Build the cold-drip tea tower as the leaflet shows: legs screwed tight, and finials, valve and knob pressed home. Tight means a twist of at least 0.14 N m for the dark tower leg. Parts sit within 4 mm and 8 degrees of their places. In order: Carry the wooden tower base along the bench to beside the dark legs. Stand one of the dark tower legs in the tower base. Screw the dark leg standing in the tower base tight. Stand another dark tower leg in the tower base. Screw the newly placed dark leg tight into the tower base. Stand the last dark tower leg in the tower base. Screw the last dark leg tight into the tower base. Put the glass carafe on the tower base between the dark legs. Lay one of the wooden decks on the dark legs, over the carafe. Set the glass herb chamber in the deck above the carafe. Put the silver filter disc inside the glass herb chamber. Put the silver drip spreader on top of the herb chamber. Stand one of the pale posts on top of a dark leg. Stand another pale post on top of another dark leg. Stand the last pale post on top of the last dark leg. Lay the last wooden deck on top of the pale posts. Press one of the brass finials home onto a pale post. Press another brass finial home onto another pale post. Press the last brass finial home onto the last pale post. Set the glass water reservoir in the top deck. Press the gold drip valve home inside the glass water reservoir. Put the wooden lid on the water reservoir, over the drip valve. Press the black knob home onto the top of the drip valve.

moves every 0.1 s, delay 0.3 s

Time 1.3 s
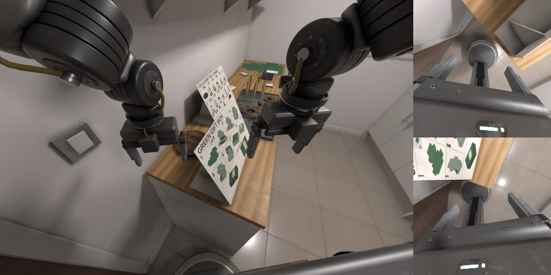C544 R542567305500600500599500512110e605490299 L470579309500600500599500512110e416481285 E493544

hold
E492502
E472508
E441517
E408526
E379534
E357540
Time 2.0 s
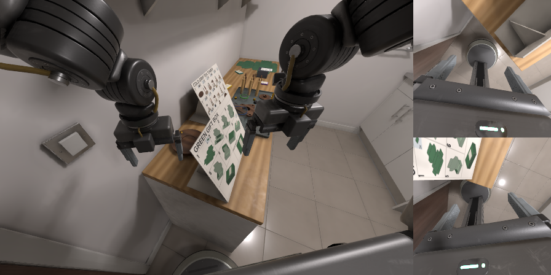C546 R531566310500600500597500525110e595489313 L459578304500600500597500526110e409480273 E485546

E345544
E342545
E351543
E369538
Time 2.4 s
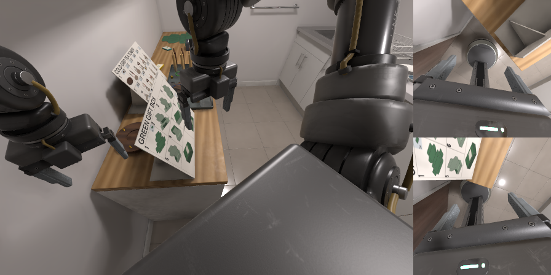C556 R480562316500600500566500576110e531486354 L424575271500600500565500576110e401477216 E450556

E396530
E430520
hold
hold
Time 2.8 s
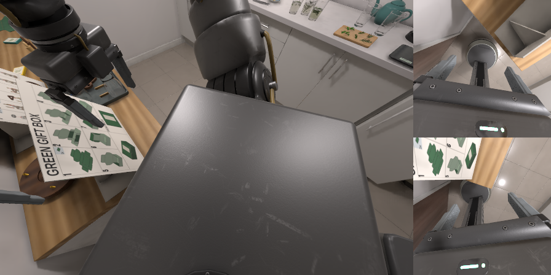C565 R439560296500600500517500599110e463484355 L415572228500600500516500599110e423475170 E419565

hold
hold
hold
hold
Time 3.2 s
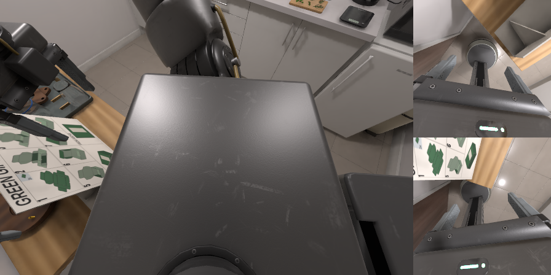C566 R434559291500600500508500600110e452483352 L416572221500600500508500600110e429474164 E414566

hold
E507498
E525493
E553486
E585478
E615470
E639464
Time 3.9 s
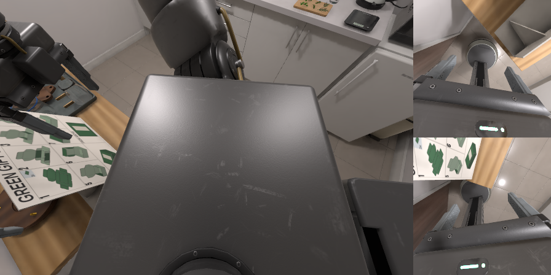C564 R441560298500600500520500598110e467484357 L415572231500600500520500598110e421475172 E421564

E654460
E662458
E659458
E648461
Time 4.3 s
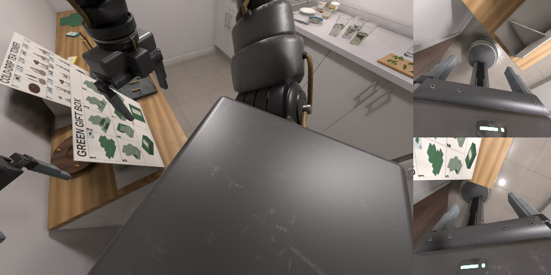C555 R486563317500600500571500570110e540486352 L427575276500600500571500571110e400477224 E455555

E627467
E600474
E567483
hold
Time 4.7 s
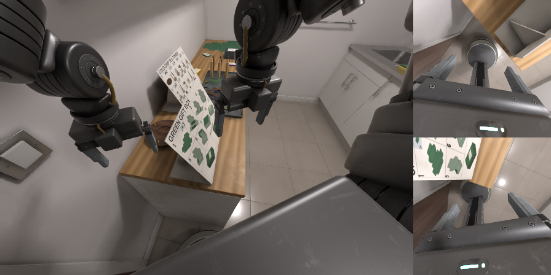C547 R533565310500600500598500522110e598489310 L462577306500600500598500522110e411480276 E487547

hold
hold
hold
hold
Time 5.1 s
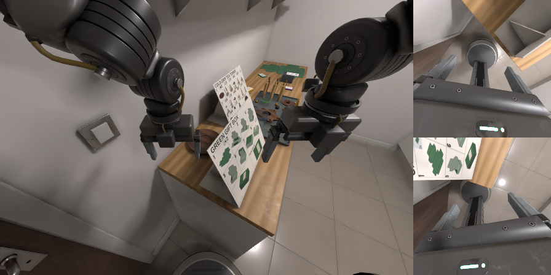C544 R551566299500600500600500499110e613490285 L480579312500600500600500499110e424481295 E500544

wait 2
R505501504500504500500e502498495 L503499504500496500460
R511502508500508500500e504497491 L506499508500491500460
R518503514500514500500e510501491 L510498513500484500460
R525504520500519500500e512502491 L514498518500478500460
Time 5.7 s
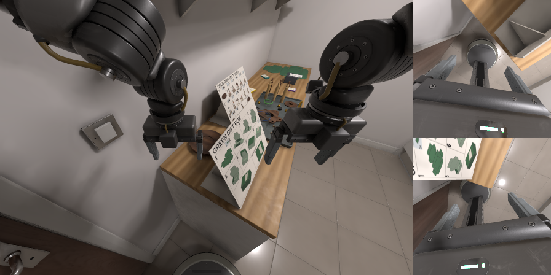C544 R552567299500600500600500497110e614490284 L481578312500600500600500501110e424481295 E500544

R532505526500525500500e513502489 L518498524500472500461
R537505529500529499500e512500486 L521498529500468500500
R539506531500531499500e512504490 L521499533500466500500
R540505531500531500500e512508496 L519501535501467500500
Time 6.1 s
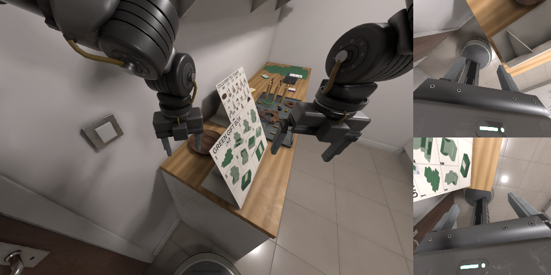C544 R561568307500600500596500472110e618491280 L486578319500600500596500529057e430483298 E500544

R540506531501532500500e510507497 L516505538501469500500
R540506531501532499500e506504498 L513509540501472500500
R539506531501531499500e504505501 L509513542500475500500
R537505531500530499500 L505515543500479500500
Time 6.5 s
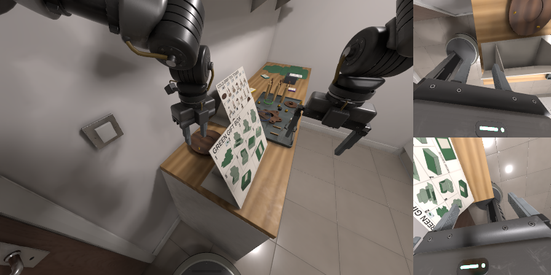C544 R577571319499600499575500434110e623493277 L494578333500600500572500569047e439488303 E500544

R533506527500527499500 L501516543501482500500
R528505523500522499500 L497515542501485500500
R520503516501515499500 L493514540501488500500
R512502510501510500500 L489513538501490500500
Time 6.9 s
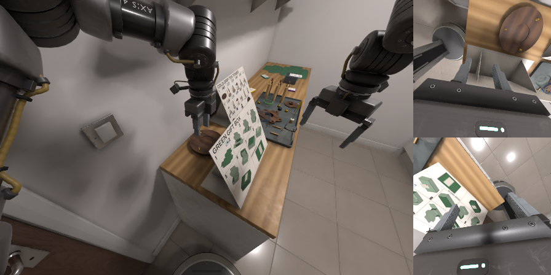C544 R592573331500600499542499409110e625496278 L497584350500600499547501588047e448497310 E500544

R506500504501505500500 L485513536501492500500
R502500501 L483512534501494500500e506525513
L485510528501496500500
L489508520500497500500
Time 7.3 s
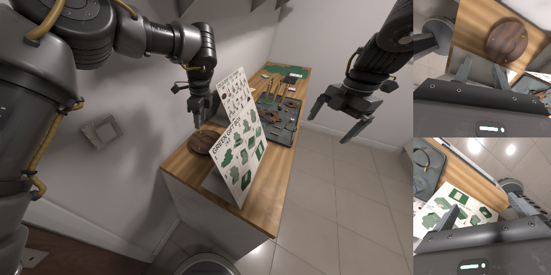C544 R598574336499600500526500404110e625498280 L493589366500600499533501594047e454506315 E500544

L494504511
hold
L500499500501500500500
hold
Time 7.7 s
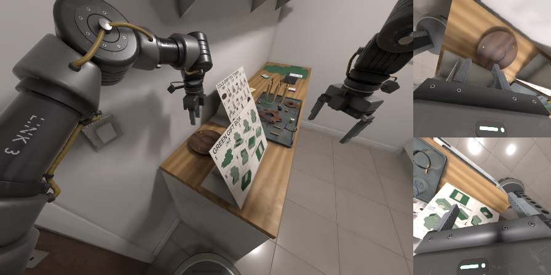C544 R599574336500600500526500404110e625498280 L489593375500600499528501596047e457513318 E500544

L499500500
hold
hold
B500500499
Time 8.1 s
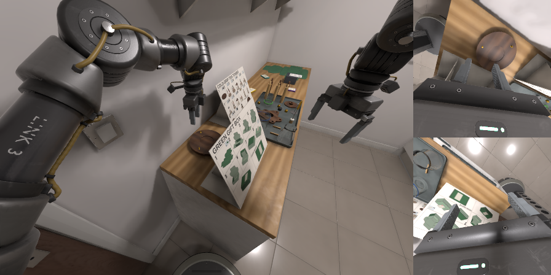C544 R599574336500600500526500404110e625498280 L489593375500600500528500596047e456513318 E500544

B501500489
B503500471
R501500499 L502500500 B505500454
R504501499 B505500448
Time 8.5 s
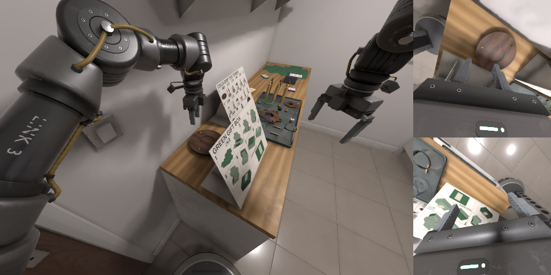C544 R599574336500600500526500404110e626498280 L488593375500600500528500596047e456513318 E500544

R504501499 L504500500 B504500451
B503500464
L497499499 B502500483
R494498500 L494499499
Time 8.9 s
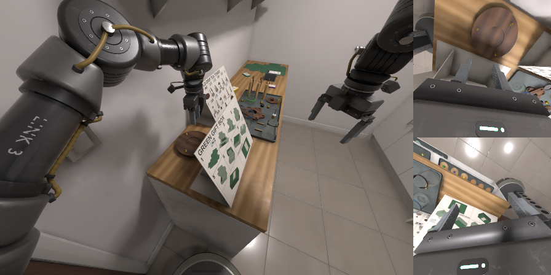C544 R599574335500600500526500404110e625498279 L489593375500600500528500596047e456513318 E500544

hold
hold
hold
hold
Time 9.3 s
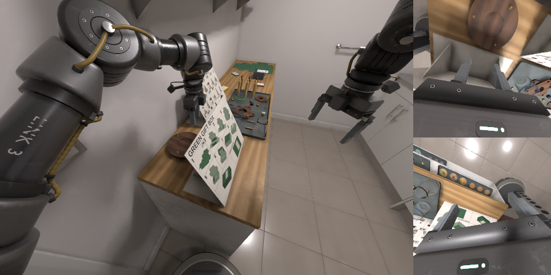C544 R599574336500600500526500404110e626498280 L489593375500600500528500596047e457513318 E500544

L501500500
hold
hold
hold
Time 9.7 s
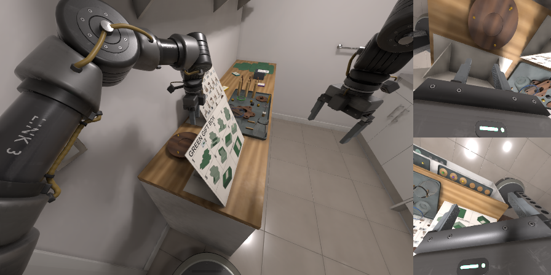C544 R598574336500600500526500404110e625498280 L488592375500600500528500596047e456513318 E500544

R501500500
L499501501500498500500
L495505502500495500500
L489510506500489500500
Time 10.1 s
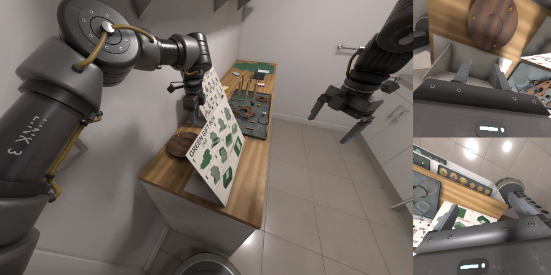C544 R598574336500600500526500404110e625498280 L489593375500600500528500596047e456513318 E500544

L484514510500484500500
R499500500 L480518513500479500500
L478523515500476500500
L479526515500475500500
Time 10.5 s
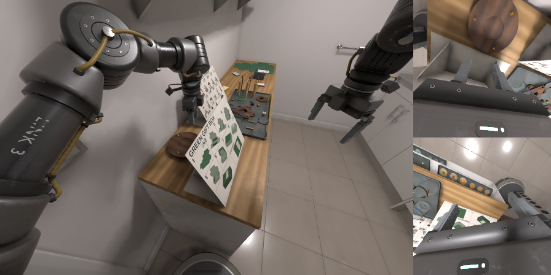C544 R599574336500600500526500404110e625498280 L485596378500600500515500599047e455516320 E500544

L481528513501476500500
L483530511501479500500
L486531509500482500500
L488531508500485500500
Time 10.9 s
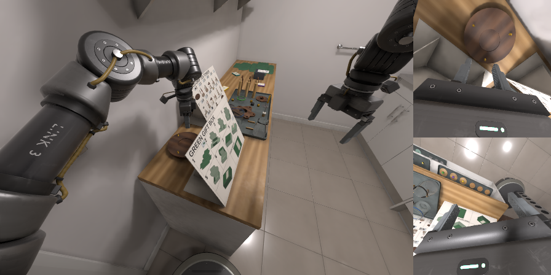C544 R598574336500600500526500404110e625498280 L477606383500600500481500598047e451526324 E500544

L490532507500486500500
L492528505501488500500
L495521503501491500500
L496512502501495500500
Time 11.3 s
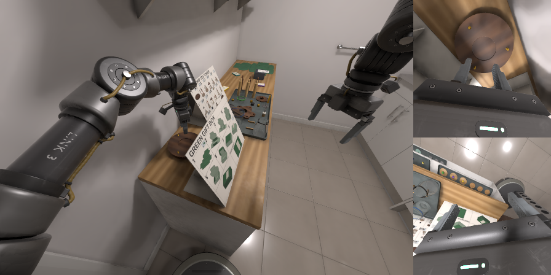C544 R598574336500600500526500404110e625498280 L471619387500600500459500591047e450537327 E500544

L498505501500498500500
hold
hold
hold
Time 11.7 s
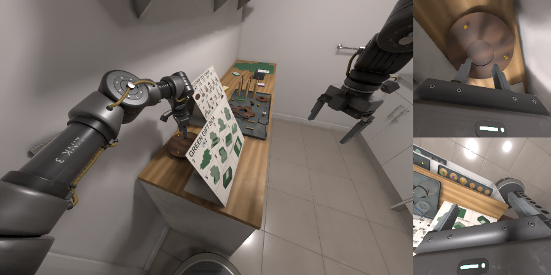C544 R599574336500600500526500404110e626498280 L470625388500600500451500587047e449542328 E500544

L501510499
L502520498
L503529497
L503531498
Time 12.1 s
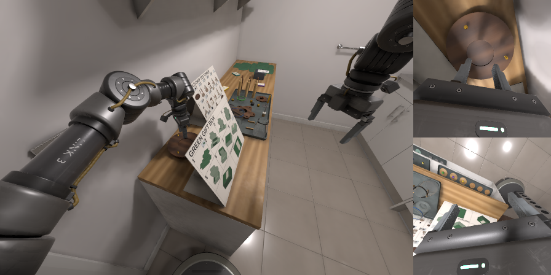C544 R598574336500600500526500404110e625498280 L470626388500600500451500587047e450542328 E500544

L502528499
L501522499
L500516500
L499511500500500500533
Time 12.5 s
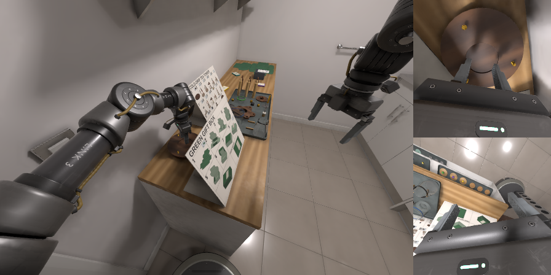C544 R598574336500600500526500404110e625498280 L471639387500600500451500587047e450550329 E500544

L499506500
hold
hold
hold
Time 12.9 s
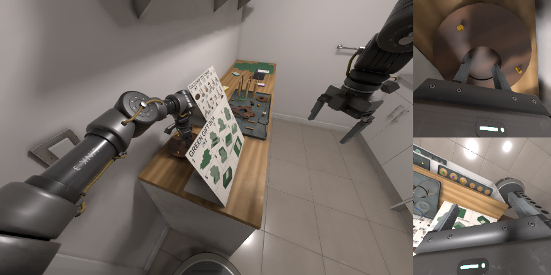C544 R598574336500600500526500404110e625498280 L471643387500600500451500587047e451554329 E500544

L500503500500500500500
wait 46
L500502500
L500495500
L500488500
L500480500
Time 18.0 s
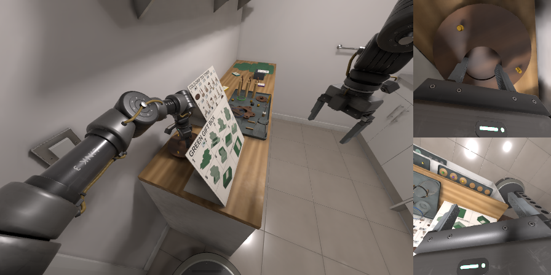C544 R598574336500600500526500404110e625498280 L471643387500600500451500587060e451554329 E500544

L500473500
L501473499
L501478499
L500486500
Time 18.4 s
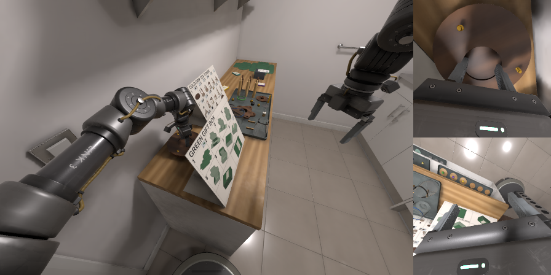C544 R598574335500600500526500404110e625498279 L471637387500600500451500587060e450550328 E500544

hold
L500496499
L500495499
hold
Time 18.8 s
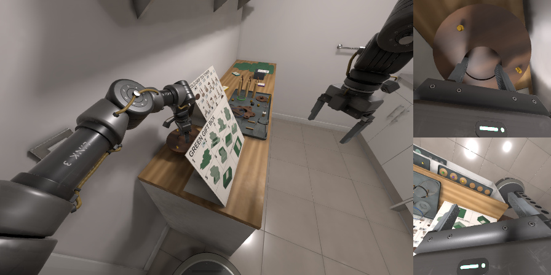C544 R598574335500600500526500404110e625498279 L471633387500600500451500587060e450546328 E500544

hold
hold
hold
B494500502
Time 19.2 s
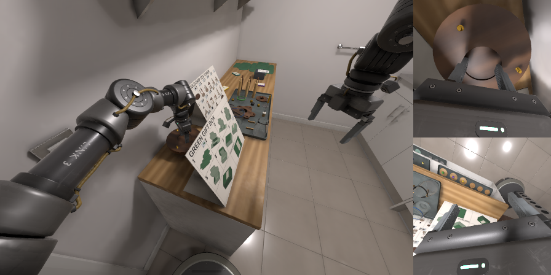C544 R598574335500600500526500404110e625498280 L471633387500600500451500587060e450546328 E500544

B484500505
B471500510
B459499514
B449499518
B442499519
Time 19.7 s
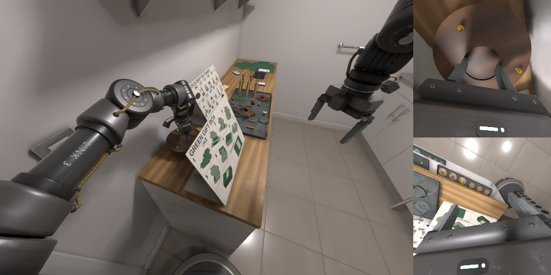C544 R598575335500600499526499404110e625498276 L471634386500600499451500587060e450546324 E500544

B437499520
R500500499 L500496499 B434499522
B434498522
B437499521
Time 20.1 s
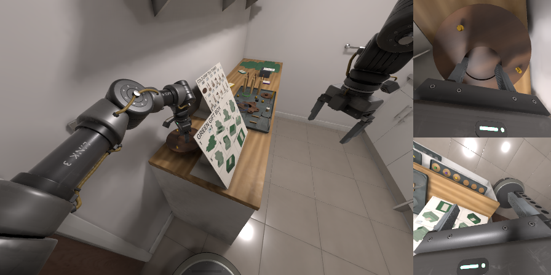C544 R599574336500600500526500404110e625498277 L471633387500600500451500587060e450546325 E500544

B443499518
R501499498 L502495499 B451499515
B461499513
B473500507
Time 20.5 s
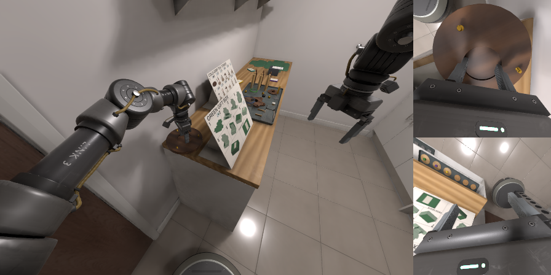C544 R598574336500600500526500404110e625498278 L471633387500600500451500587060e450546325 E500544

B486500503
hold
hold
hold
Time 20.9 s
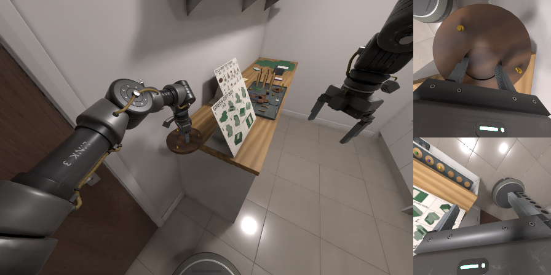C544 R598574336500600500526500404110e626498280 L471633387500600500451500587060e450546329 E500544

L500496498
hold
hold
hold
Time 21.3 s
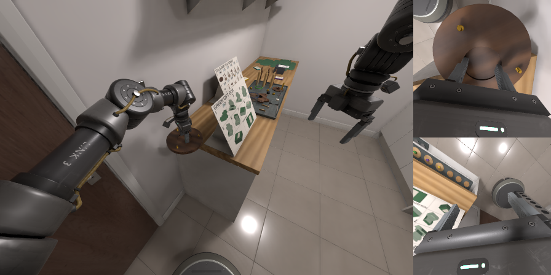C544 R598574335500600500526500404110e625498279 L471633387500600500451500587060e450546327 E500544

hold
L500499499
hold
L500497498
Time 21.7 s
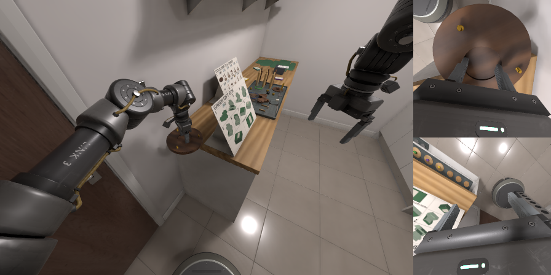C544 R598574335500600500526500404110e625498279 L471633387500600500451500587060e450546328 E500544

hold
hold
hold
hold
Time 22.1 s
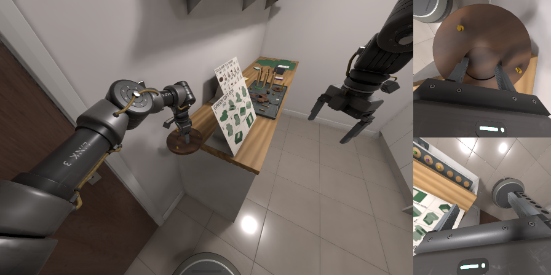C544 R598574335500600500526500404110e626498280 L471634387500600500451500587060e450547328 E500544

hold
hold
L500492492500503500500
L501489484500506500500e480486501
L501483475500510500500e468479501
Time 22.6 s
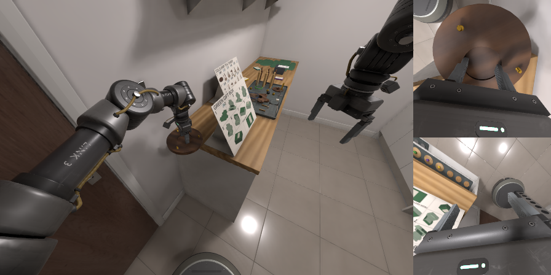C544 R598574335500600500526500404110e625498279 L471634387500600500451500587060e450547328 E500544

L502478469500514499500e466474499
L503474465500515499500
L507473464500515499500
L511471466500513500500
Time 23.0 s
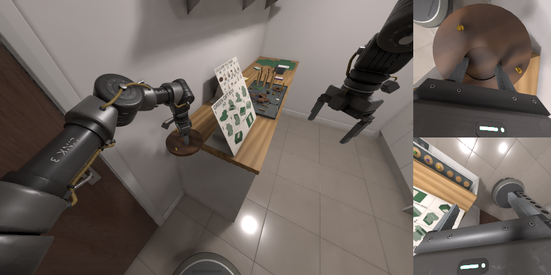C544 R598574335500600500526500404110e625498279 L471631380499600500460500592060e439540328 E500544

L515469470499512500500
L519466474499510500500e503469491
L522463476499509500500
L524462477500508500500
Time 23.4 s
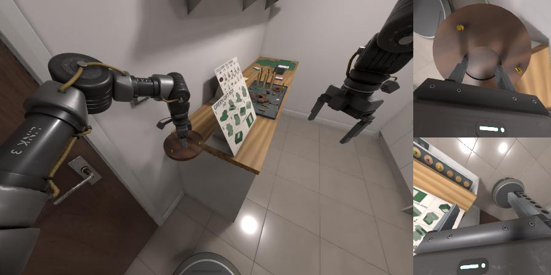C544 R598574335500600500526500404110e626498280 L475620366500600501481499598060e431529326 E500544

L525462478500508500500
L524463478500508500500
L525463478499508499500
L523464478499508500500
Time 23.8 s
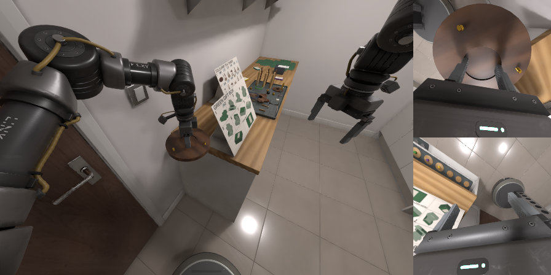C544 R598574335500600500526500404110e625498280 L484606357500600501493499600060e435518323 E500544

L522466480500507500500
L518471484500506500500e513477486
L512479489500504500500e509481488
L505488494
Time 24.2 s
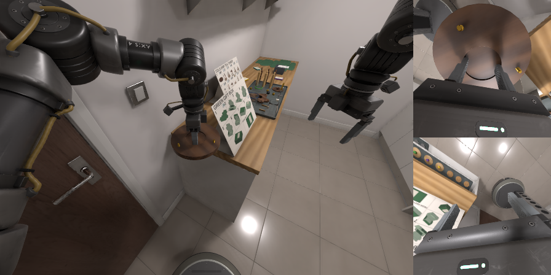C544 R598574335500600500526500404110e625498279 L493593348500600500505500600060e440509318 E500544

hold
hold
hold
hold
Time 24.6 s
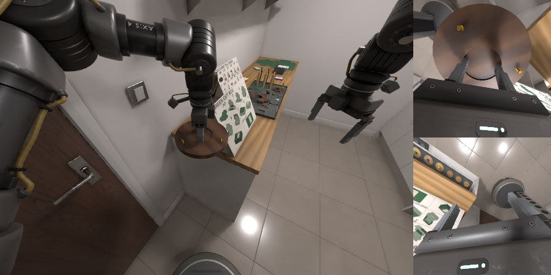C544 R598574335500600500526500404110e625498280 L496588346500600500508500600060e443504316 E500544

hold
hold
L500496499
B500500497
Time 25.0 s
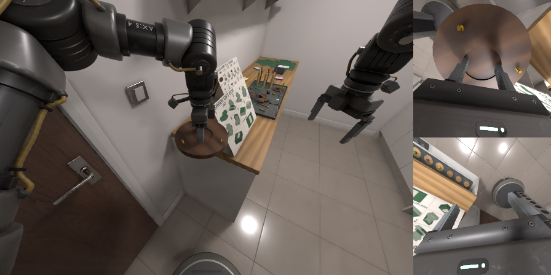C544 R598574335500600500526500404110e625498279 L496589345500600500508500600060e443504315 E500544

B500500491
B500500482
B500500473
L502496498 B500500465
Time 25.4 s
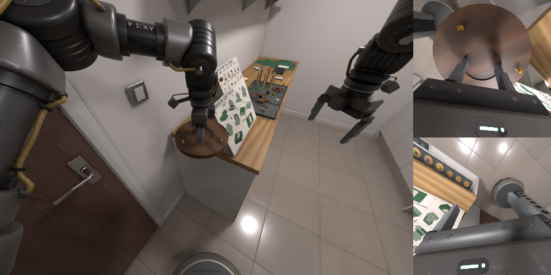C544 R598574335500600500526500404110e626498279 L496589345500600500508500600060e444504316 E500544

R502500498 B500500457
L502496498 B500500450
R501499497 B500500444
B500500439
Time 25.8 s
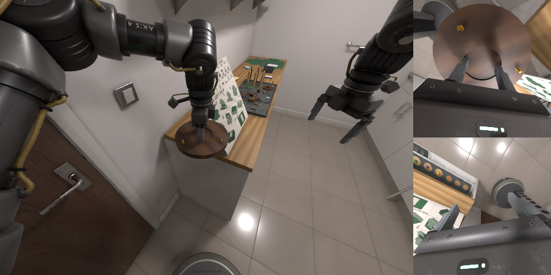C544 R599574335500600500526500404110e626498279 L497589345500600500508500600060e443504315 E500544

B500500433
R501499498 B500500428
L501495499500501500500 B500500424
B500500420
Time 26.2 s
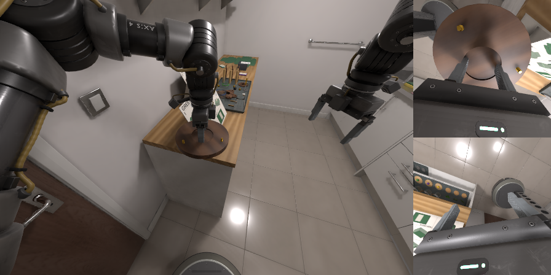C544 R599574335500600500526500404110e627498276 L497589345500600500508500600060e446504317 E500544

B500500417
L500496498 B500500415
B500500416
B500500414
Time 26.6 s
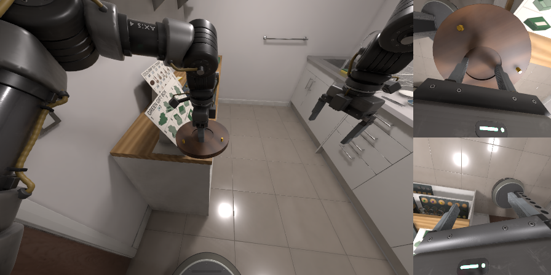C544 R599574335500600500526500404110e626498279 L497588345500600499509501600060e444504315 E500544

B500500415
B500500417
B500500419
B500500422
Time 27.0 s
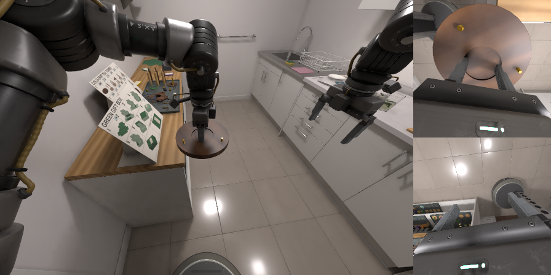C544 R599574335500600500526500404110e628498275 L497589345500600500509500600060e447504317 E500544

B500500426
B500500431
B500500436
L498496499 B500500442
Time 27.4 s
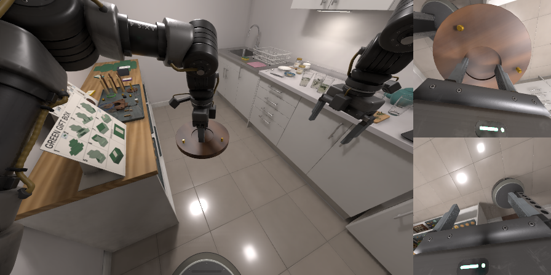C544 R599574335500600500526500404110e626498279 L497589345500600500509500600060e443504315 E500544

R499499499 B500500449
B500500455
B500500463
R498499499 B500500471
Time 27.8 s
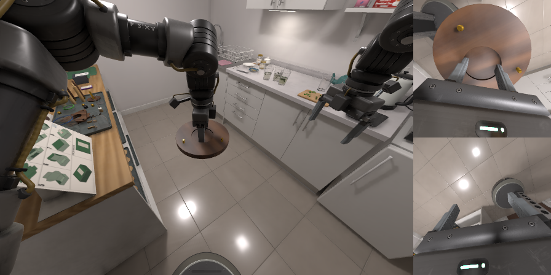C544 R599574335500600500526500404110e627498277 L497588346500600500509500600060e445504316 E500544

B500500479
R498499500 L498496499 B500500487
L497496499
hold
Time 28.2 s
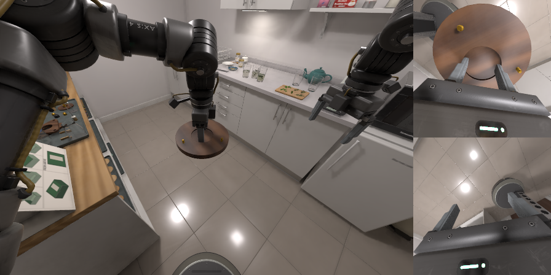C544 R599574335500600500526500404110e626498279 L497588346500600500509500600060e444504316 E500544

B502500501
B503500501
B504500501
L501496499500499500500 B505500501
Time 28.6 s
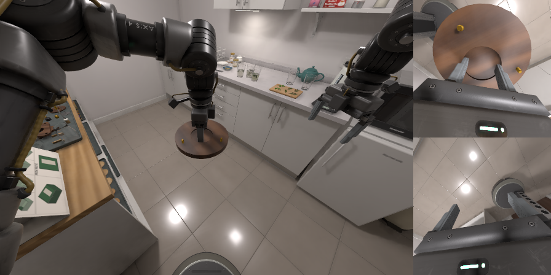C544 R599574335500600500526500404110e626498280 L496588346500600500509500600060e443504316 E500544

B506500502
B507500502
B508500502
B509500502
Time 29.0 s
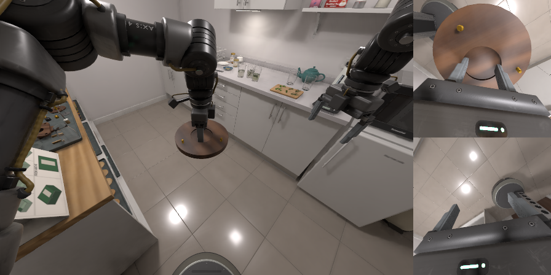C544 R598574335500600500526500404110e625498280 L496588345500600500508500600060e443504315 E500544

B509500502
B509500502
B510500503
B511500503
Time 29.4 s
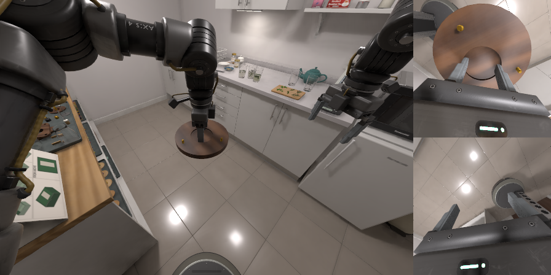C544 R599574335500600500526500404110e625498279 L496588345500600500508500600060e443504315 E500544

B511500503
B511500502
B511500502
B511500502
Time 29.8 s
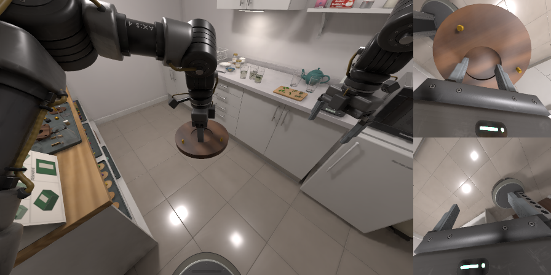C544 R599574335500600500526500404110e626498279 L496588345500600500508500600060e443504315 E500544

B511500503
B510500503
B510500502
B509500502
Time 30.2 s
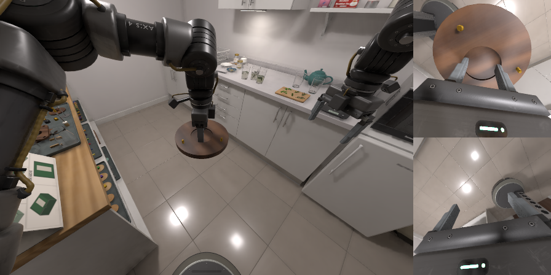C544 R598574335500600500526500404110e625498280 L496588345500600500508500600060e443504316 E500544

B509500502
B508500502
B507500501
B506500501
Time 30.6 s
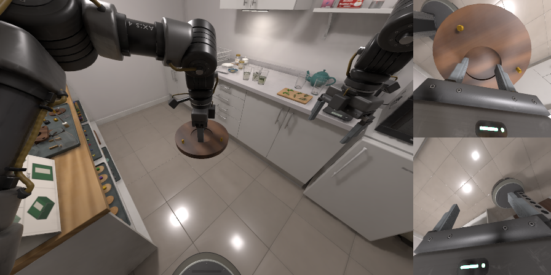C544 R599574335500600500526500404110e625498280 L496588345500600500508501600060e443504316 E500544

B505500501
B504500501
hold
B501500500
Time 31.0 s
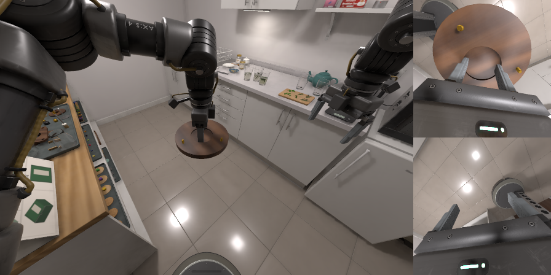C544 R599574335500600500526500404110e625498280 L496588345500600500508500600060e443504315 E500544

B502500500
B510500502
B524500505
R499501503 B539500509
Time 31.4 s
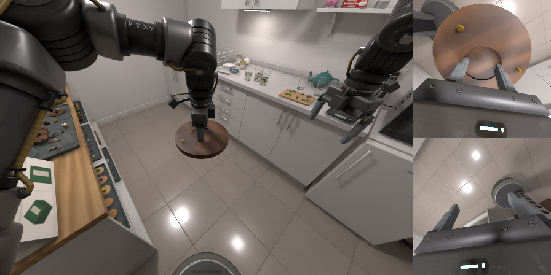C544 R599574335500600500526500404110e625498280 L496588345500600500508500600060e443504316 E500544

B550501512
B557501514
B558501512
B555500511
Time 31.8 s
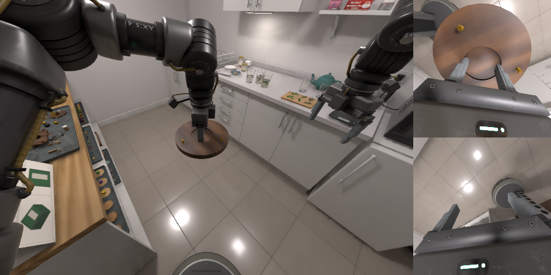C543 R598574336500600501526501404110e625498285 L496588346500600500508500600060e442504320 E500544

B546500510
B533500508
B518500505
hold
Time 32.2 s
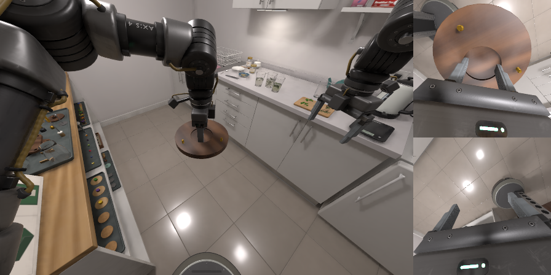C544 R598574335500600499526500404110e625498281 L496589345500600499508501600060e443504316 E500544

B501500500
hold
B502500500
B503500501
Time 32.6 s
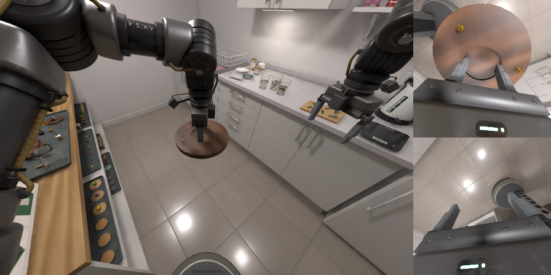C544 R598574335500600499526499404110e625498279 L496589345500600499508501600060e443504314 E500544

B503500501
L499497500 B504500501
B504500501
B505500501
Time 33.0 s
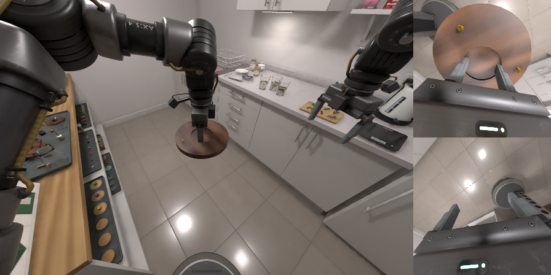C544 R598574335500600500526500404110e625498279 L496588345500600500508500600060e443504315 E500544

B505500501
B506500501
B507500502
B508500502
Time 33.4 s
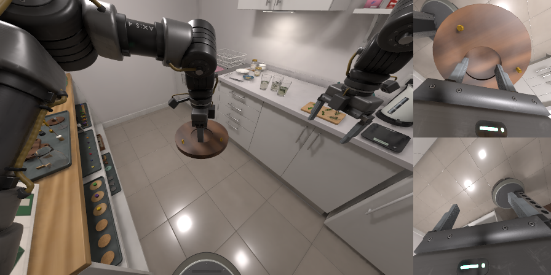C544 R598574336500600500526500404110e625498280 L496588346500600500508500600060e443504316 E500544

B508500502
B508500502
B509500502
B509500502
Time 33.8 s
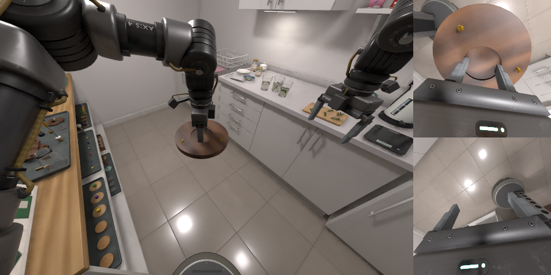C544 R598574335500600500526500404110e625498280 L496588345500600500508500600060e443504315 E500544

B509500502
B510500502
B511500502
L500496499 B510500503
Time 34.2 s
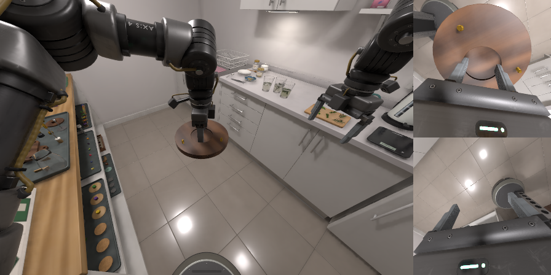C544 R598574335500600500526500404110e625498280 L496589345500600500508500600060e443504316 E500544

B510500503
B511500503
B511500502
B511500502
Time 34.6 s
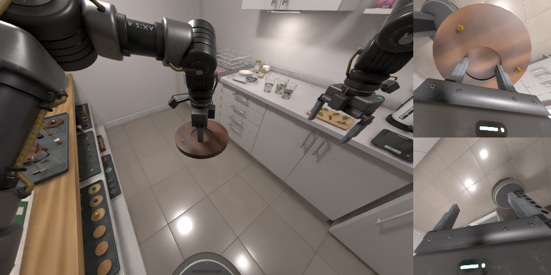C544 R598574335500600500526500404110e625498280 L496589345500600500508500600060e443504316 E500544

B511500502
B512500503
B511500503
B511500503
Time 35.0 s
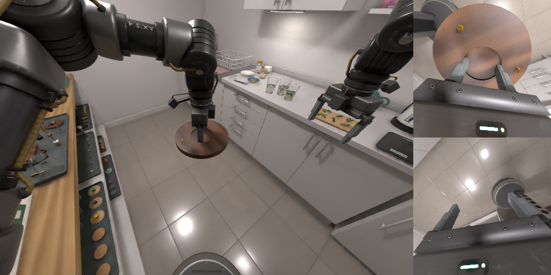C544 R598574335500600500526500404110e625498280 L496588345500600500508500600060e443504315 E500544

B511500503
B512500502
B511500502
B511500502
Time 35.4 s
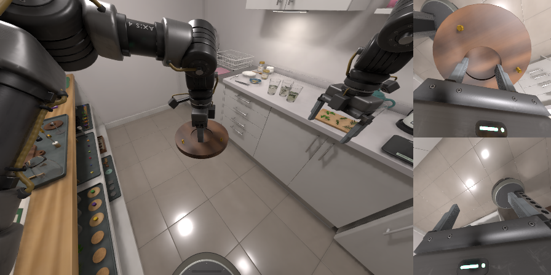C544 R598574335500600500526500404110e625498280 L496588345500600500508500600060e443504316 E500544

B511500503
B510500503
B510500502
B510500502
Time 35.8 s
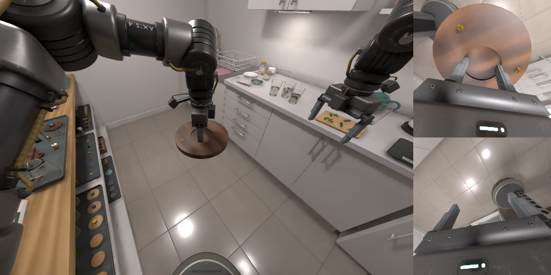C544 R598574335500600500526500404110e625498280 L496588345500600500508500600060e443504315 E500544

B509500502
B509500502
B509500502
B508500502
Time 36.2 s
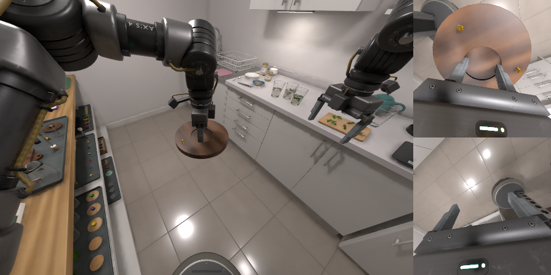C544 R598574335500600500526500404110e625498280 L496588345500600500508500600060e443504316 E500544

B507500502
B507500502
B507500501
B506500501
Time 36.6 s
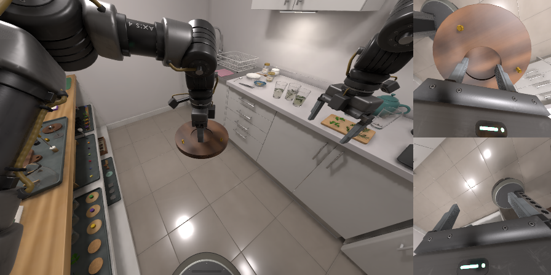C544 R598574335500600500526500404110e625498280 L496589345500600499508501600060e443504316 E500544

B506500501
B505500501
B505500501
B504500501
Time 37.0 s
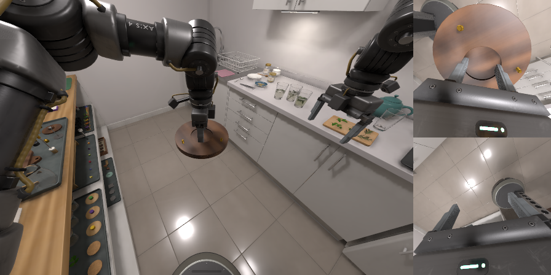C544 R598574335500600500526500404110e625498279 L496589345500600500508500600060e443504315 E500544

B503500501
B502500500
hold
B501500500
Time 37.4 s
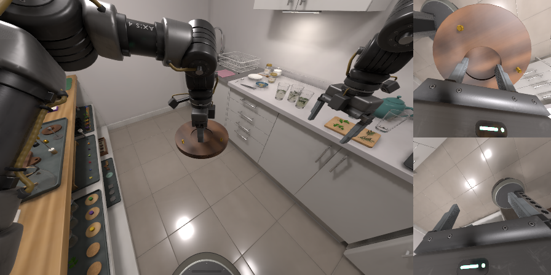C544 R598574335500600500526500404110e625498280 L496588345500600500508500600060e443504315 E500544

hold
B501500500
B502500500
B503500501
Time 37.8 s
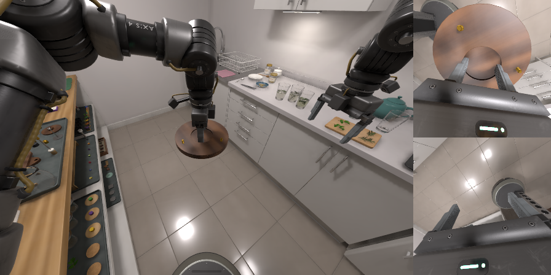C544 R598574335500600500526500404110e625498280 L496588345500600500508500600060e443504315 E500544

B503500501
B504500501
B506500501
B507500502
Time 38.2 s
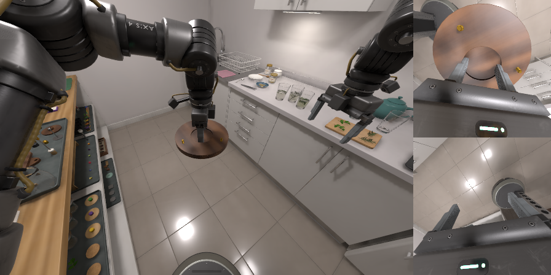C544 R598574335500600500526500404110e625498280 L496588345500600500508500600060e443504315 E500544

B508500502
B508500502
B509500502
B509500502
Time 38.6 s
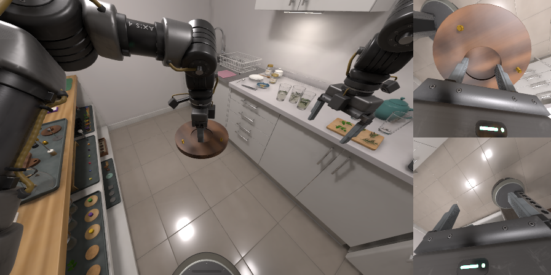C544 R598574335500600500526500404110e625498280 L496588345500600500508500600060e443504316 E500544

B510500503
B511500503
B511500503
B511500502
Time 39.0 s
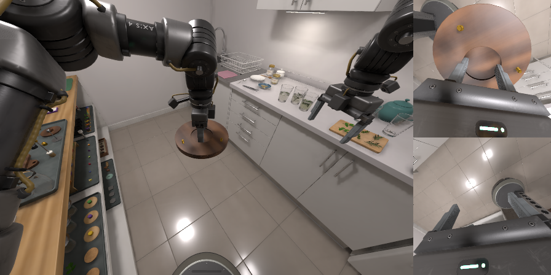C544 R598574335500600500526500404110e625498280 L496588345500600500508500600060e443504316 E500544

B511500502
B511500502
B510500503
B510500503
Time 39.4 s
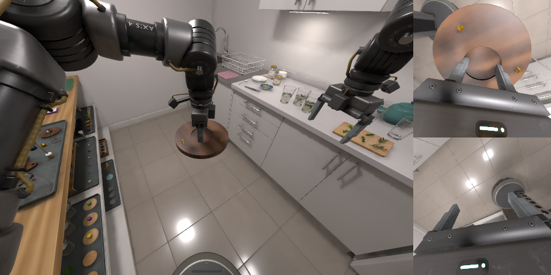C544 R598574335500600500526500404110e625498280 L496589345500600500508500600060e443504316 E500544

B510500502
B510500502
B509500502
B508500502
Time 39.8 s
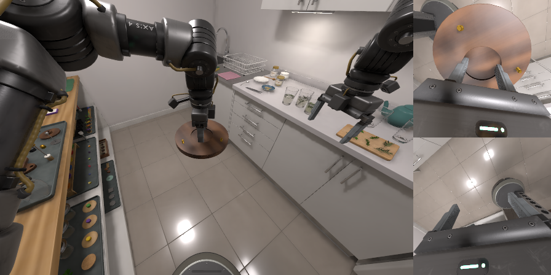C544 R598574335500600500526500404110e625498280 L496588345500600500508500600060e443504316 E500544

B507500501
B506500501
B505500501
B504500501
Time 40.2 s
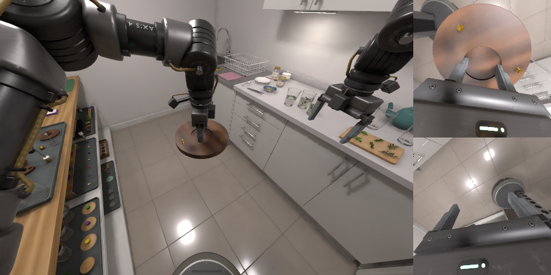C544 R598574335500600500526500404110e625498280 L496589345500600499508501600060e443504316 E500544

B503500501
B502500501
hold
hold
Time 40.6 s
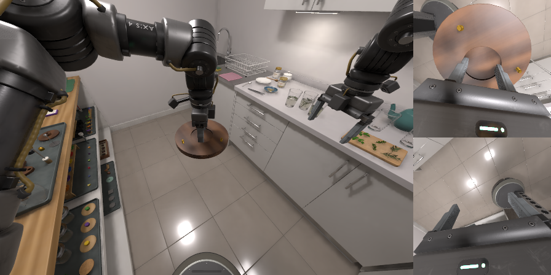C544 R598574335500600500526500404110e625498280 L496589345500600500508500600060e443504315 E500544

B501500500
hold
B507500502
B520500507
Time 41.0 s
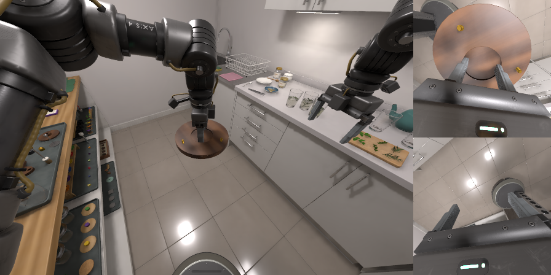C544 R598574335500600500526500404110e625498280 L496588345500600500508500600060e443504316 E500544

B536501514
B548501519
B556501521
B559501522
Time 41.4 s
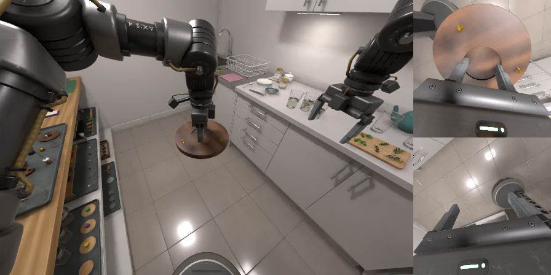C543 R598573336500600501526501404110e625498285 L496588346500600500508500600060e442505320 E500544

L499496499 B555501522
B547501518
L500494494 B535501513
B520500507
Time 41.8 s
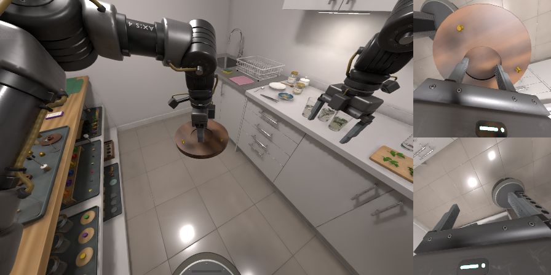C544 R598574335500600499526500404110e625498282 L496589345500600499508501600060e442504316 E500544

hold
hold
L501493494 B500500500
B501500501
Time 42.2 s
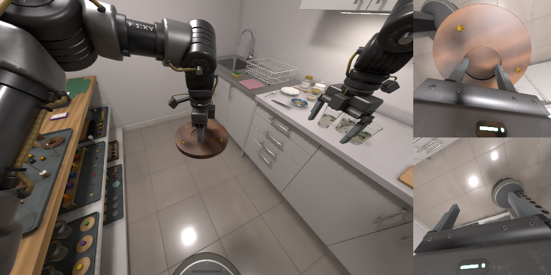C544 R598574335500600499526499404110e626498278 L496589345500600499508501600060e443504314 E500544

B502500502
B503500502
B504500502
B505500502
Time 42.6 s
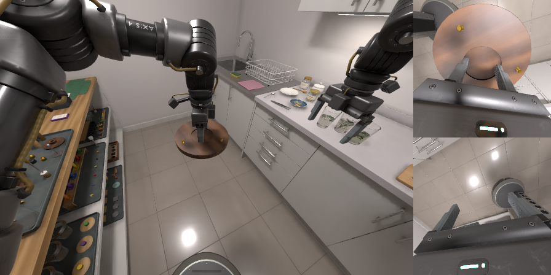C544 R598574336500600500526500404110e625498280 L496588345500600500508500600060e443504316 E500544

B505500502
B506500502
B506500502
B507500503
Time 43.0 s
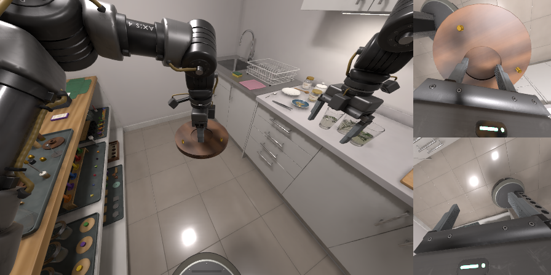C544 R598574336500600500526500404110e625498280 L496588346500600500508500600060e443504316 E500544

B507500503
B508500503
B508500503
B508500503
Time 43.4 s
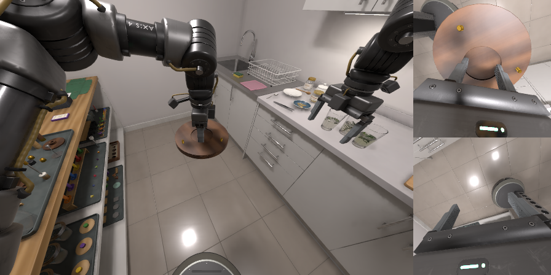C544 R598574335500600500526500404110e625498279 L496589345500600500508501600060e443504315 E500544

B509500504
B510500504
B510500504
B510500504
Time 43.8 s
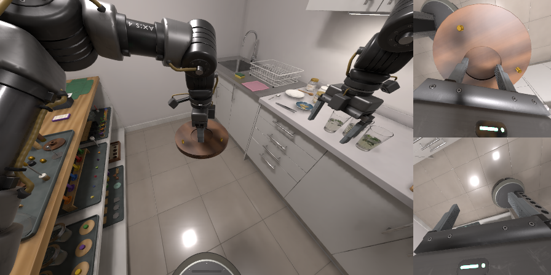C544 R598574335500600500526500404110e625498280 L496588345500600500508500600060e443504316 E500544

B510500504
B511500504
B511500504
B511500504
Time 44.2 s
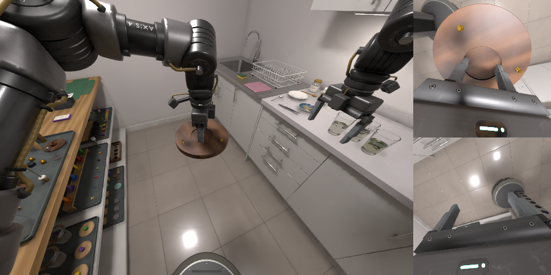C544 R598574335500600500526500404110e625498280 L496589345500600500508500600060e443504316 E500544

B511500504
B511500505
B511500505
B511500504
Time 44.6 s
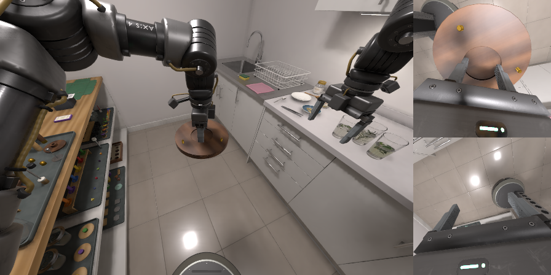C544 R598574335500600500526500404110e625498280 L496589345500600500508500600060e443504316 E500544

B512500504
B512500505
B511500505
B511500504
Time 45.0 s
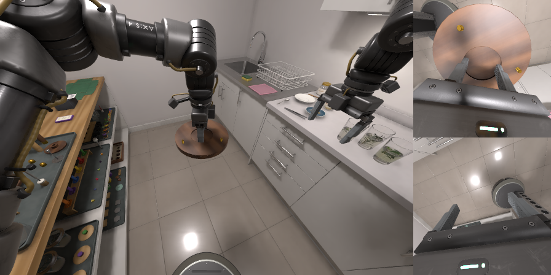C544 R598574335500600500526500404110e625498281 L496588345500600500508500600060e443504316 E500544

B511500504
B511500504
B510500504
B510500504
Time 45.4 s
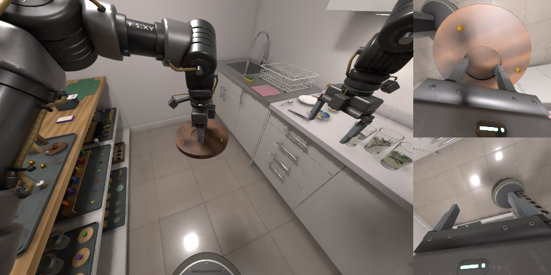C544 R598574335500600500526500404110e625498280 L496589345500600500508500600060e443504316 E500544

B510500504
B509500504
B509500503
B509500503
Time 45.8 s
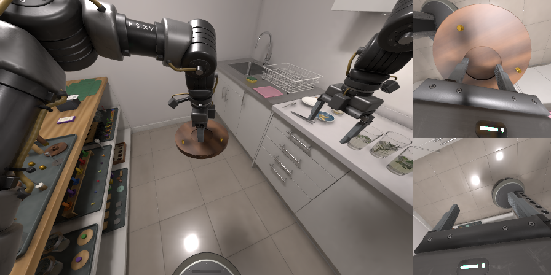C544 R598574335500600500526500404110e625498280 L496588345500600500508500600060e443504316 E500544

B508500503
B507500503
B507500503
B507500503
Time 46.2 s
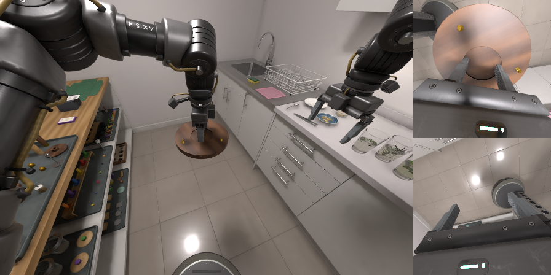C544 R598574335500600500526500404110e625498280 L496588345500600500508500600060e443504316 E500544

B507500503
B506500502
B505500502
B504500501
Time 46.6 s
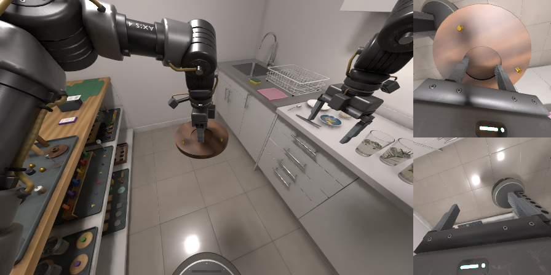C544 R598574335500600500526500404110e625498280 L496588345500600500508500600060e443504316 E500544

B504500501
B503500501
B503500501
hold
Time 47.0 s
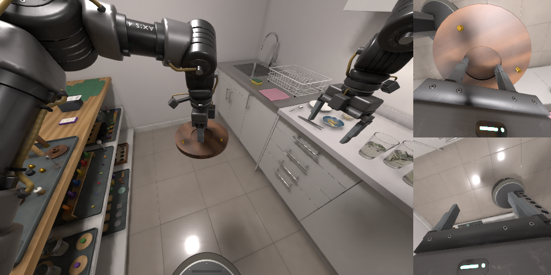C544 R598574335500600500526500404110e625498280 L496589345500600500508500600060e443504315 E500544

hold
B501500500
B506500502
B518500507
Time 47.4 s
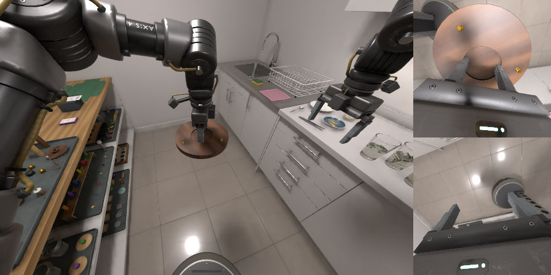C544 R598574335500600500526500404110e625498279 L496589345500600499508501600060e443504315 E500544

B532501513
B545501518
B554501520
B559501521
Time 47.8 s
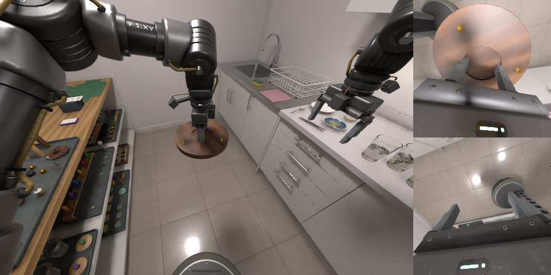C543 R598573336500600501526501404110e625498285 L496588346500600500508500600060e442505320 E500544

B557501522
B549501519
B538501515
B523501509
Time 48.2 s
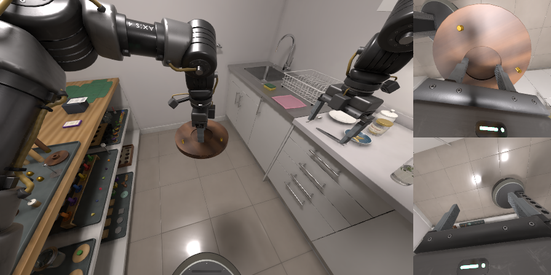C544 R598574335500600500526500404110e625498278 L496589345500600499508501600060e443504314 E500544

hold
hold
B500500500
B502500501
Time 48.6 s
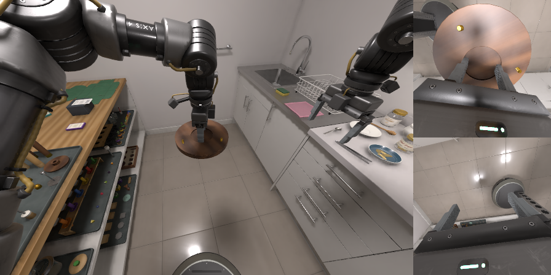C544 R598574335500600499526499404110e626498278 L496589345500600499508501600060e443504314 E500544

B503500502
B503500502
B503500502
B504500502
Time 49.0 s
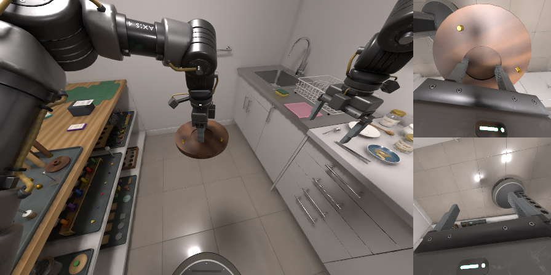C544 R598574336500600500526500404110e625498280 L496588346500600500508500600060e443504316 E500544

B505500502
B506500502
B506500502
B506500502
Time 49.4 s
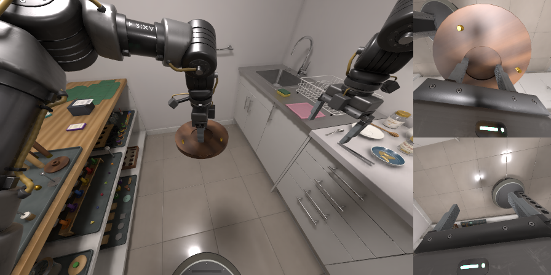C544 R598574336500600500526500404110e625498280 L496588346500600500508500600060e443504316 E500544

B507500503
B508500503
B508500503
B508500503
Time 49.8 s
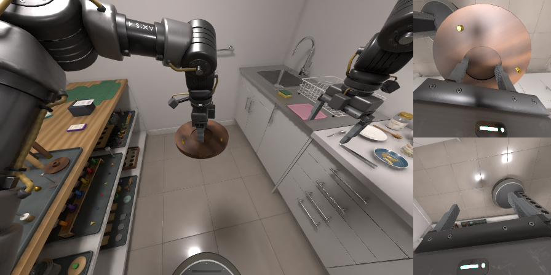C544 R598574335500600500526500404110e625498280 L496589345500600499508501600060e443504315 E500544

B509500503
B510500504
B510501504
B510501504
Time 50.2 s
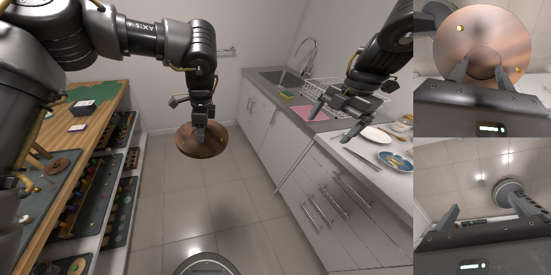C544 R598574335500600500526500404110e625498280 L496588345500600500508500600060e443504316 E500544

B510500503
B511500503
B511500504
B511501504
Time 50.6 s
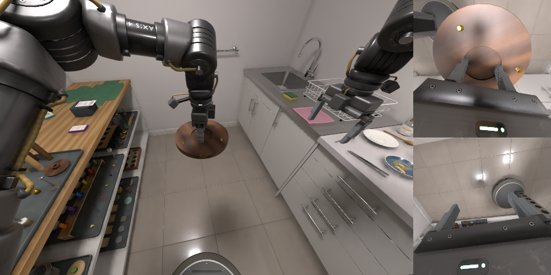C544 R598574335500600500526500404110e626498280 L496588345500600500508500600060e443504315 E500544

B511501504
B511500504
B511500504
B511500504
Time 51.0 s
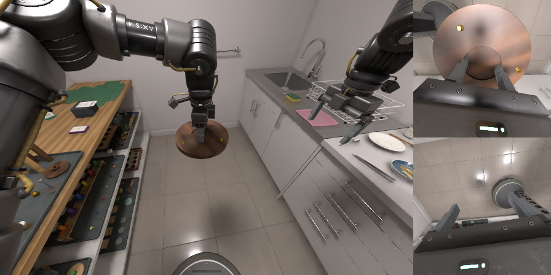C544 R598574335500600500526500404110e625498280 L496588345500600500508500600060e443504316 E500544

B511500504
B512500504
B512501505
B511501505
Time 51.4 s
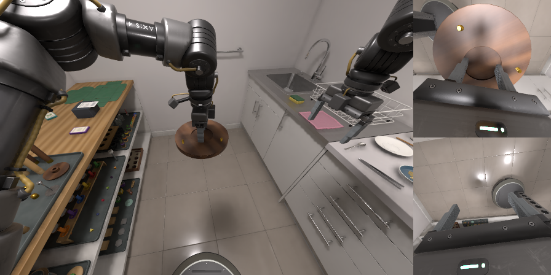C544 R598574335500600500526500404110e625498280 L496588345500600500508500600060e443504315 E500544

B511500503
B510500503
B510500504
B510500504
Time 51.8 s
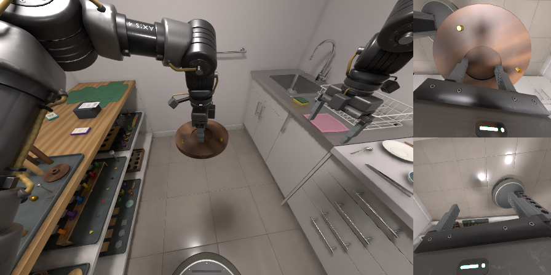C544 R598574335500600500526500404110e626498280 L496589345500600499508501600060e443504316 E500544

B510500504
B510500504
B509500504
B509500503
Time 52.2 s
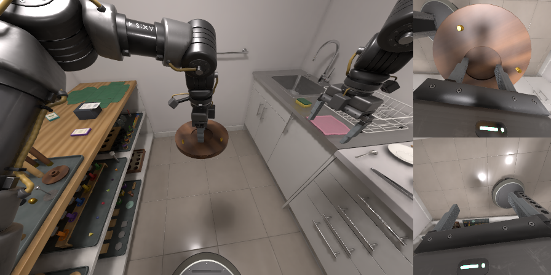C544 R598574335500600500526500404110e625498280 L496588345500600500508500600060e443504315 E500544

B508500503
B508500503
B507500503
B507500503
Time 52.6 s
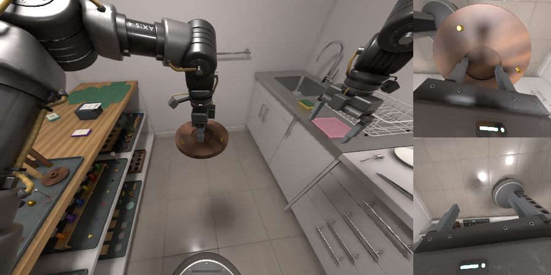C544 R598574335500600500526500404110e625498280 L496588345500600500508500600060e443504316 E500544

B506500503
B506500503
B505500502
B505500502
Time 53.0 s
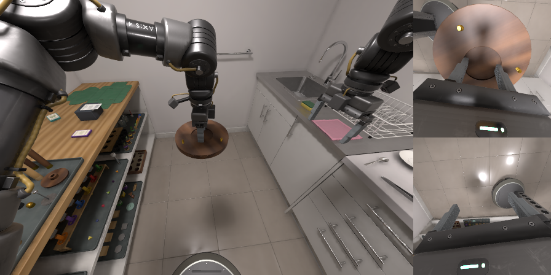C544 R598574335500600500526500404110e625498280 L496589345500600500508500600060e443504316 E500544

B504500502
B503500501
B503500501
hold
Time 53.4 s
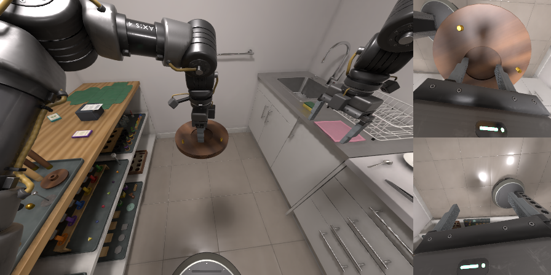C544 R598574335500600500526500404110e625498280 L496588345500600500508500600060e443504315 E500544

hold
B501500500
B504500502
B515501506
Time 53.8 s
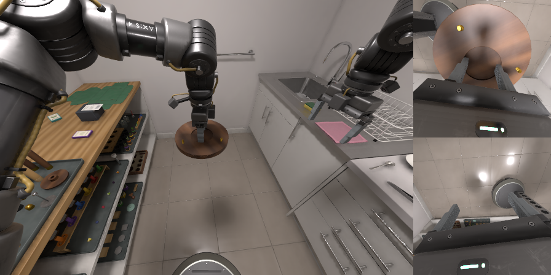C544 R598574335500600500526500404110e625498279 L496589345500600499508501600060e443504315 E500544

B530501512
B544501514
B553501516
B557501520
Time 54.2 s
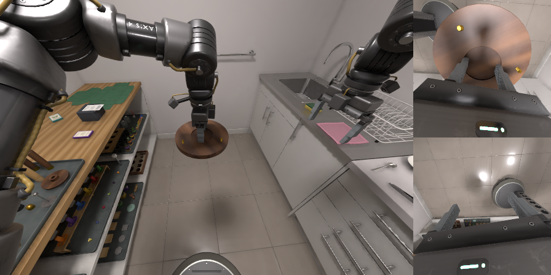C543 R598573336500600501526501404110e625498282 L496588346500600500508500600060e442505318 E500544

B557501521
B551501518
B541501515
B526500510
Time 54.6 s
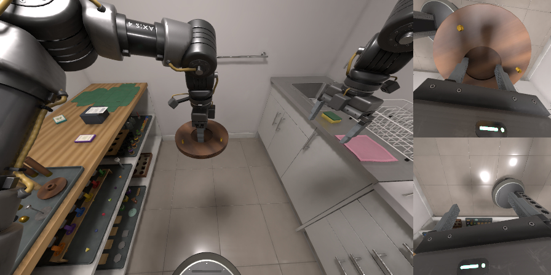C544 R598574335500600499526500404110e625498278 L496589345500600499508501600060e443504314 E500544

hold
hold
B500500502
B501500503
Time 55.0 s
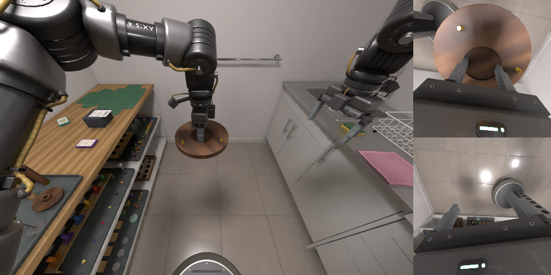C544 R598574335500600499526499404110e626498277 L496589345500600499508501600060e443504313 E500544

B502500503
B503500503
B504500503
B504500502
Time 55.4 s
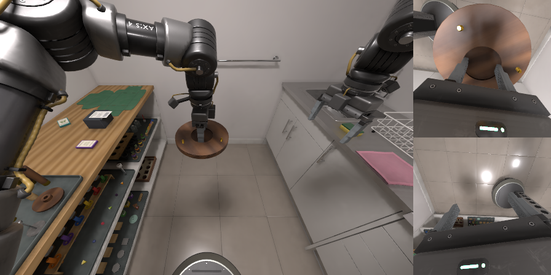C544 R598574336500600500526500404110e625498281 L496588346500600500508500600060e443505317 E500544

B505500502
B505500502
B506500502
B507500502
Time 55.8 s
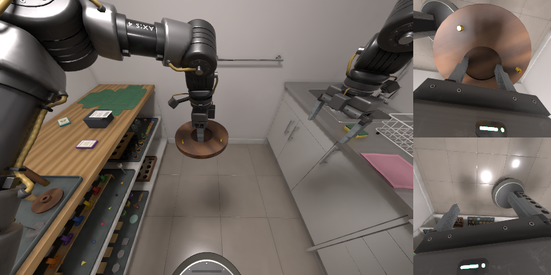C544 R598574335500600500526500404110e625498280 L496589345500600499508501600060e443504316 E500544

B507500503
B507500503
B508500503
B509500503
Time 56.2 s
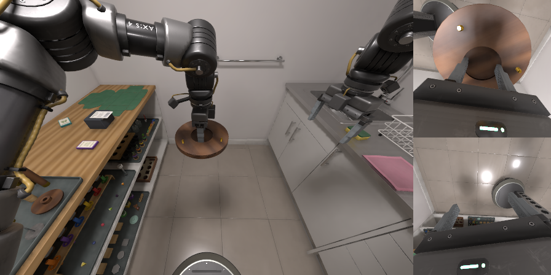C544 R598574335500600500526500404110e625498280 L496589345500600500508500600060e443504315 E500544

B509500503
B509500503
B510500504
B510500504
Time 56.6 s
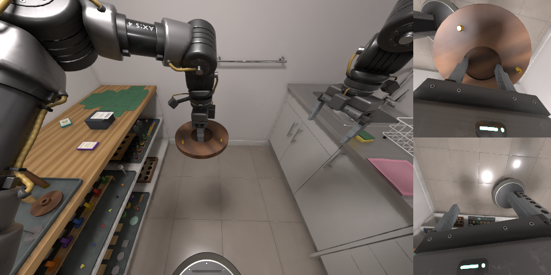C544 R598574336500600500526500404110e625498280 L496588346500600500508500600060e443504316 E500544

B510500504
B510500504
B511500504
B511500504
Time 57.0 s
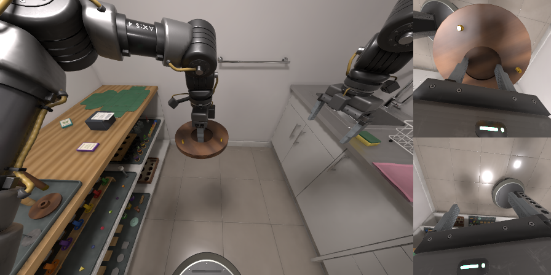C544 R598574335500600500526500404110e625498280 L496588345500600500508500600060e443504315 E500544

B511500504
B511500505
B512500505
B512500504
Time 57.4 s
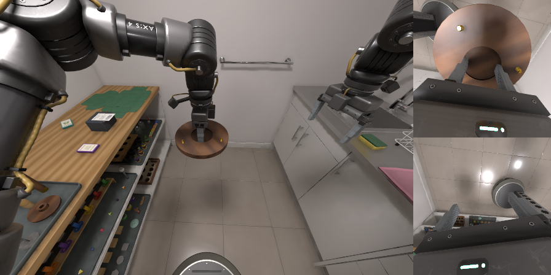C544 R598574335500600500526500404110e625498279 L496589345500600500508500600060e443504315 E500544

B511500504
B511500504
B511500505
B511500504
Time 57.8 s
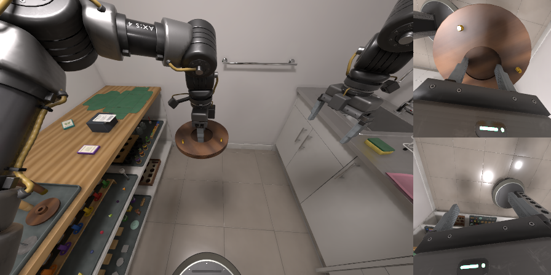C544 R598574335500600500526500404110e625498280 L496588345500600500508500600060e443504316 E500544

B511500504
B511500504
B511500505
B510500504
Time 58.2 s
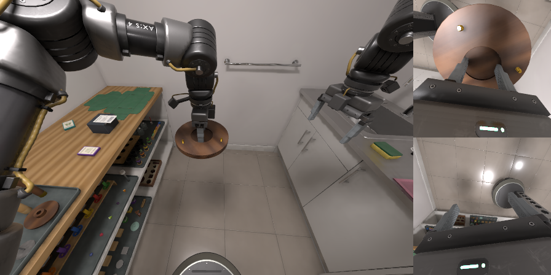C544 R598574335500600500526500404110e625498280 L496588345500600500508500600060e443504316 E500544

B510500504
B509500504
B509500504
B509500503
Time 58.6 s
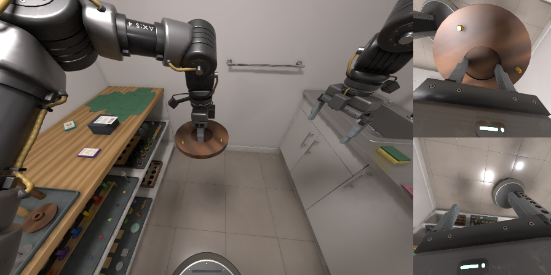C544 R598574335500600500526500404110e625498280 L496589345500600499508501600060e443504316 E500544

B509500503
B508500503
B507500503
B507500503
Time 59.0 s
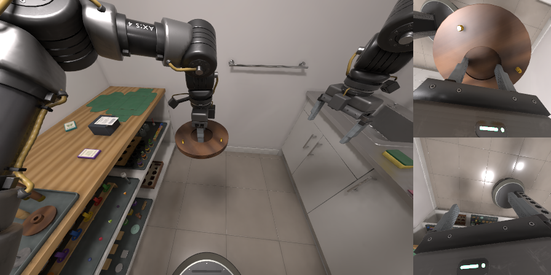C544 R598574335500600500526500404110e625498280 L496588345500600500508500600060e443504316 E500544

B507500503
B506500502
B505500502
B505500502
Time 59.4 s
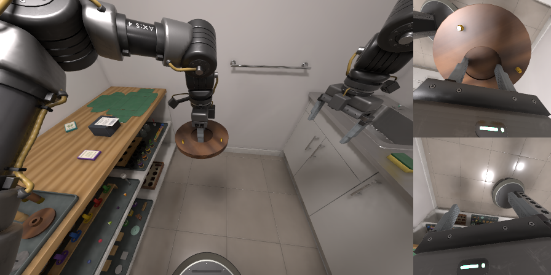C544 R598574335500600500526500404110e625498280 L496588345500600500508500600060e443504316 E500544

B504500502
B503500501
B503500501
hold
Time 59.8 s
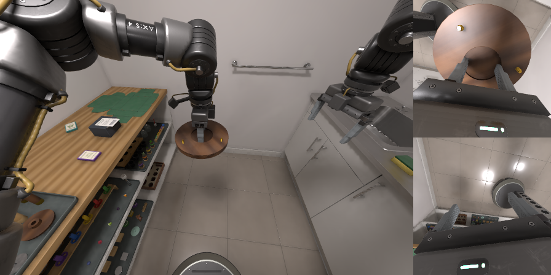C544 R598574335500600500526500404110e625498279 L496589345500600500508500600060e443504315 E500544

B501500501
hold
B503500501
B513500504
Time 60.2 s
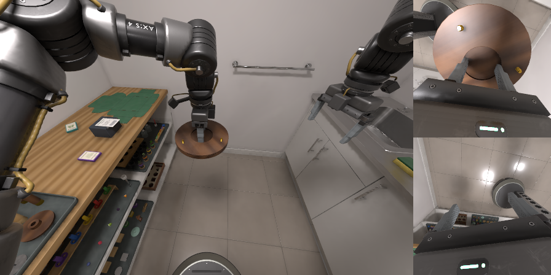C544 R598574335500600500526500404110e625498279 L496589345500600500508501600060e443504315 E500544

B527500510
B541501516
B551501520
B558501521
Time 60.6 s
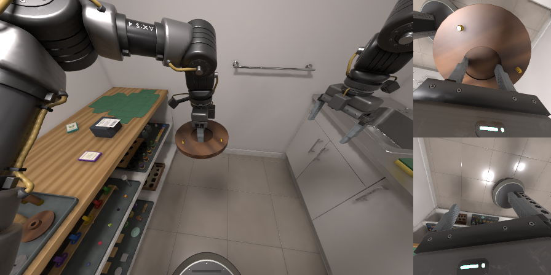C543 R598573336500600501526501404110e625498282 L496588346500600500508500600060e443505318 E500544

B558501521
B553501521
B543501517
B530501511
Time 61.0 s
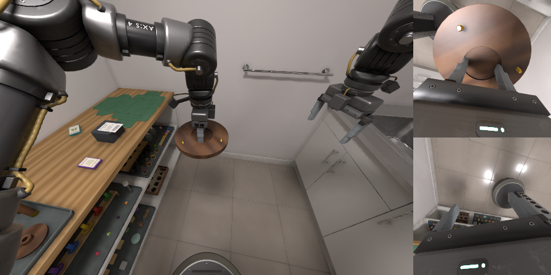C544 R598574335500600500526500404110e625498283 L496589345500600499508501600060e442504317 E500544

B514500504
hold
hold
B501500501
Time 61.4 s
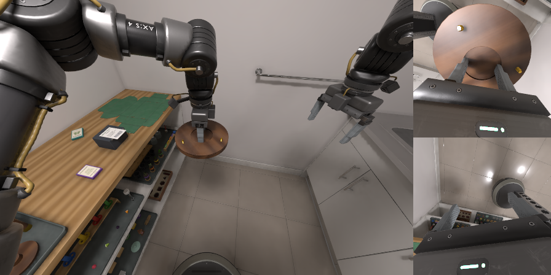C544 R598574335500600499526499404110e626498278 L496589345500600499508501600060e443504314 E500544

B502500502
B503500502
B504500502
B504500502
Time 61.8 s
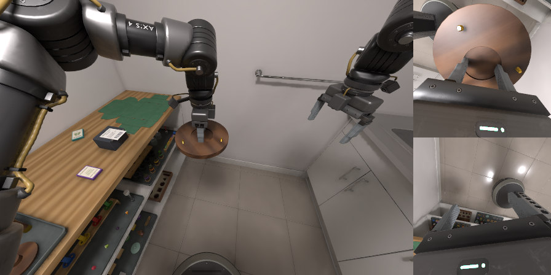C544 R598574336500600500526500404110e625498281 L496588346500600500508500600060e443504317 E500544

B504500502
B505500502
B506500502
B507500503
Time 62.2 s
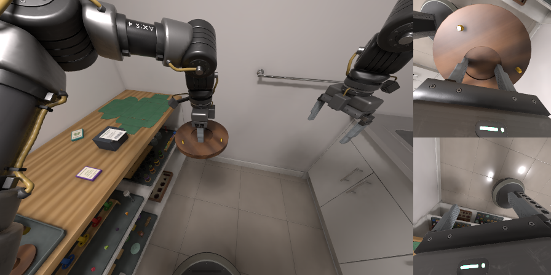C544 R598574335500600500526500404110e625498279 L496589345500600499508501600060e443504315 E500544

B507500503
B507500503
B508500503
B509500503
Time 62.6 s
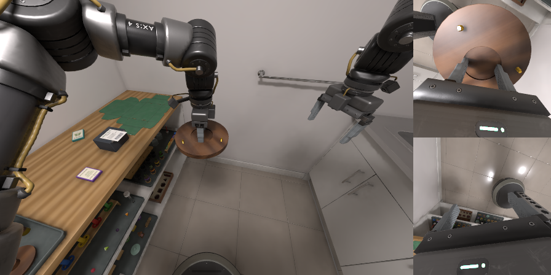C544 R598574335500600500526500404110e625498280 L496589345500600500508500600060e443504316 E500544

B509500503
B509500504
B509500504
B510500504
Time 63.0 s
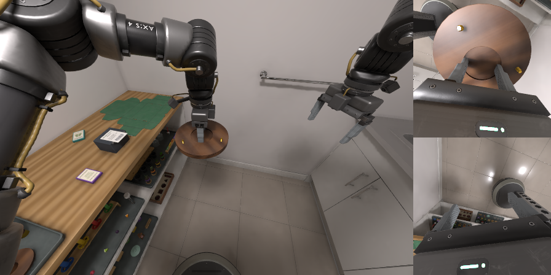C544 R598574336500600500526500404110e625498281 L496588346500600500508500600060e443504316 E500544

B510500504
B510500504
B511500504
B511500504
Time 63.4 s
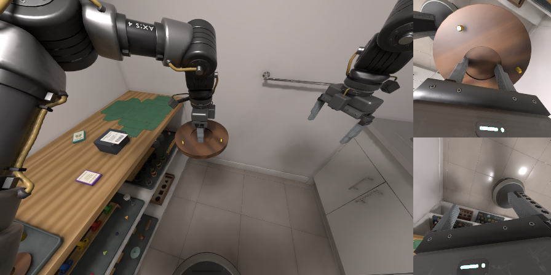C544 R598574335500600500526500404110e625498280 L496588345500600500508500600060e443504316 E500544

B511500504
B511500504
B512500505
B512500505
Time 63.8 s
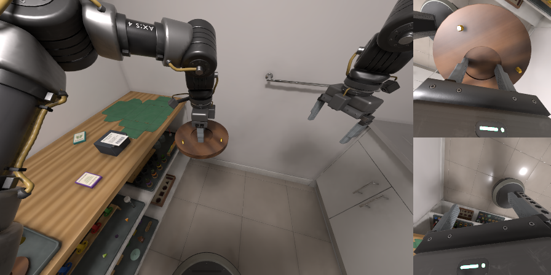C544 R598574335500600500526500404110e625498280 L496589345500600500508501600060e443504316 E500544

B511500504
B511500504
B511500505
B511500505
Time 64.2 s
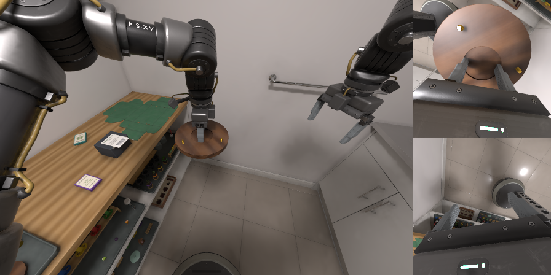C544 R598574335500600500526500404110e625498279 L496589345500600500508501600060e443504315 E500544

B511500504
B511500504
B511500504
B510500504
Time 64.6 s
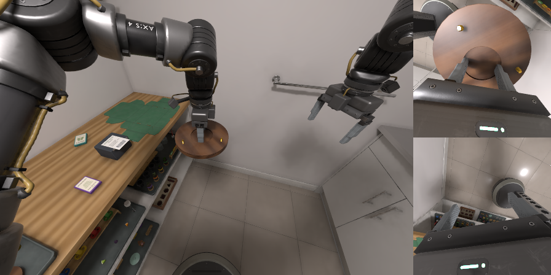C544 R598574335500600500526500404110e625498280 L496588345500600500508500600060e443504316 E500544

B510500504
B510500504
B509500504
B508500503
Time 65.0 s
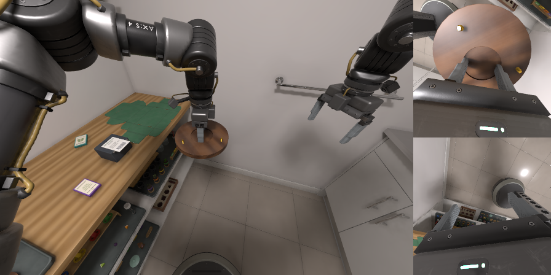C544 R598574335500600500526500404110e625498280 L496589345500600499508501600060e443504316 E500544

B509500503
B509500503
B508500503
B507500503
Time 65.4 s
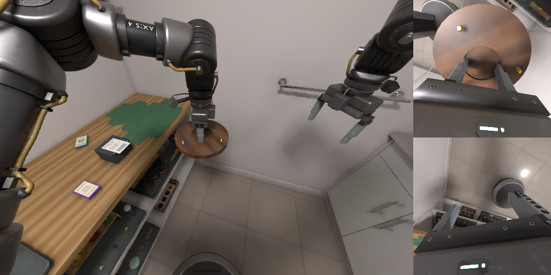C544 R598574335500600500526500404110e625498280 L496589345500600500508500600060e443504316 E500544

B506500503
B506500502
B505500502
B505500502
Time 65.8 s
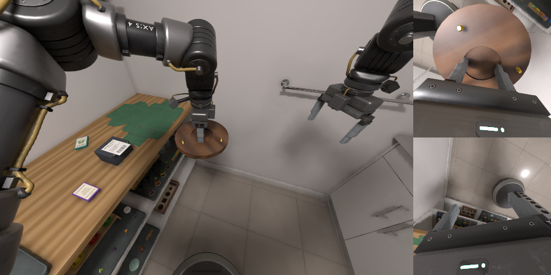C544 R598574335500600500526500404110e625498280 L496589345500600499508501600060e443504315 E500544

B504500502
B504500501
hold
B502500501
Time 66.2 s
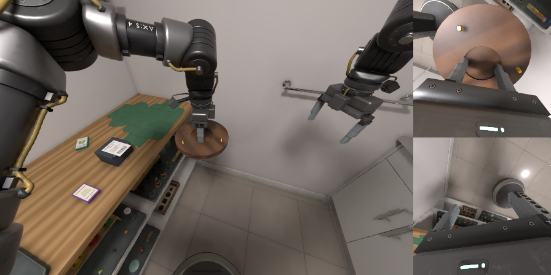C544 R598574335500600500526500404110e625498280 L496588345500600500508500600060e443504316 E500544

hold
B502500500
hold
hold
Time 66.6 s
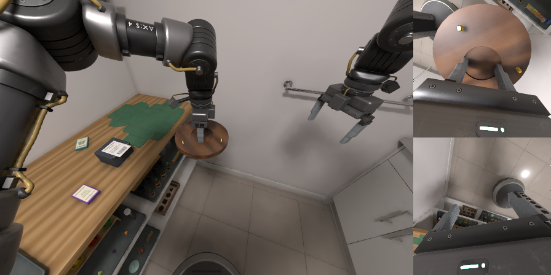C544 R598574335500600500526500404110e625498280 L496588345500600500508500600060e443504315 E500544

B501500501
B503500501
B504500502
B505500502
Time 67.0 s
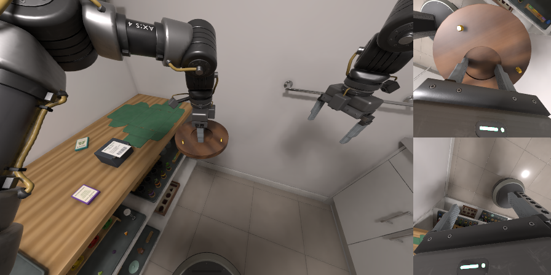C544 R598574335500600500526500404110e625498280 L496589345500600499508501600060e443504315 E500544

B506500503
B507500503
B507500503
B508500503
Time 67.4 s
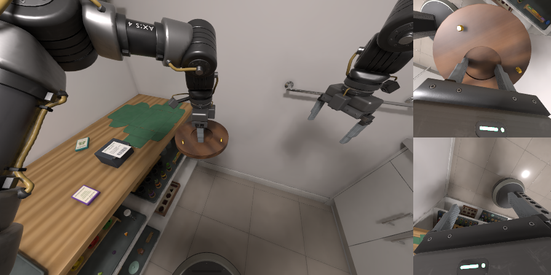C544 R598574335500600500526500404110e625498280 L496588345500600500508500600060e443504316 E500544

B509500504
B510500504
B510500504
B511500504
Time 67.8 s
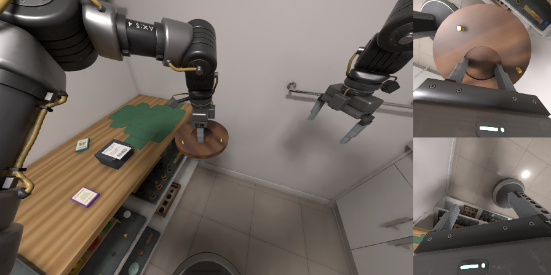C544 R598574336500600500526500404110e625498280 L496588346500600500508500600060e443504316 E500544

B511500504
B511500504
B511500504
B511500505
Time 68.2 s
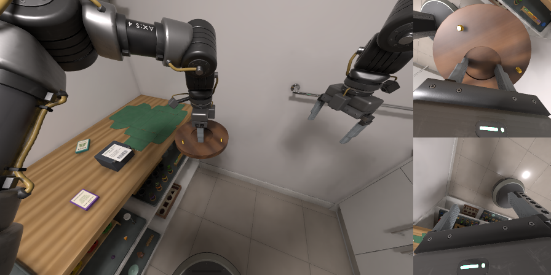C544 R598574335500600500526500404110e625498280 L496588345500600500508500600060e443504316 E500544

B510500504
B510500504
B510500504
B510500504
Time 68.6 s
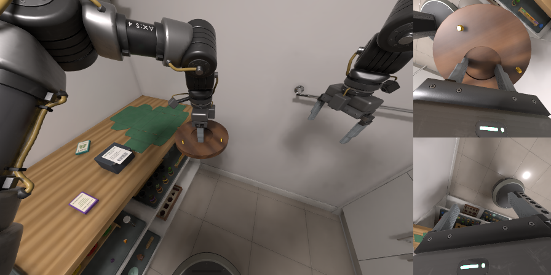C544 R598574335500600500526500404110e625498279 L496589345500600500508501600060e443504315 E500544

B509500503
B508500503
B507500503
B506500502
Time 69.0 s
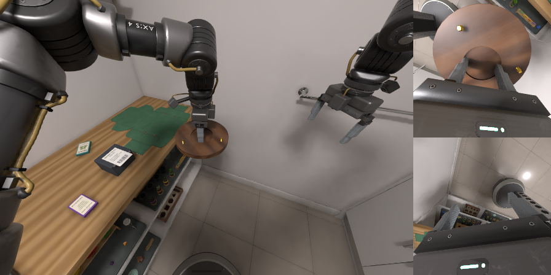C544 R598574335500600500526500404110e625498280 L496588345500600500508500600060e443504316 E500544

B505500502
B504500502
B503500501
hold
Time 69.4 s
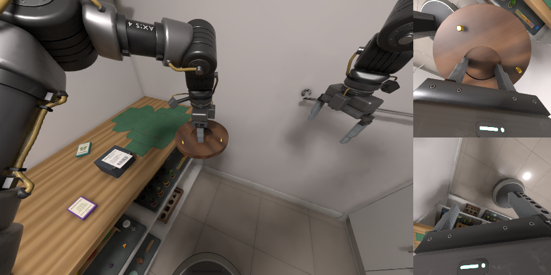C544 R598574335500600500526500404110e625498280 L496589345500600500508500600060e443504316 E500544

B502500500
B509500503
B523500509
B537501515
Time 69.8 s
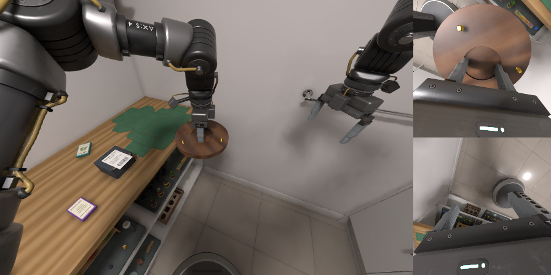C544 R598574335500600500526500404110e625498280 L496589345500600499508501600060e443504315 E500544

B542501517
B537501514
B524500508
hold
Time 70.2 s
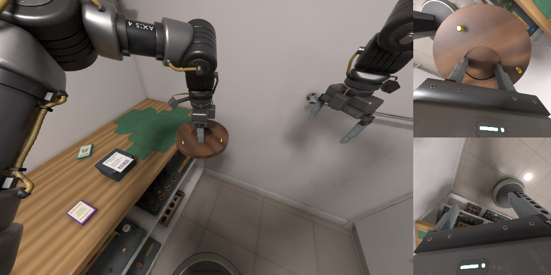C544 R598574336500600500526500404110e625498280 L496588345500600500508500600060e443504316 E500544

hold
hold
hold
hold
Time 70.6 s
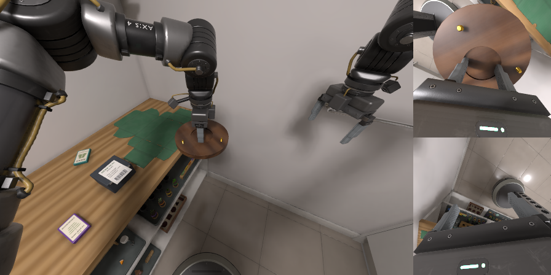C545 R598575332500600499526499404110e627498270 L496589342500600498508502600060e442503308 E500544

hold
hold
hold
hold
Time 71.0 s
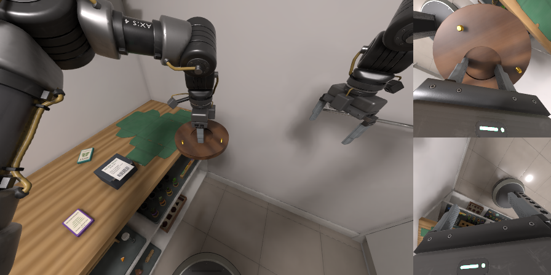C543 R598573336500600501526501404110e626498283 L497587346500600501508499600060e443505319 E500544

hold
R499496492 L499496492
hold
hold
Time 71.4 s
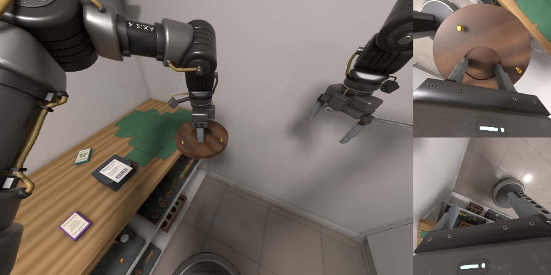C544 R598574336500600500526500404110e625498280 L496589345500600499508501600060e443504315 E500544

B501500502
B502500507
B503500515
B504500524
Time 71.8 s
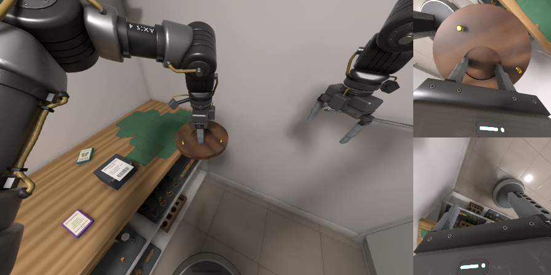C544 R598574335500600500526500404110e625498279 L496590345500600499508501600060e443505315 E500544

R497499500 L497497500 B505500533
B506500541
B507500549
L499496499 B508500555
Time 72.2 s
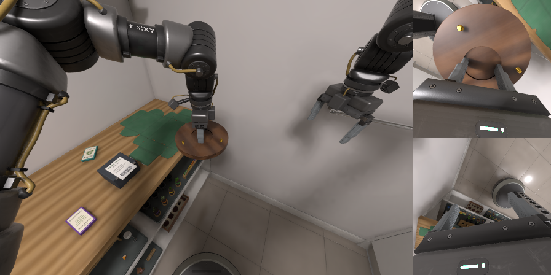C544 R598574336500600500526500404110e624498283 L496589346500600500508500600060e441505316 E500544

R499499498 B510501561
B511501568
R498499500 L498496499 B511501573
B512501576
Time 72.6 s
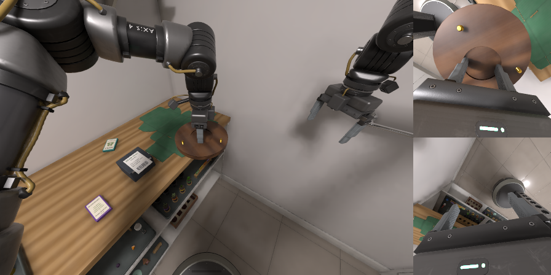C544 R598574336500600500526500404110e623498283 L496590346500600500508501600060e440505315 E500544

B513501579
B513501582
B513501584
B513501585
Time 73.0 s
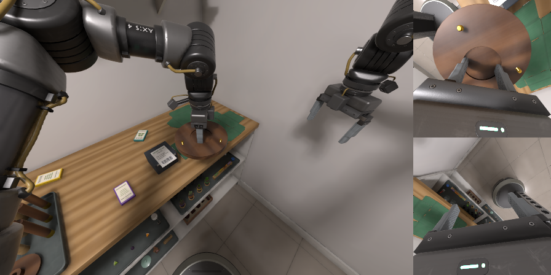C544 R598574336500600500526500404110e623498284 L496590345500600499508501600060e439505314 E500544

R499499499 B513501585
L499496499 B513501583
B513501583
B513501579
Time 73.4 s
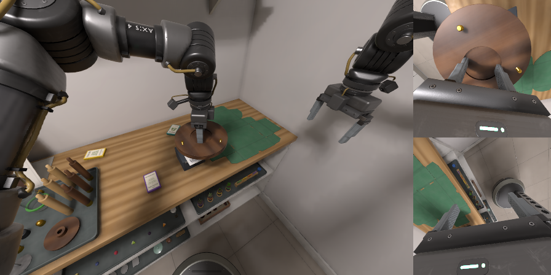C544 R598574336500600500526500404110e623498284 L496590345500600500508501600060e439505315 E500544

B512501577
R500499498 B511501571
B510501566
B510501560
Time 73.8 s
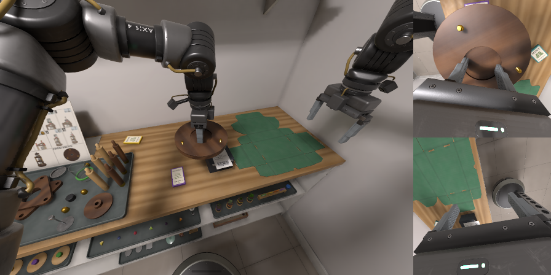C544 R598574336500600500526500404110e623498284 L496590346500600499508501600060e440505315 E500544

B509501554
R501499498 L501496499 B507501547
B506501539
R501499497 B505501531
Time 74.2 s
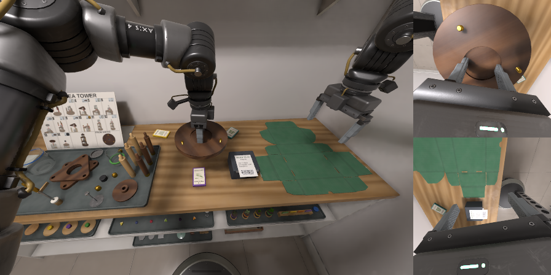C544 R598574336500600500526500404110e624498283 L496590346500600500508500600060e441505315 E500544

L502495497 B504500523
B502500514
R502500497
hold
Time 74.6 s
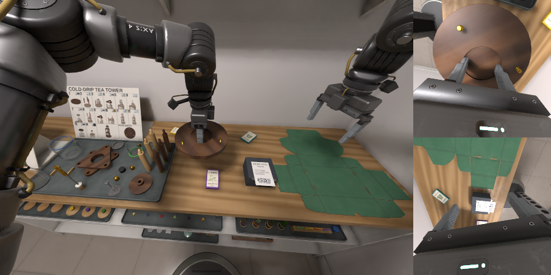C544 R598574336500600500526500404110e625498281 L496590346500600499508501600060e442505315 E500544

hold
hold
hold
hold
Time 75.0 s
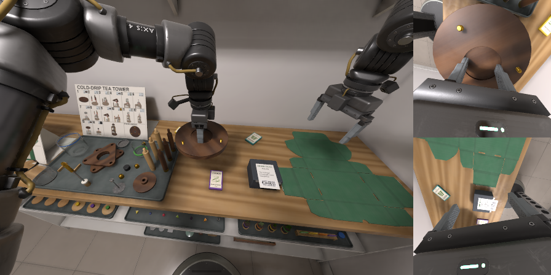C544 R598574335500600500526500404110e625498280 L496590346500600500508500600060e443505316 E500544

L500499499 E501500
E516501
E544503
E577506
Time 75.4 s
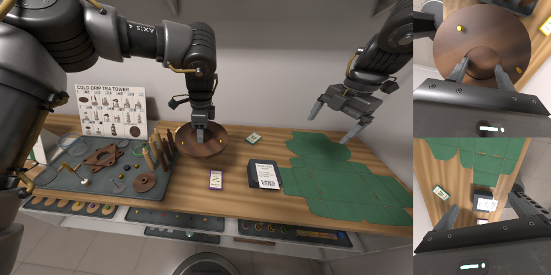C544 R598574335500600500526500404110e626498279 L496590346500600500508500600060e443505316 E500544

L499496499 E600508
E606509
E590508
E558505
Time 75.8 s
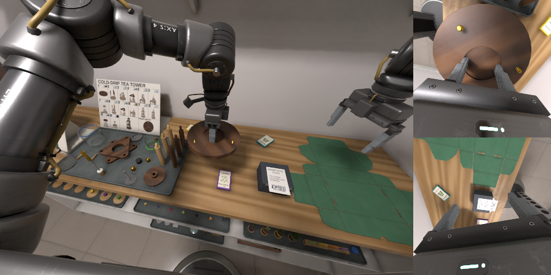C545 R617574314500600500507500400110e633498254 L519590344500600500528500596060e461505326 E511544

hold
hold
hold
hold
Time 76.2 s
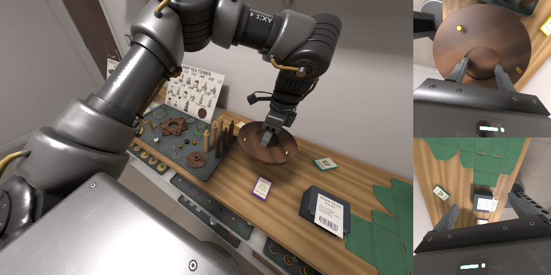C546 R639573268500600500472500404110e633497206 L558589330500600500559500580060e497505334 E532546

hold
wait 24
L501502503500497500500
L503509507500492500500
L505519513500487500500
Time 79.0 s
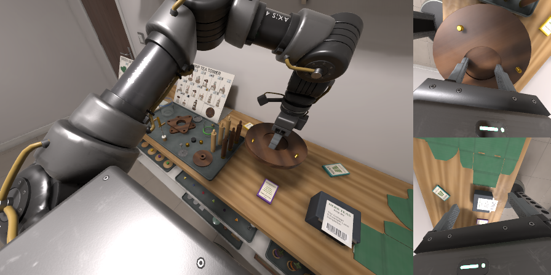C546 R640573265500600500470500405110e633497204 L560589329500600500561500579060e499505334 E533546

L507526517500483500500
L508533521500479500500
L509535523501478500500
L509536523501478499500
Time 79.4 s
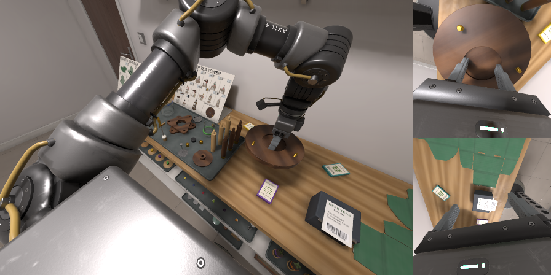C546 R640573265500600500470500405110e633497204 L562598334500600500547501588060e502511336 E533546

L508536522500477499500
L508536522500477500500
L509535523500478500500
L509534521501479500500
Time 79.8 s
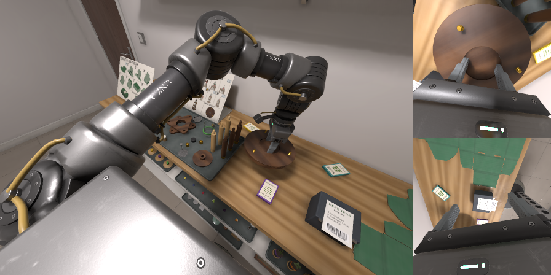C546 R640573265500600500470500405110e632497204 L566614343500600500517500599060e506525339 E533546

L508533519501480500500
L505530513501486500500
L503524507500492499500
L501519502
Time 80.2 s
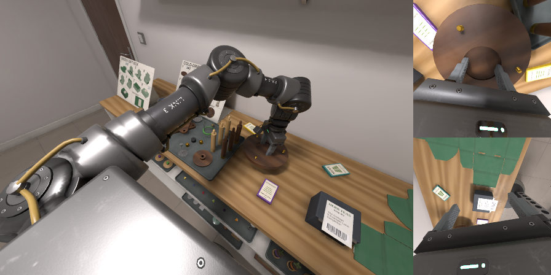C546 R640573265500600500470500405110e632497204 L570632353500600500483500599060e512540338 E533546

L500514500
L499509499
L499505500
L500500499
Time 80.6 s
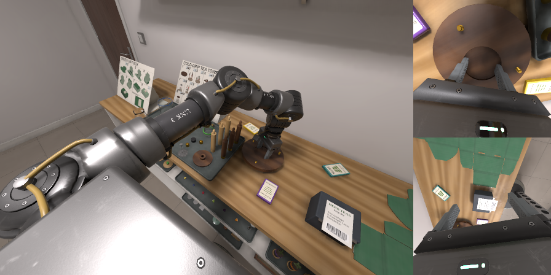C546 R640573265500600500470500405110e633497204 L571640354500600500479501598060e515548337 E533546

hold
hold
hold
L500499500500500500500
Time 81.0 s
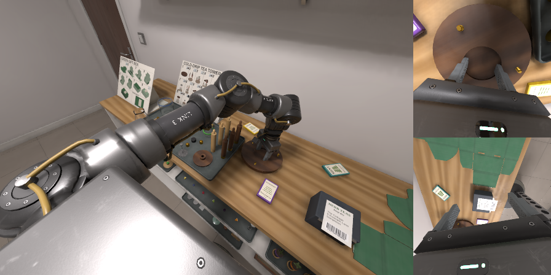C546 R640573265500600500470500405110e633497204 L571642355500600500479500598060e515549337 E533546

L500499500500500500490
L500499500500500500490
L500499500500500500490
L499500499500500500497
hold
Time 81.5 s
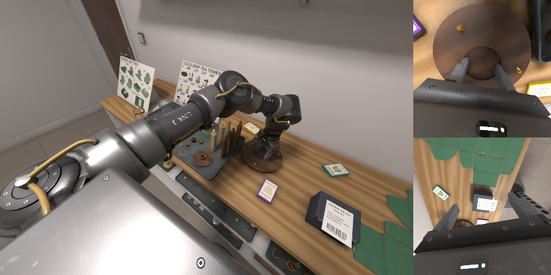C546 R640573265500600500470500405110e633497204 L571642355500600500479500598054e515549337 E533546

L499492500
L497481501
L489467501500498500500
L478457502500497500500
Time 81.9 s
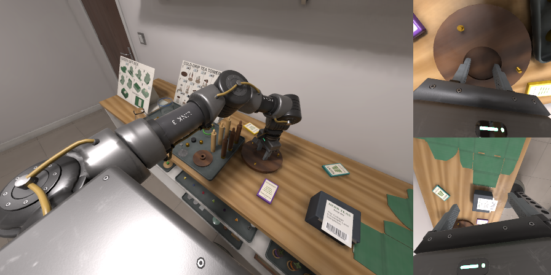C546 R640573265500600500470500405110e633497204 L571641355500600500479500598047e515549338 E533546

L468450503500495500500
L462448504499494500500e460456519
L459448504499493500500e457452514
L459448504499493501500e456455510
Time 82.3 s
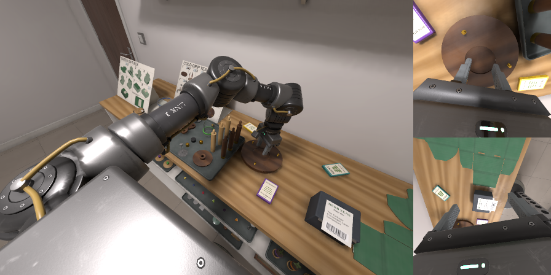C546 R640573265500600500470500405110e632497204 L565627356500600501476499597047e505536344 E533546

L455451504500493501500e454456506
L450455505500492501500e449460505
L444462506499491501500e444468506
L441470507499491500500e442472503
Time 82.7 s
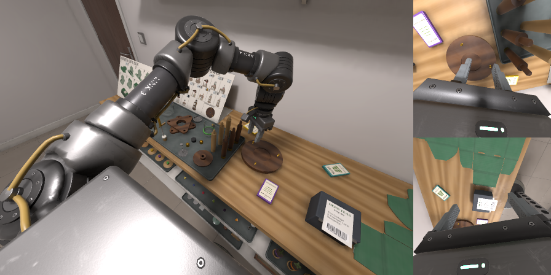C546 R640573265500600500470500405110e633497204 L547604358501600501466499594047e487518349 E533546

L437476508499490500500e439476501
L436479507499490501500e439482499
L441481506499490501500e443489499
L447484505500491501500e449493497
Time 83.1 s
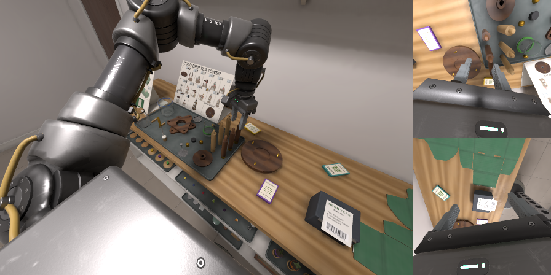C546 R640573265500600500470500405110e633497204 L523591360501600501454500589047e463506351 E533546

L458487504500493501500e460495496
L471491503499496501500e474494494
L485495501499498501500e487494495
Le496497497
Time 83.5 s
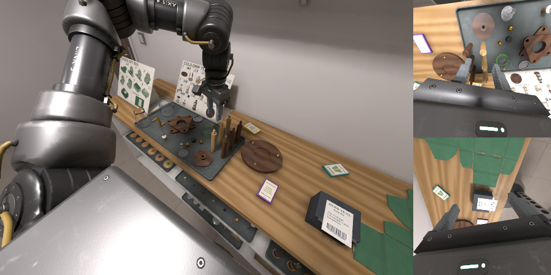C546 R640573265500600500470500405110e633497204 L504585363501600501445500583047e442502350 E533546

hold
L500500500
hold
hold
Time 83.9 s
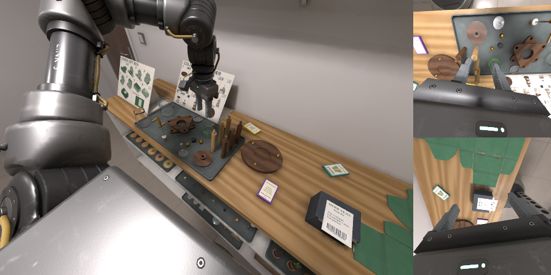C546 R640573265500600500470500405110e633497204 L498583363500600500442500582047e439501349 E533546

hold
L500500500
hold
hold
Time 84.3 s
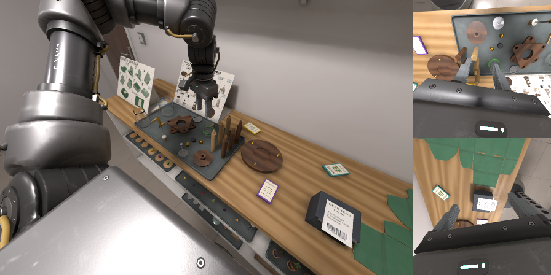C546 R640573265500600500470500405110e633497204 L498583363500600500442500582047e439501349 E533546

hold
R500499500 L499499500
R500495500e500495500 L499495500e498495500
R500489500e500489500 L500488500e499488500
R500482500e500482500 L500482500e499481500
R499476499e500478500 L500476499e499477499
R499471499e498475500 L500472499e499475498
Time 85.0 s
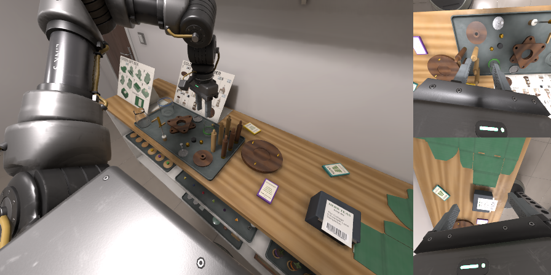C546 R640573265500600500470500405110e633497204 L498583363500600500442500582047e439501349 E533546

R500473500e498476500 L500473500e499476498
R500477500e499478500 L500477500e499478499
R500481500e501480500 L500481500e499480501
R500480500e501479500 L500480500e499479501
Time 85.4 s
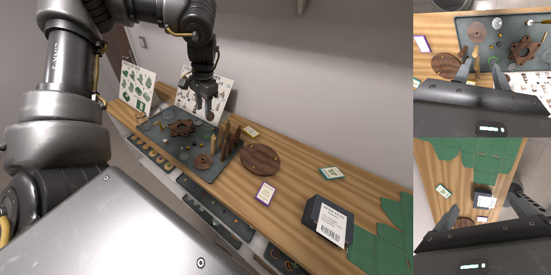C546 R640571265500600500470500405110e632495204 L498581363500600500442500582047e439499348 E533546

R500479500e500478500 L500479500e499478500
R500478500e500478500 L500478500e499478500
R499478500e500478500 L500478500e499478500
R500477500e500478500 L500477500e499478500
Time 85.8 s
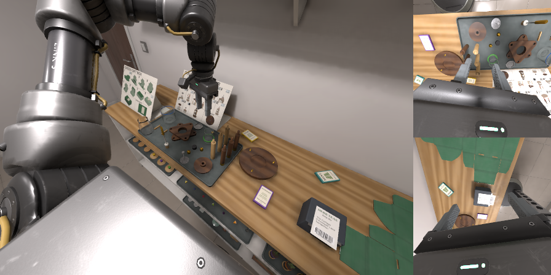C546 R640572265500600500470500405110e632496204 L498581363500600500442500582047e439500348 E533546

R500477500e500478500 L500477500e499478500
R500479500e500478500 L500479500e499478500
R500479500e500478500 L500479500e499478500
R500480500e501479500 L500480500e499479500
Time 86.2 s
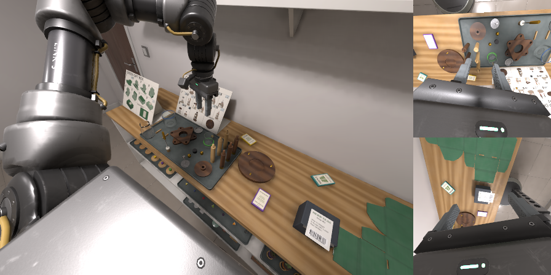C546 R640571265500600500470500405110e632495204 L498581363500600500442500582047e439499348 E533546

R500483500e502481500 L500483500e499481502
R500490499e502487500 L499490500e499487502
L500496500e499494501
R500500500
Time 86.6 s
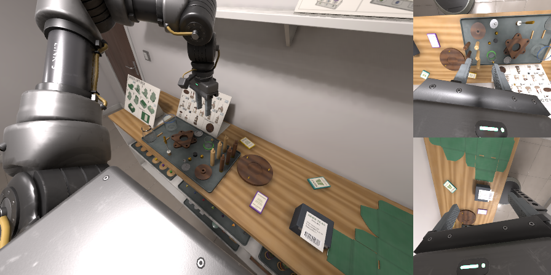C546 R640572266500600500470500405110e632497204 L498582363500600500442500582047e439500349 E533546

hold
hold
hold
L503503501500497499500
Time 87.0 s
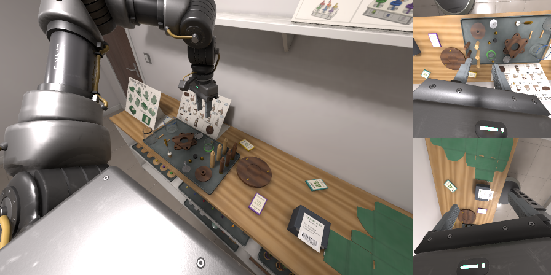C546 R640574265500600500470500405110e633497204 L498583363500600500442500582047e439501349 E533546

L507509503500493499500
L512516505500488500500
L517522507500484500503
L524529509500479500500
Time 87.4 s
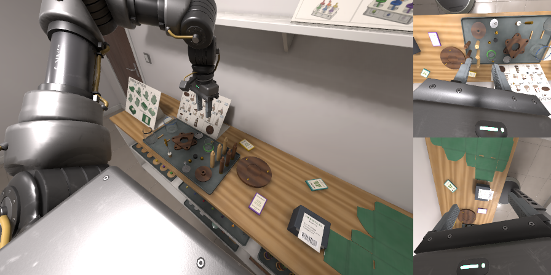C546 R640573265500600500470500405110e633497204 L499585364501600500439501579047e440502350 E533546

L529535511501475500500
L533541512501471500496
L535543513500469500500
L536545513500468500500e540532509
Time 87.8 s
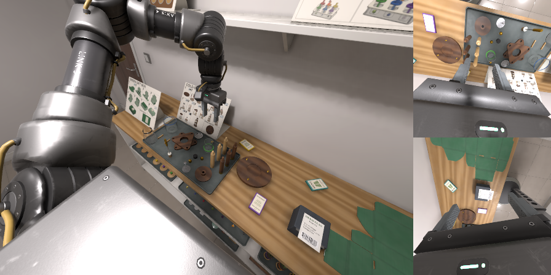C546 R640573265500600500470500405110e633497204 L508596367500600500419500559050e450509354 E533546

L536546513501468499500e540533506
L535546513501467499500
L534544513501468500500
L533541513501470500500
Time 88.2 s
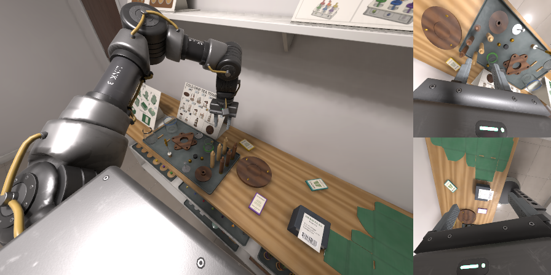C546 R640573265500600500470500405110e633497204 L523614372500600500402500519046e467522358 E533546

L530537511501473500500
L525530509501478499500
L519524507501483499500
L513516505500488499500
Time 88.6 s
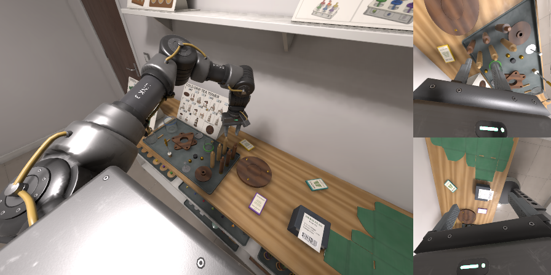C546 R640573265500600500470500405110e633497204 L537633377499600500404499473046e483538357 E533546

L508511503500492500500
L504505502501496500500
L502502500501498500500
hold
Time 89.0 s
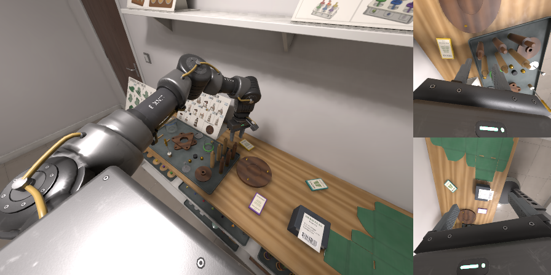C546 R640573265500600500470500405110e633497204 L542639379499600500409499458046e490546355 E533546

hold
hold
L500507501
L500516501
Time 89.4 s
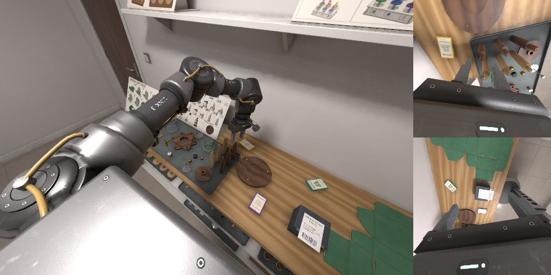C546 R640573265500600500470500405110e633497204 L543639379500600501410500457046e491546355 E533546

L500525500
L500529500
L500531500
L499531500
L500528500
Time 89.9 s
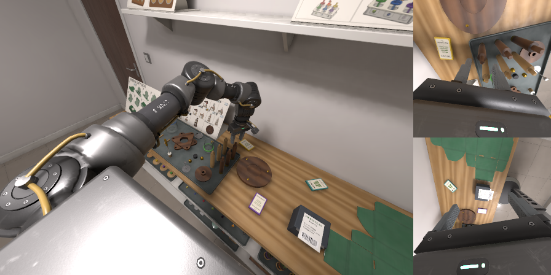C546 R640573265500600500470500405110e633497204 L543646379499600501410500457046e493552354 E533546

L500523501
L500517501
L500513500
L500508499
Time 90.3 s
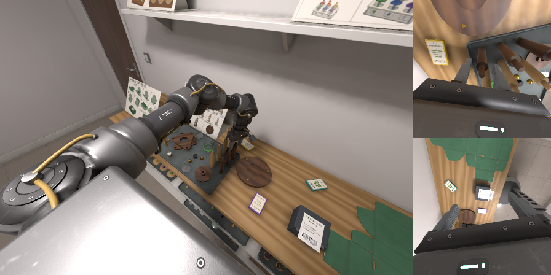C546 R640573265500600500470500405110e633497204 L543658379499600500410500457046e495561352 E533546

hold
hold
L500499500500500500467
hold
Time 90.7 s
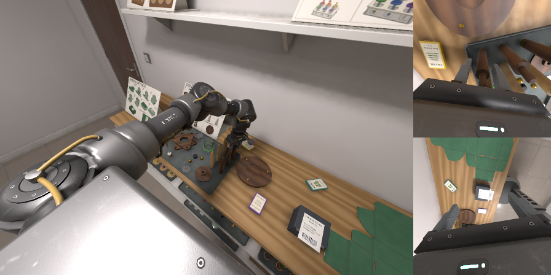C546 R640573265500600500470500405110e633497204 L543663379500600501410500457046e496564352 E533546

hold
hold
hold
hold
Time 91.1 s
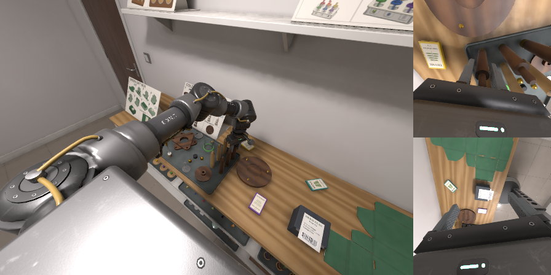C546 R640573265500600500470500405110e633497204 L543663379500600501410500457024e496564352 E533546

L500498500
L499492500
L499484500
L499479500
L499477500
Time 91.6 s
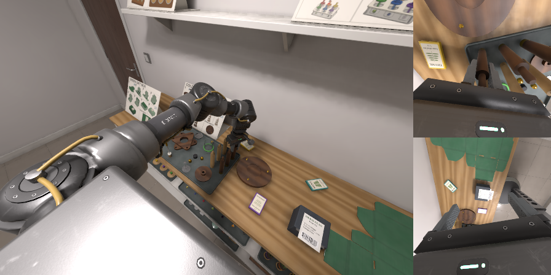C546 R640573265500600500470500405110e633497204 L543662379499600501410500457024e495563352 E533546

L499477500
L500479500e498482502
L501487500
L500494500
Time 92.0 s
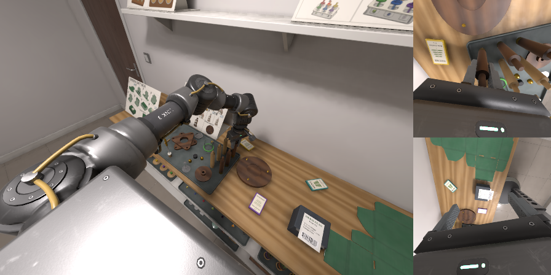C546 R640573265500600500470500405110e633497204 L542652380500600501410500457024e493557354 E533546

hold
hold
hold
L501500499500496500500
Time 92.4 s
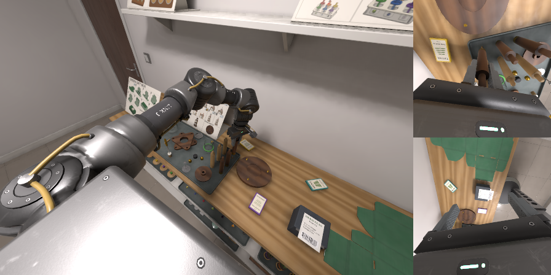C546 R640573265500600500470500405110e633497204 L542650380499600501410500457024e493553354 E533546

L503500498500491500500
L506499496500484500500
L508498494500479500500
L510498493500473500500
L511498493500469500500
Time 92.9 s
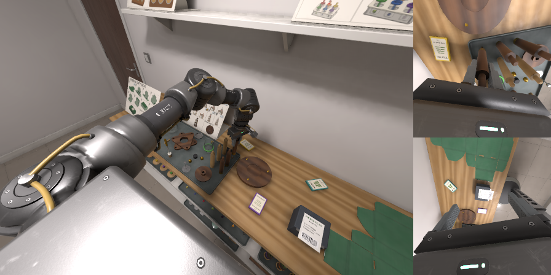C546 R640573265500600500470500405110e633497204 L544650379499600500416500446024e494554353 E533546

L512498493500467500500
L512498493500467500500
L512498492500467500500
L512499493500467500500
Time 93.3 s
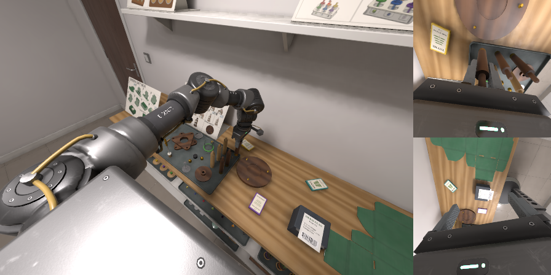C546 R640573265500600500470500405110e633497204 L547649376499600500440500420024e497557351 E533546

L513499492500466500500e513501491
L512499493500466500500e511499491
L512498493500467500500e511499491
L511499493500468500500e511501492
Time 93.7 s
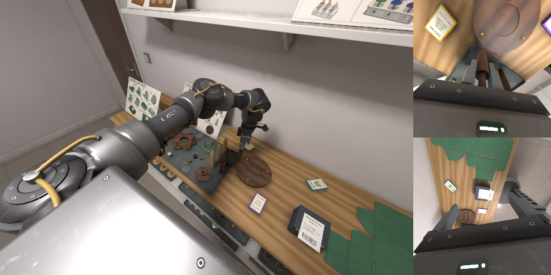C546 R640573265500600500470500405110e633497204 L552649373499600500483500402024e502560348 E533546

L511499494500472500500e511501491
L509499495500477500500e509501493
L506499496500483500500e507500495
L503499497501489500500e503498499
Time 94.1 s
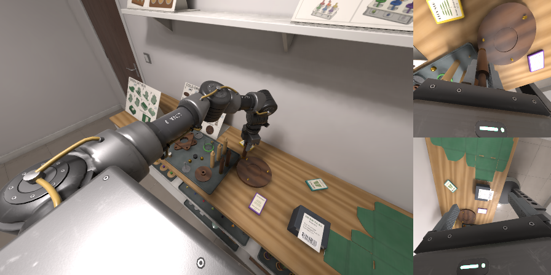C546 R640573265500600500470500405110e633497204 L557649370499600500528500404024e506560345 E533546

L501499499500494500500
hold
hold
hold
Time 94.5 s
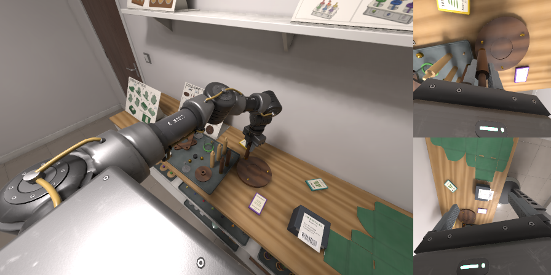C546 R640573265500600500470500405110e633497204 L560649369499600500548500412024e508560343 E533546

B500500499
B500500489
B500500472
R501500498 L502499498 B500500454
R502500495 L503499497501500500500 B500500444
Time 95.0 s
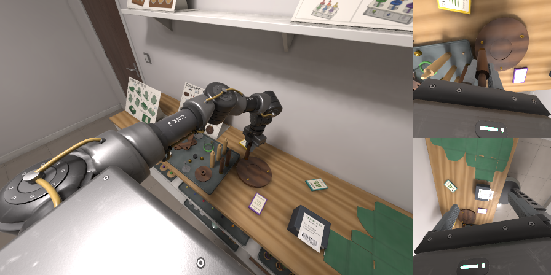C546 R640573265500600500470500405110e633497204 L560649369499600499549500413024e508560343 E533546

L504499496 B500500444
R501500497 L501499498 B500500453
B500500470
R496498504
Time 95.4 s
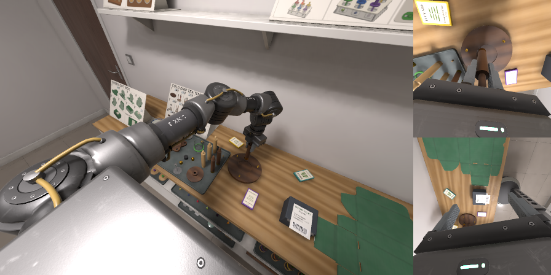C546 R640573265500600500470500405110e632497200 L560649369500600500549500413024e511560343 E533546

R495498506 L495500504
hold
hold
hold
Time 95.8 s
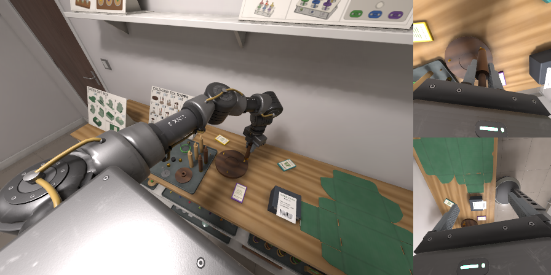C546 R640573265500600500470500405110e633497204 L560648369500600500549500413024e508560344 E533546

hold
hold
hold
hold
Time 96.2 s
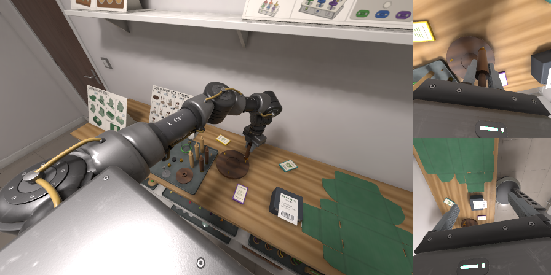C546 R640573265500600500470500405110e632497204 L560648369500600500549500413024e508560344 E533546

L499506501
L501511500
L502515499
L501515499
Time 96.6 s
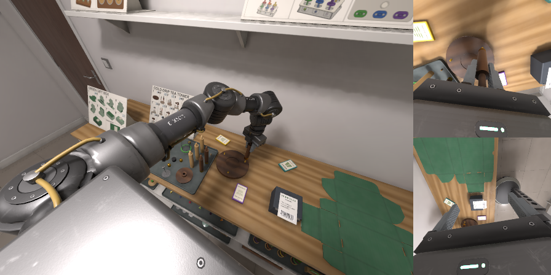C546 R640573265500600500470500405110e633497204 L560649369500600500549500413024e508560343 E533546

L500512500
L499508501
L499506500
L499506500
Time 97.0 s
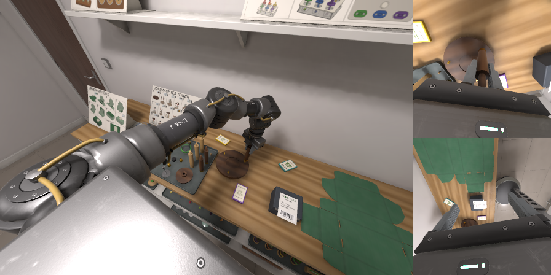C546 R640573265500600500470500405110e632497204 L560655369500600500549500413024e509565342 E533546

L500505500
L500505501
L499504501
hold
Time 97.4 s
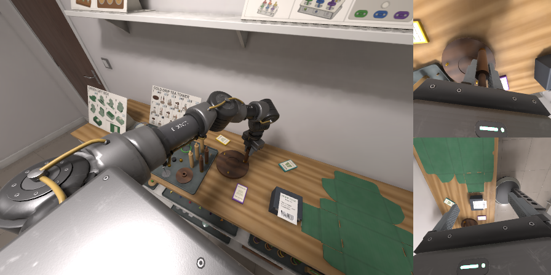C546 R640573265500600500470500405110e633497204 L560657369500600500549500413024e511566340 E533546

hold
hold
hold
L499504501500524500500
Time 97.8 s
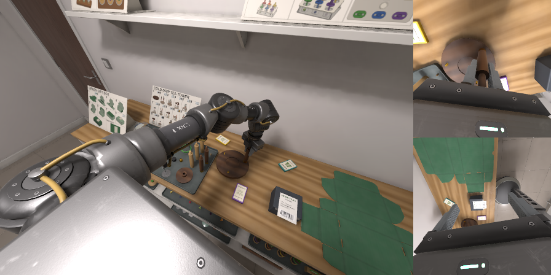C546 R640573266500600500470500405110e633497204 L560657369500600500549500413024e511567340 E533546

L499504501500548500500
L499504501501561500500
L498504501501562500500
L498504501500562500500
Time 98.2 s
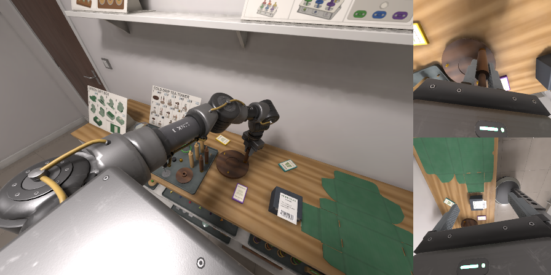C546 R640573266500600500470500405110e633497205 L560657369500600500531500405024e511565341 E533546

L498504501500562501500e501498499
L498504501501562501500e499502499
L498504501501563500500e499504501
L498504501500562500500e499502501
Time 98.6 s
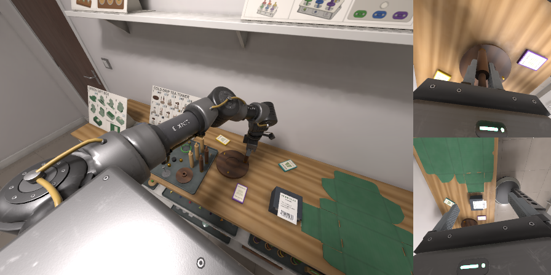C546 R640573266500600500470500405110e633497204 L560657370500600500448500414024e510562342 E533546

L498504501500562500500e499502501
L498504501500562500500e499502501
L498504501500562500500e501502501
L498504501500562500500e500502500
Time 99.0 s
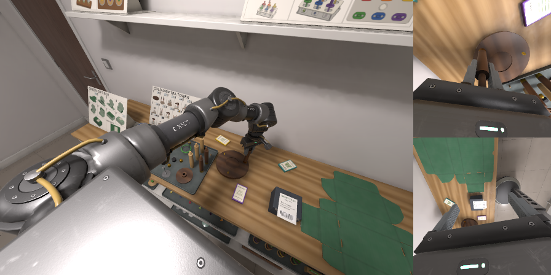C546 R640573265500600500470500405110e633497204 L560657370500600500400500495024e510562342 E533546

L498504501500563500500e500502500
L498504501500562500500e499502500
L498504501500563500500e499503500
L498504501500562500500e501502501
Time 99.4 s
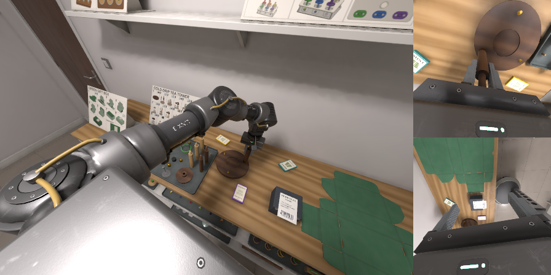C546 R640573266500600500470500405110e633497204 L560658370500600500431500572024e510562342 E533546

L498504501500562500500e499502500
L498504501500562500500e499502500
L498504501500563500500e501502501
L499504501500563500500e499498499
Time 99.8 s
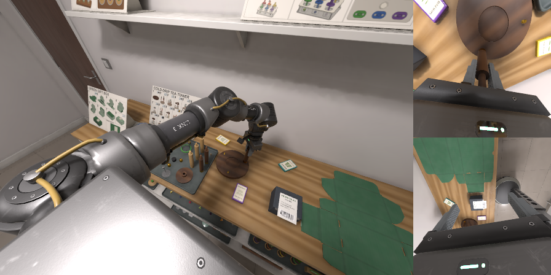C546 R640573266500600500470500405110e633497204 L560658370500600500510500599024e511562342 E533546

L499504501500558500500
L498504501500538500500
L498504501500516500500
hold
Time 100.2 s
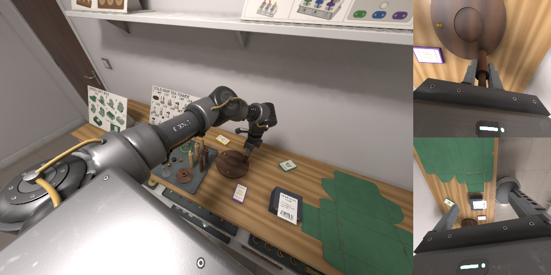C546 R640573266500600500470500405110e633497205 L560658369500600500576500565024e511560342 E533546

hold
hold
L499504501500500500514
L499504501500500500510
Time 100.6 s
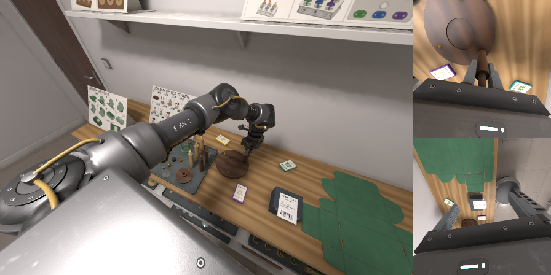C546 R640573266500600500470500405110e633497204 L560658369500600500589500546024e511559342 E533546

hold
hold
L499499500500488500500
L499498500500466500500
L499498500500448500500
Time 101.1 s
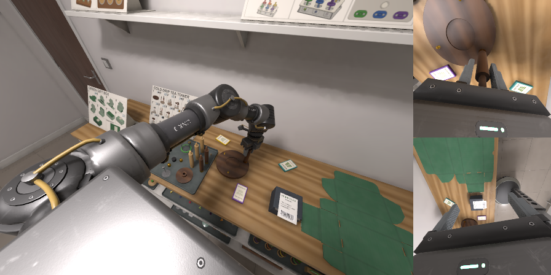C546 R640573265500600500470500405110e633497204 L560659369500600500589500546034e511560341 E533546

L500499500500442500500
L500500500500442500500
L500501500500442500500
L500500500500441500500
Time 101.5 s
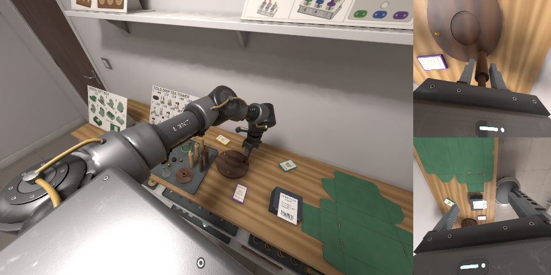C546 R640573265500600500470500405110e633497204 L560658370500600500555500584034e510563342 E533546

L500500499500441500500
L500500499500442500500
L499500500500442500500e502505499
L500500501500442500500e501500499
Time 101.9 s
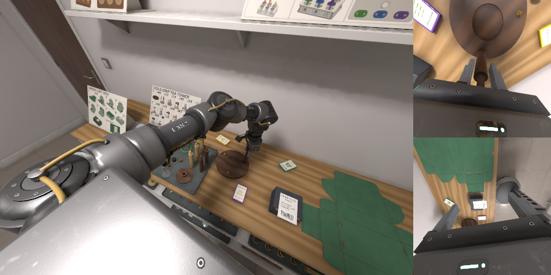C546 R640573265500600500470500405110e633497204 L560658369501600500476500597034e510568341 E533546

L499500501500442500500
L500500499500441500500e501500500
L499500499500441500500e501499501
L500499499500441500500e502499500
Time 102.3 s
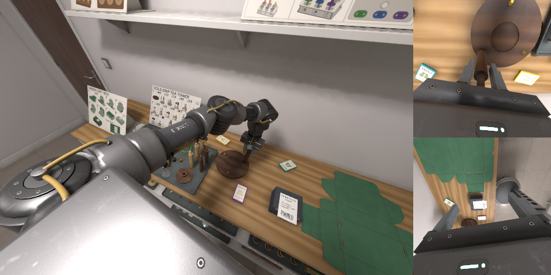C546 R640573265500600500470500405110e633497204 L560658370500600500413500549034e510569340 E533546

L500500500500441500500e502500499
L500500500500441500500e502499499
L500500500500442500500e501499499
L500499500500441500500
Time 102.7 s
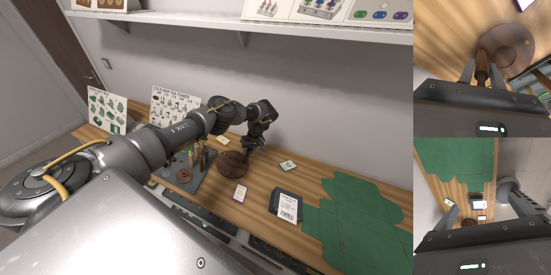C546 R640573265500600500470500405110e633497204 L560658369500600500405500468034e511569340 E533546

L499500500500441500500e501501499
L499500499500441500500e500498501
L499500500500441500500
L500500500500453500483e500499499
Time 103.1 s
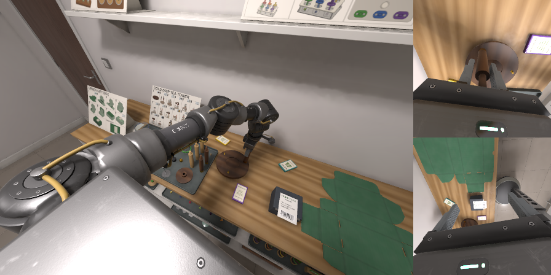C546 R640573265500600500470500405110e633497204 L560658369500600500459500409034e511569339 E533546

L499500500500475500500
hold
L500499500
hold
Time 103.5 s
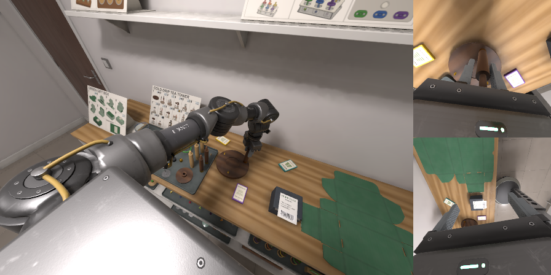C546 R640573265500600500470500405110e633497204 L560658369499600500529501404034e511568340 E533546

hold
hold
hold
L499500501500512500500
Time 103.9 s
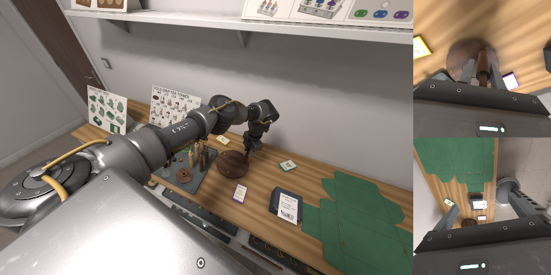C546 R640573265500600500470500405110e633497204 L560658369499600500531500405025e511568340 E533546

L499500501500533500500
L499500501500550500504
L500500500500557500500
L500500500500558500500
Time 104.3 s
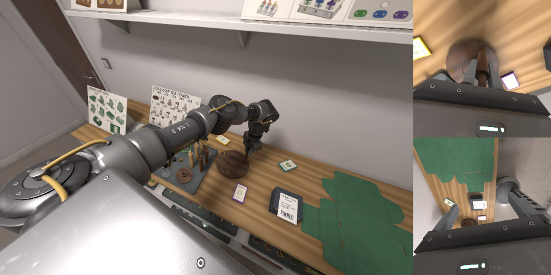C546 R640573265500600500470500405110e633497204 L560658369500600500520500402024e511567340 E533546

L500500500500557500500
L499500500500558500500
L499500500500558500500e499495501
L499500500500558500500e498499500
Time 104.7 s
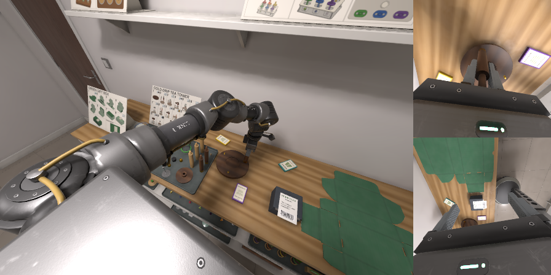C546 R640573265500600500470500405110e633497204 L560658369500600500445500417024e510563341 E533546

L499500500500557500500
L499500500500558500500e500499500
L498500500500557500500e499501501
L498500500500557500500e499502501
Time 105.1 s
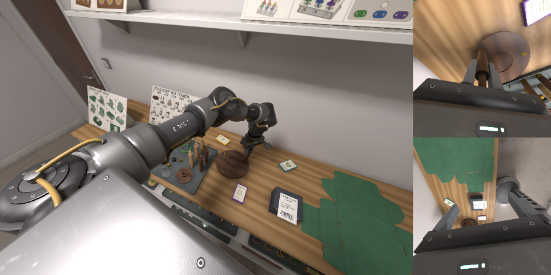C546 R640573265500600500470500405110e632497204 L560658369500600500402500483024e510562341 E533546

L498500500500557500500e498500500
L498500500500557500500e500501500
L498500500500557500500e500501500
L498500500500558500500e499501500
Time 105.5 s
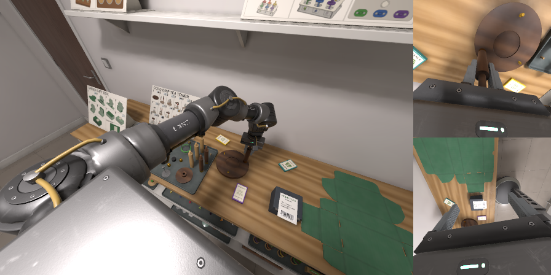C546 R640573265500600500470500405110e632497204 L560658369500600500419500559024e510562341 E533546

L498500500500558500500e498501500
L498500500500558500500
L498500501500557500500e498499500
L498501501500557500500e499500500
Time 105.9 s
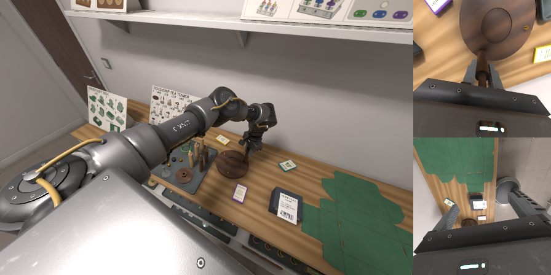C546 R640573265500600500470500405110e632497204 L560658369500600500487500599024e510562341 E533546

L498501501500557500500
L498501501500558500500
L498501501500557500500
L498501501500545500500
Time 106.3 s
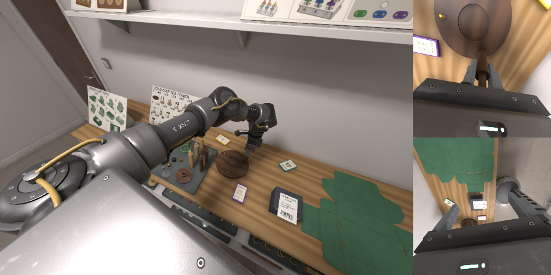C546 R640573265500600500470500405110e632497204 L560658369500600500563500578024e510561341 E533546

L498500501500524501500
hold
hold
hold
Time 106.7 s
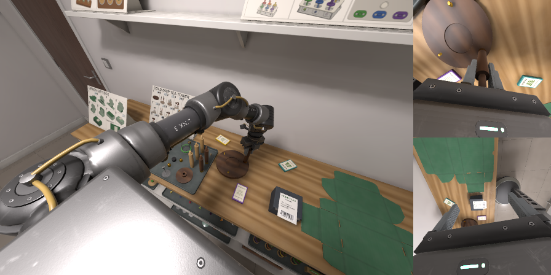C546 R640573265500600500470500405110e633497204 L560658369500600500598500520024e511557341 E533546

L498500501500499500514
L498500501500499500510
hold
hold
L500500500500487500500
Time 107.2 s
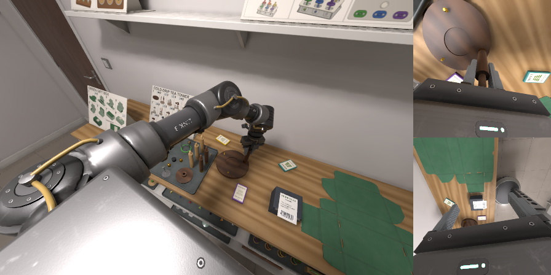C546 R640573265500600500470500405110e632497204 L560658369500600500599500517025e511557341 E533546

L501500500500464500500
L501500500500446500500
L500500500500440500500
L499500500500439500500
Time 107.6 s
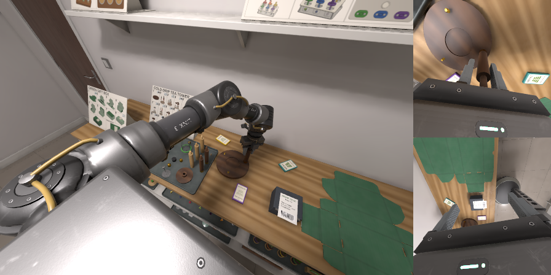C546 R640573265500600500470500405110e633497204 L560659369500600500596500529034e511558341 E533546

L499500500500439500500
L500500500500439500500
L500500500500439500500
L500500500500439500500
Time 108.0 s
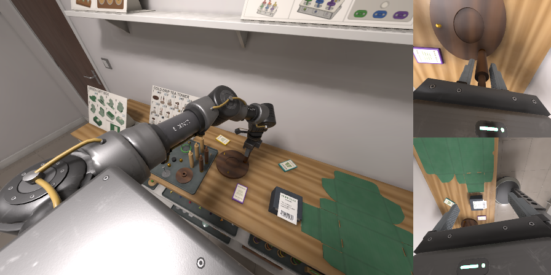C546 R640573265500600500470500405110e633497204 L560658369500600500542500591034e510563342 E533546

L500501500500439500500
L500500500500439500500
L499500499500439500500e502504499
L499499500500439500500e501499501
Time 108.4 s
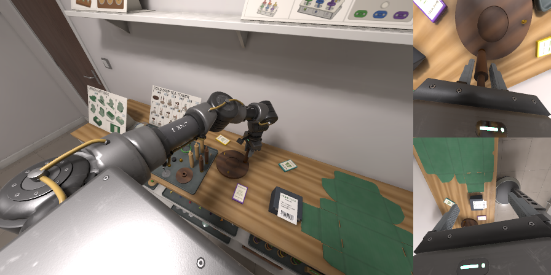C546 R640573265500600500470500405110e633497204 L560658369501600500459500591034e510568341 E533546

L500500500500438500500e500498500
L500500500500439500500
L500500499500439500500e502500500
L499500500500438500500e501500500
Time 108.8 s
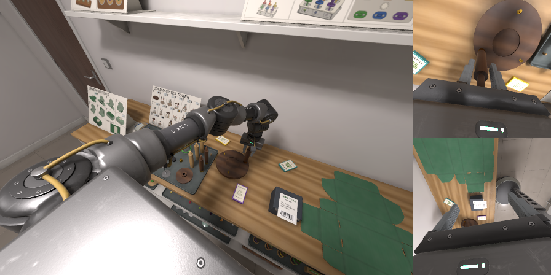C546 R640573265500600500470500405110e633497204 L560659370500600500404500528034e510569340 E533546

L500500500500438500500e502498499
L500500500500439500500
L500499499500439500500e502500499
L499500499499438500500e500499500
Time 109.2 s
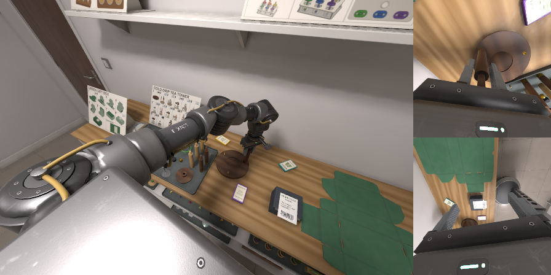C546 R640573265500600500470500405110e633497204 L560659369500600501423500436034e511569340 E533546

L499500500500439500500
L500500500500452500483e501500498
L499500500500474500500
hold
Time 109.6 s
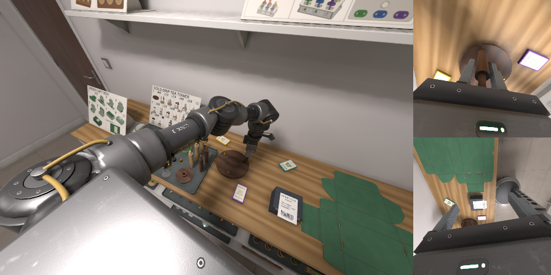C546 R640573265500600500470500405110e633497204 L560658369500600500498500400034e511569339 E533546

hold
hold
hold
L500500501500512500500
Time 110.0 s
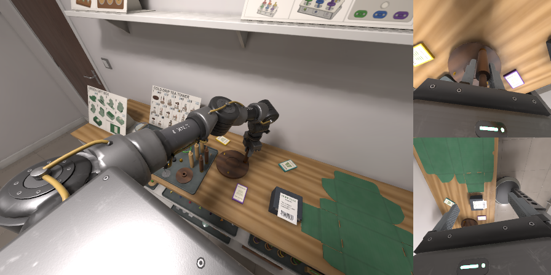C546 R640573265500600500470500405110e633497204 L560659369500600500521500402025e511569339 E533546

L500500501500533500504
L500500501500550500500
L500500500500557500500
L500500500500558500500
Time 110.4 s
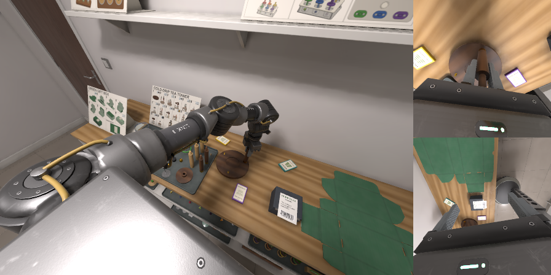C546 R640573265500600500470500405110e633497204 L560659369500600500491500400024e511568340 E533546

L500500500500558500500
L500500499500557500500
L499500499500557500500
L499500499500557500500e500495502
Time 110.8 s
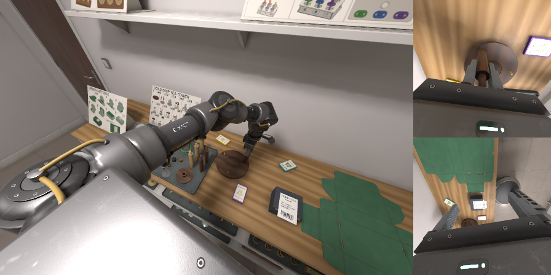C546 R640573265500600500470500405110e633497204 L560659369500600500428500430024e510565341 E533546

L499500499500558500500e498500500
L499500499500557500500e499502500
L498500499500558500500e498501500
L498500499500557500500e498501500
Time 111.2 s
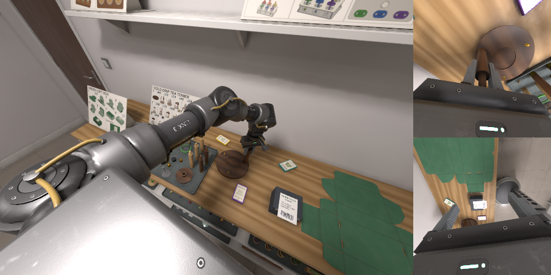C546 R640573265500600500470500405110e632497204 L560659369500600500401500514024e510562341 E533546

L498500500500557500500e499500500
L498500500500557500500e499500500
L498500500500557500500e499501501
L497500501500557500500e499501501
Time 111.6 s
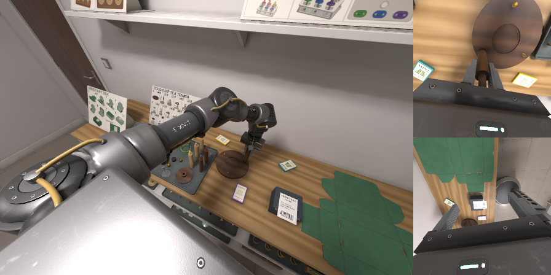C546 R640573265500600500470500405110e632497204 L560659369500600500434500575024e510562341 E533546

L497500501500557500500e499500501
L497500501500557500500e499499501
L497500500500557500500e500500502
L497500500500557500500e500500502
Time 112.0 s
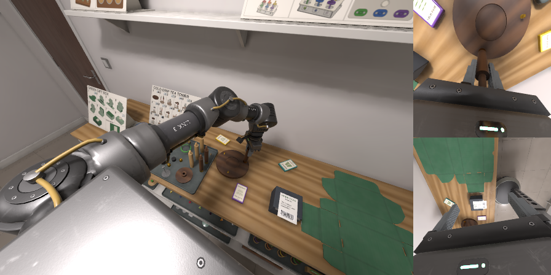C546 R640573265500600500470500405110e632497204 L560659369500600500508500600024e510562341 E533546

L497500500500556500500
L498500501500557500500
L498500501500557500500
L498500501500545500500
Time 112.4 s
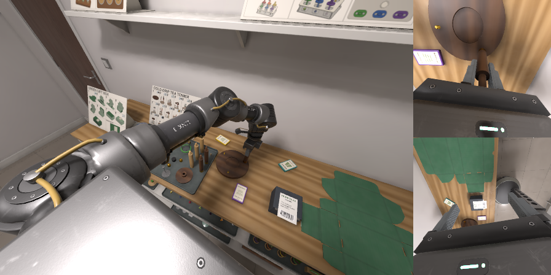C546 R640573265500600500470500405110e632497204 L560659369500600500577500563024e510561341 E533546

L498500501500523501500
hold
L498500501500501500500
hold
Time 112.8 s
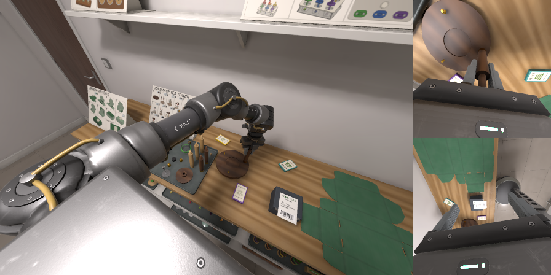C546 R640573265500600500470500405110e632497204 L560659369500600500600500507024e511558341 E533546

hold
L498500501500499500515
L498500501500499500510
hold
hold
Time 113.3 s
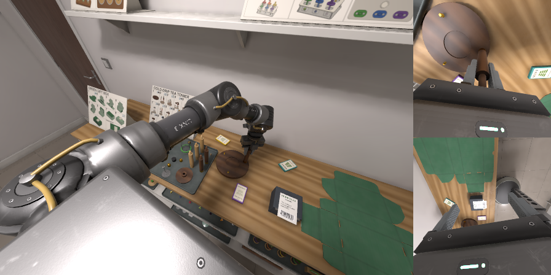C546 R640573265500600500470500405110e632497204 L560659369500600500600500506024e511557341 E533546

L501499500500495500500
L501499500500476500500
L501500500500454500500
L499501500500442500500
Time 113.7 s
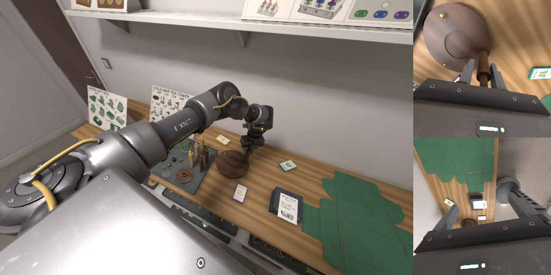C546 R640573265500600500470500405110e633497204 L560659369500600499600500507034e511558341 E533546

L499500500500440500500
L499500500500439500500
L500500500500439500500
L500500499500440500500
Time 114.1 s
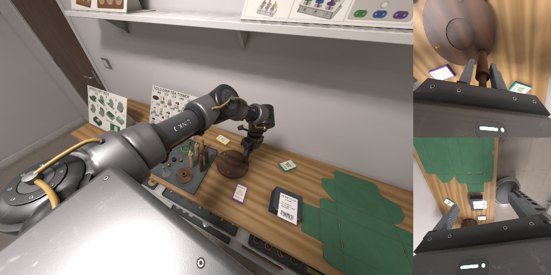C546 R640573265500600500470500405110e633497204 L560659369500600500569500573034e510562342 E533546

L501500499500440500500
L500500500500440500500
L500500500500439500500
L499500500500439500500e503506498
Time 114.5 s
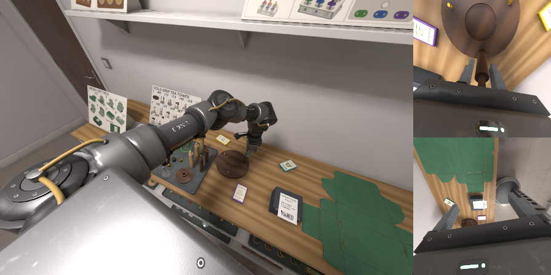C546 R640573265500600500470500405110e633497204 L560659369501600500501500600034e510567341 E533546

L499500500500439500500e502502499
L500500500500440500500e501499500
L500500499500440500500e501500500
L500500500500439500500e500499500
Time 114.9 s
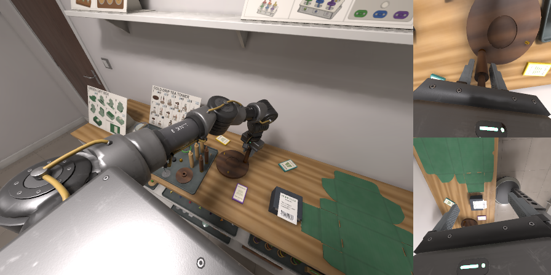C546 R640573265500600500470500405110e633497204 L560659369501600500425500566034e510569340 E533546

L500499500500439500500e501499499
L499500500500440500500e502500500
L500500500500439500500e502500498
L499500500500439500500
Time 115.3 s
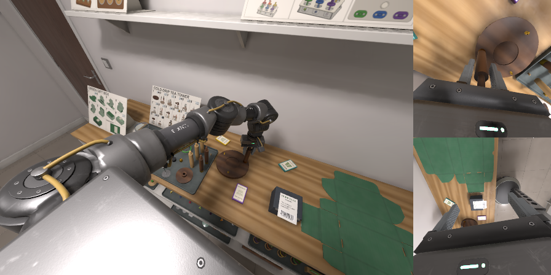C546 R640573265500600500470500405110e633497204 L560659369500600501401500487034e510569340 E533546

L500499500500439500500e502500498
L500500500499439500500e501498498
L500500500500439500500
L499500500500439500500e500501500
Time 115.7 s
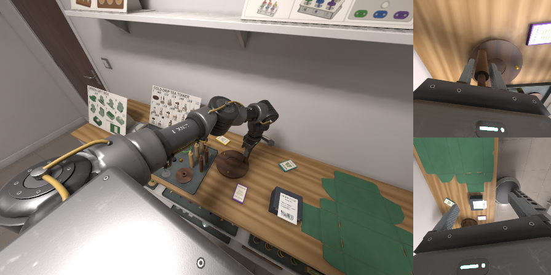C546 R640573265500600500470500405110e633497204 L560659369500600501445500416034e511570339 E533546

L499500499500439500500e499499501
L499500500500439500500e500498501
L500500500500442500478
L500499500500463500500
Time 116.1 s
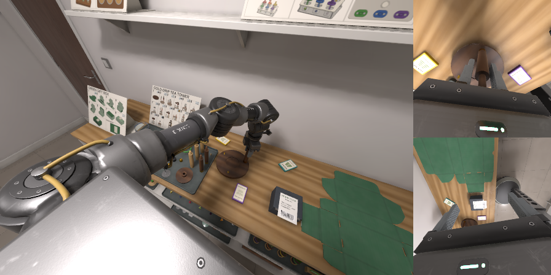C546 R640573265500600500470500405110e633497204 L560659369500600500527500404034e511569339 E533546

L500500499500485500500
hold
L499500501500504500500
L499500501500523500500
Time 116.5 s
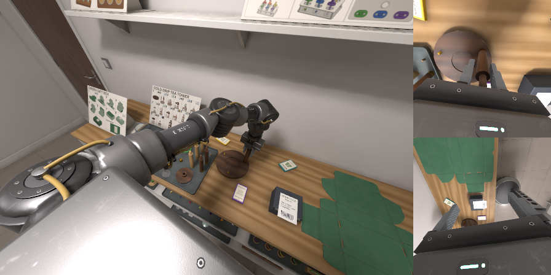C546 R640573265500600500470500405110e633497204 L560659369500600500579500439025e512570338 E533546

L499500501500543500500
L499500500500555500500e496488507
L500500500500558500500
L500500500500557500500
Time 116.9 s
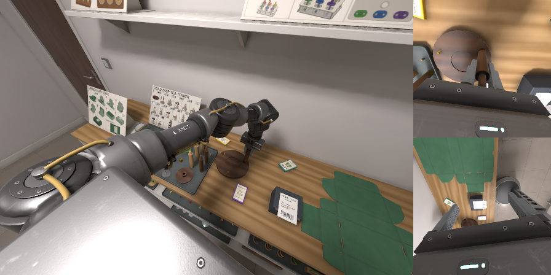C546 R640573265500600500470500405110e633497204 L560659369500600500559500419024e512569339 E533546

L500500500500558500500
L500500500500557500500
L500500500500557500500e500495501
L500500499500557500500e499498500
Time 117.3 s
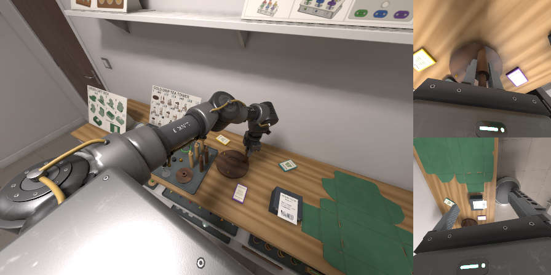C546 R640573265500600500470500405110e633497204 L560659369500600500492500400024e511564341 E533546

L499500499500557500500e499499501
L499500499500558500500e499499501
L499500499500558500500e499501501
L499500499500557500500e498501500
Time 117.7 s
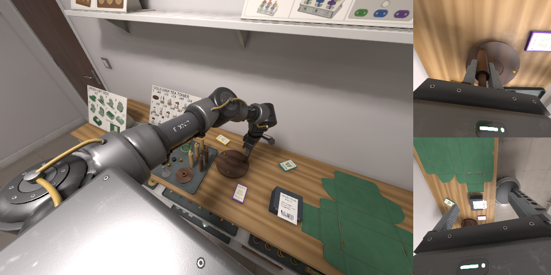C546 R640573265500600500470500405110e632497204 L560659369500600500423500436024e510562341 E533546

L499500499500557500500e499501500
L498500499500557500500e498500501
L498500499500557500500e499500502
L498500499500558500500
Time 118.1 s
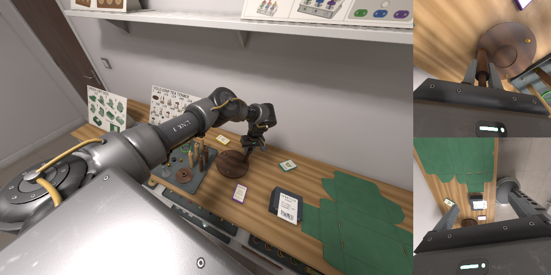C546 R640573265500600500470500405110e632497204 L560659370500600500401500512024e510563341 E533546

L498500500500558500500e499499501
L498500500500557500500e498501500
L498500500500557500500e499502500
L497500500500557500500e498501501
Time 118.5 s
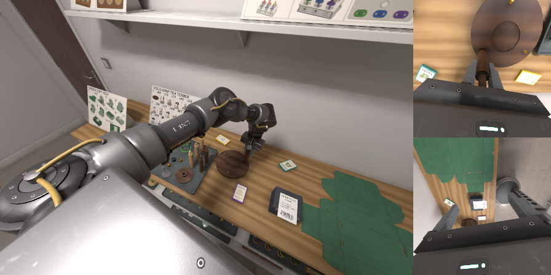C546 R640573265500600500470500405110e632497204 L560659369500600500441500580024e510562341 E533546

L497500500500558500500e498501501
L497500501500557500500e499501501
L498500501500554500500
L499500501500535500500
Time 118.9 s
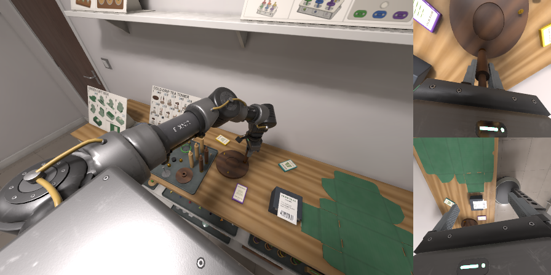C546 R640574265500600500470500405110e632497204 L560659369500600500517500599024e510563341 E533546

L500500500500515500500
Le500504500
hold
hold
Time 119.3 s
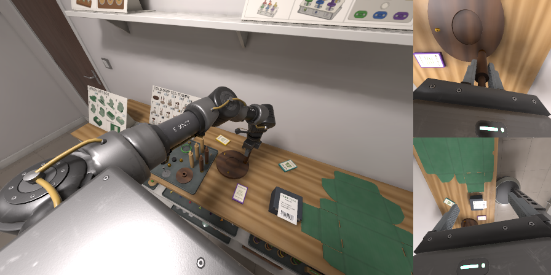C546 R640573265500600500470500405110e633497204 L560659369500600500570500571024e510562341 E533546

hold
L500500500500500500515
L500500500500500500514
hold
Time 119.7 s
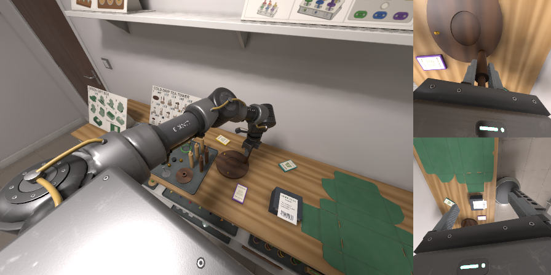C546 R640573265500600500470500405110e633497204 L560659369500600500570500571024e510563341 E533546

hold
L500495500
L500485500
L500471500
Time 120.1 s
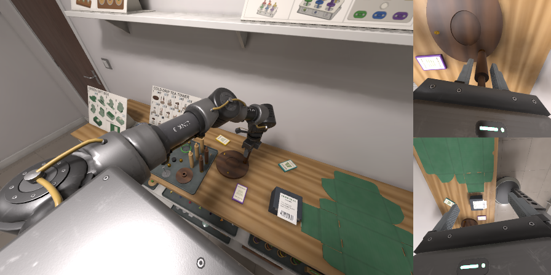C546 R640574265500600500470500405110e633497204 L560659369500600500570500571038e510563341 E533546

L499456500
L494450499500495500500
L486455500500486500500
L478469501500476500508
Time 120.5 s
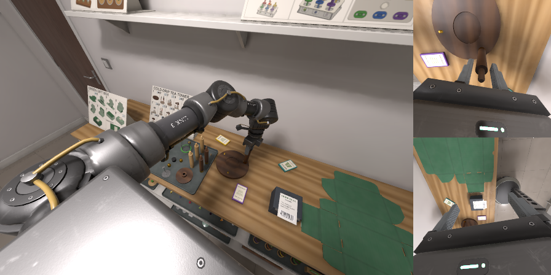C546 R640574265500600500470500405110e633497204 L560649369500600500570500571038e508555344 E533546

L472487502500469501500
L469499502499465501500
L470503502499465500500
L470502502500464500500e467501516
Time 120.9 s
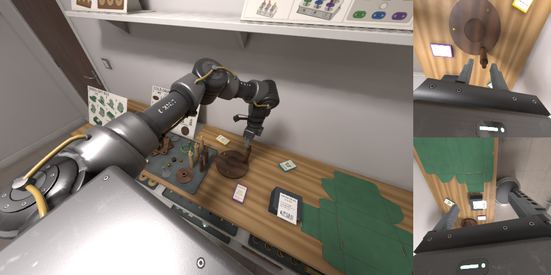C546 R640574265500600500470500405110e633497204 L552636370500600501547499588045e497545351 E533546

L469503501500464500500e469497513
L469503500500464500500e469499512
L468502501500465500500e471497510
L468502501499465500500e471498509
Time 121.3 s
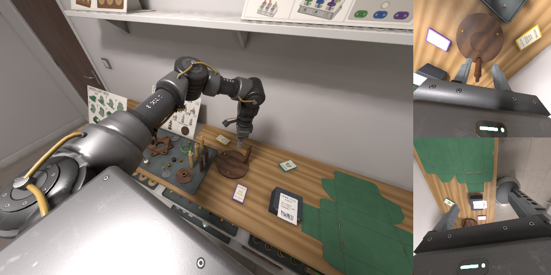C546 R640573265500600500470500405110e633497204 L538636370500600501492499600046e484545357 E533546

L469503502499465500500
L470503501500464500500e471501507
L469503501500464500500e473498505
L469502501500464500500
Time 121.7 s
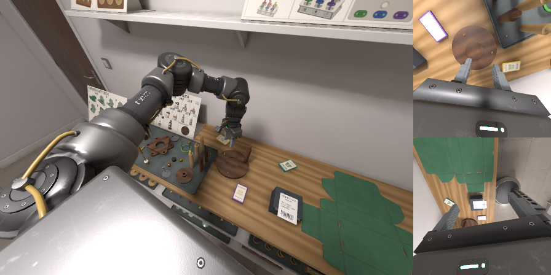C546 R640573265500600500470500405110e633497204 L527637371500600500451500587046e472545362 E533546

L470502500499465500500
L470502500500465500500
L470503501500465500500
L472503501500468501500e477495501
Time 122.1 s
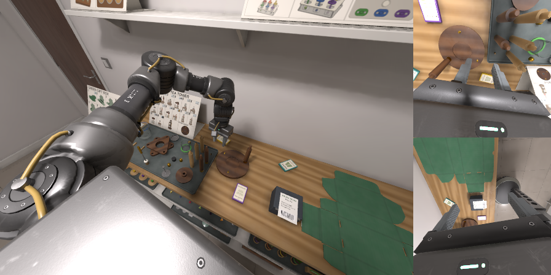C546 R640572265500600500470500405110e632497204 L515638372500600500415500552046e460545364 E533546

L477502501499473500500e481493500
L483501501500479500500
L488502500500486500500
L493501500500492501500
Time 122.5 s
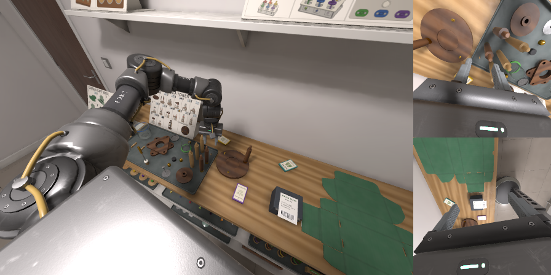C546 R640573265500600500470500405110e633497204 L503640372500600500400500506046e450546365 E533546

hold
L499500501500499500500
hold
hold
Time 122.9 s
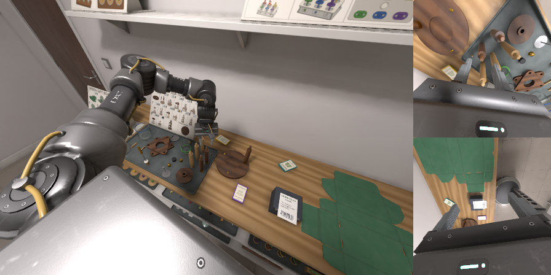C546 R640573265500600500470500405110e633497204 L501640372499600500400499496046e446546365 E533546

hold
hold
hold
L501500500
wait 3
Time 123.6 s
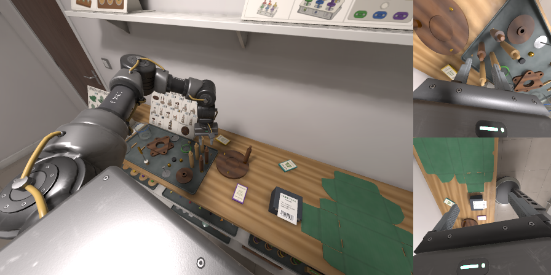C546 R640573265500600500470500405110e633497204 L501640372500600500400500496046e446546365 E533546

L500507498
L501515497
L501524498
L500528500
L500530500
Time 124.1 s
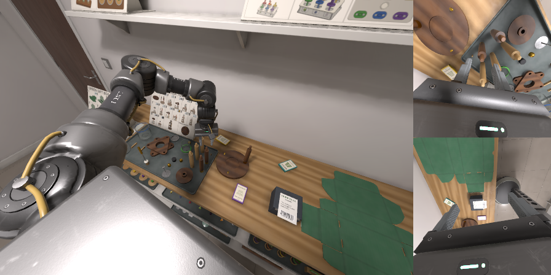C546 R640573265500600500470500405110e633497204 L501643372500600500400500496046e447548365 E533546

L500530499
L500526499
L499521500
L500516500
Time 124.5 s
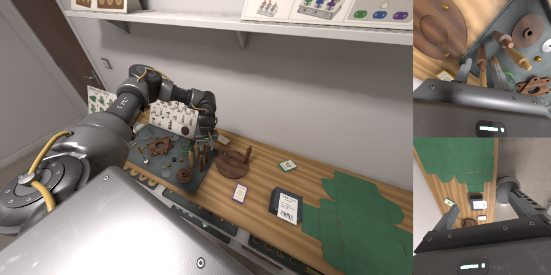C546 R640573265500600500470500405110e633497204 L501656372500600500400500496046e449556365 E533546

L499513499
L500508500
hold
hold
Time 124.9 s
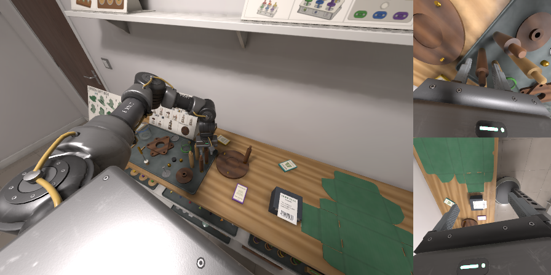C546 R640573265500600500470500405110e633497204 L501662372500600500400500496046e450561365 E533546

L500499499500500500466
hold
hold
hold
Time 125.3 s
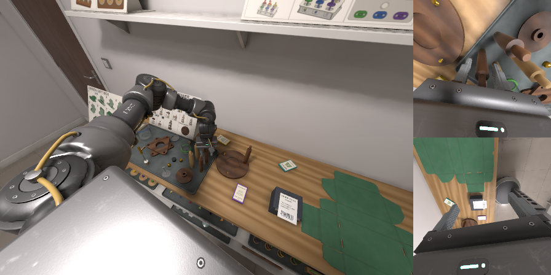C546 R640573265500600500470500405110e633497204 L501663372500600500400500496043e450561365 E533546

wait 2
L500499500
L500492501e501493501
L500485501e499487501
L500479500
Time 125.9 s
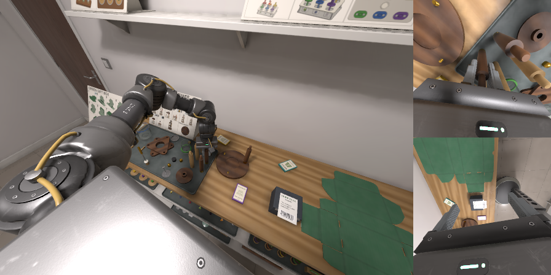C546 R640573265500600500470500405110e633497204 L501663372500600500400500496024e450561365 E533546

L499477499
L499477499
L500479499
L501487500
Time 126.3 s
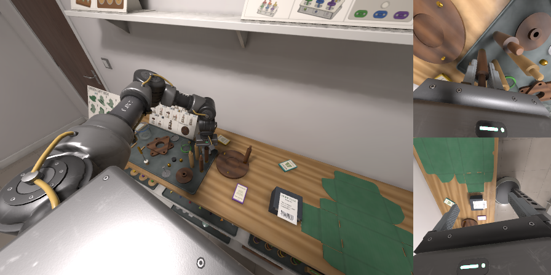C546 R640573265500600500470500405110e633497204 L501657372500600500400500496024e449556365 E533546

L500495500
hold
hold
L502499499500496500500
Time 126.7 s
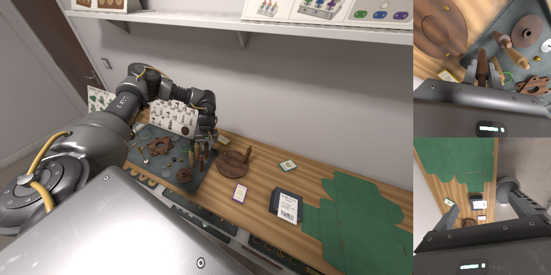C546 R640573265500600500470500405110e633497204 L501650372500600500400500496024e448553365 E533546

L505499497500491500500
L508499494500485500500
L511500493500480500500
L513500491500474500500
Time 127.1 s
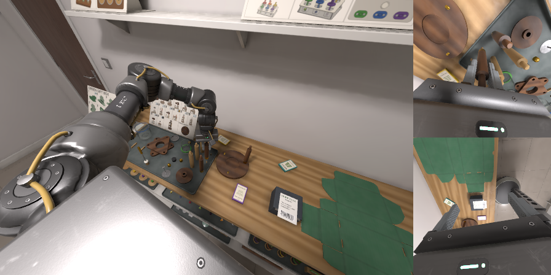C546 R640573265500600500470500405110e633497204 L502650371500600500401500487024e449553365 E533546

L515499490500470500500
L517498489500468500500e514502499
L518499489500467500500
L518499488500466500500
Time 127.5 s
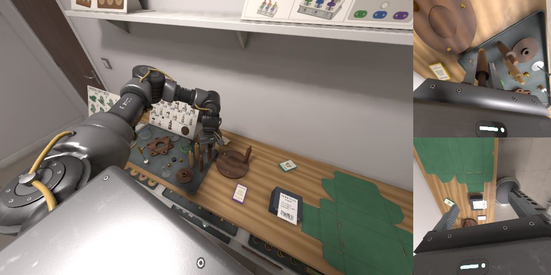C546 R640573265500600500470500405110e633497204 L508650367500600500412500452024e452555365 E533546

L518499488500466500500
L517499488500466500500e518496498
L517499489500467500500e519496498
L518498489500467500500e517498497
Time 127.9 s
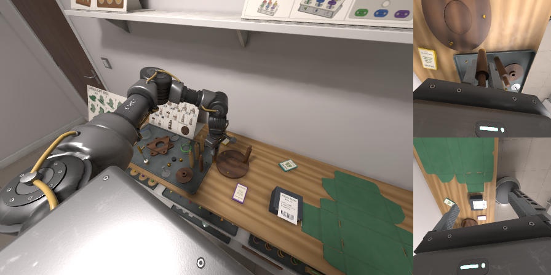C546 R640573265500600500470500405110e632497204 L514649363500600500439500421024e459556364 E533546

L517500488499466500500e516501497
L518499489500466499500e517496497
L517499489500467500500e519499497
L517499489500467500500e518504497
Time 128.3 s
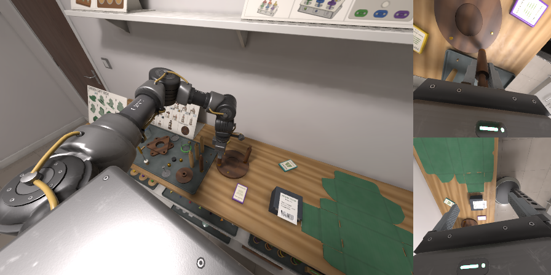C546 R640573265500600500470500405110e633497204 L522649358500600499488499401024e466556363 E533546

L516500488500468500500e517501496
L514500490500472500500e516497496
L511501493500478500500e514498497
L508504495500484500500e508503497
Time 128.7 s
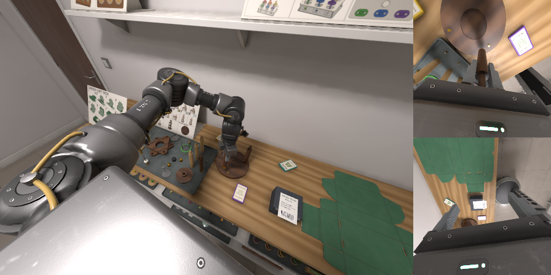C546 R640573265500600500470500405110e632497204 L528649354500600500528500404024e473556362 E533546

L505505497500490500500
L502505499
L500505499
L500503500500500499500
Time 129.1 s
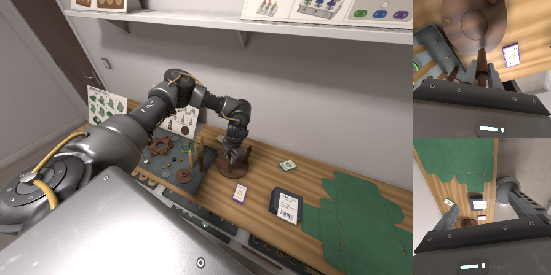C546 R640574265500600500470500405110e633497204 L532651352500600500551500414024e477557360 E533546

hold
hold
L500500499
hold
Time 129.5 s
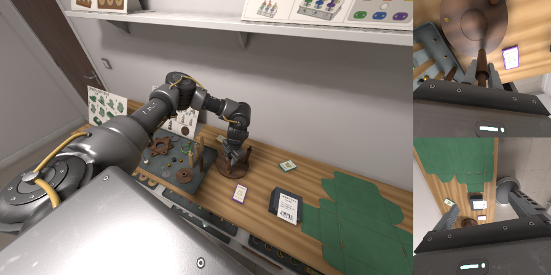C546 R640574265500600500470500405110e633497204 L532653352500600500552499414024e477558360 E533546

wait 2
L499502499
L499504499
L499505499
L500505500
L500506500
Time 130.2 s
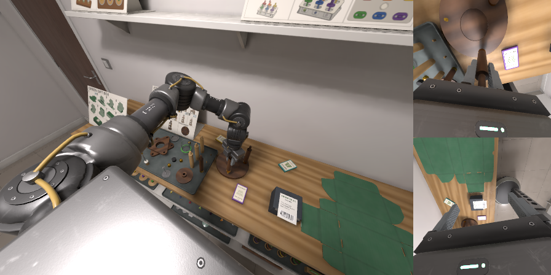C546 R640574265500600500470500405110e633497204 L532653351501600500552499414024e477559360 E533546

L500506500
L499505500
L499505500
L499506500
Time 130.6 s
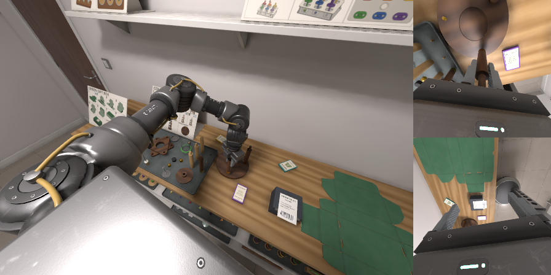C546 R640574265500600500470500405110e633497204 L532656351501600500552499414024e478561360 E533546

L500506500
hold
L499504500500500500500
hold
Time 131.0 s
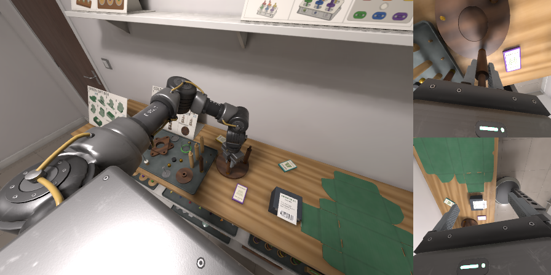C546 R640574265500600500470500405110e633497204 L532658351500600500552500414024e478562360 E533546

hold
hold
L500504500500524500500
L500504500500548500500e506490499
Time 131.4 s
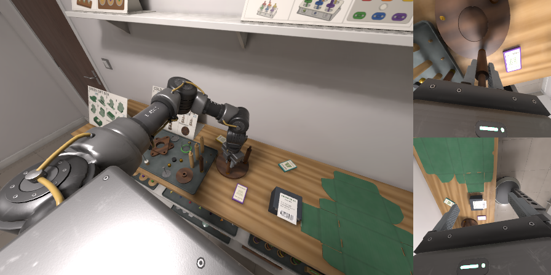C546 R640574265500600500470500405110e633497204 L532658351500600500552500414024e478562360 E533546

L500504500500562500500
L500504500500563500500
L500504500500563500500
L500504500500562500500e510486498
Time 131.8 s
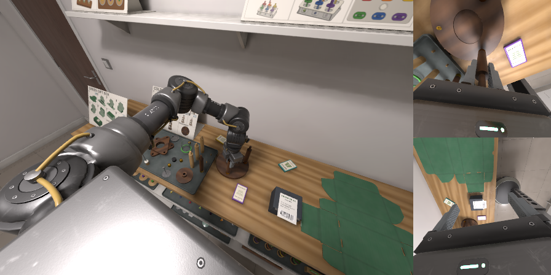C546 R640573266500600500470500405110e633497205 L532657351500600500501500400024e480558360 E533546

L500504500500563500500
L500504500501563500500
L500504500501563500500
L500504500500563500500e506497497
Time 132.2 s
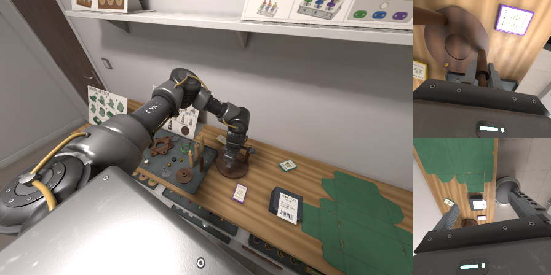C546 R640573266500600500470500405110e633497204 L532657351500600499432500427024e483553359 E533546

L500504500500563500500e501502500
L500504500501563500500e502503499
L500504500500563500500e500505500
L500504500500563500500e501501500
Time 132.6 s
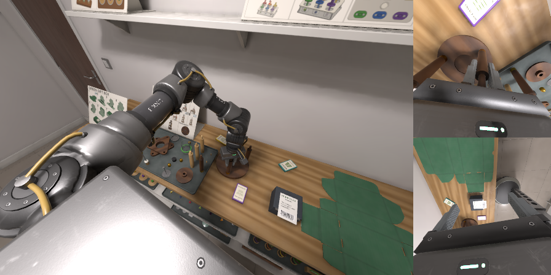C546 R640573265500600500470500405110e633497204 L532658351500600500401500516024e484550358 E533546

L500504500500563500500e500503500
L500504500500563500500e499502501
L500504500500563500500e499503501
L500504500500563500500e499503501
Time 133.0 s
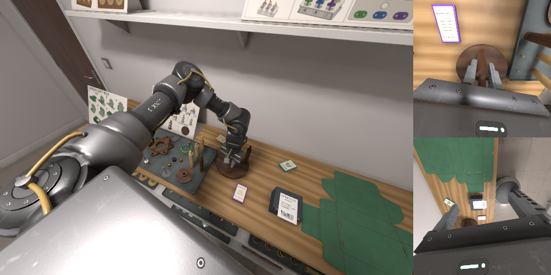C546 R640574265500600500470500405110e633497204 L531658351500600500440500580024e484550358 E533546

L500504500500563500500e500504500
L500504500500563500500e498506501
L500504500500563500500
L500504500500563500500e501501500
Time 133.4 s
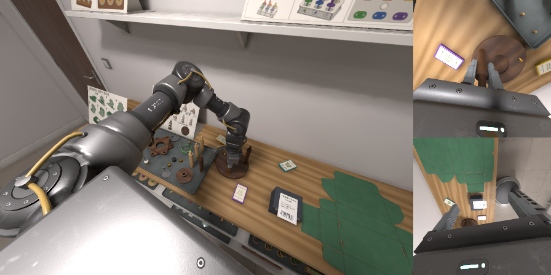C546 R640573265500600500470500405110e633497204 L531658351500600500523500597024e484550358 E533546

L500504500500563500500e501500500
L500504500500559500500e503497499
L500504500500539500500e505495498
hold
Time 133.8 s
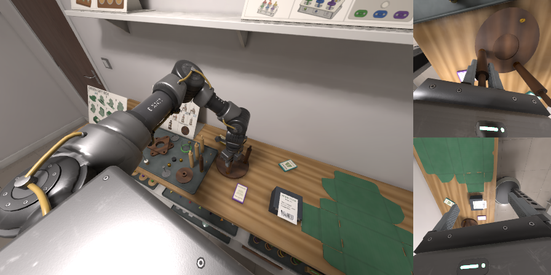C546 R640573265500600500470500405110e633497204 L531658351500600500589500545024e484550358 E533546

hold
hold
hold
L499504500500501500514
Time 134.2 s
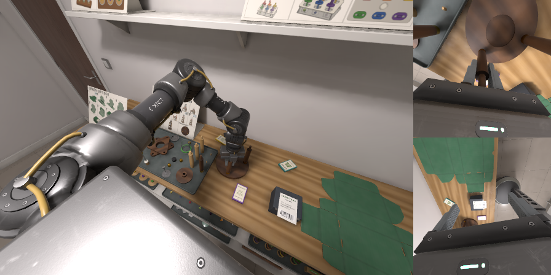C546 R640574265500600500470500405110e633497204 L532658351500600500600500502024e485548358 E533546

L499504500500501500510
L499504500500500500500
hold
hold
hold
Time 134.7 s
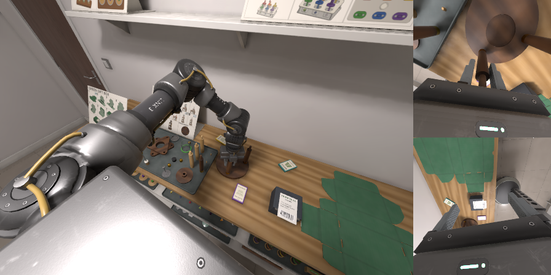C546 R640574265500600500470500405110e633497204 L531659351500600500600500501038e485549358 E533546

L500499499500488500500
L501499499500466500500
L501499499500448500500
L500499500500441500500
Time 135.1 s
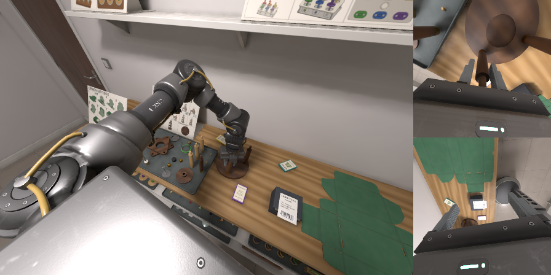C546 R640573265500600500470500405110e633497204 L531659351500600500600500502034e485549358 E533546

L499500500500441500500
L500500500500442500500
L500500500500441500500
L500500500500441500500
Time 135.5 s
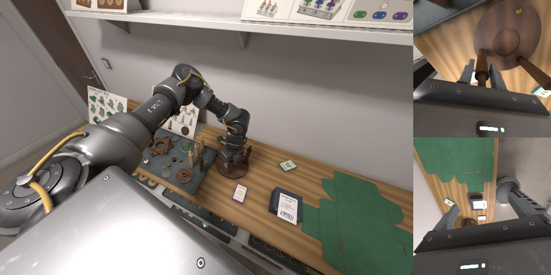C546 R640574265500600500470500405110e633497204 L531658351500600500568500574034e482554359 E533546

L500500500500442500500e496510501
L500500500500441500500
L500500500500441500500
L499500500500442500500
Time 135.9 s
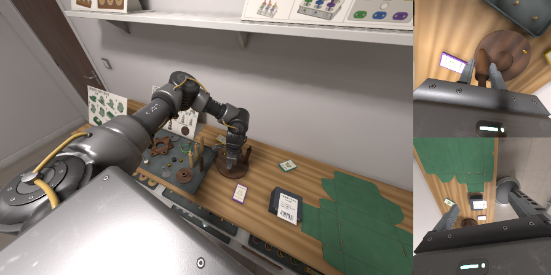C546 R640573265500600500470500405110e633497204 L531658351500600500492500600034e479559360 E533546

L499500500500441501500
L500500500500441501500e501506499
L500500499500441500500e501500500
L501500500500442500500
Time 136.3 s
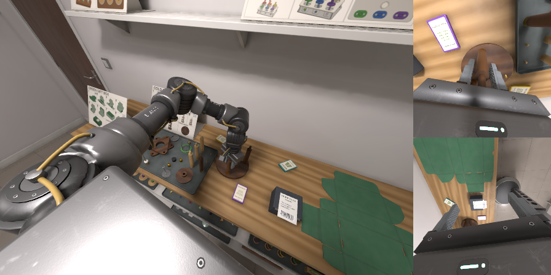C546 R640573265500600500470500405110e633497204 L531658351500600500421500561034e477564360 E533546

L500500500500441500500e501499500
L500500500500441500500
L500499500500441500500e502497500
L499500499500441500500e501501500
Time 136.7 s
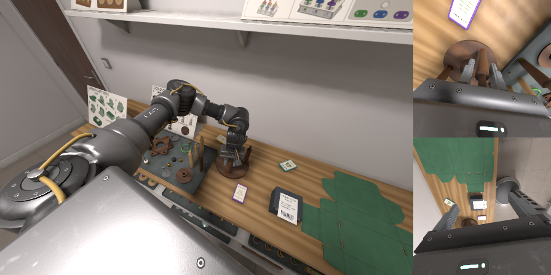C546 R640573265500600500470500405110e633497204 L532658351500600500400500494034e477565360 E533546

L500499500500442500500e502499500
L500500500500441500500e500499500
L500500500500453500483
L500500499500475500500
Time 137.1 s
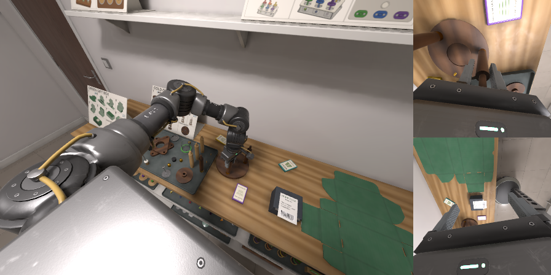C546 R640573265500600500470500405110e633497204 L532658351500600500445500416034e477565360 E533546

hold
hold
L499500500500513500500
L499500500500536500500
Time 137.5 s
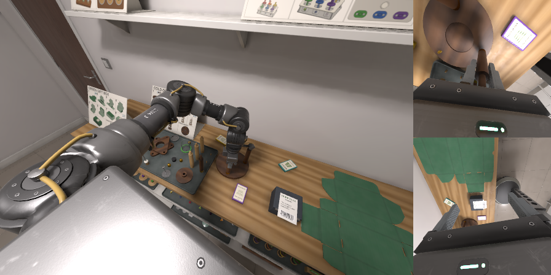C546 R640573265500600500470500405110e633497204 L532658351500600500485500401024e477565360 E533546

L499500500500553500504e506488500
L499500500500560500500
L499500500500560500500
L500501500500560500500
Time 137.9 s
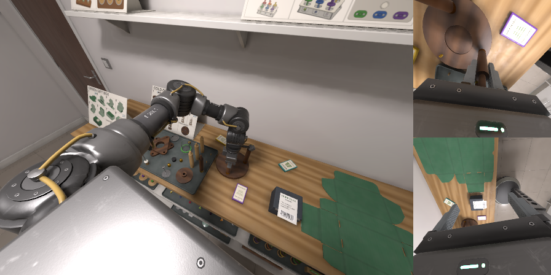C546 R640573265500600500470500405110e633497204 L531658351500600500455500411024e478563360 E533546

L500501501500560500500e508485498
L500501501500561500500
L500501501501561500500
L500501501501561500500
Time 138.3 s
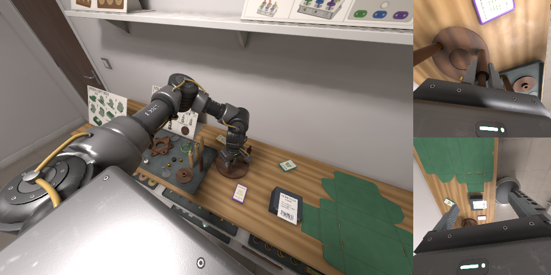C546 R640573265500600500470500405110e633497204 L532658351500600500403500474024e480557360 E533546

L500501501501561500500
L500501501500561500500
L500501501500561500500e505493498
L500501500500561500500e501497500
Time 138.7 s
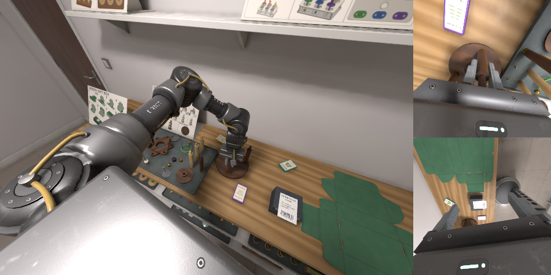C546 R640573265500600500470500405110e633497204 L531658351500600500423500564024e483552359 E533546

L501501500500560500500e501499500
L501500500500560500500e499502501
L500500500500561500500
L500500500500561500500e500500500
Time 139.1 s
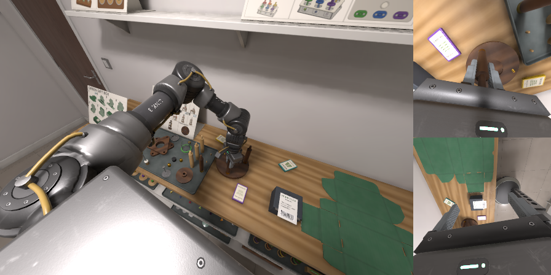C546 R640573265500600500470500405110e633497204 L531658351500600500487500599024e484550358 E533546

L500500500500561500500e500499500
L501500500500561500500e497504502
L501500500500561500500
L500500500500561500500
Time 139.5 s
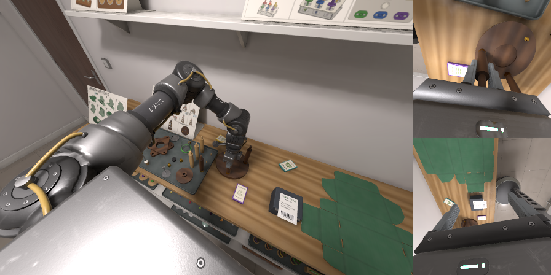C546 R640573265500600500470500405110e633497204 L531658351500600500574500568024e484550358 E533546

L500500499500548500500
L500500499500525500500
L500500499500508500500
hold
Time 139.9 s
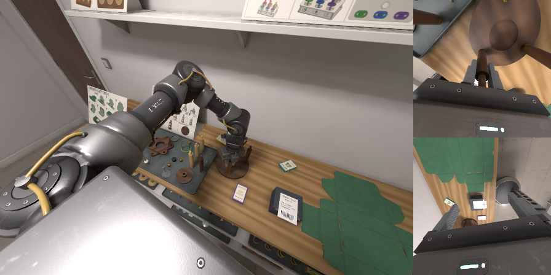C546 R640573265500600500470500405110e633497204 L532658351500600500600500501024e486548357 E533546

hold
L500500499500500500515
L500500499500500500510
hold
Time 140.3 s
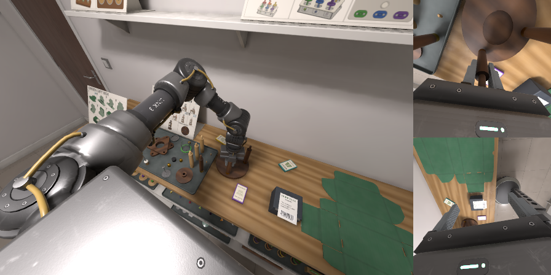C546 R640573265500600500470500405110e633497204 L532658351500600500599500487024e486548357 E533546

hold
L500500500500496500500
L500500501500476500500
L500500501500454500500
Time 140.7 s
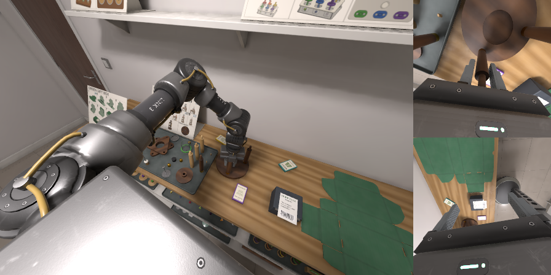C546 R640573265500600500470500405110e633497204 L531658351500600500599500487034e486548357 E533546

L499500500500442500500
L499500500500440500500
L499500500500439500500
L500500500500439500500
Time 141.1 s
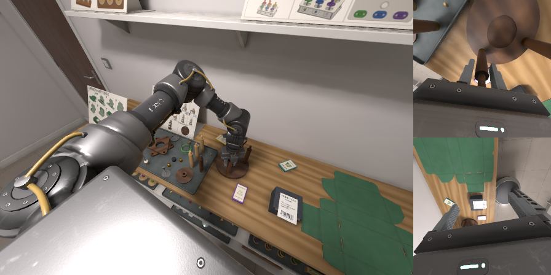C546 R640573265500600500470500405110e633497204 L532658351500600500596500529034e483551358 E533546

L500500500500440500500
L500500500500440500500
L500501500501439500500e495511501
L500501500500440500500
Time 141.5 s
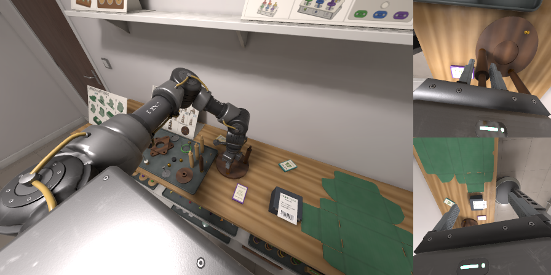C546 R640573265500600500470500405110e633497204 L532658351500600500542500591034e480557360 E533546

L500500500500440500500
L500499500500439500500
L500500499500439500500
L500500500500440500500e501503499
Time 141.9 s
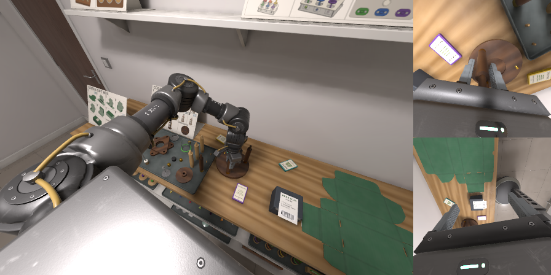C546 R640572265500600500470500405110e632496204 L531657351500600500450500587034e478561360 E533546

L500500500500440500500e502500499
L500500500500439500500e501495500
L499501499500440500500
L500499500500440500500e500501500
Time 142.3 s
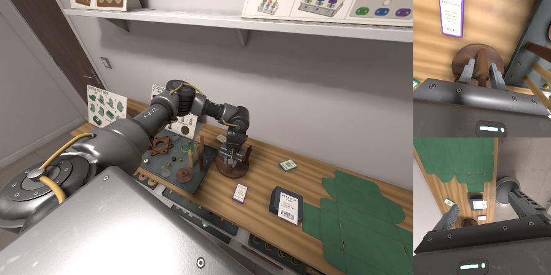C546 R640573265500600500470500405110e633497204 L532658351500600500402500519034e477565360 E533546

L500499500500440500500e500497500
L500500500500439500500
L500500499499440500500e501499500
L500500499499443500483
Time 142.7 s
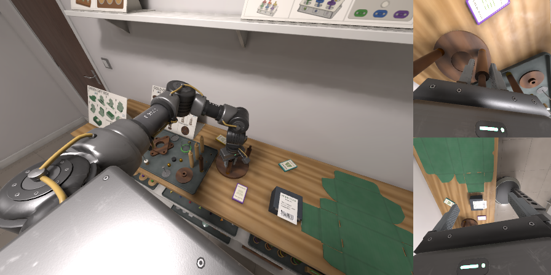C546 R640573265500600500470500405110e633497204 L531658351500600500415500448034e477564360 E533546

L500499500500463500500
L499500500500484500500
L500500500500497500500
hold
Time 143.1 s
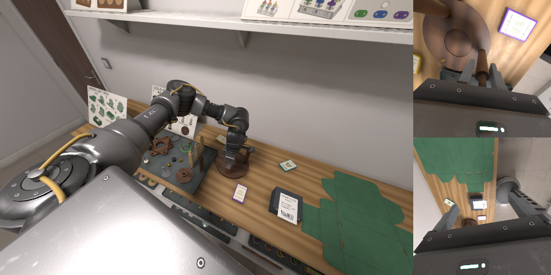C546 R640573265500600500470500405110e633497204 L532658351500600500478500402034e477566360 E533546

hold
L499500500500504500500
L499500500500524500504e504493500
L499500500500546500500
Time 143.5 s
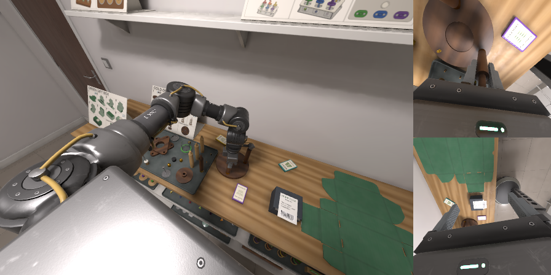C546 R640573265500600500470500405110e633497204 L532658351500600500485500401024e477566360 E533546

L499500500500558500500
L500500500500560500500
L500500500500560500500e508486499
L500500500501560500500
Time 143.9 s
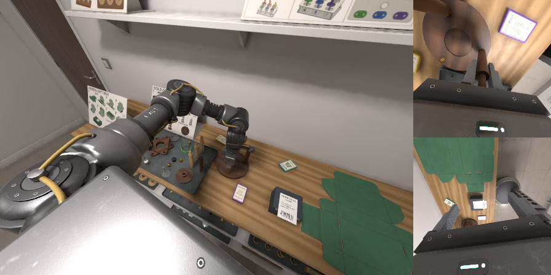C546 R640573265500600500470500405110e633497204 L531659351500600500446500416024e477563360 E533546

L500500501501561500500
L500500501501561500500
L500500500500561500500e509484498
L500500500500561500500
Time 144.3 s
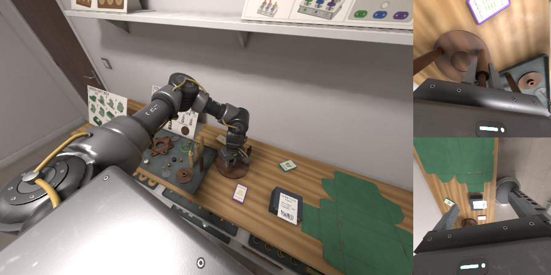C546 R640573265500600500470500405110e633497204 L532658351500600500401500485024e480557360 E533546

L500500500500560500500
L500500500501561500500e505492498
L500500500501561500500
L500500500500561500500e501498500
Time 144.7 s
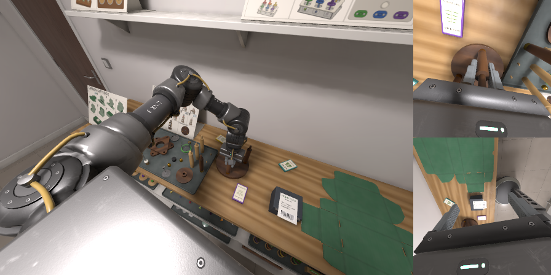C546 R640573265500600500470500405110e633497204 L532658351500600500431500572024e483551358 E533546

L500500500500561500500e500501500
L500500500500561500500e498503501
L500501500500560500500
L500501500500561500500e499500501
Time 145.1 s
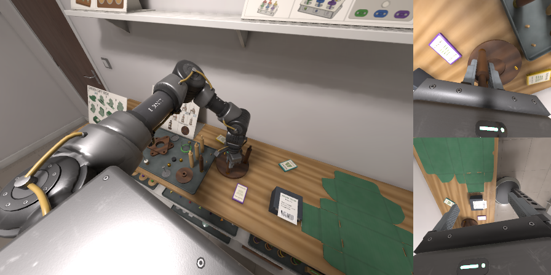C546 R640573265500600500470500405110e633497204 L531659351500600500499500600024e484550358 E533546

L500501500500561500500
L500500500500560500500
L500500500500561500500
L500500500500557500500
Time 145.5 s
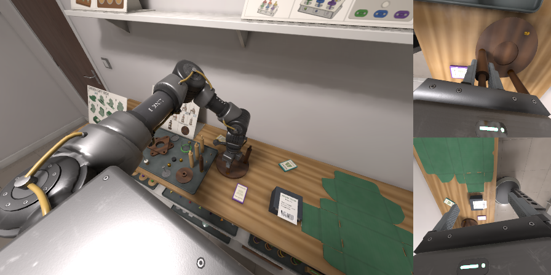C546 R640573265500600500470500405110e633497204 L531658351500600500574500567024e484550358 E533546

L500500500500537500500
L500500500500515500500
hold
hold
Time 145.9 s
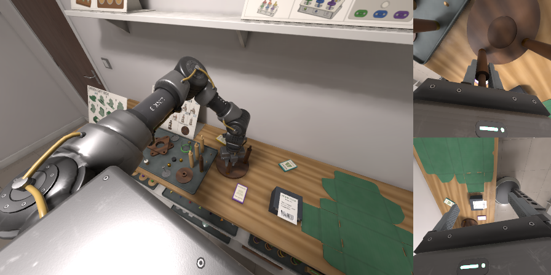C546 R640573265500600500470500405110e633497204 L531658351500600500600500493024e487545356 E533546

L500500500500500500514
L500500500500500500510
hold
hold
hold
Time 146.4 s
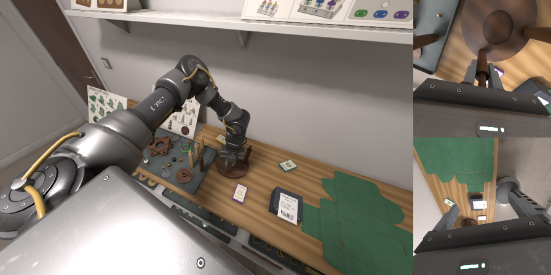C546 R640573265500600500470500405110e633497204 L532658351500600500599500487024e487545356 E533546

hold
L500500500500496500500
L500500500500477500500
L500500500500456500500
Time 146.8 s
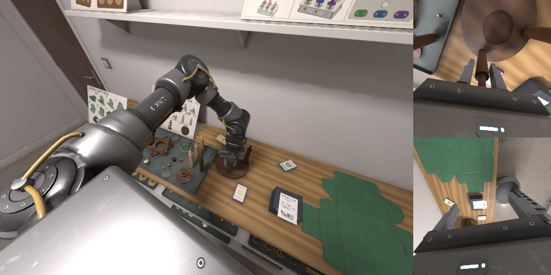C546 R640573265500600500470500405110e633497204 L532658351500600500599500487034e487545356 E533546

L499500500500445500500
L499500500500442500500
L499500500500441500500
L500500500500441500500
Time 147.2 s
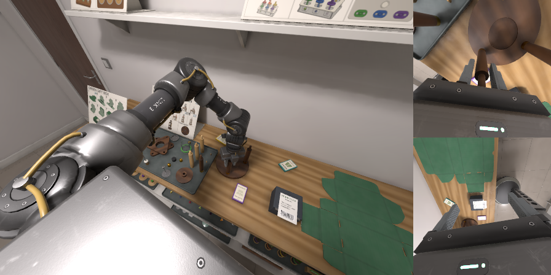C546 R640573265500600500470500405110e633497204 L531658351500600500589500546034e485549358 E533546

L500500500500441500500
L500500500500441500500
L500501500500442500500
L500501500500442500500
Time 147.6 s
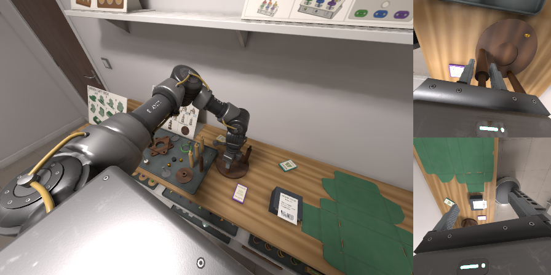C546 R640573265500600500470500405110e633497204 L532658351500600500526500597034e481555359 E533546

L500500500500442501500e497510500
L499500500500442501500
L500500500501441500500
L500500499500441500500
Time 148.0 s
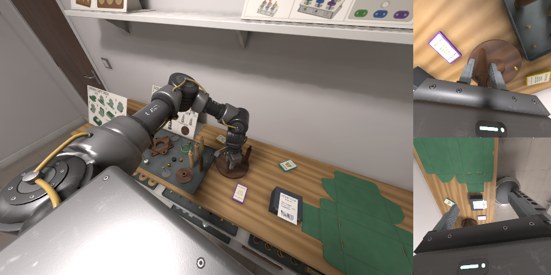C546 R640573265500600500470500405110e633497204 L531659351500600500456500590034e479560360 E533546

L500499500500441500500
L500500500500442500500e499503500
L500500500500442500500e501498500
L500500499500442500500e501499500
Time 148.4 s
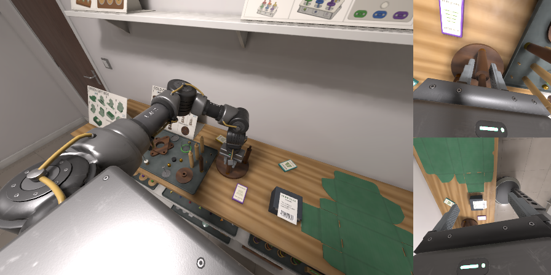C546 R640573265500600500470500405110e633497204 L531659351500600500404500529034e477565360 E533546

L500500499500441500500e501499500
L500500500500441500500
L500499500500441500500e501499500
L500500500500441500500
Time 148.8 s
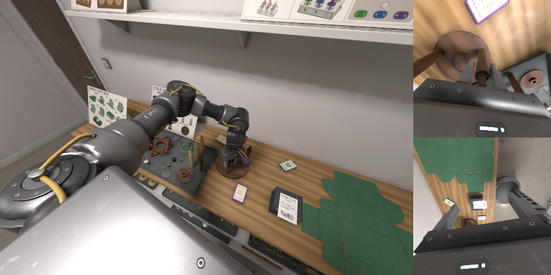C546 R640573265500600500470500405110e633497204 L531659351500600500419500441034e477565360 E533546

L500500500500441500500e501498500
L500500500500442500500e500499500
L500500500500442500500e500499500
L500500499500445500478e500498500
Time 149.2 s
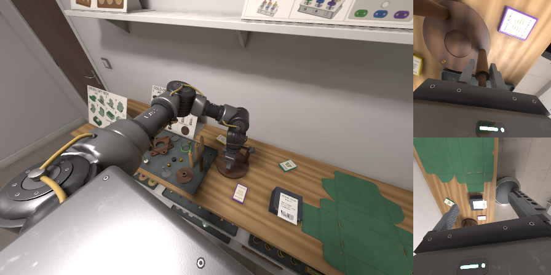C546 R640573265500600500470500405110e633497204 L531659351500600500479500402034e477565360 E533546

L500500500500464500500
hold
hold
L500500500500504500500
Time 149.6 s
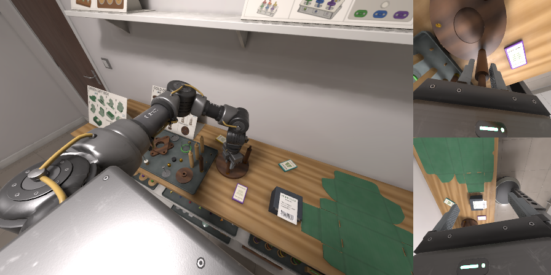C546 R640573265500600500470500405110e633497204 L532659351500600500547500412025e477565360 E533546

L500500500500524500500
L499500500500546500500e504490500
L499500500500558500500
L499500500500560500500
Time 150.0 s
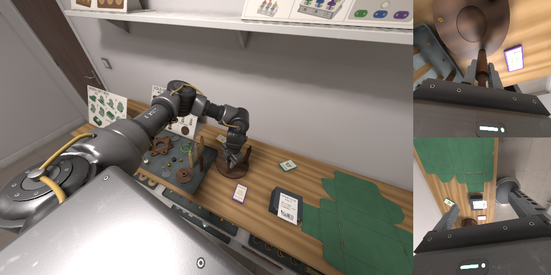C546 R640573265500600500470500405110e633497204 L532659351500600500539500408024e477564360 E533546

L500500500500561500500e508485499
L499500500500561500500
L499500500500560500500
L500500500500560501500
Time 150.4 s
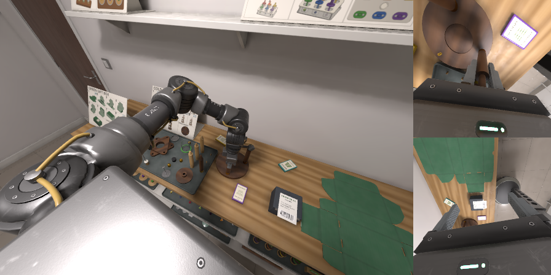C546 R640573265500600500470500405110e633497204 L532659351500600500458500409024e479559360 E533546

L500500500500560501500e510487497
L500500500500561500500
L500500500500561500500
L500500501501561500500e505492498
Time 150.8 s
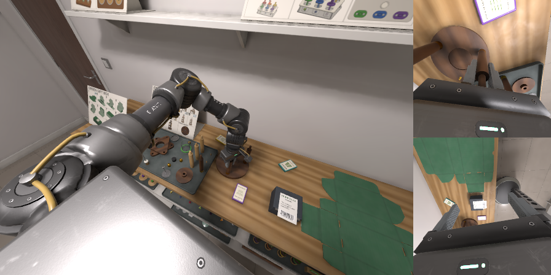C546 R640573265500600500470500405110e633497204 L532658351500600500404500472024e482554359 E533546

L500500501500560500500e502499499
L500500501500560500500
L500500500500561500500e501499500
L500500500500561500500e499500501
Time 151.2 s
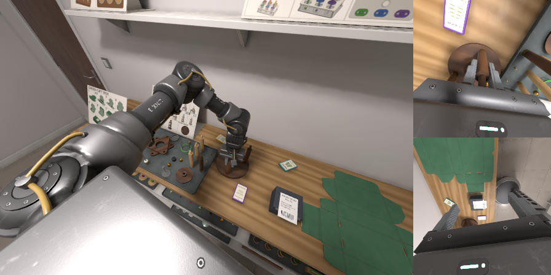C546 R640573265500600500470500405110e633497204 L531659351500600500422500562024e484551358 E533546

L500500500500560500500e497503502
L501500500500561499500
L501500500500560499500e498501501
L501500500500561500500
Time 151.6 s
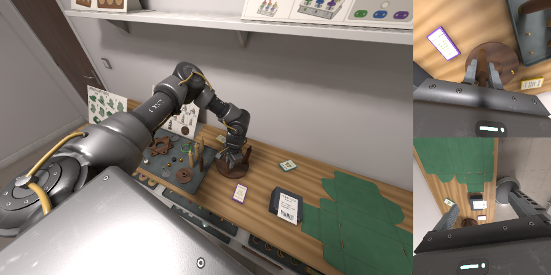C546 R640573265500600500470500405110e633497204 L531659351499600500485500599024e484551358 E533546

L501500500500561500500e498501502
L500500500500557500500
L500500501500538500500
hold
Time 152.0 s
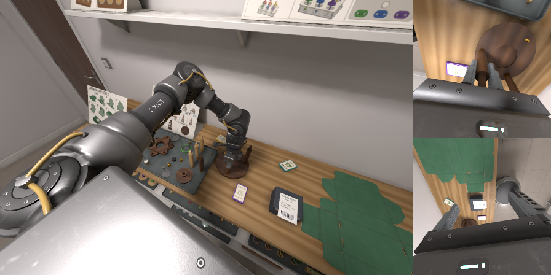C546 R640573265500600500470500405110e633497204 L532659351500600500564500577024e485550358 E533546

hold
hold
L500500501500501500514
hold
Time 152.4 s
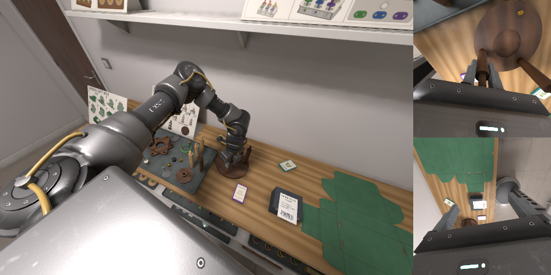C546 R640573265500600500470500405110e633497204 L532659351500600500585500552024e485550358 E533546

hold
hold
L500499499500499500500
L500493499500496500500
L499486500500493500500
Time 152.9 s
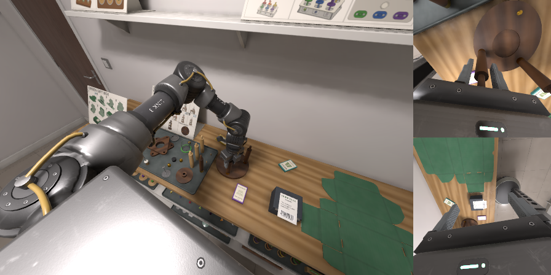C546 R640573265500600500470500405110e633497204 L532659351500600500586500551038e485550358 E533546

L499476500500488500500
L499468500500483500500
L499459500500477500500
L497457500500473500500
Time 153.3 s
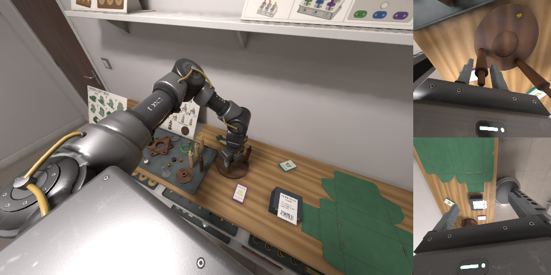C546 R640573265500600500470500405110e633497204 L531654351500600500580500559038e483547358 E533546

L492466501500469500500
L486480502500467500508
L481492503500466500500
L480499504499466500500
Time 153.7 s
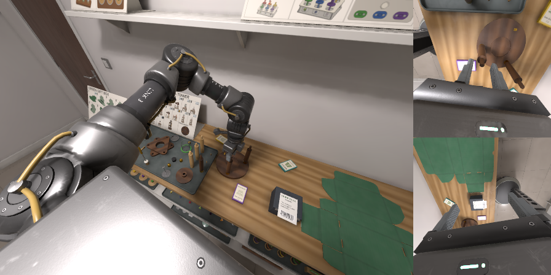C546 R640573265500600500470500405110e633497204 L530638351500600501554499584038e478538359 E533546

L478503504499466500500
L478503503500466500500
L478502503500465500500
L478502503500466500500e480502503
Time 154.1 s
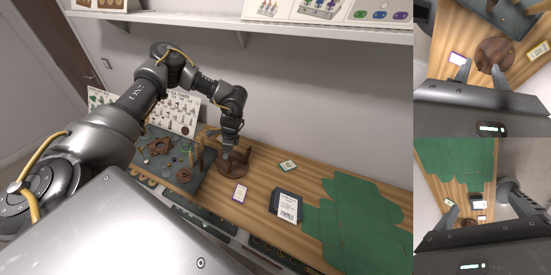C546 R640573265500600500470500405110e633497204 L522636353500600500509500600046e469539362 E533546

L478503503500466500500
L479503503500466501500
L478504503500465501500
L478504503500466500500
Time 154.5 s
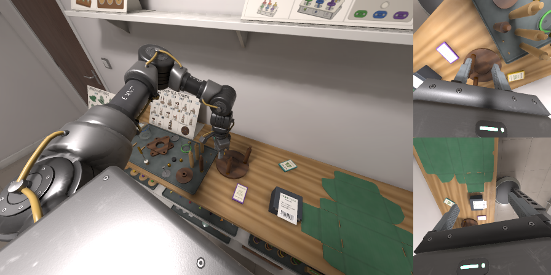C546 R640573265500600500470500405110e633497204 L513637354500600500461500592046e460540364 E533546

L479503503500466500500
L479502504500466500500
L479503504500466500500
L479503503500467500500e478503500
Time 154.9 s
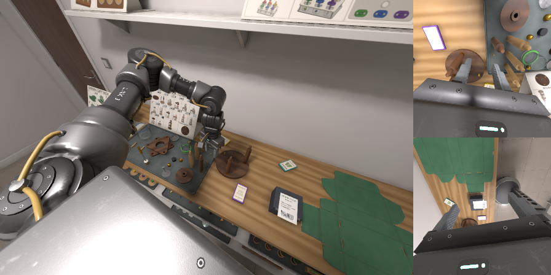C546 R640573265500600500470500405110e633497204 L505638355500600500422500563046e451543364 E533546

L482502503500472500500e483501499
L485502502500477500500
L489502501500483500500
L494501501500488500500
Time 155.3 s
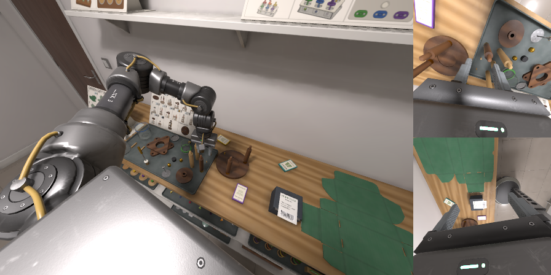C546 R640573265500600500470500405110e633497204 L497640357500600500403500523046e443545365 E533546

L497500501
L499500500
hold
hold
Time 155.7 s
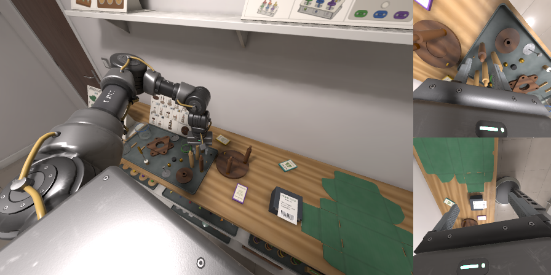C546 R640573265500600500470500405110e633497204 L493640358500600500400500504046e439546364 E533546

L501507499
L501516499
L501524499
L500528500
L500531500
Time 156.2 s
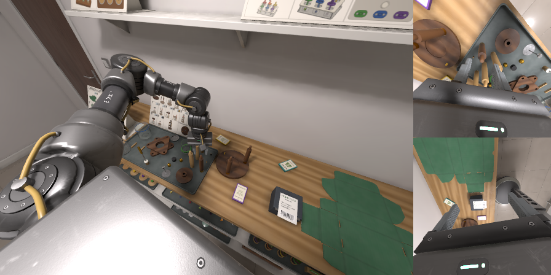C546 R640573265500600500470500405110e633497204 L494643357500600500400500505046e440548365 E533546

L499530500
L500526500
L500521500e505510500
L500517500e504507500
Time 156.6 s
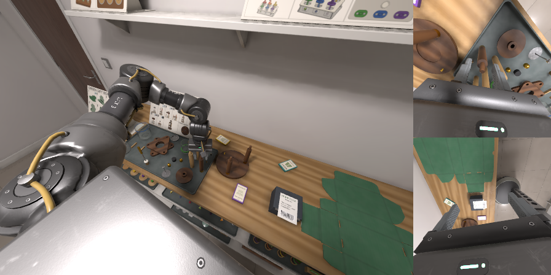C546 R640573265500600500470500405110e633497204 L494655357500600500400500505046e442556365 E533546

L500514500e502507500
L500508500e501506500
L500503500
hold
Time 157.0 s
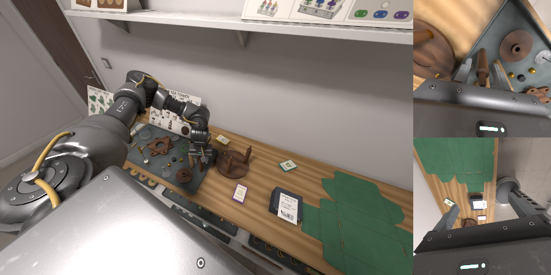C546 R640573265500600500470500405110e633497204 L494663357500600500400500505046e443559365 E533546

L499499500500500500466
hold
L500500500
hold
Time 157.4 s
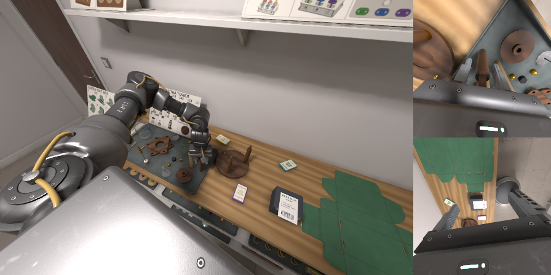C546 R640572265500600500470500405110e632497204 L494662357500600500400500505043e444559365 E533546

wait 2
L500499500
L500493500
L500485500
L500479500
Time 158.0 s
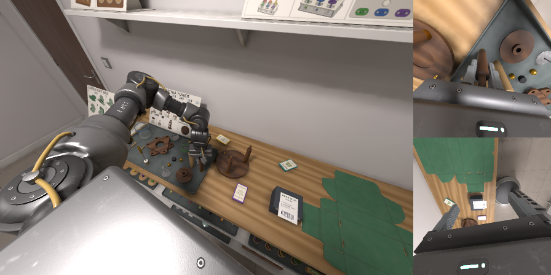C546 R640572265500600500470500405110e632497204 L494662357500600500400500505024e444559365 E533546

L500477500
L500476500
L500478500
L500487500
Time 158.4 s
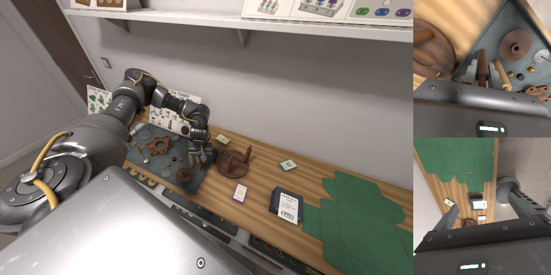C546 R640572265500600500470500405110e632497204 L494655357500600500400500505024e442555365 E533546

L500495500
hold
hold
hold
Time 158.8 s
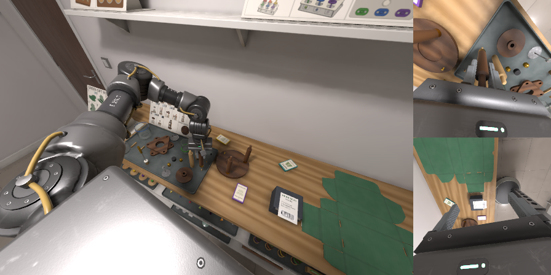C546 R640572265500600500470500405110e632497204 L494649357500600500400500505024e441551365 E533546

L502500502500495500500
L506500504500489500500
L510500507500482500500
L513499510500476500500
L516499513500470500500
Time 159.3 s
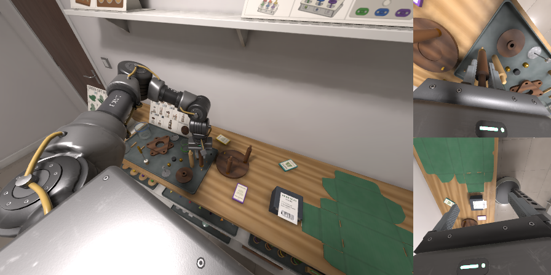C546 R640572265500600500470500405110e632497204 L494649358500600500400500500024e442552365 E533546

L518498515500466500500
L520499514500465500500
L520499514500464500500e519502501
L520499514501463500500
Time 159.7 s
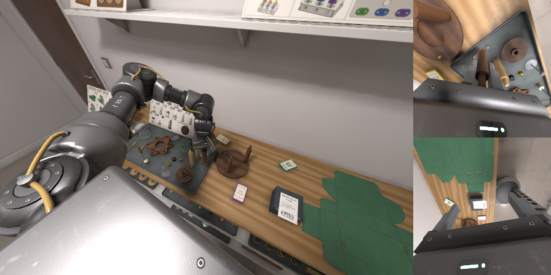C546 R640572265500600500470500405110e632497204 L500649362500600500406500465024e447553365 E533546

L520499515501463500500
L520499515500464500500
L520499516500464500500e521500498
L519499515500463500500e522497498
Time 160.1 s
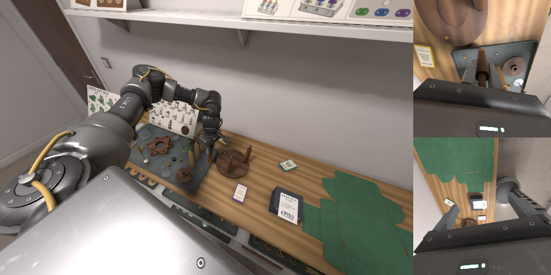C546 R640572265500600500470500405110e632497204 L509649369500600500441500419024e454555365 E533546

L520498515501463500500e522499497
L520498515501464500500e522504497
L519499515500464500500e523501496
L519500515500464500500e524499494
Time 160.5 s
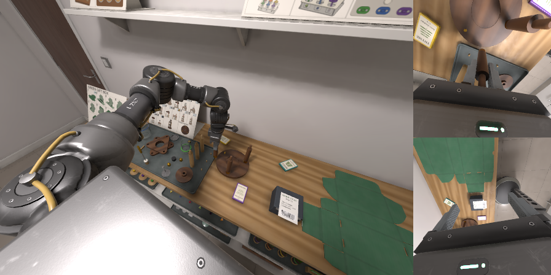C546 R640572265500600500470500405110e632496204 L516648374500600499483499402024e463554364 E533546

L519499515501465499500e522501496
L517500513501468500500
L514501510500473500500
L510502508500481500500
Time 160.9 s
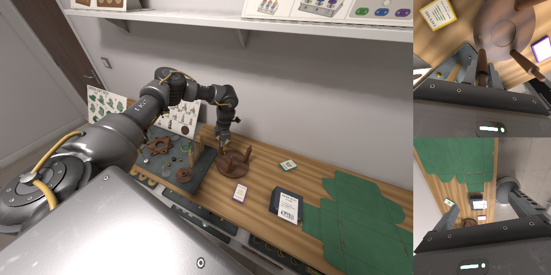C546 R640572265500600500470500405110e632497204 L524649380500600499533500406024e473556362 E533546

L506506505501489500500
L503506502501495500500
L501505500
hold
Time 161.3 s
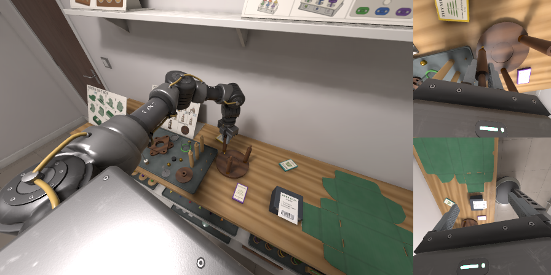C546 R640572265500600500470500405110e632496204 L529649384500600500562500422024e479558360 E533546

L500501500
hold
hold
hold
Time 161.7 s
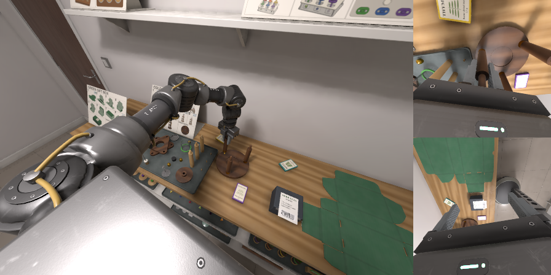C546 R640572265500600500470500405110e632496204 L530651385500600500565500424024e479559360 E533546

L500502500
L501504499
L501505499
L500505499
L499505500
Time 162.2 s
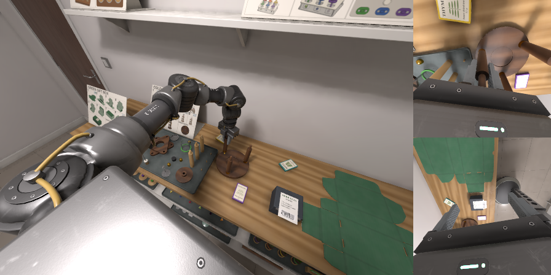C546 R640572265500600500470500405110e632496204 L530652385500600500565500424024e480560359 E533546

L499506500
L500506500
L500506500
L500505500500500500500
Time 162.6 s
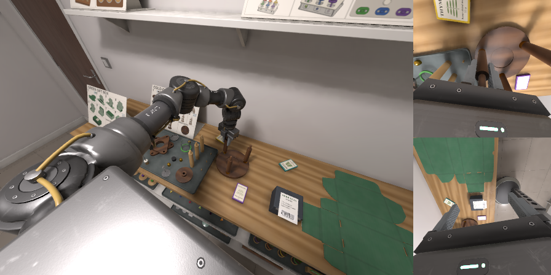C546 R640572265500600500470500405110e632496204 L530654385500600500565500424024e480562359 E533546

L500505500
hold
hold
hold
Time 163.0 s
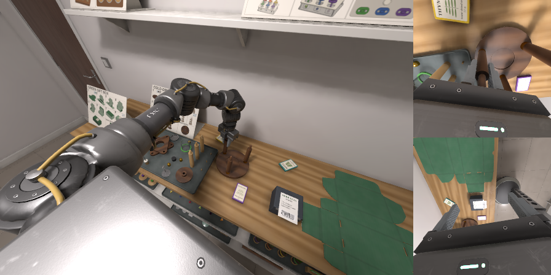C546 R640572265500600500470500405110e632496204 L530656385500600500565500424024e481563359 E533546

hold
L499502499500522500500
L499503499500545500500
L499502499500558500500e503487500
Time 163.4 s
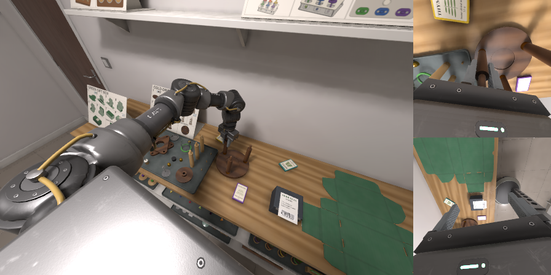C546 R640572265500600500470500405110e632496204 L530656385500600500565500424024e481563359 E533546

L499502499500559500500
L499502499500559500500
L499502499500559500500
L498502500500558501500
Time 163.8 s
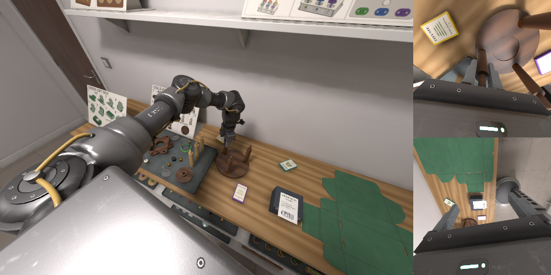C546 R640572265500600500470500405110e632497204 L530657385500600500501500400024e482559359 E533546

L498502500500559501500e502498498
L498502500500559501500e500503499
L498502500500558500500e498503501
L498502500500558500500e500499500
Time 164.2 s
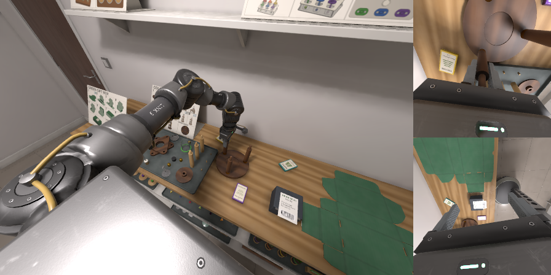C546 R640572265500600500470500405110e632497204 L530657385500600500421500439024e483556359 E533546

L498502500500559500500e501500501
L498503501500559500500e499503500
L498503501500559500500e500501500
L498503501500558500500e500501500
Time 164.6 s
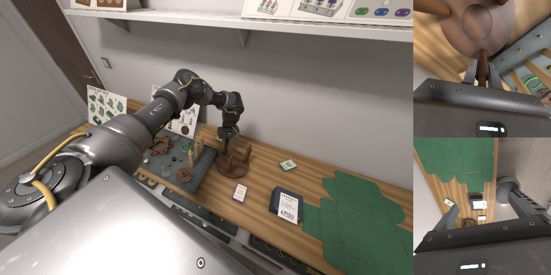C546 R640572265500600500470500405110e632497204 L530657385500600500400500506024e483556359 E533546

L499503501500559500500e501501500
L499503501500558500500e500502500
L499503501500558500500e499504500
L499503501500559500500e499503500
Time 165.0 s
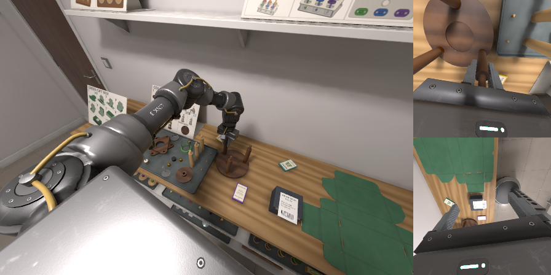C546 R640572265500600500470500405110e632497204 L530657385500600500436500577024e483556359 E533546

L499503501500559500500e500501500
L499503501500559500500e500501500
L499503501500558500500e499502500
L500503501500559500500
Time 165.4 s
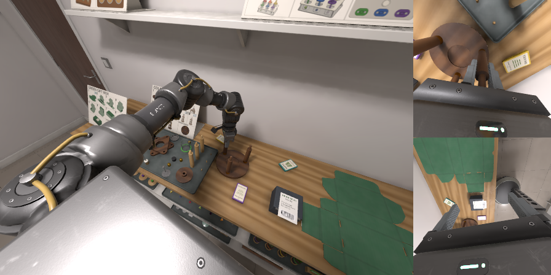C546 R640572265500600500470500405110e632497204 L530657385500600500522500598024e483556359 E533546

L500503501500555500500
L500503500500536500500
L500502500500515500500
hold
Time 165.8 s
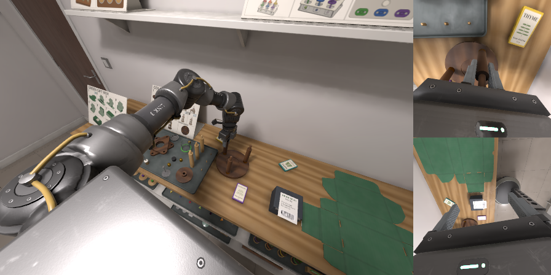C546 R640572266500600500470500405110e633497204 L530657385500600500584500555024e485555358 E533546

L499502500500501500500
hold
hold
L500503500500500500515
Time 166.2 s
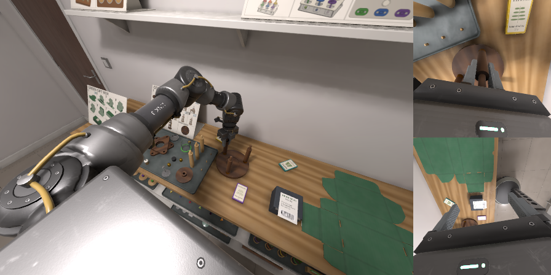C546 R640572265500600500470500405110e632497204 L530657385500600500587500550024e485554358 E533546

L500503500500500500510
hold
hold
L499499500500487500500
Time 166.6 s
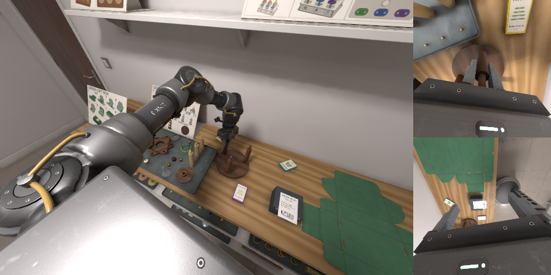C546 R640572265500600500470500405110e632497204 L530658385500600500587500549034e485554358 E533546

L499498499500465500500
L499498499500448500500
L500499500500442500500
L500499501500441500500
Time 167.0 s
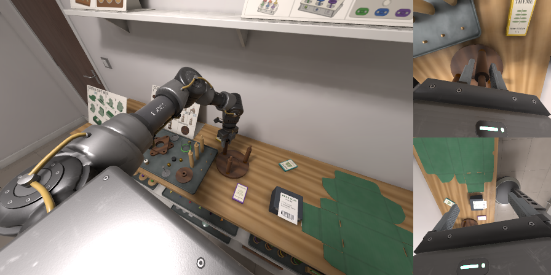C546 R640572265500600500470500405110e632497204 L530657385500600500575500566034e484555358 E533546

L500500500500441500500
L500500500500441500500
L499500500500441500500
L499500500500441500500
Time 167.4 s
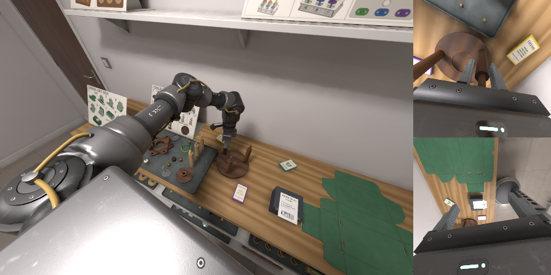C546 R640572265500600500470500405110e632497204 L530657385500600500502500600034e482560359 E533546

L500500500500441500500e499508500
L500501499500441500500
L501500500500441501500e502501498
L500500500500441501500e501498498
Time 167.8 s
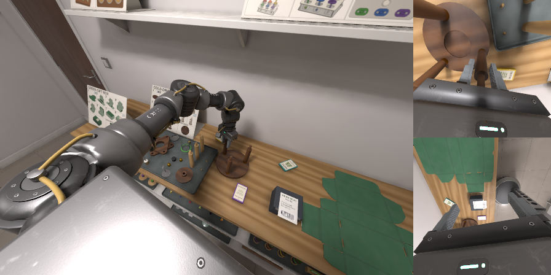C546 R640572265500600500470500405110e632497204 L530657385500600500428500569034e480565359 E533546

L501499500500441500500e502497500
L500499499500441500500e499500500
L500500499500441500500e500500500
L499500500500440500500e500500501
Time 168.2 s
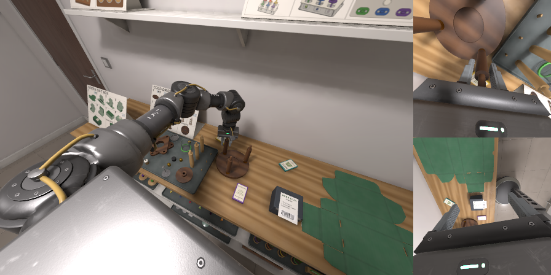C546 R640572265500600500470500405110e632496204 L530657385500600500400500493034e480565359 E533546

L500500500500441500500e499500500
L500500500500441500500e500500500
L500500500500441500500e500500500
L500500500500441500500e500500500
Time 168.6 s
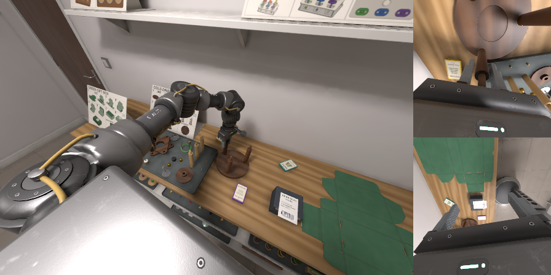C546 R640572265500600500470500405110e632497204 L530657385500600500446500416034e480565359 E533546

L499500499500441500500e500500501
L499500499500453500483
L499500500500475500500
hold
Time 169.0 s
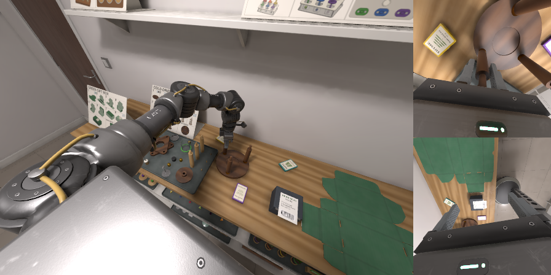C546 R640572265500600500470500405110e632497204 L530657384500600500516500401034e480565359 E533546

hold
hold
hold
L500500500500513500500
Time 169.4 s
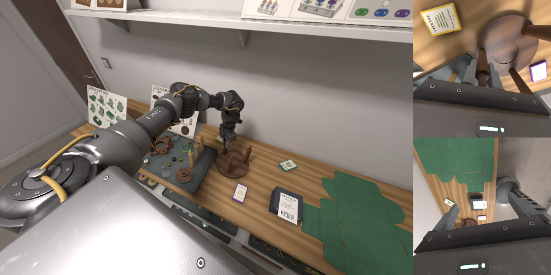C546 R640572265500600500470500405110e632497204 L530657384500600500537500407024e480566359 E533546

L500500500500536500504
L500500500500554500500e505487501
L500500500500562500500
L500500500500562500500
L500500500500562501500
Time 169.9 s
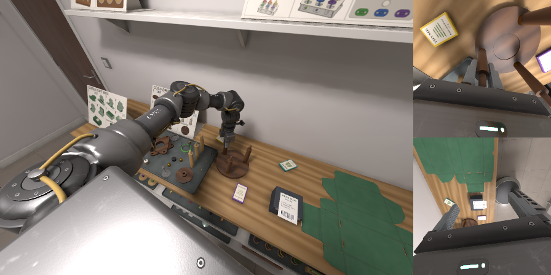C546 R640572265500600500470500405110e633497204 L530657385500600500495500400024e480563359 E533546

L500500499500562500500
L499500499500562500500
L499500499500562500500e503494500
L499500499501562500500e500498501
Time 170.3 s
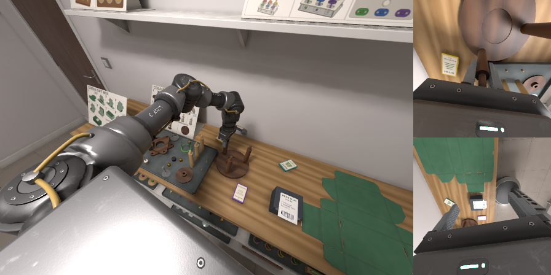C546 R640572265500600500470500405110e632497204 L530657385500600500414500448024e482558359 E533546

L499500499501562500500
L499500499500562500500e501500500
L499500499500563500500e499503500
L498500499500562500500e497502500
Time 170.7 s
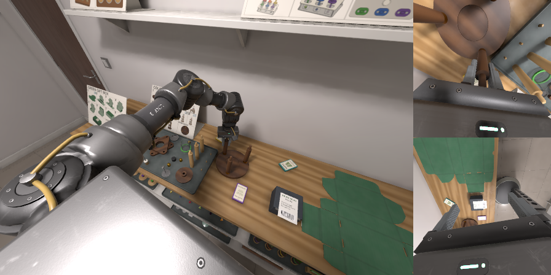C546 R640572265500600500470500405110e632496204 L530657385500600500402500522024e483556358 E533546

L498500499500562500500e500499501
L498500499500562500500e499499500
L498500500500561500500e499500500
L498500500500562500500e499500500
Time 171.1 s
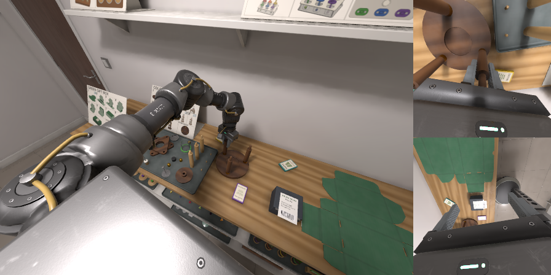C546 R640572265500600500470500405110e632497204 L530657385500600500465500594024e483556358 E533546

L498500500500562500500e498501500
L498500500500561500500
L498500501500562500500
L498500501500563500500
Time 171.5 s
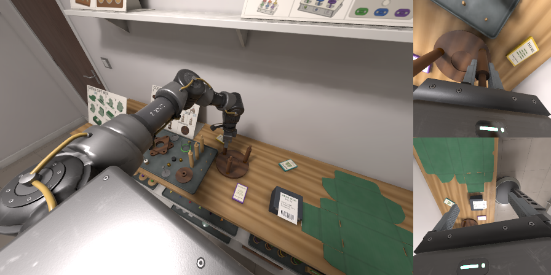C546 R640572265500600500470500405110e632497204 L530657384500600500539500592024e483556358 E533546

L498500501500549500500
L499500501500525500500
hold
hold
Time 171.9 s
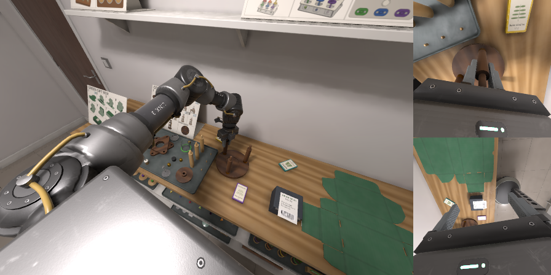C546 R640572265500600500470500405110e632497204 L530657385500600500594500535024e485552358 E533546

hold
L499500501500500500515
L499500501500500500510
L499500501
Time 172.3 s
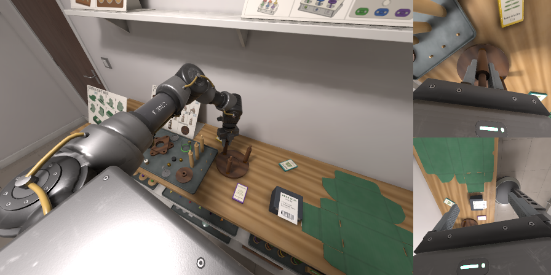C546 R640572265500600500470500405110e632497204 L530657384500600500596500528024e486551357 E533546

hold
L500499500500496500500
L500499500500476500500
L500500500500454500500
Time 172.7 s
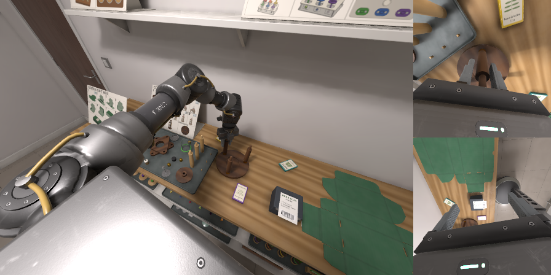C546 R640572265500600500470500405110e632497204 L530657385500600500596500529034e486551357 E533546

L500501500500441500500
L500500500500439500500
L500500500500438500500
L500500500500439500500
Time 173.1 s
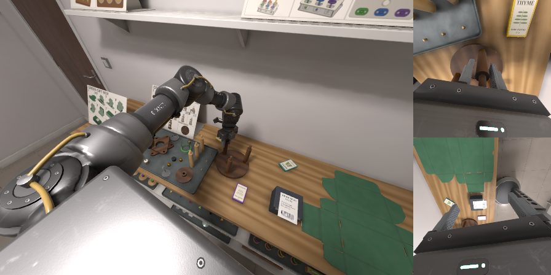C546 R640572265500600500470500405110e632497204 L530657385500600500569500573034e484555358 E533546

L500500499500439500500
L500500500500439501500
L499500500500439501500
L500501500500439500500
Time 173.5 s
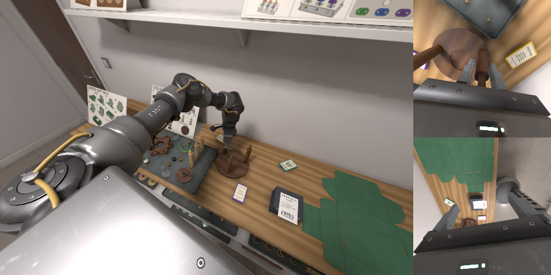C546 R640572265500600500470500405110e632497204 L530657385500600500489500599034e481560359 E533546

L500500500501438500500e498508500
L500500500500439500500e501502500
L500499499500439500500
L500500500500439500500e501500500
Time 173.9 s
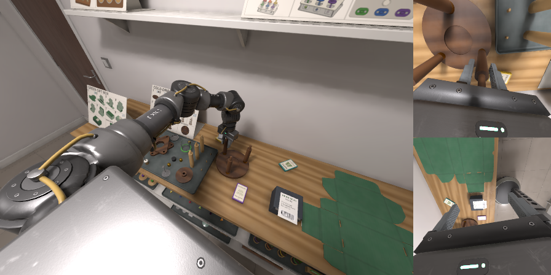C546 R640572265500600500470500405110e632497204 L530658385500600500417500556034e480565359 E533546

L500500500500439500500e500498500
L500500500500439500500e500498500
L500500499500439500500e499501500
L500500500500439500500e501500500
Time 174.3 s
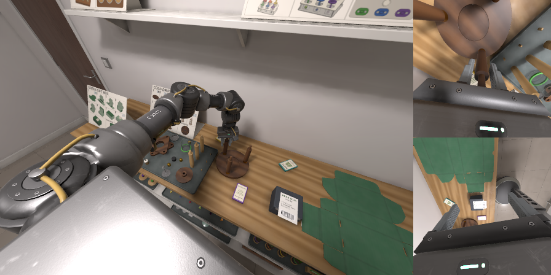C546 R640572265500600500470500405110e632497204 L530657385500600500403500474034e481565359 E533546

L500499500500438500500e500500500
L500499500500439500500e500500500
L499500499500438500500e500500501
L500500500500442500483
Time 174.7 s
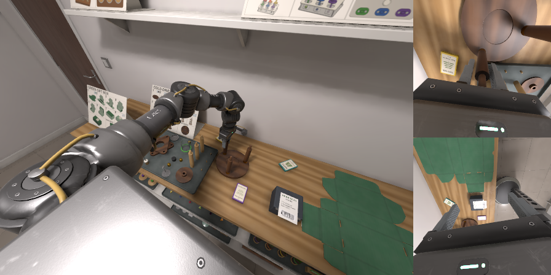C546 R640572265500600500470500405110e632497204 L530657385500600500456500410034e480565359 E533546

L500500500500462500500e501500500
hold
L499500500500498500500
L499500500500504500500
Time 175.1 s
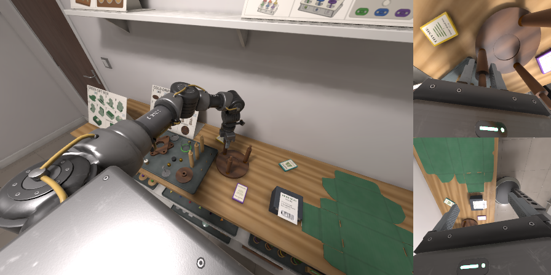C546 R640572265500600500470500405110e632497204 L530657385500600500529500404025e480566359 E533546

L499500500500524500500
L499500500500547500504
L499500500500560500500
L499500500500562500500
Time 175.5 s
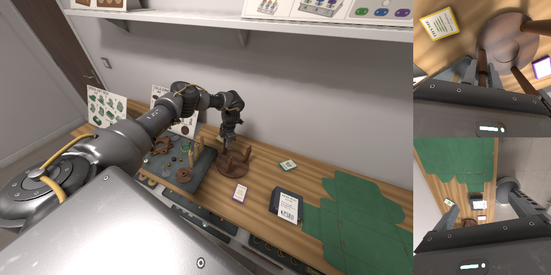C546 R640572265500600500470500405110e632497204 L530657385500600500510500401024e480565359 E533546

L499500500500562500500e505485500
L499500500500561500500
L499500500500562501500
L499500500501562501500e504492498
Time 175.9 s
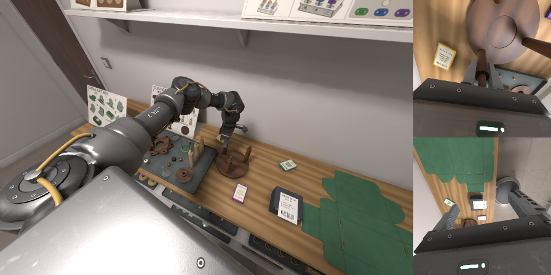C546 R640572265500600500470500405110e632496204 L530657385501600499431500428024e482560359 E533546

L499500500501562500500e501497500
L499500500500562500500e501501501
L499500500500562500500e501500501
L499500500500562500500e499501500
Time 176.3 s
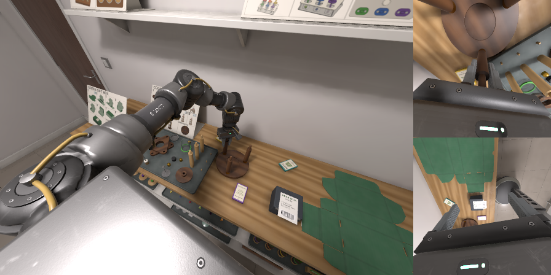C546 R640573265500600500470500405110e632497204 L530658384500600500400500507024e483557358 E533546

L499500500500562500500
L499500500500562500500e500499500
L499500500500562500500e498503500
L499500500500562500500e498504501
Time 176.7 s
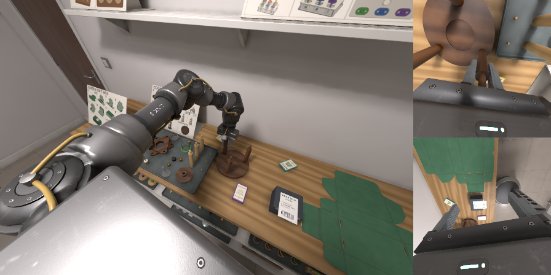C546 R640572265500600500470500405110e632496204 L530657385500600500433500574024e483556358 E533546

L499500500500562500500e500500500
L499501500500562500500e501499500
L500500500500562500500e502498500
L500500500500563500500
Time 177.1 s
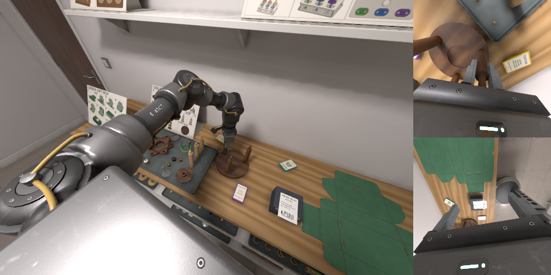C546 R640572265500600500470500405110e632497204 L530657385500600500513500599024e483557358 E533546

L500500500500562500500
L500500500500558500500
L499500500500538500500
hold
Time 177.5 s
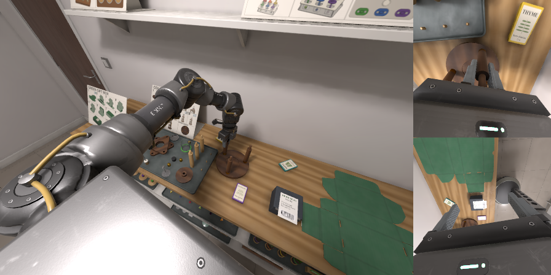C546 R640572265500600500470500405110e632497204 L530658385500600500584500554024e485554358 E533546

hold
L499500500500500500500
hold
L499500500500500500514
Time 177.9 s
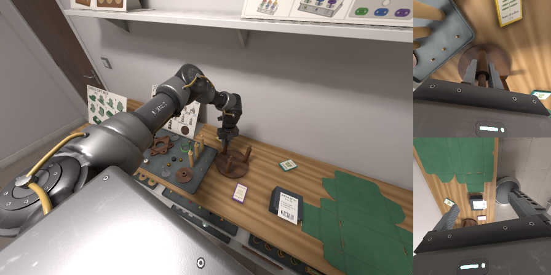C546 R640572265500600500470500405110e632497204 L530658385500600500597500523024e485552357 E533546

L499500500500500500510
hold
L500500500
L501500500500487500500
L501500499500465500500
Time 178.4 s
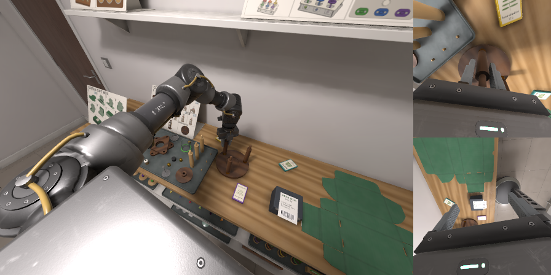C546 R640572265500600500470500405110e632497204 L530658385500600500597500523038e485552358 E533546

L500500500500448500500
L499500500500441500500
L499500500500440500500
L499500500500440500500
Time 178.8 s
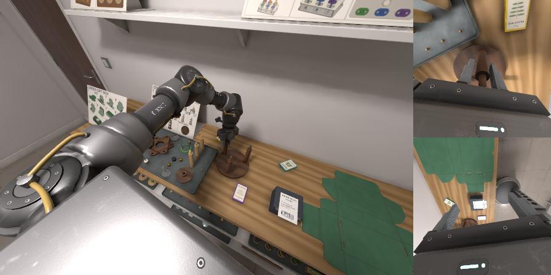C546 R640572265500600500470500405110e632497204 L530658385500600500573500568034e484554358 E533546

L500500500500440500500
L500500500500440500500
L500500500500440500500
L500500500500440500500
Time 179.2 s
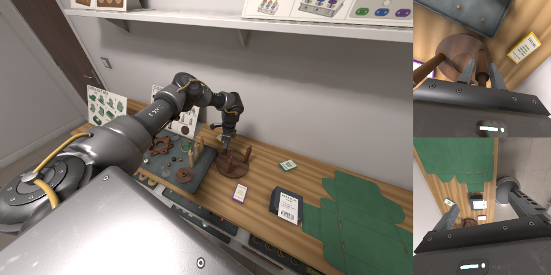C546 R640572265500600500470500405110e632497204 L530658384500600500508500600034e482560359 E533546

L500500500500440500500
L500500499500440500500e500506500
L500500500500441500500e502500500
L501500500500440500500e504499500
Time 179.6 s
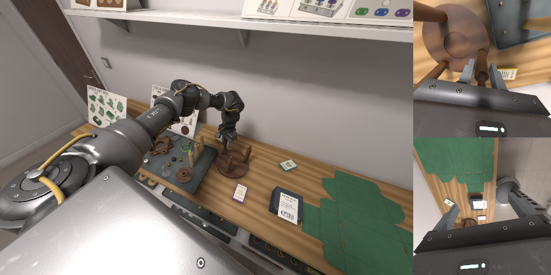C546 R640572265500600500470500405110e632497204 L530658385500600500430500572034e480565359 E533546

L500500500500440500500e501500500
L500500499500440500500e500499500
L499500500500439500500e502500501
L500499500500439500500
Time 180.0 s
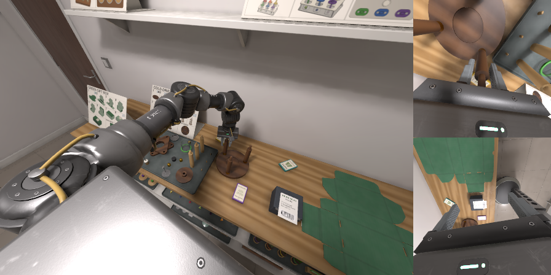C546 R640572265500600500470500405110e632497204 L530658385500600500400500496034e480566359 E533546

L500500500500440500500e499502499
L500500500500440500500e501499500
L500500500500440500500e501499500
L500499499500440500500e499500500
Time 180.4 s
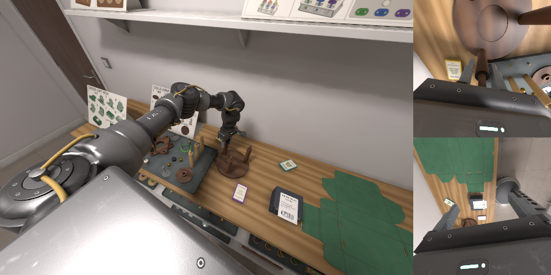C546 R640572265500600500470500405110e632497204 L530658385500600500446500416034e480566358 E533546

L499500499500440500500e498500500
L500500500500440500500e499500499
L500500500500440500500e500500499
L500500500500440499500e499499501
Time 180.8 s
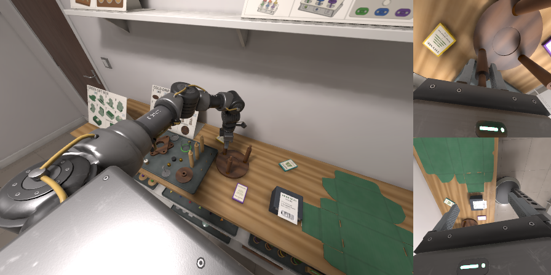C546 R640572265500600500470500405110e632497204 L530657384500600500516500401034e480566359 E533546

L500500500500453499478
L500500500500474500500
hold
hold
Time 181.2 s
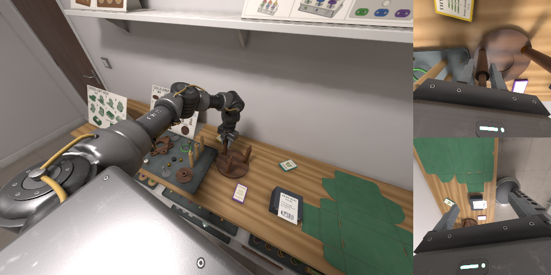C546 R640572265500600500470500405110e632497204 L530658385500600500582500442034e480566359 E533546

hold
hold
L499500500500513500500
L499500500500536500500e501490501
L499500500500554500500
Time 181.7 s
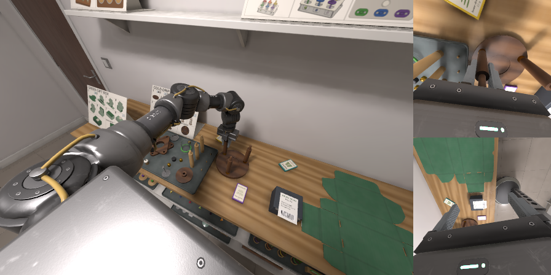C546 R640572265500600500470500405110e632497204 L530658385500600500585500448024e480567359 E533546

L499500500500561500500
L500500500500563500500
L500500500500562500500e506485499
L499499500500562500500
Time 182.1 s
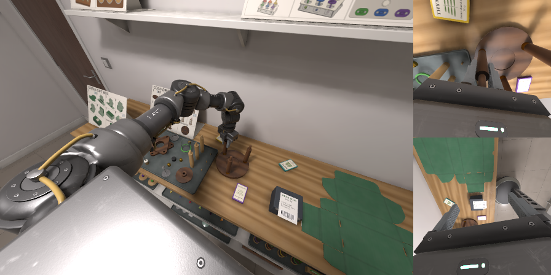C546 R640572265500600500470500405110e632497204 L530658385500600500547500412024e481562359 E533546

L499499500500562501500
L499499501500562501500e504495498
L499499500500562500500e501501501
L499499500500562500500
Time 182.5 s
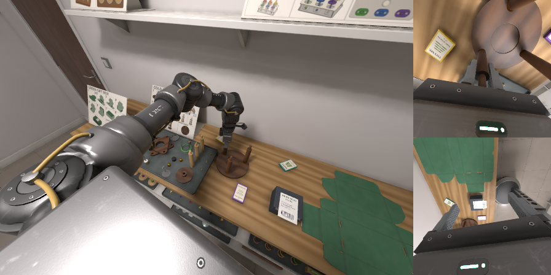C546 R640572265500600500470500405110e632497204 L530658385501600500462500407024e483557358 E533546

L499499500501562500500e500499500
L499499500501562500500e499501501
L499499500500561500500e499502501
L500499500500562500500e501499500
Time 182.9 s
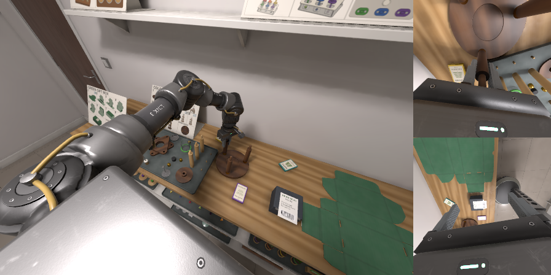C546 R640573265500600500470500405110e632497204 L530658384500600500402500481024e484557358 E533546

L500499500500563500500e501499500
L500499500500562500500e500499499
L499500500500562500500e498500499
L499500500500562500500e499500500
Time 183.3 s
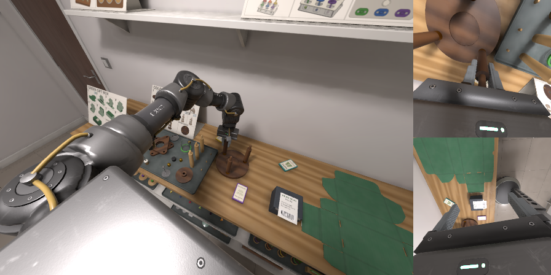C546 R640572265500600500470500405110e632497204 L530658385500600500422500562024e483557358 E533546

L499500500500562500500e499500500
L500500500500563500500e500499499
L500500500500563500500e500499499
L500499500500550500500e499501500
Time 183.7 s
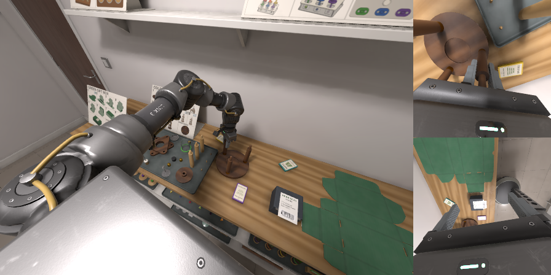C546 R640572265500600500470500405110e632497204 L530658385500600500486500599024e483557358 E533546

L500499500500527500500
L500500500
L500500500500502500500
hold
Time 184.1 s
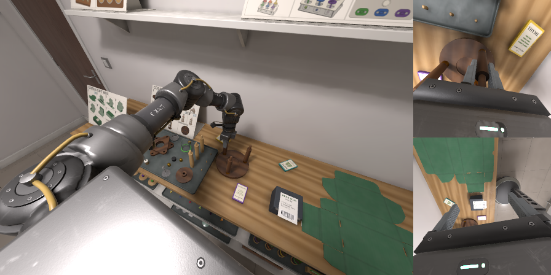C546 R640572265500600500470500405110e632497204 L530658385500600500557500582025e483557358 E533546

hold
L500500500500501500515
L500500500500501500514
hold
hold
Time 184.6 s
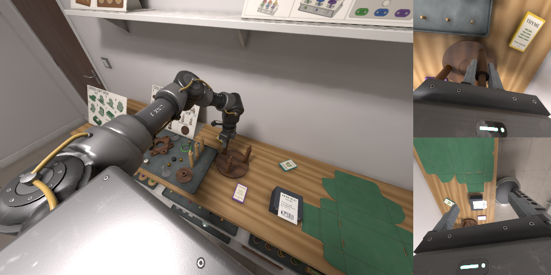C546 R640572265500600500470500405110e632497204 L530658385500600500559500581024e483557358 E533546

L500498500
L500490500
L499481500
L499469500
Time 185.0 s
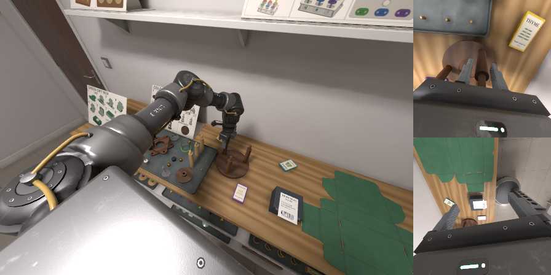C546 R640572265500600500470500405110e632497204 L530658385500600500560500580038e483557358 E533546

L501460499500499500500
L507457496500495500500
L514462492500490500508
L526475486500483500500
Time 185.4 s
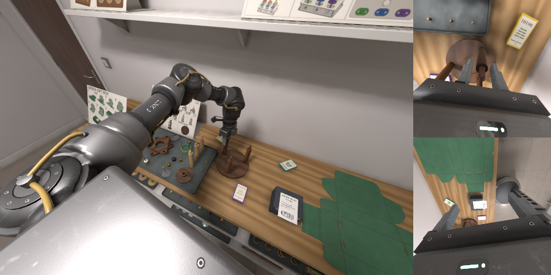C546 R640572265500600500470500405110e632497204 L530647384500600500559500581038e481549359 E533546

L535490482500477500500
L542498478500473500500
L543500478500472500500
L540501478500473500500
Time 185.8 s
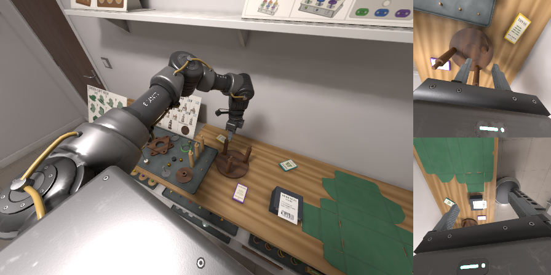C546 R640572265500600500470500405110e633497204 L540636380500600500540499592046e487544357 E533546

L535504481500476500500
L525515487500482500500
L515527493500489500500
L506535497
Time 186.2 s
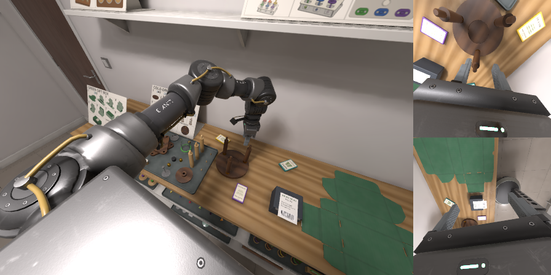C546 R640572265500600500470500405110e632497204 L555636371500600500504500600046e501548349 E533546

L502536500
L500531500
L500525500
L501518499
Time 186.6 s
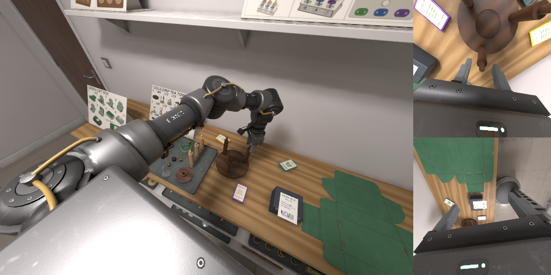C546 R640572265500600500470500405110e632497204 L560650369500600500494500600046e508558344 E533546

L501514499500500500466
L500508500
hold
hold
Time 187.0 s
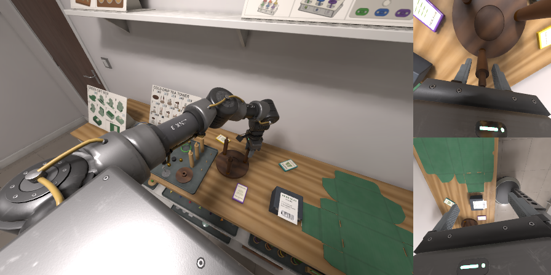C546 R640572265500600500470500405110e632497204 L560657369500600500494500600046e510564341 E533546

hold
hold
hold
hold
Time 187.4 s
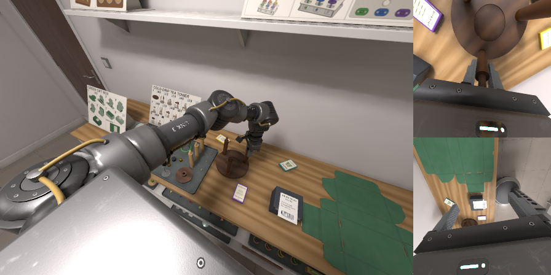C546 R640572265500600500470500405110e632497204 L560658369500600500494500600024e510565341 E533546

L499500500500511499500
L499500500500522499500
L499500500500529500500
L500500500500528500500
L500500500500518500500
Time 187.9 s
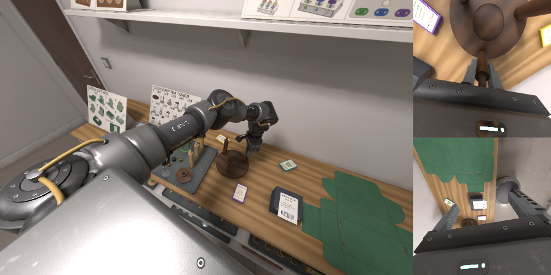C546 R640572265500600500470500405110e632497204 L560658369500600500507500600024e509564342 E533546

hold
L500500500
hold
hold
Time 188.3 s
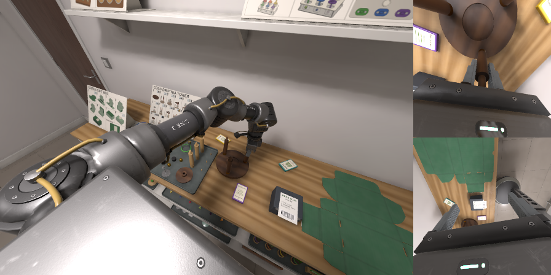C546 R640572265500600500470500405110e632497204 L560658369500600500532500595024e509563342 E533546

L500500500500501500515
L500500500500501500514
hold
hold
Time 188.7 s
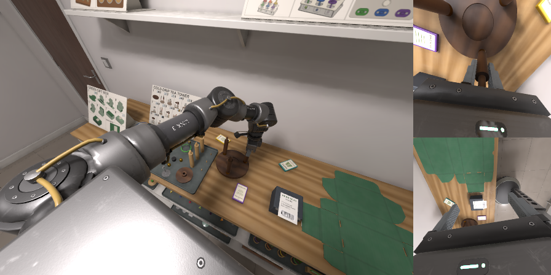C546 R640572265500600500470500405110e632497204 L560658369500600500532500595029e510563342 E533546

L499494500
L499484500
L500471500
L500459500
L493456496500498500508
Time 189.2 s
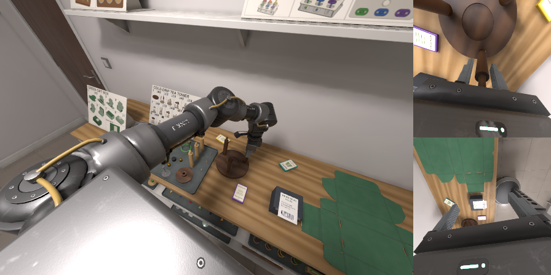C546 R640572265500600500470500405110e632497204 L560657369500600500533500594038e509560343 E533546

L482460489500493500500
L470472482500488500500
L461487477500485500500
L455497474499483500500e455492522
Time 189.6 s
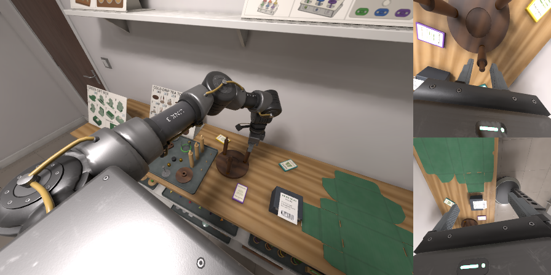C546 R640572265500600500470500405110e632497204 L558641368500600500531499595038e501548348 E533546

L454500473499482501500e458492518
L459506475499484501500e464497514
L468515479499487500500
L479527485499491500500
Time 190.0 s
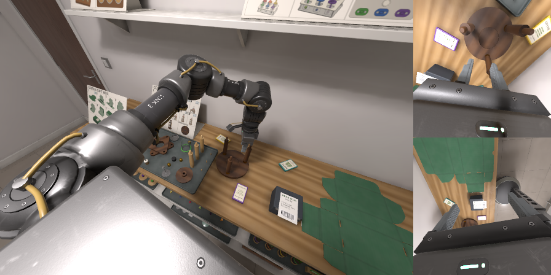C546 R640572265500600500470500405110e633497204 L543636359501600501510499599039e484543357 E533546

L491536493
L498538498
L500534500
L500526500
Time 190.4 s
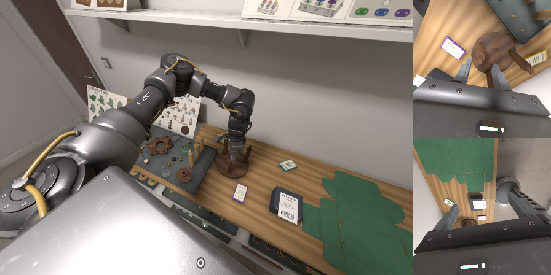C546 R640572265500600500470500405110e633497204 L531643352501600501494500600046e477549361 E533546

L500520499
L499513500
hold
hold
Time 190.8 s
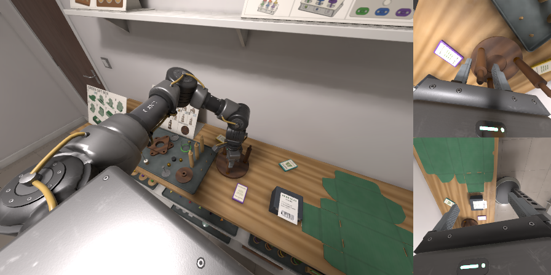C546 R640572265500600500470500405110e632497204 L531657351500600500494500600046e478557360 E533546

hold
L500500500500500500467
hold
hold
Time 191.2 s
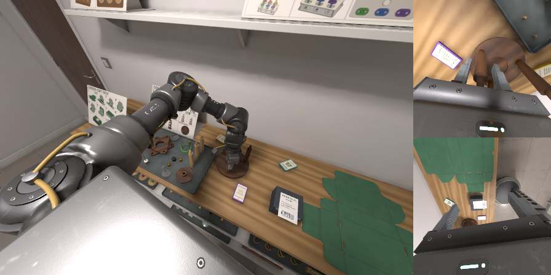C546 R640572265500600500470500405110e632497204 L531658351500600500494500600046e479558360 E533546

hold
hold
hold
hold
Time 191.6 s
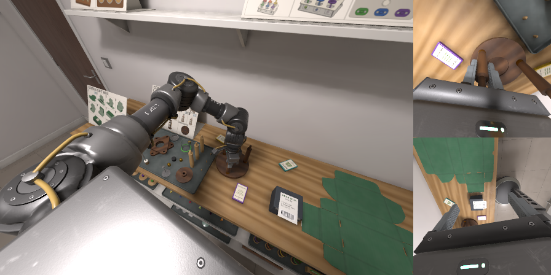C546 R640572265500600500470500405110e632497204 L531658351500600500494500600024e479558360 E533546

hold
L500500502500510500500
L500500502500521500500
L500500502500528500500
L500499502500528500500
L500499501500519500500
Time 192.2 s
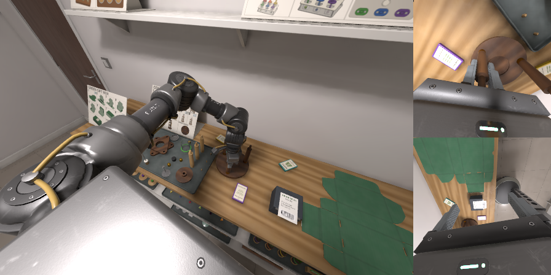C546 R640572265500600500470500405110e632497204 L531658351500600500512500599025e479558360 E533546

hold
hold
hold
L500500501500512500500
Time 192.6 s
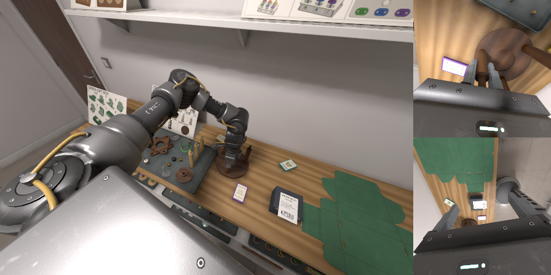C546 R640572265500600500470500405110e632497204 L531658351500600500532500595024e480556360 E533546

L500500501500523500500
L500500501500529500500
L500499501500528500500
L500499501500519500500
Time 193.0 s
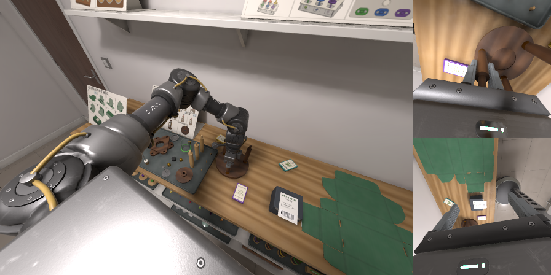C546 R640572265500600500470500405110e632497204 L531658351500600500545500589024e480555360 E533546

hold
hold
hold
L500500500500511500500
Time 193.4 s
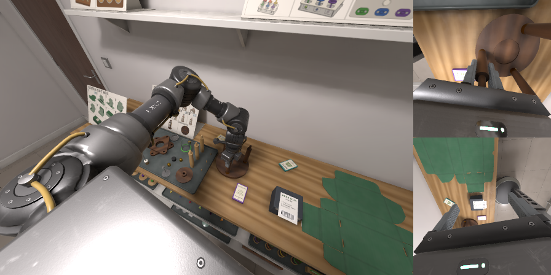C546 R640572265500600500470500405110e632497204 L531658351500600500567500574024e481554359 E533546

L500500500500523500500
L500500500500529500500
L500500500500528500500
L500499500500518500500
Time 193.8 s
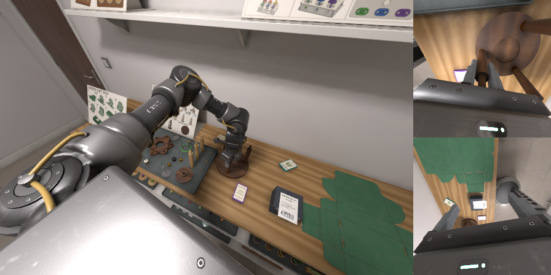C546 R640572265500600500470500405110e632497204 L531658351500600500580500560025e482553359 E533546

hold
hold
hold
hold
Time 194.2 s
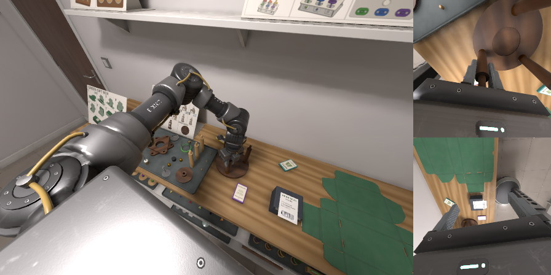C546 R640572265500600500470500405110e632497204 L531658351500600500591500542024e482551359 E533546

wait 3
L500499500500523500500
L500499500500542500500
L500499499500536500500
hold
hold
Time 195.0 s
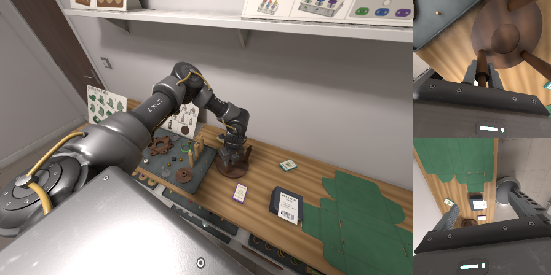C546 R640572265500600500470500405110e632497204 L531658351500600500599500516025e484550358 E533546

hold
L499499500500500500514
L499499500500500500510
hold
hold
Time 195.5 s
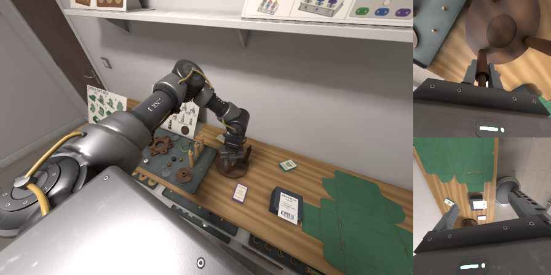C546 R640572265500600500470500405110e632497204 L531658351500600500600500503024e484549358 E533546

L500499500500497500500
L500500500500479500500
L500500500500459500500
L500500500500448500500
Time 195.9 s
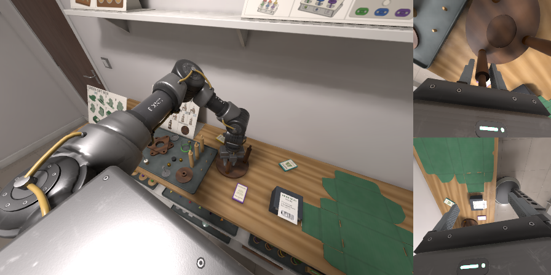C546 R640572265500600500470500405110e632497204 L531658351500600500600500507034e484549358 E533546

L500500500500445500500
L499501500500445500500
L499500500500445500500
L500500500500445500500
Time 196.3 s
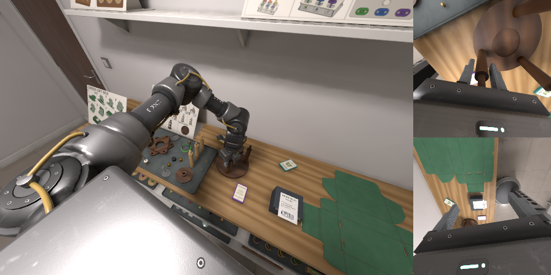C546 R640572265500600500470500405110e632497204 L531658351500600500577500563034e481553359 E533546

L500500500500446500500e496509501
L500500500501445500500
L500500500500445500500
L500500499500445500500
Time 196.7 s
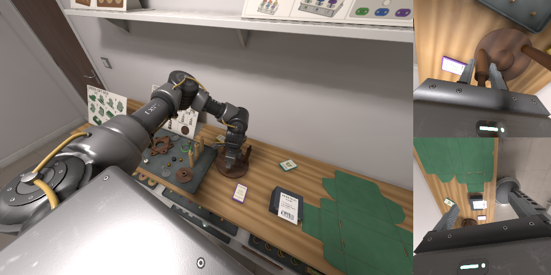C546 R640572265500600500470500405110e632497204 L531658351500600500511500599034e479558360 E533546

L500500500500445500500
L500500500500446500500
L500500500500449500479e499504500
L500500499500466500500
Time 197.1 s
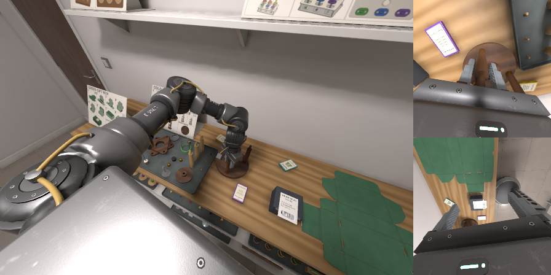C546 R640572265500600500470500405110e632497204 L531658351500600500438500579034e477563360 E533546

hold
hold
L499500500
hold
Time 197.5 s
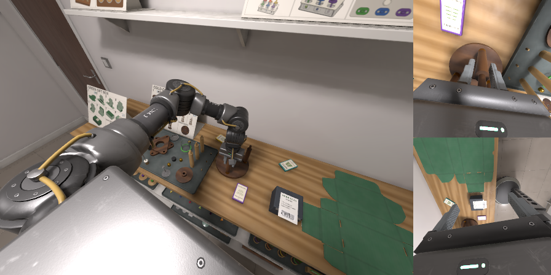C546 R640572265500600500470500405110e632496204 L531658351500600500409500540024e476564360 E533546

L499500500500504500500
L499500500500525500500
L499500500500548500500
L499500500500561500500
L499500500500563500500e507483499
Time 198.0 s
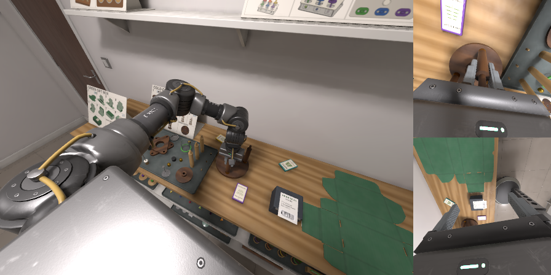C546 R640572265500600500470500405110e632496204 L531658351500600500414500551025e476564360 E533546

L500500500500563500500
L500500501500563500500
L500500501500564500500
L500500501500564500500
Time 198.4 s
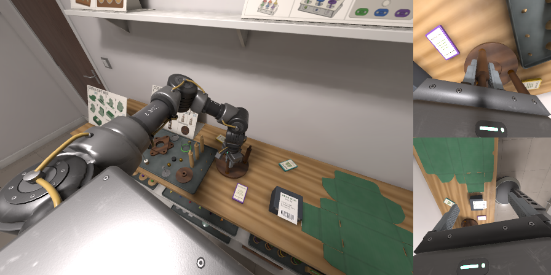C546 R640573265500600500470500405110e633497204 L531659351500600500493500600024e479559360 E533546

L500500501500564500500
L499500501500559500500
L500500501500539499500
hold
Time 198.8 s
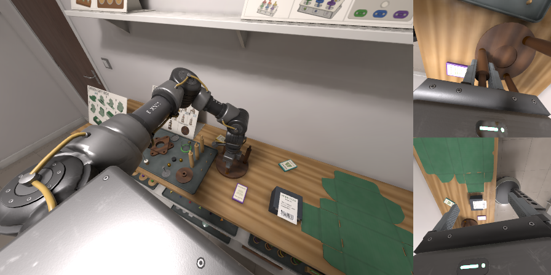C546 R640573265500600500470500405110e633497204 L531659351500600500572500569024e482554359 E533546

L501500501500504500500
hold
hold
L501499501500500500515
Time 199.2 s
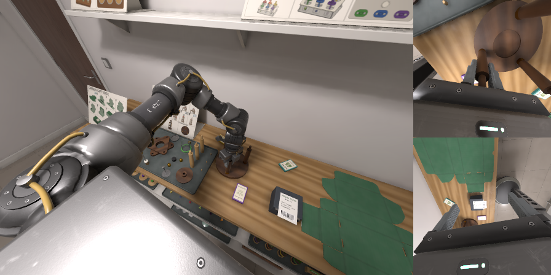C546 R640573265500600500470500405110e633497204 L531659351500600500586500550024e482552359 E533546

L501499501500500500514
hold
hold
L500500499
hold
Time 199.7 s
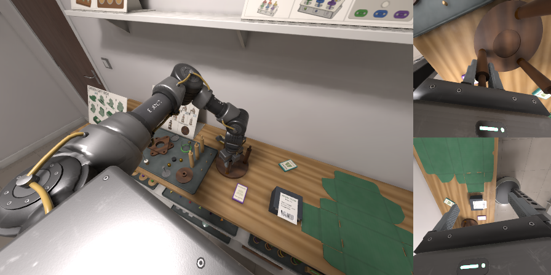C546 R640573265500600500470500405110e633497204 L531659351500600500587500550038e482552359 E533546

L500497499500498500500
L500490500500495500500
L500480500500489500500
L499469500500484500500
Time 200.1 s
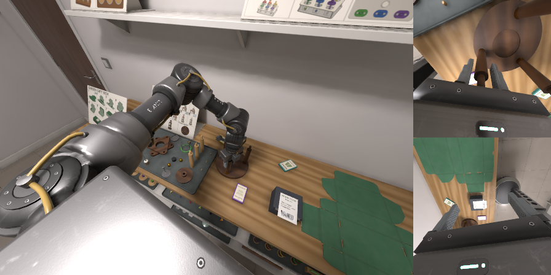C546 R640573265500600500470500405110e633497204 L531658351500600500586500551038e482552359 E533546

L499460500500479500500
L498452501500474500500
L486459507501476501540e482471501
L467477520502484503540
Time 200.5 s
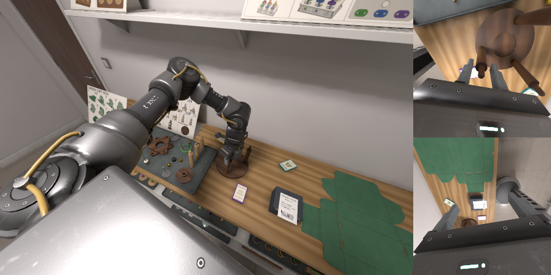C546 R640573265500600500470500405110e633497204 L531647351500600500574500567038e479545359 E533546

L451495531502492504540
L445503536502495504540
L442507537502496504500
L442508537503496505500
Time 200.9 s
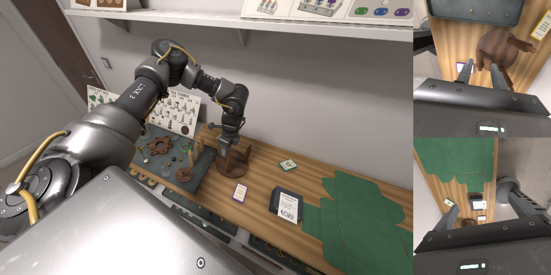C546 R640572265500600500470500405110e632496205 L520635359497600502555500583055e468536362 E533546

L443507536503496505500
L444507535503496505500
L444507536502496504500
L443507536502496504500e462509499
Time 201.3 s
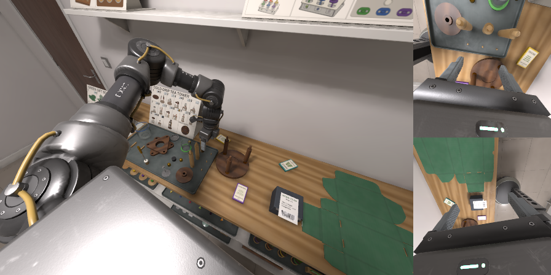C546 R640572265500600500470500405110e633496204 L497638373491599505550500587080e452537363 E533546

L442508536503496505500
L443509536503496505500
L444508536503496505500e474512497
L444507535502497505500e476515497
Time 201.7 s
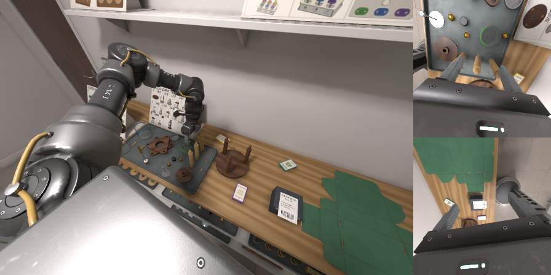C546 R640572265500600500470500405110e632497204 L474641388485599507545500589080e437541364 E533546

L444508535502497505500e481513497
L444508536502496505500e488511498
L444508536503496505500e492515499
L444509537503496505500e497518500
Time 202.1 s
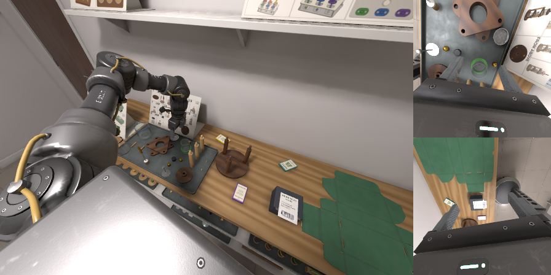C546 R640572265500600500470500405110e632497204 L451644403478597509541500591080e427546363 E533546

L446509535502496504500
L450507533502497504500
L459504527502498504500
L472503519502498503500
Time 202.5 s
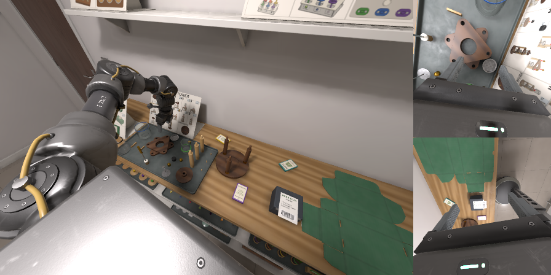C546 R640572265500600500470500405110e633497204 L428648418472595510535501594080e426552362 E533546

L484501511
L494500505
hold
hold
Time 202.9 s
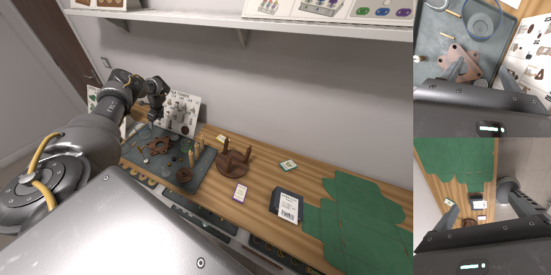C546 R640572265500600500470500405110e632496204 L415650426468594511532500595080e430558363 E533546

hold
hold
hold
L501501500
hold
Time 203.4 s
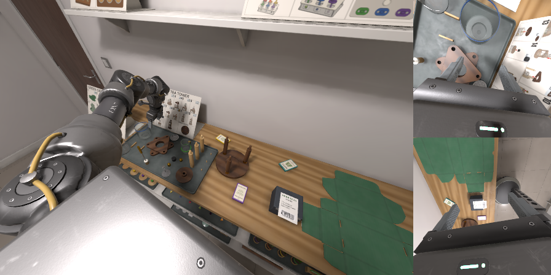C546 R640572265500600500470500405110e632496204 L415649426468594511532500595080e431558363 E533546

hold
L500500500
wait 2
B500500504
B500500518
L499500499 B500500536
R498499502 L496501500 B500500552
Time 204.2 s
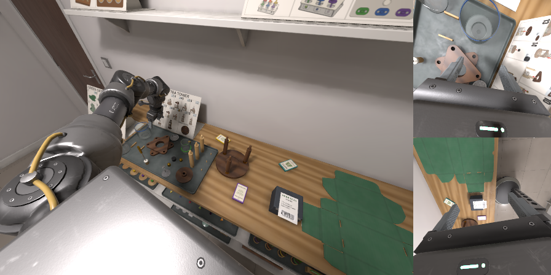C546 R640572265500600500470500405110e632497204 L415650427468594511532500595080e431558363 E533546

B500500561
L496502500 B500500564
R498500501 B500500558
B500500547
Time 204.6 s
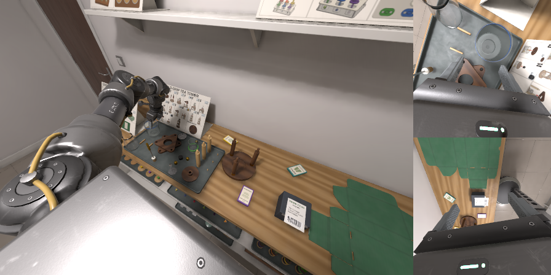C546 R640572266500600500470500405110e632496204 L414650427468594511532500595080e430558363 E533546

R502501497 L503497499 B500500530
hold
R503501497 L505499500
hold
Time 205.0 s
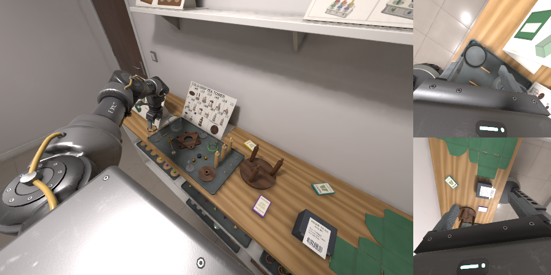C546 R640572266500600500470500405110e633496204 L415650426468594511532500595080e431558363 E533546

R501500499 L501500500
hold
hold
L499500500
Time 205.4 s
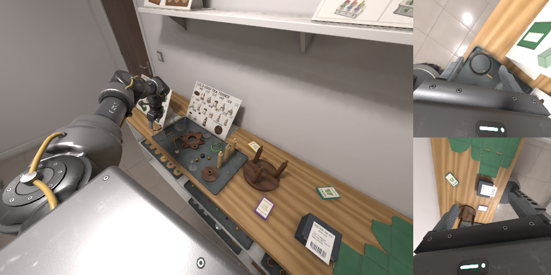C546 R640572265500600500470500405110e632497204 L415650427468594511532500595080e430559363 E533546

hold
hold
L503506499
L504514499
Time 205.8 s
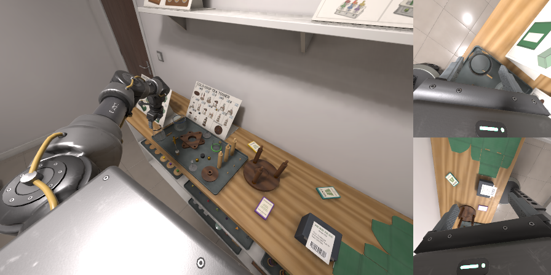C546 R640572265500600500470500405110e633497204 L415650426468594511532500595080e431558363 E533546

L503520499
L502521499
L501517500
L500513500
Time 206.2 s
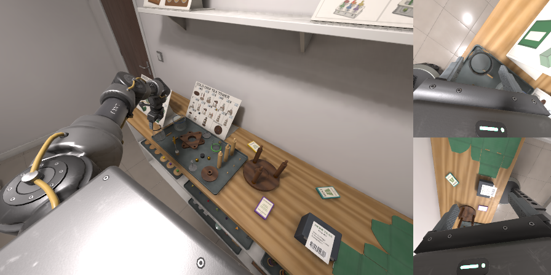C546 R640572265500600500470500405110e632497204 L416653426468594511532500595080e433562364 E533546

L500507500
hold
hold
L499500499500500500470
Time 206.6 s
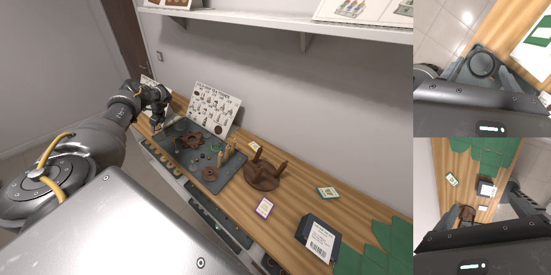C546 R640572265500600500470500405110e632497204 L416660426468594511532500595080e435567363 E533546

hold
hold
hold
hold
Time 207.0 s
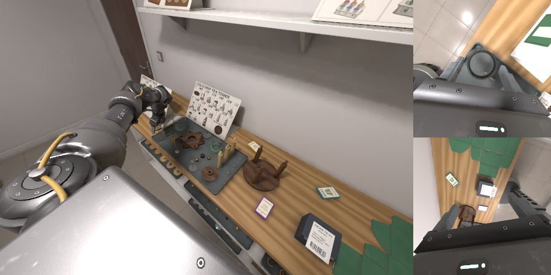C546 R640572265500600500470500405110e632497204 L416660426468594511532500595074e435567363 E533546

hold
L500499500
L500494500
L500488500
L500482500
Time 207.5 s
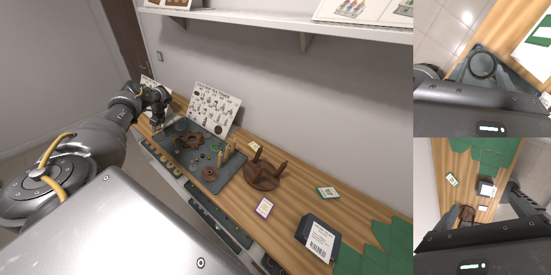C546 R640572265500600500470500405110e632497204 L416660426468594511532500595061e435567363 E533546

L501479500
L500480500
L500484499
L500491499
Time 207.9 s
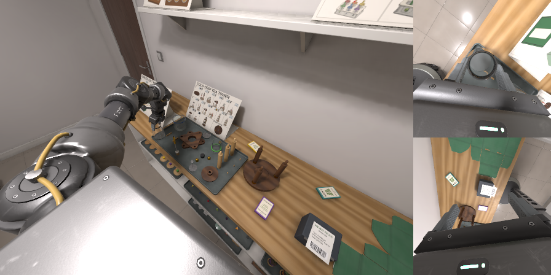C546 R640572265500600500470500405110e632497204 L416654426468594511532500595061e432562363 E533546

hold
hold
hold
L506497497500497501500
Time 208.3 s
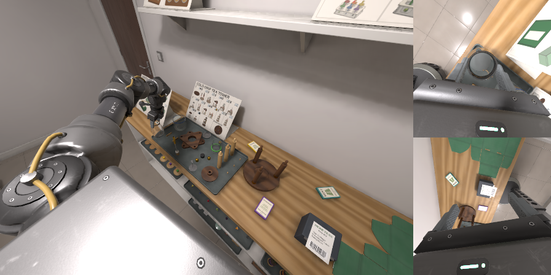C546 R640572265500600500470500405110e632497204 L416650426468594511532500595061e431558363 E533546

L514494492500494501500
L526490487500489500500
L535487483500485500500
L544484479500480500500
L549482475500477500500
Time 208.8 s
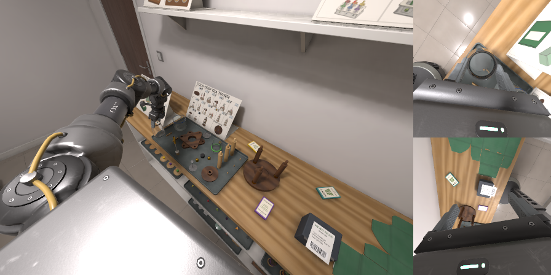C546 R640572265500600500470500405110e633497204 L420649424467594509527500596061e433557364 E533546

L554481473500476500500e528487503
L555481472499475500500e533484503
L556481471499475500500e536481501
L556480471500475500500e535480499
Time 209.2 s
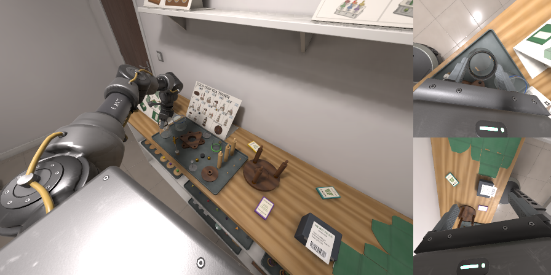C546 R640572265500600500470500405110e632497204 L438643415466594500499499600061e441552365 E533546

L557479472500475500500e536478497
L556480472499474500500e537479495
L556480473499474500500e537479493
L557480473500474500500e534480492
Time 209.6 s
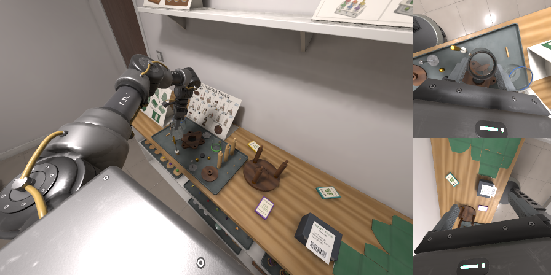C546 R640572265500600500470500405110e632497204 L460635404468594488465499593061e455545364 E533546

L557481473500475500500e531482491
L558481473500475500500e529484490
L558480473500475499500e527487491
L558481473500475499500e525486490
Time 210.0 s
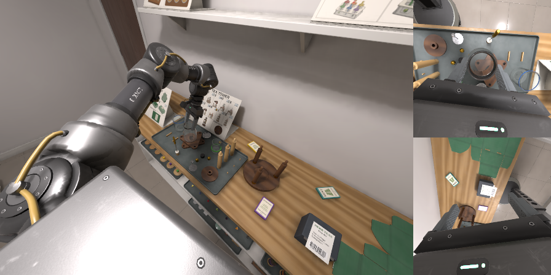C546 R640572265500600500470500405110e632497204 L486627391475594476430499572061e469537361 E533546

L558482473500474500500e522488490
L558485473499474500500e520494491
L559489473499474499500e517499493
L559493473500474499500e518500493
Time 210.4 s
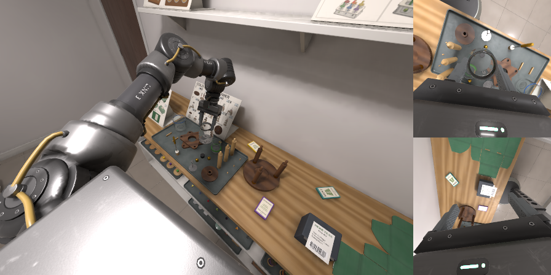C546 R640572265500600500470500405110e632497204 L506620382483594470412499547061e479531357 E533546

L560496474500474500500
L560499474500474500500
L560501474500474500500e520512493
L560502474500473499500e520510492
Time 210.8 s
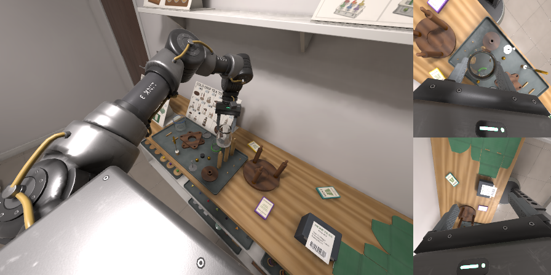C546 R640572265500600500470500405110e632496204 L530616370495594466401500512061e487531354 E533546

L560505475500473499500
L558511475500474499500
L551526478500478500500
L542540483500482500500
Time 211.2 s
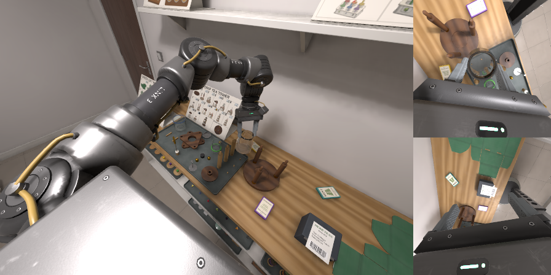C546 R640572265500600500470500405110e632497204 L557617358509594467404500471061e496537350 E533546

L530552488500487499500
L520555492501491499500
L513551495501494499500
L509542498501496500500
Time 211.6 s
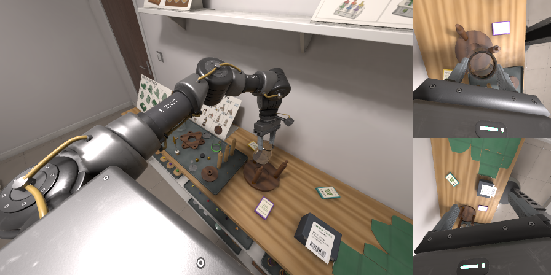C546 R640572265500600500470500405110e632497204 L574629351517594470414499449061e507550345 E533546

L505533499500497500500
L503523499
L501513500
hold
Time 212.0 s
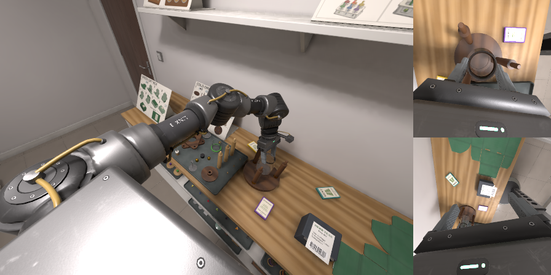C546 R640572265500600500470500405110e632497204 L579649349520594472419499442061e513563338 E533546

hold
hold
hold
hold
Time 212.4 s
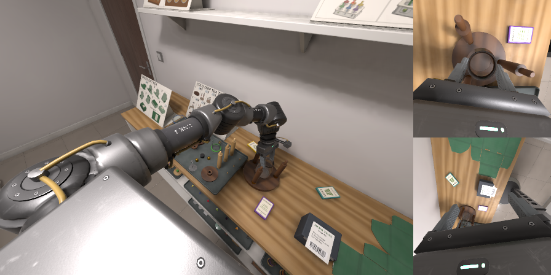C546 R640572265500600500470500405110e632497204 L580653349520594472419500441061e514566337 E533546

hold
L499499499
hold
hold
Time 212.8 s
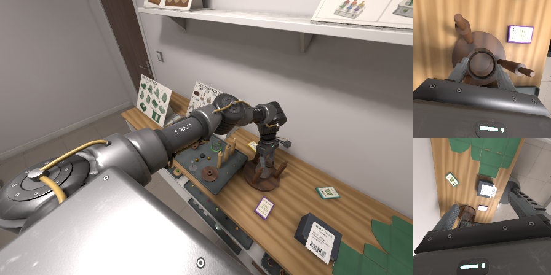C546 R640572265500600500470500405110e632497204 L580653349520594472419500441061e514566337 E533546

hold
L500499500
hold
L500501501
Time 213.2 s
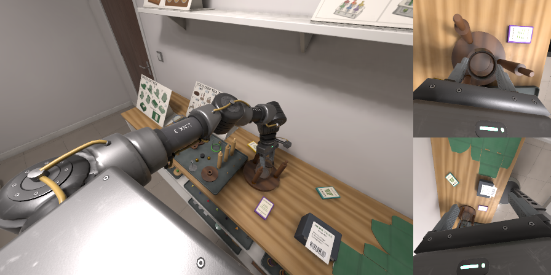C546 R640572265500600500470500405110e632497204 L579653348520594472419500441061e514566338 E533546

L500503502
L500506502
L500507501
L500507500
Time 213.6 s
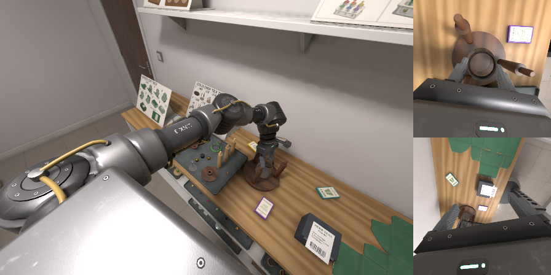C546 R640572265500600500470500405110e632497204 L580653349520594472419500441061e514566337 E533546

L499506499
L499505500
L500504500
L500503500
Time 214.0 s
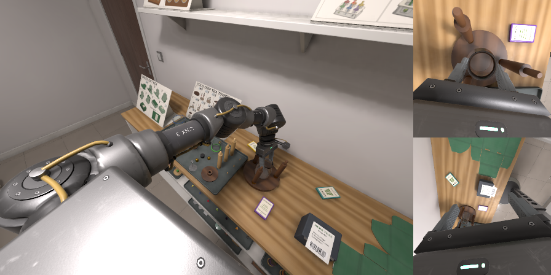C546 R640572265500600500470500405110e632497204 L580656349520594472419500441061e515568336 E533546

hold
hold
hold
L500501500500500500514
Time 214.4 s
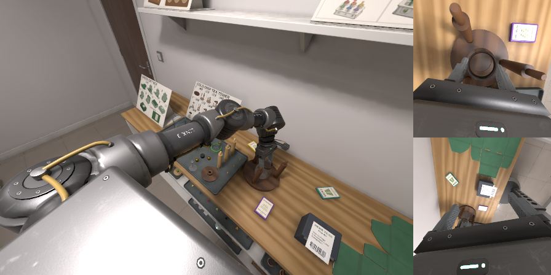C546 R640572265500600500470500405110e633497204 L580657349520594472419500441061e516569335 E533546

L500501500500500500511
hold
hold
L500499500
L500490500
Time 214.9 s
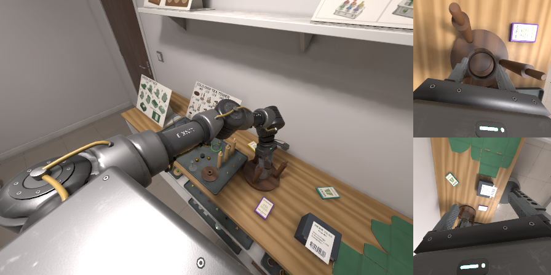C546 R640572265500600500470500405110e633497204 L580657349520594472419500441073e516569335 E533546

L498479501
L492465505501499501500
L484456508501499501474
L473452514502499501500
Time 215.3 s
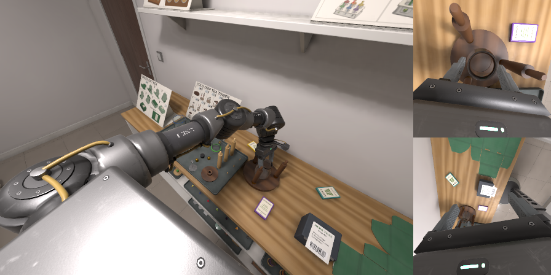C546 R640572265500600500470500405110e632497204 L579654349520594472419500441072e514567337 E533546

L463457518502499502500e459465532
L453474524503498503500
L446491528503498503500
L443503530503498503500
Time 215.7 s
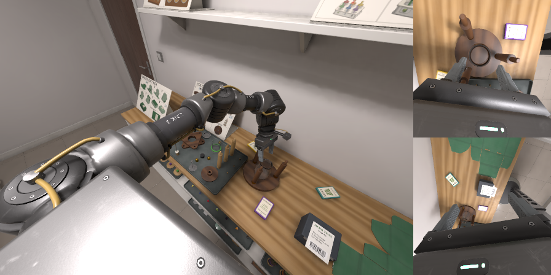C546 R640572265500600500470500405110e632497204 L572638353520595475420501440054e501553349 E533546

L444507530503498503500
L443511530504498504500
L443513530504498504500
L445515529503498504500
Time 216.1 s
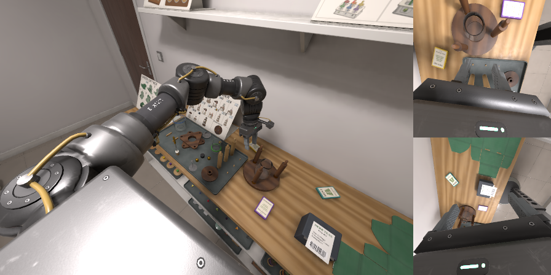C546 R640572265500600500470500405110e632497204 L551634365517597480422501438046e481550359 E533546

L446517528503498504500e466503507
L447521528504498503500e466503506
L447524528504498503500
L448526527504498503500
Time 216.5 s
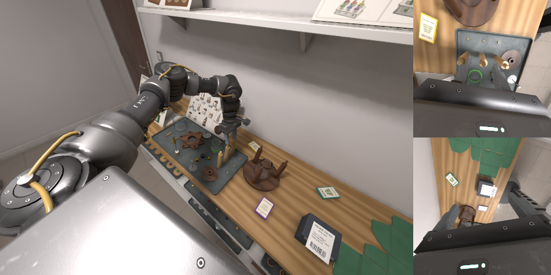C546 R640572265500600500470500405110e632497204 L529640377512598485424500435046e466552364 E533546

L448527528504498504500
L448526528504498503500
L447526529503498503500
L447525529503498503500
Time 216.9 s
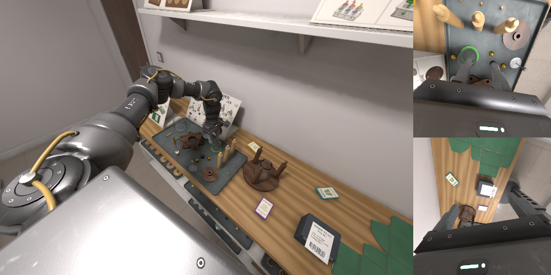C546 R640573265500600500470500405110e633497204 L505652390508599492426500433046e453557365 E533546

L449525527504498504500
L452524525504498504500
L458521522503498503500
L468515517502499502500
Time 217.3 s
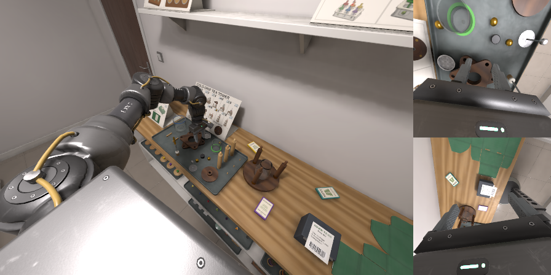C546 R640573265500600500470500405110e633497204 L486661401504600495427500431046e446562365 E533546

L479510511502499501500
L490505506
hold
L500499500
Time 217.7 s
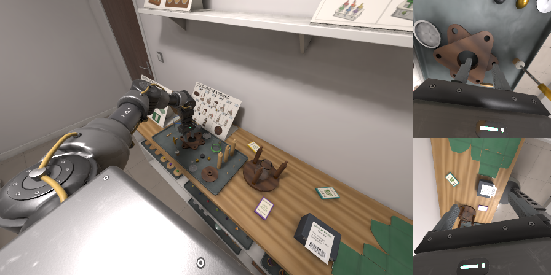C546 R640573265500600500470500405110e633497204 L470670409500600499429500430046e443567364 E533546

hold
hold
L499507500500499500500
L499515499500498500500
L499521498500498500500
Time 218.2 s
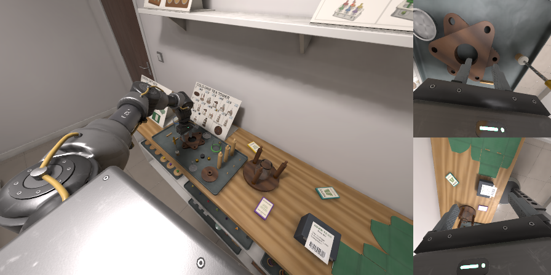C546 R640573265500600500470500405110e633497204 L469670410500600500429500430046e443568364 E533546

L500521499500498500500
L500519500
L500514500
L500507500
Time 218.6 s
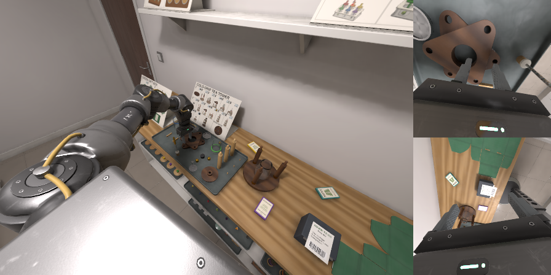C546 R640573265500600500470500405110e633497204 L469677410500600500431500428046e445573363 E533546

hold
hold
L500500500500500500470
hold
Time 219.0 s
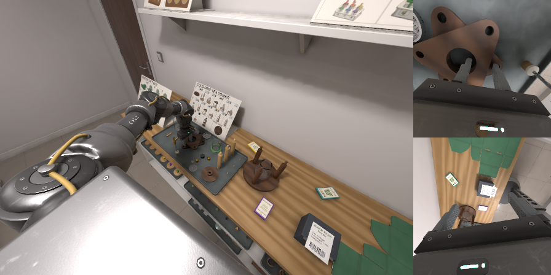C546 R640573265500600500470500405110e633497204 L469681410500600500431500427046e447576362 E533546

hold
hold
hold
hold
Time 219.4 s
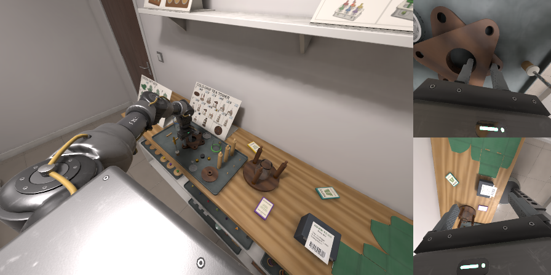C546 R640573265500600500470500405110e633497204 L469681410500600500431500428028e448576362 E533546

L499499500
L499495500
L500489500
L501482500
L501478500
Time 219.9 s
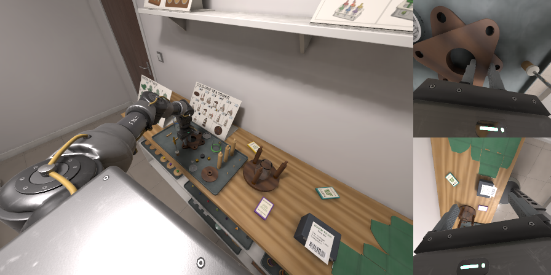C546 R640573265500600500470500405110e633497204 L468680410500600500431500427028e447576362 E533546

L500480499
L500485500
L500492500
hold
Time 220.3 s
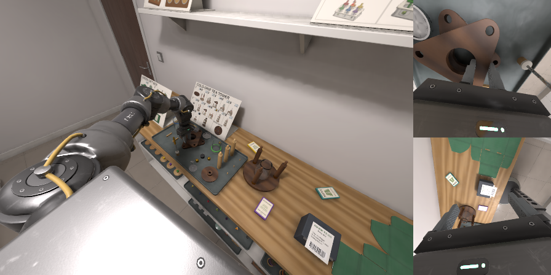C546 R640573265500600500470500405110e633497204 L469673410500600500431500427028e443570363 E533546

hold
hold
hold
L506494495501498500500
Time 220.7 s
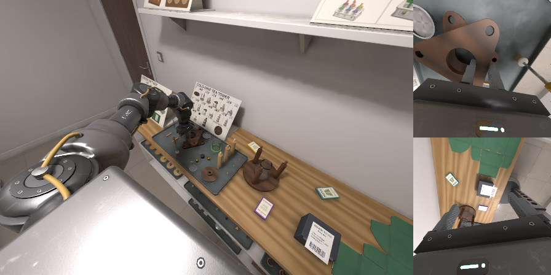C546 R640573265500600500470500405110e633497204 L469671410500600499431500427028e443569363 E533546

L514488491501496500500
L525479485500494500500
L533473479499492500500
L542467475500490500500
L545465472500489500500e511479503
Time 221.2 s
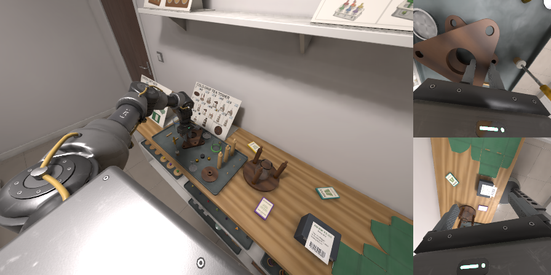C546 R640573265500600500470500405110e633497204 L472668407500600500434500425028e442566364 E533546

L546464472499489500500
L545465472499489500500
Re500501500 L546467471499488500500e525478501
L548469471500488500500e531472500
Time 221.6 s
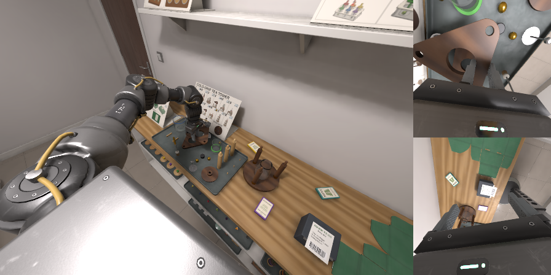C546 R640573265500600500470500405110e633497204 L489655397500600501445501416028e445558365 E533546

L550474470500488500500e536476498
L552480468500487500500e541480495
L553487466499486500500e544487493
L555490466500486500500e548493490
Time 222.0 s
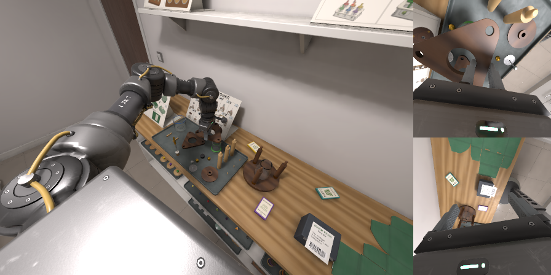C546 R640573265500600500470500405110e633497204 L508642385500600500460500408028e457549364 E533546

L554492467500486499500e548491487
L553494467500487499500e548491484
L553494468500487500500
L553494467500486500500
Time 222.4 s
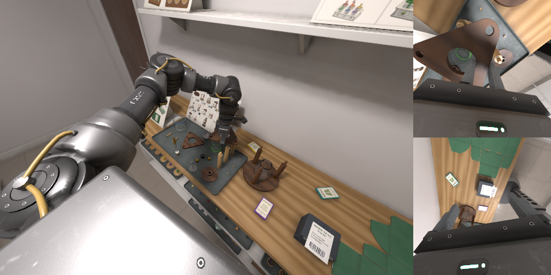C546 R640573265500600500470500405110e633497204 L529637372500600500478500402028e476545360 E533546

L554495467500486499500e550501474
L554497466500486499500e551498469
L554497467500487500500e553500463
L553498468500487500500
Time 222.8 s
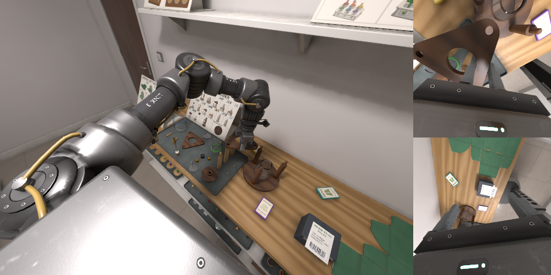C546 R640573265500600500470500405110e633497204 L550634358500600500498500400028e496544351 E533546

L546500471501488499500
L538502476501490499500
L526505484501494499500
L516509491500496500500
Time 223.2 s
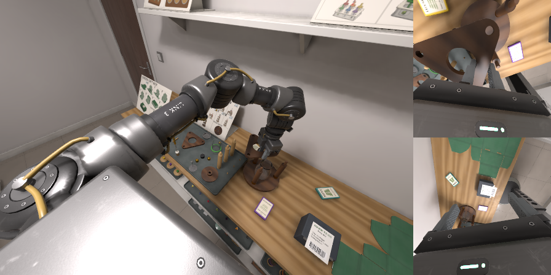C546 R640573265500600500470500405110e633497204 L572634345500600499517499401028e516546336 E533546

L507507497
hold
hold
hold
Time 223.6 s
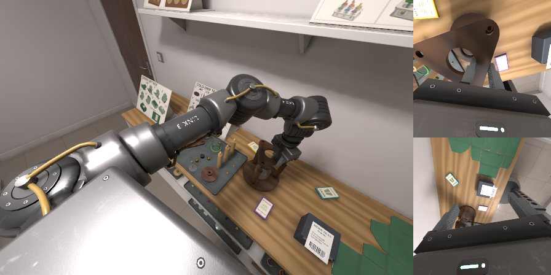C546 R640573265500600500470500405110e633497204 L582636339500600500525500403028e524550327 E533546

hold
L499503499
L498506498500501500500
L498508498
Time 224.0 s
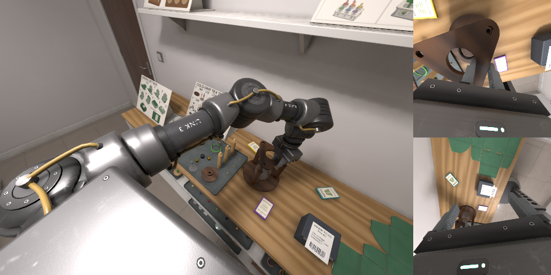C546 R640573265500600500470500405110e633497204 L582636339500600500525500403028e524550327 E533546

L499508500
L499507500
L500506500
L500505500
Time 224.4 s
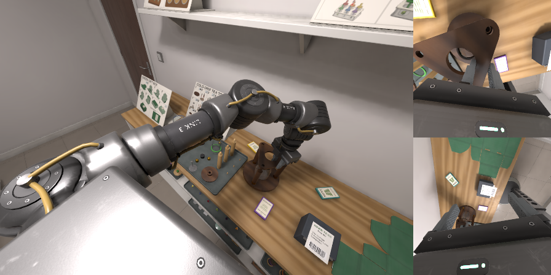C546 R640573265500600500470500405110e633497204 L582639338500600500525500403028e524552327 E533546

L500506500
hold
hold
hold
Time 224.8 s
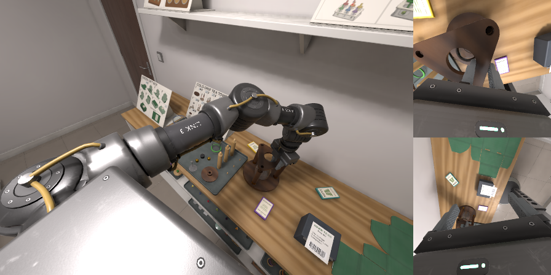C546 R640573265500600500470500405110e633497204 L582642338500600500525500403028e524554327 E533546

L499506499
L499513499
L499515500
L500511499
L500506499
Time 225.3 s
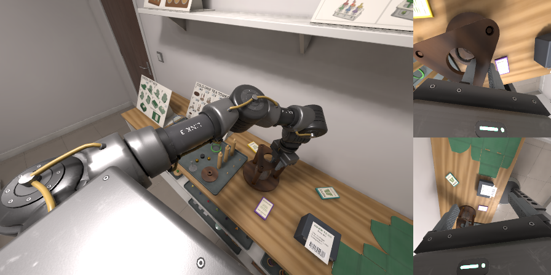C546 R640573265500600500470500405110e633497204 L582644338500600500525500403028e524556326 E533546

hold
hold
L499501500500501500515
L499501500500501500512
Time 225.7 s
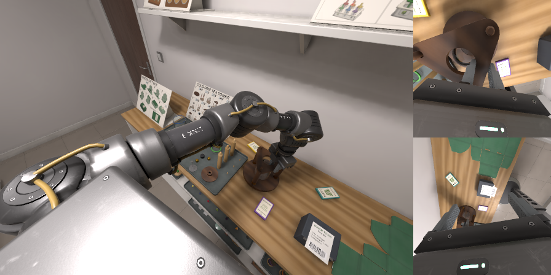C546 R640573265500600500470500405110e633497204 L582648338500600500525500403028e525558325 E533546

hold
L500500500
hold
hold
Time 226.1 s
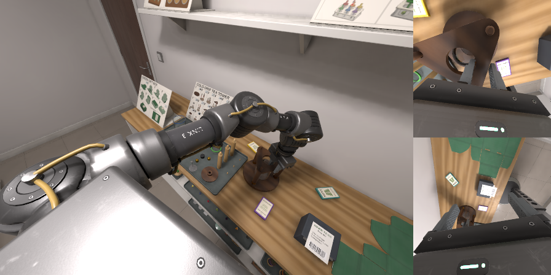C546 R640573265500600500470500405110e633497204 L582648338500600500524500403040e525558326 E533546

L499495500
L499486500
L492478507500499499500
L481475517e476476531
Re500500500 L468480528501499497500e462477541
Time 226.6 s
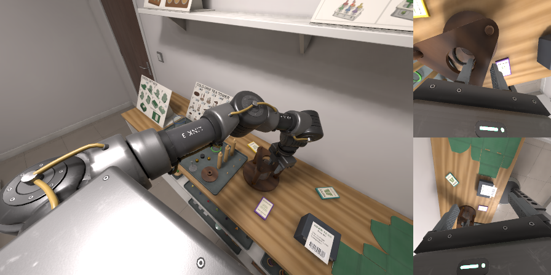C546 R640573265500600500470500405110e633497204 L582646338500600500524500403040e524556326 E533546

L459490535501500497500
L455496540501499496538
L454502539500499496500
L456500539500499496500
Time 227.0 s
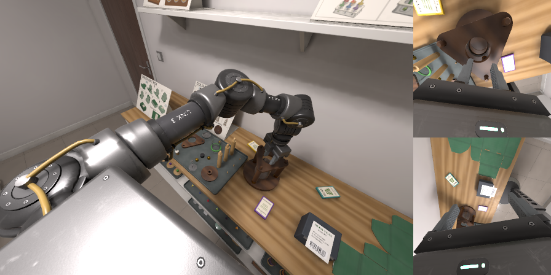C546 R640573266500600500470500405110e633497204 L569638350504600502525501403040e511548341 E533546

L455501538501500496500e449497527
L454501539501500496500e447495524
L453501540501499496500
L454500540501499496500
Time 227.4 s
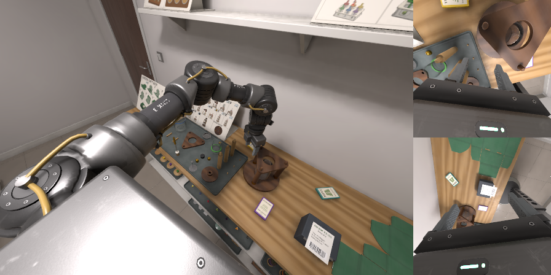C546 R640573265500600500470500405110e633497204 L553638364509600502526500403074e490547355 E533546

L455502540501499496500
L457507539501499496500
L461515535501499497500
L467526528501500497500e473513505
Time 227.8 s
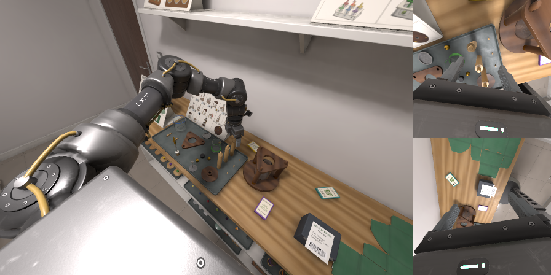C546 R640573265500600500470500405110e633497204 L532639383516599504527500404078e469547362 E533546

L476534521501500498500e485520502
L483535514501500499500e493521501
L489527509501499499500
L494515505
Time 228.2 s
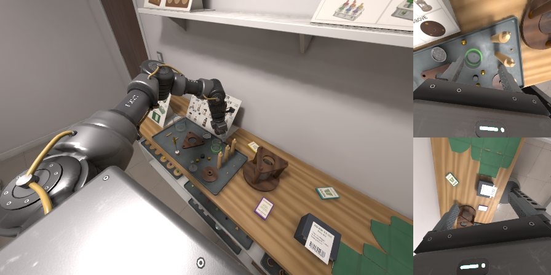C546 R640573265500600500470500405110e633497204 L520650394519598505527500404078e458553365 E533546

L498506501
L500501500
hold
hold
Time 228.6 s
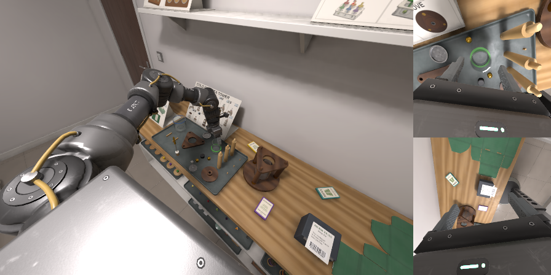C546 R640573265500600500470500405110e633497204 L518656396520598506528500404078e457558364 E533546

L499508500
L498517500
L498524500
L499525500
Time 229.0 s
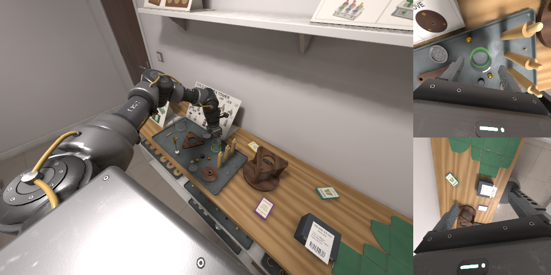C546 R640573265500600500470500405110e633497204 L518657396520598506528500404078e457558365 E533546

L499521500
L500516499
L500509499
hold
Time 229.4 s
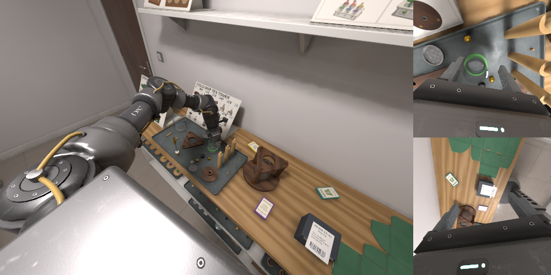C546 R640573265500600500470500405110e633497204 L517666396520598506528500404078e459565364 E533546

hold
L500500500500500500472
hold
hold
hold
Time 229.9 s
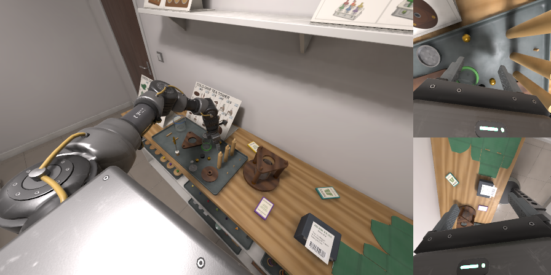C546 R640573265500600500470500405110e633497204 L517668396520598506528500404078e459567363 E533546

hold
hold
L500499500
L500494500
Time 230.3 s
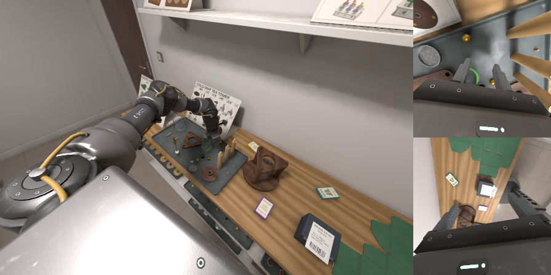C546 R640573265500600500470500405110e633497204 L517669396520598506528500404050e459567363 E533546

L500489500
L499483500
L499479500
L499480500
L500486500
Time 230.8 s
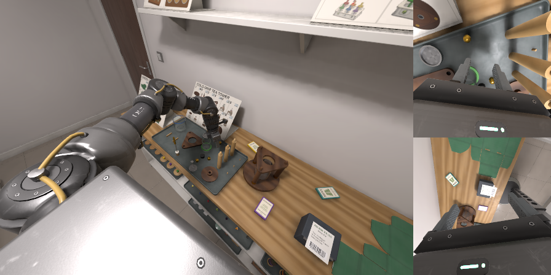C546 R640573265500600500470500405110e633497204 L517664396520598506528500404050e458564364 E533546

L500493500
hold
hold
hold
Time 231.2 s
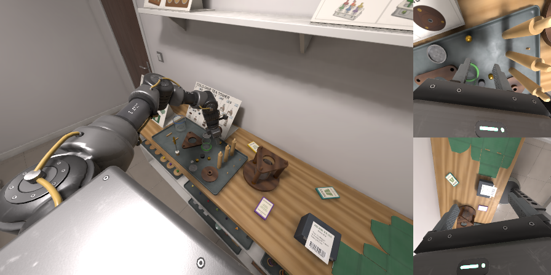C546 R640573265500600500470500405110e633497204 L517659396520598506528500404050e457561365 E533546

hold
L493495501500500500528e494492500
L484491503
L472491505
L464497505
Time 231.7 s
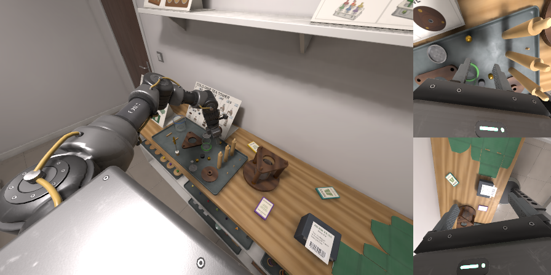C546 R640573265500600500470500405110e633497204 L516658396520598506528500404050e456560365 E533546

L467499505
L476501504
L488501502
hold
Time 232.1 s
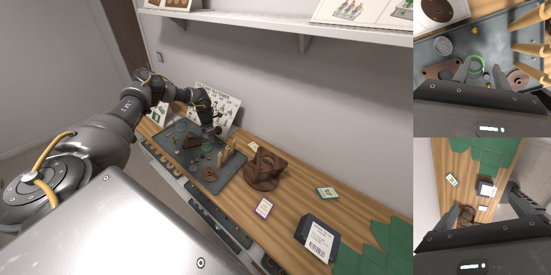C546 R640573265500600500470500405110e633497204 L506656398520598506528500404050e445557365 E533546

hold
hold
L499500500
hold
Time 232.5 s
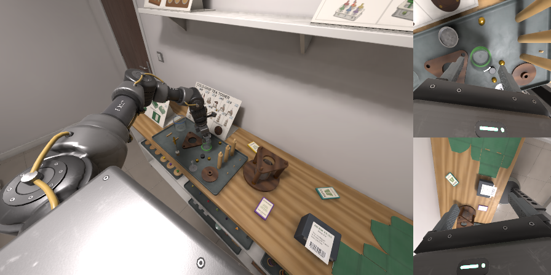C546 R640573265500600500470500405110e633497204 L501657399520598506528500404078e442557365 E533546

hold
hold
hold
L501507500
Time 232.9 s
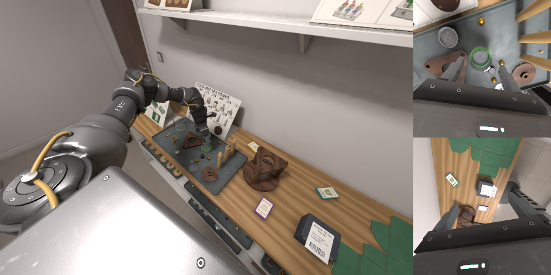C546 R640573265500600500470500405110e633497204 L501657399520598506528500404078e443557365 E533546

L501515500
L500522501
L500523502
L500520501
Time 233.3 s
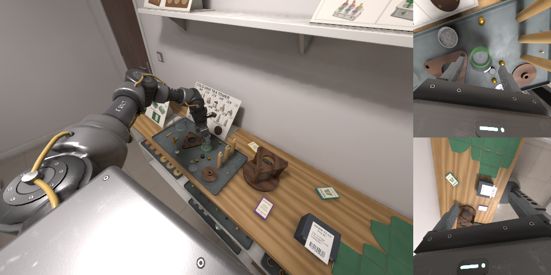C546 R640573265500600500470500405110e633497204 L501659399520598506528500404078e443559365 E533546

L500515499
L500508499
hold
hold
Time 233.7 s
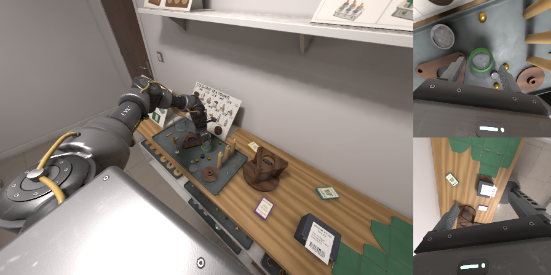C546 R640573265500600500470500405110e633497204 L501668399520598506528500404078e446565364 E533546

L499500500500500500472
hold
hold
hold
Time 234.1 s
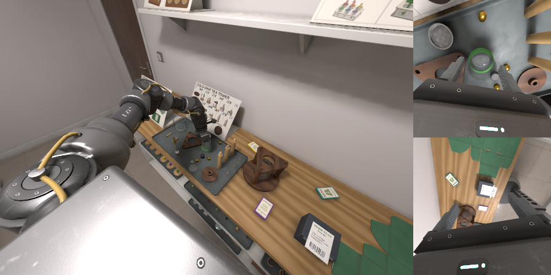C546 R640573265500600500470500405110e633497204 L501668399520598506528500404065e446566364 E533546

L500498500
L500494500
L500488500e498489501
L500482499
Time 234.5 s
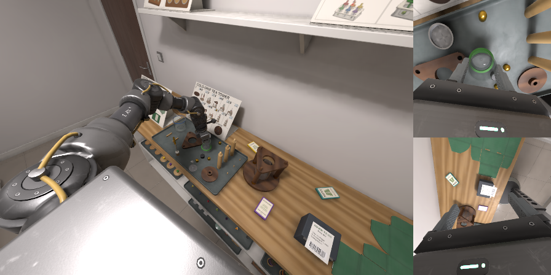C546 R640573265500600500470500405110e633497204 L501668399520598506528500404057e446565364 E533546

L500478499
L501480499
L501485500
L500492500
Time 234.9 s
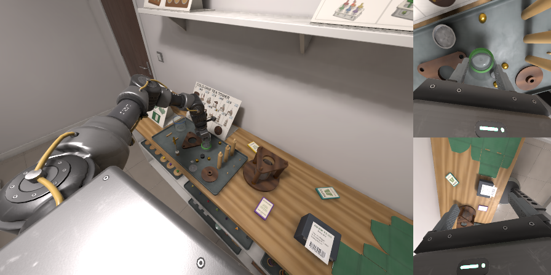C546 R640573265500600500470500405110e633497204 L501662399520598506528500404057e444561365 E533546

hold
hold
hold
L505492497
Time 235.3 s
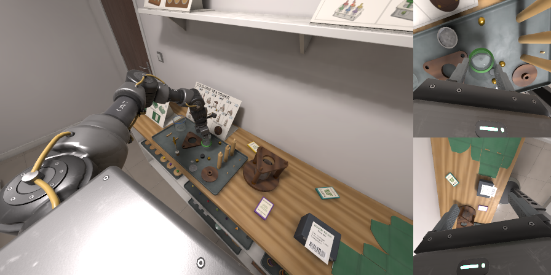C546 R640573265500600500470500405110e633497204 L501658399520598506528500404057e443558365 E533546

L512482493
L521468488
L527458483e510473500
L531451480
L533449478
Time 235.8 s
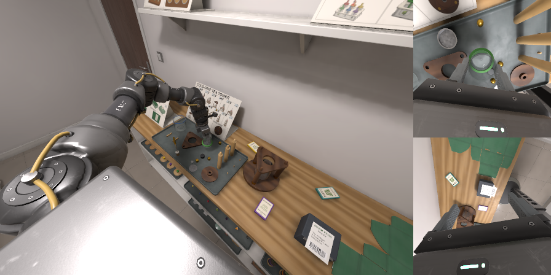C546 R640573265500600500470500405110e633497204 L506652396520598506528500404057e444555365 E533546

L537452477
L541458474
L546468471e537479495
L552476468
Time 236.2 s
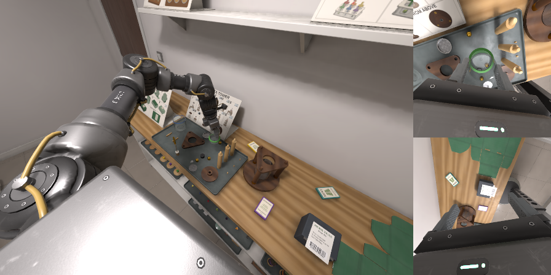C546 R640573265500600500470500405110e633497204 L519632388520598506528500404057e450543365 E533546

L554486466
L555491465
L555493466
L555493466e552496482
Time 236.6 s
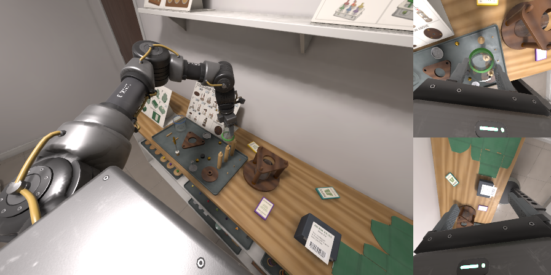C546 R640573265500600500470500405110e633497204 L539622375520598506528500404057e467537362 E533546

L555494466e552495478
L555496466
L550504469
L544513474
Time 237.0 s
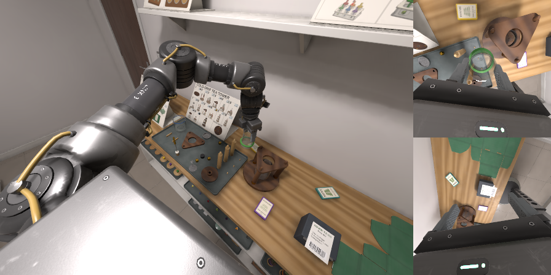C546 R640573265500600500470500405110e633497204 L558620363520598506528500404057e488536354 E533546

L530518483
L515516491
L504510497
hold
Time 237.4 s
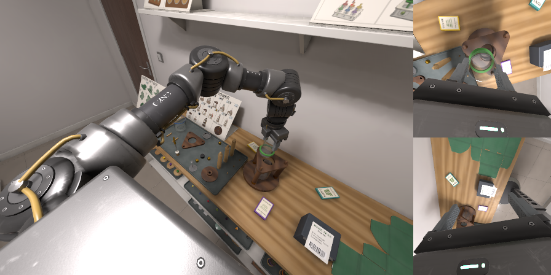C546 R640573265500600500470500405110e632497204 L578623350519598506528500404057e505540345 E533546

hold
hold
hold
L500502500
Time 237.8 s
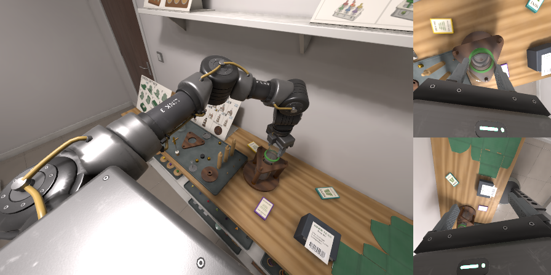C546 R640573265500600500470500405110e633497204 L580626349520598506528500404057e507542343 E533546

L499505500
L498507500
L499507500
L499507499
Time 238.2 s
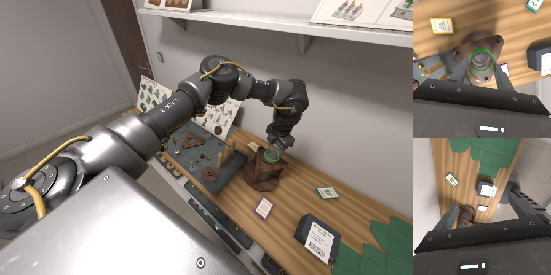C546 R640573265500600500470500405110e633497204 L580627349520598506528500404057e507543344 E533546

L500506499
L500505499
L500505500
hold
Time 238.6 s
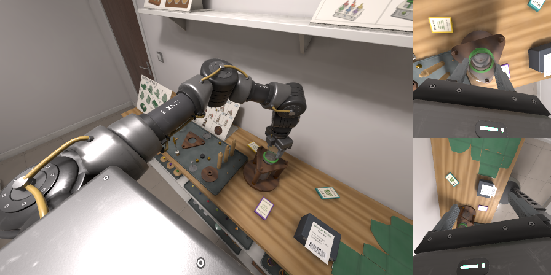C546 R640573265500600500470500405110e633497204 L580630349520598506528500404057e507545344 E533546

hold
hold
hold
L500503500
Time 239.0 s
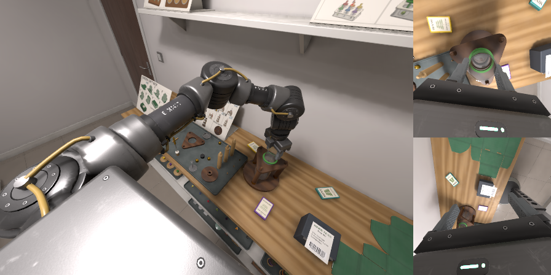C546 R640573265500600500470500405110e633497204 L580632349520598506528500404057e507546344 E533546

L500507500
L499509500
L499508500
hold
hold
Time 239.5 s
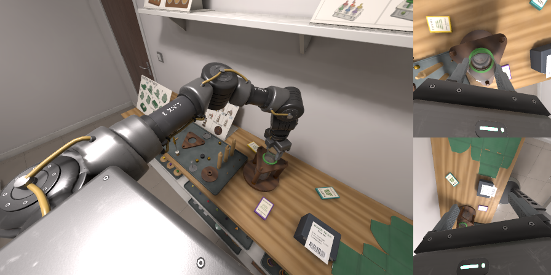C546 R640573265500600500470500405110e633497204 L580634349520598506528500404057e508547344 E533546

hold
L500501500500500500515
hold
hold
hold
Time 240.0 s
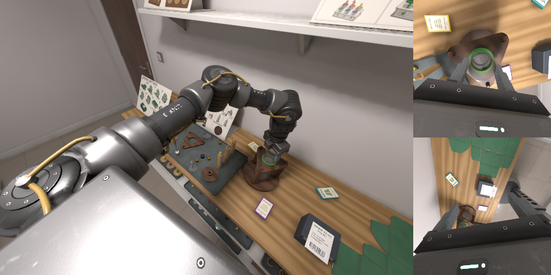C546 R640573265500600500470500405110e633497204 L580635349520598506528500404057e508548344 E533546

hold
hold
L500495499e499493500
L500486500
L495475501
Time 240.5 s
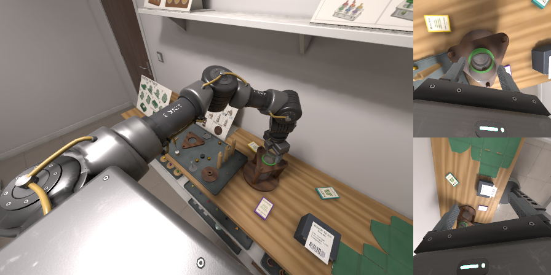C546 R640573265500600500470500405110e633497204 L580635349520598506528500404072e508548344 E533546

L485466502
L469473504500500500462
L452490506
L441507507e448498529
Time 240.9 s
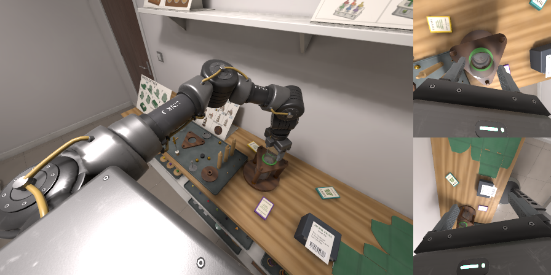C546 R640573265500600500470500405110e632497204 L577626349520598506528500404072e504541346 E533546

L439515507
L440518506
L441519505
L442518505
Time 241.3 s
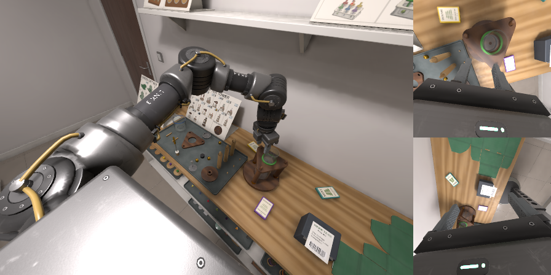C546 R640573265500600500470500405110e633497204 L557626352520598506528500404034e485540356 E533546

L442518506e446510512
L441519507e447510508
L441521507e446510505
L443523507
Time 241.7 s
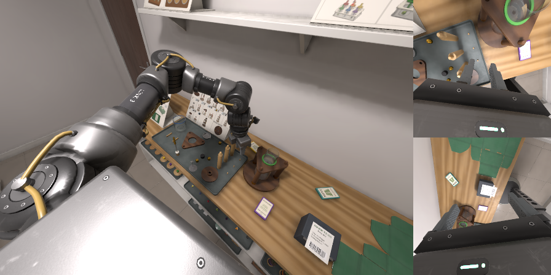C546 R640573265500600500470500405110e633497204 L536633354520598506528500404034e463545364 E533546

L445524507
L446525506
L445526505
L447526505
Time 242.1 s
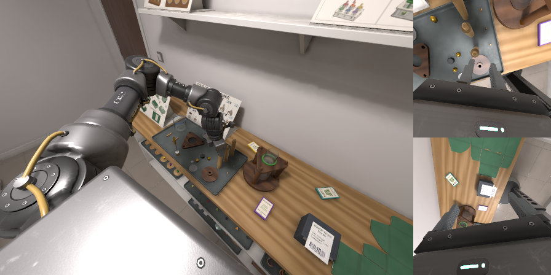C546 R640573265500600500470500405110e633497204 L512642357520598506528500404034e441550365 E533546

L452524505e456511488
L462519505
L473514503
L485508502
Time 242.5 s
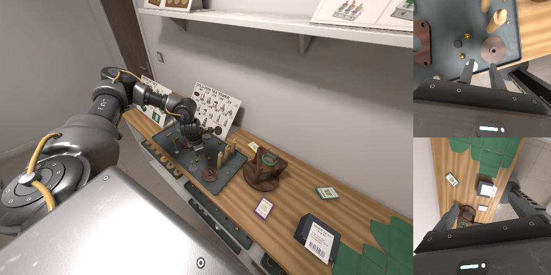C546 R640573265500600500470500405110e633497204 L489653360520598506528500404034e421556361 E533546

hold
L499500500
hold
hold
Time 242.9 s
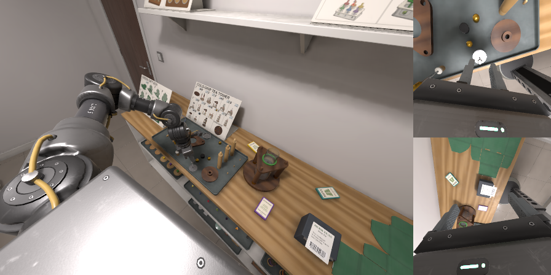C546 R640573265500600500470500405110e633497204 L481657361520598506528500404034e414558358 E533546

L499507501
L499514501
L499520501
L500520501
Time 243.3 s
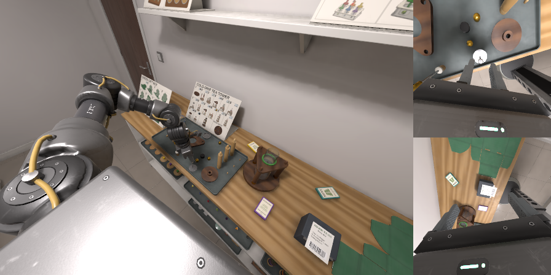C546 R640573265500600500470500405110e633497204 L481657361520598506528500404034e414558358 E533546

L500518500
L500513500
L500507500
L500503500
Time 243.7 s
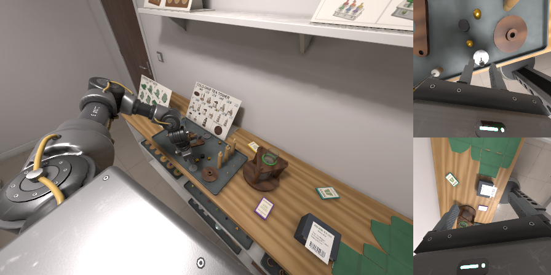C546 R640573265500600500470500405110e633497204 L480665362520598506528500404034e415563359 E533546

hold
L500500500500500500466
hold
hold
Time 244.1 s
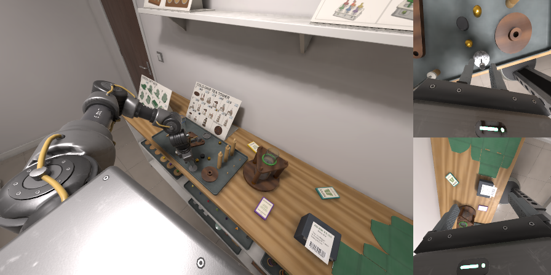C546 R640573265500600500470500405110e633497204 L481668362520598506528500404034e416564359 E533546

hold
hold
hold
L500499500
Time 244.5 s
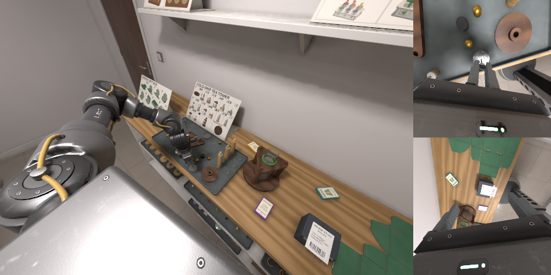C546 R640573265500600500470500405110e633497204 L481668362520598506528500404013e416564359 E533546

L500494500
L500488500
L500482500
L500480499e498487500
L500481500e498487500
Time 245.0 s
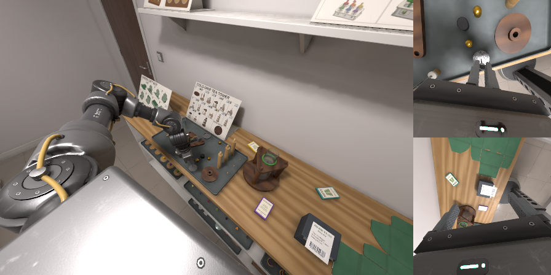C546 R640573265500600500470500405110e633497204 L481665362520598506528500404013e415563358 E533546

L500486499
L500492500
L500497500
hold
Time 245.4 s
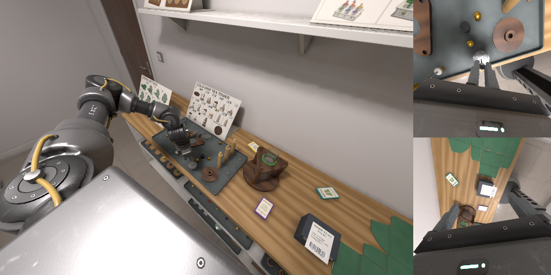C546 R640573265500600500470500405110e633497204 L480658362520598506528500404013e414559359 E533546

hold
hold
L506492499
L513483499
L523472498
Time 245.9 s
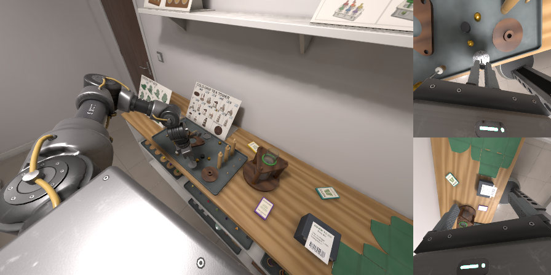C546 R640573265500600500470500405110e633497204 L481658362520598506528500404013e414558358 E533546

L531465497
L538458495e533473510
L541454495
L543453495
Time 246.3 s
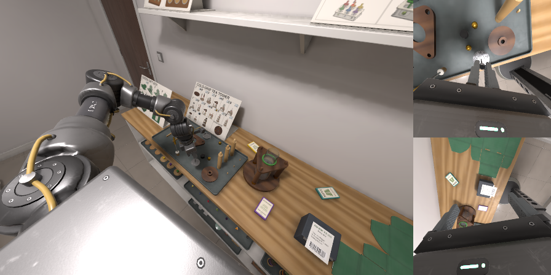C546 R640573265500600500470500405110e633497204 L491646361520598506528500404013e420554361 E533546

L544456495
L547461494
L551466494e550474500
L555473493e553479498
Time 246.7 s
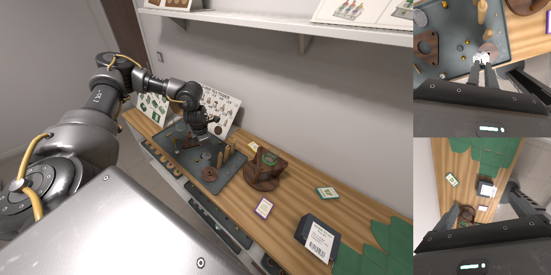C546 R640573265500600500470500405110e633497204 L508627359520598506528500404013e435541364 E533546

L559478493e556483495
L560481492e556487492
L561481493e557487488
L560481494
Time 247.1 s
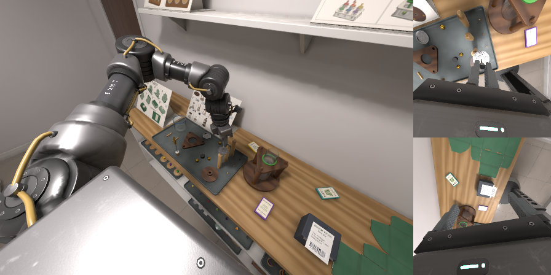C546 R640573265500600500470500405110e633497204 L527618356520598505528500404013e456533363 E533546

L559482494
L560484493
L560487493
L555492493
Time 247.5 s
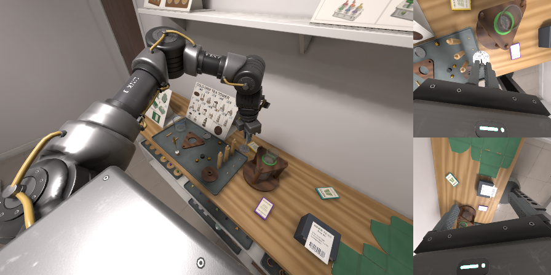C546 R640573265500600500470500405110e633497204 L555609353519598505528500404013e480528356 E533546

L548498494e544501473
L534505496e532503479
L519508499
L506507500
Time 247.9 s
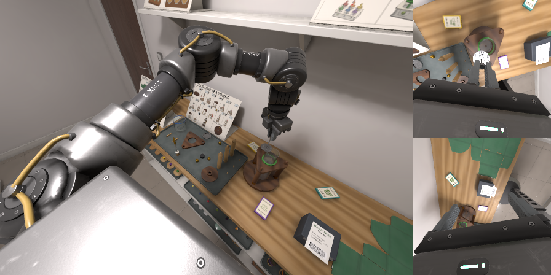C546 R640573265500600500470500405110e633497204 L574607350519598505528499404013e500528345 E533546

hold
hold
hold
hold
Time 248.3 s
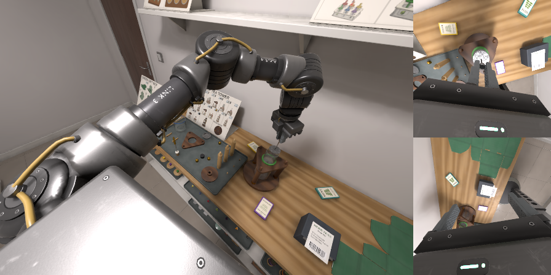C546 R640573265500600500470500405110e633497204 L580609349520598506528500404013e506529342 E533546

L501503499
L500506499
L499509500
L499508501
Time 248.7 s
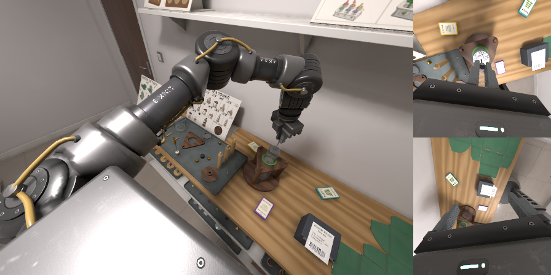C546 R640573265500600500470500405110e633497204 L580610349520598506528500404013e505530342 E533546

L499508500
L500507499
L500506499
L500505499
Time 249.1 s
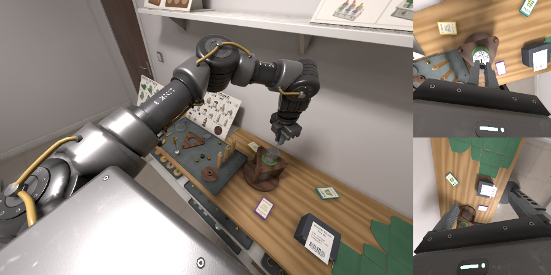C546 R640573265500600500470500405110e633497204 L580613349520598506528500404013e506532342 E533546

L500503500
hold
L500500500
hold
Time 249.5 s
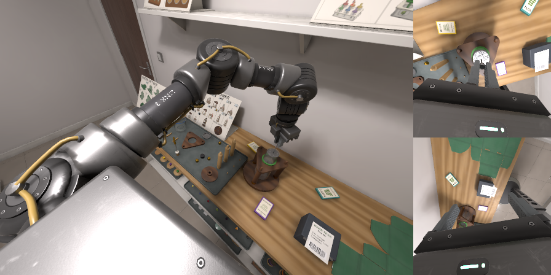C546 R640573265500600500470500405110e633497204 L580615349520598506528500404013e506533343 E533546

hold
L500507500
L500515500
L499521500
L499521500
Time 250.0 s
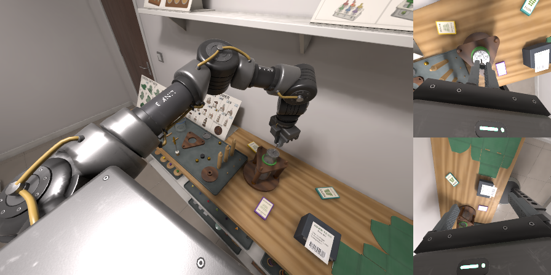C546 R640573265500600500470500405110e633497204 L580617349520598506528500404013e506534343 E533546

L499522500
L500522500
L500520500
L500517500
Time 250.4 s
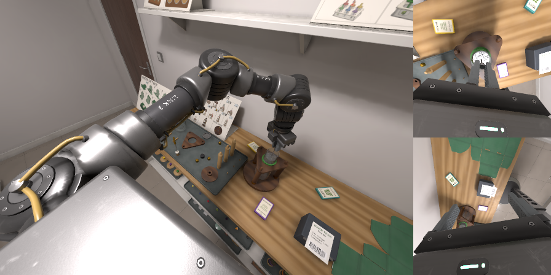C546 R640573265500600500470500405110e633497204 L580625349520598506528500404013e507540343 E533546

L500513500
L500510500
L500505500
L499502500
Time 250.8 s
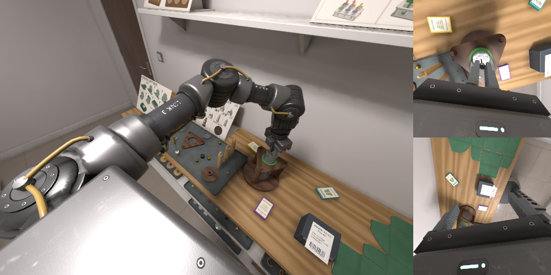C546 R640573265500600500470500405110e633497204 L580633349520598506528500404013e508545344 E533546

hold
hold
hold
L500501500500500500515
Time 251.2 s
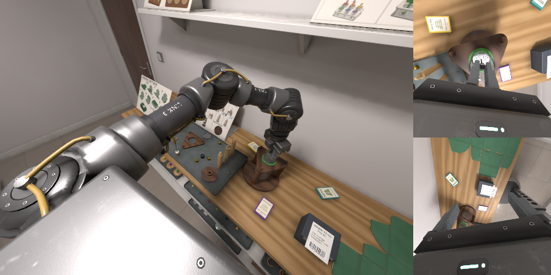C546 R640573265500600500470500405110e633497204 L580633349520598506528500404013e508546344 E533546

L500501500500500500507
hold
L500500500
L500494500
L499485500
L494476506500499499500e492481504
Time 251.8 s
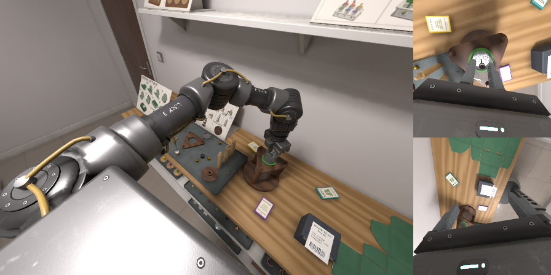C546 R640573265500600500470500405110e633497204 L580634349520598506528500404020e508546344 E533546

L484472516501497498500
L472477528501494497540
L463489538501491496540
L457501545501490496540
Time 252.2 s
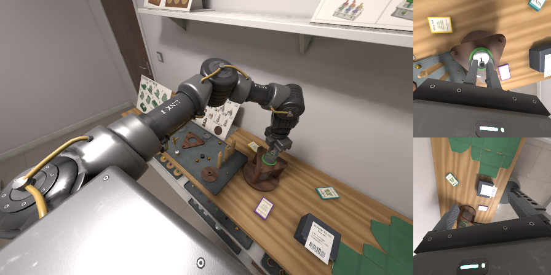C546 R640573265500600500470500405110e633497204 L578627351521598506529500404020e503540346 E533546

L456511545501490496540e452508524
L457517543502491496540e455509520
L458520541502491496540
L458520541502490496536
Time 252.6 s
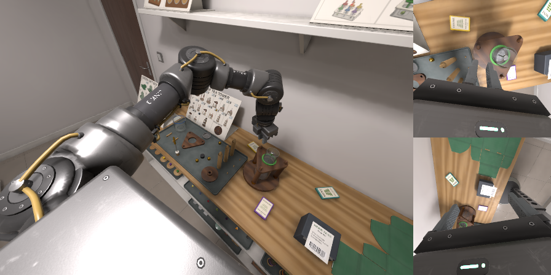C546 R640573265500600500470500405110e633497204 L564624366525596511540500408021e486540356 E533546

L458520542503490496500
L458522542503491497500
L458525541503491497500e466515506
L459529540502491497500
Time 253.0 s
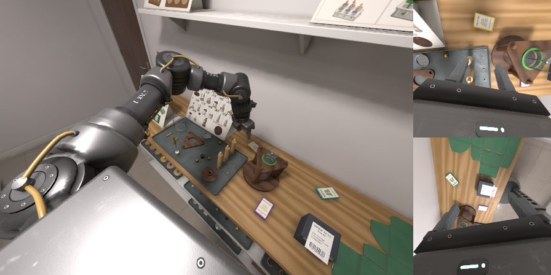C546 R640573265500600500470500405110e633497204 L547632384528594517552499415060e468546363 E533546

L461531539503491496500
L462534537503491497500
L464536535503492497500
L465538535503492497500e487526499
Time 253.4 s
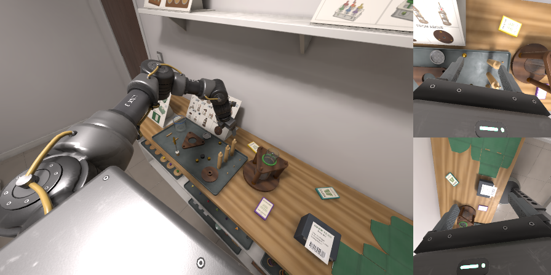C546 R640573265500600500470500405110e633497204 L528644402530592525564500423078e455554365 E533546

L465539535503492497500
L467536534503493497500
L469534530503493498500
L475527524503494498500
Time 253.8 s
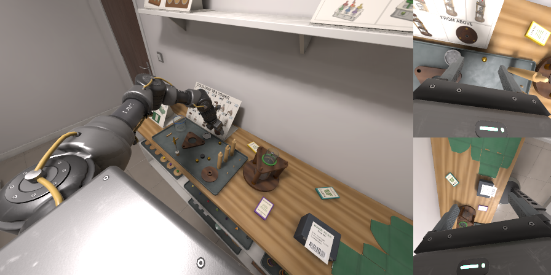C546 R640573265500600500470500405110e633497204 L516657415531590531571500430078e449565364 E533546

L483520517502496499500
L491511510501498499500
hold
hold
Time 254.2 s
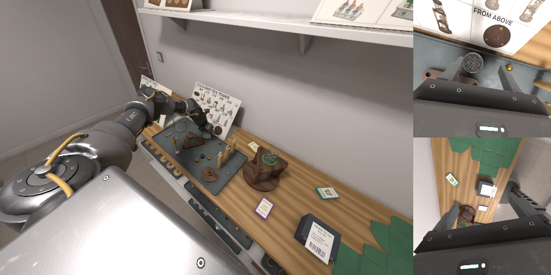C546 R640573265500600500470500405110e633497204 L504670427530588536577500436078e448575362 E533546

hold
hold
L499507501
L499515501
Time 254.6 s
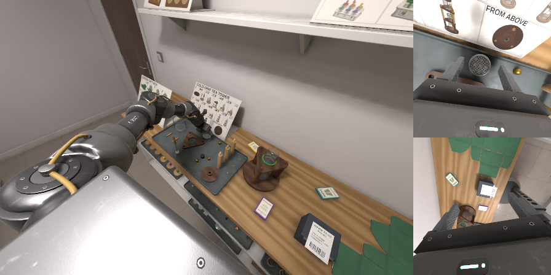C546 R640573265500600500470500405110e633497204 L503672428530588537578500437078e448576362 E533546

L500520500
L501519500
L500517500
L500513499
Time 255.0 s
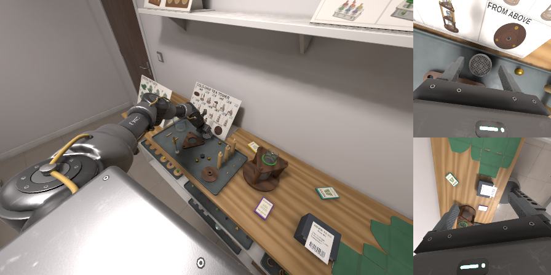C546 R640573265500600500470500405110e633497204 L503677429530588537578500437078e451580361 E533546

L499507500
hold
hold
L500499500500500500470
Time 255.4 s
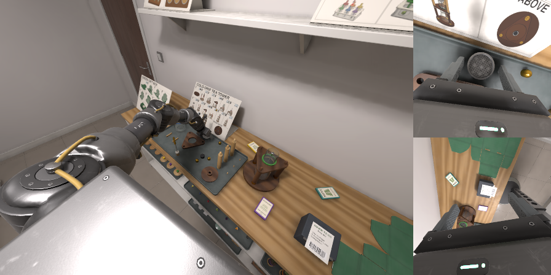C546 R640573265500600500470500405110e633497204 L502682429530588537578500437078e453585360 E533546

hold
hold
L500500500
hold
hold
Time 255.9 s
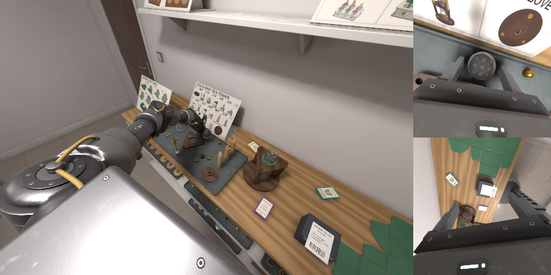C546 R640573265500600500470500405110e633497204 L502682429530588537578500437069e454585359 E533546

L500499500
L500495500
L500489500e494488504
L499482500e491482506
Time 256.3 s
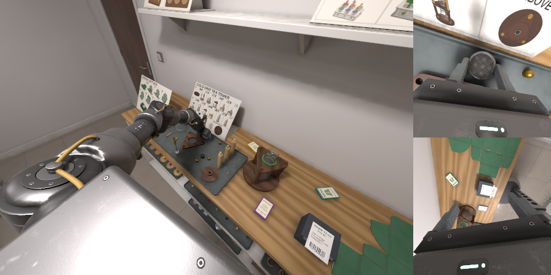C546 R640573265500600500470500405110e633497204 L502682429530588537578500437058e454585359 E533546

L499479500
L499480500500500500500
L500485499
L500492500
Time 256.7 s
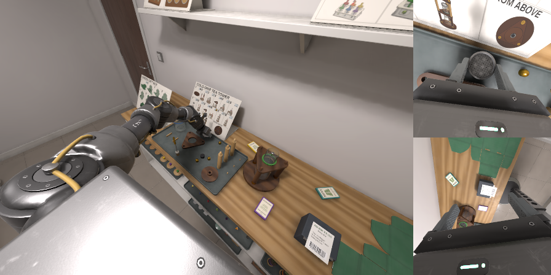C546 R640573265500600500470500405110e633497204 L502675429530588537578500437058e450579361 E533546

hold
hold
hold
hold
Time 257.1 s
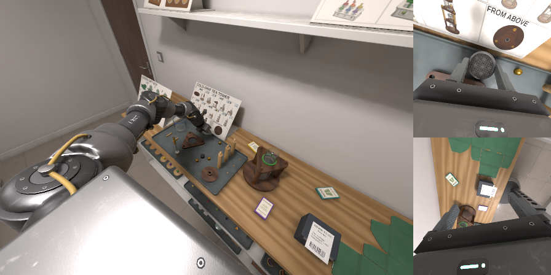C546 R640573265500600500470500405110e633497204 L502672429530588537578500437058e449576362 E533546

L506494494500501500500
L513486487500502500500
L522476478500503500500
L528469471500504500500e495475505
L535464466500506500500e499472504
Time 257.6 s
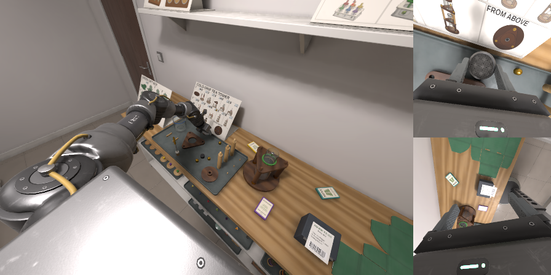C546 R640573265500600500470500405110e633497204 L504671427531588537577500436058e448574363 E533546

L537462463500506500500e504474504
L538461462499506500500e508475503
L538461461499506500500e510476502
L539461461500507500500e517476501
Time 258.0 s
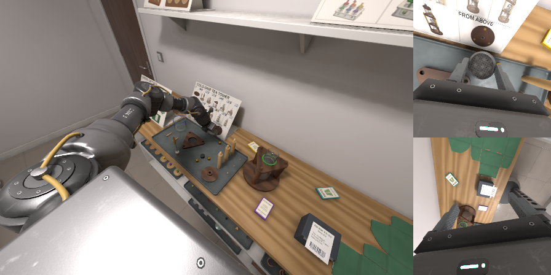C546 R640573265500600500470500405110e633497204 L516658415533588535573500432058e447564364 E533546

L540464459500507500500e521477501
L542468459500507500500e526480499
L543471459499507500500e532481498
L544474458499507501500
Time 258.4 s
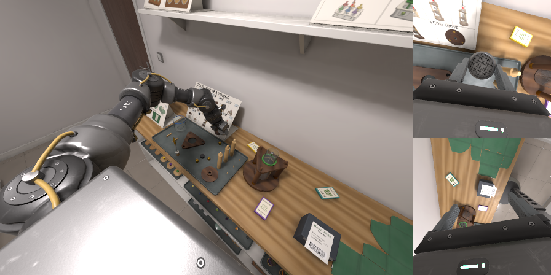C546 R640574265500600500470500405110e633498204 L531643399536588532567500426058e452554365 E533546

L544477456500507500500
L544478455500507500500
L544478455500507500500e542485489
L544480455500507500500e545484486
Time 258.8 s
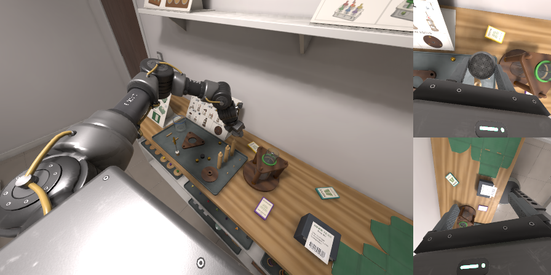C546 R640573265500600500470500405110e633497204 L548631382538588528559500419058e466548363 E533546

L544483455500507500500
L542490457500507500500
L537497462500506500500
L526505473500504500500
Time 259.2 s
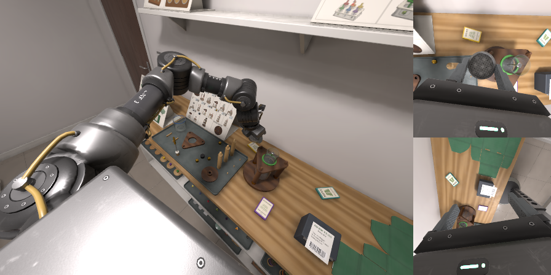C546 R640573265500600500470500405110e633497204 L568622362542588524550500413058e483542358 E533546

L515509484500503499500
L505507494
L501503499
hold
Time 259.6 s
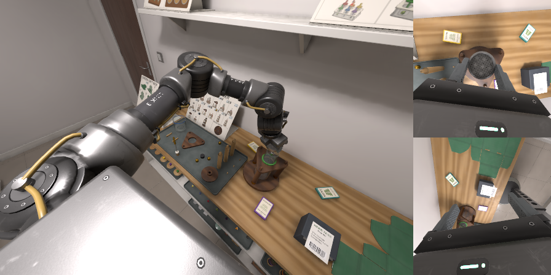C546 R640573265500600500470500405110e632497204 L579622350543588522545500411058e494544353 E533546

hold
hold
L500503499
L500506499
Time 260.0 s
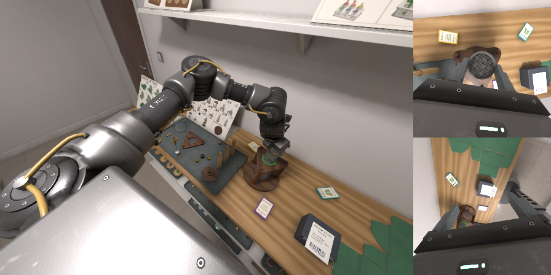C546 R640573265500600500470500405110e633497204 L580624349544587521544500410058e494544353 E533546

L499508500e503502499
L499508501
L500508500
L500507499
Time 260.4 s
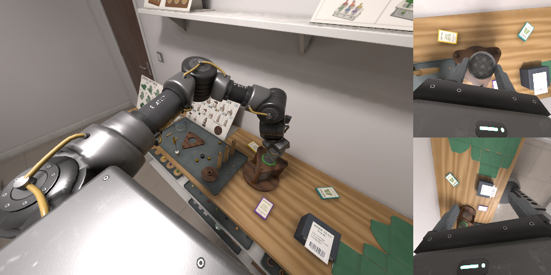C546 R640573265500600500470500405110e633497204 L580625349544587521544500410058e495545353 E533546

L500504499
hold
hold
L500502500500500501514
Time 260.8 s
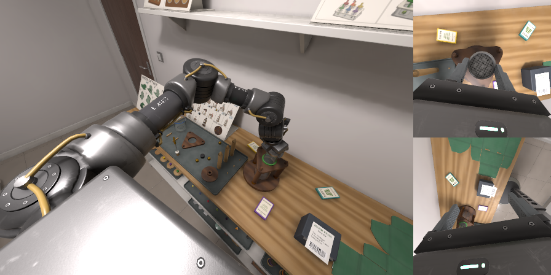C546 R640573265500600500470500405110e633497204 L580628349544587521544500410058e495546353 E533546

hold
hold
hold
L499495501
L498486501
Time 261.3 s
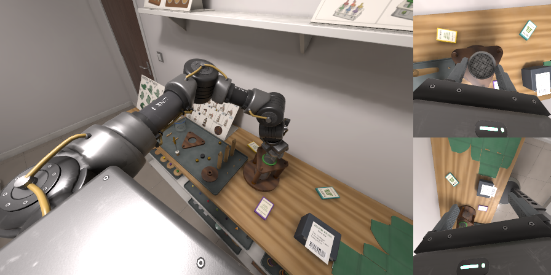C546 R640573265500600500470500405110e633497204 L580628349543588521544500410072e495547352 E533546

L493478507499500500500
L483475516499500501500
L471481527498500503474
L462491536498500504500e465490514
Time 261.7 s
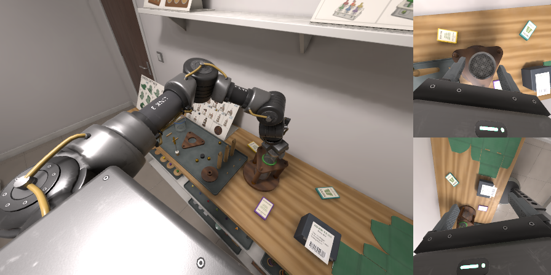C546 R640573265500600500470500405110e633497204 L580625349543588521544500410072e494544353 E533546

L458505541498500504500e464497514
L460519540498500504500e469506512
L462529538498500504500
L465532536498500504500
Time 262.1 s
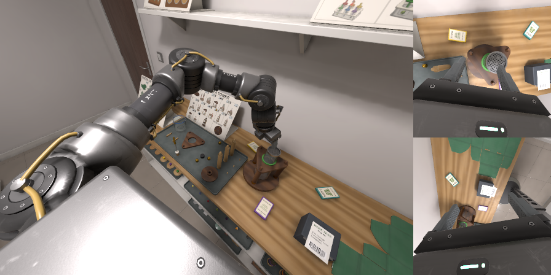C546 R640573265500600500470500405110e633497204 L568619361539590519544500410057e480540359 E533546

L467530534498500504500
L468528530498500504500
L474522524
L482516517500499502500
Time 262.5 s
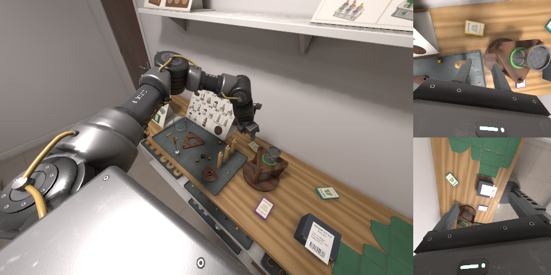C546 R640573265500600500470500405110e633497204 L553630377534592516544500410046e470547362 E533546

L489509510500499501500
hold
hold
hold
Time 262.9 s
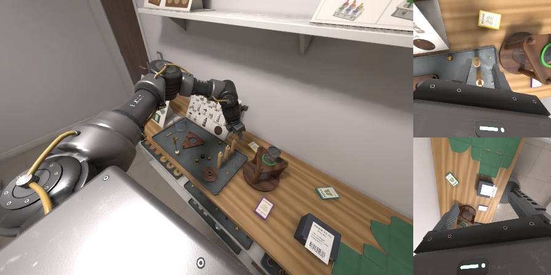C546 R640573265500600500470500405110e633497204 L544639386531594515544500410046e466551363 E533546

hold
L499507501
L498515502e502506500
L498524501
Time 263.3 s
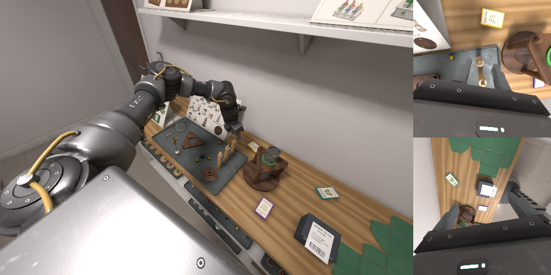C546 R640573265500600500470500405110e633497204 L543639386531594515544500410046e465551364 E533546

L500528500
L500531500
L500529501
L499526500
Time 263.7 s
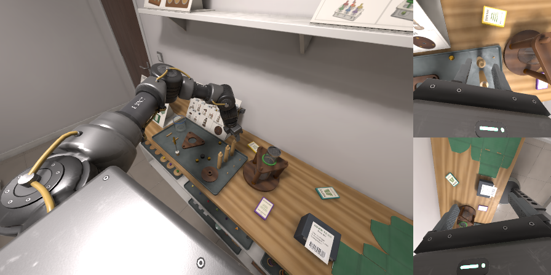C546 R640573265500600500470500405110e633497204 L543646387531594515544500410046e467556363 E533546

L499522499
L499518499
L500513500
L500507500
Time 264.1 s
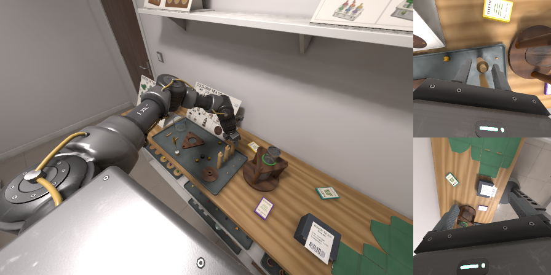C546 R640573265500600500470500405110e633497204 L543658387531594515544500410046e468564362 E533546

L500502500
hold
L500500500500500500466
hold
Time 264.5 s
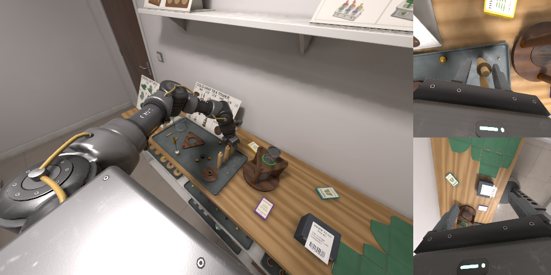C546 R640573265500600500470500405110e633497204 L542662387531594515544500410046e469566362 E533546

hold
hold
hold
hold
L500499500
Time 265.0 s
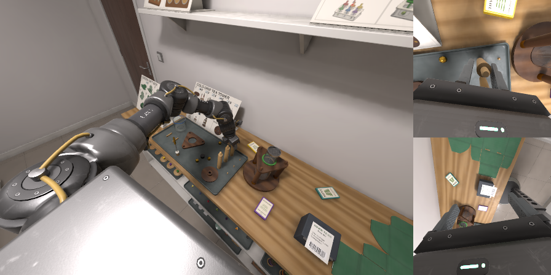C546 R640573265500600500470500405110e633497204 L543662387531594515544500410024e469566362 E533546

L500492500e500491501
L500485500
L500479500
L499478499
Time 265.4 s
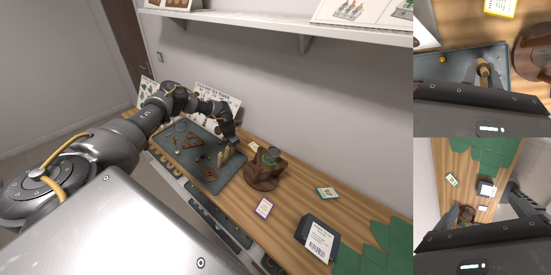C546 R640573265500600500470500405110e633497204 L543661387531594515544500410024e469565362 E533546

L500476499
L500479499
L500486500
hold
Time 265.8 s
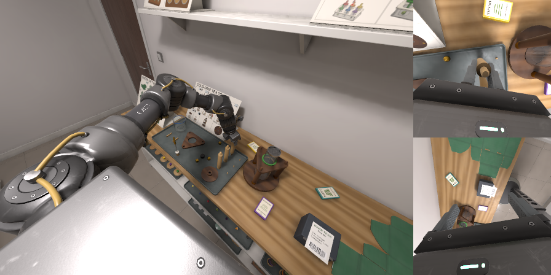C546 R640573265500600500470500405110e633497204 L542653387531594515544500410024e467559363 E533546

hold
hold
L505493497
L510484493500501500500
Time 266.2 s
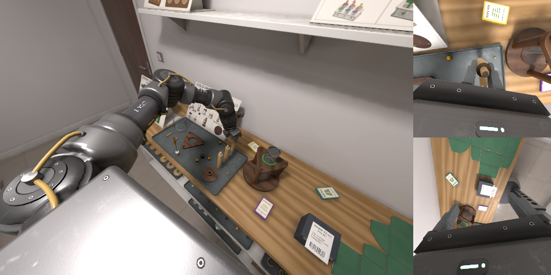C546 R640573265500600500470500405110e633497204 L542649387531594515544500410024e467557363 E533546

L517472488
L523464483500501500500e516475496
L527457479
L529454477500501501500
L530452477500502501500
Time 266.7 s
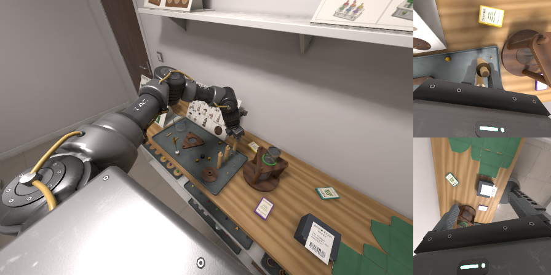C546 R640573265500600500470500405110e633497204 L547641383531594515544500410024e471551362 E533546

L531452478500502500500
L530452478
L530453477500501500500e526469484
L532457475500502500500e529470481
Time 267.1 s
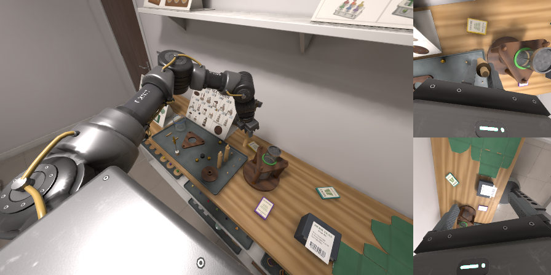C546 R640572265500600500470500405110e632497204 L559622374531594515542500409024e480539358 E533546

L536461472
L541472468500502500500
L545482466500502500500
L546499465500502500500
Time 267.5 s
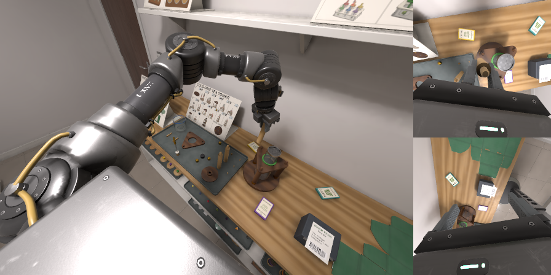C546 R640573265500600500470500405110e633497204 L572605364532594514540500408024e492528351 E533546

L544512467500502500500
L534527474e533517477
L523534483
L512531491
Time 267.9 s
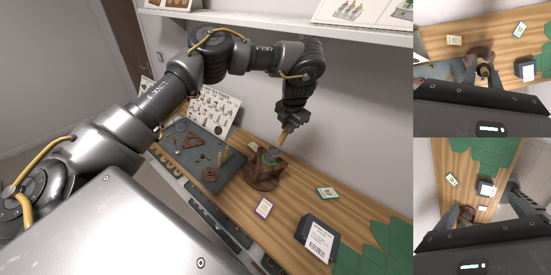C546 R640573265500600500470500405110e633497204 L592601349531594512537500407024e509528339 E533546

L506523496500501499500
L501513499
L500507500
L500503500
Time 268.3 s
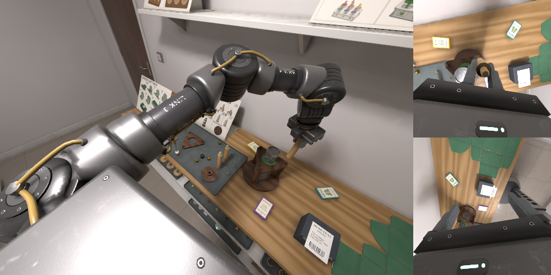C546 R640574265500600500470500405110e633497204 L598613344532594512536500407024e516536334 E533546

L500502499
hold
hold
hold
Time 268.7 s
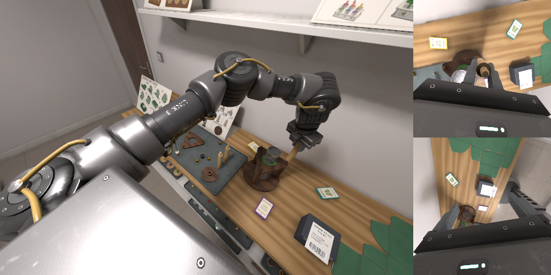C546 R640573265500600500470500405110e633497204 L599615344532594512536500407024e516538334 E533546

hold
hold
L499503501
L498506501
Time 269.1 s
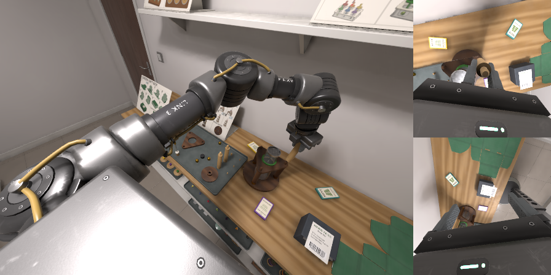C546 R640573265500600500470500405110e633497204 L599615343532594512536500407024e516538334 E533546

L498508501
L499507501
L500507500
L500506500
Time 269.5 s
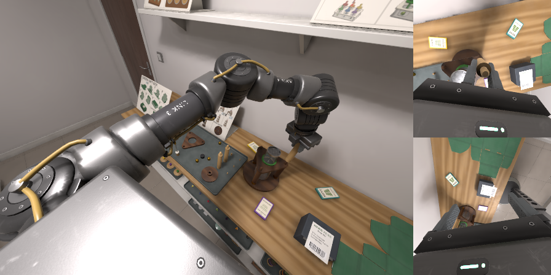C546 R640573265500600500470500405110e633497204 L598617344532594512536500407024e516539335 E533546

L500506499
L500506500
hold
L499501500
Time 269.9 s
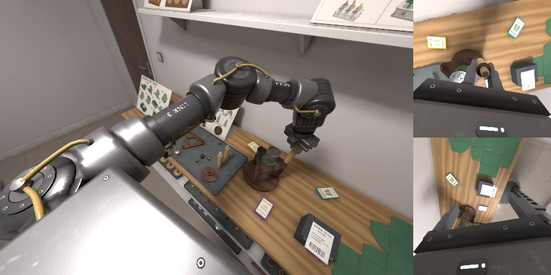C546 R640573265500600500470500405110e633497204 L598619344532594512536500407024e516541335 E533546

hold
hold
hold
L499502500
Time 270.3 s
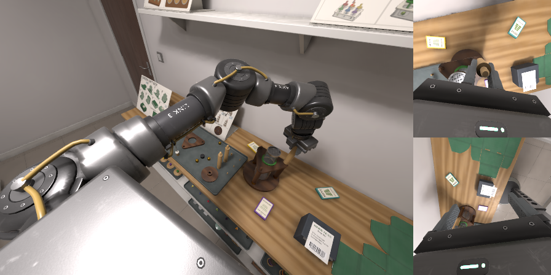C546 R640573265500600500470500405110e633497204 L598621344532594512536500407024e516542335 E533546

L499504500
L499506500
L499506500
hold
hold
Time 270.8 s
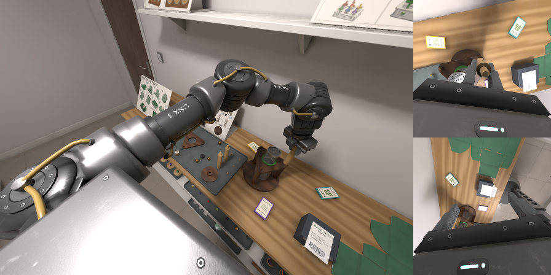C546 R640573265500600500470500405110e633497204 L598622344532594512536500407024e516543336 E533546

L499500499
hold
hold
hold
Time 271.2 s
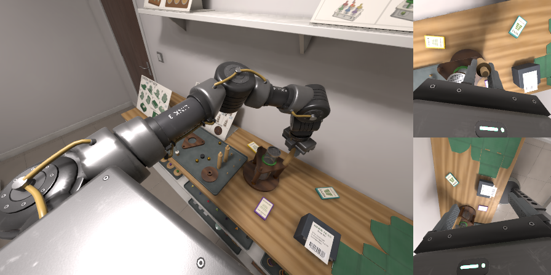C546 R640573265500600500470500405110e633497204 L598623344532594512536500407024e516543336 E533546

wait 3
L499501500500500500515
L499501500500500500514
hold
L499500500
hold
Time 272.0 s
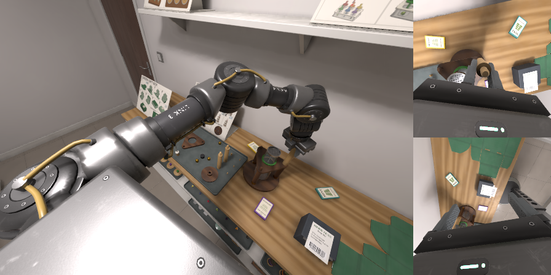C546 R640573265500600500470500405110e633497204 L598623344533594513536500407029e516543336 E533546

hold
L500495499
L500486499
L500472500
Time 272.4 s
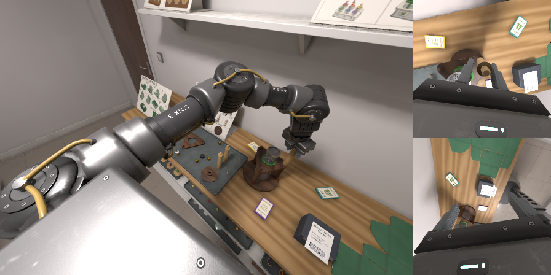C546 R640573265500600500470500405110e633497204 L598624344532594512536500407038e516543336 E533546

L500458500e498469495
L493453504500500500508e492465499
L481456508
L467474515
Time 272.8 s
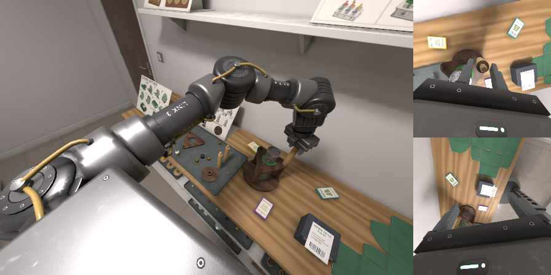C546 R640573265500600500470500405110e633497204 L598613344533594512536500407038e515536335 E533546

L455500521
L450522525
L450531525
L451532523e455516529
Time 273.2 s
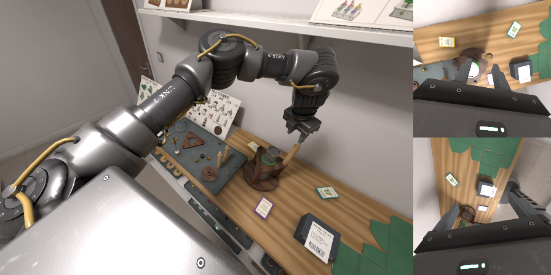C546 R640573266500600500470500405110e633497205 L587602349533594513536500407046e503528344 E533546

L452532520e458516524
L452532520e458517521
L452532520
L451532521
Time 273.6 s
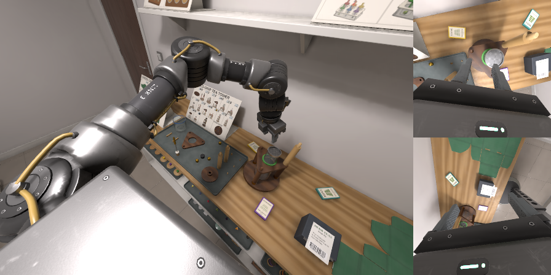C546 R640573265500600500470500405110e633497204 L564617360532594513536500407046e485535355 E533546

L450533522
L453532521
L458528519e463514506
L466523515e469512504
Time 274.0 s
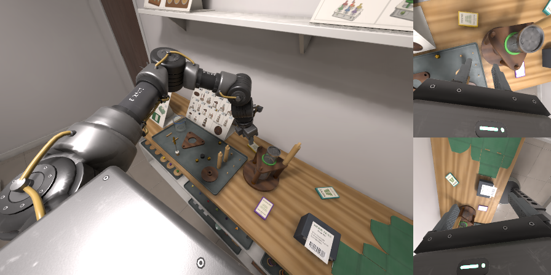C546 R640573265500600500470500405110e633497204 L545630369533594512536500407046e467544363 E533546

L476516510e480508502
L486509506e489506501
L494505502
hold
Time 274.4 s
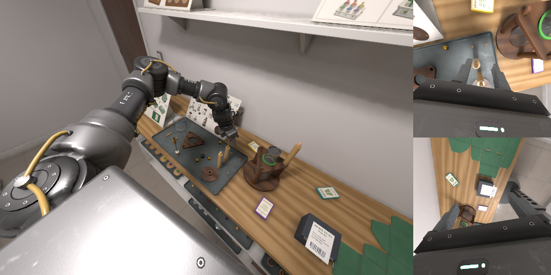C546 R640573265500600500470500405110e633497204 L532639374532594512536500407046e454549365 E533546

hold
hold
hold
L500500500
hold
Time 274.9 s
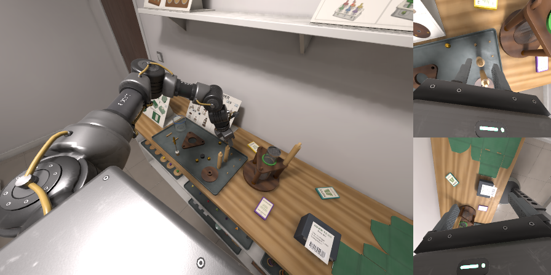C546 R640573265500600500470500405110e633497204 L531639375532594512536500407046e452550365 E533546

L501500501
hold
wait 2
L499507499
L499516499
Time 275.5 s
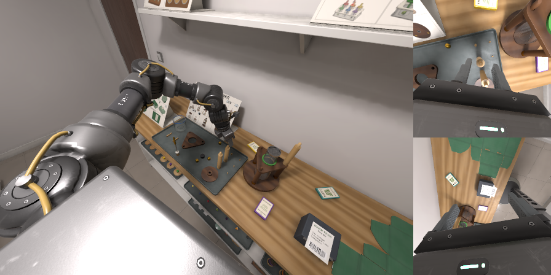C546 R640573265500600500470500405110e633497204 L532639375532594512536500407046e453550365 E533546

L499524499
L500527500
L500529499
L500529500
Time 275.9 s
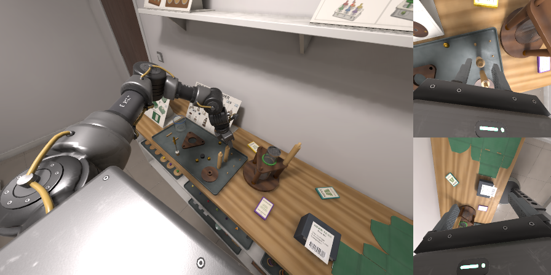C546 R640573265500600500470500405110e633497204 L532646375532594512536500407046e453554365 E533546

L500526499500500500500
L500521500e506510499
L500517500e505507499
L500512500e503507499
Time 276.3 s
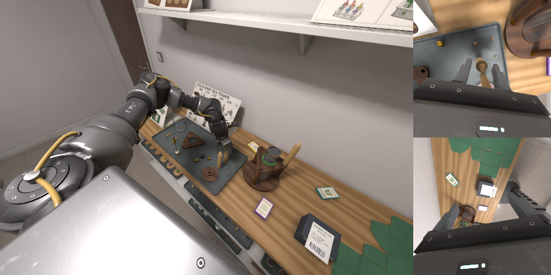C546 R640573265500600500470500405110e633497204 L532656375532594512536500407046e455562364 E533546

L499508499
hold
hold
L500499500500500500466
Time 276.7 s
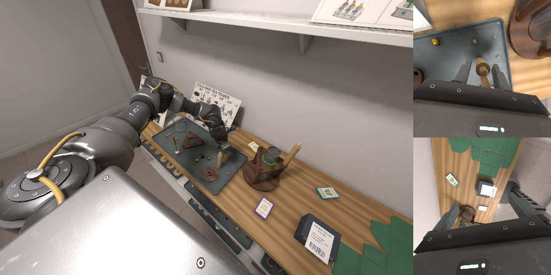C546 R640573265500600500470500405110e633497204 L532662374532594512536500407046e456564364 E533546

hold
hold
hold
hold
hold
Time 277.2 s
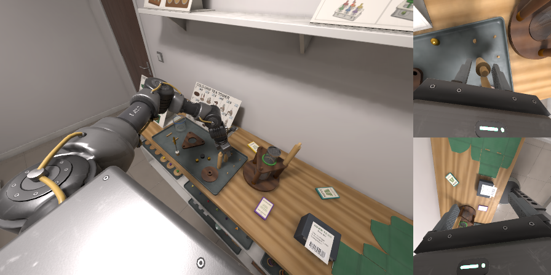C546 R640573265500600500470500405110e633497204 L532662375532594512536500407036e456564364 E533546

L500498500
L500492500
L500485500
L500479500
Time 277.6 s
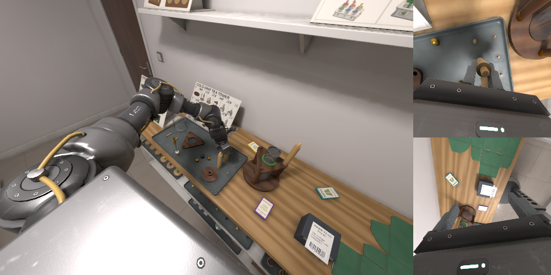C546 R640573265500600500470500405110e633497204 L532662375532594512536500407024e456564364 E533546

L500477500
L500477500
L499480499
L499487500
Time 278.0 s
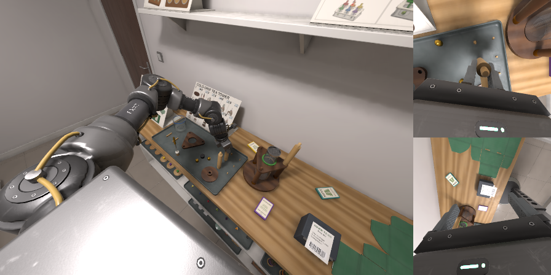C546 R640573265500600500470500405110e633497204 L532654375532594512536500407024e455560365 E533546

L500495500
hold
hold
hold
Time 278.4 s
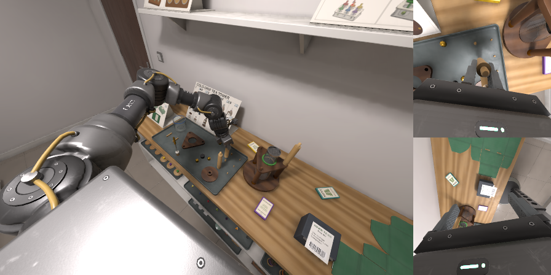C546 R640573265500600500470500405110e633497204 L531649375532594512536500407024e454557365 E533546

L507492499
L516482497
Re500500499 L528470496e525479498
L536463494
L543457492
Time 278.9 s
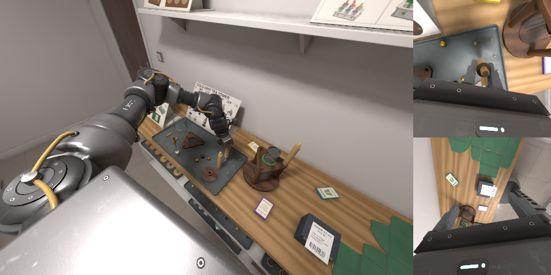C546 R640573265500600500470500405110e633497204 L533647374532594512536500407024e456555365 E533546

L546454491
L546453492
L547454494e542472484
L546461494e544475481
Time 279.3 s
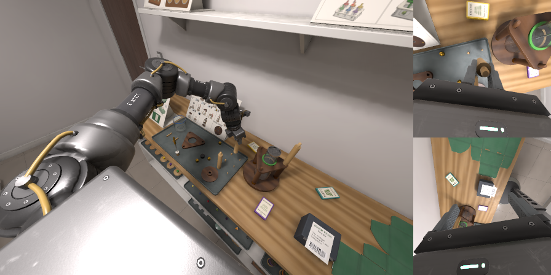C546 R640573265500600500470500405110e633497204 L550630371532594512536500407024e470545362 E533546

L545470494
L535486495
L523500497
L510506500
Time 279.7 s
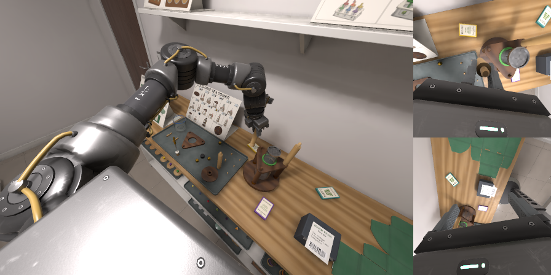C546 R640573265500600500470500405110e633497204 L567615369532594512536499407024e488535355 E533546

L502505501
L498503501
hold
hold
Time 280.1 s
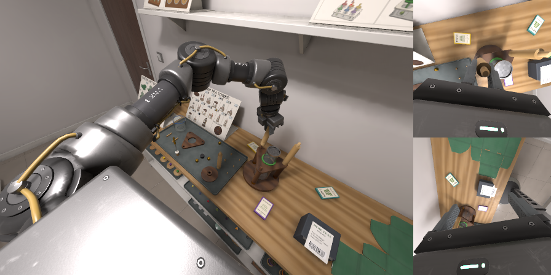C546 R640574265500600500470500405110e632497204 L575614368532594512536500407024e493537352 E533546

L501500499
hold
hold
hold
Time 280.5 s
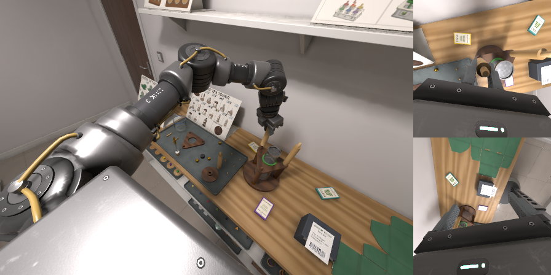C546 R640573265500600500470500405110e633497204 L575615368532594512536500407024e493537352 E533546

hold
hold
hold
L499500500
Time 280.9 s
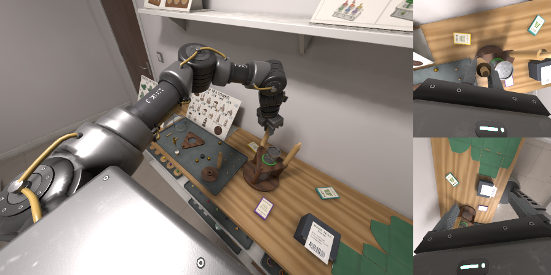C546 R640573265500600500470500405110e633497204 L575615368532594512536500407024e494537352 E533546

L499500500
hold
hold
L499502500
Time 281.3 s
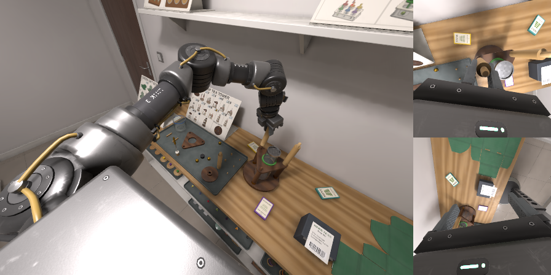C546 R640573265500600500470500405110e633497204 L575615368532594512536500407024e493537352 E533546

L499506499
L499508499
L500508500
L500507501
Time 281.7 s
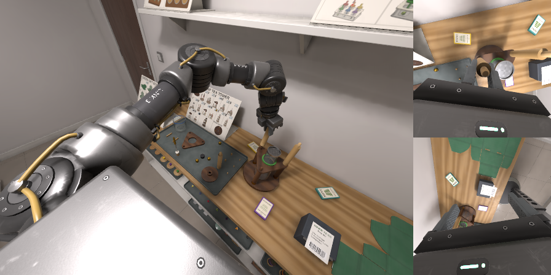C546 R640573265500600500470500405110e633497204 L575616368532594512536500407024e493538352 E533546

L500506500
L499505500
L499505500
hold
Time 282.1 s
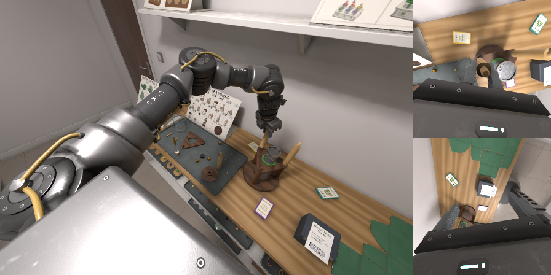C546 R640573265500600500470500405110e633497204 L575619368532594512536500407024e493540353 E533546

L500502500
hold
hold
hold
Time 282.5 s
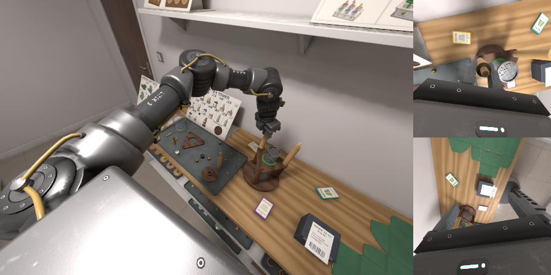C546 R640573265500600500470500405110e633497204 L575621368532594512536500407024e493541353 E533546

L499502499
L499504499
L499506500
L499505500
L500503500
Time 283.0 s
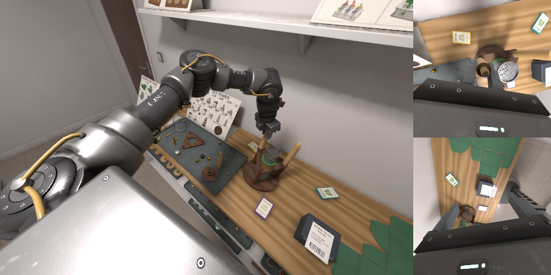C546 R640573265500600500470500405110e633497204 L575622368532594513536500407024e493541353 E533546

hold
hold
L499500499
hold
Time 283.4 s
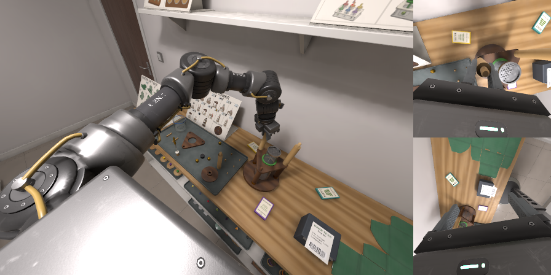C546 R640573265500600500470500405110e633497204 L575623368532594512536500407024e493542353 E533546

hold
L500500500500500500515
L500500500500500500514
hold
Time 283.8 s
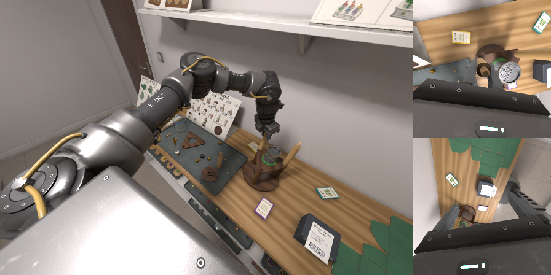C546 R640573265500600500470500405110e633497204 L575623368532594512536500407024e493542353 E533546

hold
L499495500
L499486500
L500473500e500480497
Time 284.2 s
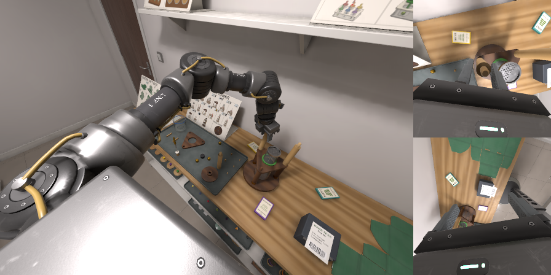C546 R640573265500600500470500405110e633497204 L575623368532594512536500407038e493543353 E533546

L500460499
L495454498500500501508
L485456497499500503500
L472476497498500505500
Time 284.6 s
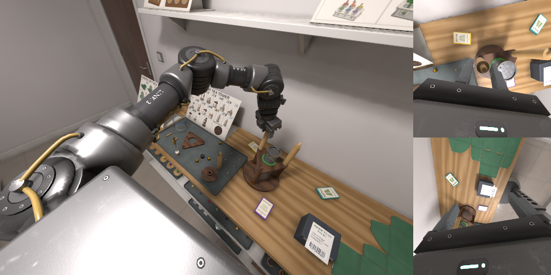C546 R640573265500600500470500405110e633497204 L575613368533594512536500407038e493536352 E533546

L460506497497500507500
L452530496496500509500e475508513
L449540496496500509500
L451540495496500509500
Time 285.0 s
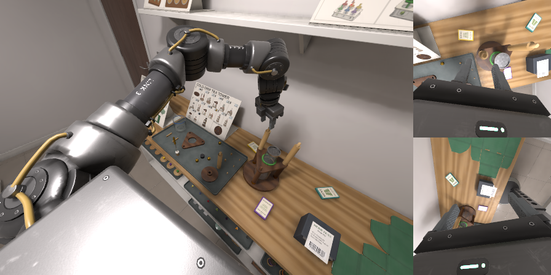C546 R640573265500600500470500405110e633497205 L562605367525596510536500407046e486528354 E533546

L452539493496500509500
L452538493497500508500
L452538494497500508500
L454536496497500508500e481517507
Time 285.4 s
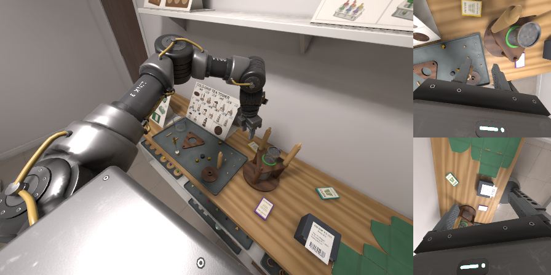C546 R640573265500600500470500405110e633497204 L543622364513599505536500407046e476535359 E533546

L459532496497500508500e485514505
L467526497497500506500e487512504
L477519497498500504500
L488511498499500502500
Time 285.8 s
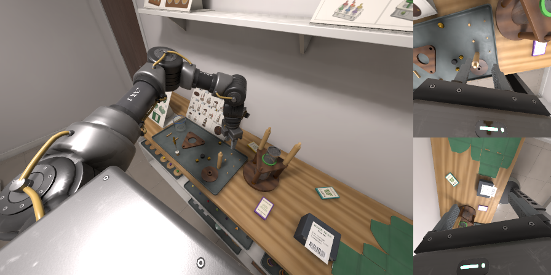C546 R640573265500600500470500405110e633497204 L527634363504600502536500407046e468542362 E533546

L495505499
hold
hold
hold
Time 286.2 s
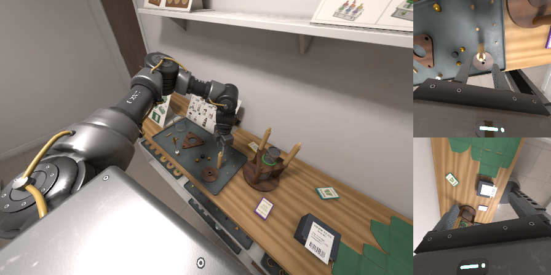C546 R640573265500600500470500405110e633497204 L520640362500600500536500407046e465546363 E533546

hold
L500507500
L499516501
L499524501
L500527501
L500529501
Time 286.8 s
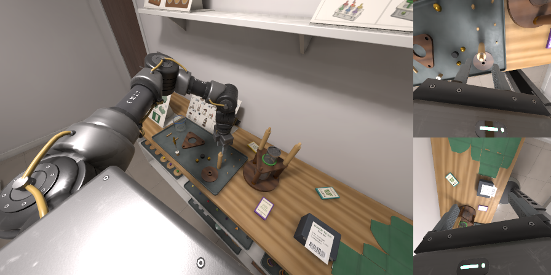C546 R640573265500600500470500405110e633497204 L520643363500600500536500407046e465548364 E533546

L500530500
L500527500
L500522500e506513499
L500517500e505509499
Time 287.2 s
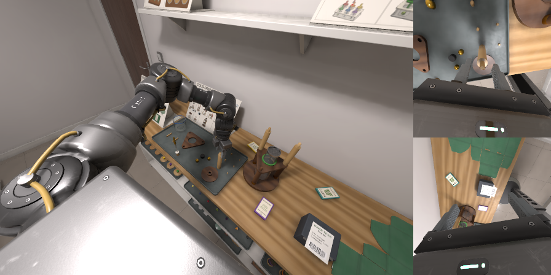C546 R640573265500600500470500405110e633497204 L520653363500600500536500407046e467556363 E533546

L499513499
L499507499
hold
L500500500
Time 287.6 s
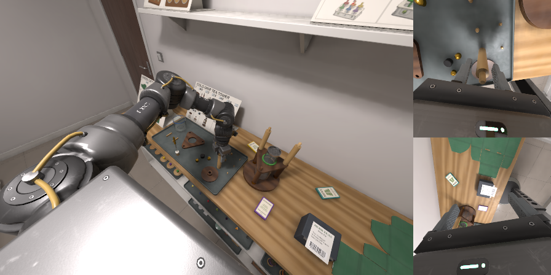C546 R640573265500600500470500405110e633497204 L520662363500600500536500407046e468560363 E533546

L500500500500500500466
hold
hold
hold
hold
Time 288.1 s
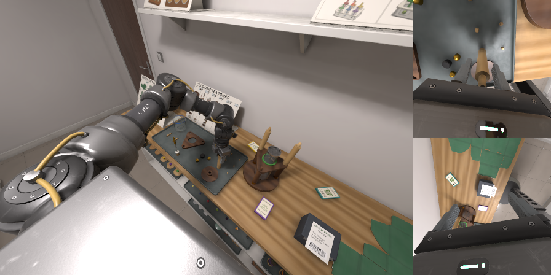C546 R640573265500600500470500405110e633497204 L520662363500600500536500407046e468560363 E533546

hold
L500498500
L500492500
L500485500
L500479500
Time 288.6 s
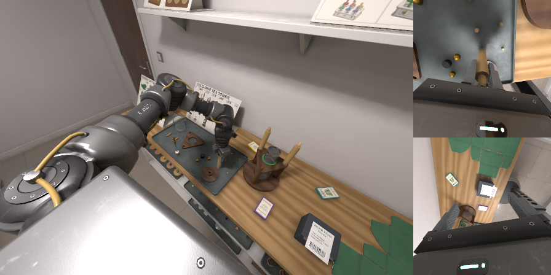C546 R640573265500600500470500405110e633497204 L520662363500600500536500407024e468560363 E533546

L500477500
L500476500
L499479500
L499487500
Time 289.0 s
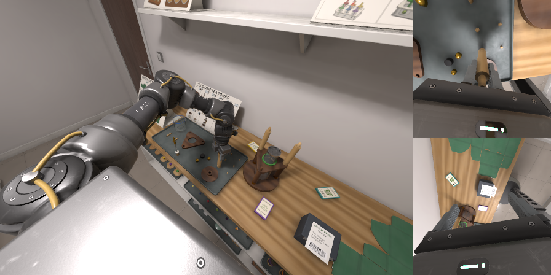C546 R640573265500600500470500405110e633497204 L520655363500600500536500407024e467556363 E533546

hold
hold
hold
hold
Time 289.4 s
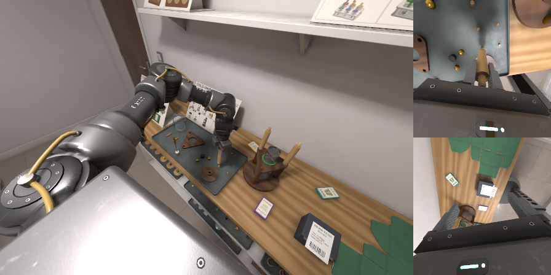C546 R640573265500600500470500405110e633497204 L520649363500600500536500407024e465552364 E533546

hold
L501500499
hold
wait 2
L506493497
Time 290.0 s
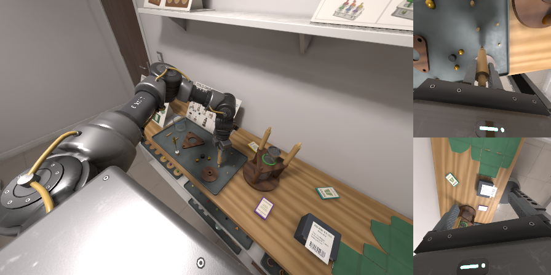C546 R640573265500600500470500405110e633497204 L520649363500600500536500407024e466552363 E533546

L513486492
L524477486e521484495
L531470481e528478492
L538464477e535471488
L540462476e538467484
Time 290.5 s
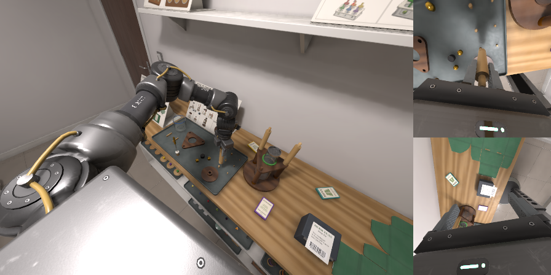C546 R640573265500600500470500405110e633497204 L524646361500600500536500407024e470549362 E533546

L541461476e539469481
L540461476e536474480
L540462476e536471476
L541463476e537469472
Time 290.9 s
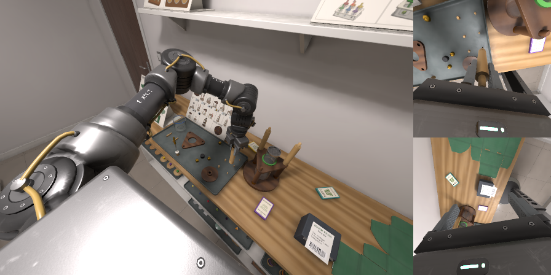C546 R640573265500600500470500405110e633497204 L539632352500600500536500407024e484537356 E533546

L540470477e536477471
L538479478e533488474
L528493483e525498481
L518502489
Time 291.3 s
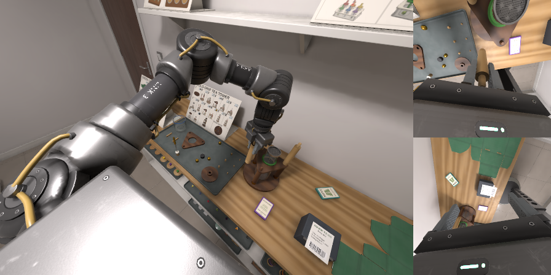C546 R640573265500600500470500405110e633497204 L555617342500600500536500407024e499526345 E533546

L507507496
L501505500
L499504500
hold
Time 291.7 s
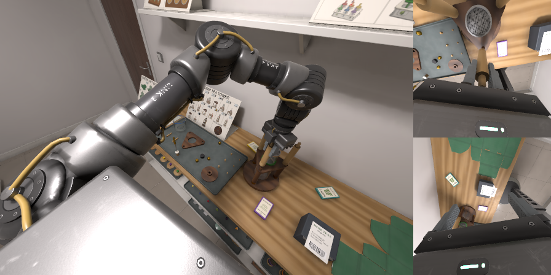C546 R640573265500600500470500405110e632497204 L565614336500600500536500407024e506526340 E533546

hold
hold
L500500500
hold
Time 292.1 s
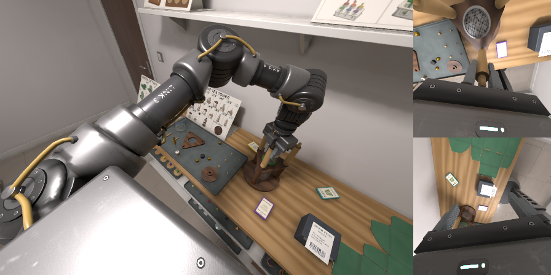C546 R640573265500600500470500405110e633497204 L566615336500600500536500407024e507527340 E533546

hold
hold
L499503500
L499506499
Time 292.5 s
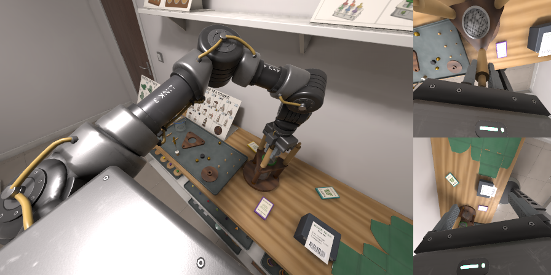C546 R640573265500600500470500405110e633497204 L566615336500600500536500407024e507527340 E533546

L499507499
L500507500
L500507501
L499507500
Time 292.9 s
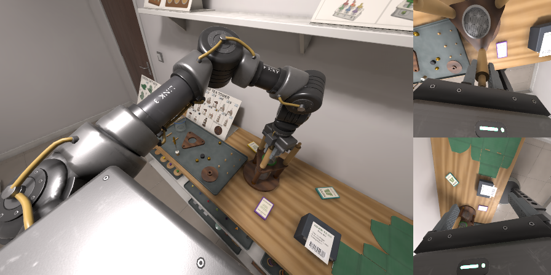C546 R640573265500600500470500405110e633497204 L565617335500600500536500407024e507528341 E533546

L499506500
L500505500
L500503500
hold
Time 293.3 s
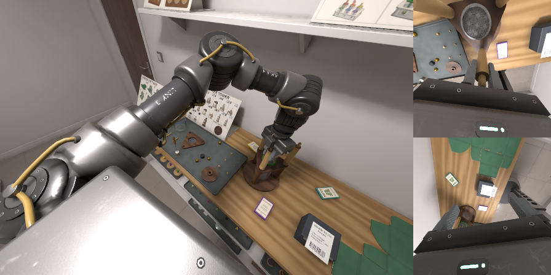C546 R640573265500600500470500405110e633497204 L565620335500600500536500407024e507530341 E533546

hold
hold
L500502500
L500504500
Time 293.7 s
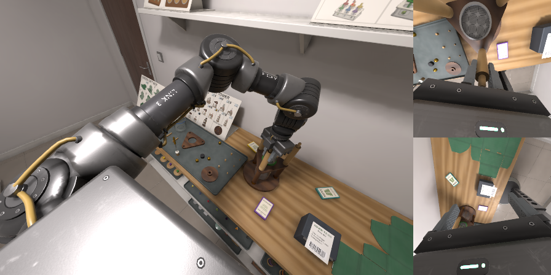C546 R640573265500600500470500405110e633497204 L565621335500600500536500407024e507531341 E533546

L500506500
L500506500
hold
L499501499
hold
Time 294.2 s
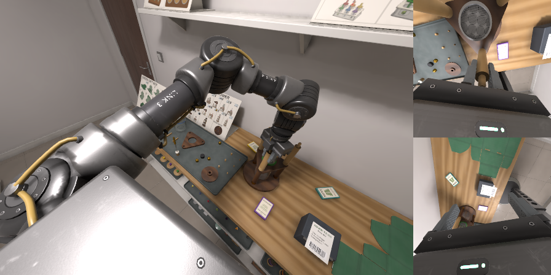C546 R640573265500600500470500405110e633497204 L565623336500600500536500407024e508532341 E533546

hold
L500500500
L500500500500500500514
hold
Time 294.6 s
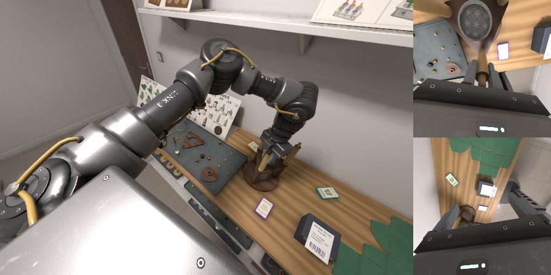C546 R640573265500600500470500405110e633497204 L565624335500600500536500407024e508533341 E533546

L500500500500500500500
hold
L499495500
L499486500500501500500
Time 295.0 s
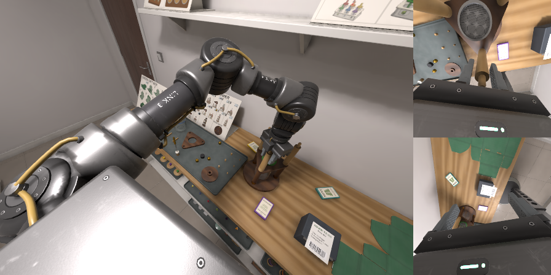C546 R640573265500600500470500405110e633497204 L565624335500600500536500407038e508533341 E533546

L499472500500503500500
L500459499500505500500
L494454504500505500500e489461493
L482457514500504500500e478458498
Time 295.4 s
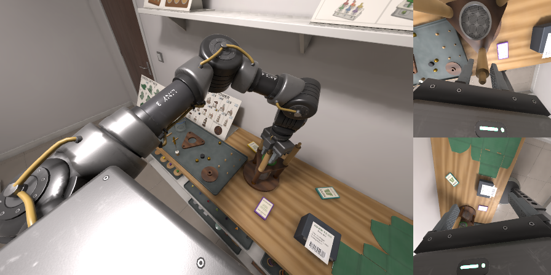C546 R640573265500600500470500405110e633497204 L565616335500600500534500406038e507529341 E533546

L468475525500503500508e468472510
L460501532e464495522
L456522536e464510527
L456531537
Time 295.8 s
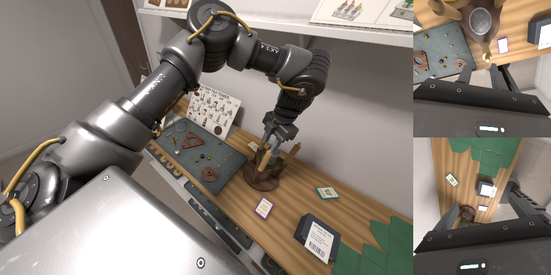C546 R640573266500600500470500405110e633497205 L557603343500600501528500404044e498515342 E533546

L458533535
L460533533
L460533532
L459533532e469519516
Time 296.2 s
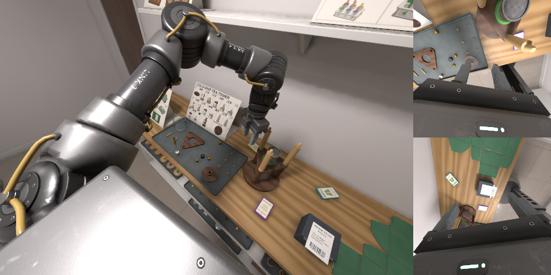C546 R640573265500600500470500405110e633497203 L542613355501600500528500404046e484521351 E533546

L458534534e469519514
L458533535e468526514
L458534534e468529513
L459533533e468531511
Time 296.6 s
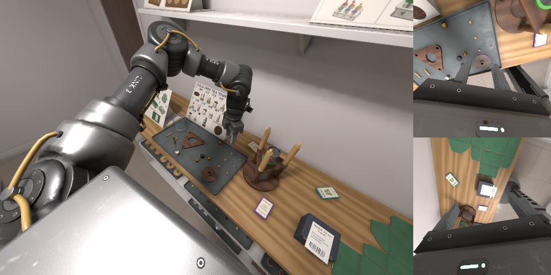C546 R640573265500600500470500405110e633497204 L526627369500600500528500404046e471529359 E533546

L459533533e471530508
L458533532e472528506
L458533533
L459533534e478528503
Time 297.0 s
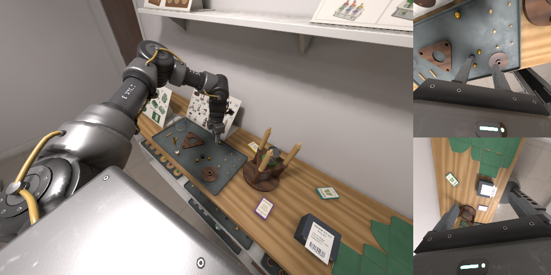C546 R640573265500600500470500405110e633497204 L507642384500600500528500404046e458541364 E533546

L459534533
L460534533
L464535530e494531500
L471538524e500534498
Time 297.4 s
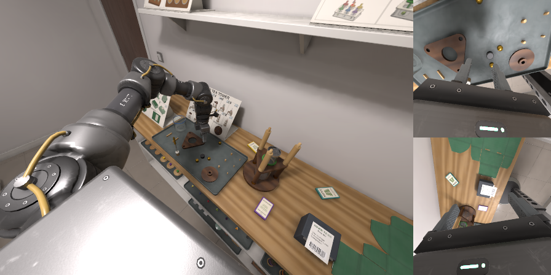C546 R640573265500600500470500405110e633497204 L492654396500600499528499404046e450552365 E533546

L481535515
L492528507
L499517502
hold
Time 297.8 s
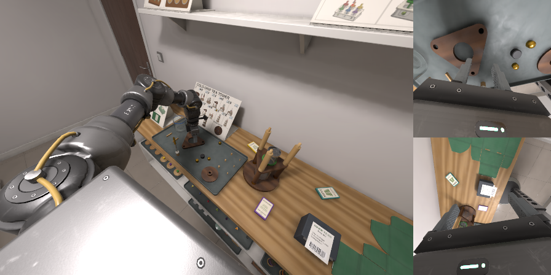C546 R640573265500600500470500405110e633497204 L480669406500600499528499404046e449565364 E533546

L501501499
hold
hold
L499507501
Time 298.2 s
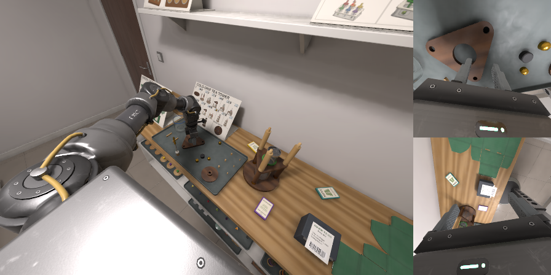C546 R640573265500600500470500405110e633497204 L480673407500600500528500404046e450569364 E533546

L498514502
L498519501
L499520501
L500518500
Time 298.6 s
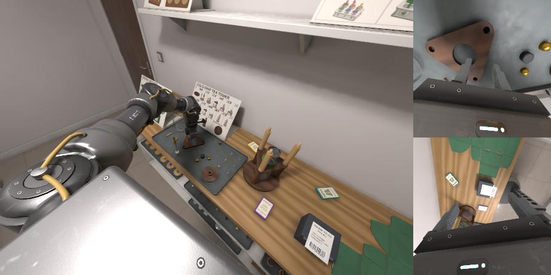C546 R640573265500600500470500405110e633497204 L479676407500600500528500404046e452571363 E533546

L500513500
L500507500
hold
hold
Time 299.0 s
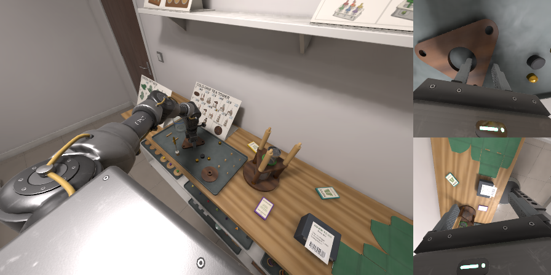C546 R640573265500600500470500405110e633497204 L479683407500600500528500404046e455577362 E533546

L500499500500500500470
hold
hold
hold
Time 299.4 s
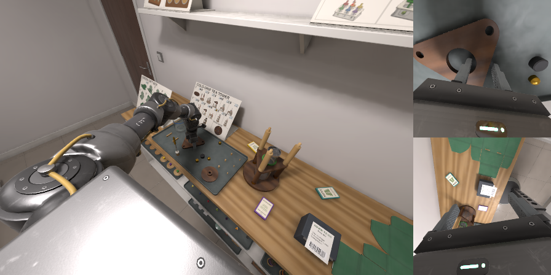C546 R640573265500600500470500405110e633497204 L479684407500600500528500404035e455577362 E533546

hold
L499494500
L499487500
L500478500
L500472500
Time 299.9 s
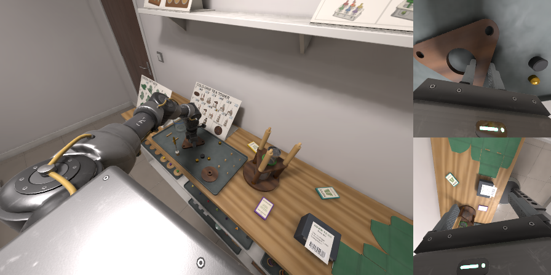C546 R640573265500600500470500405110e633497204 L479684407500600500528500404028e455577362 E533546

L499468500
L500467500
L500472500
L500481499
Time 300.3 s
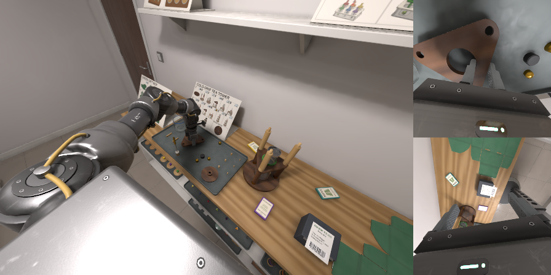C546 R640573265500600500470500405110e633497204 L479675407500600500528500404028e450569364 E533546

L500491499
hold
L500499500
hold
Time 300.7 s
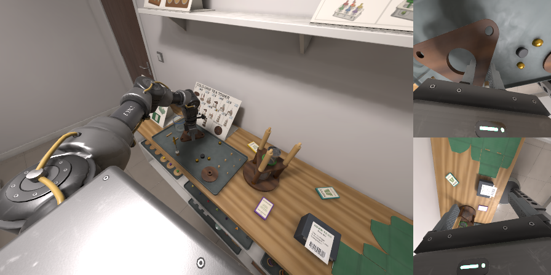C546 R640573265500600500470500405110e633497204 L479665407500600500528500404028e447563365 E533546

hold
L507494496
L515487490e502487501
L526477483
L534470477
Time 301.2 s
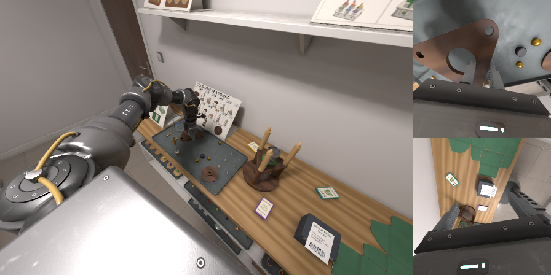C546 R640573265500600500470500405110e633497204 L479664407500600500528500404028e447562365 E533546

L540464474
L543462472500501501500
L543461472
L542461472499501500500e522475498
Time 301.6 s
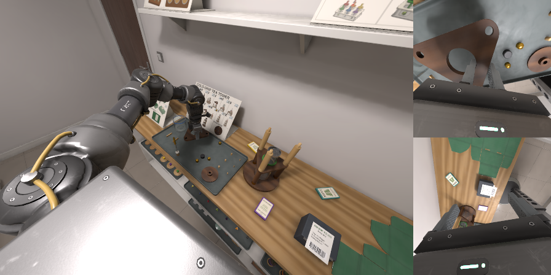C546 R640573265500600500470500405110e633497204 L490655400500600500528500404028e449555365 E533546

L543461472e524476497
L544462472e528476495
L544462472500501500500e532471492
L544461472e535468489
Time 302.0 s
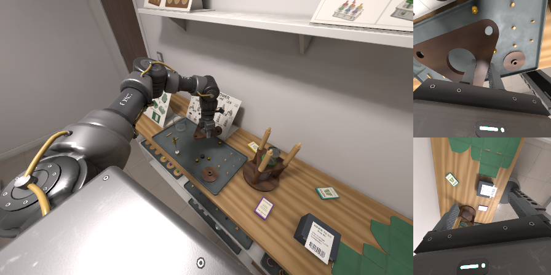C546 R640573265500600500470500405110e633497204 L507639388500600500527500404028e457545364 E533546

L543461472e537464485
L542463472e536468483
L543462472500501500500e536472481
L543463472e539471477
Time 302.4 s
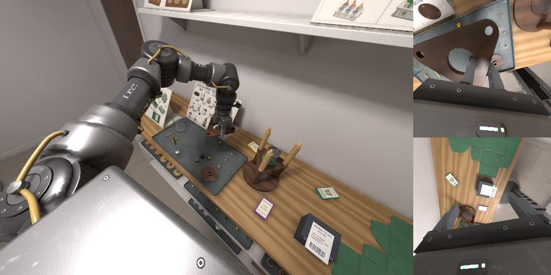C546 R640573265500600500470500405110e633497204 L527622375500600500526500404028e471532360 E533546

L545466471e540473474
L547471470500501500500e541481473
L550478467e544490471
L552485466e547490464
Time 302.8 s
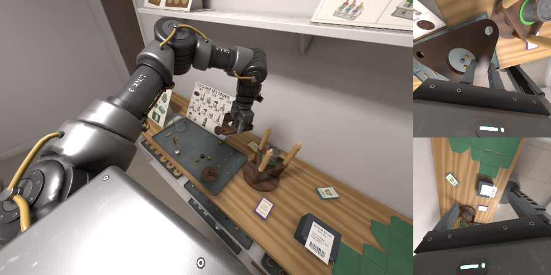C546 R640573265500600500470500405110e633497204 L542608365500600500526500403028e487520350 E533546

L552493466e549496461
L552496467500501500500e548503459
L546499470
L537502475
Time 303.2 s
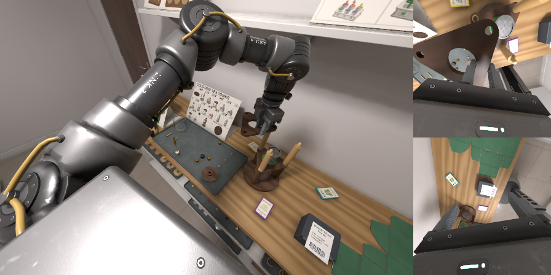C546 R640573265500600500470500405110e633497204 L565600350499600500525500403028e505517336 E533546

L526506483
L515509490
L506507495
L501503499
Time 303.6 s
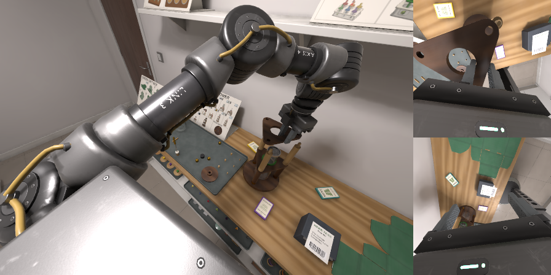C546 R640573265500600500470500405110e632497204 L580601340499600500524500403028e520521323 E533546

hold
hold
hold
L499502500501501500500
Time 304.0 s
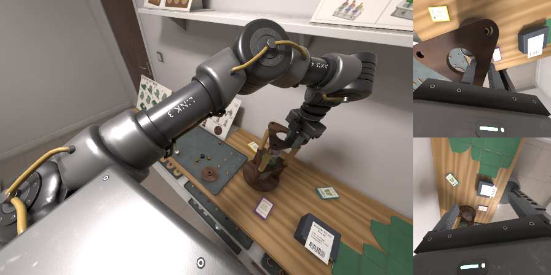C546 R640573265500600500470500405110e633497204 L583603338500600500524500403028e522523321 E533546

L497505500
L497507501
L498507501
L499506500
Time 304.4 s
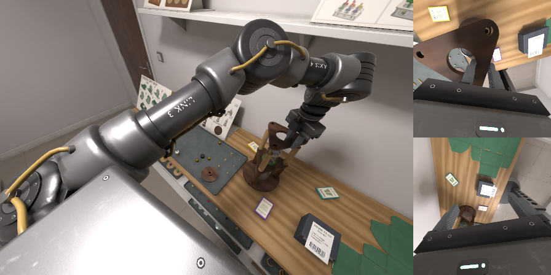C546 R640573265500600500470500405110e633497204 L582604338500600500523500403028e522523322 E533546

L500506500
L500505500
L500505500
L499503499
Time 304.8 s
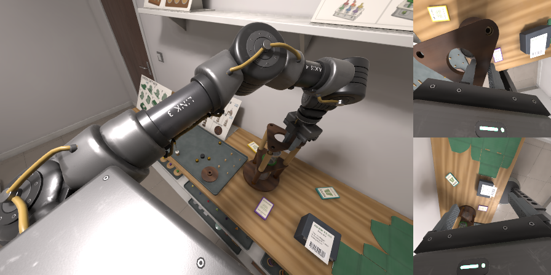C546 R640573265500600500470500405110e633497204 L582607338500600500523500403028e522525323 E533546

hold
L499500500
hold
hold
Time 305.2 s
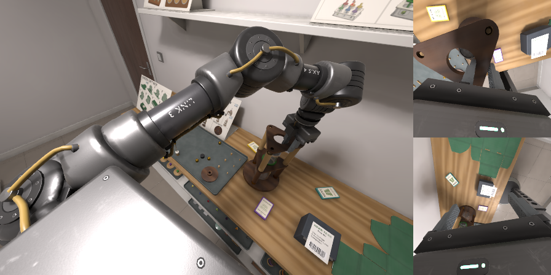C546 R640573265500600500470500405110e633497204 L582608338500600500523500403028e522526324 E533546

L500503500
L500507500
L500509500
L500507500
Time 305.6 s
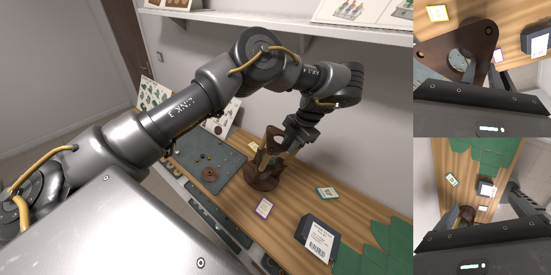C546 R640573265500600500470500405110e633497204 L582609338500600500523500403028e522526324 E533546

L500504500
hold
L499500499
hold
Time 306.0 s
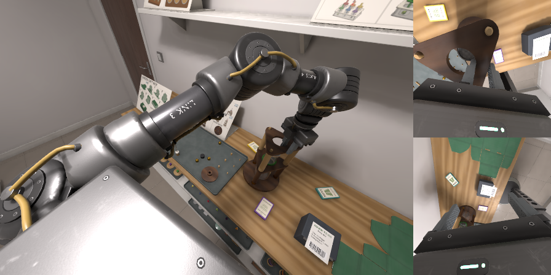C546 R640573265500600500470500405110e633497204 L582612338500600500523500403028e522528324 E533546

hold
L500500500499500500514
L500500500499500500512
L499500500
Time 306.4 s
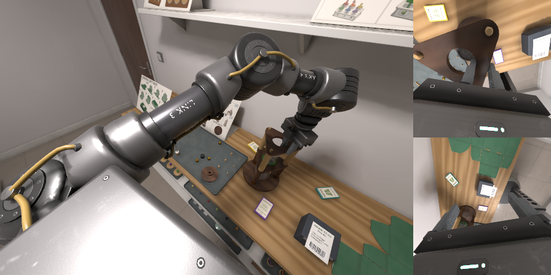C546 R640573265500600500470500405110e633497204 L582612338500600500523500403028e522528325 E533546

hold
L499499500
L499491500500501500500
L497480502500503500500
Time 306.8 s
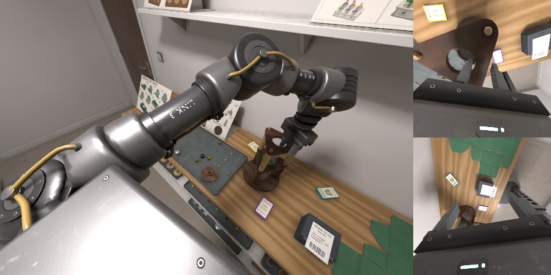C546 R640573265500600500470500405110e633497204 L582612338500600500523500403040e522528325 E533546

L485473508501503498500
L469472516501502496500e458469531
L453481523501501494500
L445495527501501493500
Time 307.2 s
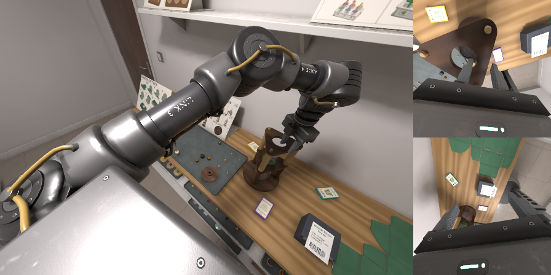C546 R640573265500600500470500405110e632497204 L580606339501600500520500402040e518523327 E533546

L445512527501500493500
L449526526501500494500e440511540
L455539522501500495500e449521533
L461546519501500495500e456528528
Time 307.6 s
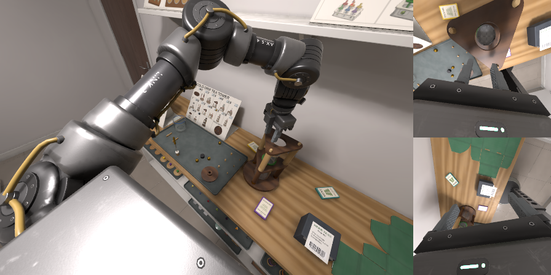C546 R640573265500600500470500405110e633497204 L558604351511599503519500402040e494517345 E533546

L463550518501500495500e460533524
L462551518501500495500e460535521
L461552518501500495500e461535517
L462551518501500495500
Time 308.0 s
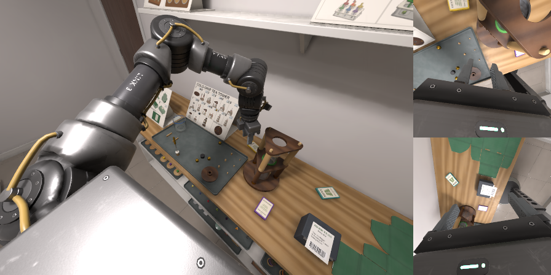C546 R640573265500600500470500405110e632497204 L541623359518598504519500402040e474527358 E533546

L462551518501500495500
L463550518501500495500
L463550519501500495500e457544505
L462551520501500495500
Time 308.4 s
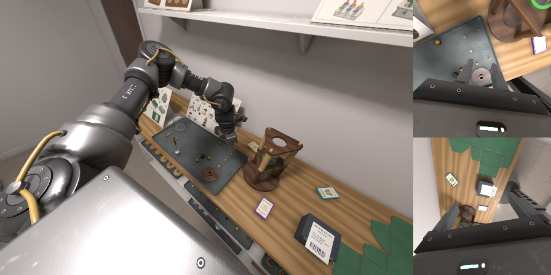C546 R640573265500600500470500405110e633497204 L528641366524597505519500402040e459542364 E533546

L464548519501500495500
L467544517501500496500
L477532512501500497500
L485522508501500498500
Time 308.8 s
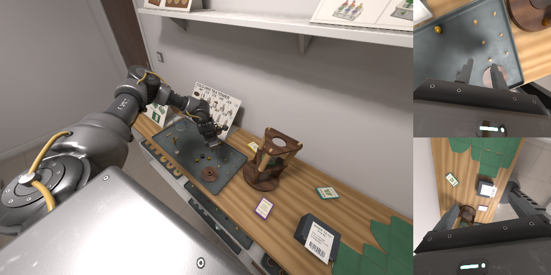C546 R640573265500600500470500405110e633497204 L513662374530595506519500402040e442559365 E533546

L494511504
hold
hold
hold
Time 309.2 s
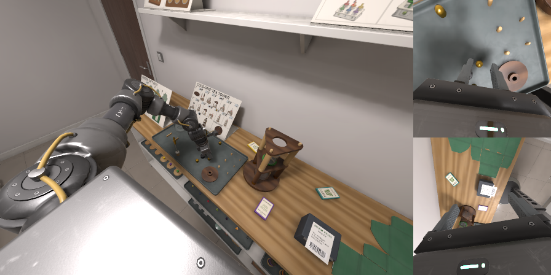C546 R640573265500600500470500405110e633497204 L506672378533594507519500402040e436566363 E533546

hold
L499507501
L498514501
L498520501e500518497
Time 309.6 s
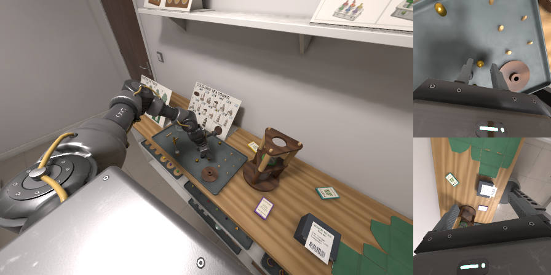C546 R640573265500600500470500405110e633497204 L506672378533594507519500402040e436566363 E533546

L500520500
L499518500
L500513500
L500507499
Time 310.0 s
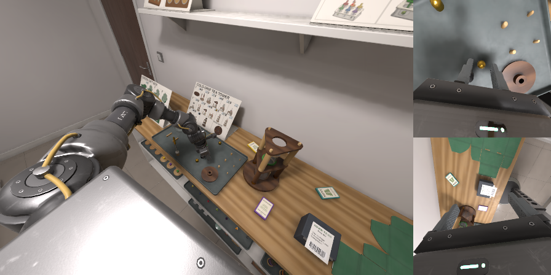C546 R640573265500600500470500405110e633497204 L505680378533594506519500402040e437572362 E533546

hold
L500500500
L499500500500500500470
hold
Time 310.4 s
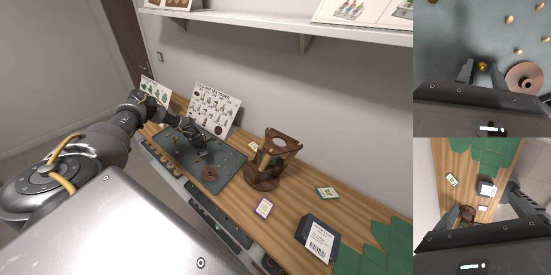C546 R640573265500600500470500405110e633497204 L506683378533594507519500402040e438574362 E533546

L500500500
hold
hold
hold
L500497500
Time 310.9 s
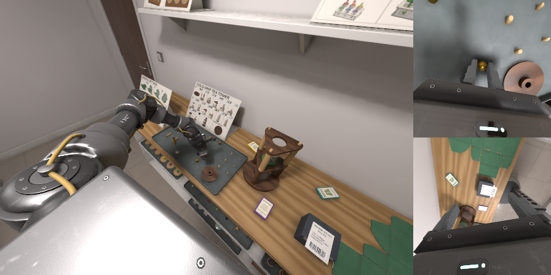C546 R640573265500600500470500405110e633497204 L506683378533594507519500402020e438574362 E533546

L500492500
L499485500
L500480500
L500479500
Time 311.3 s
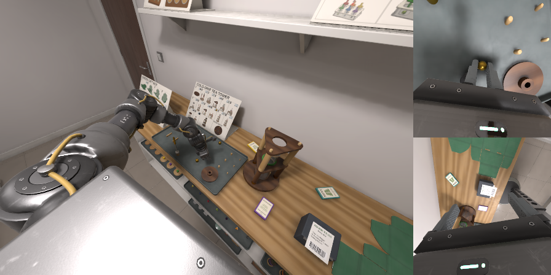C546 R640573265500600500470500405110e633497204 L506682378533594507519500402020e437574362 E533546

L500483500
L500489500
hold
hold
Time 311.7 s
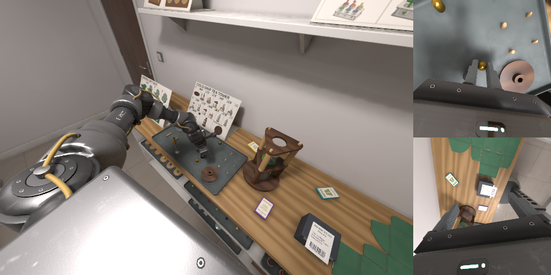C546 R640573265500600500470500405110e633497204 L505673378533594507519500402020e435569363 E533546

hold
L506492498
L513483495500499500500
L523471491e513482504
L530463488500498500500e519476505
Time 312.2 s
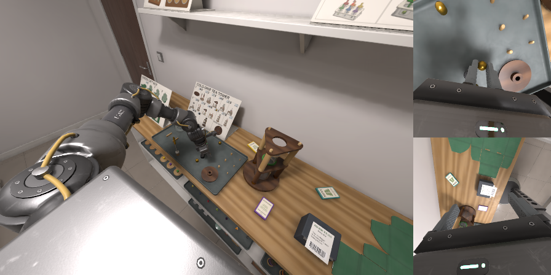C546 R640573265500600500470500405110e633497204 L505673378533594507519500402020e435568363 E533546

L535455488500498500500
L537453487500498500500
L538451487
L538452487499498500500
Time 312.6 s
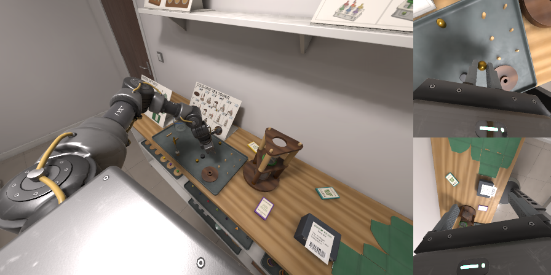C546 R640573265500600500470500405110e633497204 L515661374534594508521500402020e441560365 E533546

L538452486499498500500e532469499
L539452486500498500500e534469497
L539452485500498500500e536468494
L537453485500498501500
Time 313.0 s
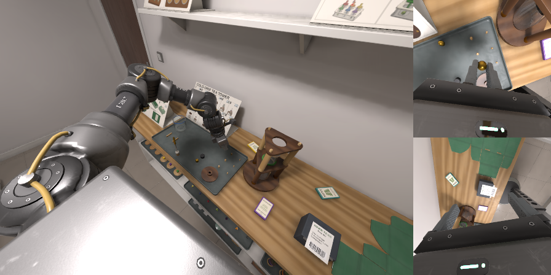C546 R640573265500600500470500405110e633497204 L530641369534594508524500403020e453549365 E533546

L538451486500498500500
L538452487500498500500
L541457485500498500500
L545461484500498500500e544474480
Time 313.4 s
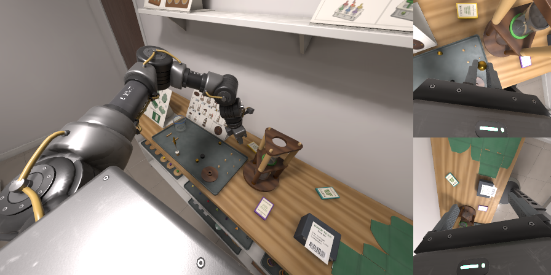C546 R640573265500600500470500405110e633497204 L546621363533594509527500404020e466536362 E533546

L551470481500497500500e549479476
L555478480500497500500
L558487479500497500500
L558493480501497500500
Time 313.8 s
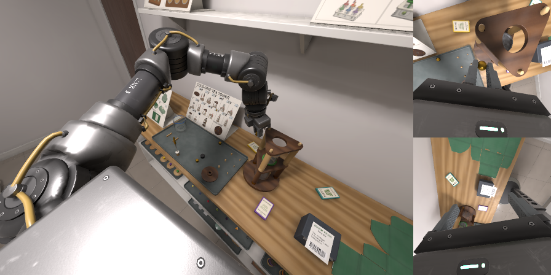C546 R640573265500600500470500405110e633497204 L563604357533594510530500404020e484526354 E533546

L554497481501497499500
L547499483
L533502488500498499500
L520506493
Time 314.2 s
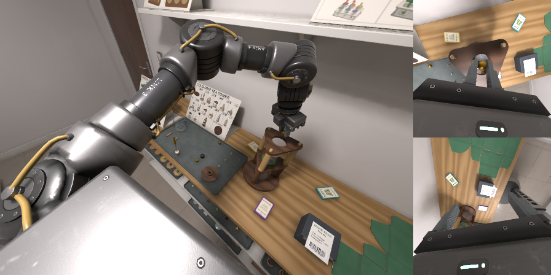C546 R640573265500600500470500405110e633497204 L586599348532594511534500406020e506526340 E533546

L508506498
L502505500
L499503501e501497499
L499502500e501497499
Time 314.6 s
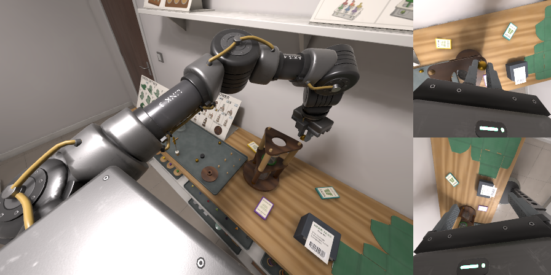C546 R640573265500600500470500405110e632497204 L599601343532594512536500407020e516529332 E533546

hold
hold
L500500500
hold
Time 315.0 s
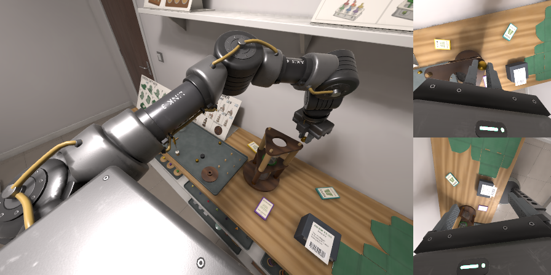C546 R640573265500600500470500405110e633497204 L599602343532594512536500407020e516528332 E533546

L499500501
hold
hold
hold
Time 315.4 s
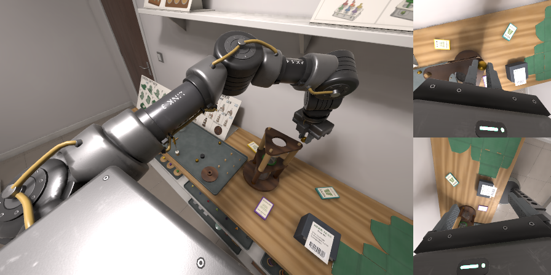C546 R640573265500600500470500405110e633497204 L599602343532594512536500407020e516528332 E533546

L499500500
hold
hold
hold
L499503501
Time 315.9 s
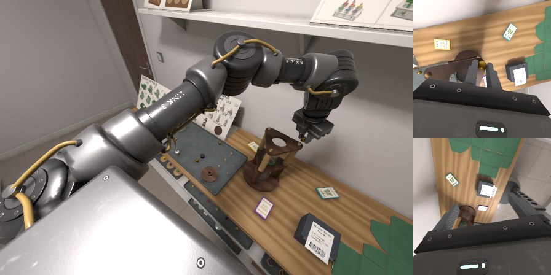C546 R640573265500600500470500405110e633497204 L599602344532594512536500407020e515528332 E533546

L498506501
L498509501
L499509500
L500508500
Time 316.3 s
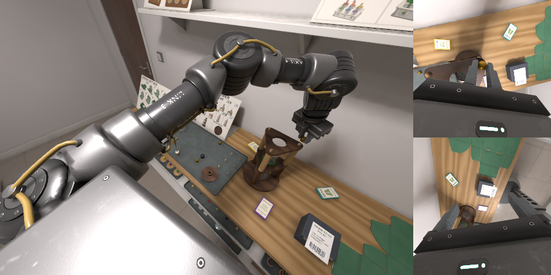C546 R640573265500600500470500405110e633497204 L599603344532594512536500407020e515529333 E533546

L500506500
L500505500
L500504500
L500504500
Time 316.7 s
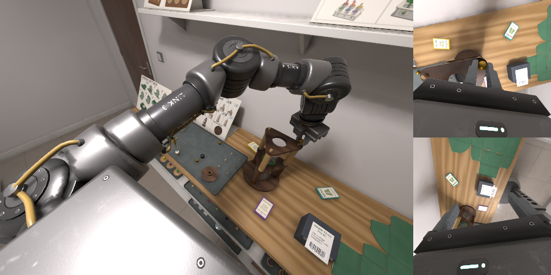C546 R640573265500600500470500405110e633497204 L599606344532594512536500407020e515531333 E533546

L499504500
L499504500
L500505500
L500504500
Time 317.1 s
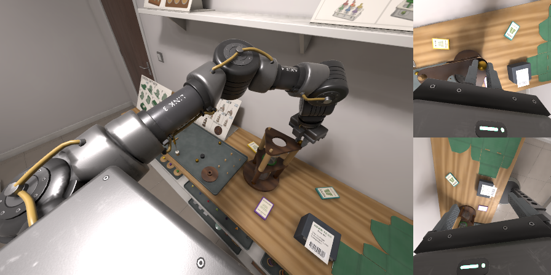C546 R640573265500600500470500405110e633497204 L599608344532594512536500407020e515532334 E533546

hold
hold
L500503501
L500501500
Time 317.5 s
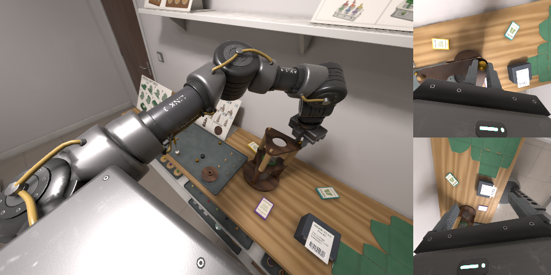C546 R640573265500600500470500405110e633497204 L599608344533594512536500407020e516533334 E533546

L500500500
L500499500
hold
hold
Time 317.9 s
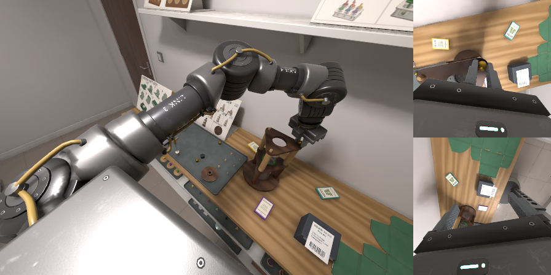C546 R640573265500600500470500405110e633497204 L599608344533594512536500407020e516532334 E533546

L499498500
hold
hold
hold
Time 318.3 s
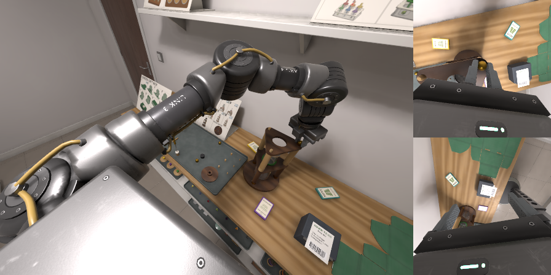C546 R640573265500600500470500405110e633497204 L598608344532594512536500407020e515532334 E533546

L500502500
L500503500500500500514
hold
hold
L500502500
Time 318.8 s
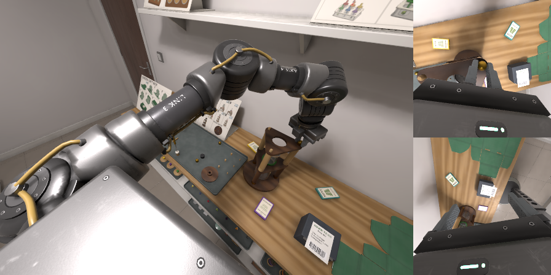C546 R640573265500600500470500405110e633497204 L599608344532594512536500407020e515533334 E533546

L500499500
L500490500
L497479500500500500506
L486472502
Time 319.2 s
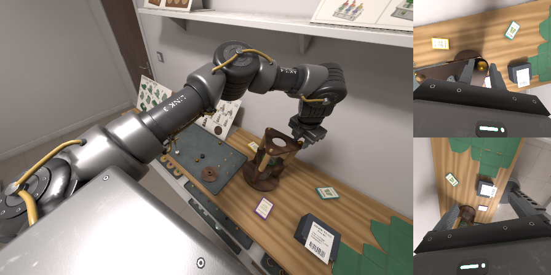C546 R640573265500600500470500405110e633497204 L599609344532594512536500407034e515533334 E533546

L471472506501500499500
L454485512e453484533
L442500517501500498500e443492539
L435509519500500498500e437500540
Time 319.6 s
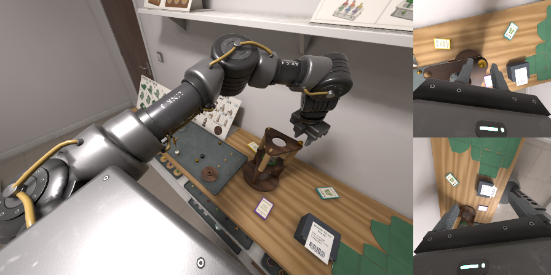C546 R640573265500600500470500405110e632497204 L595601345532594512536500407040e509526338 E533546

L435511518500500498500e436505535
L437516516500500498500e437510530
L441523514500500498500e440516525
L446531513500500499500e447521520
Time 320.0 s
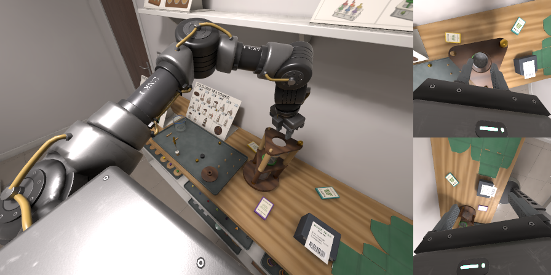C546 R640573265500600500470500405110e633497204 L573600351535592514536500407040e486525352 E533546

L450539513501500499500e452526516
L453545513501500499500
L454546513500500498500
L453546512
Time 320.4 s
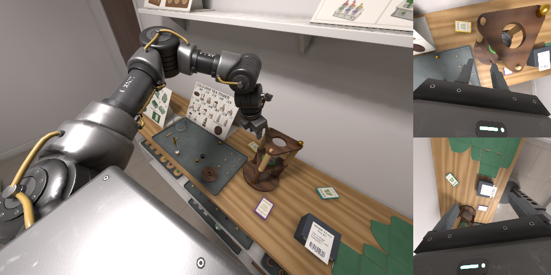C546 R640573265500600500470500405110e633497204 L549610357538591515536500407040e463533362 E533546

L453544512501500498500
L453543511e451530498
Re500501500 L453544512501500498500e451528495
L453544512
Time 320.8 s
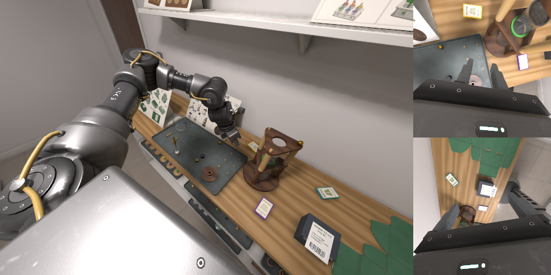C546 R640573265500600500470500405110e633497204 L528631363540590515536500407040e444547365 E533546

L452546512500500498500
L453546512
L454545512501500498500
L458541511
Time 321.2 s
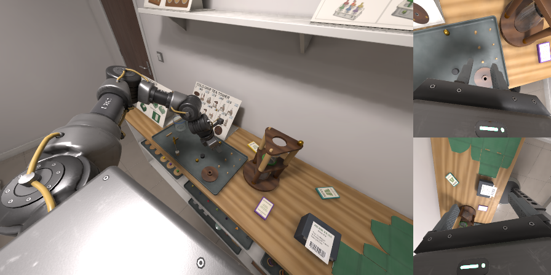C546 R640573265500600500470500405110e633497204 L512646368542589516536500407040e424559362 E533546

L461538510501500498500e475516487
L472528508
L481519505
L491509503
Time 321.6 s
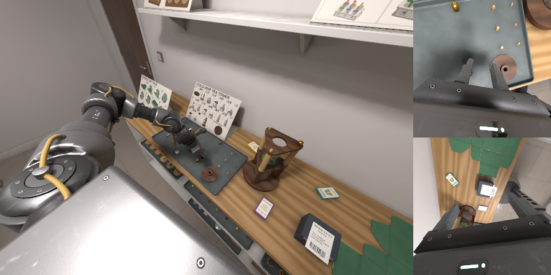C546 R640573265500600500470500405110e633497204 L494664373544588517536500407040e411568356 E533546

L497503501
hold
hold
hold
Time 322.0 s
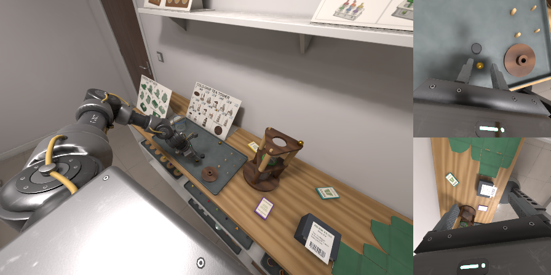C546 R640573265500600500470500405110e633497204 L487672375545588517536500407040e408570354 E533546

hold
L501500499
hold
hold
L501500500
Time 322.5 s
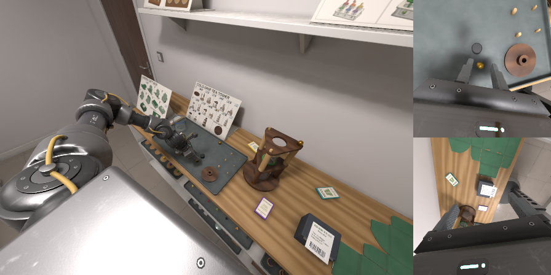C546 R640573265500600500470500405110e633497204 L487671374545588517536500407040e408570355 E533546

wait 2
L499508500
L498515501
L498521500
L499521500
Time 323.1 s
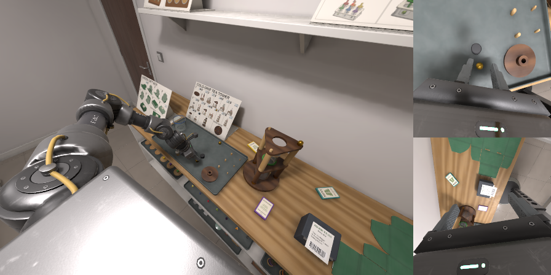C546 R640573265500600500470500405110e633497204 L487672375545588517536500407040e409570355 E533546

L499518500
L500513500
L500507500
hold
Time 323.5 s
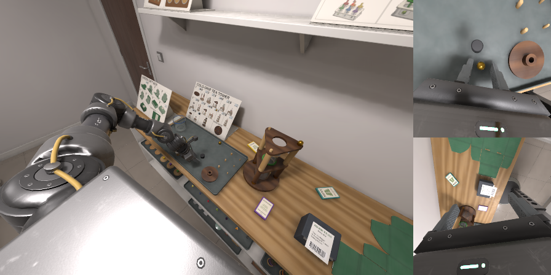C546 R640573265500600500470500405110e633497204 L487680375545588517536500407040e411575355 E533546

L499500500
L499500500501500500470
hold
hold
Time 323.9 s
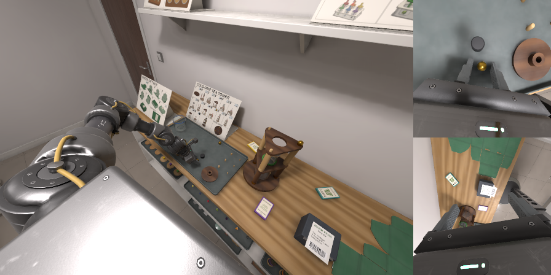C546 R640573265500600500470500405110e633497204 L487682375545588517536500407040e412577355 E533546

hold
hold
hold
L500499500
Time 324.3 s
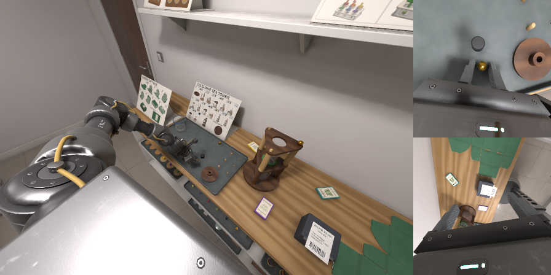C546 R640573265500600500470500405110e633497204 L487682375545588517536500407021e411577354 E533546

L500495500
L500489500
L500482500
L500479500e495485501
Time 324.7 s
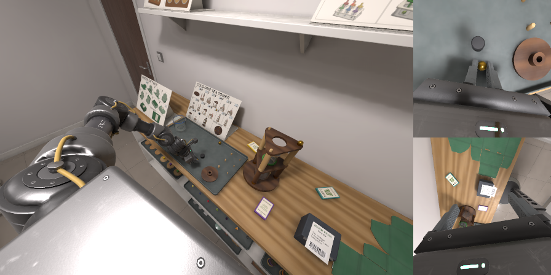C546 R640573265500600500470500405110e633497204 L486682375545588517536500407020e411576354 E533546

L500481500
L500486499
L500492499
hold
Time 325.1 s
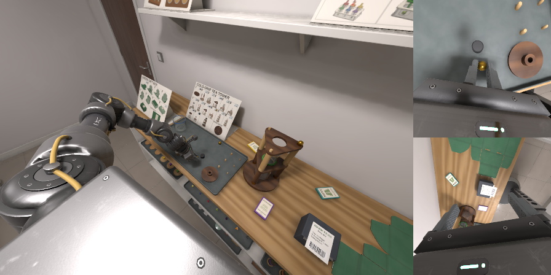C546 R640573265500600500470500405110e633497204 L486675375545588518536500407020e409572355 E533546

hold
hold
hold
L507493499
L516486499
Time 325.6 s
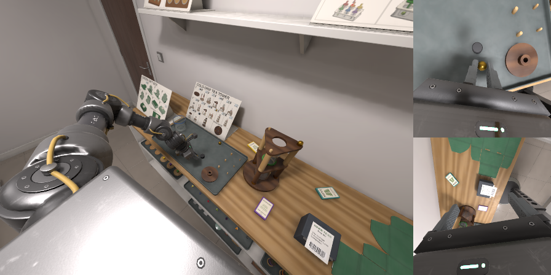C546 R640573265500600500470500405110e633497204 L486673375545588517536500407020e408570354 E533546

L527475498
L536468497
L542463497
L545460497e534479515
L546458497
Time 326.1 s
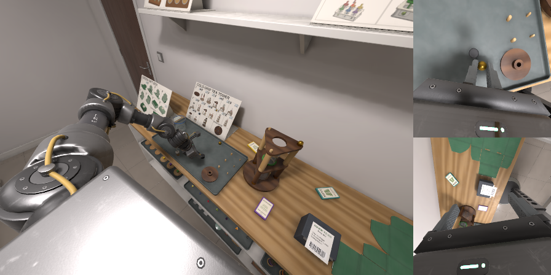C546 R640573265500600500470500405110e633497204 L494666374545588517536500407020e413567357 E533546

L546457497
L545458498
L545458498
L545458497
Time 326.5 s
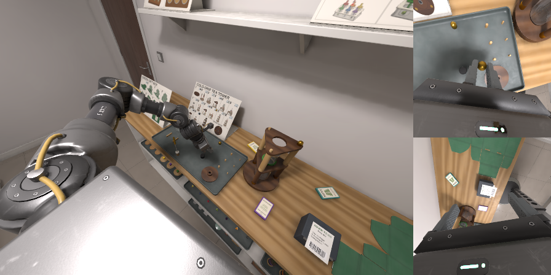C546 R640573265500600500470500405110e633497204 L512649373545588517536500407020e427559362 E533546

L546458497e543471503
L546458497
L546458497
L547458496
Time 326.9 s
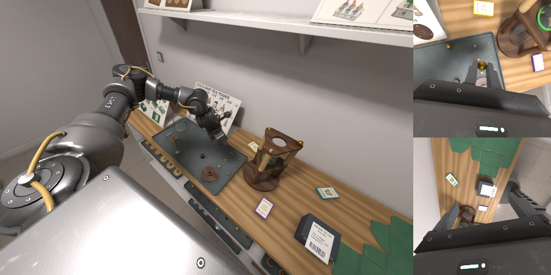C546 R640573265500600500470500405110e633497204 L533630371545588517536500407020e444548365 E533546

L546459495
L546458496e543473490
L547459497e543473487
L546467497e544479485
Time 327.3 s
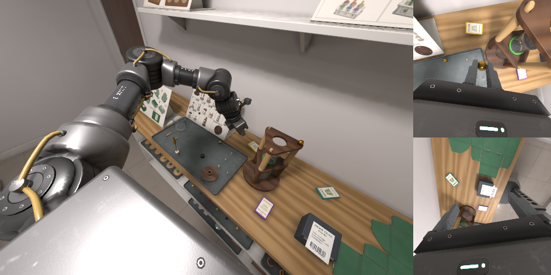C546 R640572265500600500470500405110e633497204 L552612370545588517536500407020e461537363 E533546

L544478496e542487484
L533491497
L520501499
L508506501
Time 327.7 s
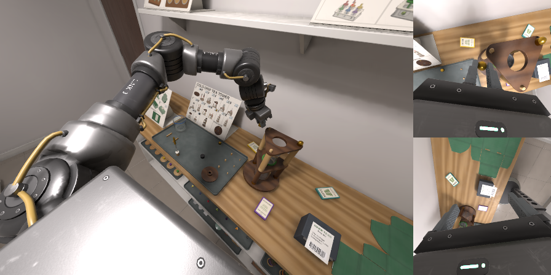C546 R640573265500600500470500405110e633497204 L568601368545588517536500407020e479530357 E533546

L502505502
L499504501
hold
hold
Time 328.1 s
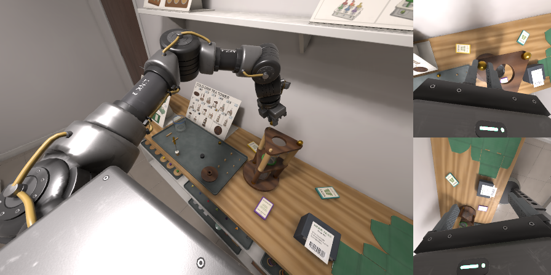C546 R640573265500600500470500405110e633497204 L576601368545588517536500407020e484530355 E533546

hold
L499504499
L498507499
L497509500
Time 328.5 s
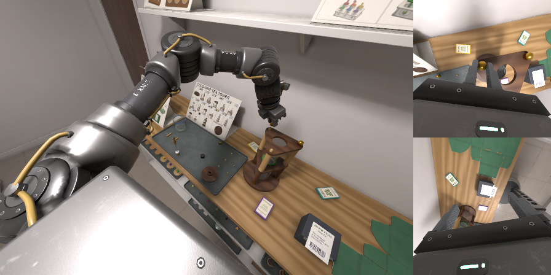C546 R640573265500600500470500405110e633497204 L576601368545588517536500407020e484531355 E533546

L498508501
L500507500
L501506500
L500505499
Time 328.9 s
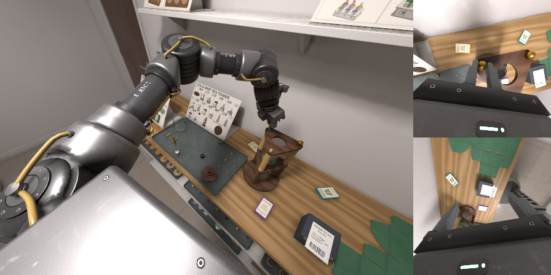C546 R640573265500600500470500405110e633497204 L575605368545588517536500407020e484533356 E533546

L499505500
L499505500
L499505500
L500504500
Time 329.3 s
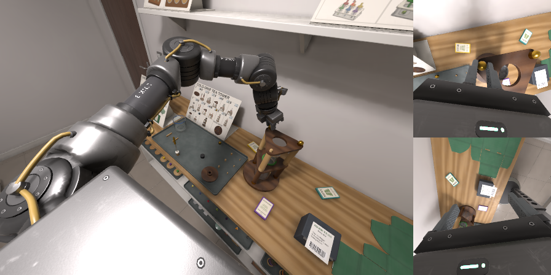C546 R640573265500600500470500405110e633497204 L575607368545588517536500407020e484534356 E533546

L500504500
hold
hold
hold
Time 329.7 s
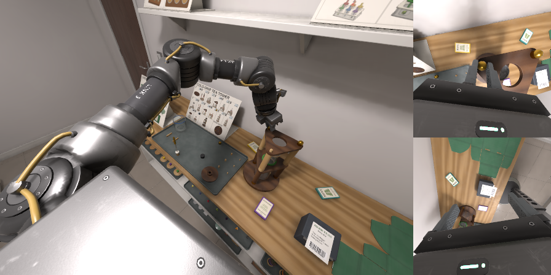C546 R640573265500600500470500405110e633497204 L575608368545587518536500407020e484535356 E533546

L500503500
L500501500
L500499500
L500498500
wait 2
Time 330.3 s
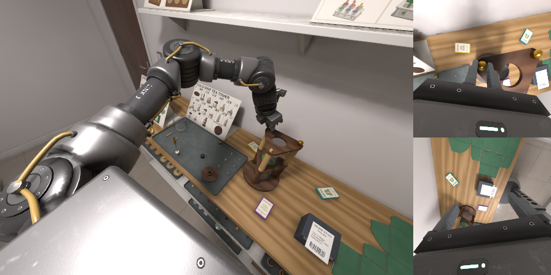C546 R640573265500600500470500405110e633497204 L575608368545587518536500407020e484535356 E533546

hold
hold
hold
L500501500
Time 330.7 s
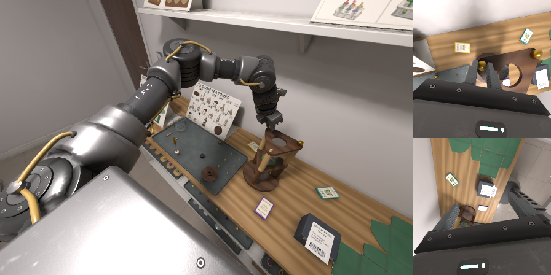C546 R640573265500600500470500405110e633497204 L575607368545588517536500407020e484535356 E533546

L500502500499499500515
L500502500499499500514
L499501500500500500500
hold
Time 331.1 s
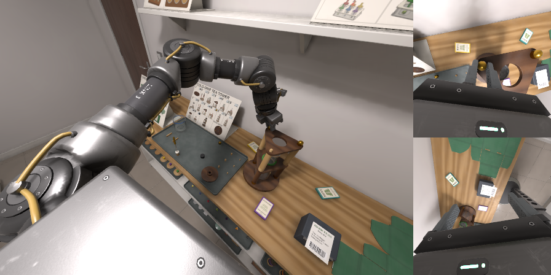C546 R640573265500600500470500405110e633497204 L575608368545588517536500407020e484535356 E533546

L500498500
L500489500
L497479501
L488472509499497501500e490479499
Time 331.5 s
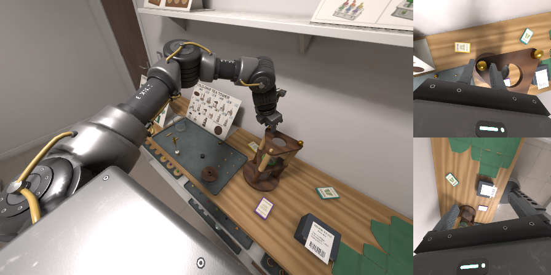C546 R640573265500600500470500405110e633497204 L575608368545588517536500407034e484535356 E533546

L476474519499494502506
L468495528499492502500
L464523531499491503500
L465545531498491503500
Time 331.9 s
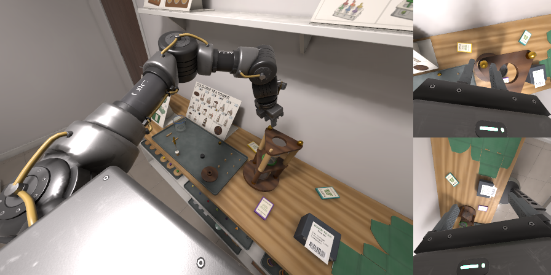C546 R640573265500600500470500405110e633497204 L571599372543588519540500408034e480529356 E533546

L468553529498492503500e484528510
L471556526499493502500
L472554524499493502500
L471553523499493502500
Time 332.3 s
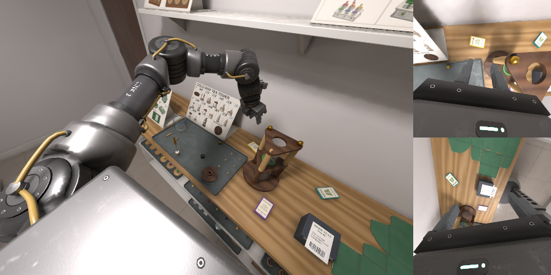C546 R640573265500600500470500405110e633497204 L557613384537590521550500414040e472537360 E533546

L470554524499492502500
L470555524499492502500e491532502
L471553525499493502500e495530501
L471553524499493502500e496530499
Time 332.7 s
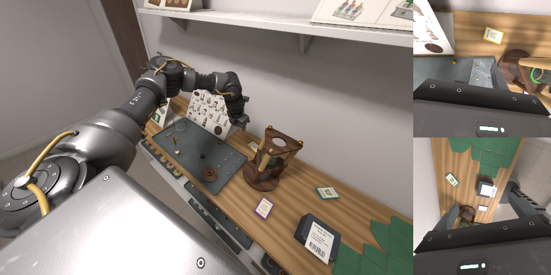C546 R640573265500600500470500405110e633497204 L546635394532592523559500419040e467551363 E533546

L472552523499493502500e497533497
L474548521499493501500e500531496
L477544519499494501500
L482533515499495501500
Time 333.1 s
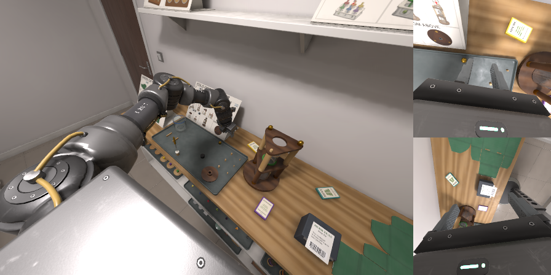C546 R640573265500600500470500405110e633497204 L534657404527593524567500426040e466564363 E533546

L489521510
L495510504
hold
L500499500500499500500
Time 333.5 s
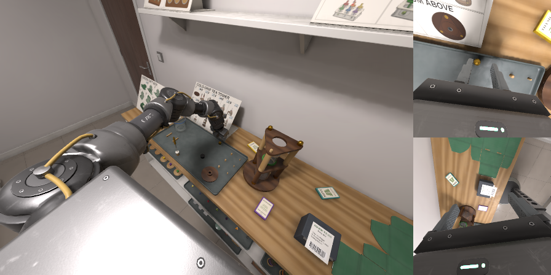C546 R640573265500600500470500405110e633497204 L526671410524594524572500430040e468574361 E533546

L500499500
hold
L500504500
L498511501
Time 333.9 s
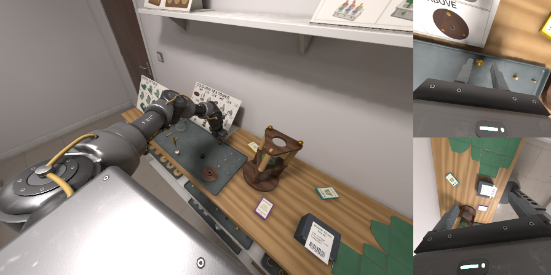C546 R640573265500600500470500405110e633497204 L526672411524594524572500431040e468574361 E533546

L497517501
L498520501
L499519501
L500516500
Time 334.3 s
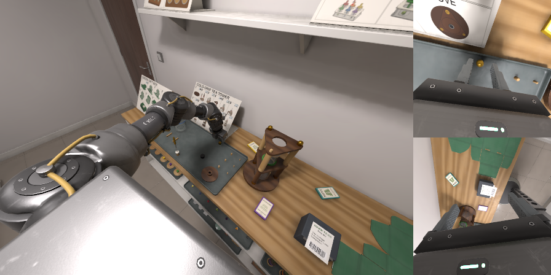C546 R640573265500600500470500405110e633497204 L525677411524594524572500431040e469577360 E533546

L500510500
hold
L500501500
hold
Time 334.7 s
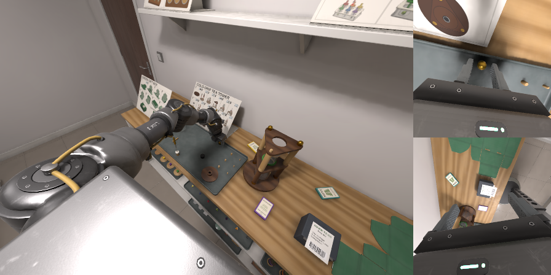C546 R640573265500600500470500405110e633497204 L525682411524594524572500431040e472583357 E533546

L500500500500500500469
hold
hold
hold
hold
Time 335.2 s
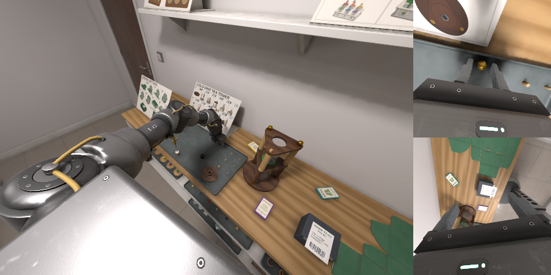C546 R640573265500600500470500405110e633497204 L525683411524594524572500431031e472583357 E533546

hold
L500497500
L500492500
L500485500
L500480500
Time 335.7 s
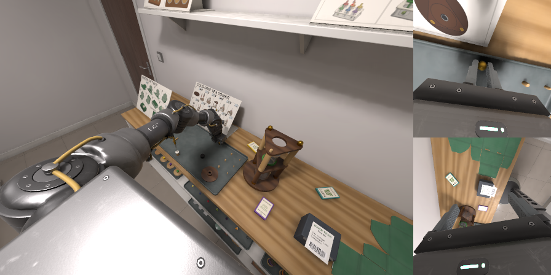C546 R640573265500600500470500405110e633497204 L525683411524594524572500431019e472583357 E533546

L499479500
L500482499e494484506
L500489499500500500500
hold
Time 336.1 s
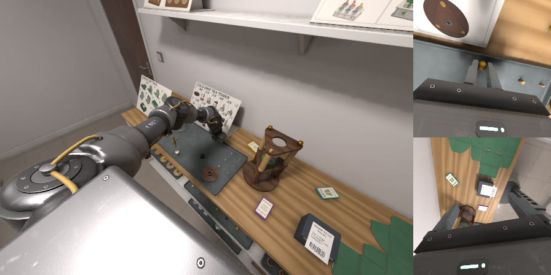C546 R640573265500600500470500405110e633497204 L525676411524594525572500431019e469577360 E533546

hold
L500500500
hold
hold
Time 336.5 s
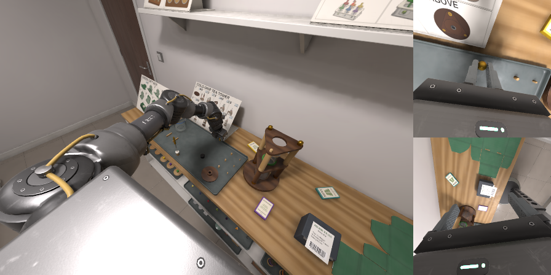C546 R640573265500600500470500405110e633497204 L526672411524594525572500431019e468574361 E533546

hold
L503493494500501500500
L506485488500502500500
L512474480500504500500
L515467472500505500500
L519460466500506500500e493470505
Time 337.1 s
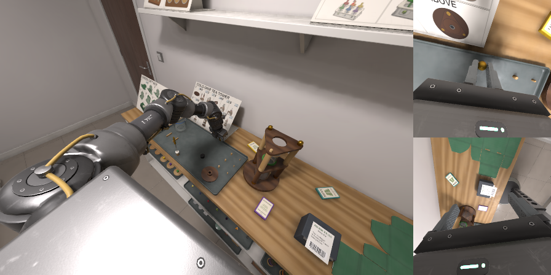C546 R640573265500600500470500405110e633497204 L527668408524594524571500429019e466572361 E533546

L520458462500506500500e497469504
L521456461499506500500e500469502
L521457460499506500500e505472501
L521457461499507500500
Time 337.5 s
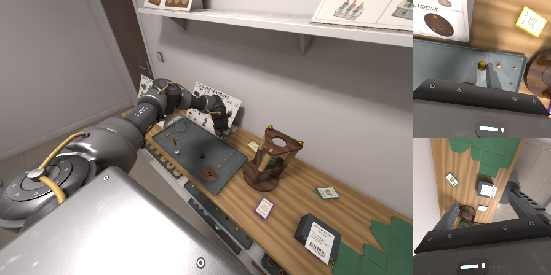C546 R640573265500600500470500405110e633497204 L534655396526594523566500425019e463561364 E533546

L521457460499507501500
L522454461500506500500
L521456461500506500500
L522456461499507500500e518469493
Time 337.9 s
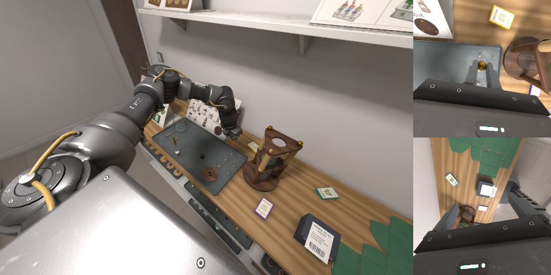C546 R640574265500600500470500405110e633498204 L542638380528594520559500419019e465551363 E533546

L523456461499507501500e522466490
L522456460500506501500
L522456460500506500500
L522458459499507500500
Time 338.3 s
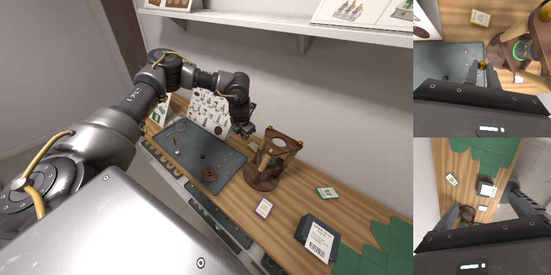C546 R640573265500600500470500405110e633497204 L550619365530594518551500414019e472538361 E533546

L523464459499507500500
L523475459500507500500
L522486461500507500500e527485484
L516498472500505500500e521494489
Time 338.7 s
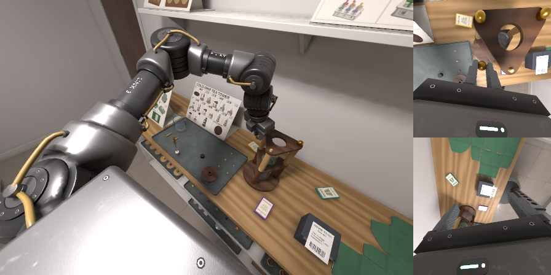C546 R640573265500600500470500405110e633497204 L559603348531594515543500410019e480527356 E533546

L510505483500503500500
L504507493
L501505498
L499503500
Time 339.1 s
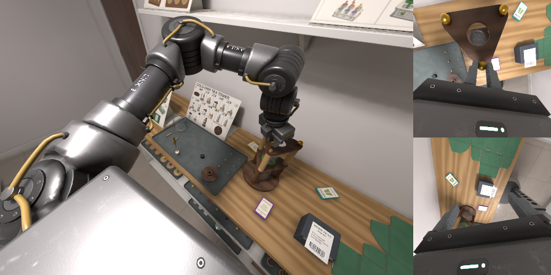C546 R640574265500600500470500405110e633498204 L566601336532594513536500407019e489524351 E533546

hold
hold
hold
L500504501
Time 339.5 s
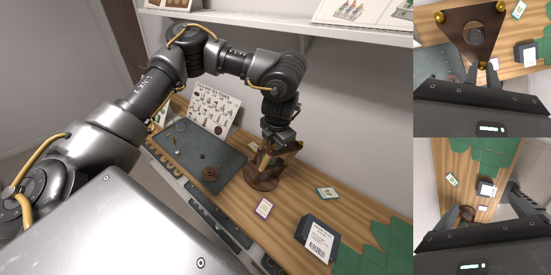C546 R640573265500600500470500405110e633497204 L566602335532594512536500407019e490525351 E533546

L500507502
L499509502
L499508501
L499508499
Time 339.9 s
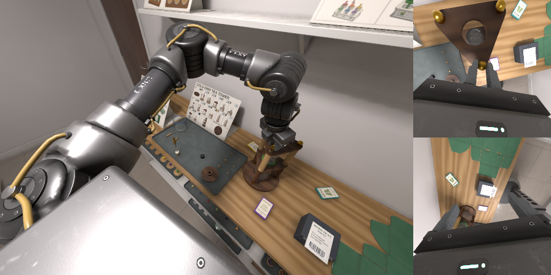C546 R640573265500600500470500405110e633498204 L566604336532594513536500407019e490526351 E533546

L500506499
L500505499
L500504500
L500504500
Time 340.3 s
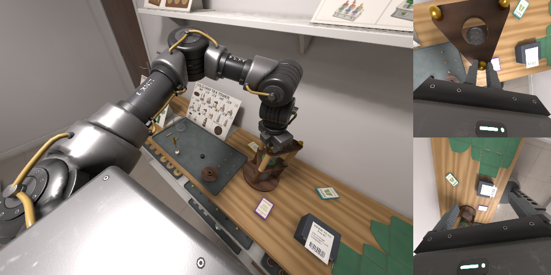C546 R640573265500600500470500405110e633497204 L566607336532594513536500407019e490529352 E533546

L500504500
L500504500
L500505500
hold
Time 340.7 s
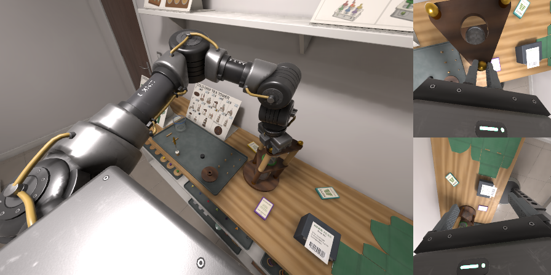C546 R640573265500600500470500405110e633497204 L566608336532594513536500407019e490530352 E533546

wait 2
L500503501
L500501501
L500499500
L500498500
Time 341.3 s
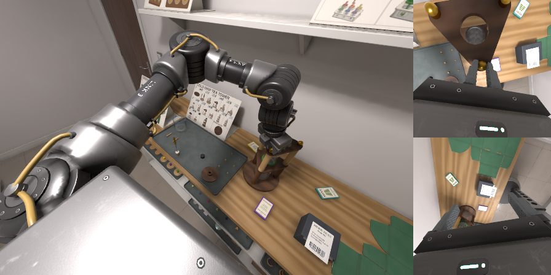C546 R640573265500600500470500405110e633498204 L566608336533594513536500407019e491530352 E533546

hold
L500498500
hold
hold
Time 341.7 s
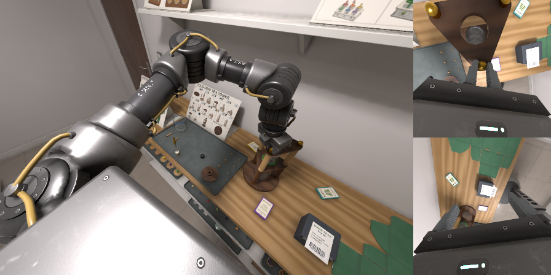C546 R640573265500600500470500405110e633497204 L566608336532594513536500407019e490530352 E533546

hold
L500501500
L500503500500500500515
hold
hold
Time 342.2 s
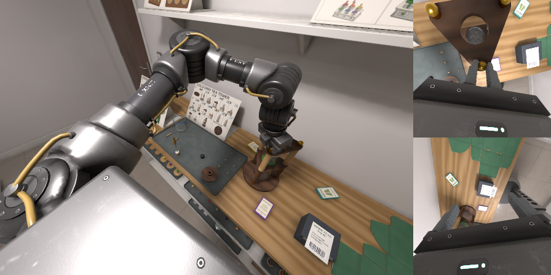C546 R640573265500600500470500405110e633497204 L566608336532594513536500407019e490530352 E533546

hold
L500499500
L499490500
L497479502
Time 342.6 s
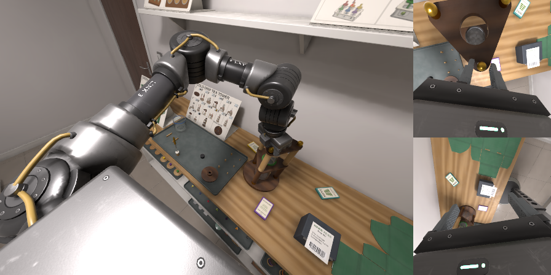C546 R640573265500600500470500405110e633497204 L566608336532594513536500407034e491530352 E533546

L488472511500498500500
L478473523500495499540e472481506
L465484535500492499540
L456498542501490499540
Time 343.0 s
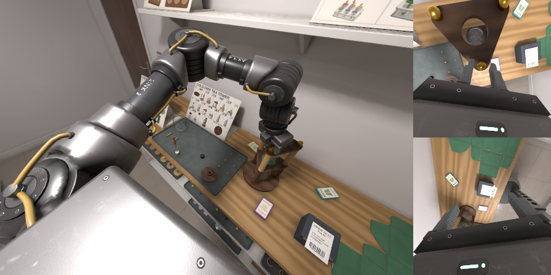C546 R640574265500600500470500405110e633497204 L565603336532594513536500407034e488526352 E533546

L453511545501490499540
L454518545501490498540
L456522544501490498532e452517513
L457522543501491499500e455516509
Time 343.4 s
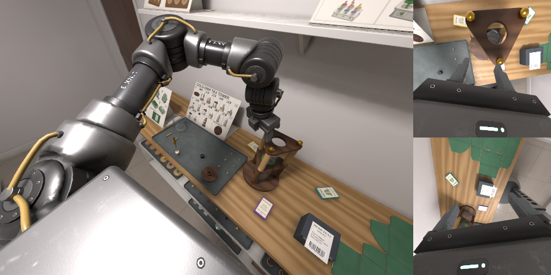C546 R640573265500600500470500405110e633497204 L549599353532593518548500412078e470525358 E533546

L457522543501491499500e456519507
L456523544501490499500e456520505
L456523544501490499500e458518502
L455523544501490499500
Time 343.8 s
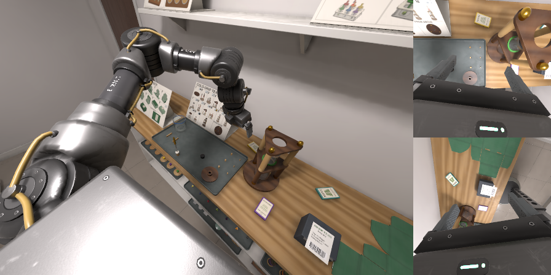C546 R640573265500600500470500405110e633497204 L534607369531592522558500419110e451532363 E533546

L455523543502490499500
L455522543502490499500
L455522543502491499500e469517496
L456522544501491499500e472515495
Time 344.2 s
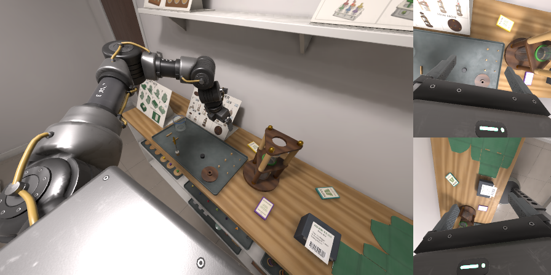C546 R640573265500600500470500405110e633497204 L516616387529592527569500428110e435540363 E533546

L456522544502490499500e477513495
L456523544502490499500e480514495
L457521543502490499500e485512496
L456521544502490499500
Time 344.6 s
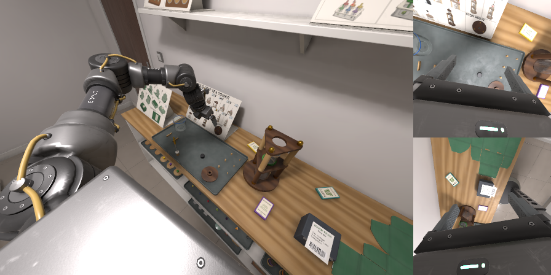C546 R640573265500600500470500405110e633497204 L498625405527591533578500437110e423547362 E533546

L456521543502490499500
L455523544502490499500
L456522544502491499500
L456522544502491499500
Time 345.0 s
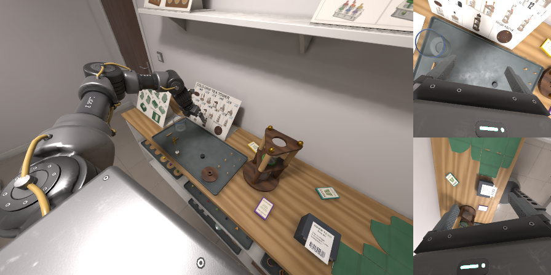C546 R640573265500600500470500405110e633497204 L480635423523590538586500449110e419553360 E533546

L460520541502491499500e517515505
L466518536502492499500
L476513526502494500500
L485509516501496500500
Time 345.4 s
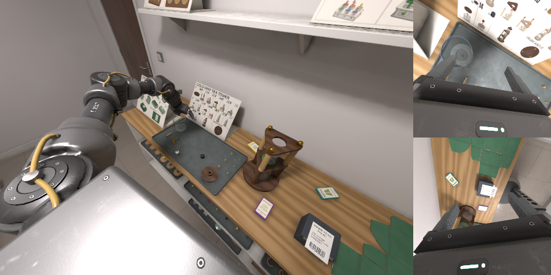C546 R640573265500600500470500405110e633498204 L462644441519589542592500460110e422560361 E533546

L493505508
hold
hold
hold
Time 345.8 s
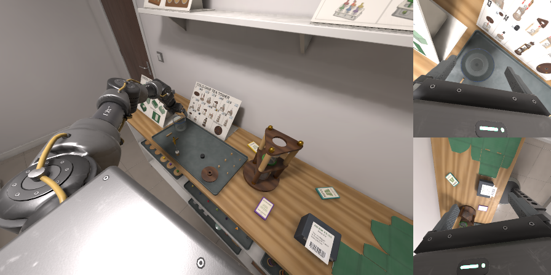C546 R640573265500600500470500405110e633497204 L452649451516588545594500467110e429565362 E533546

L500503498500497500500
L500508497500495500500
L499516496500494500500
L500520496500494500500
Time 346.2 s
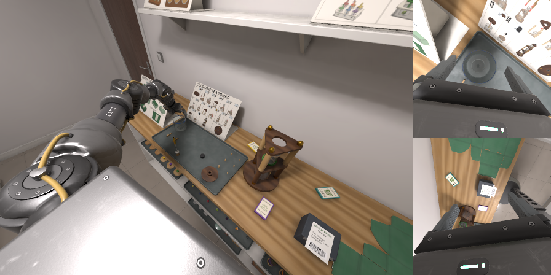C546 R640573265500600500470500405110e633497204 L452649451516588545595500468110e429565362 E533546

L500522497
L500519499
L500515500
L500511500
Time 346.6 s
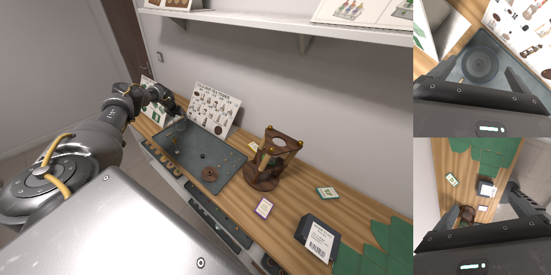C546 R640573265500600500470500405110e633497204 L452657449512588546597500476110e430570362 E533546

L500506500
L500503499
hold
L500499500501500500471
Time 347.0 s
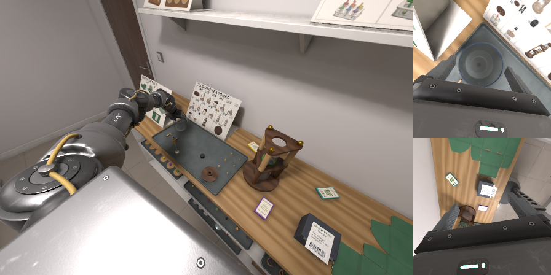C546 R640573265500600500470500405110e633497204 L452662449512588546597500476110e433573361 E533546

hold
L500500500500500500500
hold
L500499500
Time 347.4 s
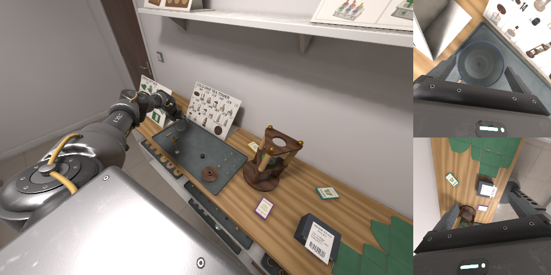C546 R640573265500600500470500405110e633497204 L452662449512588547597500476095e432573361 E533546

L500495500
L500489500
L501481500
L500478499
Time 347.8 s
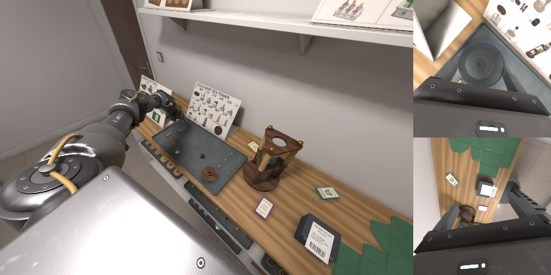C546 R640573265500600500470500405110e633497204 L452662449512588547597500476093e432573361 E533546

L500478499
L500484499
L500491500
hold
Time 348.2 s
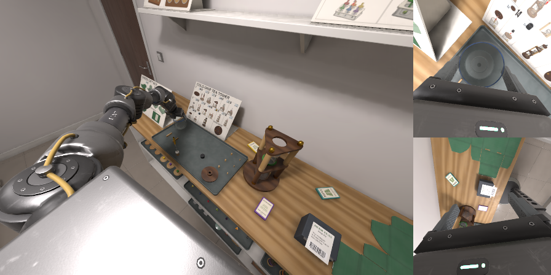C546 R640573265500600500470500405110e633497204 L452655449511588546597500476093e428568362 E533546

hold
hold
hold
L507494494500501500500
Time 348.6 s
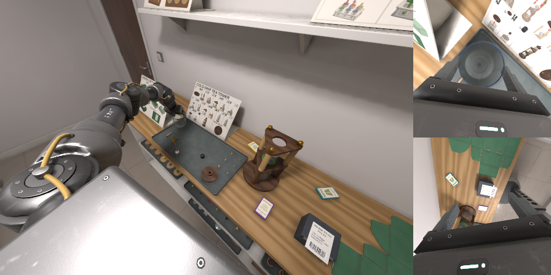C546 R640573265500600500470500405110e633497204 L452652449512588546597500476093e428566362 E533546

L515488488500502500500e490488500
L526480481500505500500e485479497
L533475474500507500500
L539471469500508500500
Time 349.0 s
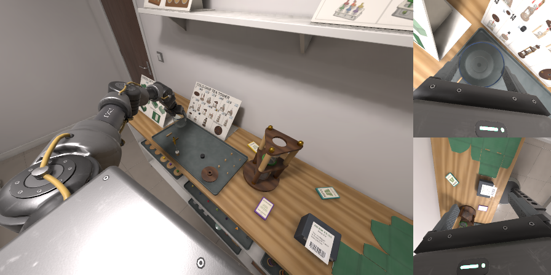C546 R640573265500600500470500405110e633497204 L456649446512588546597500474093e426564361 E533546

L542468467500508500500
L544467466500509499500
L544467466499509499500e501481501
L546467465499509500500e507481502
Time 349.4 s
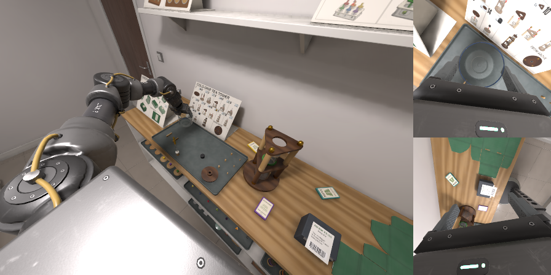C546 R640573265500600500470500405110e633497204 L472638434517588545593501463093e420556361 E533546

L548466465500509500500e512479503
L547467464500509500500
L546467465500509500500
L546468465500509500500
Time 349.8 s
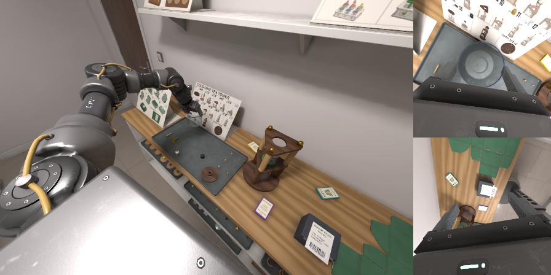C546 R640573265500600500470500405110e633497204 L487626422522588543589500454093e422549361 E533546

L545468466500508500500
L545467466499508500500e527479503
L545467466499509500500e529478502
L546467465500509499500e529476500
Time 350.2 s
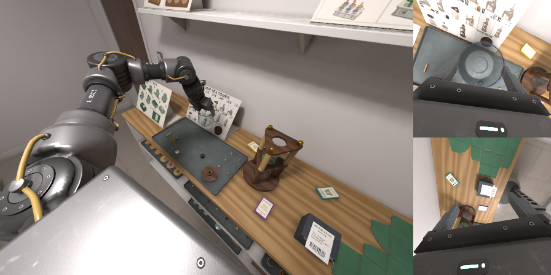C546 R640573265500600500470500405110e633497204 L508611406527588540582501442093e429542362 E533546

L545468465500509500500
L544467465500509500500
L544466465500509500500
L544467466500508500500
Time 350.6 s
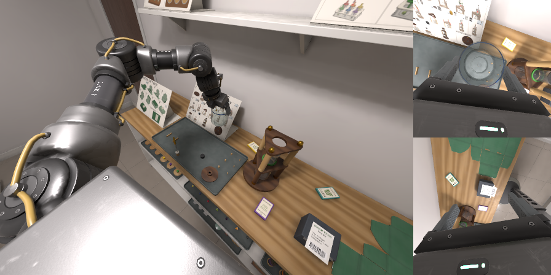C546 R640573265500600500470500405110e633497204 L523600394532588536575500434093e442533362 E533546

L544469466500508500500e537477491
L545469466500509499500e537477489
L545471466500509499500e537470484
L547473464500509500500e539471481
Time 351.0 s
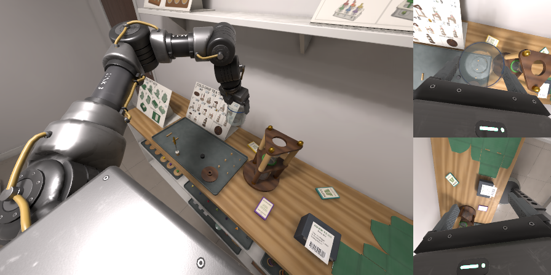C546 R640573265500600500470500405110e633497204 L541587380535588532566500425093e457524360 E533546

L547478463501509500500e541478480
L549487461500510500500e542489482
L549495462500510499500e542495483
L544506465500509499500
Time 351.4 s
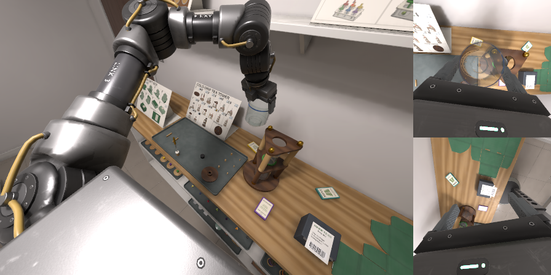C546 R640573265500600500470500405110e633497204 L560577365539588527556500417093e473513353 E533546

L536514472500507500500
L522519483500504500500
L510518492
L501511498500501499500
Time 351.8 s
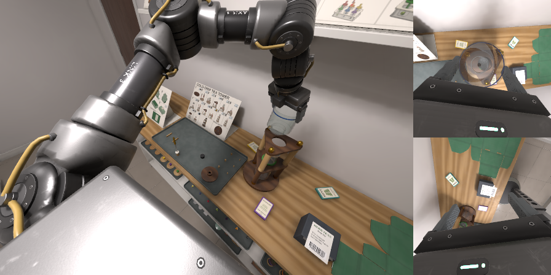C546 R640574265500600500470500405110e633497204 L578579351542588522546500411093e488514347 E533546

hold
hold
hold
hold
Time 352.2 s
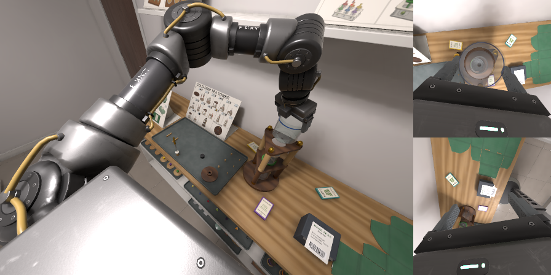C546 R640573265500600500470500405110e633497204 L581584349543588521544500410093e491517346 E533546

L499502500
L497506500
L496508501
L497508500
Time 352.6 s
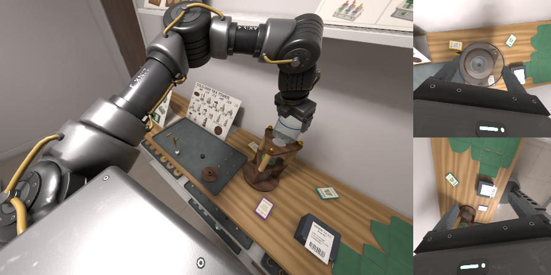C546 R640574265500600500470500405110e633497204 L580585349543588521544500410093e491518347 E533546

L499507500
L500506499
L500505499
L500504499
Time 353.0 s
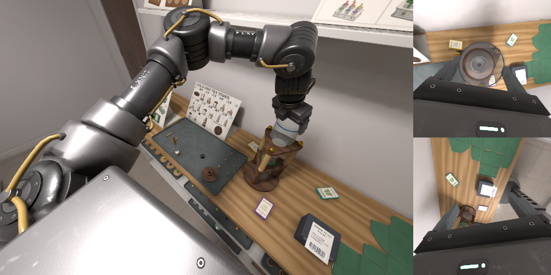C546 R640573265500600500470500405110e633497204 L580588349543588521544500410093e491520348 E533546

L499502500
hold
hold
hold
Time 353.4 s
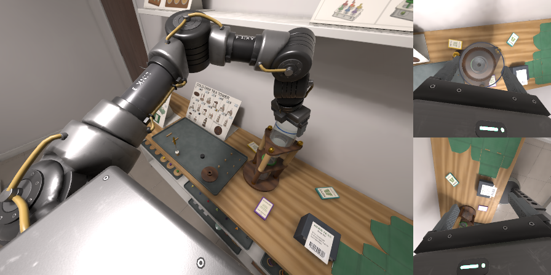C546 R640573265500600500470500405110e633497204 L580590349543588521544500410093e491521348 E533546

hold
L500502500
L500505500
L500507500
L499507499
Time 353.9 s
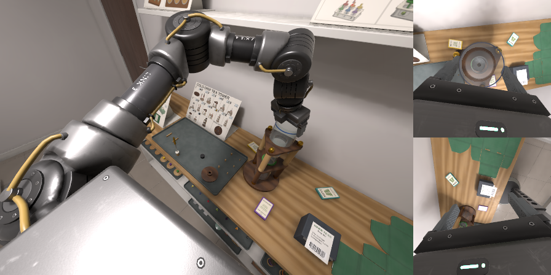C546 R640573265500600500470500405110e633497204 L580590349543588521544500410093e491521349 E533546

hold
hold
hold
hold
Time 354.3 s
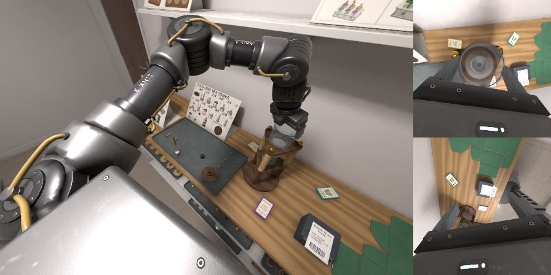C546 R640573265500600500470500405110e633497204 L580593349543588521544500410093e491523349 E533546

L500501500500500500515
hold
hold
hold
hold
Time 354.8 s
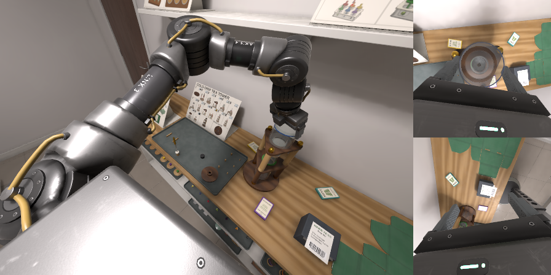C546 R640573265500600500470500405110e633497204 L580593349543588521544500410106e491523349 E533546

hold
L500494500e500492497
L499484500
L492472502
L480465505500502500500
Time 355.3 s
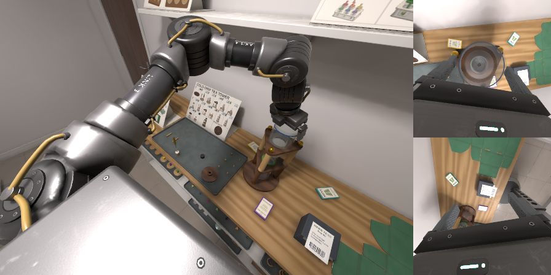C546 R640573265500600500470500405110e633497204 L580591349543588521544500410108e491522349 E533546

L463469511500504500460
L447484516500505500460
L438503518500506500460e438505521
L438519519500506500460e437513520
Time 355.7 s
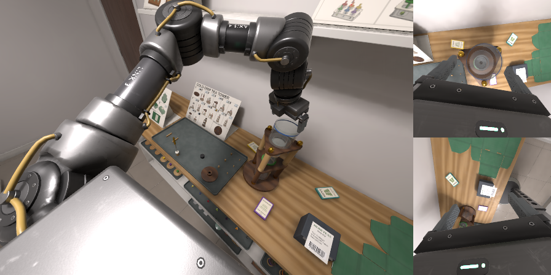C546 R640574265500600500470500405110e632498204 L572580351544588520541500409108e482515351 E533546

L441528518499506501460
L444529516499506501464
L444530515500506501500
L443531515500505500500
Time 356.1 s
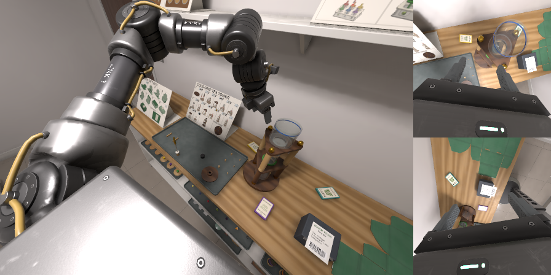C546 R640573265500600500470500405110e633497204 L546587359546588516533500406048e458520358 E533546

L442531516500505500500e439526499
L443530517500505500500e441524494
L443530517500506500500e443526490
L444531517499506500500e445525486
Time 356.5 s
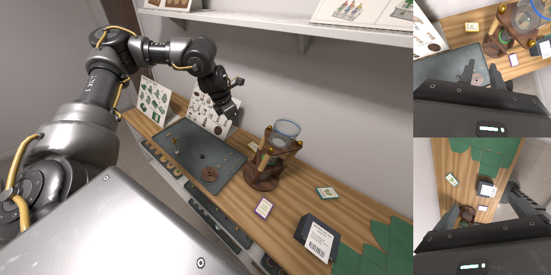C546 R640573265500600500470500405110e633497204 L525598365547588513526500404034e432531361 E533546

L445530517500506500500
L444528517500505501500
L443528516500505501500
L443529516500506500500
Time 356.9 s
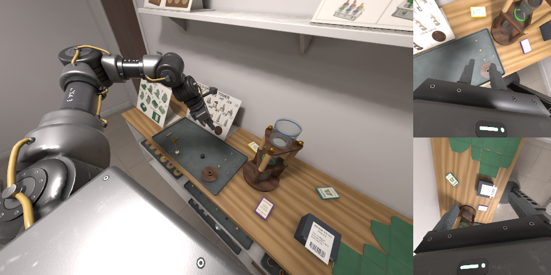C546 R640573265500600500470500405110e633497204 L503609373548587509518500402034e410540356 E533546

L443531516500506500500
L444530517500505500500
L447529516500505500500
L450527515500505500500e483506485
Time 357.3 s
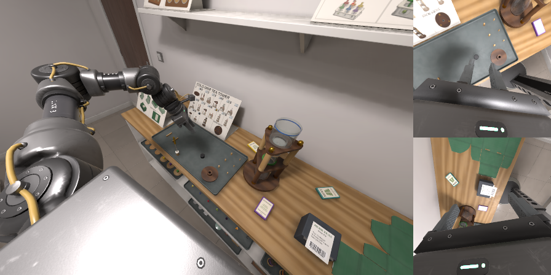C546 R640573265500600500470500405110e633497204 L477623380548588504509500400034e393549347 E533546

L459522512500504501500
L471515509501503501500
L483510504
hold
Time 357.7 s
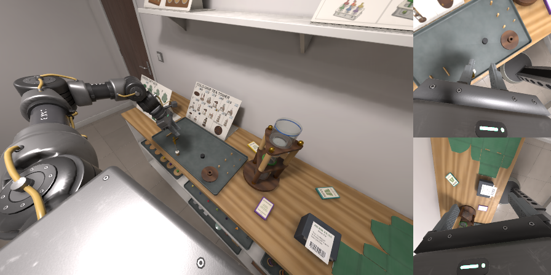C546 R640573265500600500470500405110e633497204 L460633386548588501503500400034e386552341 E533546

hold
L501499500500500500500
hold
L500500500
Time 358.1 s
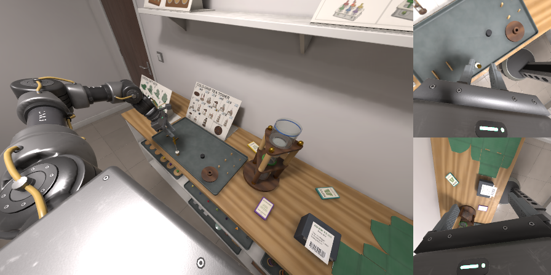C546 R640573265500600500470500405110e633497204 L455635387548588501502500400034e384553340 E533546

hold
hold
hold
L499500500
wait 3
L499507500
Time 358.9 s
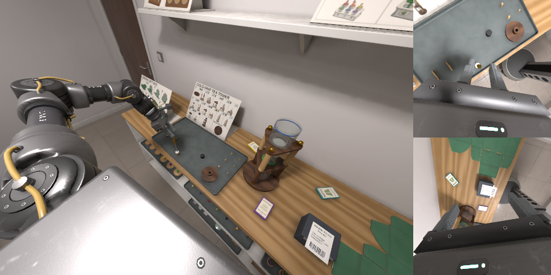C546 R640573265500600500470500405110e633497204 L455635387548588501502500400034e384553340 E533546

L498515501
L498522501
L499524502
L500523501
L500520500
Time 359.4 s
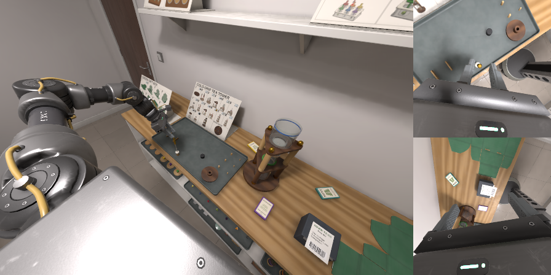C546 R640573265500600500470500405110e633497204 L455639388548588501502500400034e385554341 E533546

L500516499
L500512499
L500506500
hold
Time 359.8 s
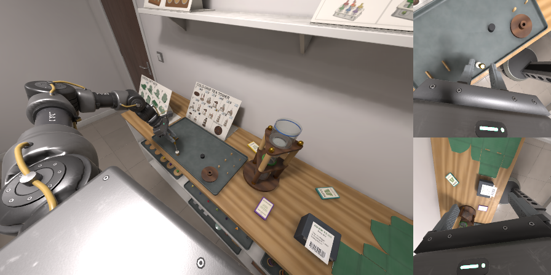C546 R640573265500600500470500405110e633497204 L454649387548588501502500400034e387557343 E533546

L500500500
L500500500500500500466
hold
hold
hold
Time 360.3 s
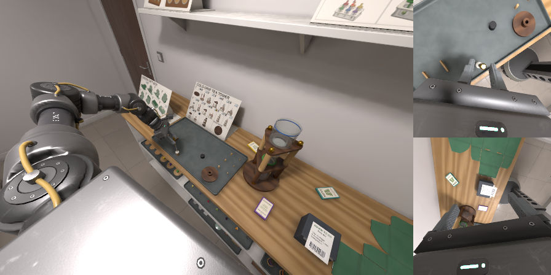C546 R640573265500600500470500405110e633497204 L454651388548588501502500400034e388558343 E533546

hold
hold
L500498499
L500492499
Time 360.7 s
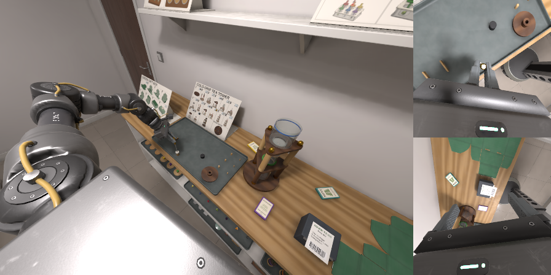C546 R640573265500600500470500405110e633497204 L454651388548588501502500400011e388558343 E533546

L500485500
L500479500
L500476500
L499476500
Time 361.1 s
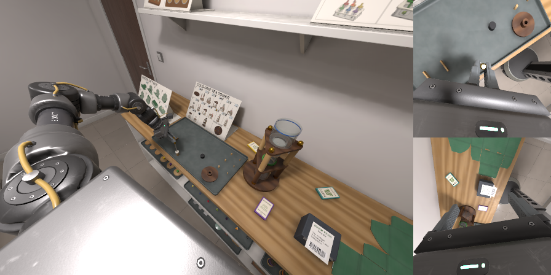C546 R640573265500600500470500405110e633497204 L454647387548588501502500400011e387557342 E533546

L500479500
L500487500
L500495500
hold
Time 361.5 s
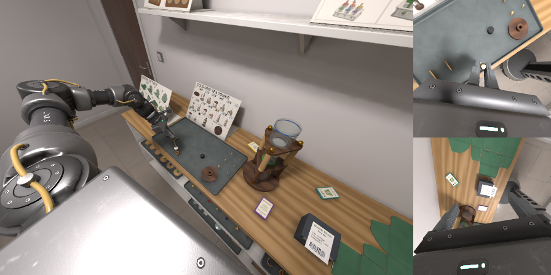C546 R640573265500600500470500405110e633497204 L454639388548588501502500400011e385555341 E533546

hold
L506493498
L514484496500499500500
L527474492500498500500
L537468488500498500500e509489507
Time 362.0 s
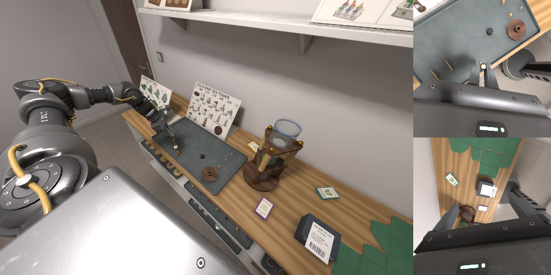C546 R640573265500600500470500405110e633497204 L455637387548588501502500400011e385554341 E533546

L545464486500498500500e514486512
L549462486500498500500e519483515
L550461486499497500500
L550460486499497500500
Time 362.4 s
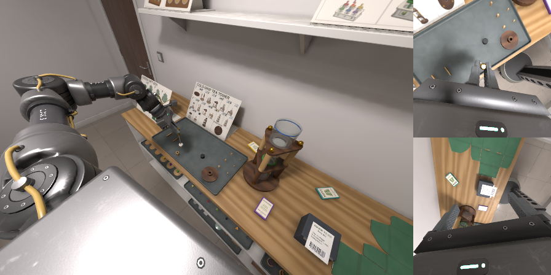C546 R640574265500600500470500405110e633498204 L468625383548588503505501400011e388551343 E533546

L549460485500497500500
L549461484500498500500
L549461485500498499500
L550461485500497499500
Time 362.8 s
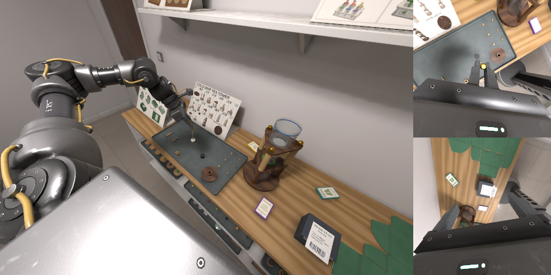C546 R640573265500600500470500405110e633497204 L488609377547588504509500400011e399543350 E533546

L550461485500497500500e543471513
L549460485500497500500e545466509
L549460485500497500500
L550460485
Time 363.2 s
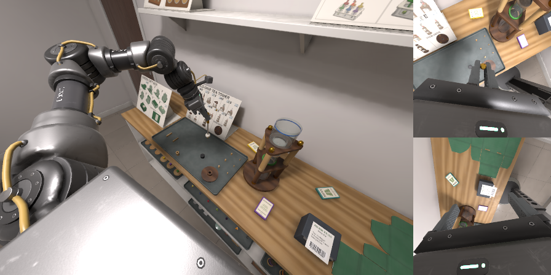C546 R640573265500600500470500405110e633497204 L511591370547588507514500401011e415533357 E533546

L550460484500498499500
L548460485500497499500
L548459485500497500500
L548459486500497500500e550467487
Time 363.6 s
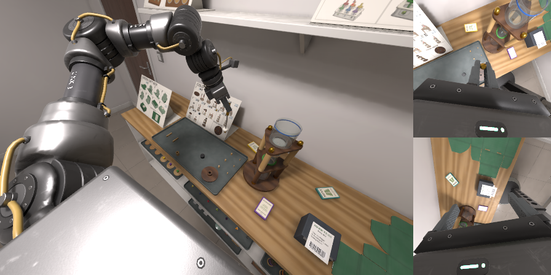C546 R640573265500600500470500405110e633497204 L528577365547588508517500401011e434520358 E533546

L548460485501497500500e549468483
L549461485501497499500e550470479
L551464484500497499500
L553469485500497499500
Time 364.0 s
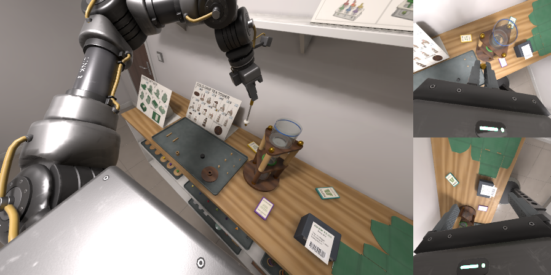C546 R640573265500600500470500405110e633497204 L548561359547588510521500402011e455507353 E533546

L554482484501497500500
L551496484501497500500
L538515488
L522528494500498499500
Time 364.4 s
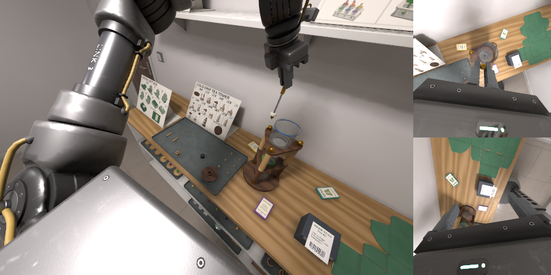C546 R640573265500600500470500405110e633497204 L569548352546588512525500403011e477499343 E533546

L507535500e506517510
L499537502
L497537502
L498536500
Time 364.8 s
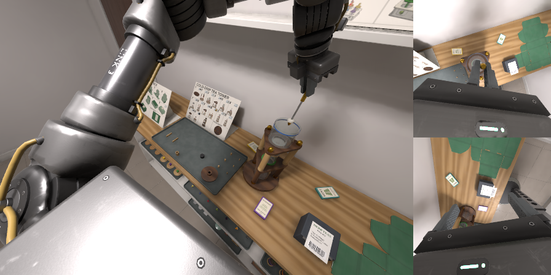C546 R640573265500600500470500405110e632497204 L580560349546588514528500404011e487504341 E533546

L500529499
L501523499
L500515499
L499508500
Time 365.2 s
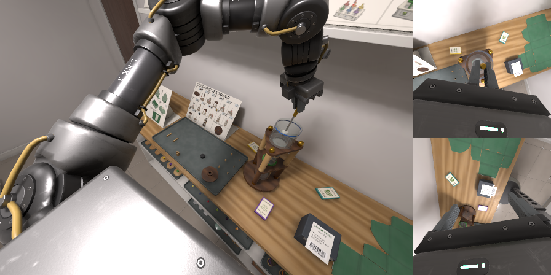C546 R640573265500600500470500405110e633497204 L580572349546588513528500404011e487512346 E533546

L499503500
L499501500
hold
hold
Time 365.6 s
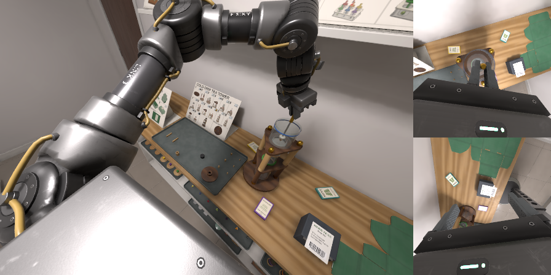C546 R640573265500600500470500405110e633497204 L580577349546588513528500404011e487514347 E533546

hold
hold
hold
hold
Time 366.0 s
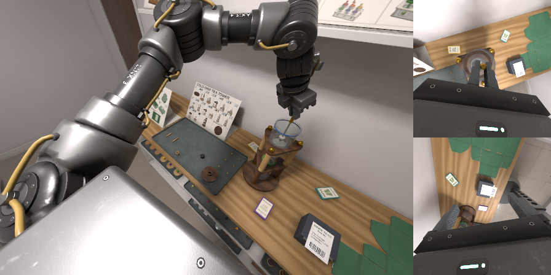C546 R640573265500600500470500405110e633497204 L580577349546588513528500404011e487515348 E533546

hold
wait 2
L500503501
L500507501
L500509501
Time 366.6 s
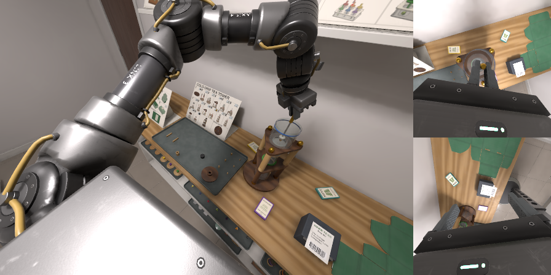C546 R640573265500600500470500405110e633497204 L580577349546588513528500404011e487515348 E533546

L500509501
L500508500
L500507499
L500506499
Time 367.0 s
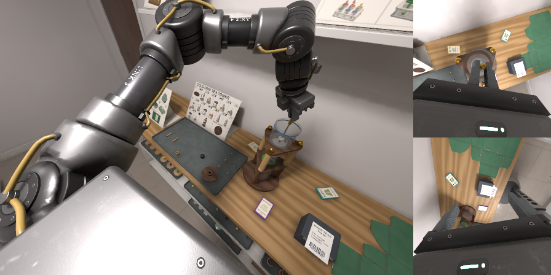C546 R640573265500600500470500405110e633497204 L580580349546588513528500404011e488517348 E533546

L500505500e501499499
L499503500e500498499
hold
hold
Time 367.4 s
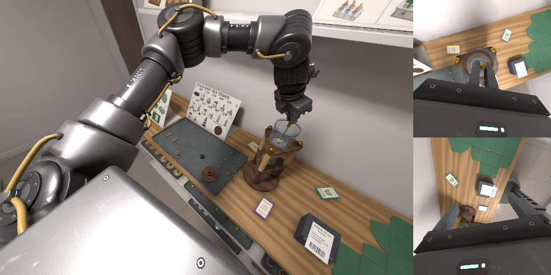C546 R640573265500600500470500405110e633497204 L580583349546588513528500404011e488518349 E533546

hold
L500504500
L500507500
L500508500
L500505500
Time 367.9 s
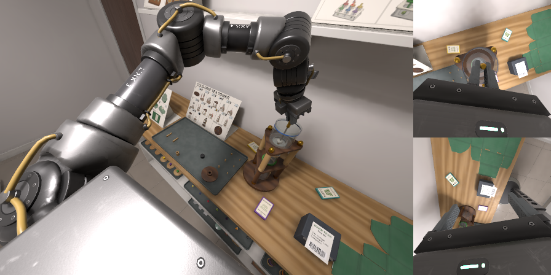C546 R640573265500600500470500405110e633497204 L580583349546588513528500404011e488518349 E533546

L500504500
L500504500
hold
hold
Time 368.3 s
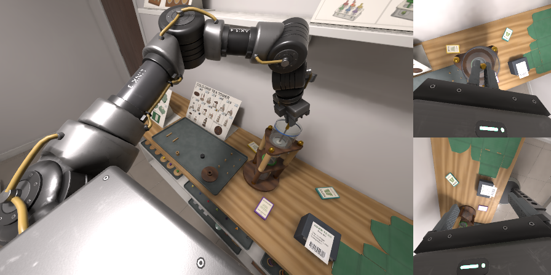C546 R640573265500600500470500405110e633497204 L580585349546588513528500404011e488519349 E533546

hold
L501502500
L500500500
L500498500
L500496500
hold
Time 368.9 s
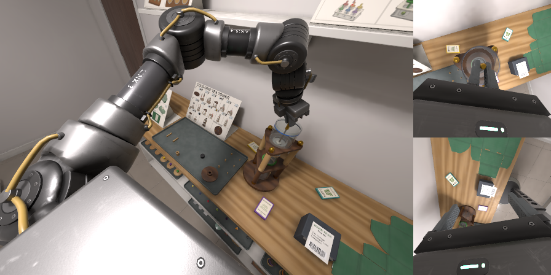C546 R640573265500600500470500405110e633497204 L580585349546588513528500404011e488519350 E533546

hold
hold
L500498500
hold
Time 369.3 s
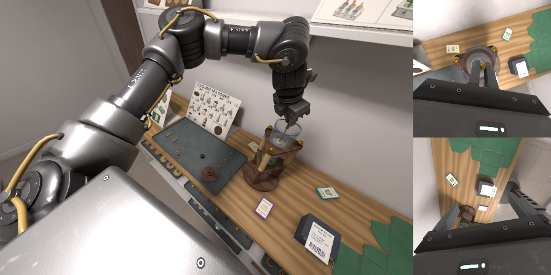C546 R640573265500600500470500405110e633497204 L580585349546588513528500404011e488519349 E533546

hold
L499501500
L499503499500500500514
L499503499500500500513
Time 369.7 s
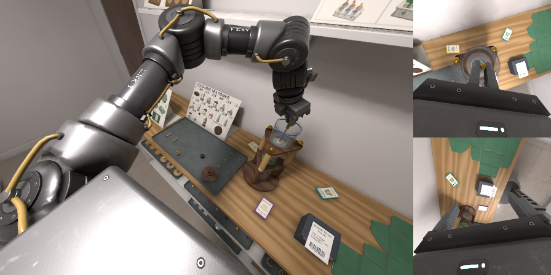C546 R640573265500600500470500405110e633497204 L580585349546588513528500404011e488519349 E533546

hold
hold
L500499500
L500490500
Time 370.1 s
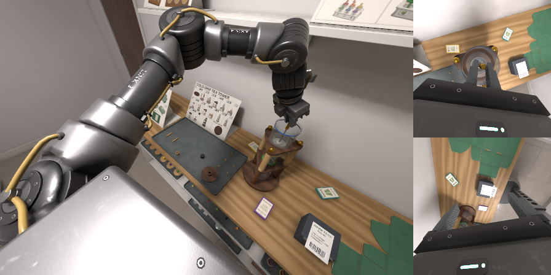C546 R640573265500600500470500405110e633497204 L580586349546588513528500404024e488519349 E533546

L499478500
L493463500500500501500
L484460499500500502524
L468482498499500503500e476484503
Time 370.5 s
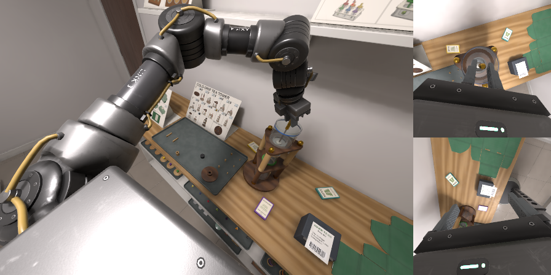C546 R640573265500600500470500405110e633497204 L580582349546588513528500404024e488517348 E533546

L453515499498500505500e467501514
L449539502498500505500e466516520
L453551504498500505500e470525521
L459555503498500505500
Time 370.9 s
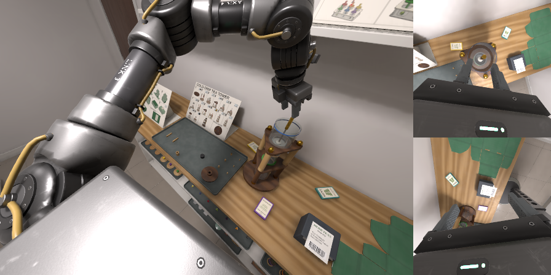C546 R640573266500600500470500405110e633497205 L566577349542590512528500404048e479512351 E533546

L463556500499500505500
L466557498499500504500
L466557498499500504500e481532513
L465556499499500504500
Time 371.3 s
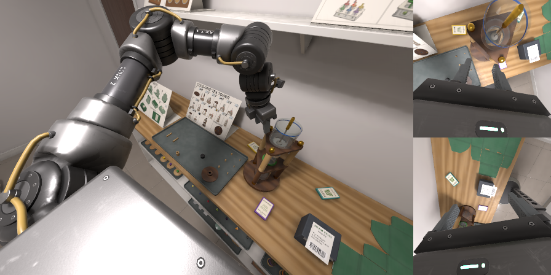C546 R640573265500600500470500405110e633497204 L552596350537592511528500404048e468523357 E533546

L464556501499500504500
L464557501498500504500
L464557500498500504500
L465557499499500504500e481535504
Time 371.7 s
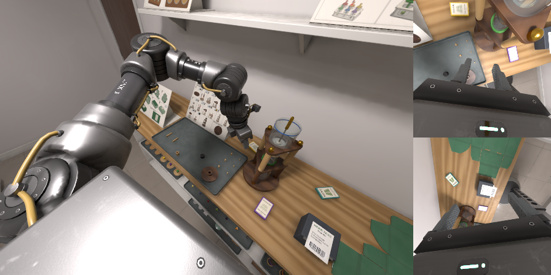C546 R640573265500600500470500405110e633497204 L537619350532594510528500404048e461537363 E533546

Re499499500 L465557499499500504500e481534503
L466556500499500504500e480534502
L466554501499500503500e479534499
L466554500499500503500
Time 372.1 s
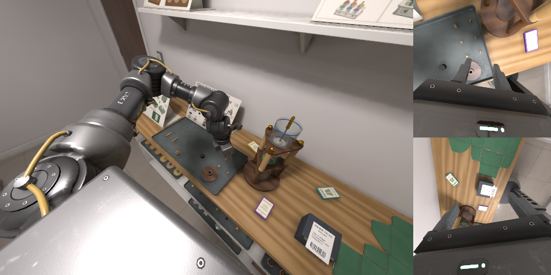C546 R640572265500600500470500405110e632497204 L523641350526596507528500404048e453550365 E533546

L470548501499500503500
L478536500
L485523499500500502500
L493510500
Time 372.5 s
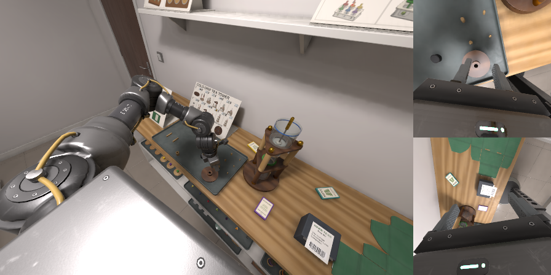C546 R640573265500600500470500405110e633497204 L510664350522597506528500404048e445565364 E533546

L498503500
hold
hold
hold
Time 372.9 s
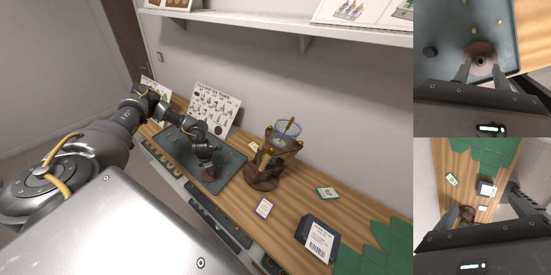C546 R640573265500600500470500405110e633497204 L506671350520598506528500404048e442570364 E533546

L499507501
L499514501
L498520501
L499520501
L499518500e502510498
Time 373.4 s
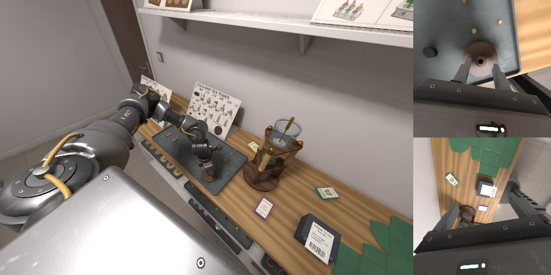C546 R640573265500600500470500405110e633497204 L506672351520598506528500404048e443571363 E533546

L500513500e503506499
L500507500
L500503499
hold
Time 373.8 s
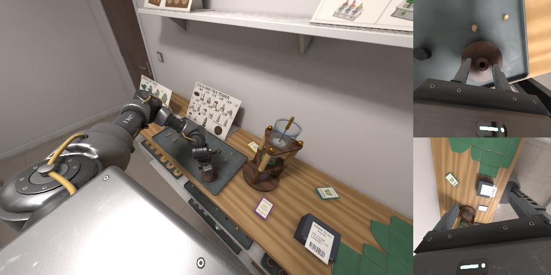C546 R640573265500600500470500405110e633497204 L505680351520598506528500404048e443576362 E533546

L500500500500500500468
hold
hold
hold
hold
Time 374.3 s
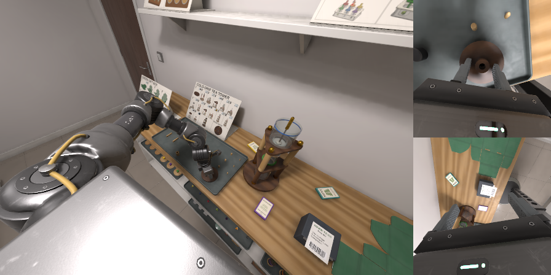C546 R640573265500600500470500405110e633497204 L505681351520598506528500404048e444576362 E533546

hold
L500499500
L500494500
L500488500
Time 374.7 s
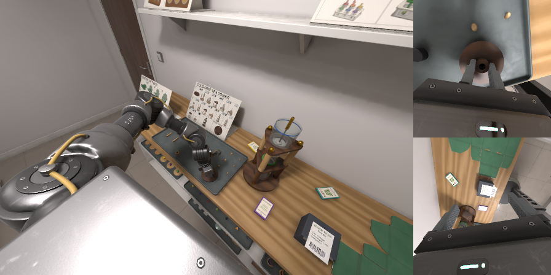C546 R640573265500600500470500405110e633497204 L506681351520598506528500404029e444576362 E533546

L500483499
L500480499
L500481500
L500486500
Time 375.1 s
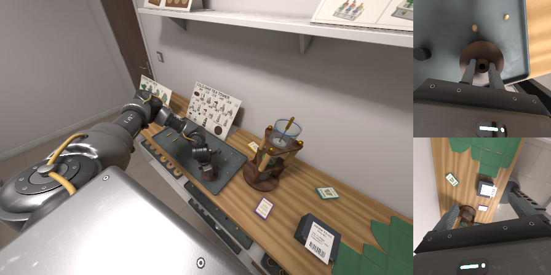C546 R640573265500600500470500405110e633497204 L506677351520598506528500404029e443574363 E533546

L500492500
hold
hold
hold
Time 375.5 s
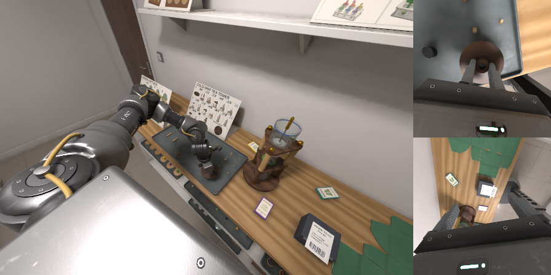C546 R640573265500600500470500405110e633497204 L506671351520598506528500404029e442570363 E533546

hold
L504491499
L509480499e508485503
L517464500e514476504
L522454500e518469504
L527446500e522463503
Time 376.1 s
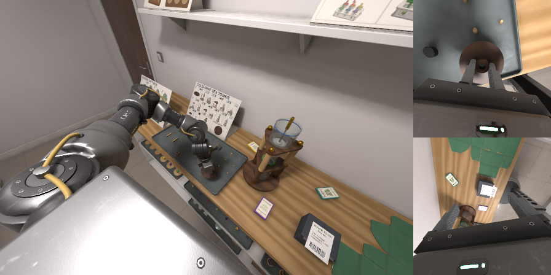C546 R640573265500600500470500405110e633497204 L507669351520598506528500404029e443567364 E533546

Re500500500 L528443500e523460501
L529443499e524459499
L530443499e523459497
L529442500e521459495
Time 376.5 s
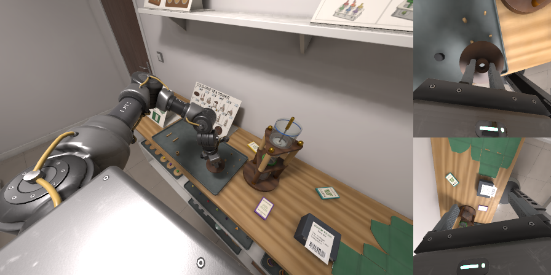C546 R640573265500600500470500405110e633497204 L517647351520598506528500404029e451554365 E533546

L529442500e520461493
L529442499e520462491
L529443498e520463489
L529442499e520457485
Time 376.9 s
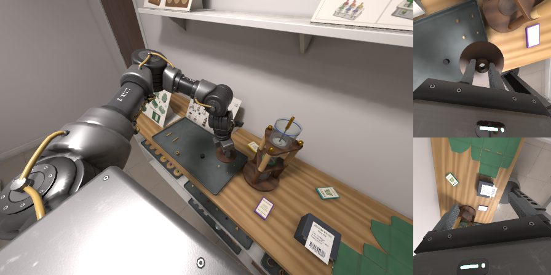C546 R640573265500600500470500405110e633497204 L529624351520598506528500404029e460537363 E533546

L528441499e519451480
L528441498e519453477
L529442498e520460476
L532444498e524459471
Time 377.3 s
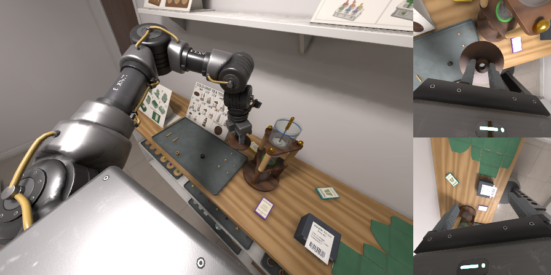C546 R640573265500600500470500405110e633497204 L541600350520598506528500404029e468520357 E533546

L536447499e529463468
L544455499e539474466
L551466499e549486465
L554482500e554497466
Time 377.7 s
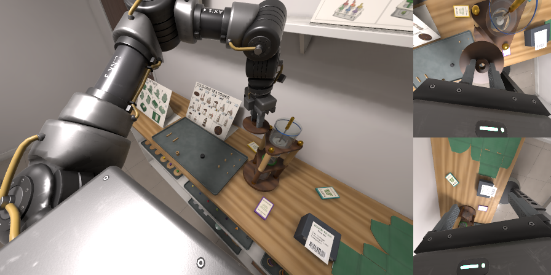C546 R640573265500600500470500405110e633497204 L554577349520598506528500404029e478503345 E533546

L551495501e551506469
L537506501
L521510501
L507508502
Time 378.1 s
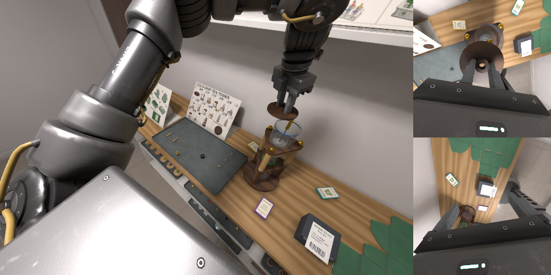C546 R640573265500600500470500405110e633497204 L571568349519598505528500404029e499501331 E533546

L500503501500500499500
hold
hold
L501500500
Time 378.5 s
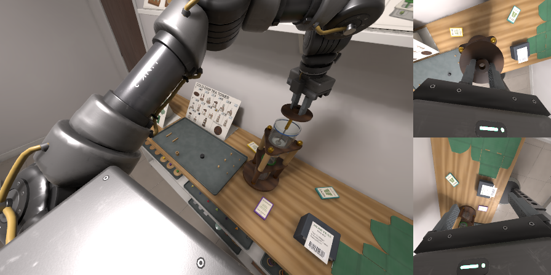C546 R640573265500600500470500405110e632497204 L580571349520598506528500404029e504504328 E533546

hold
hold
hold
hold
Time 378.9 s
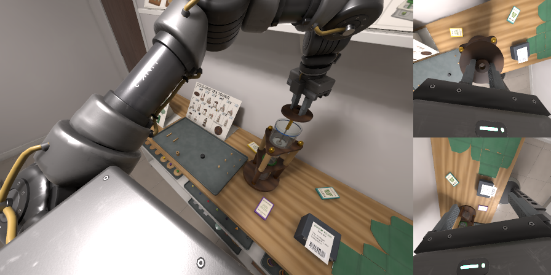C546 R640573265500600500470500405110e633497204 L580571349520598506528500404029e504504328 E533546

L498500500
hold
hold
hold
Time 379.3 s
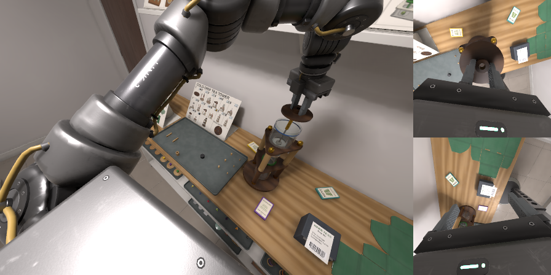C546 R640573265500600500470500405110e633497204 L580571349520598506528500404029e505504328 E533546

L500503501
L501506502
L501509502
L500509501
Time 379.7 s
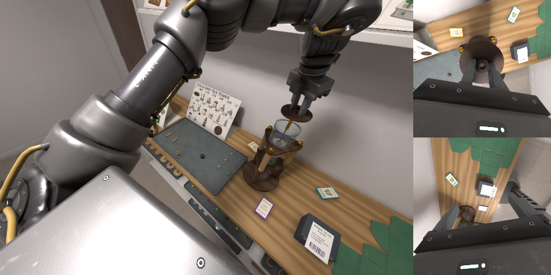C546 R640573265500600500470500405110e633497204 L580571349520598506528500404029e504504329 E533546

L500508500
L500506500
L500506500
L499506500
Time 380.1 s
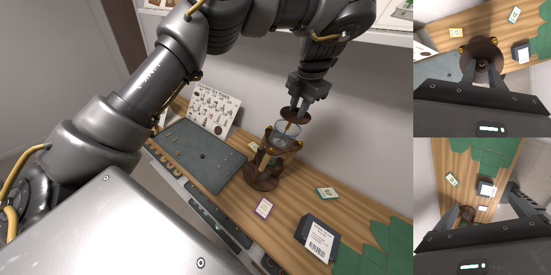C546 R640573265500600500470500405110e633497204 L580575349520598506528500404029e505506330 E533546

hold
hold
hold
hold
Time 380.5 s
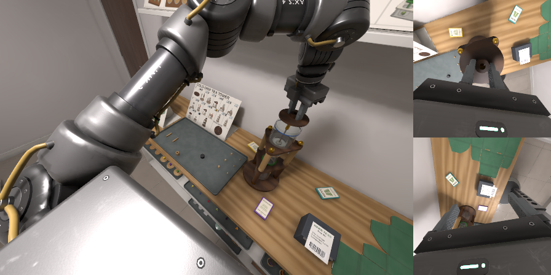C546 R640573265500600500470500405110e633497204 L580577349520598506528500404029e505507331 E533546

hold
L500500499
L501500499
hold
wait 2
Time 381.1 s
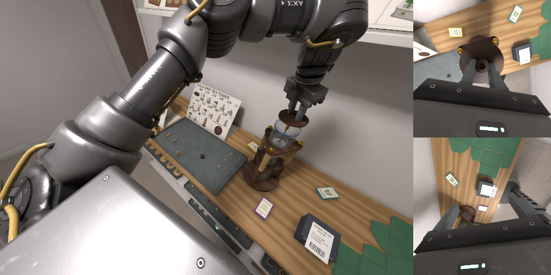C546 R640573265500600500470500405110e633497204 L580577349520598506528500404029e505507331 E533546

L500507500
L500514500
L500517500
L500514500
L500512500
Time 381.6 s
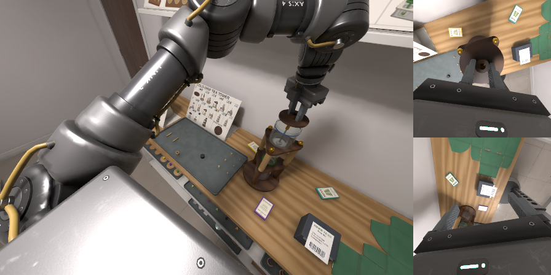C546 R640573265500600500470500405110e633497204 L580579349520598506528500404029e505509332 E533546

L500509500
L500505500
hold
hold
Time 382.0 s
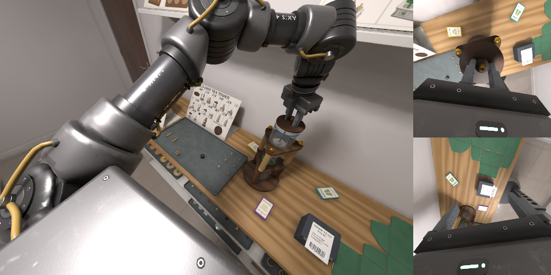C546 R640573265500600500470500405110e633497204 L580585349520598506528500404029e505512334 E533546

hold
L500502500500500500515
L500502500500500500511
hold
hold
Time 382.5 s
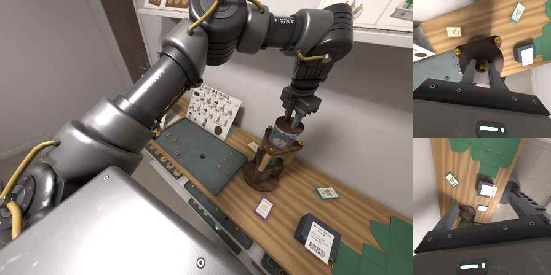C546 R640573265500600500470500405110e633497204 L580585349520598506528500404029e505512334 E533546

L500500500
L501491500
L500479500
L492465503
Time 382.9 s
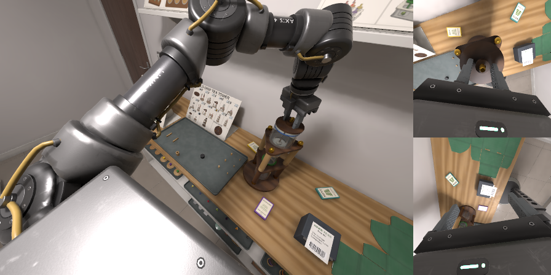C546 R640573265500600500470500405110e633497204 L580585349520598506528500404040e505512335 E533546

L482462506500500500506e483475496
L465480513e466482513
L451506518e453496530
L447529521e449510538
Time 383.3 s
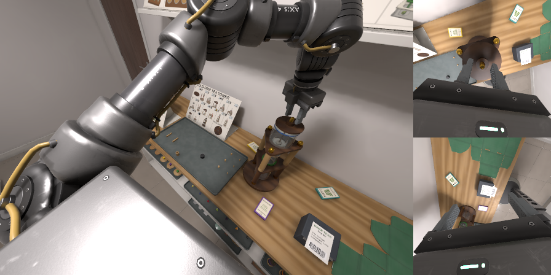C546 R640574265500600500470500405110e632497204 L578576350520598506528500404040e501505332 E533546

L452541521e455518535
L458549517
L462550513
L464551511
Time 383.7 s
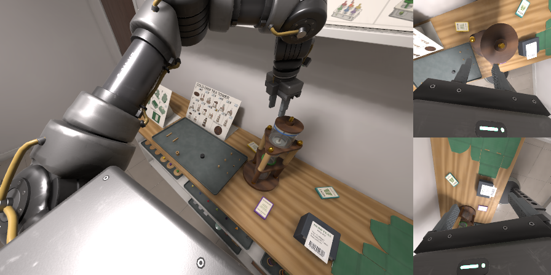C546 R640573265500600500470500405110e633497204 L561579357520598506528500404046e483507346 E533546

L465551512
L463553513e471529518
L462553514
L462553514
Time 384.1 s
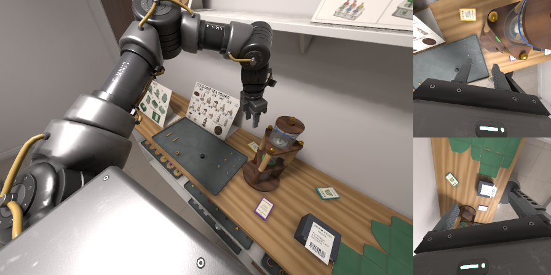C546 R640573265500600500470500405110e632497204 L545600363520598506528500404046e469519356 E533546

L463553514
L464553513e472533510
L464552513e475530507
L464552514
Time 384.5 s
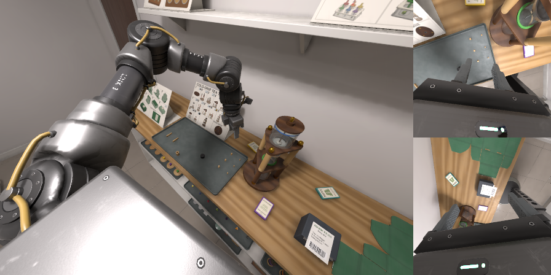C546 R640573265500600500470500405110e633497204 L530622369520598506528500404046e458532362 E533546

L464552514
Re500500501 L463553514e472540502
L463551515e473541500
L464549514e477534498
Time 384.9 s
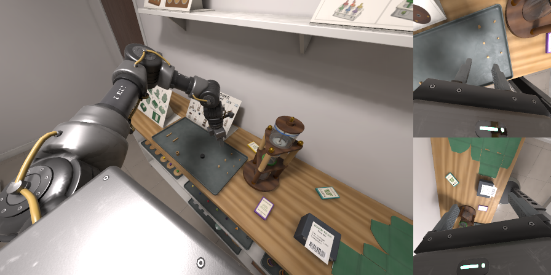C546 R640573265500600500470500405110e633497204 L514646375520598506527500404046e448545365 E533546

L468543512
L476533508
L484522505
L493511502e494511498
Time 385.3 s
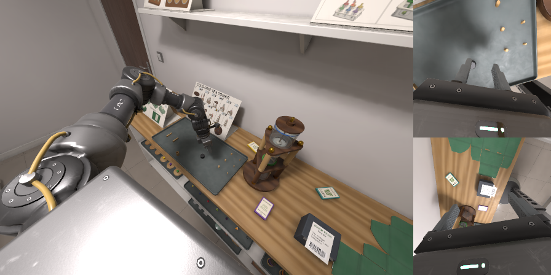C546 R640573265500600500470500405110e633497204 L501664380520598505527500404046e439560364 E533546

hold
L500500500
hold
hold
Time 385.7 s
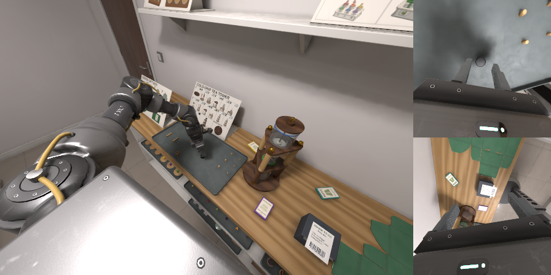C546 R640573265500600500470500405110e633497204 L495672382520598506528500404046e436564364 E533546

L499507500
L498515500
L498520500
L499520500
L500518500
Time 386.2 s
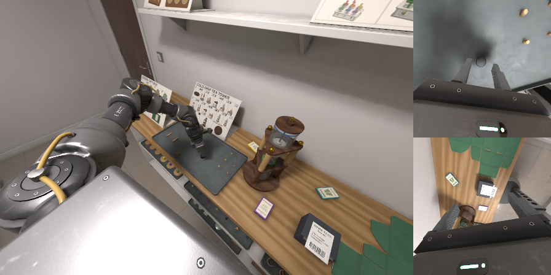C546 R640573265500600500470500405110e633497204 L495674383520598506528500404046e436566364 E533546

L500514499
L500507499
hold
hold
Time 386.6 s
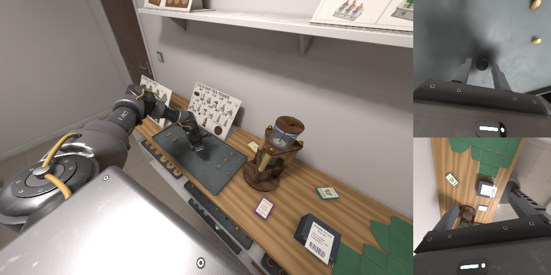C546 R640573265500600500470500405110e633497204 L495682383520598506528500404046e438571363 E533546

L500500500500500500469
hold
hold
hold
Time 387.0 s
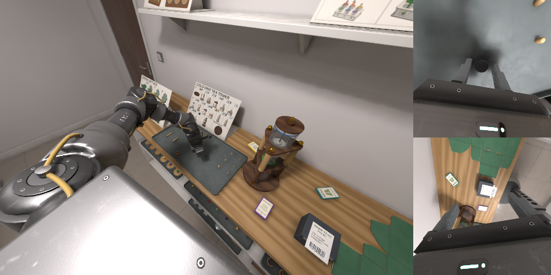C546 R640573265500600500470500405110e633497204 L495683382520598506528500404044e438572363 E533546

L500499500
L500495500
L500489500
L500482500
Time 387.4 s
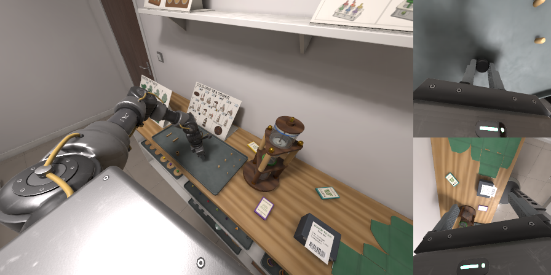C546 R640573265500600500470500405110e633497204 L495683382520598506528500404027e438572363 E533546

L500479499
L500481499e497485502
L499486500
L500492500
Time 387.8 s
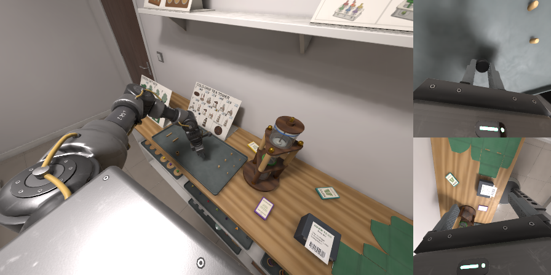C546 R640573265500600500470500405110e633497204 L495677382520598506528500404027e436568363 E533546

hold
hold
L500500500
hold
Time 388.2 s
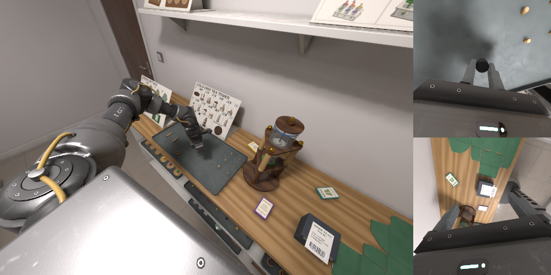C546 R640573265500600500470500405110e633497204 L495673382520598506528500404027e435565364 E533546

L503495499
L509487497
L518474493
L525463489
L532453487
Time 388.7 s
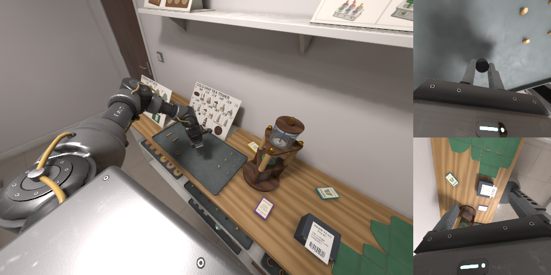C546 R640573265500600500470500405110e633497204 L496671382520598506528500404027e436564364 E533546

L536448485e521468503
L538447485e525467502
L538447485e528467500
L538448485e530467498
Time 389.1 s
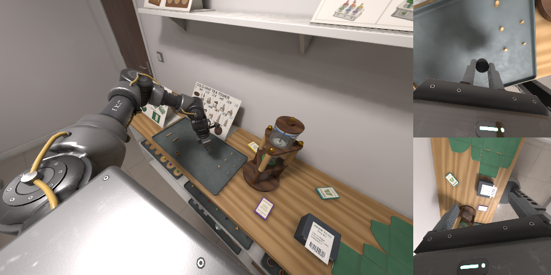C546 R640573265500600500470500405110e633497204 L508653377520598506528500404027e441554365 E533546

L537447485
L537446486
L537447487
L538447487
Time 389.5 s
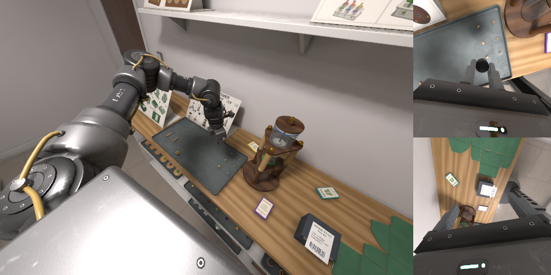C546 R640573265500600500470500405110e633497204 L523632371520598506528500404027e453540364 E533546

L538447486e533465486
L538447485
L538447485
L538448485
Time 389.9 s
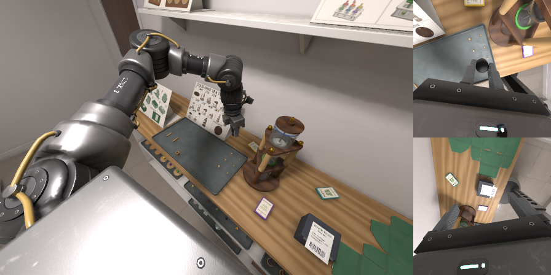C546 R640573265500600500470500405110e633497204 L540607364520598506528500404027e465527360 E533546

L538448485e535462471
L540449484e537461466
L542452484e540468463
L545460482e544476461
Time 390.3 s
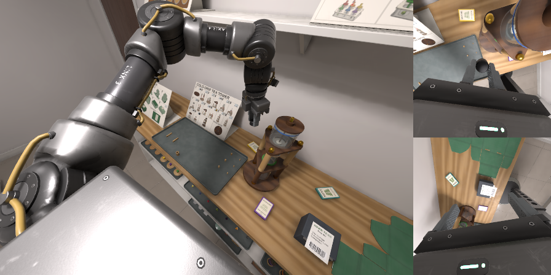C546 R640573265500600500470500405110e633497204 L556586358520598506528500404027e479513350 E533546

L547470482e546483458
L541483485e540493464
L530497490
L516505496
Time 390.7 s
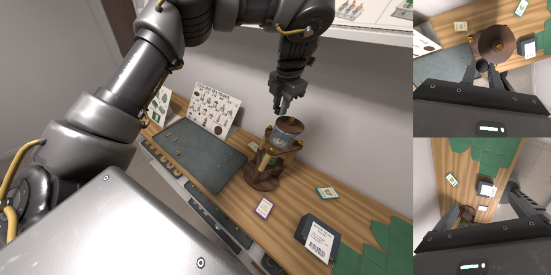C546 R640573265500600500470500405110e633497204 L572572352520598505528500404027e496503334 E533546

L505507499
L499504501
L498502501
L499501500
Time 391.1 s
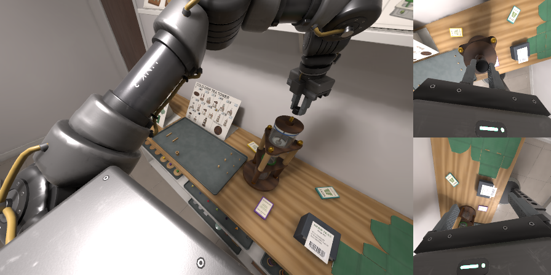C546 R640573265500600500470500405110e632497204 L580572349520598506528500404027e504504328 E533546

hold
hold
hold
hold
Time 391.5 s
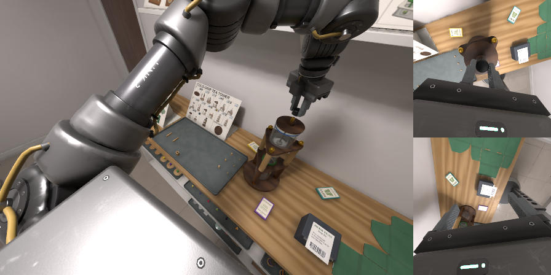C546 R640573265500600500470500405110e633497204 L580572349520598506528500404027e505504329 E533546

hold
hold
L500503501
L500506501
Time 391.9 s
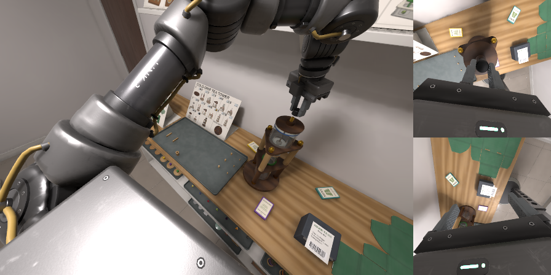C546 R640573265500600500470500405110e633497204 L580572349520598506528500404027e505504329 E533546

L499509501
L499508501
L499508500
L500507500
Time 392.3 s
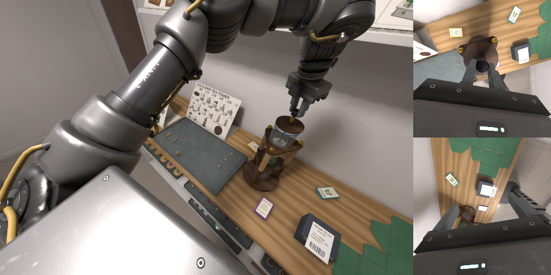C546 R640573265500600500470500405110e633497204 L580575349520598506528500404027e504505330 E533546

L500507500
L500506500
L500504500
L500502500
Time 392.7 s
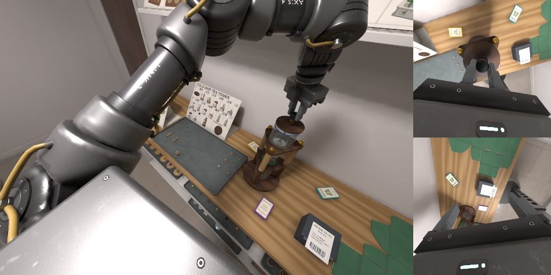C546 R640573265500600500470500405110e633497204 L580578349520598506528500404027e504507331 E533546

L499502500
hold
L500502500
L500502500
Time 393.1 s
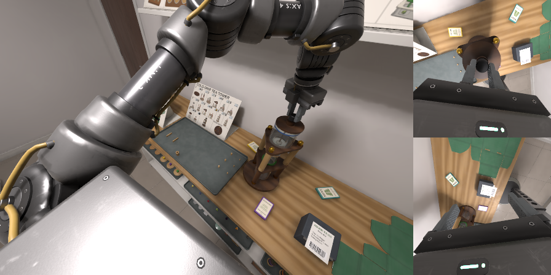C546 R640573265500600500470500405110e633497204 L580579349520598506528500404027e504508332 E533546

hold
hold
L500500500
L500499500
L500497500
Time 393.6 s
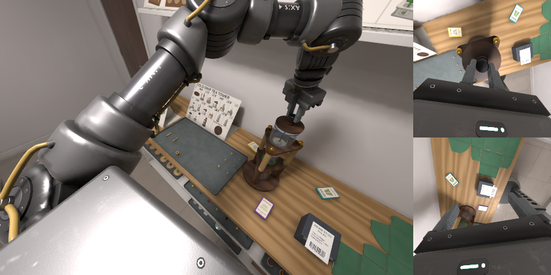C546 R640573265500600500470500405110e633497204 L580579349520598506528500404027e504508332 E533546

L500496500
hold
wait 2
L499500500
L499502500500500500515
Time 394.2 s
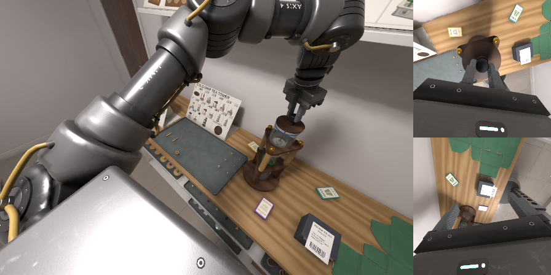C546 R640573265500600500470500405110e633497204 L580579349520598506527500404027e504507331 E533546

L499502500500500500513
hold
hold
L500499499
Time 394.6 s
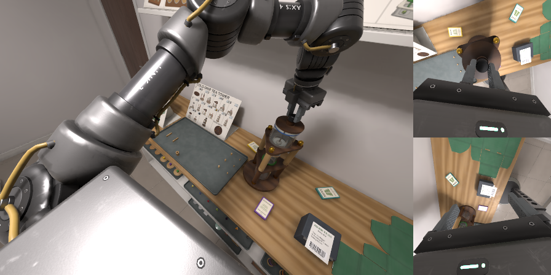C546 R640573265500600500470500405110e633497204 L580579349520598506528500404035e504508332 E533546

L500491500
L500481500
L498473500
L495471500
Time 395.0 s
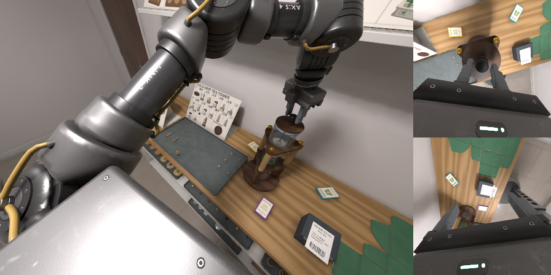C546 R640573265500600500470500405110e633497204 L580577349520598506527500404040e504507331 E533546

L484476503
L472485505
L461493508e459486521
L454497509500500500540e453488523
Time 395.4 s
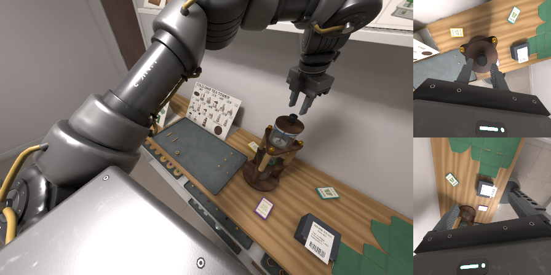C546 R640573265500600500470500405110e632497204 L577568350520598506527500404040e502502329 E533546

L450499509e450492523
L450499508e450495521
L451499508e451497518
L452500508e452499515
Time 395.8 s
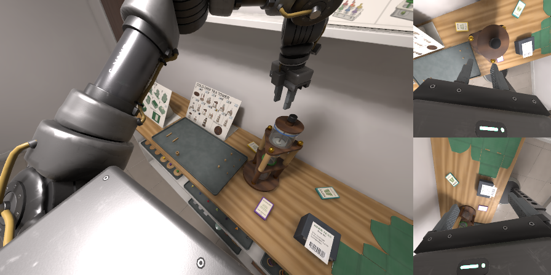C546 R640573265500600500470500405110e633497204 L560566353520598506528500404048e484497338 E533546

L452501509e453495508
L451500510e452492503
L451500509e453495502
L450499508e453500503
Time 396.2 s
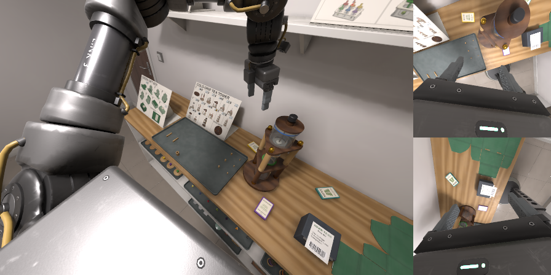C546 R640573265500600500470500405110e633497204 L538566357520598506528500404080e464496344 E533546

L452499508e454503502
L455499508e458504501
L465501506e468504500
L476500504
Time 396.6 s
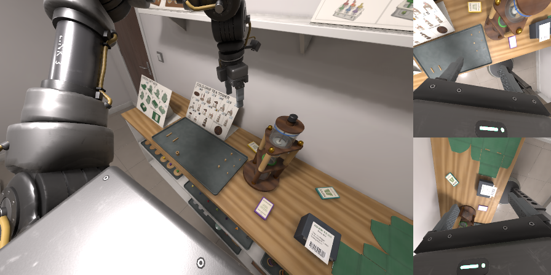C546 R640573265500600500470500405110e633497204 L521566361521598506527500404080e445495345 E533546

L489501502
L497500501
hold
hold
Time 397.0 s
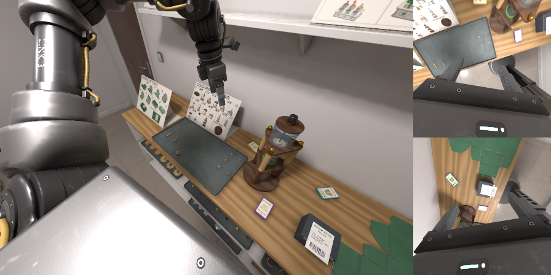C546 R640573265500600500470500405110e633497204 L510566363520598506527500404080e435497345 E533546

hold
hold
hold
hold
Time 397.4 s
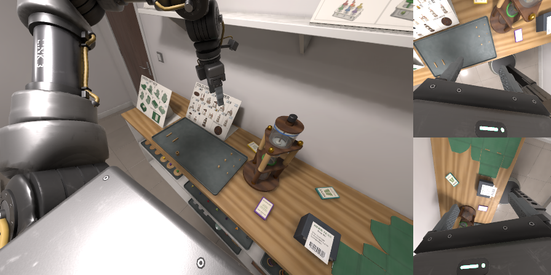C546 R640573265500600500470500405110e633497204 L510566363520598506528500404080e435497345 E533546

hold
hold
hold
hold
hold
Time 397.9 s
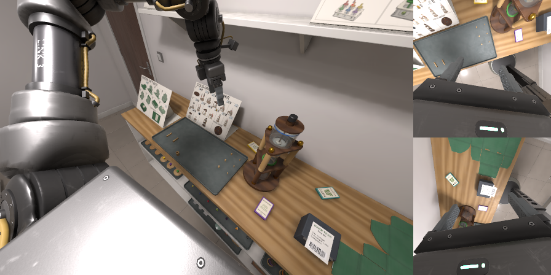C546 R640573265500600500470500405110e633497204 L510566363520598506528500404080e435497345 E533546

hold
hold
hold
hold
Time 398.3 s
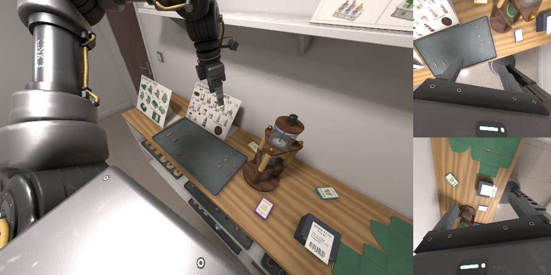C546 R640573265500600500470500405110e633497204 L510566363520598506528500404080e435497345 E533546

hold
hold
hold
hold
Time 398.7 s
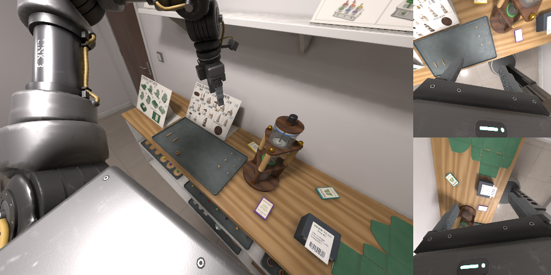C546 R640573265500600500470500405110e633497204 L510566363520598506528500404080e435497345 E533546

done
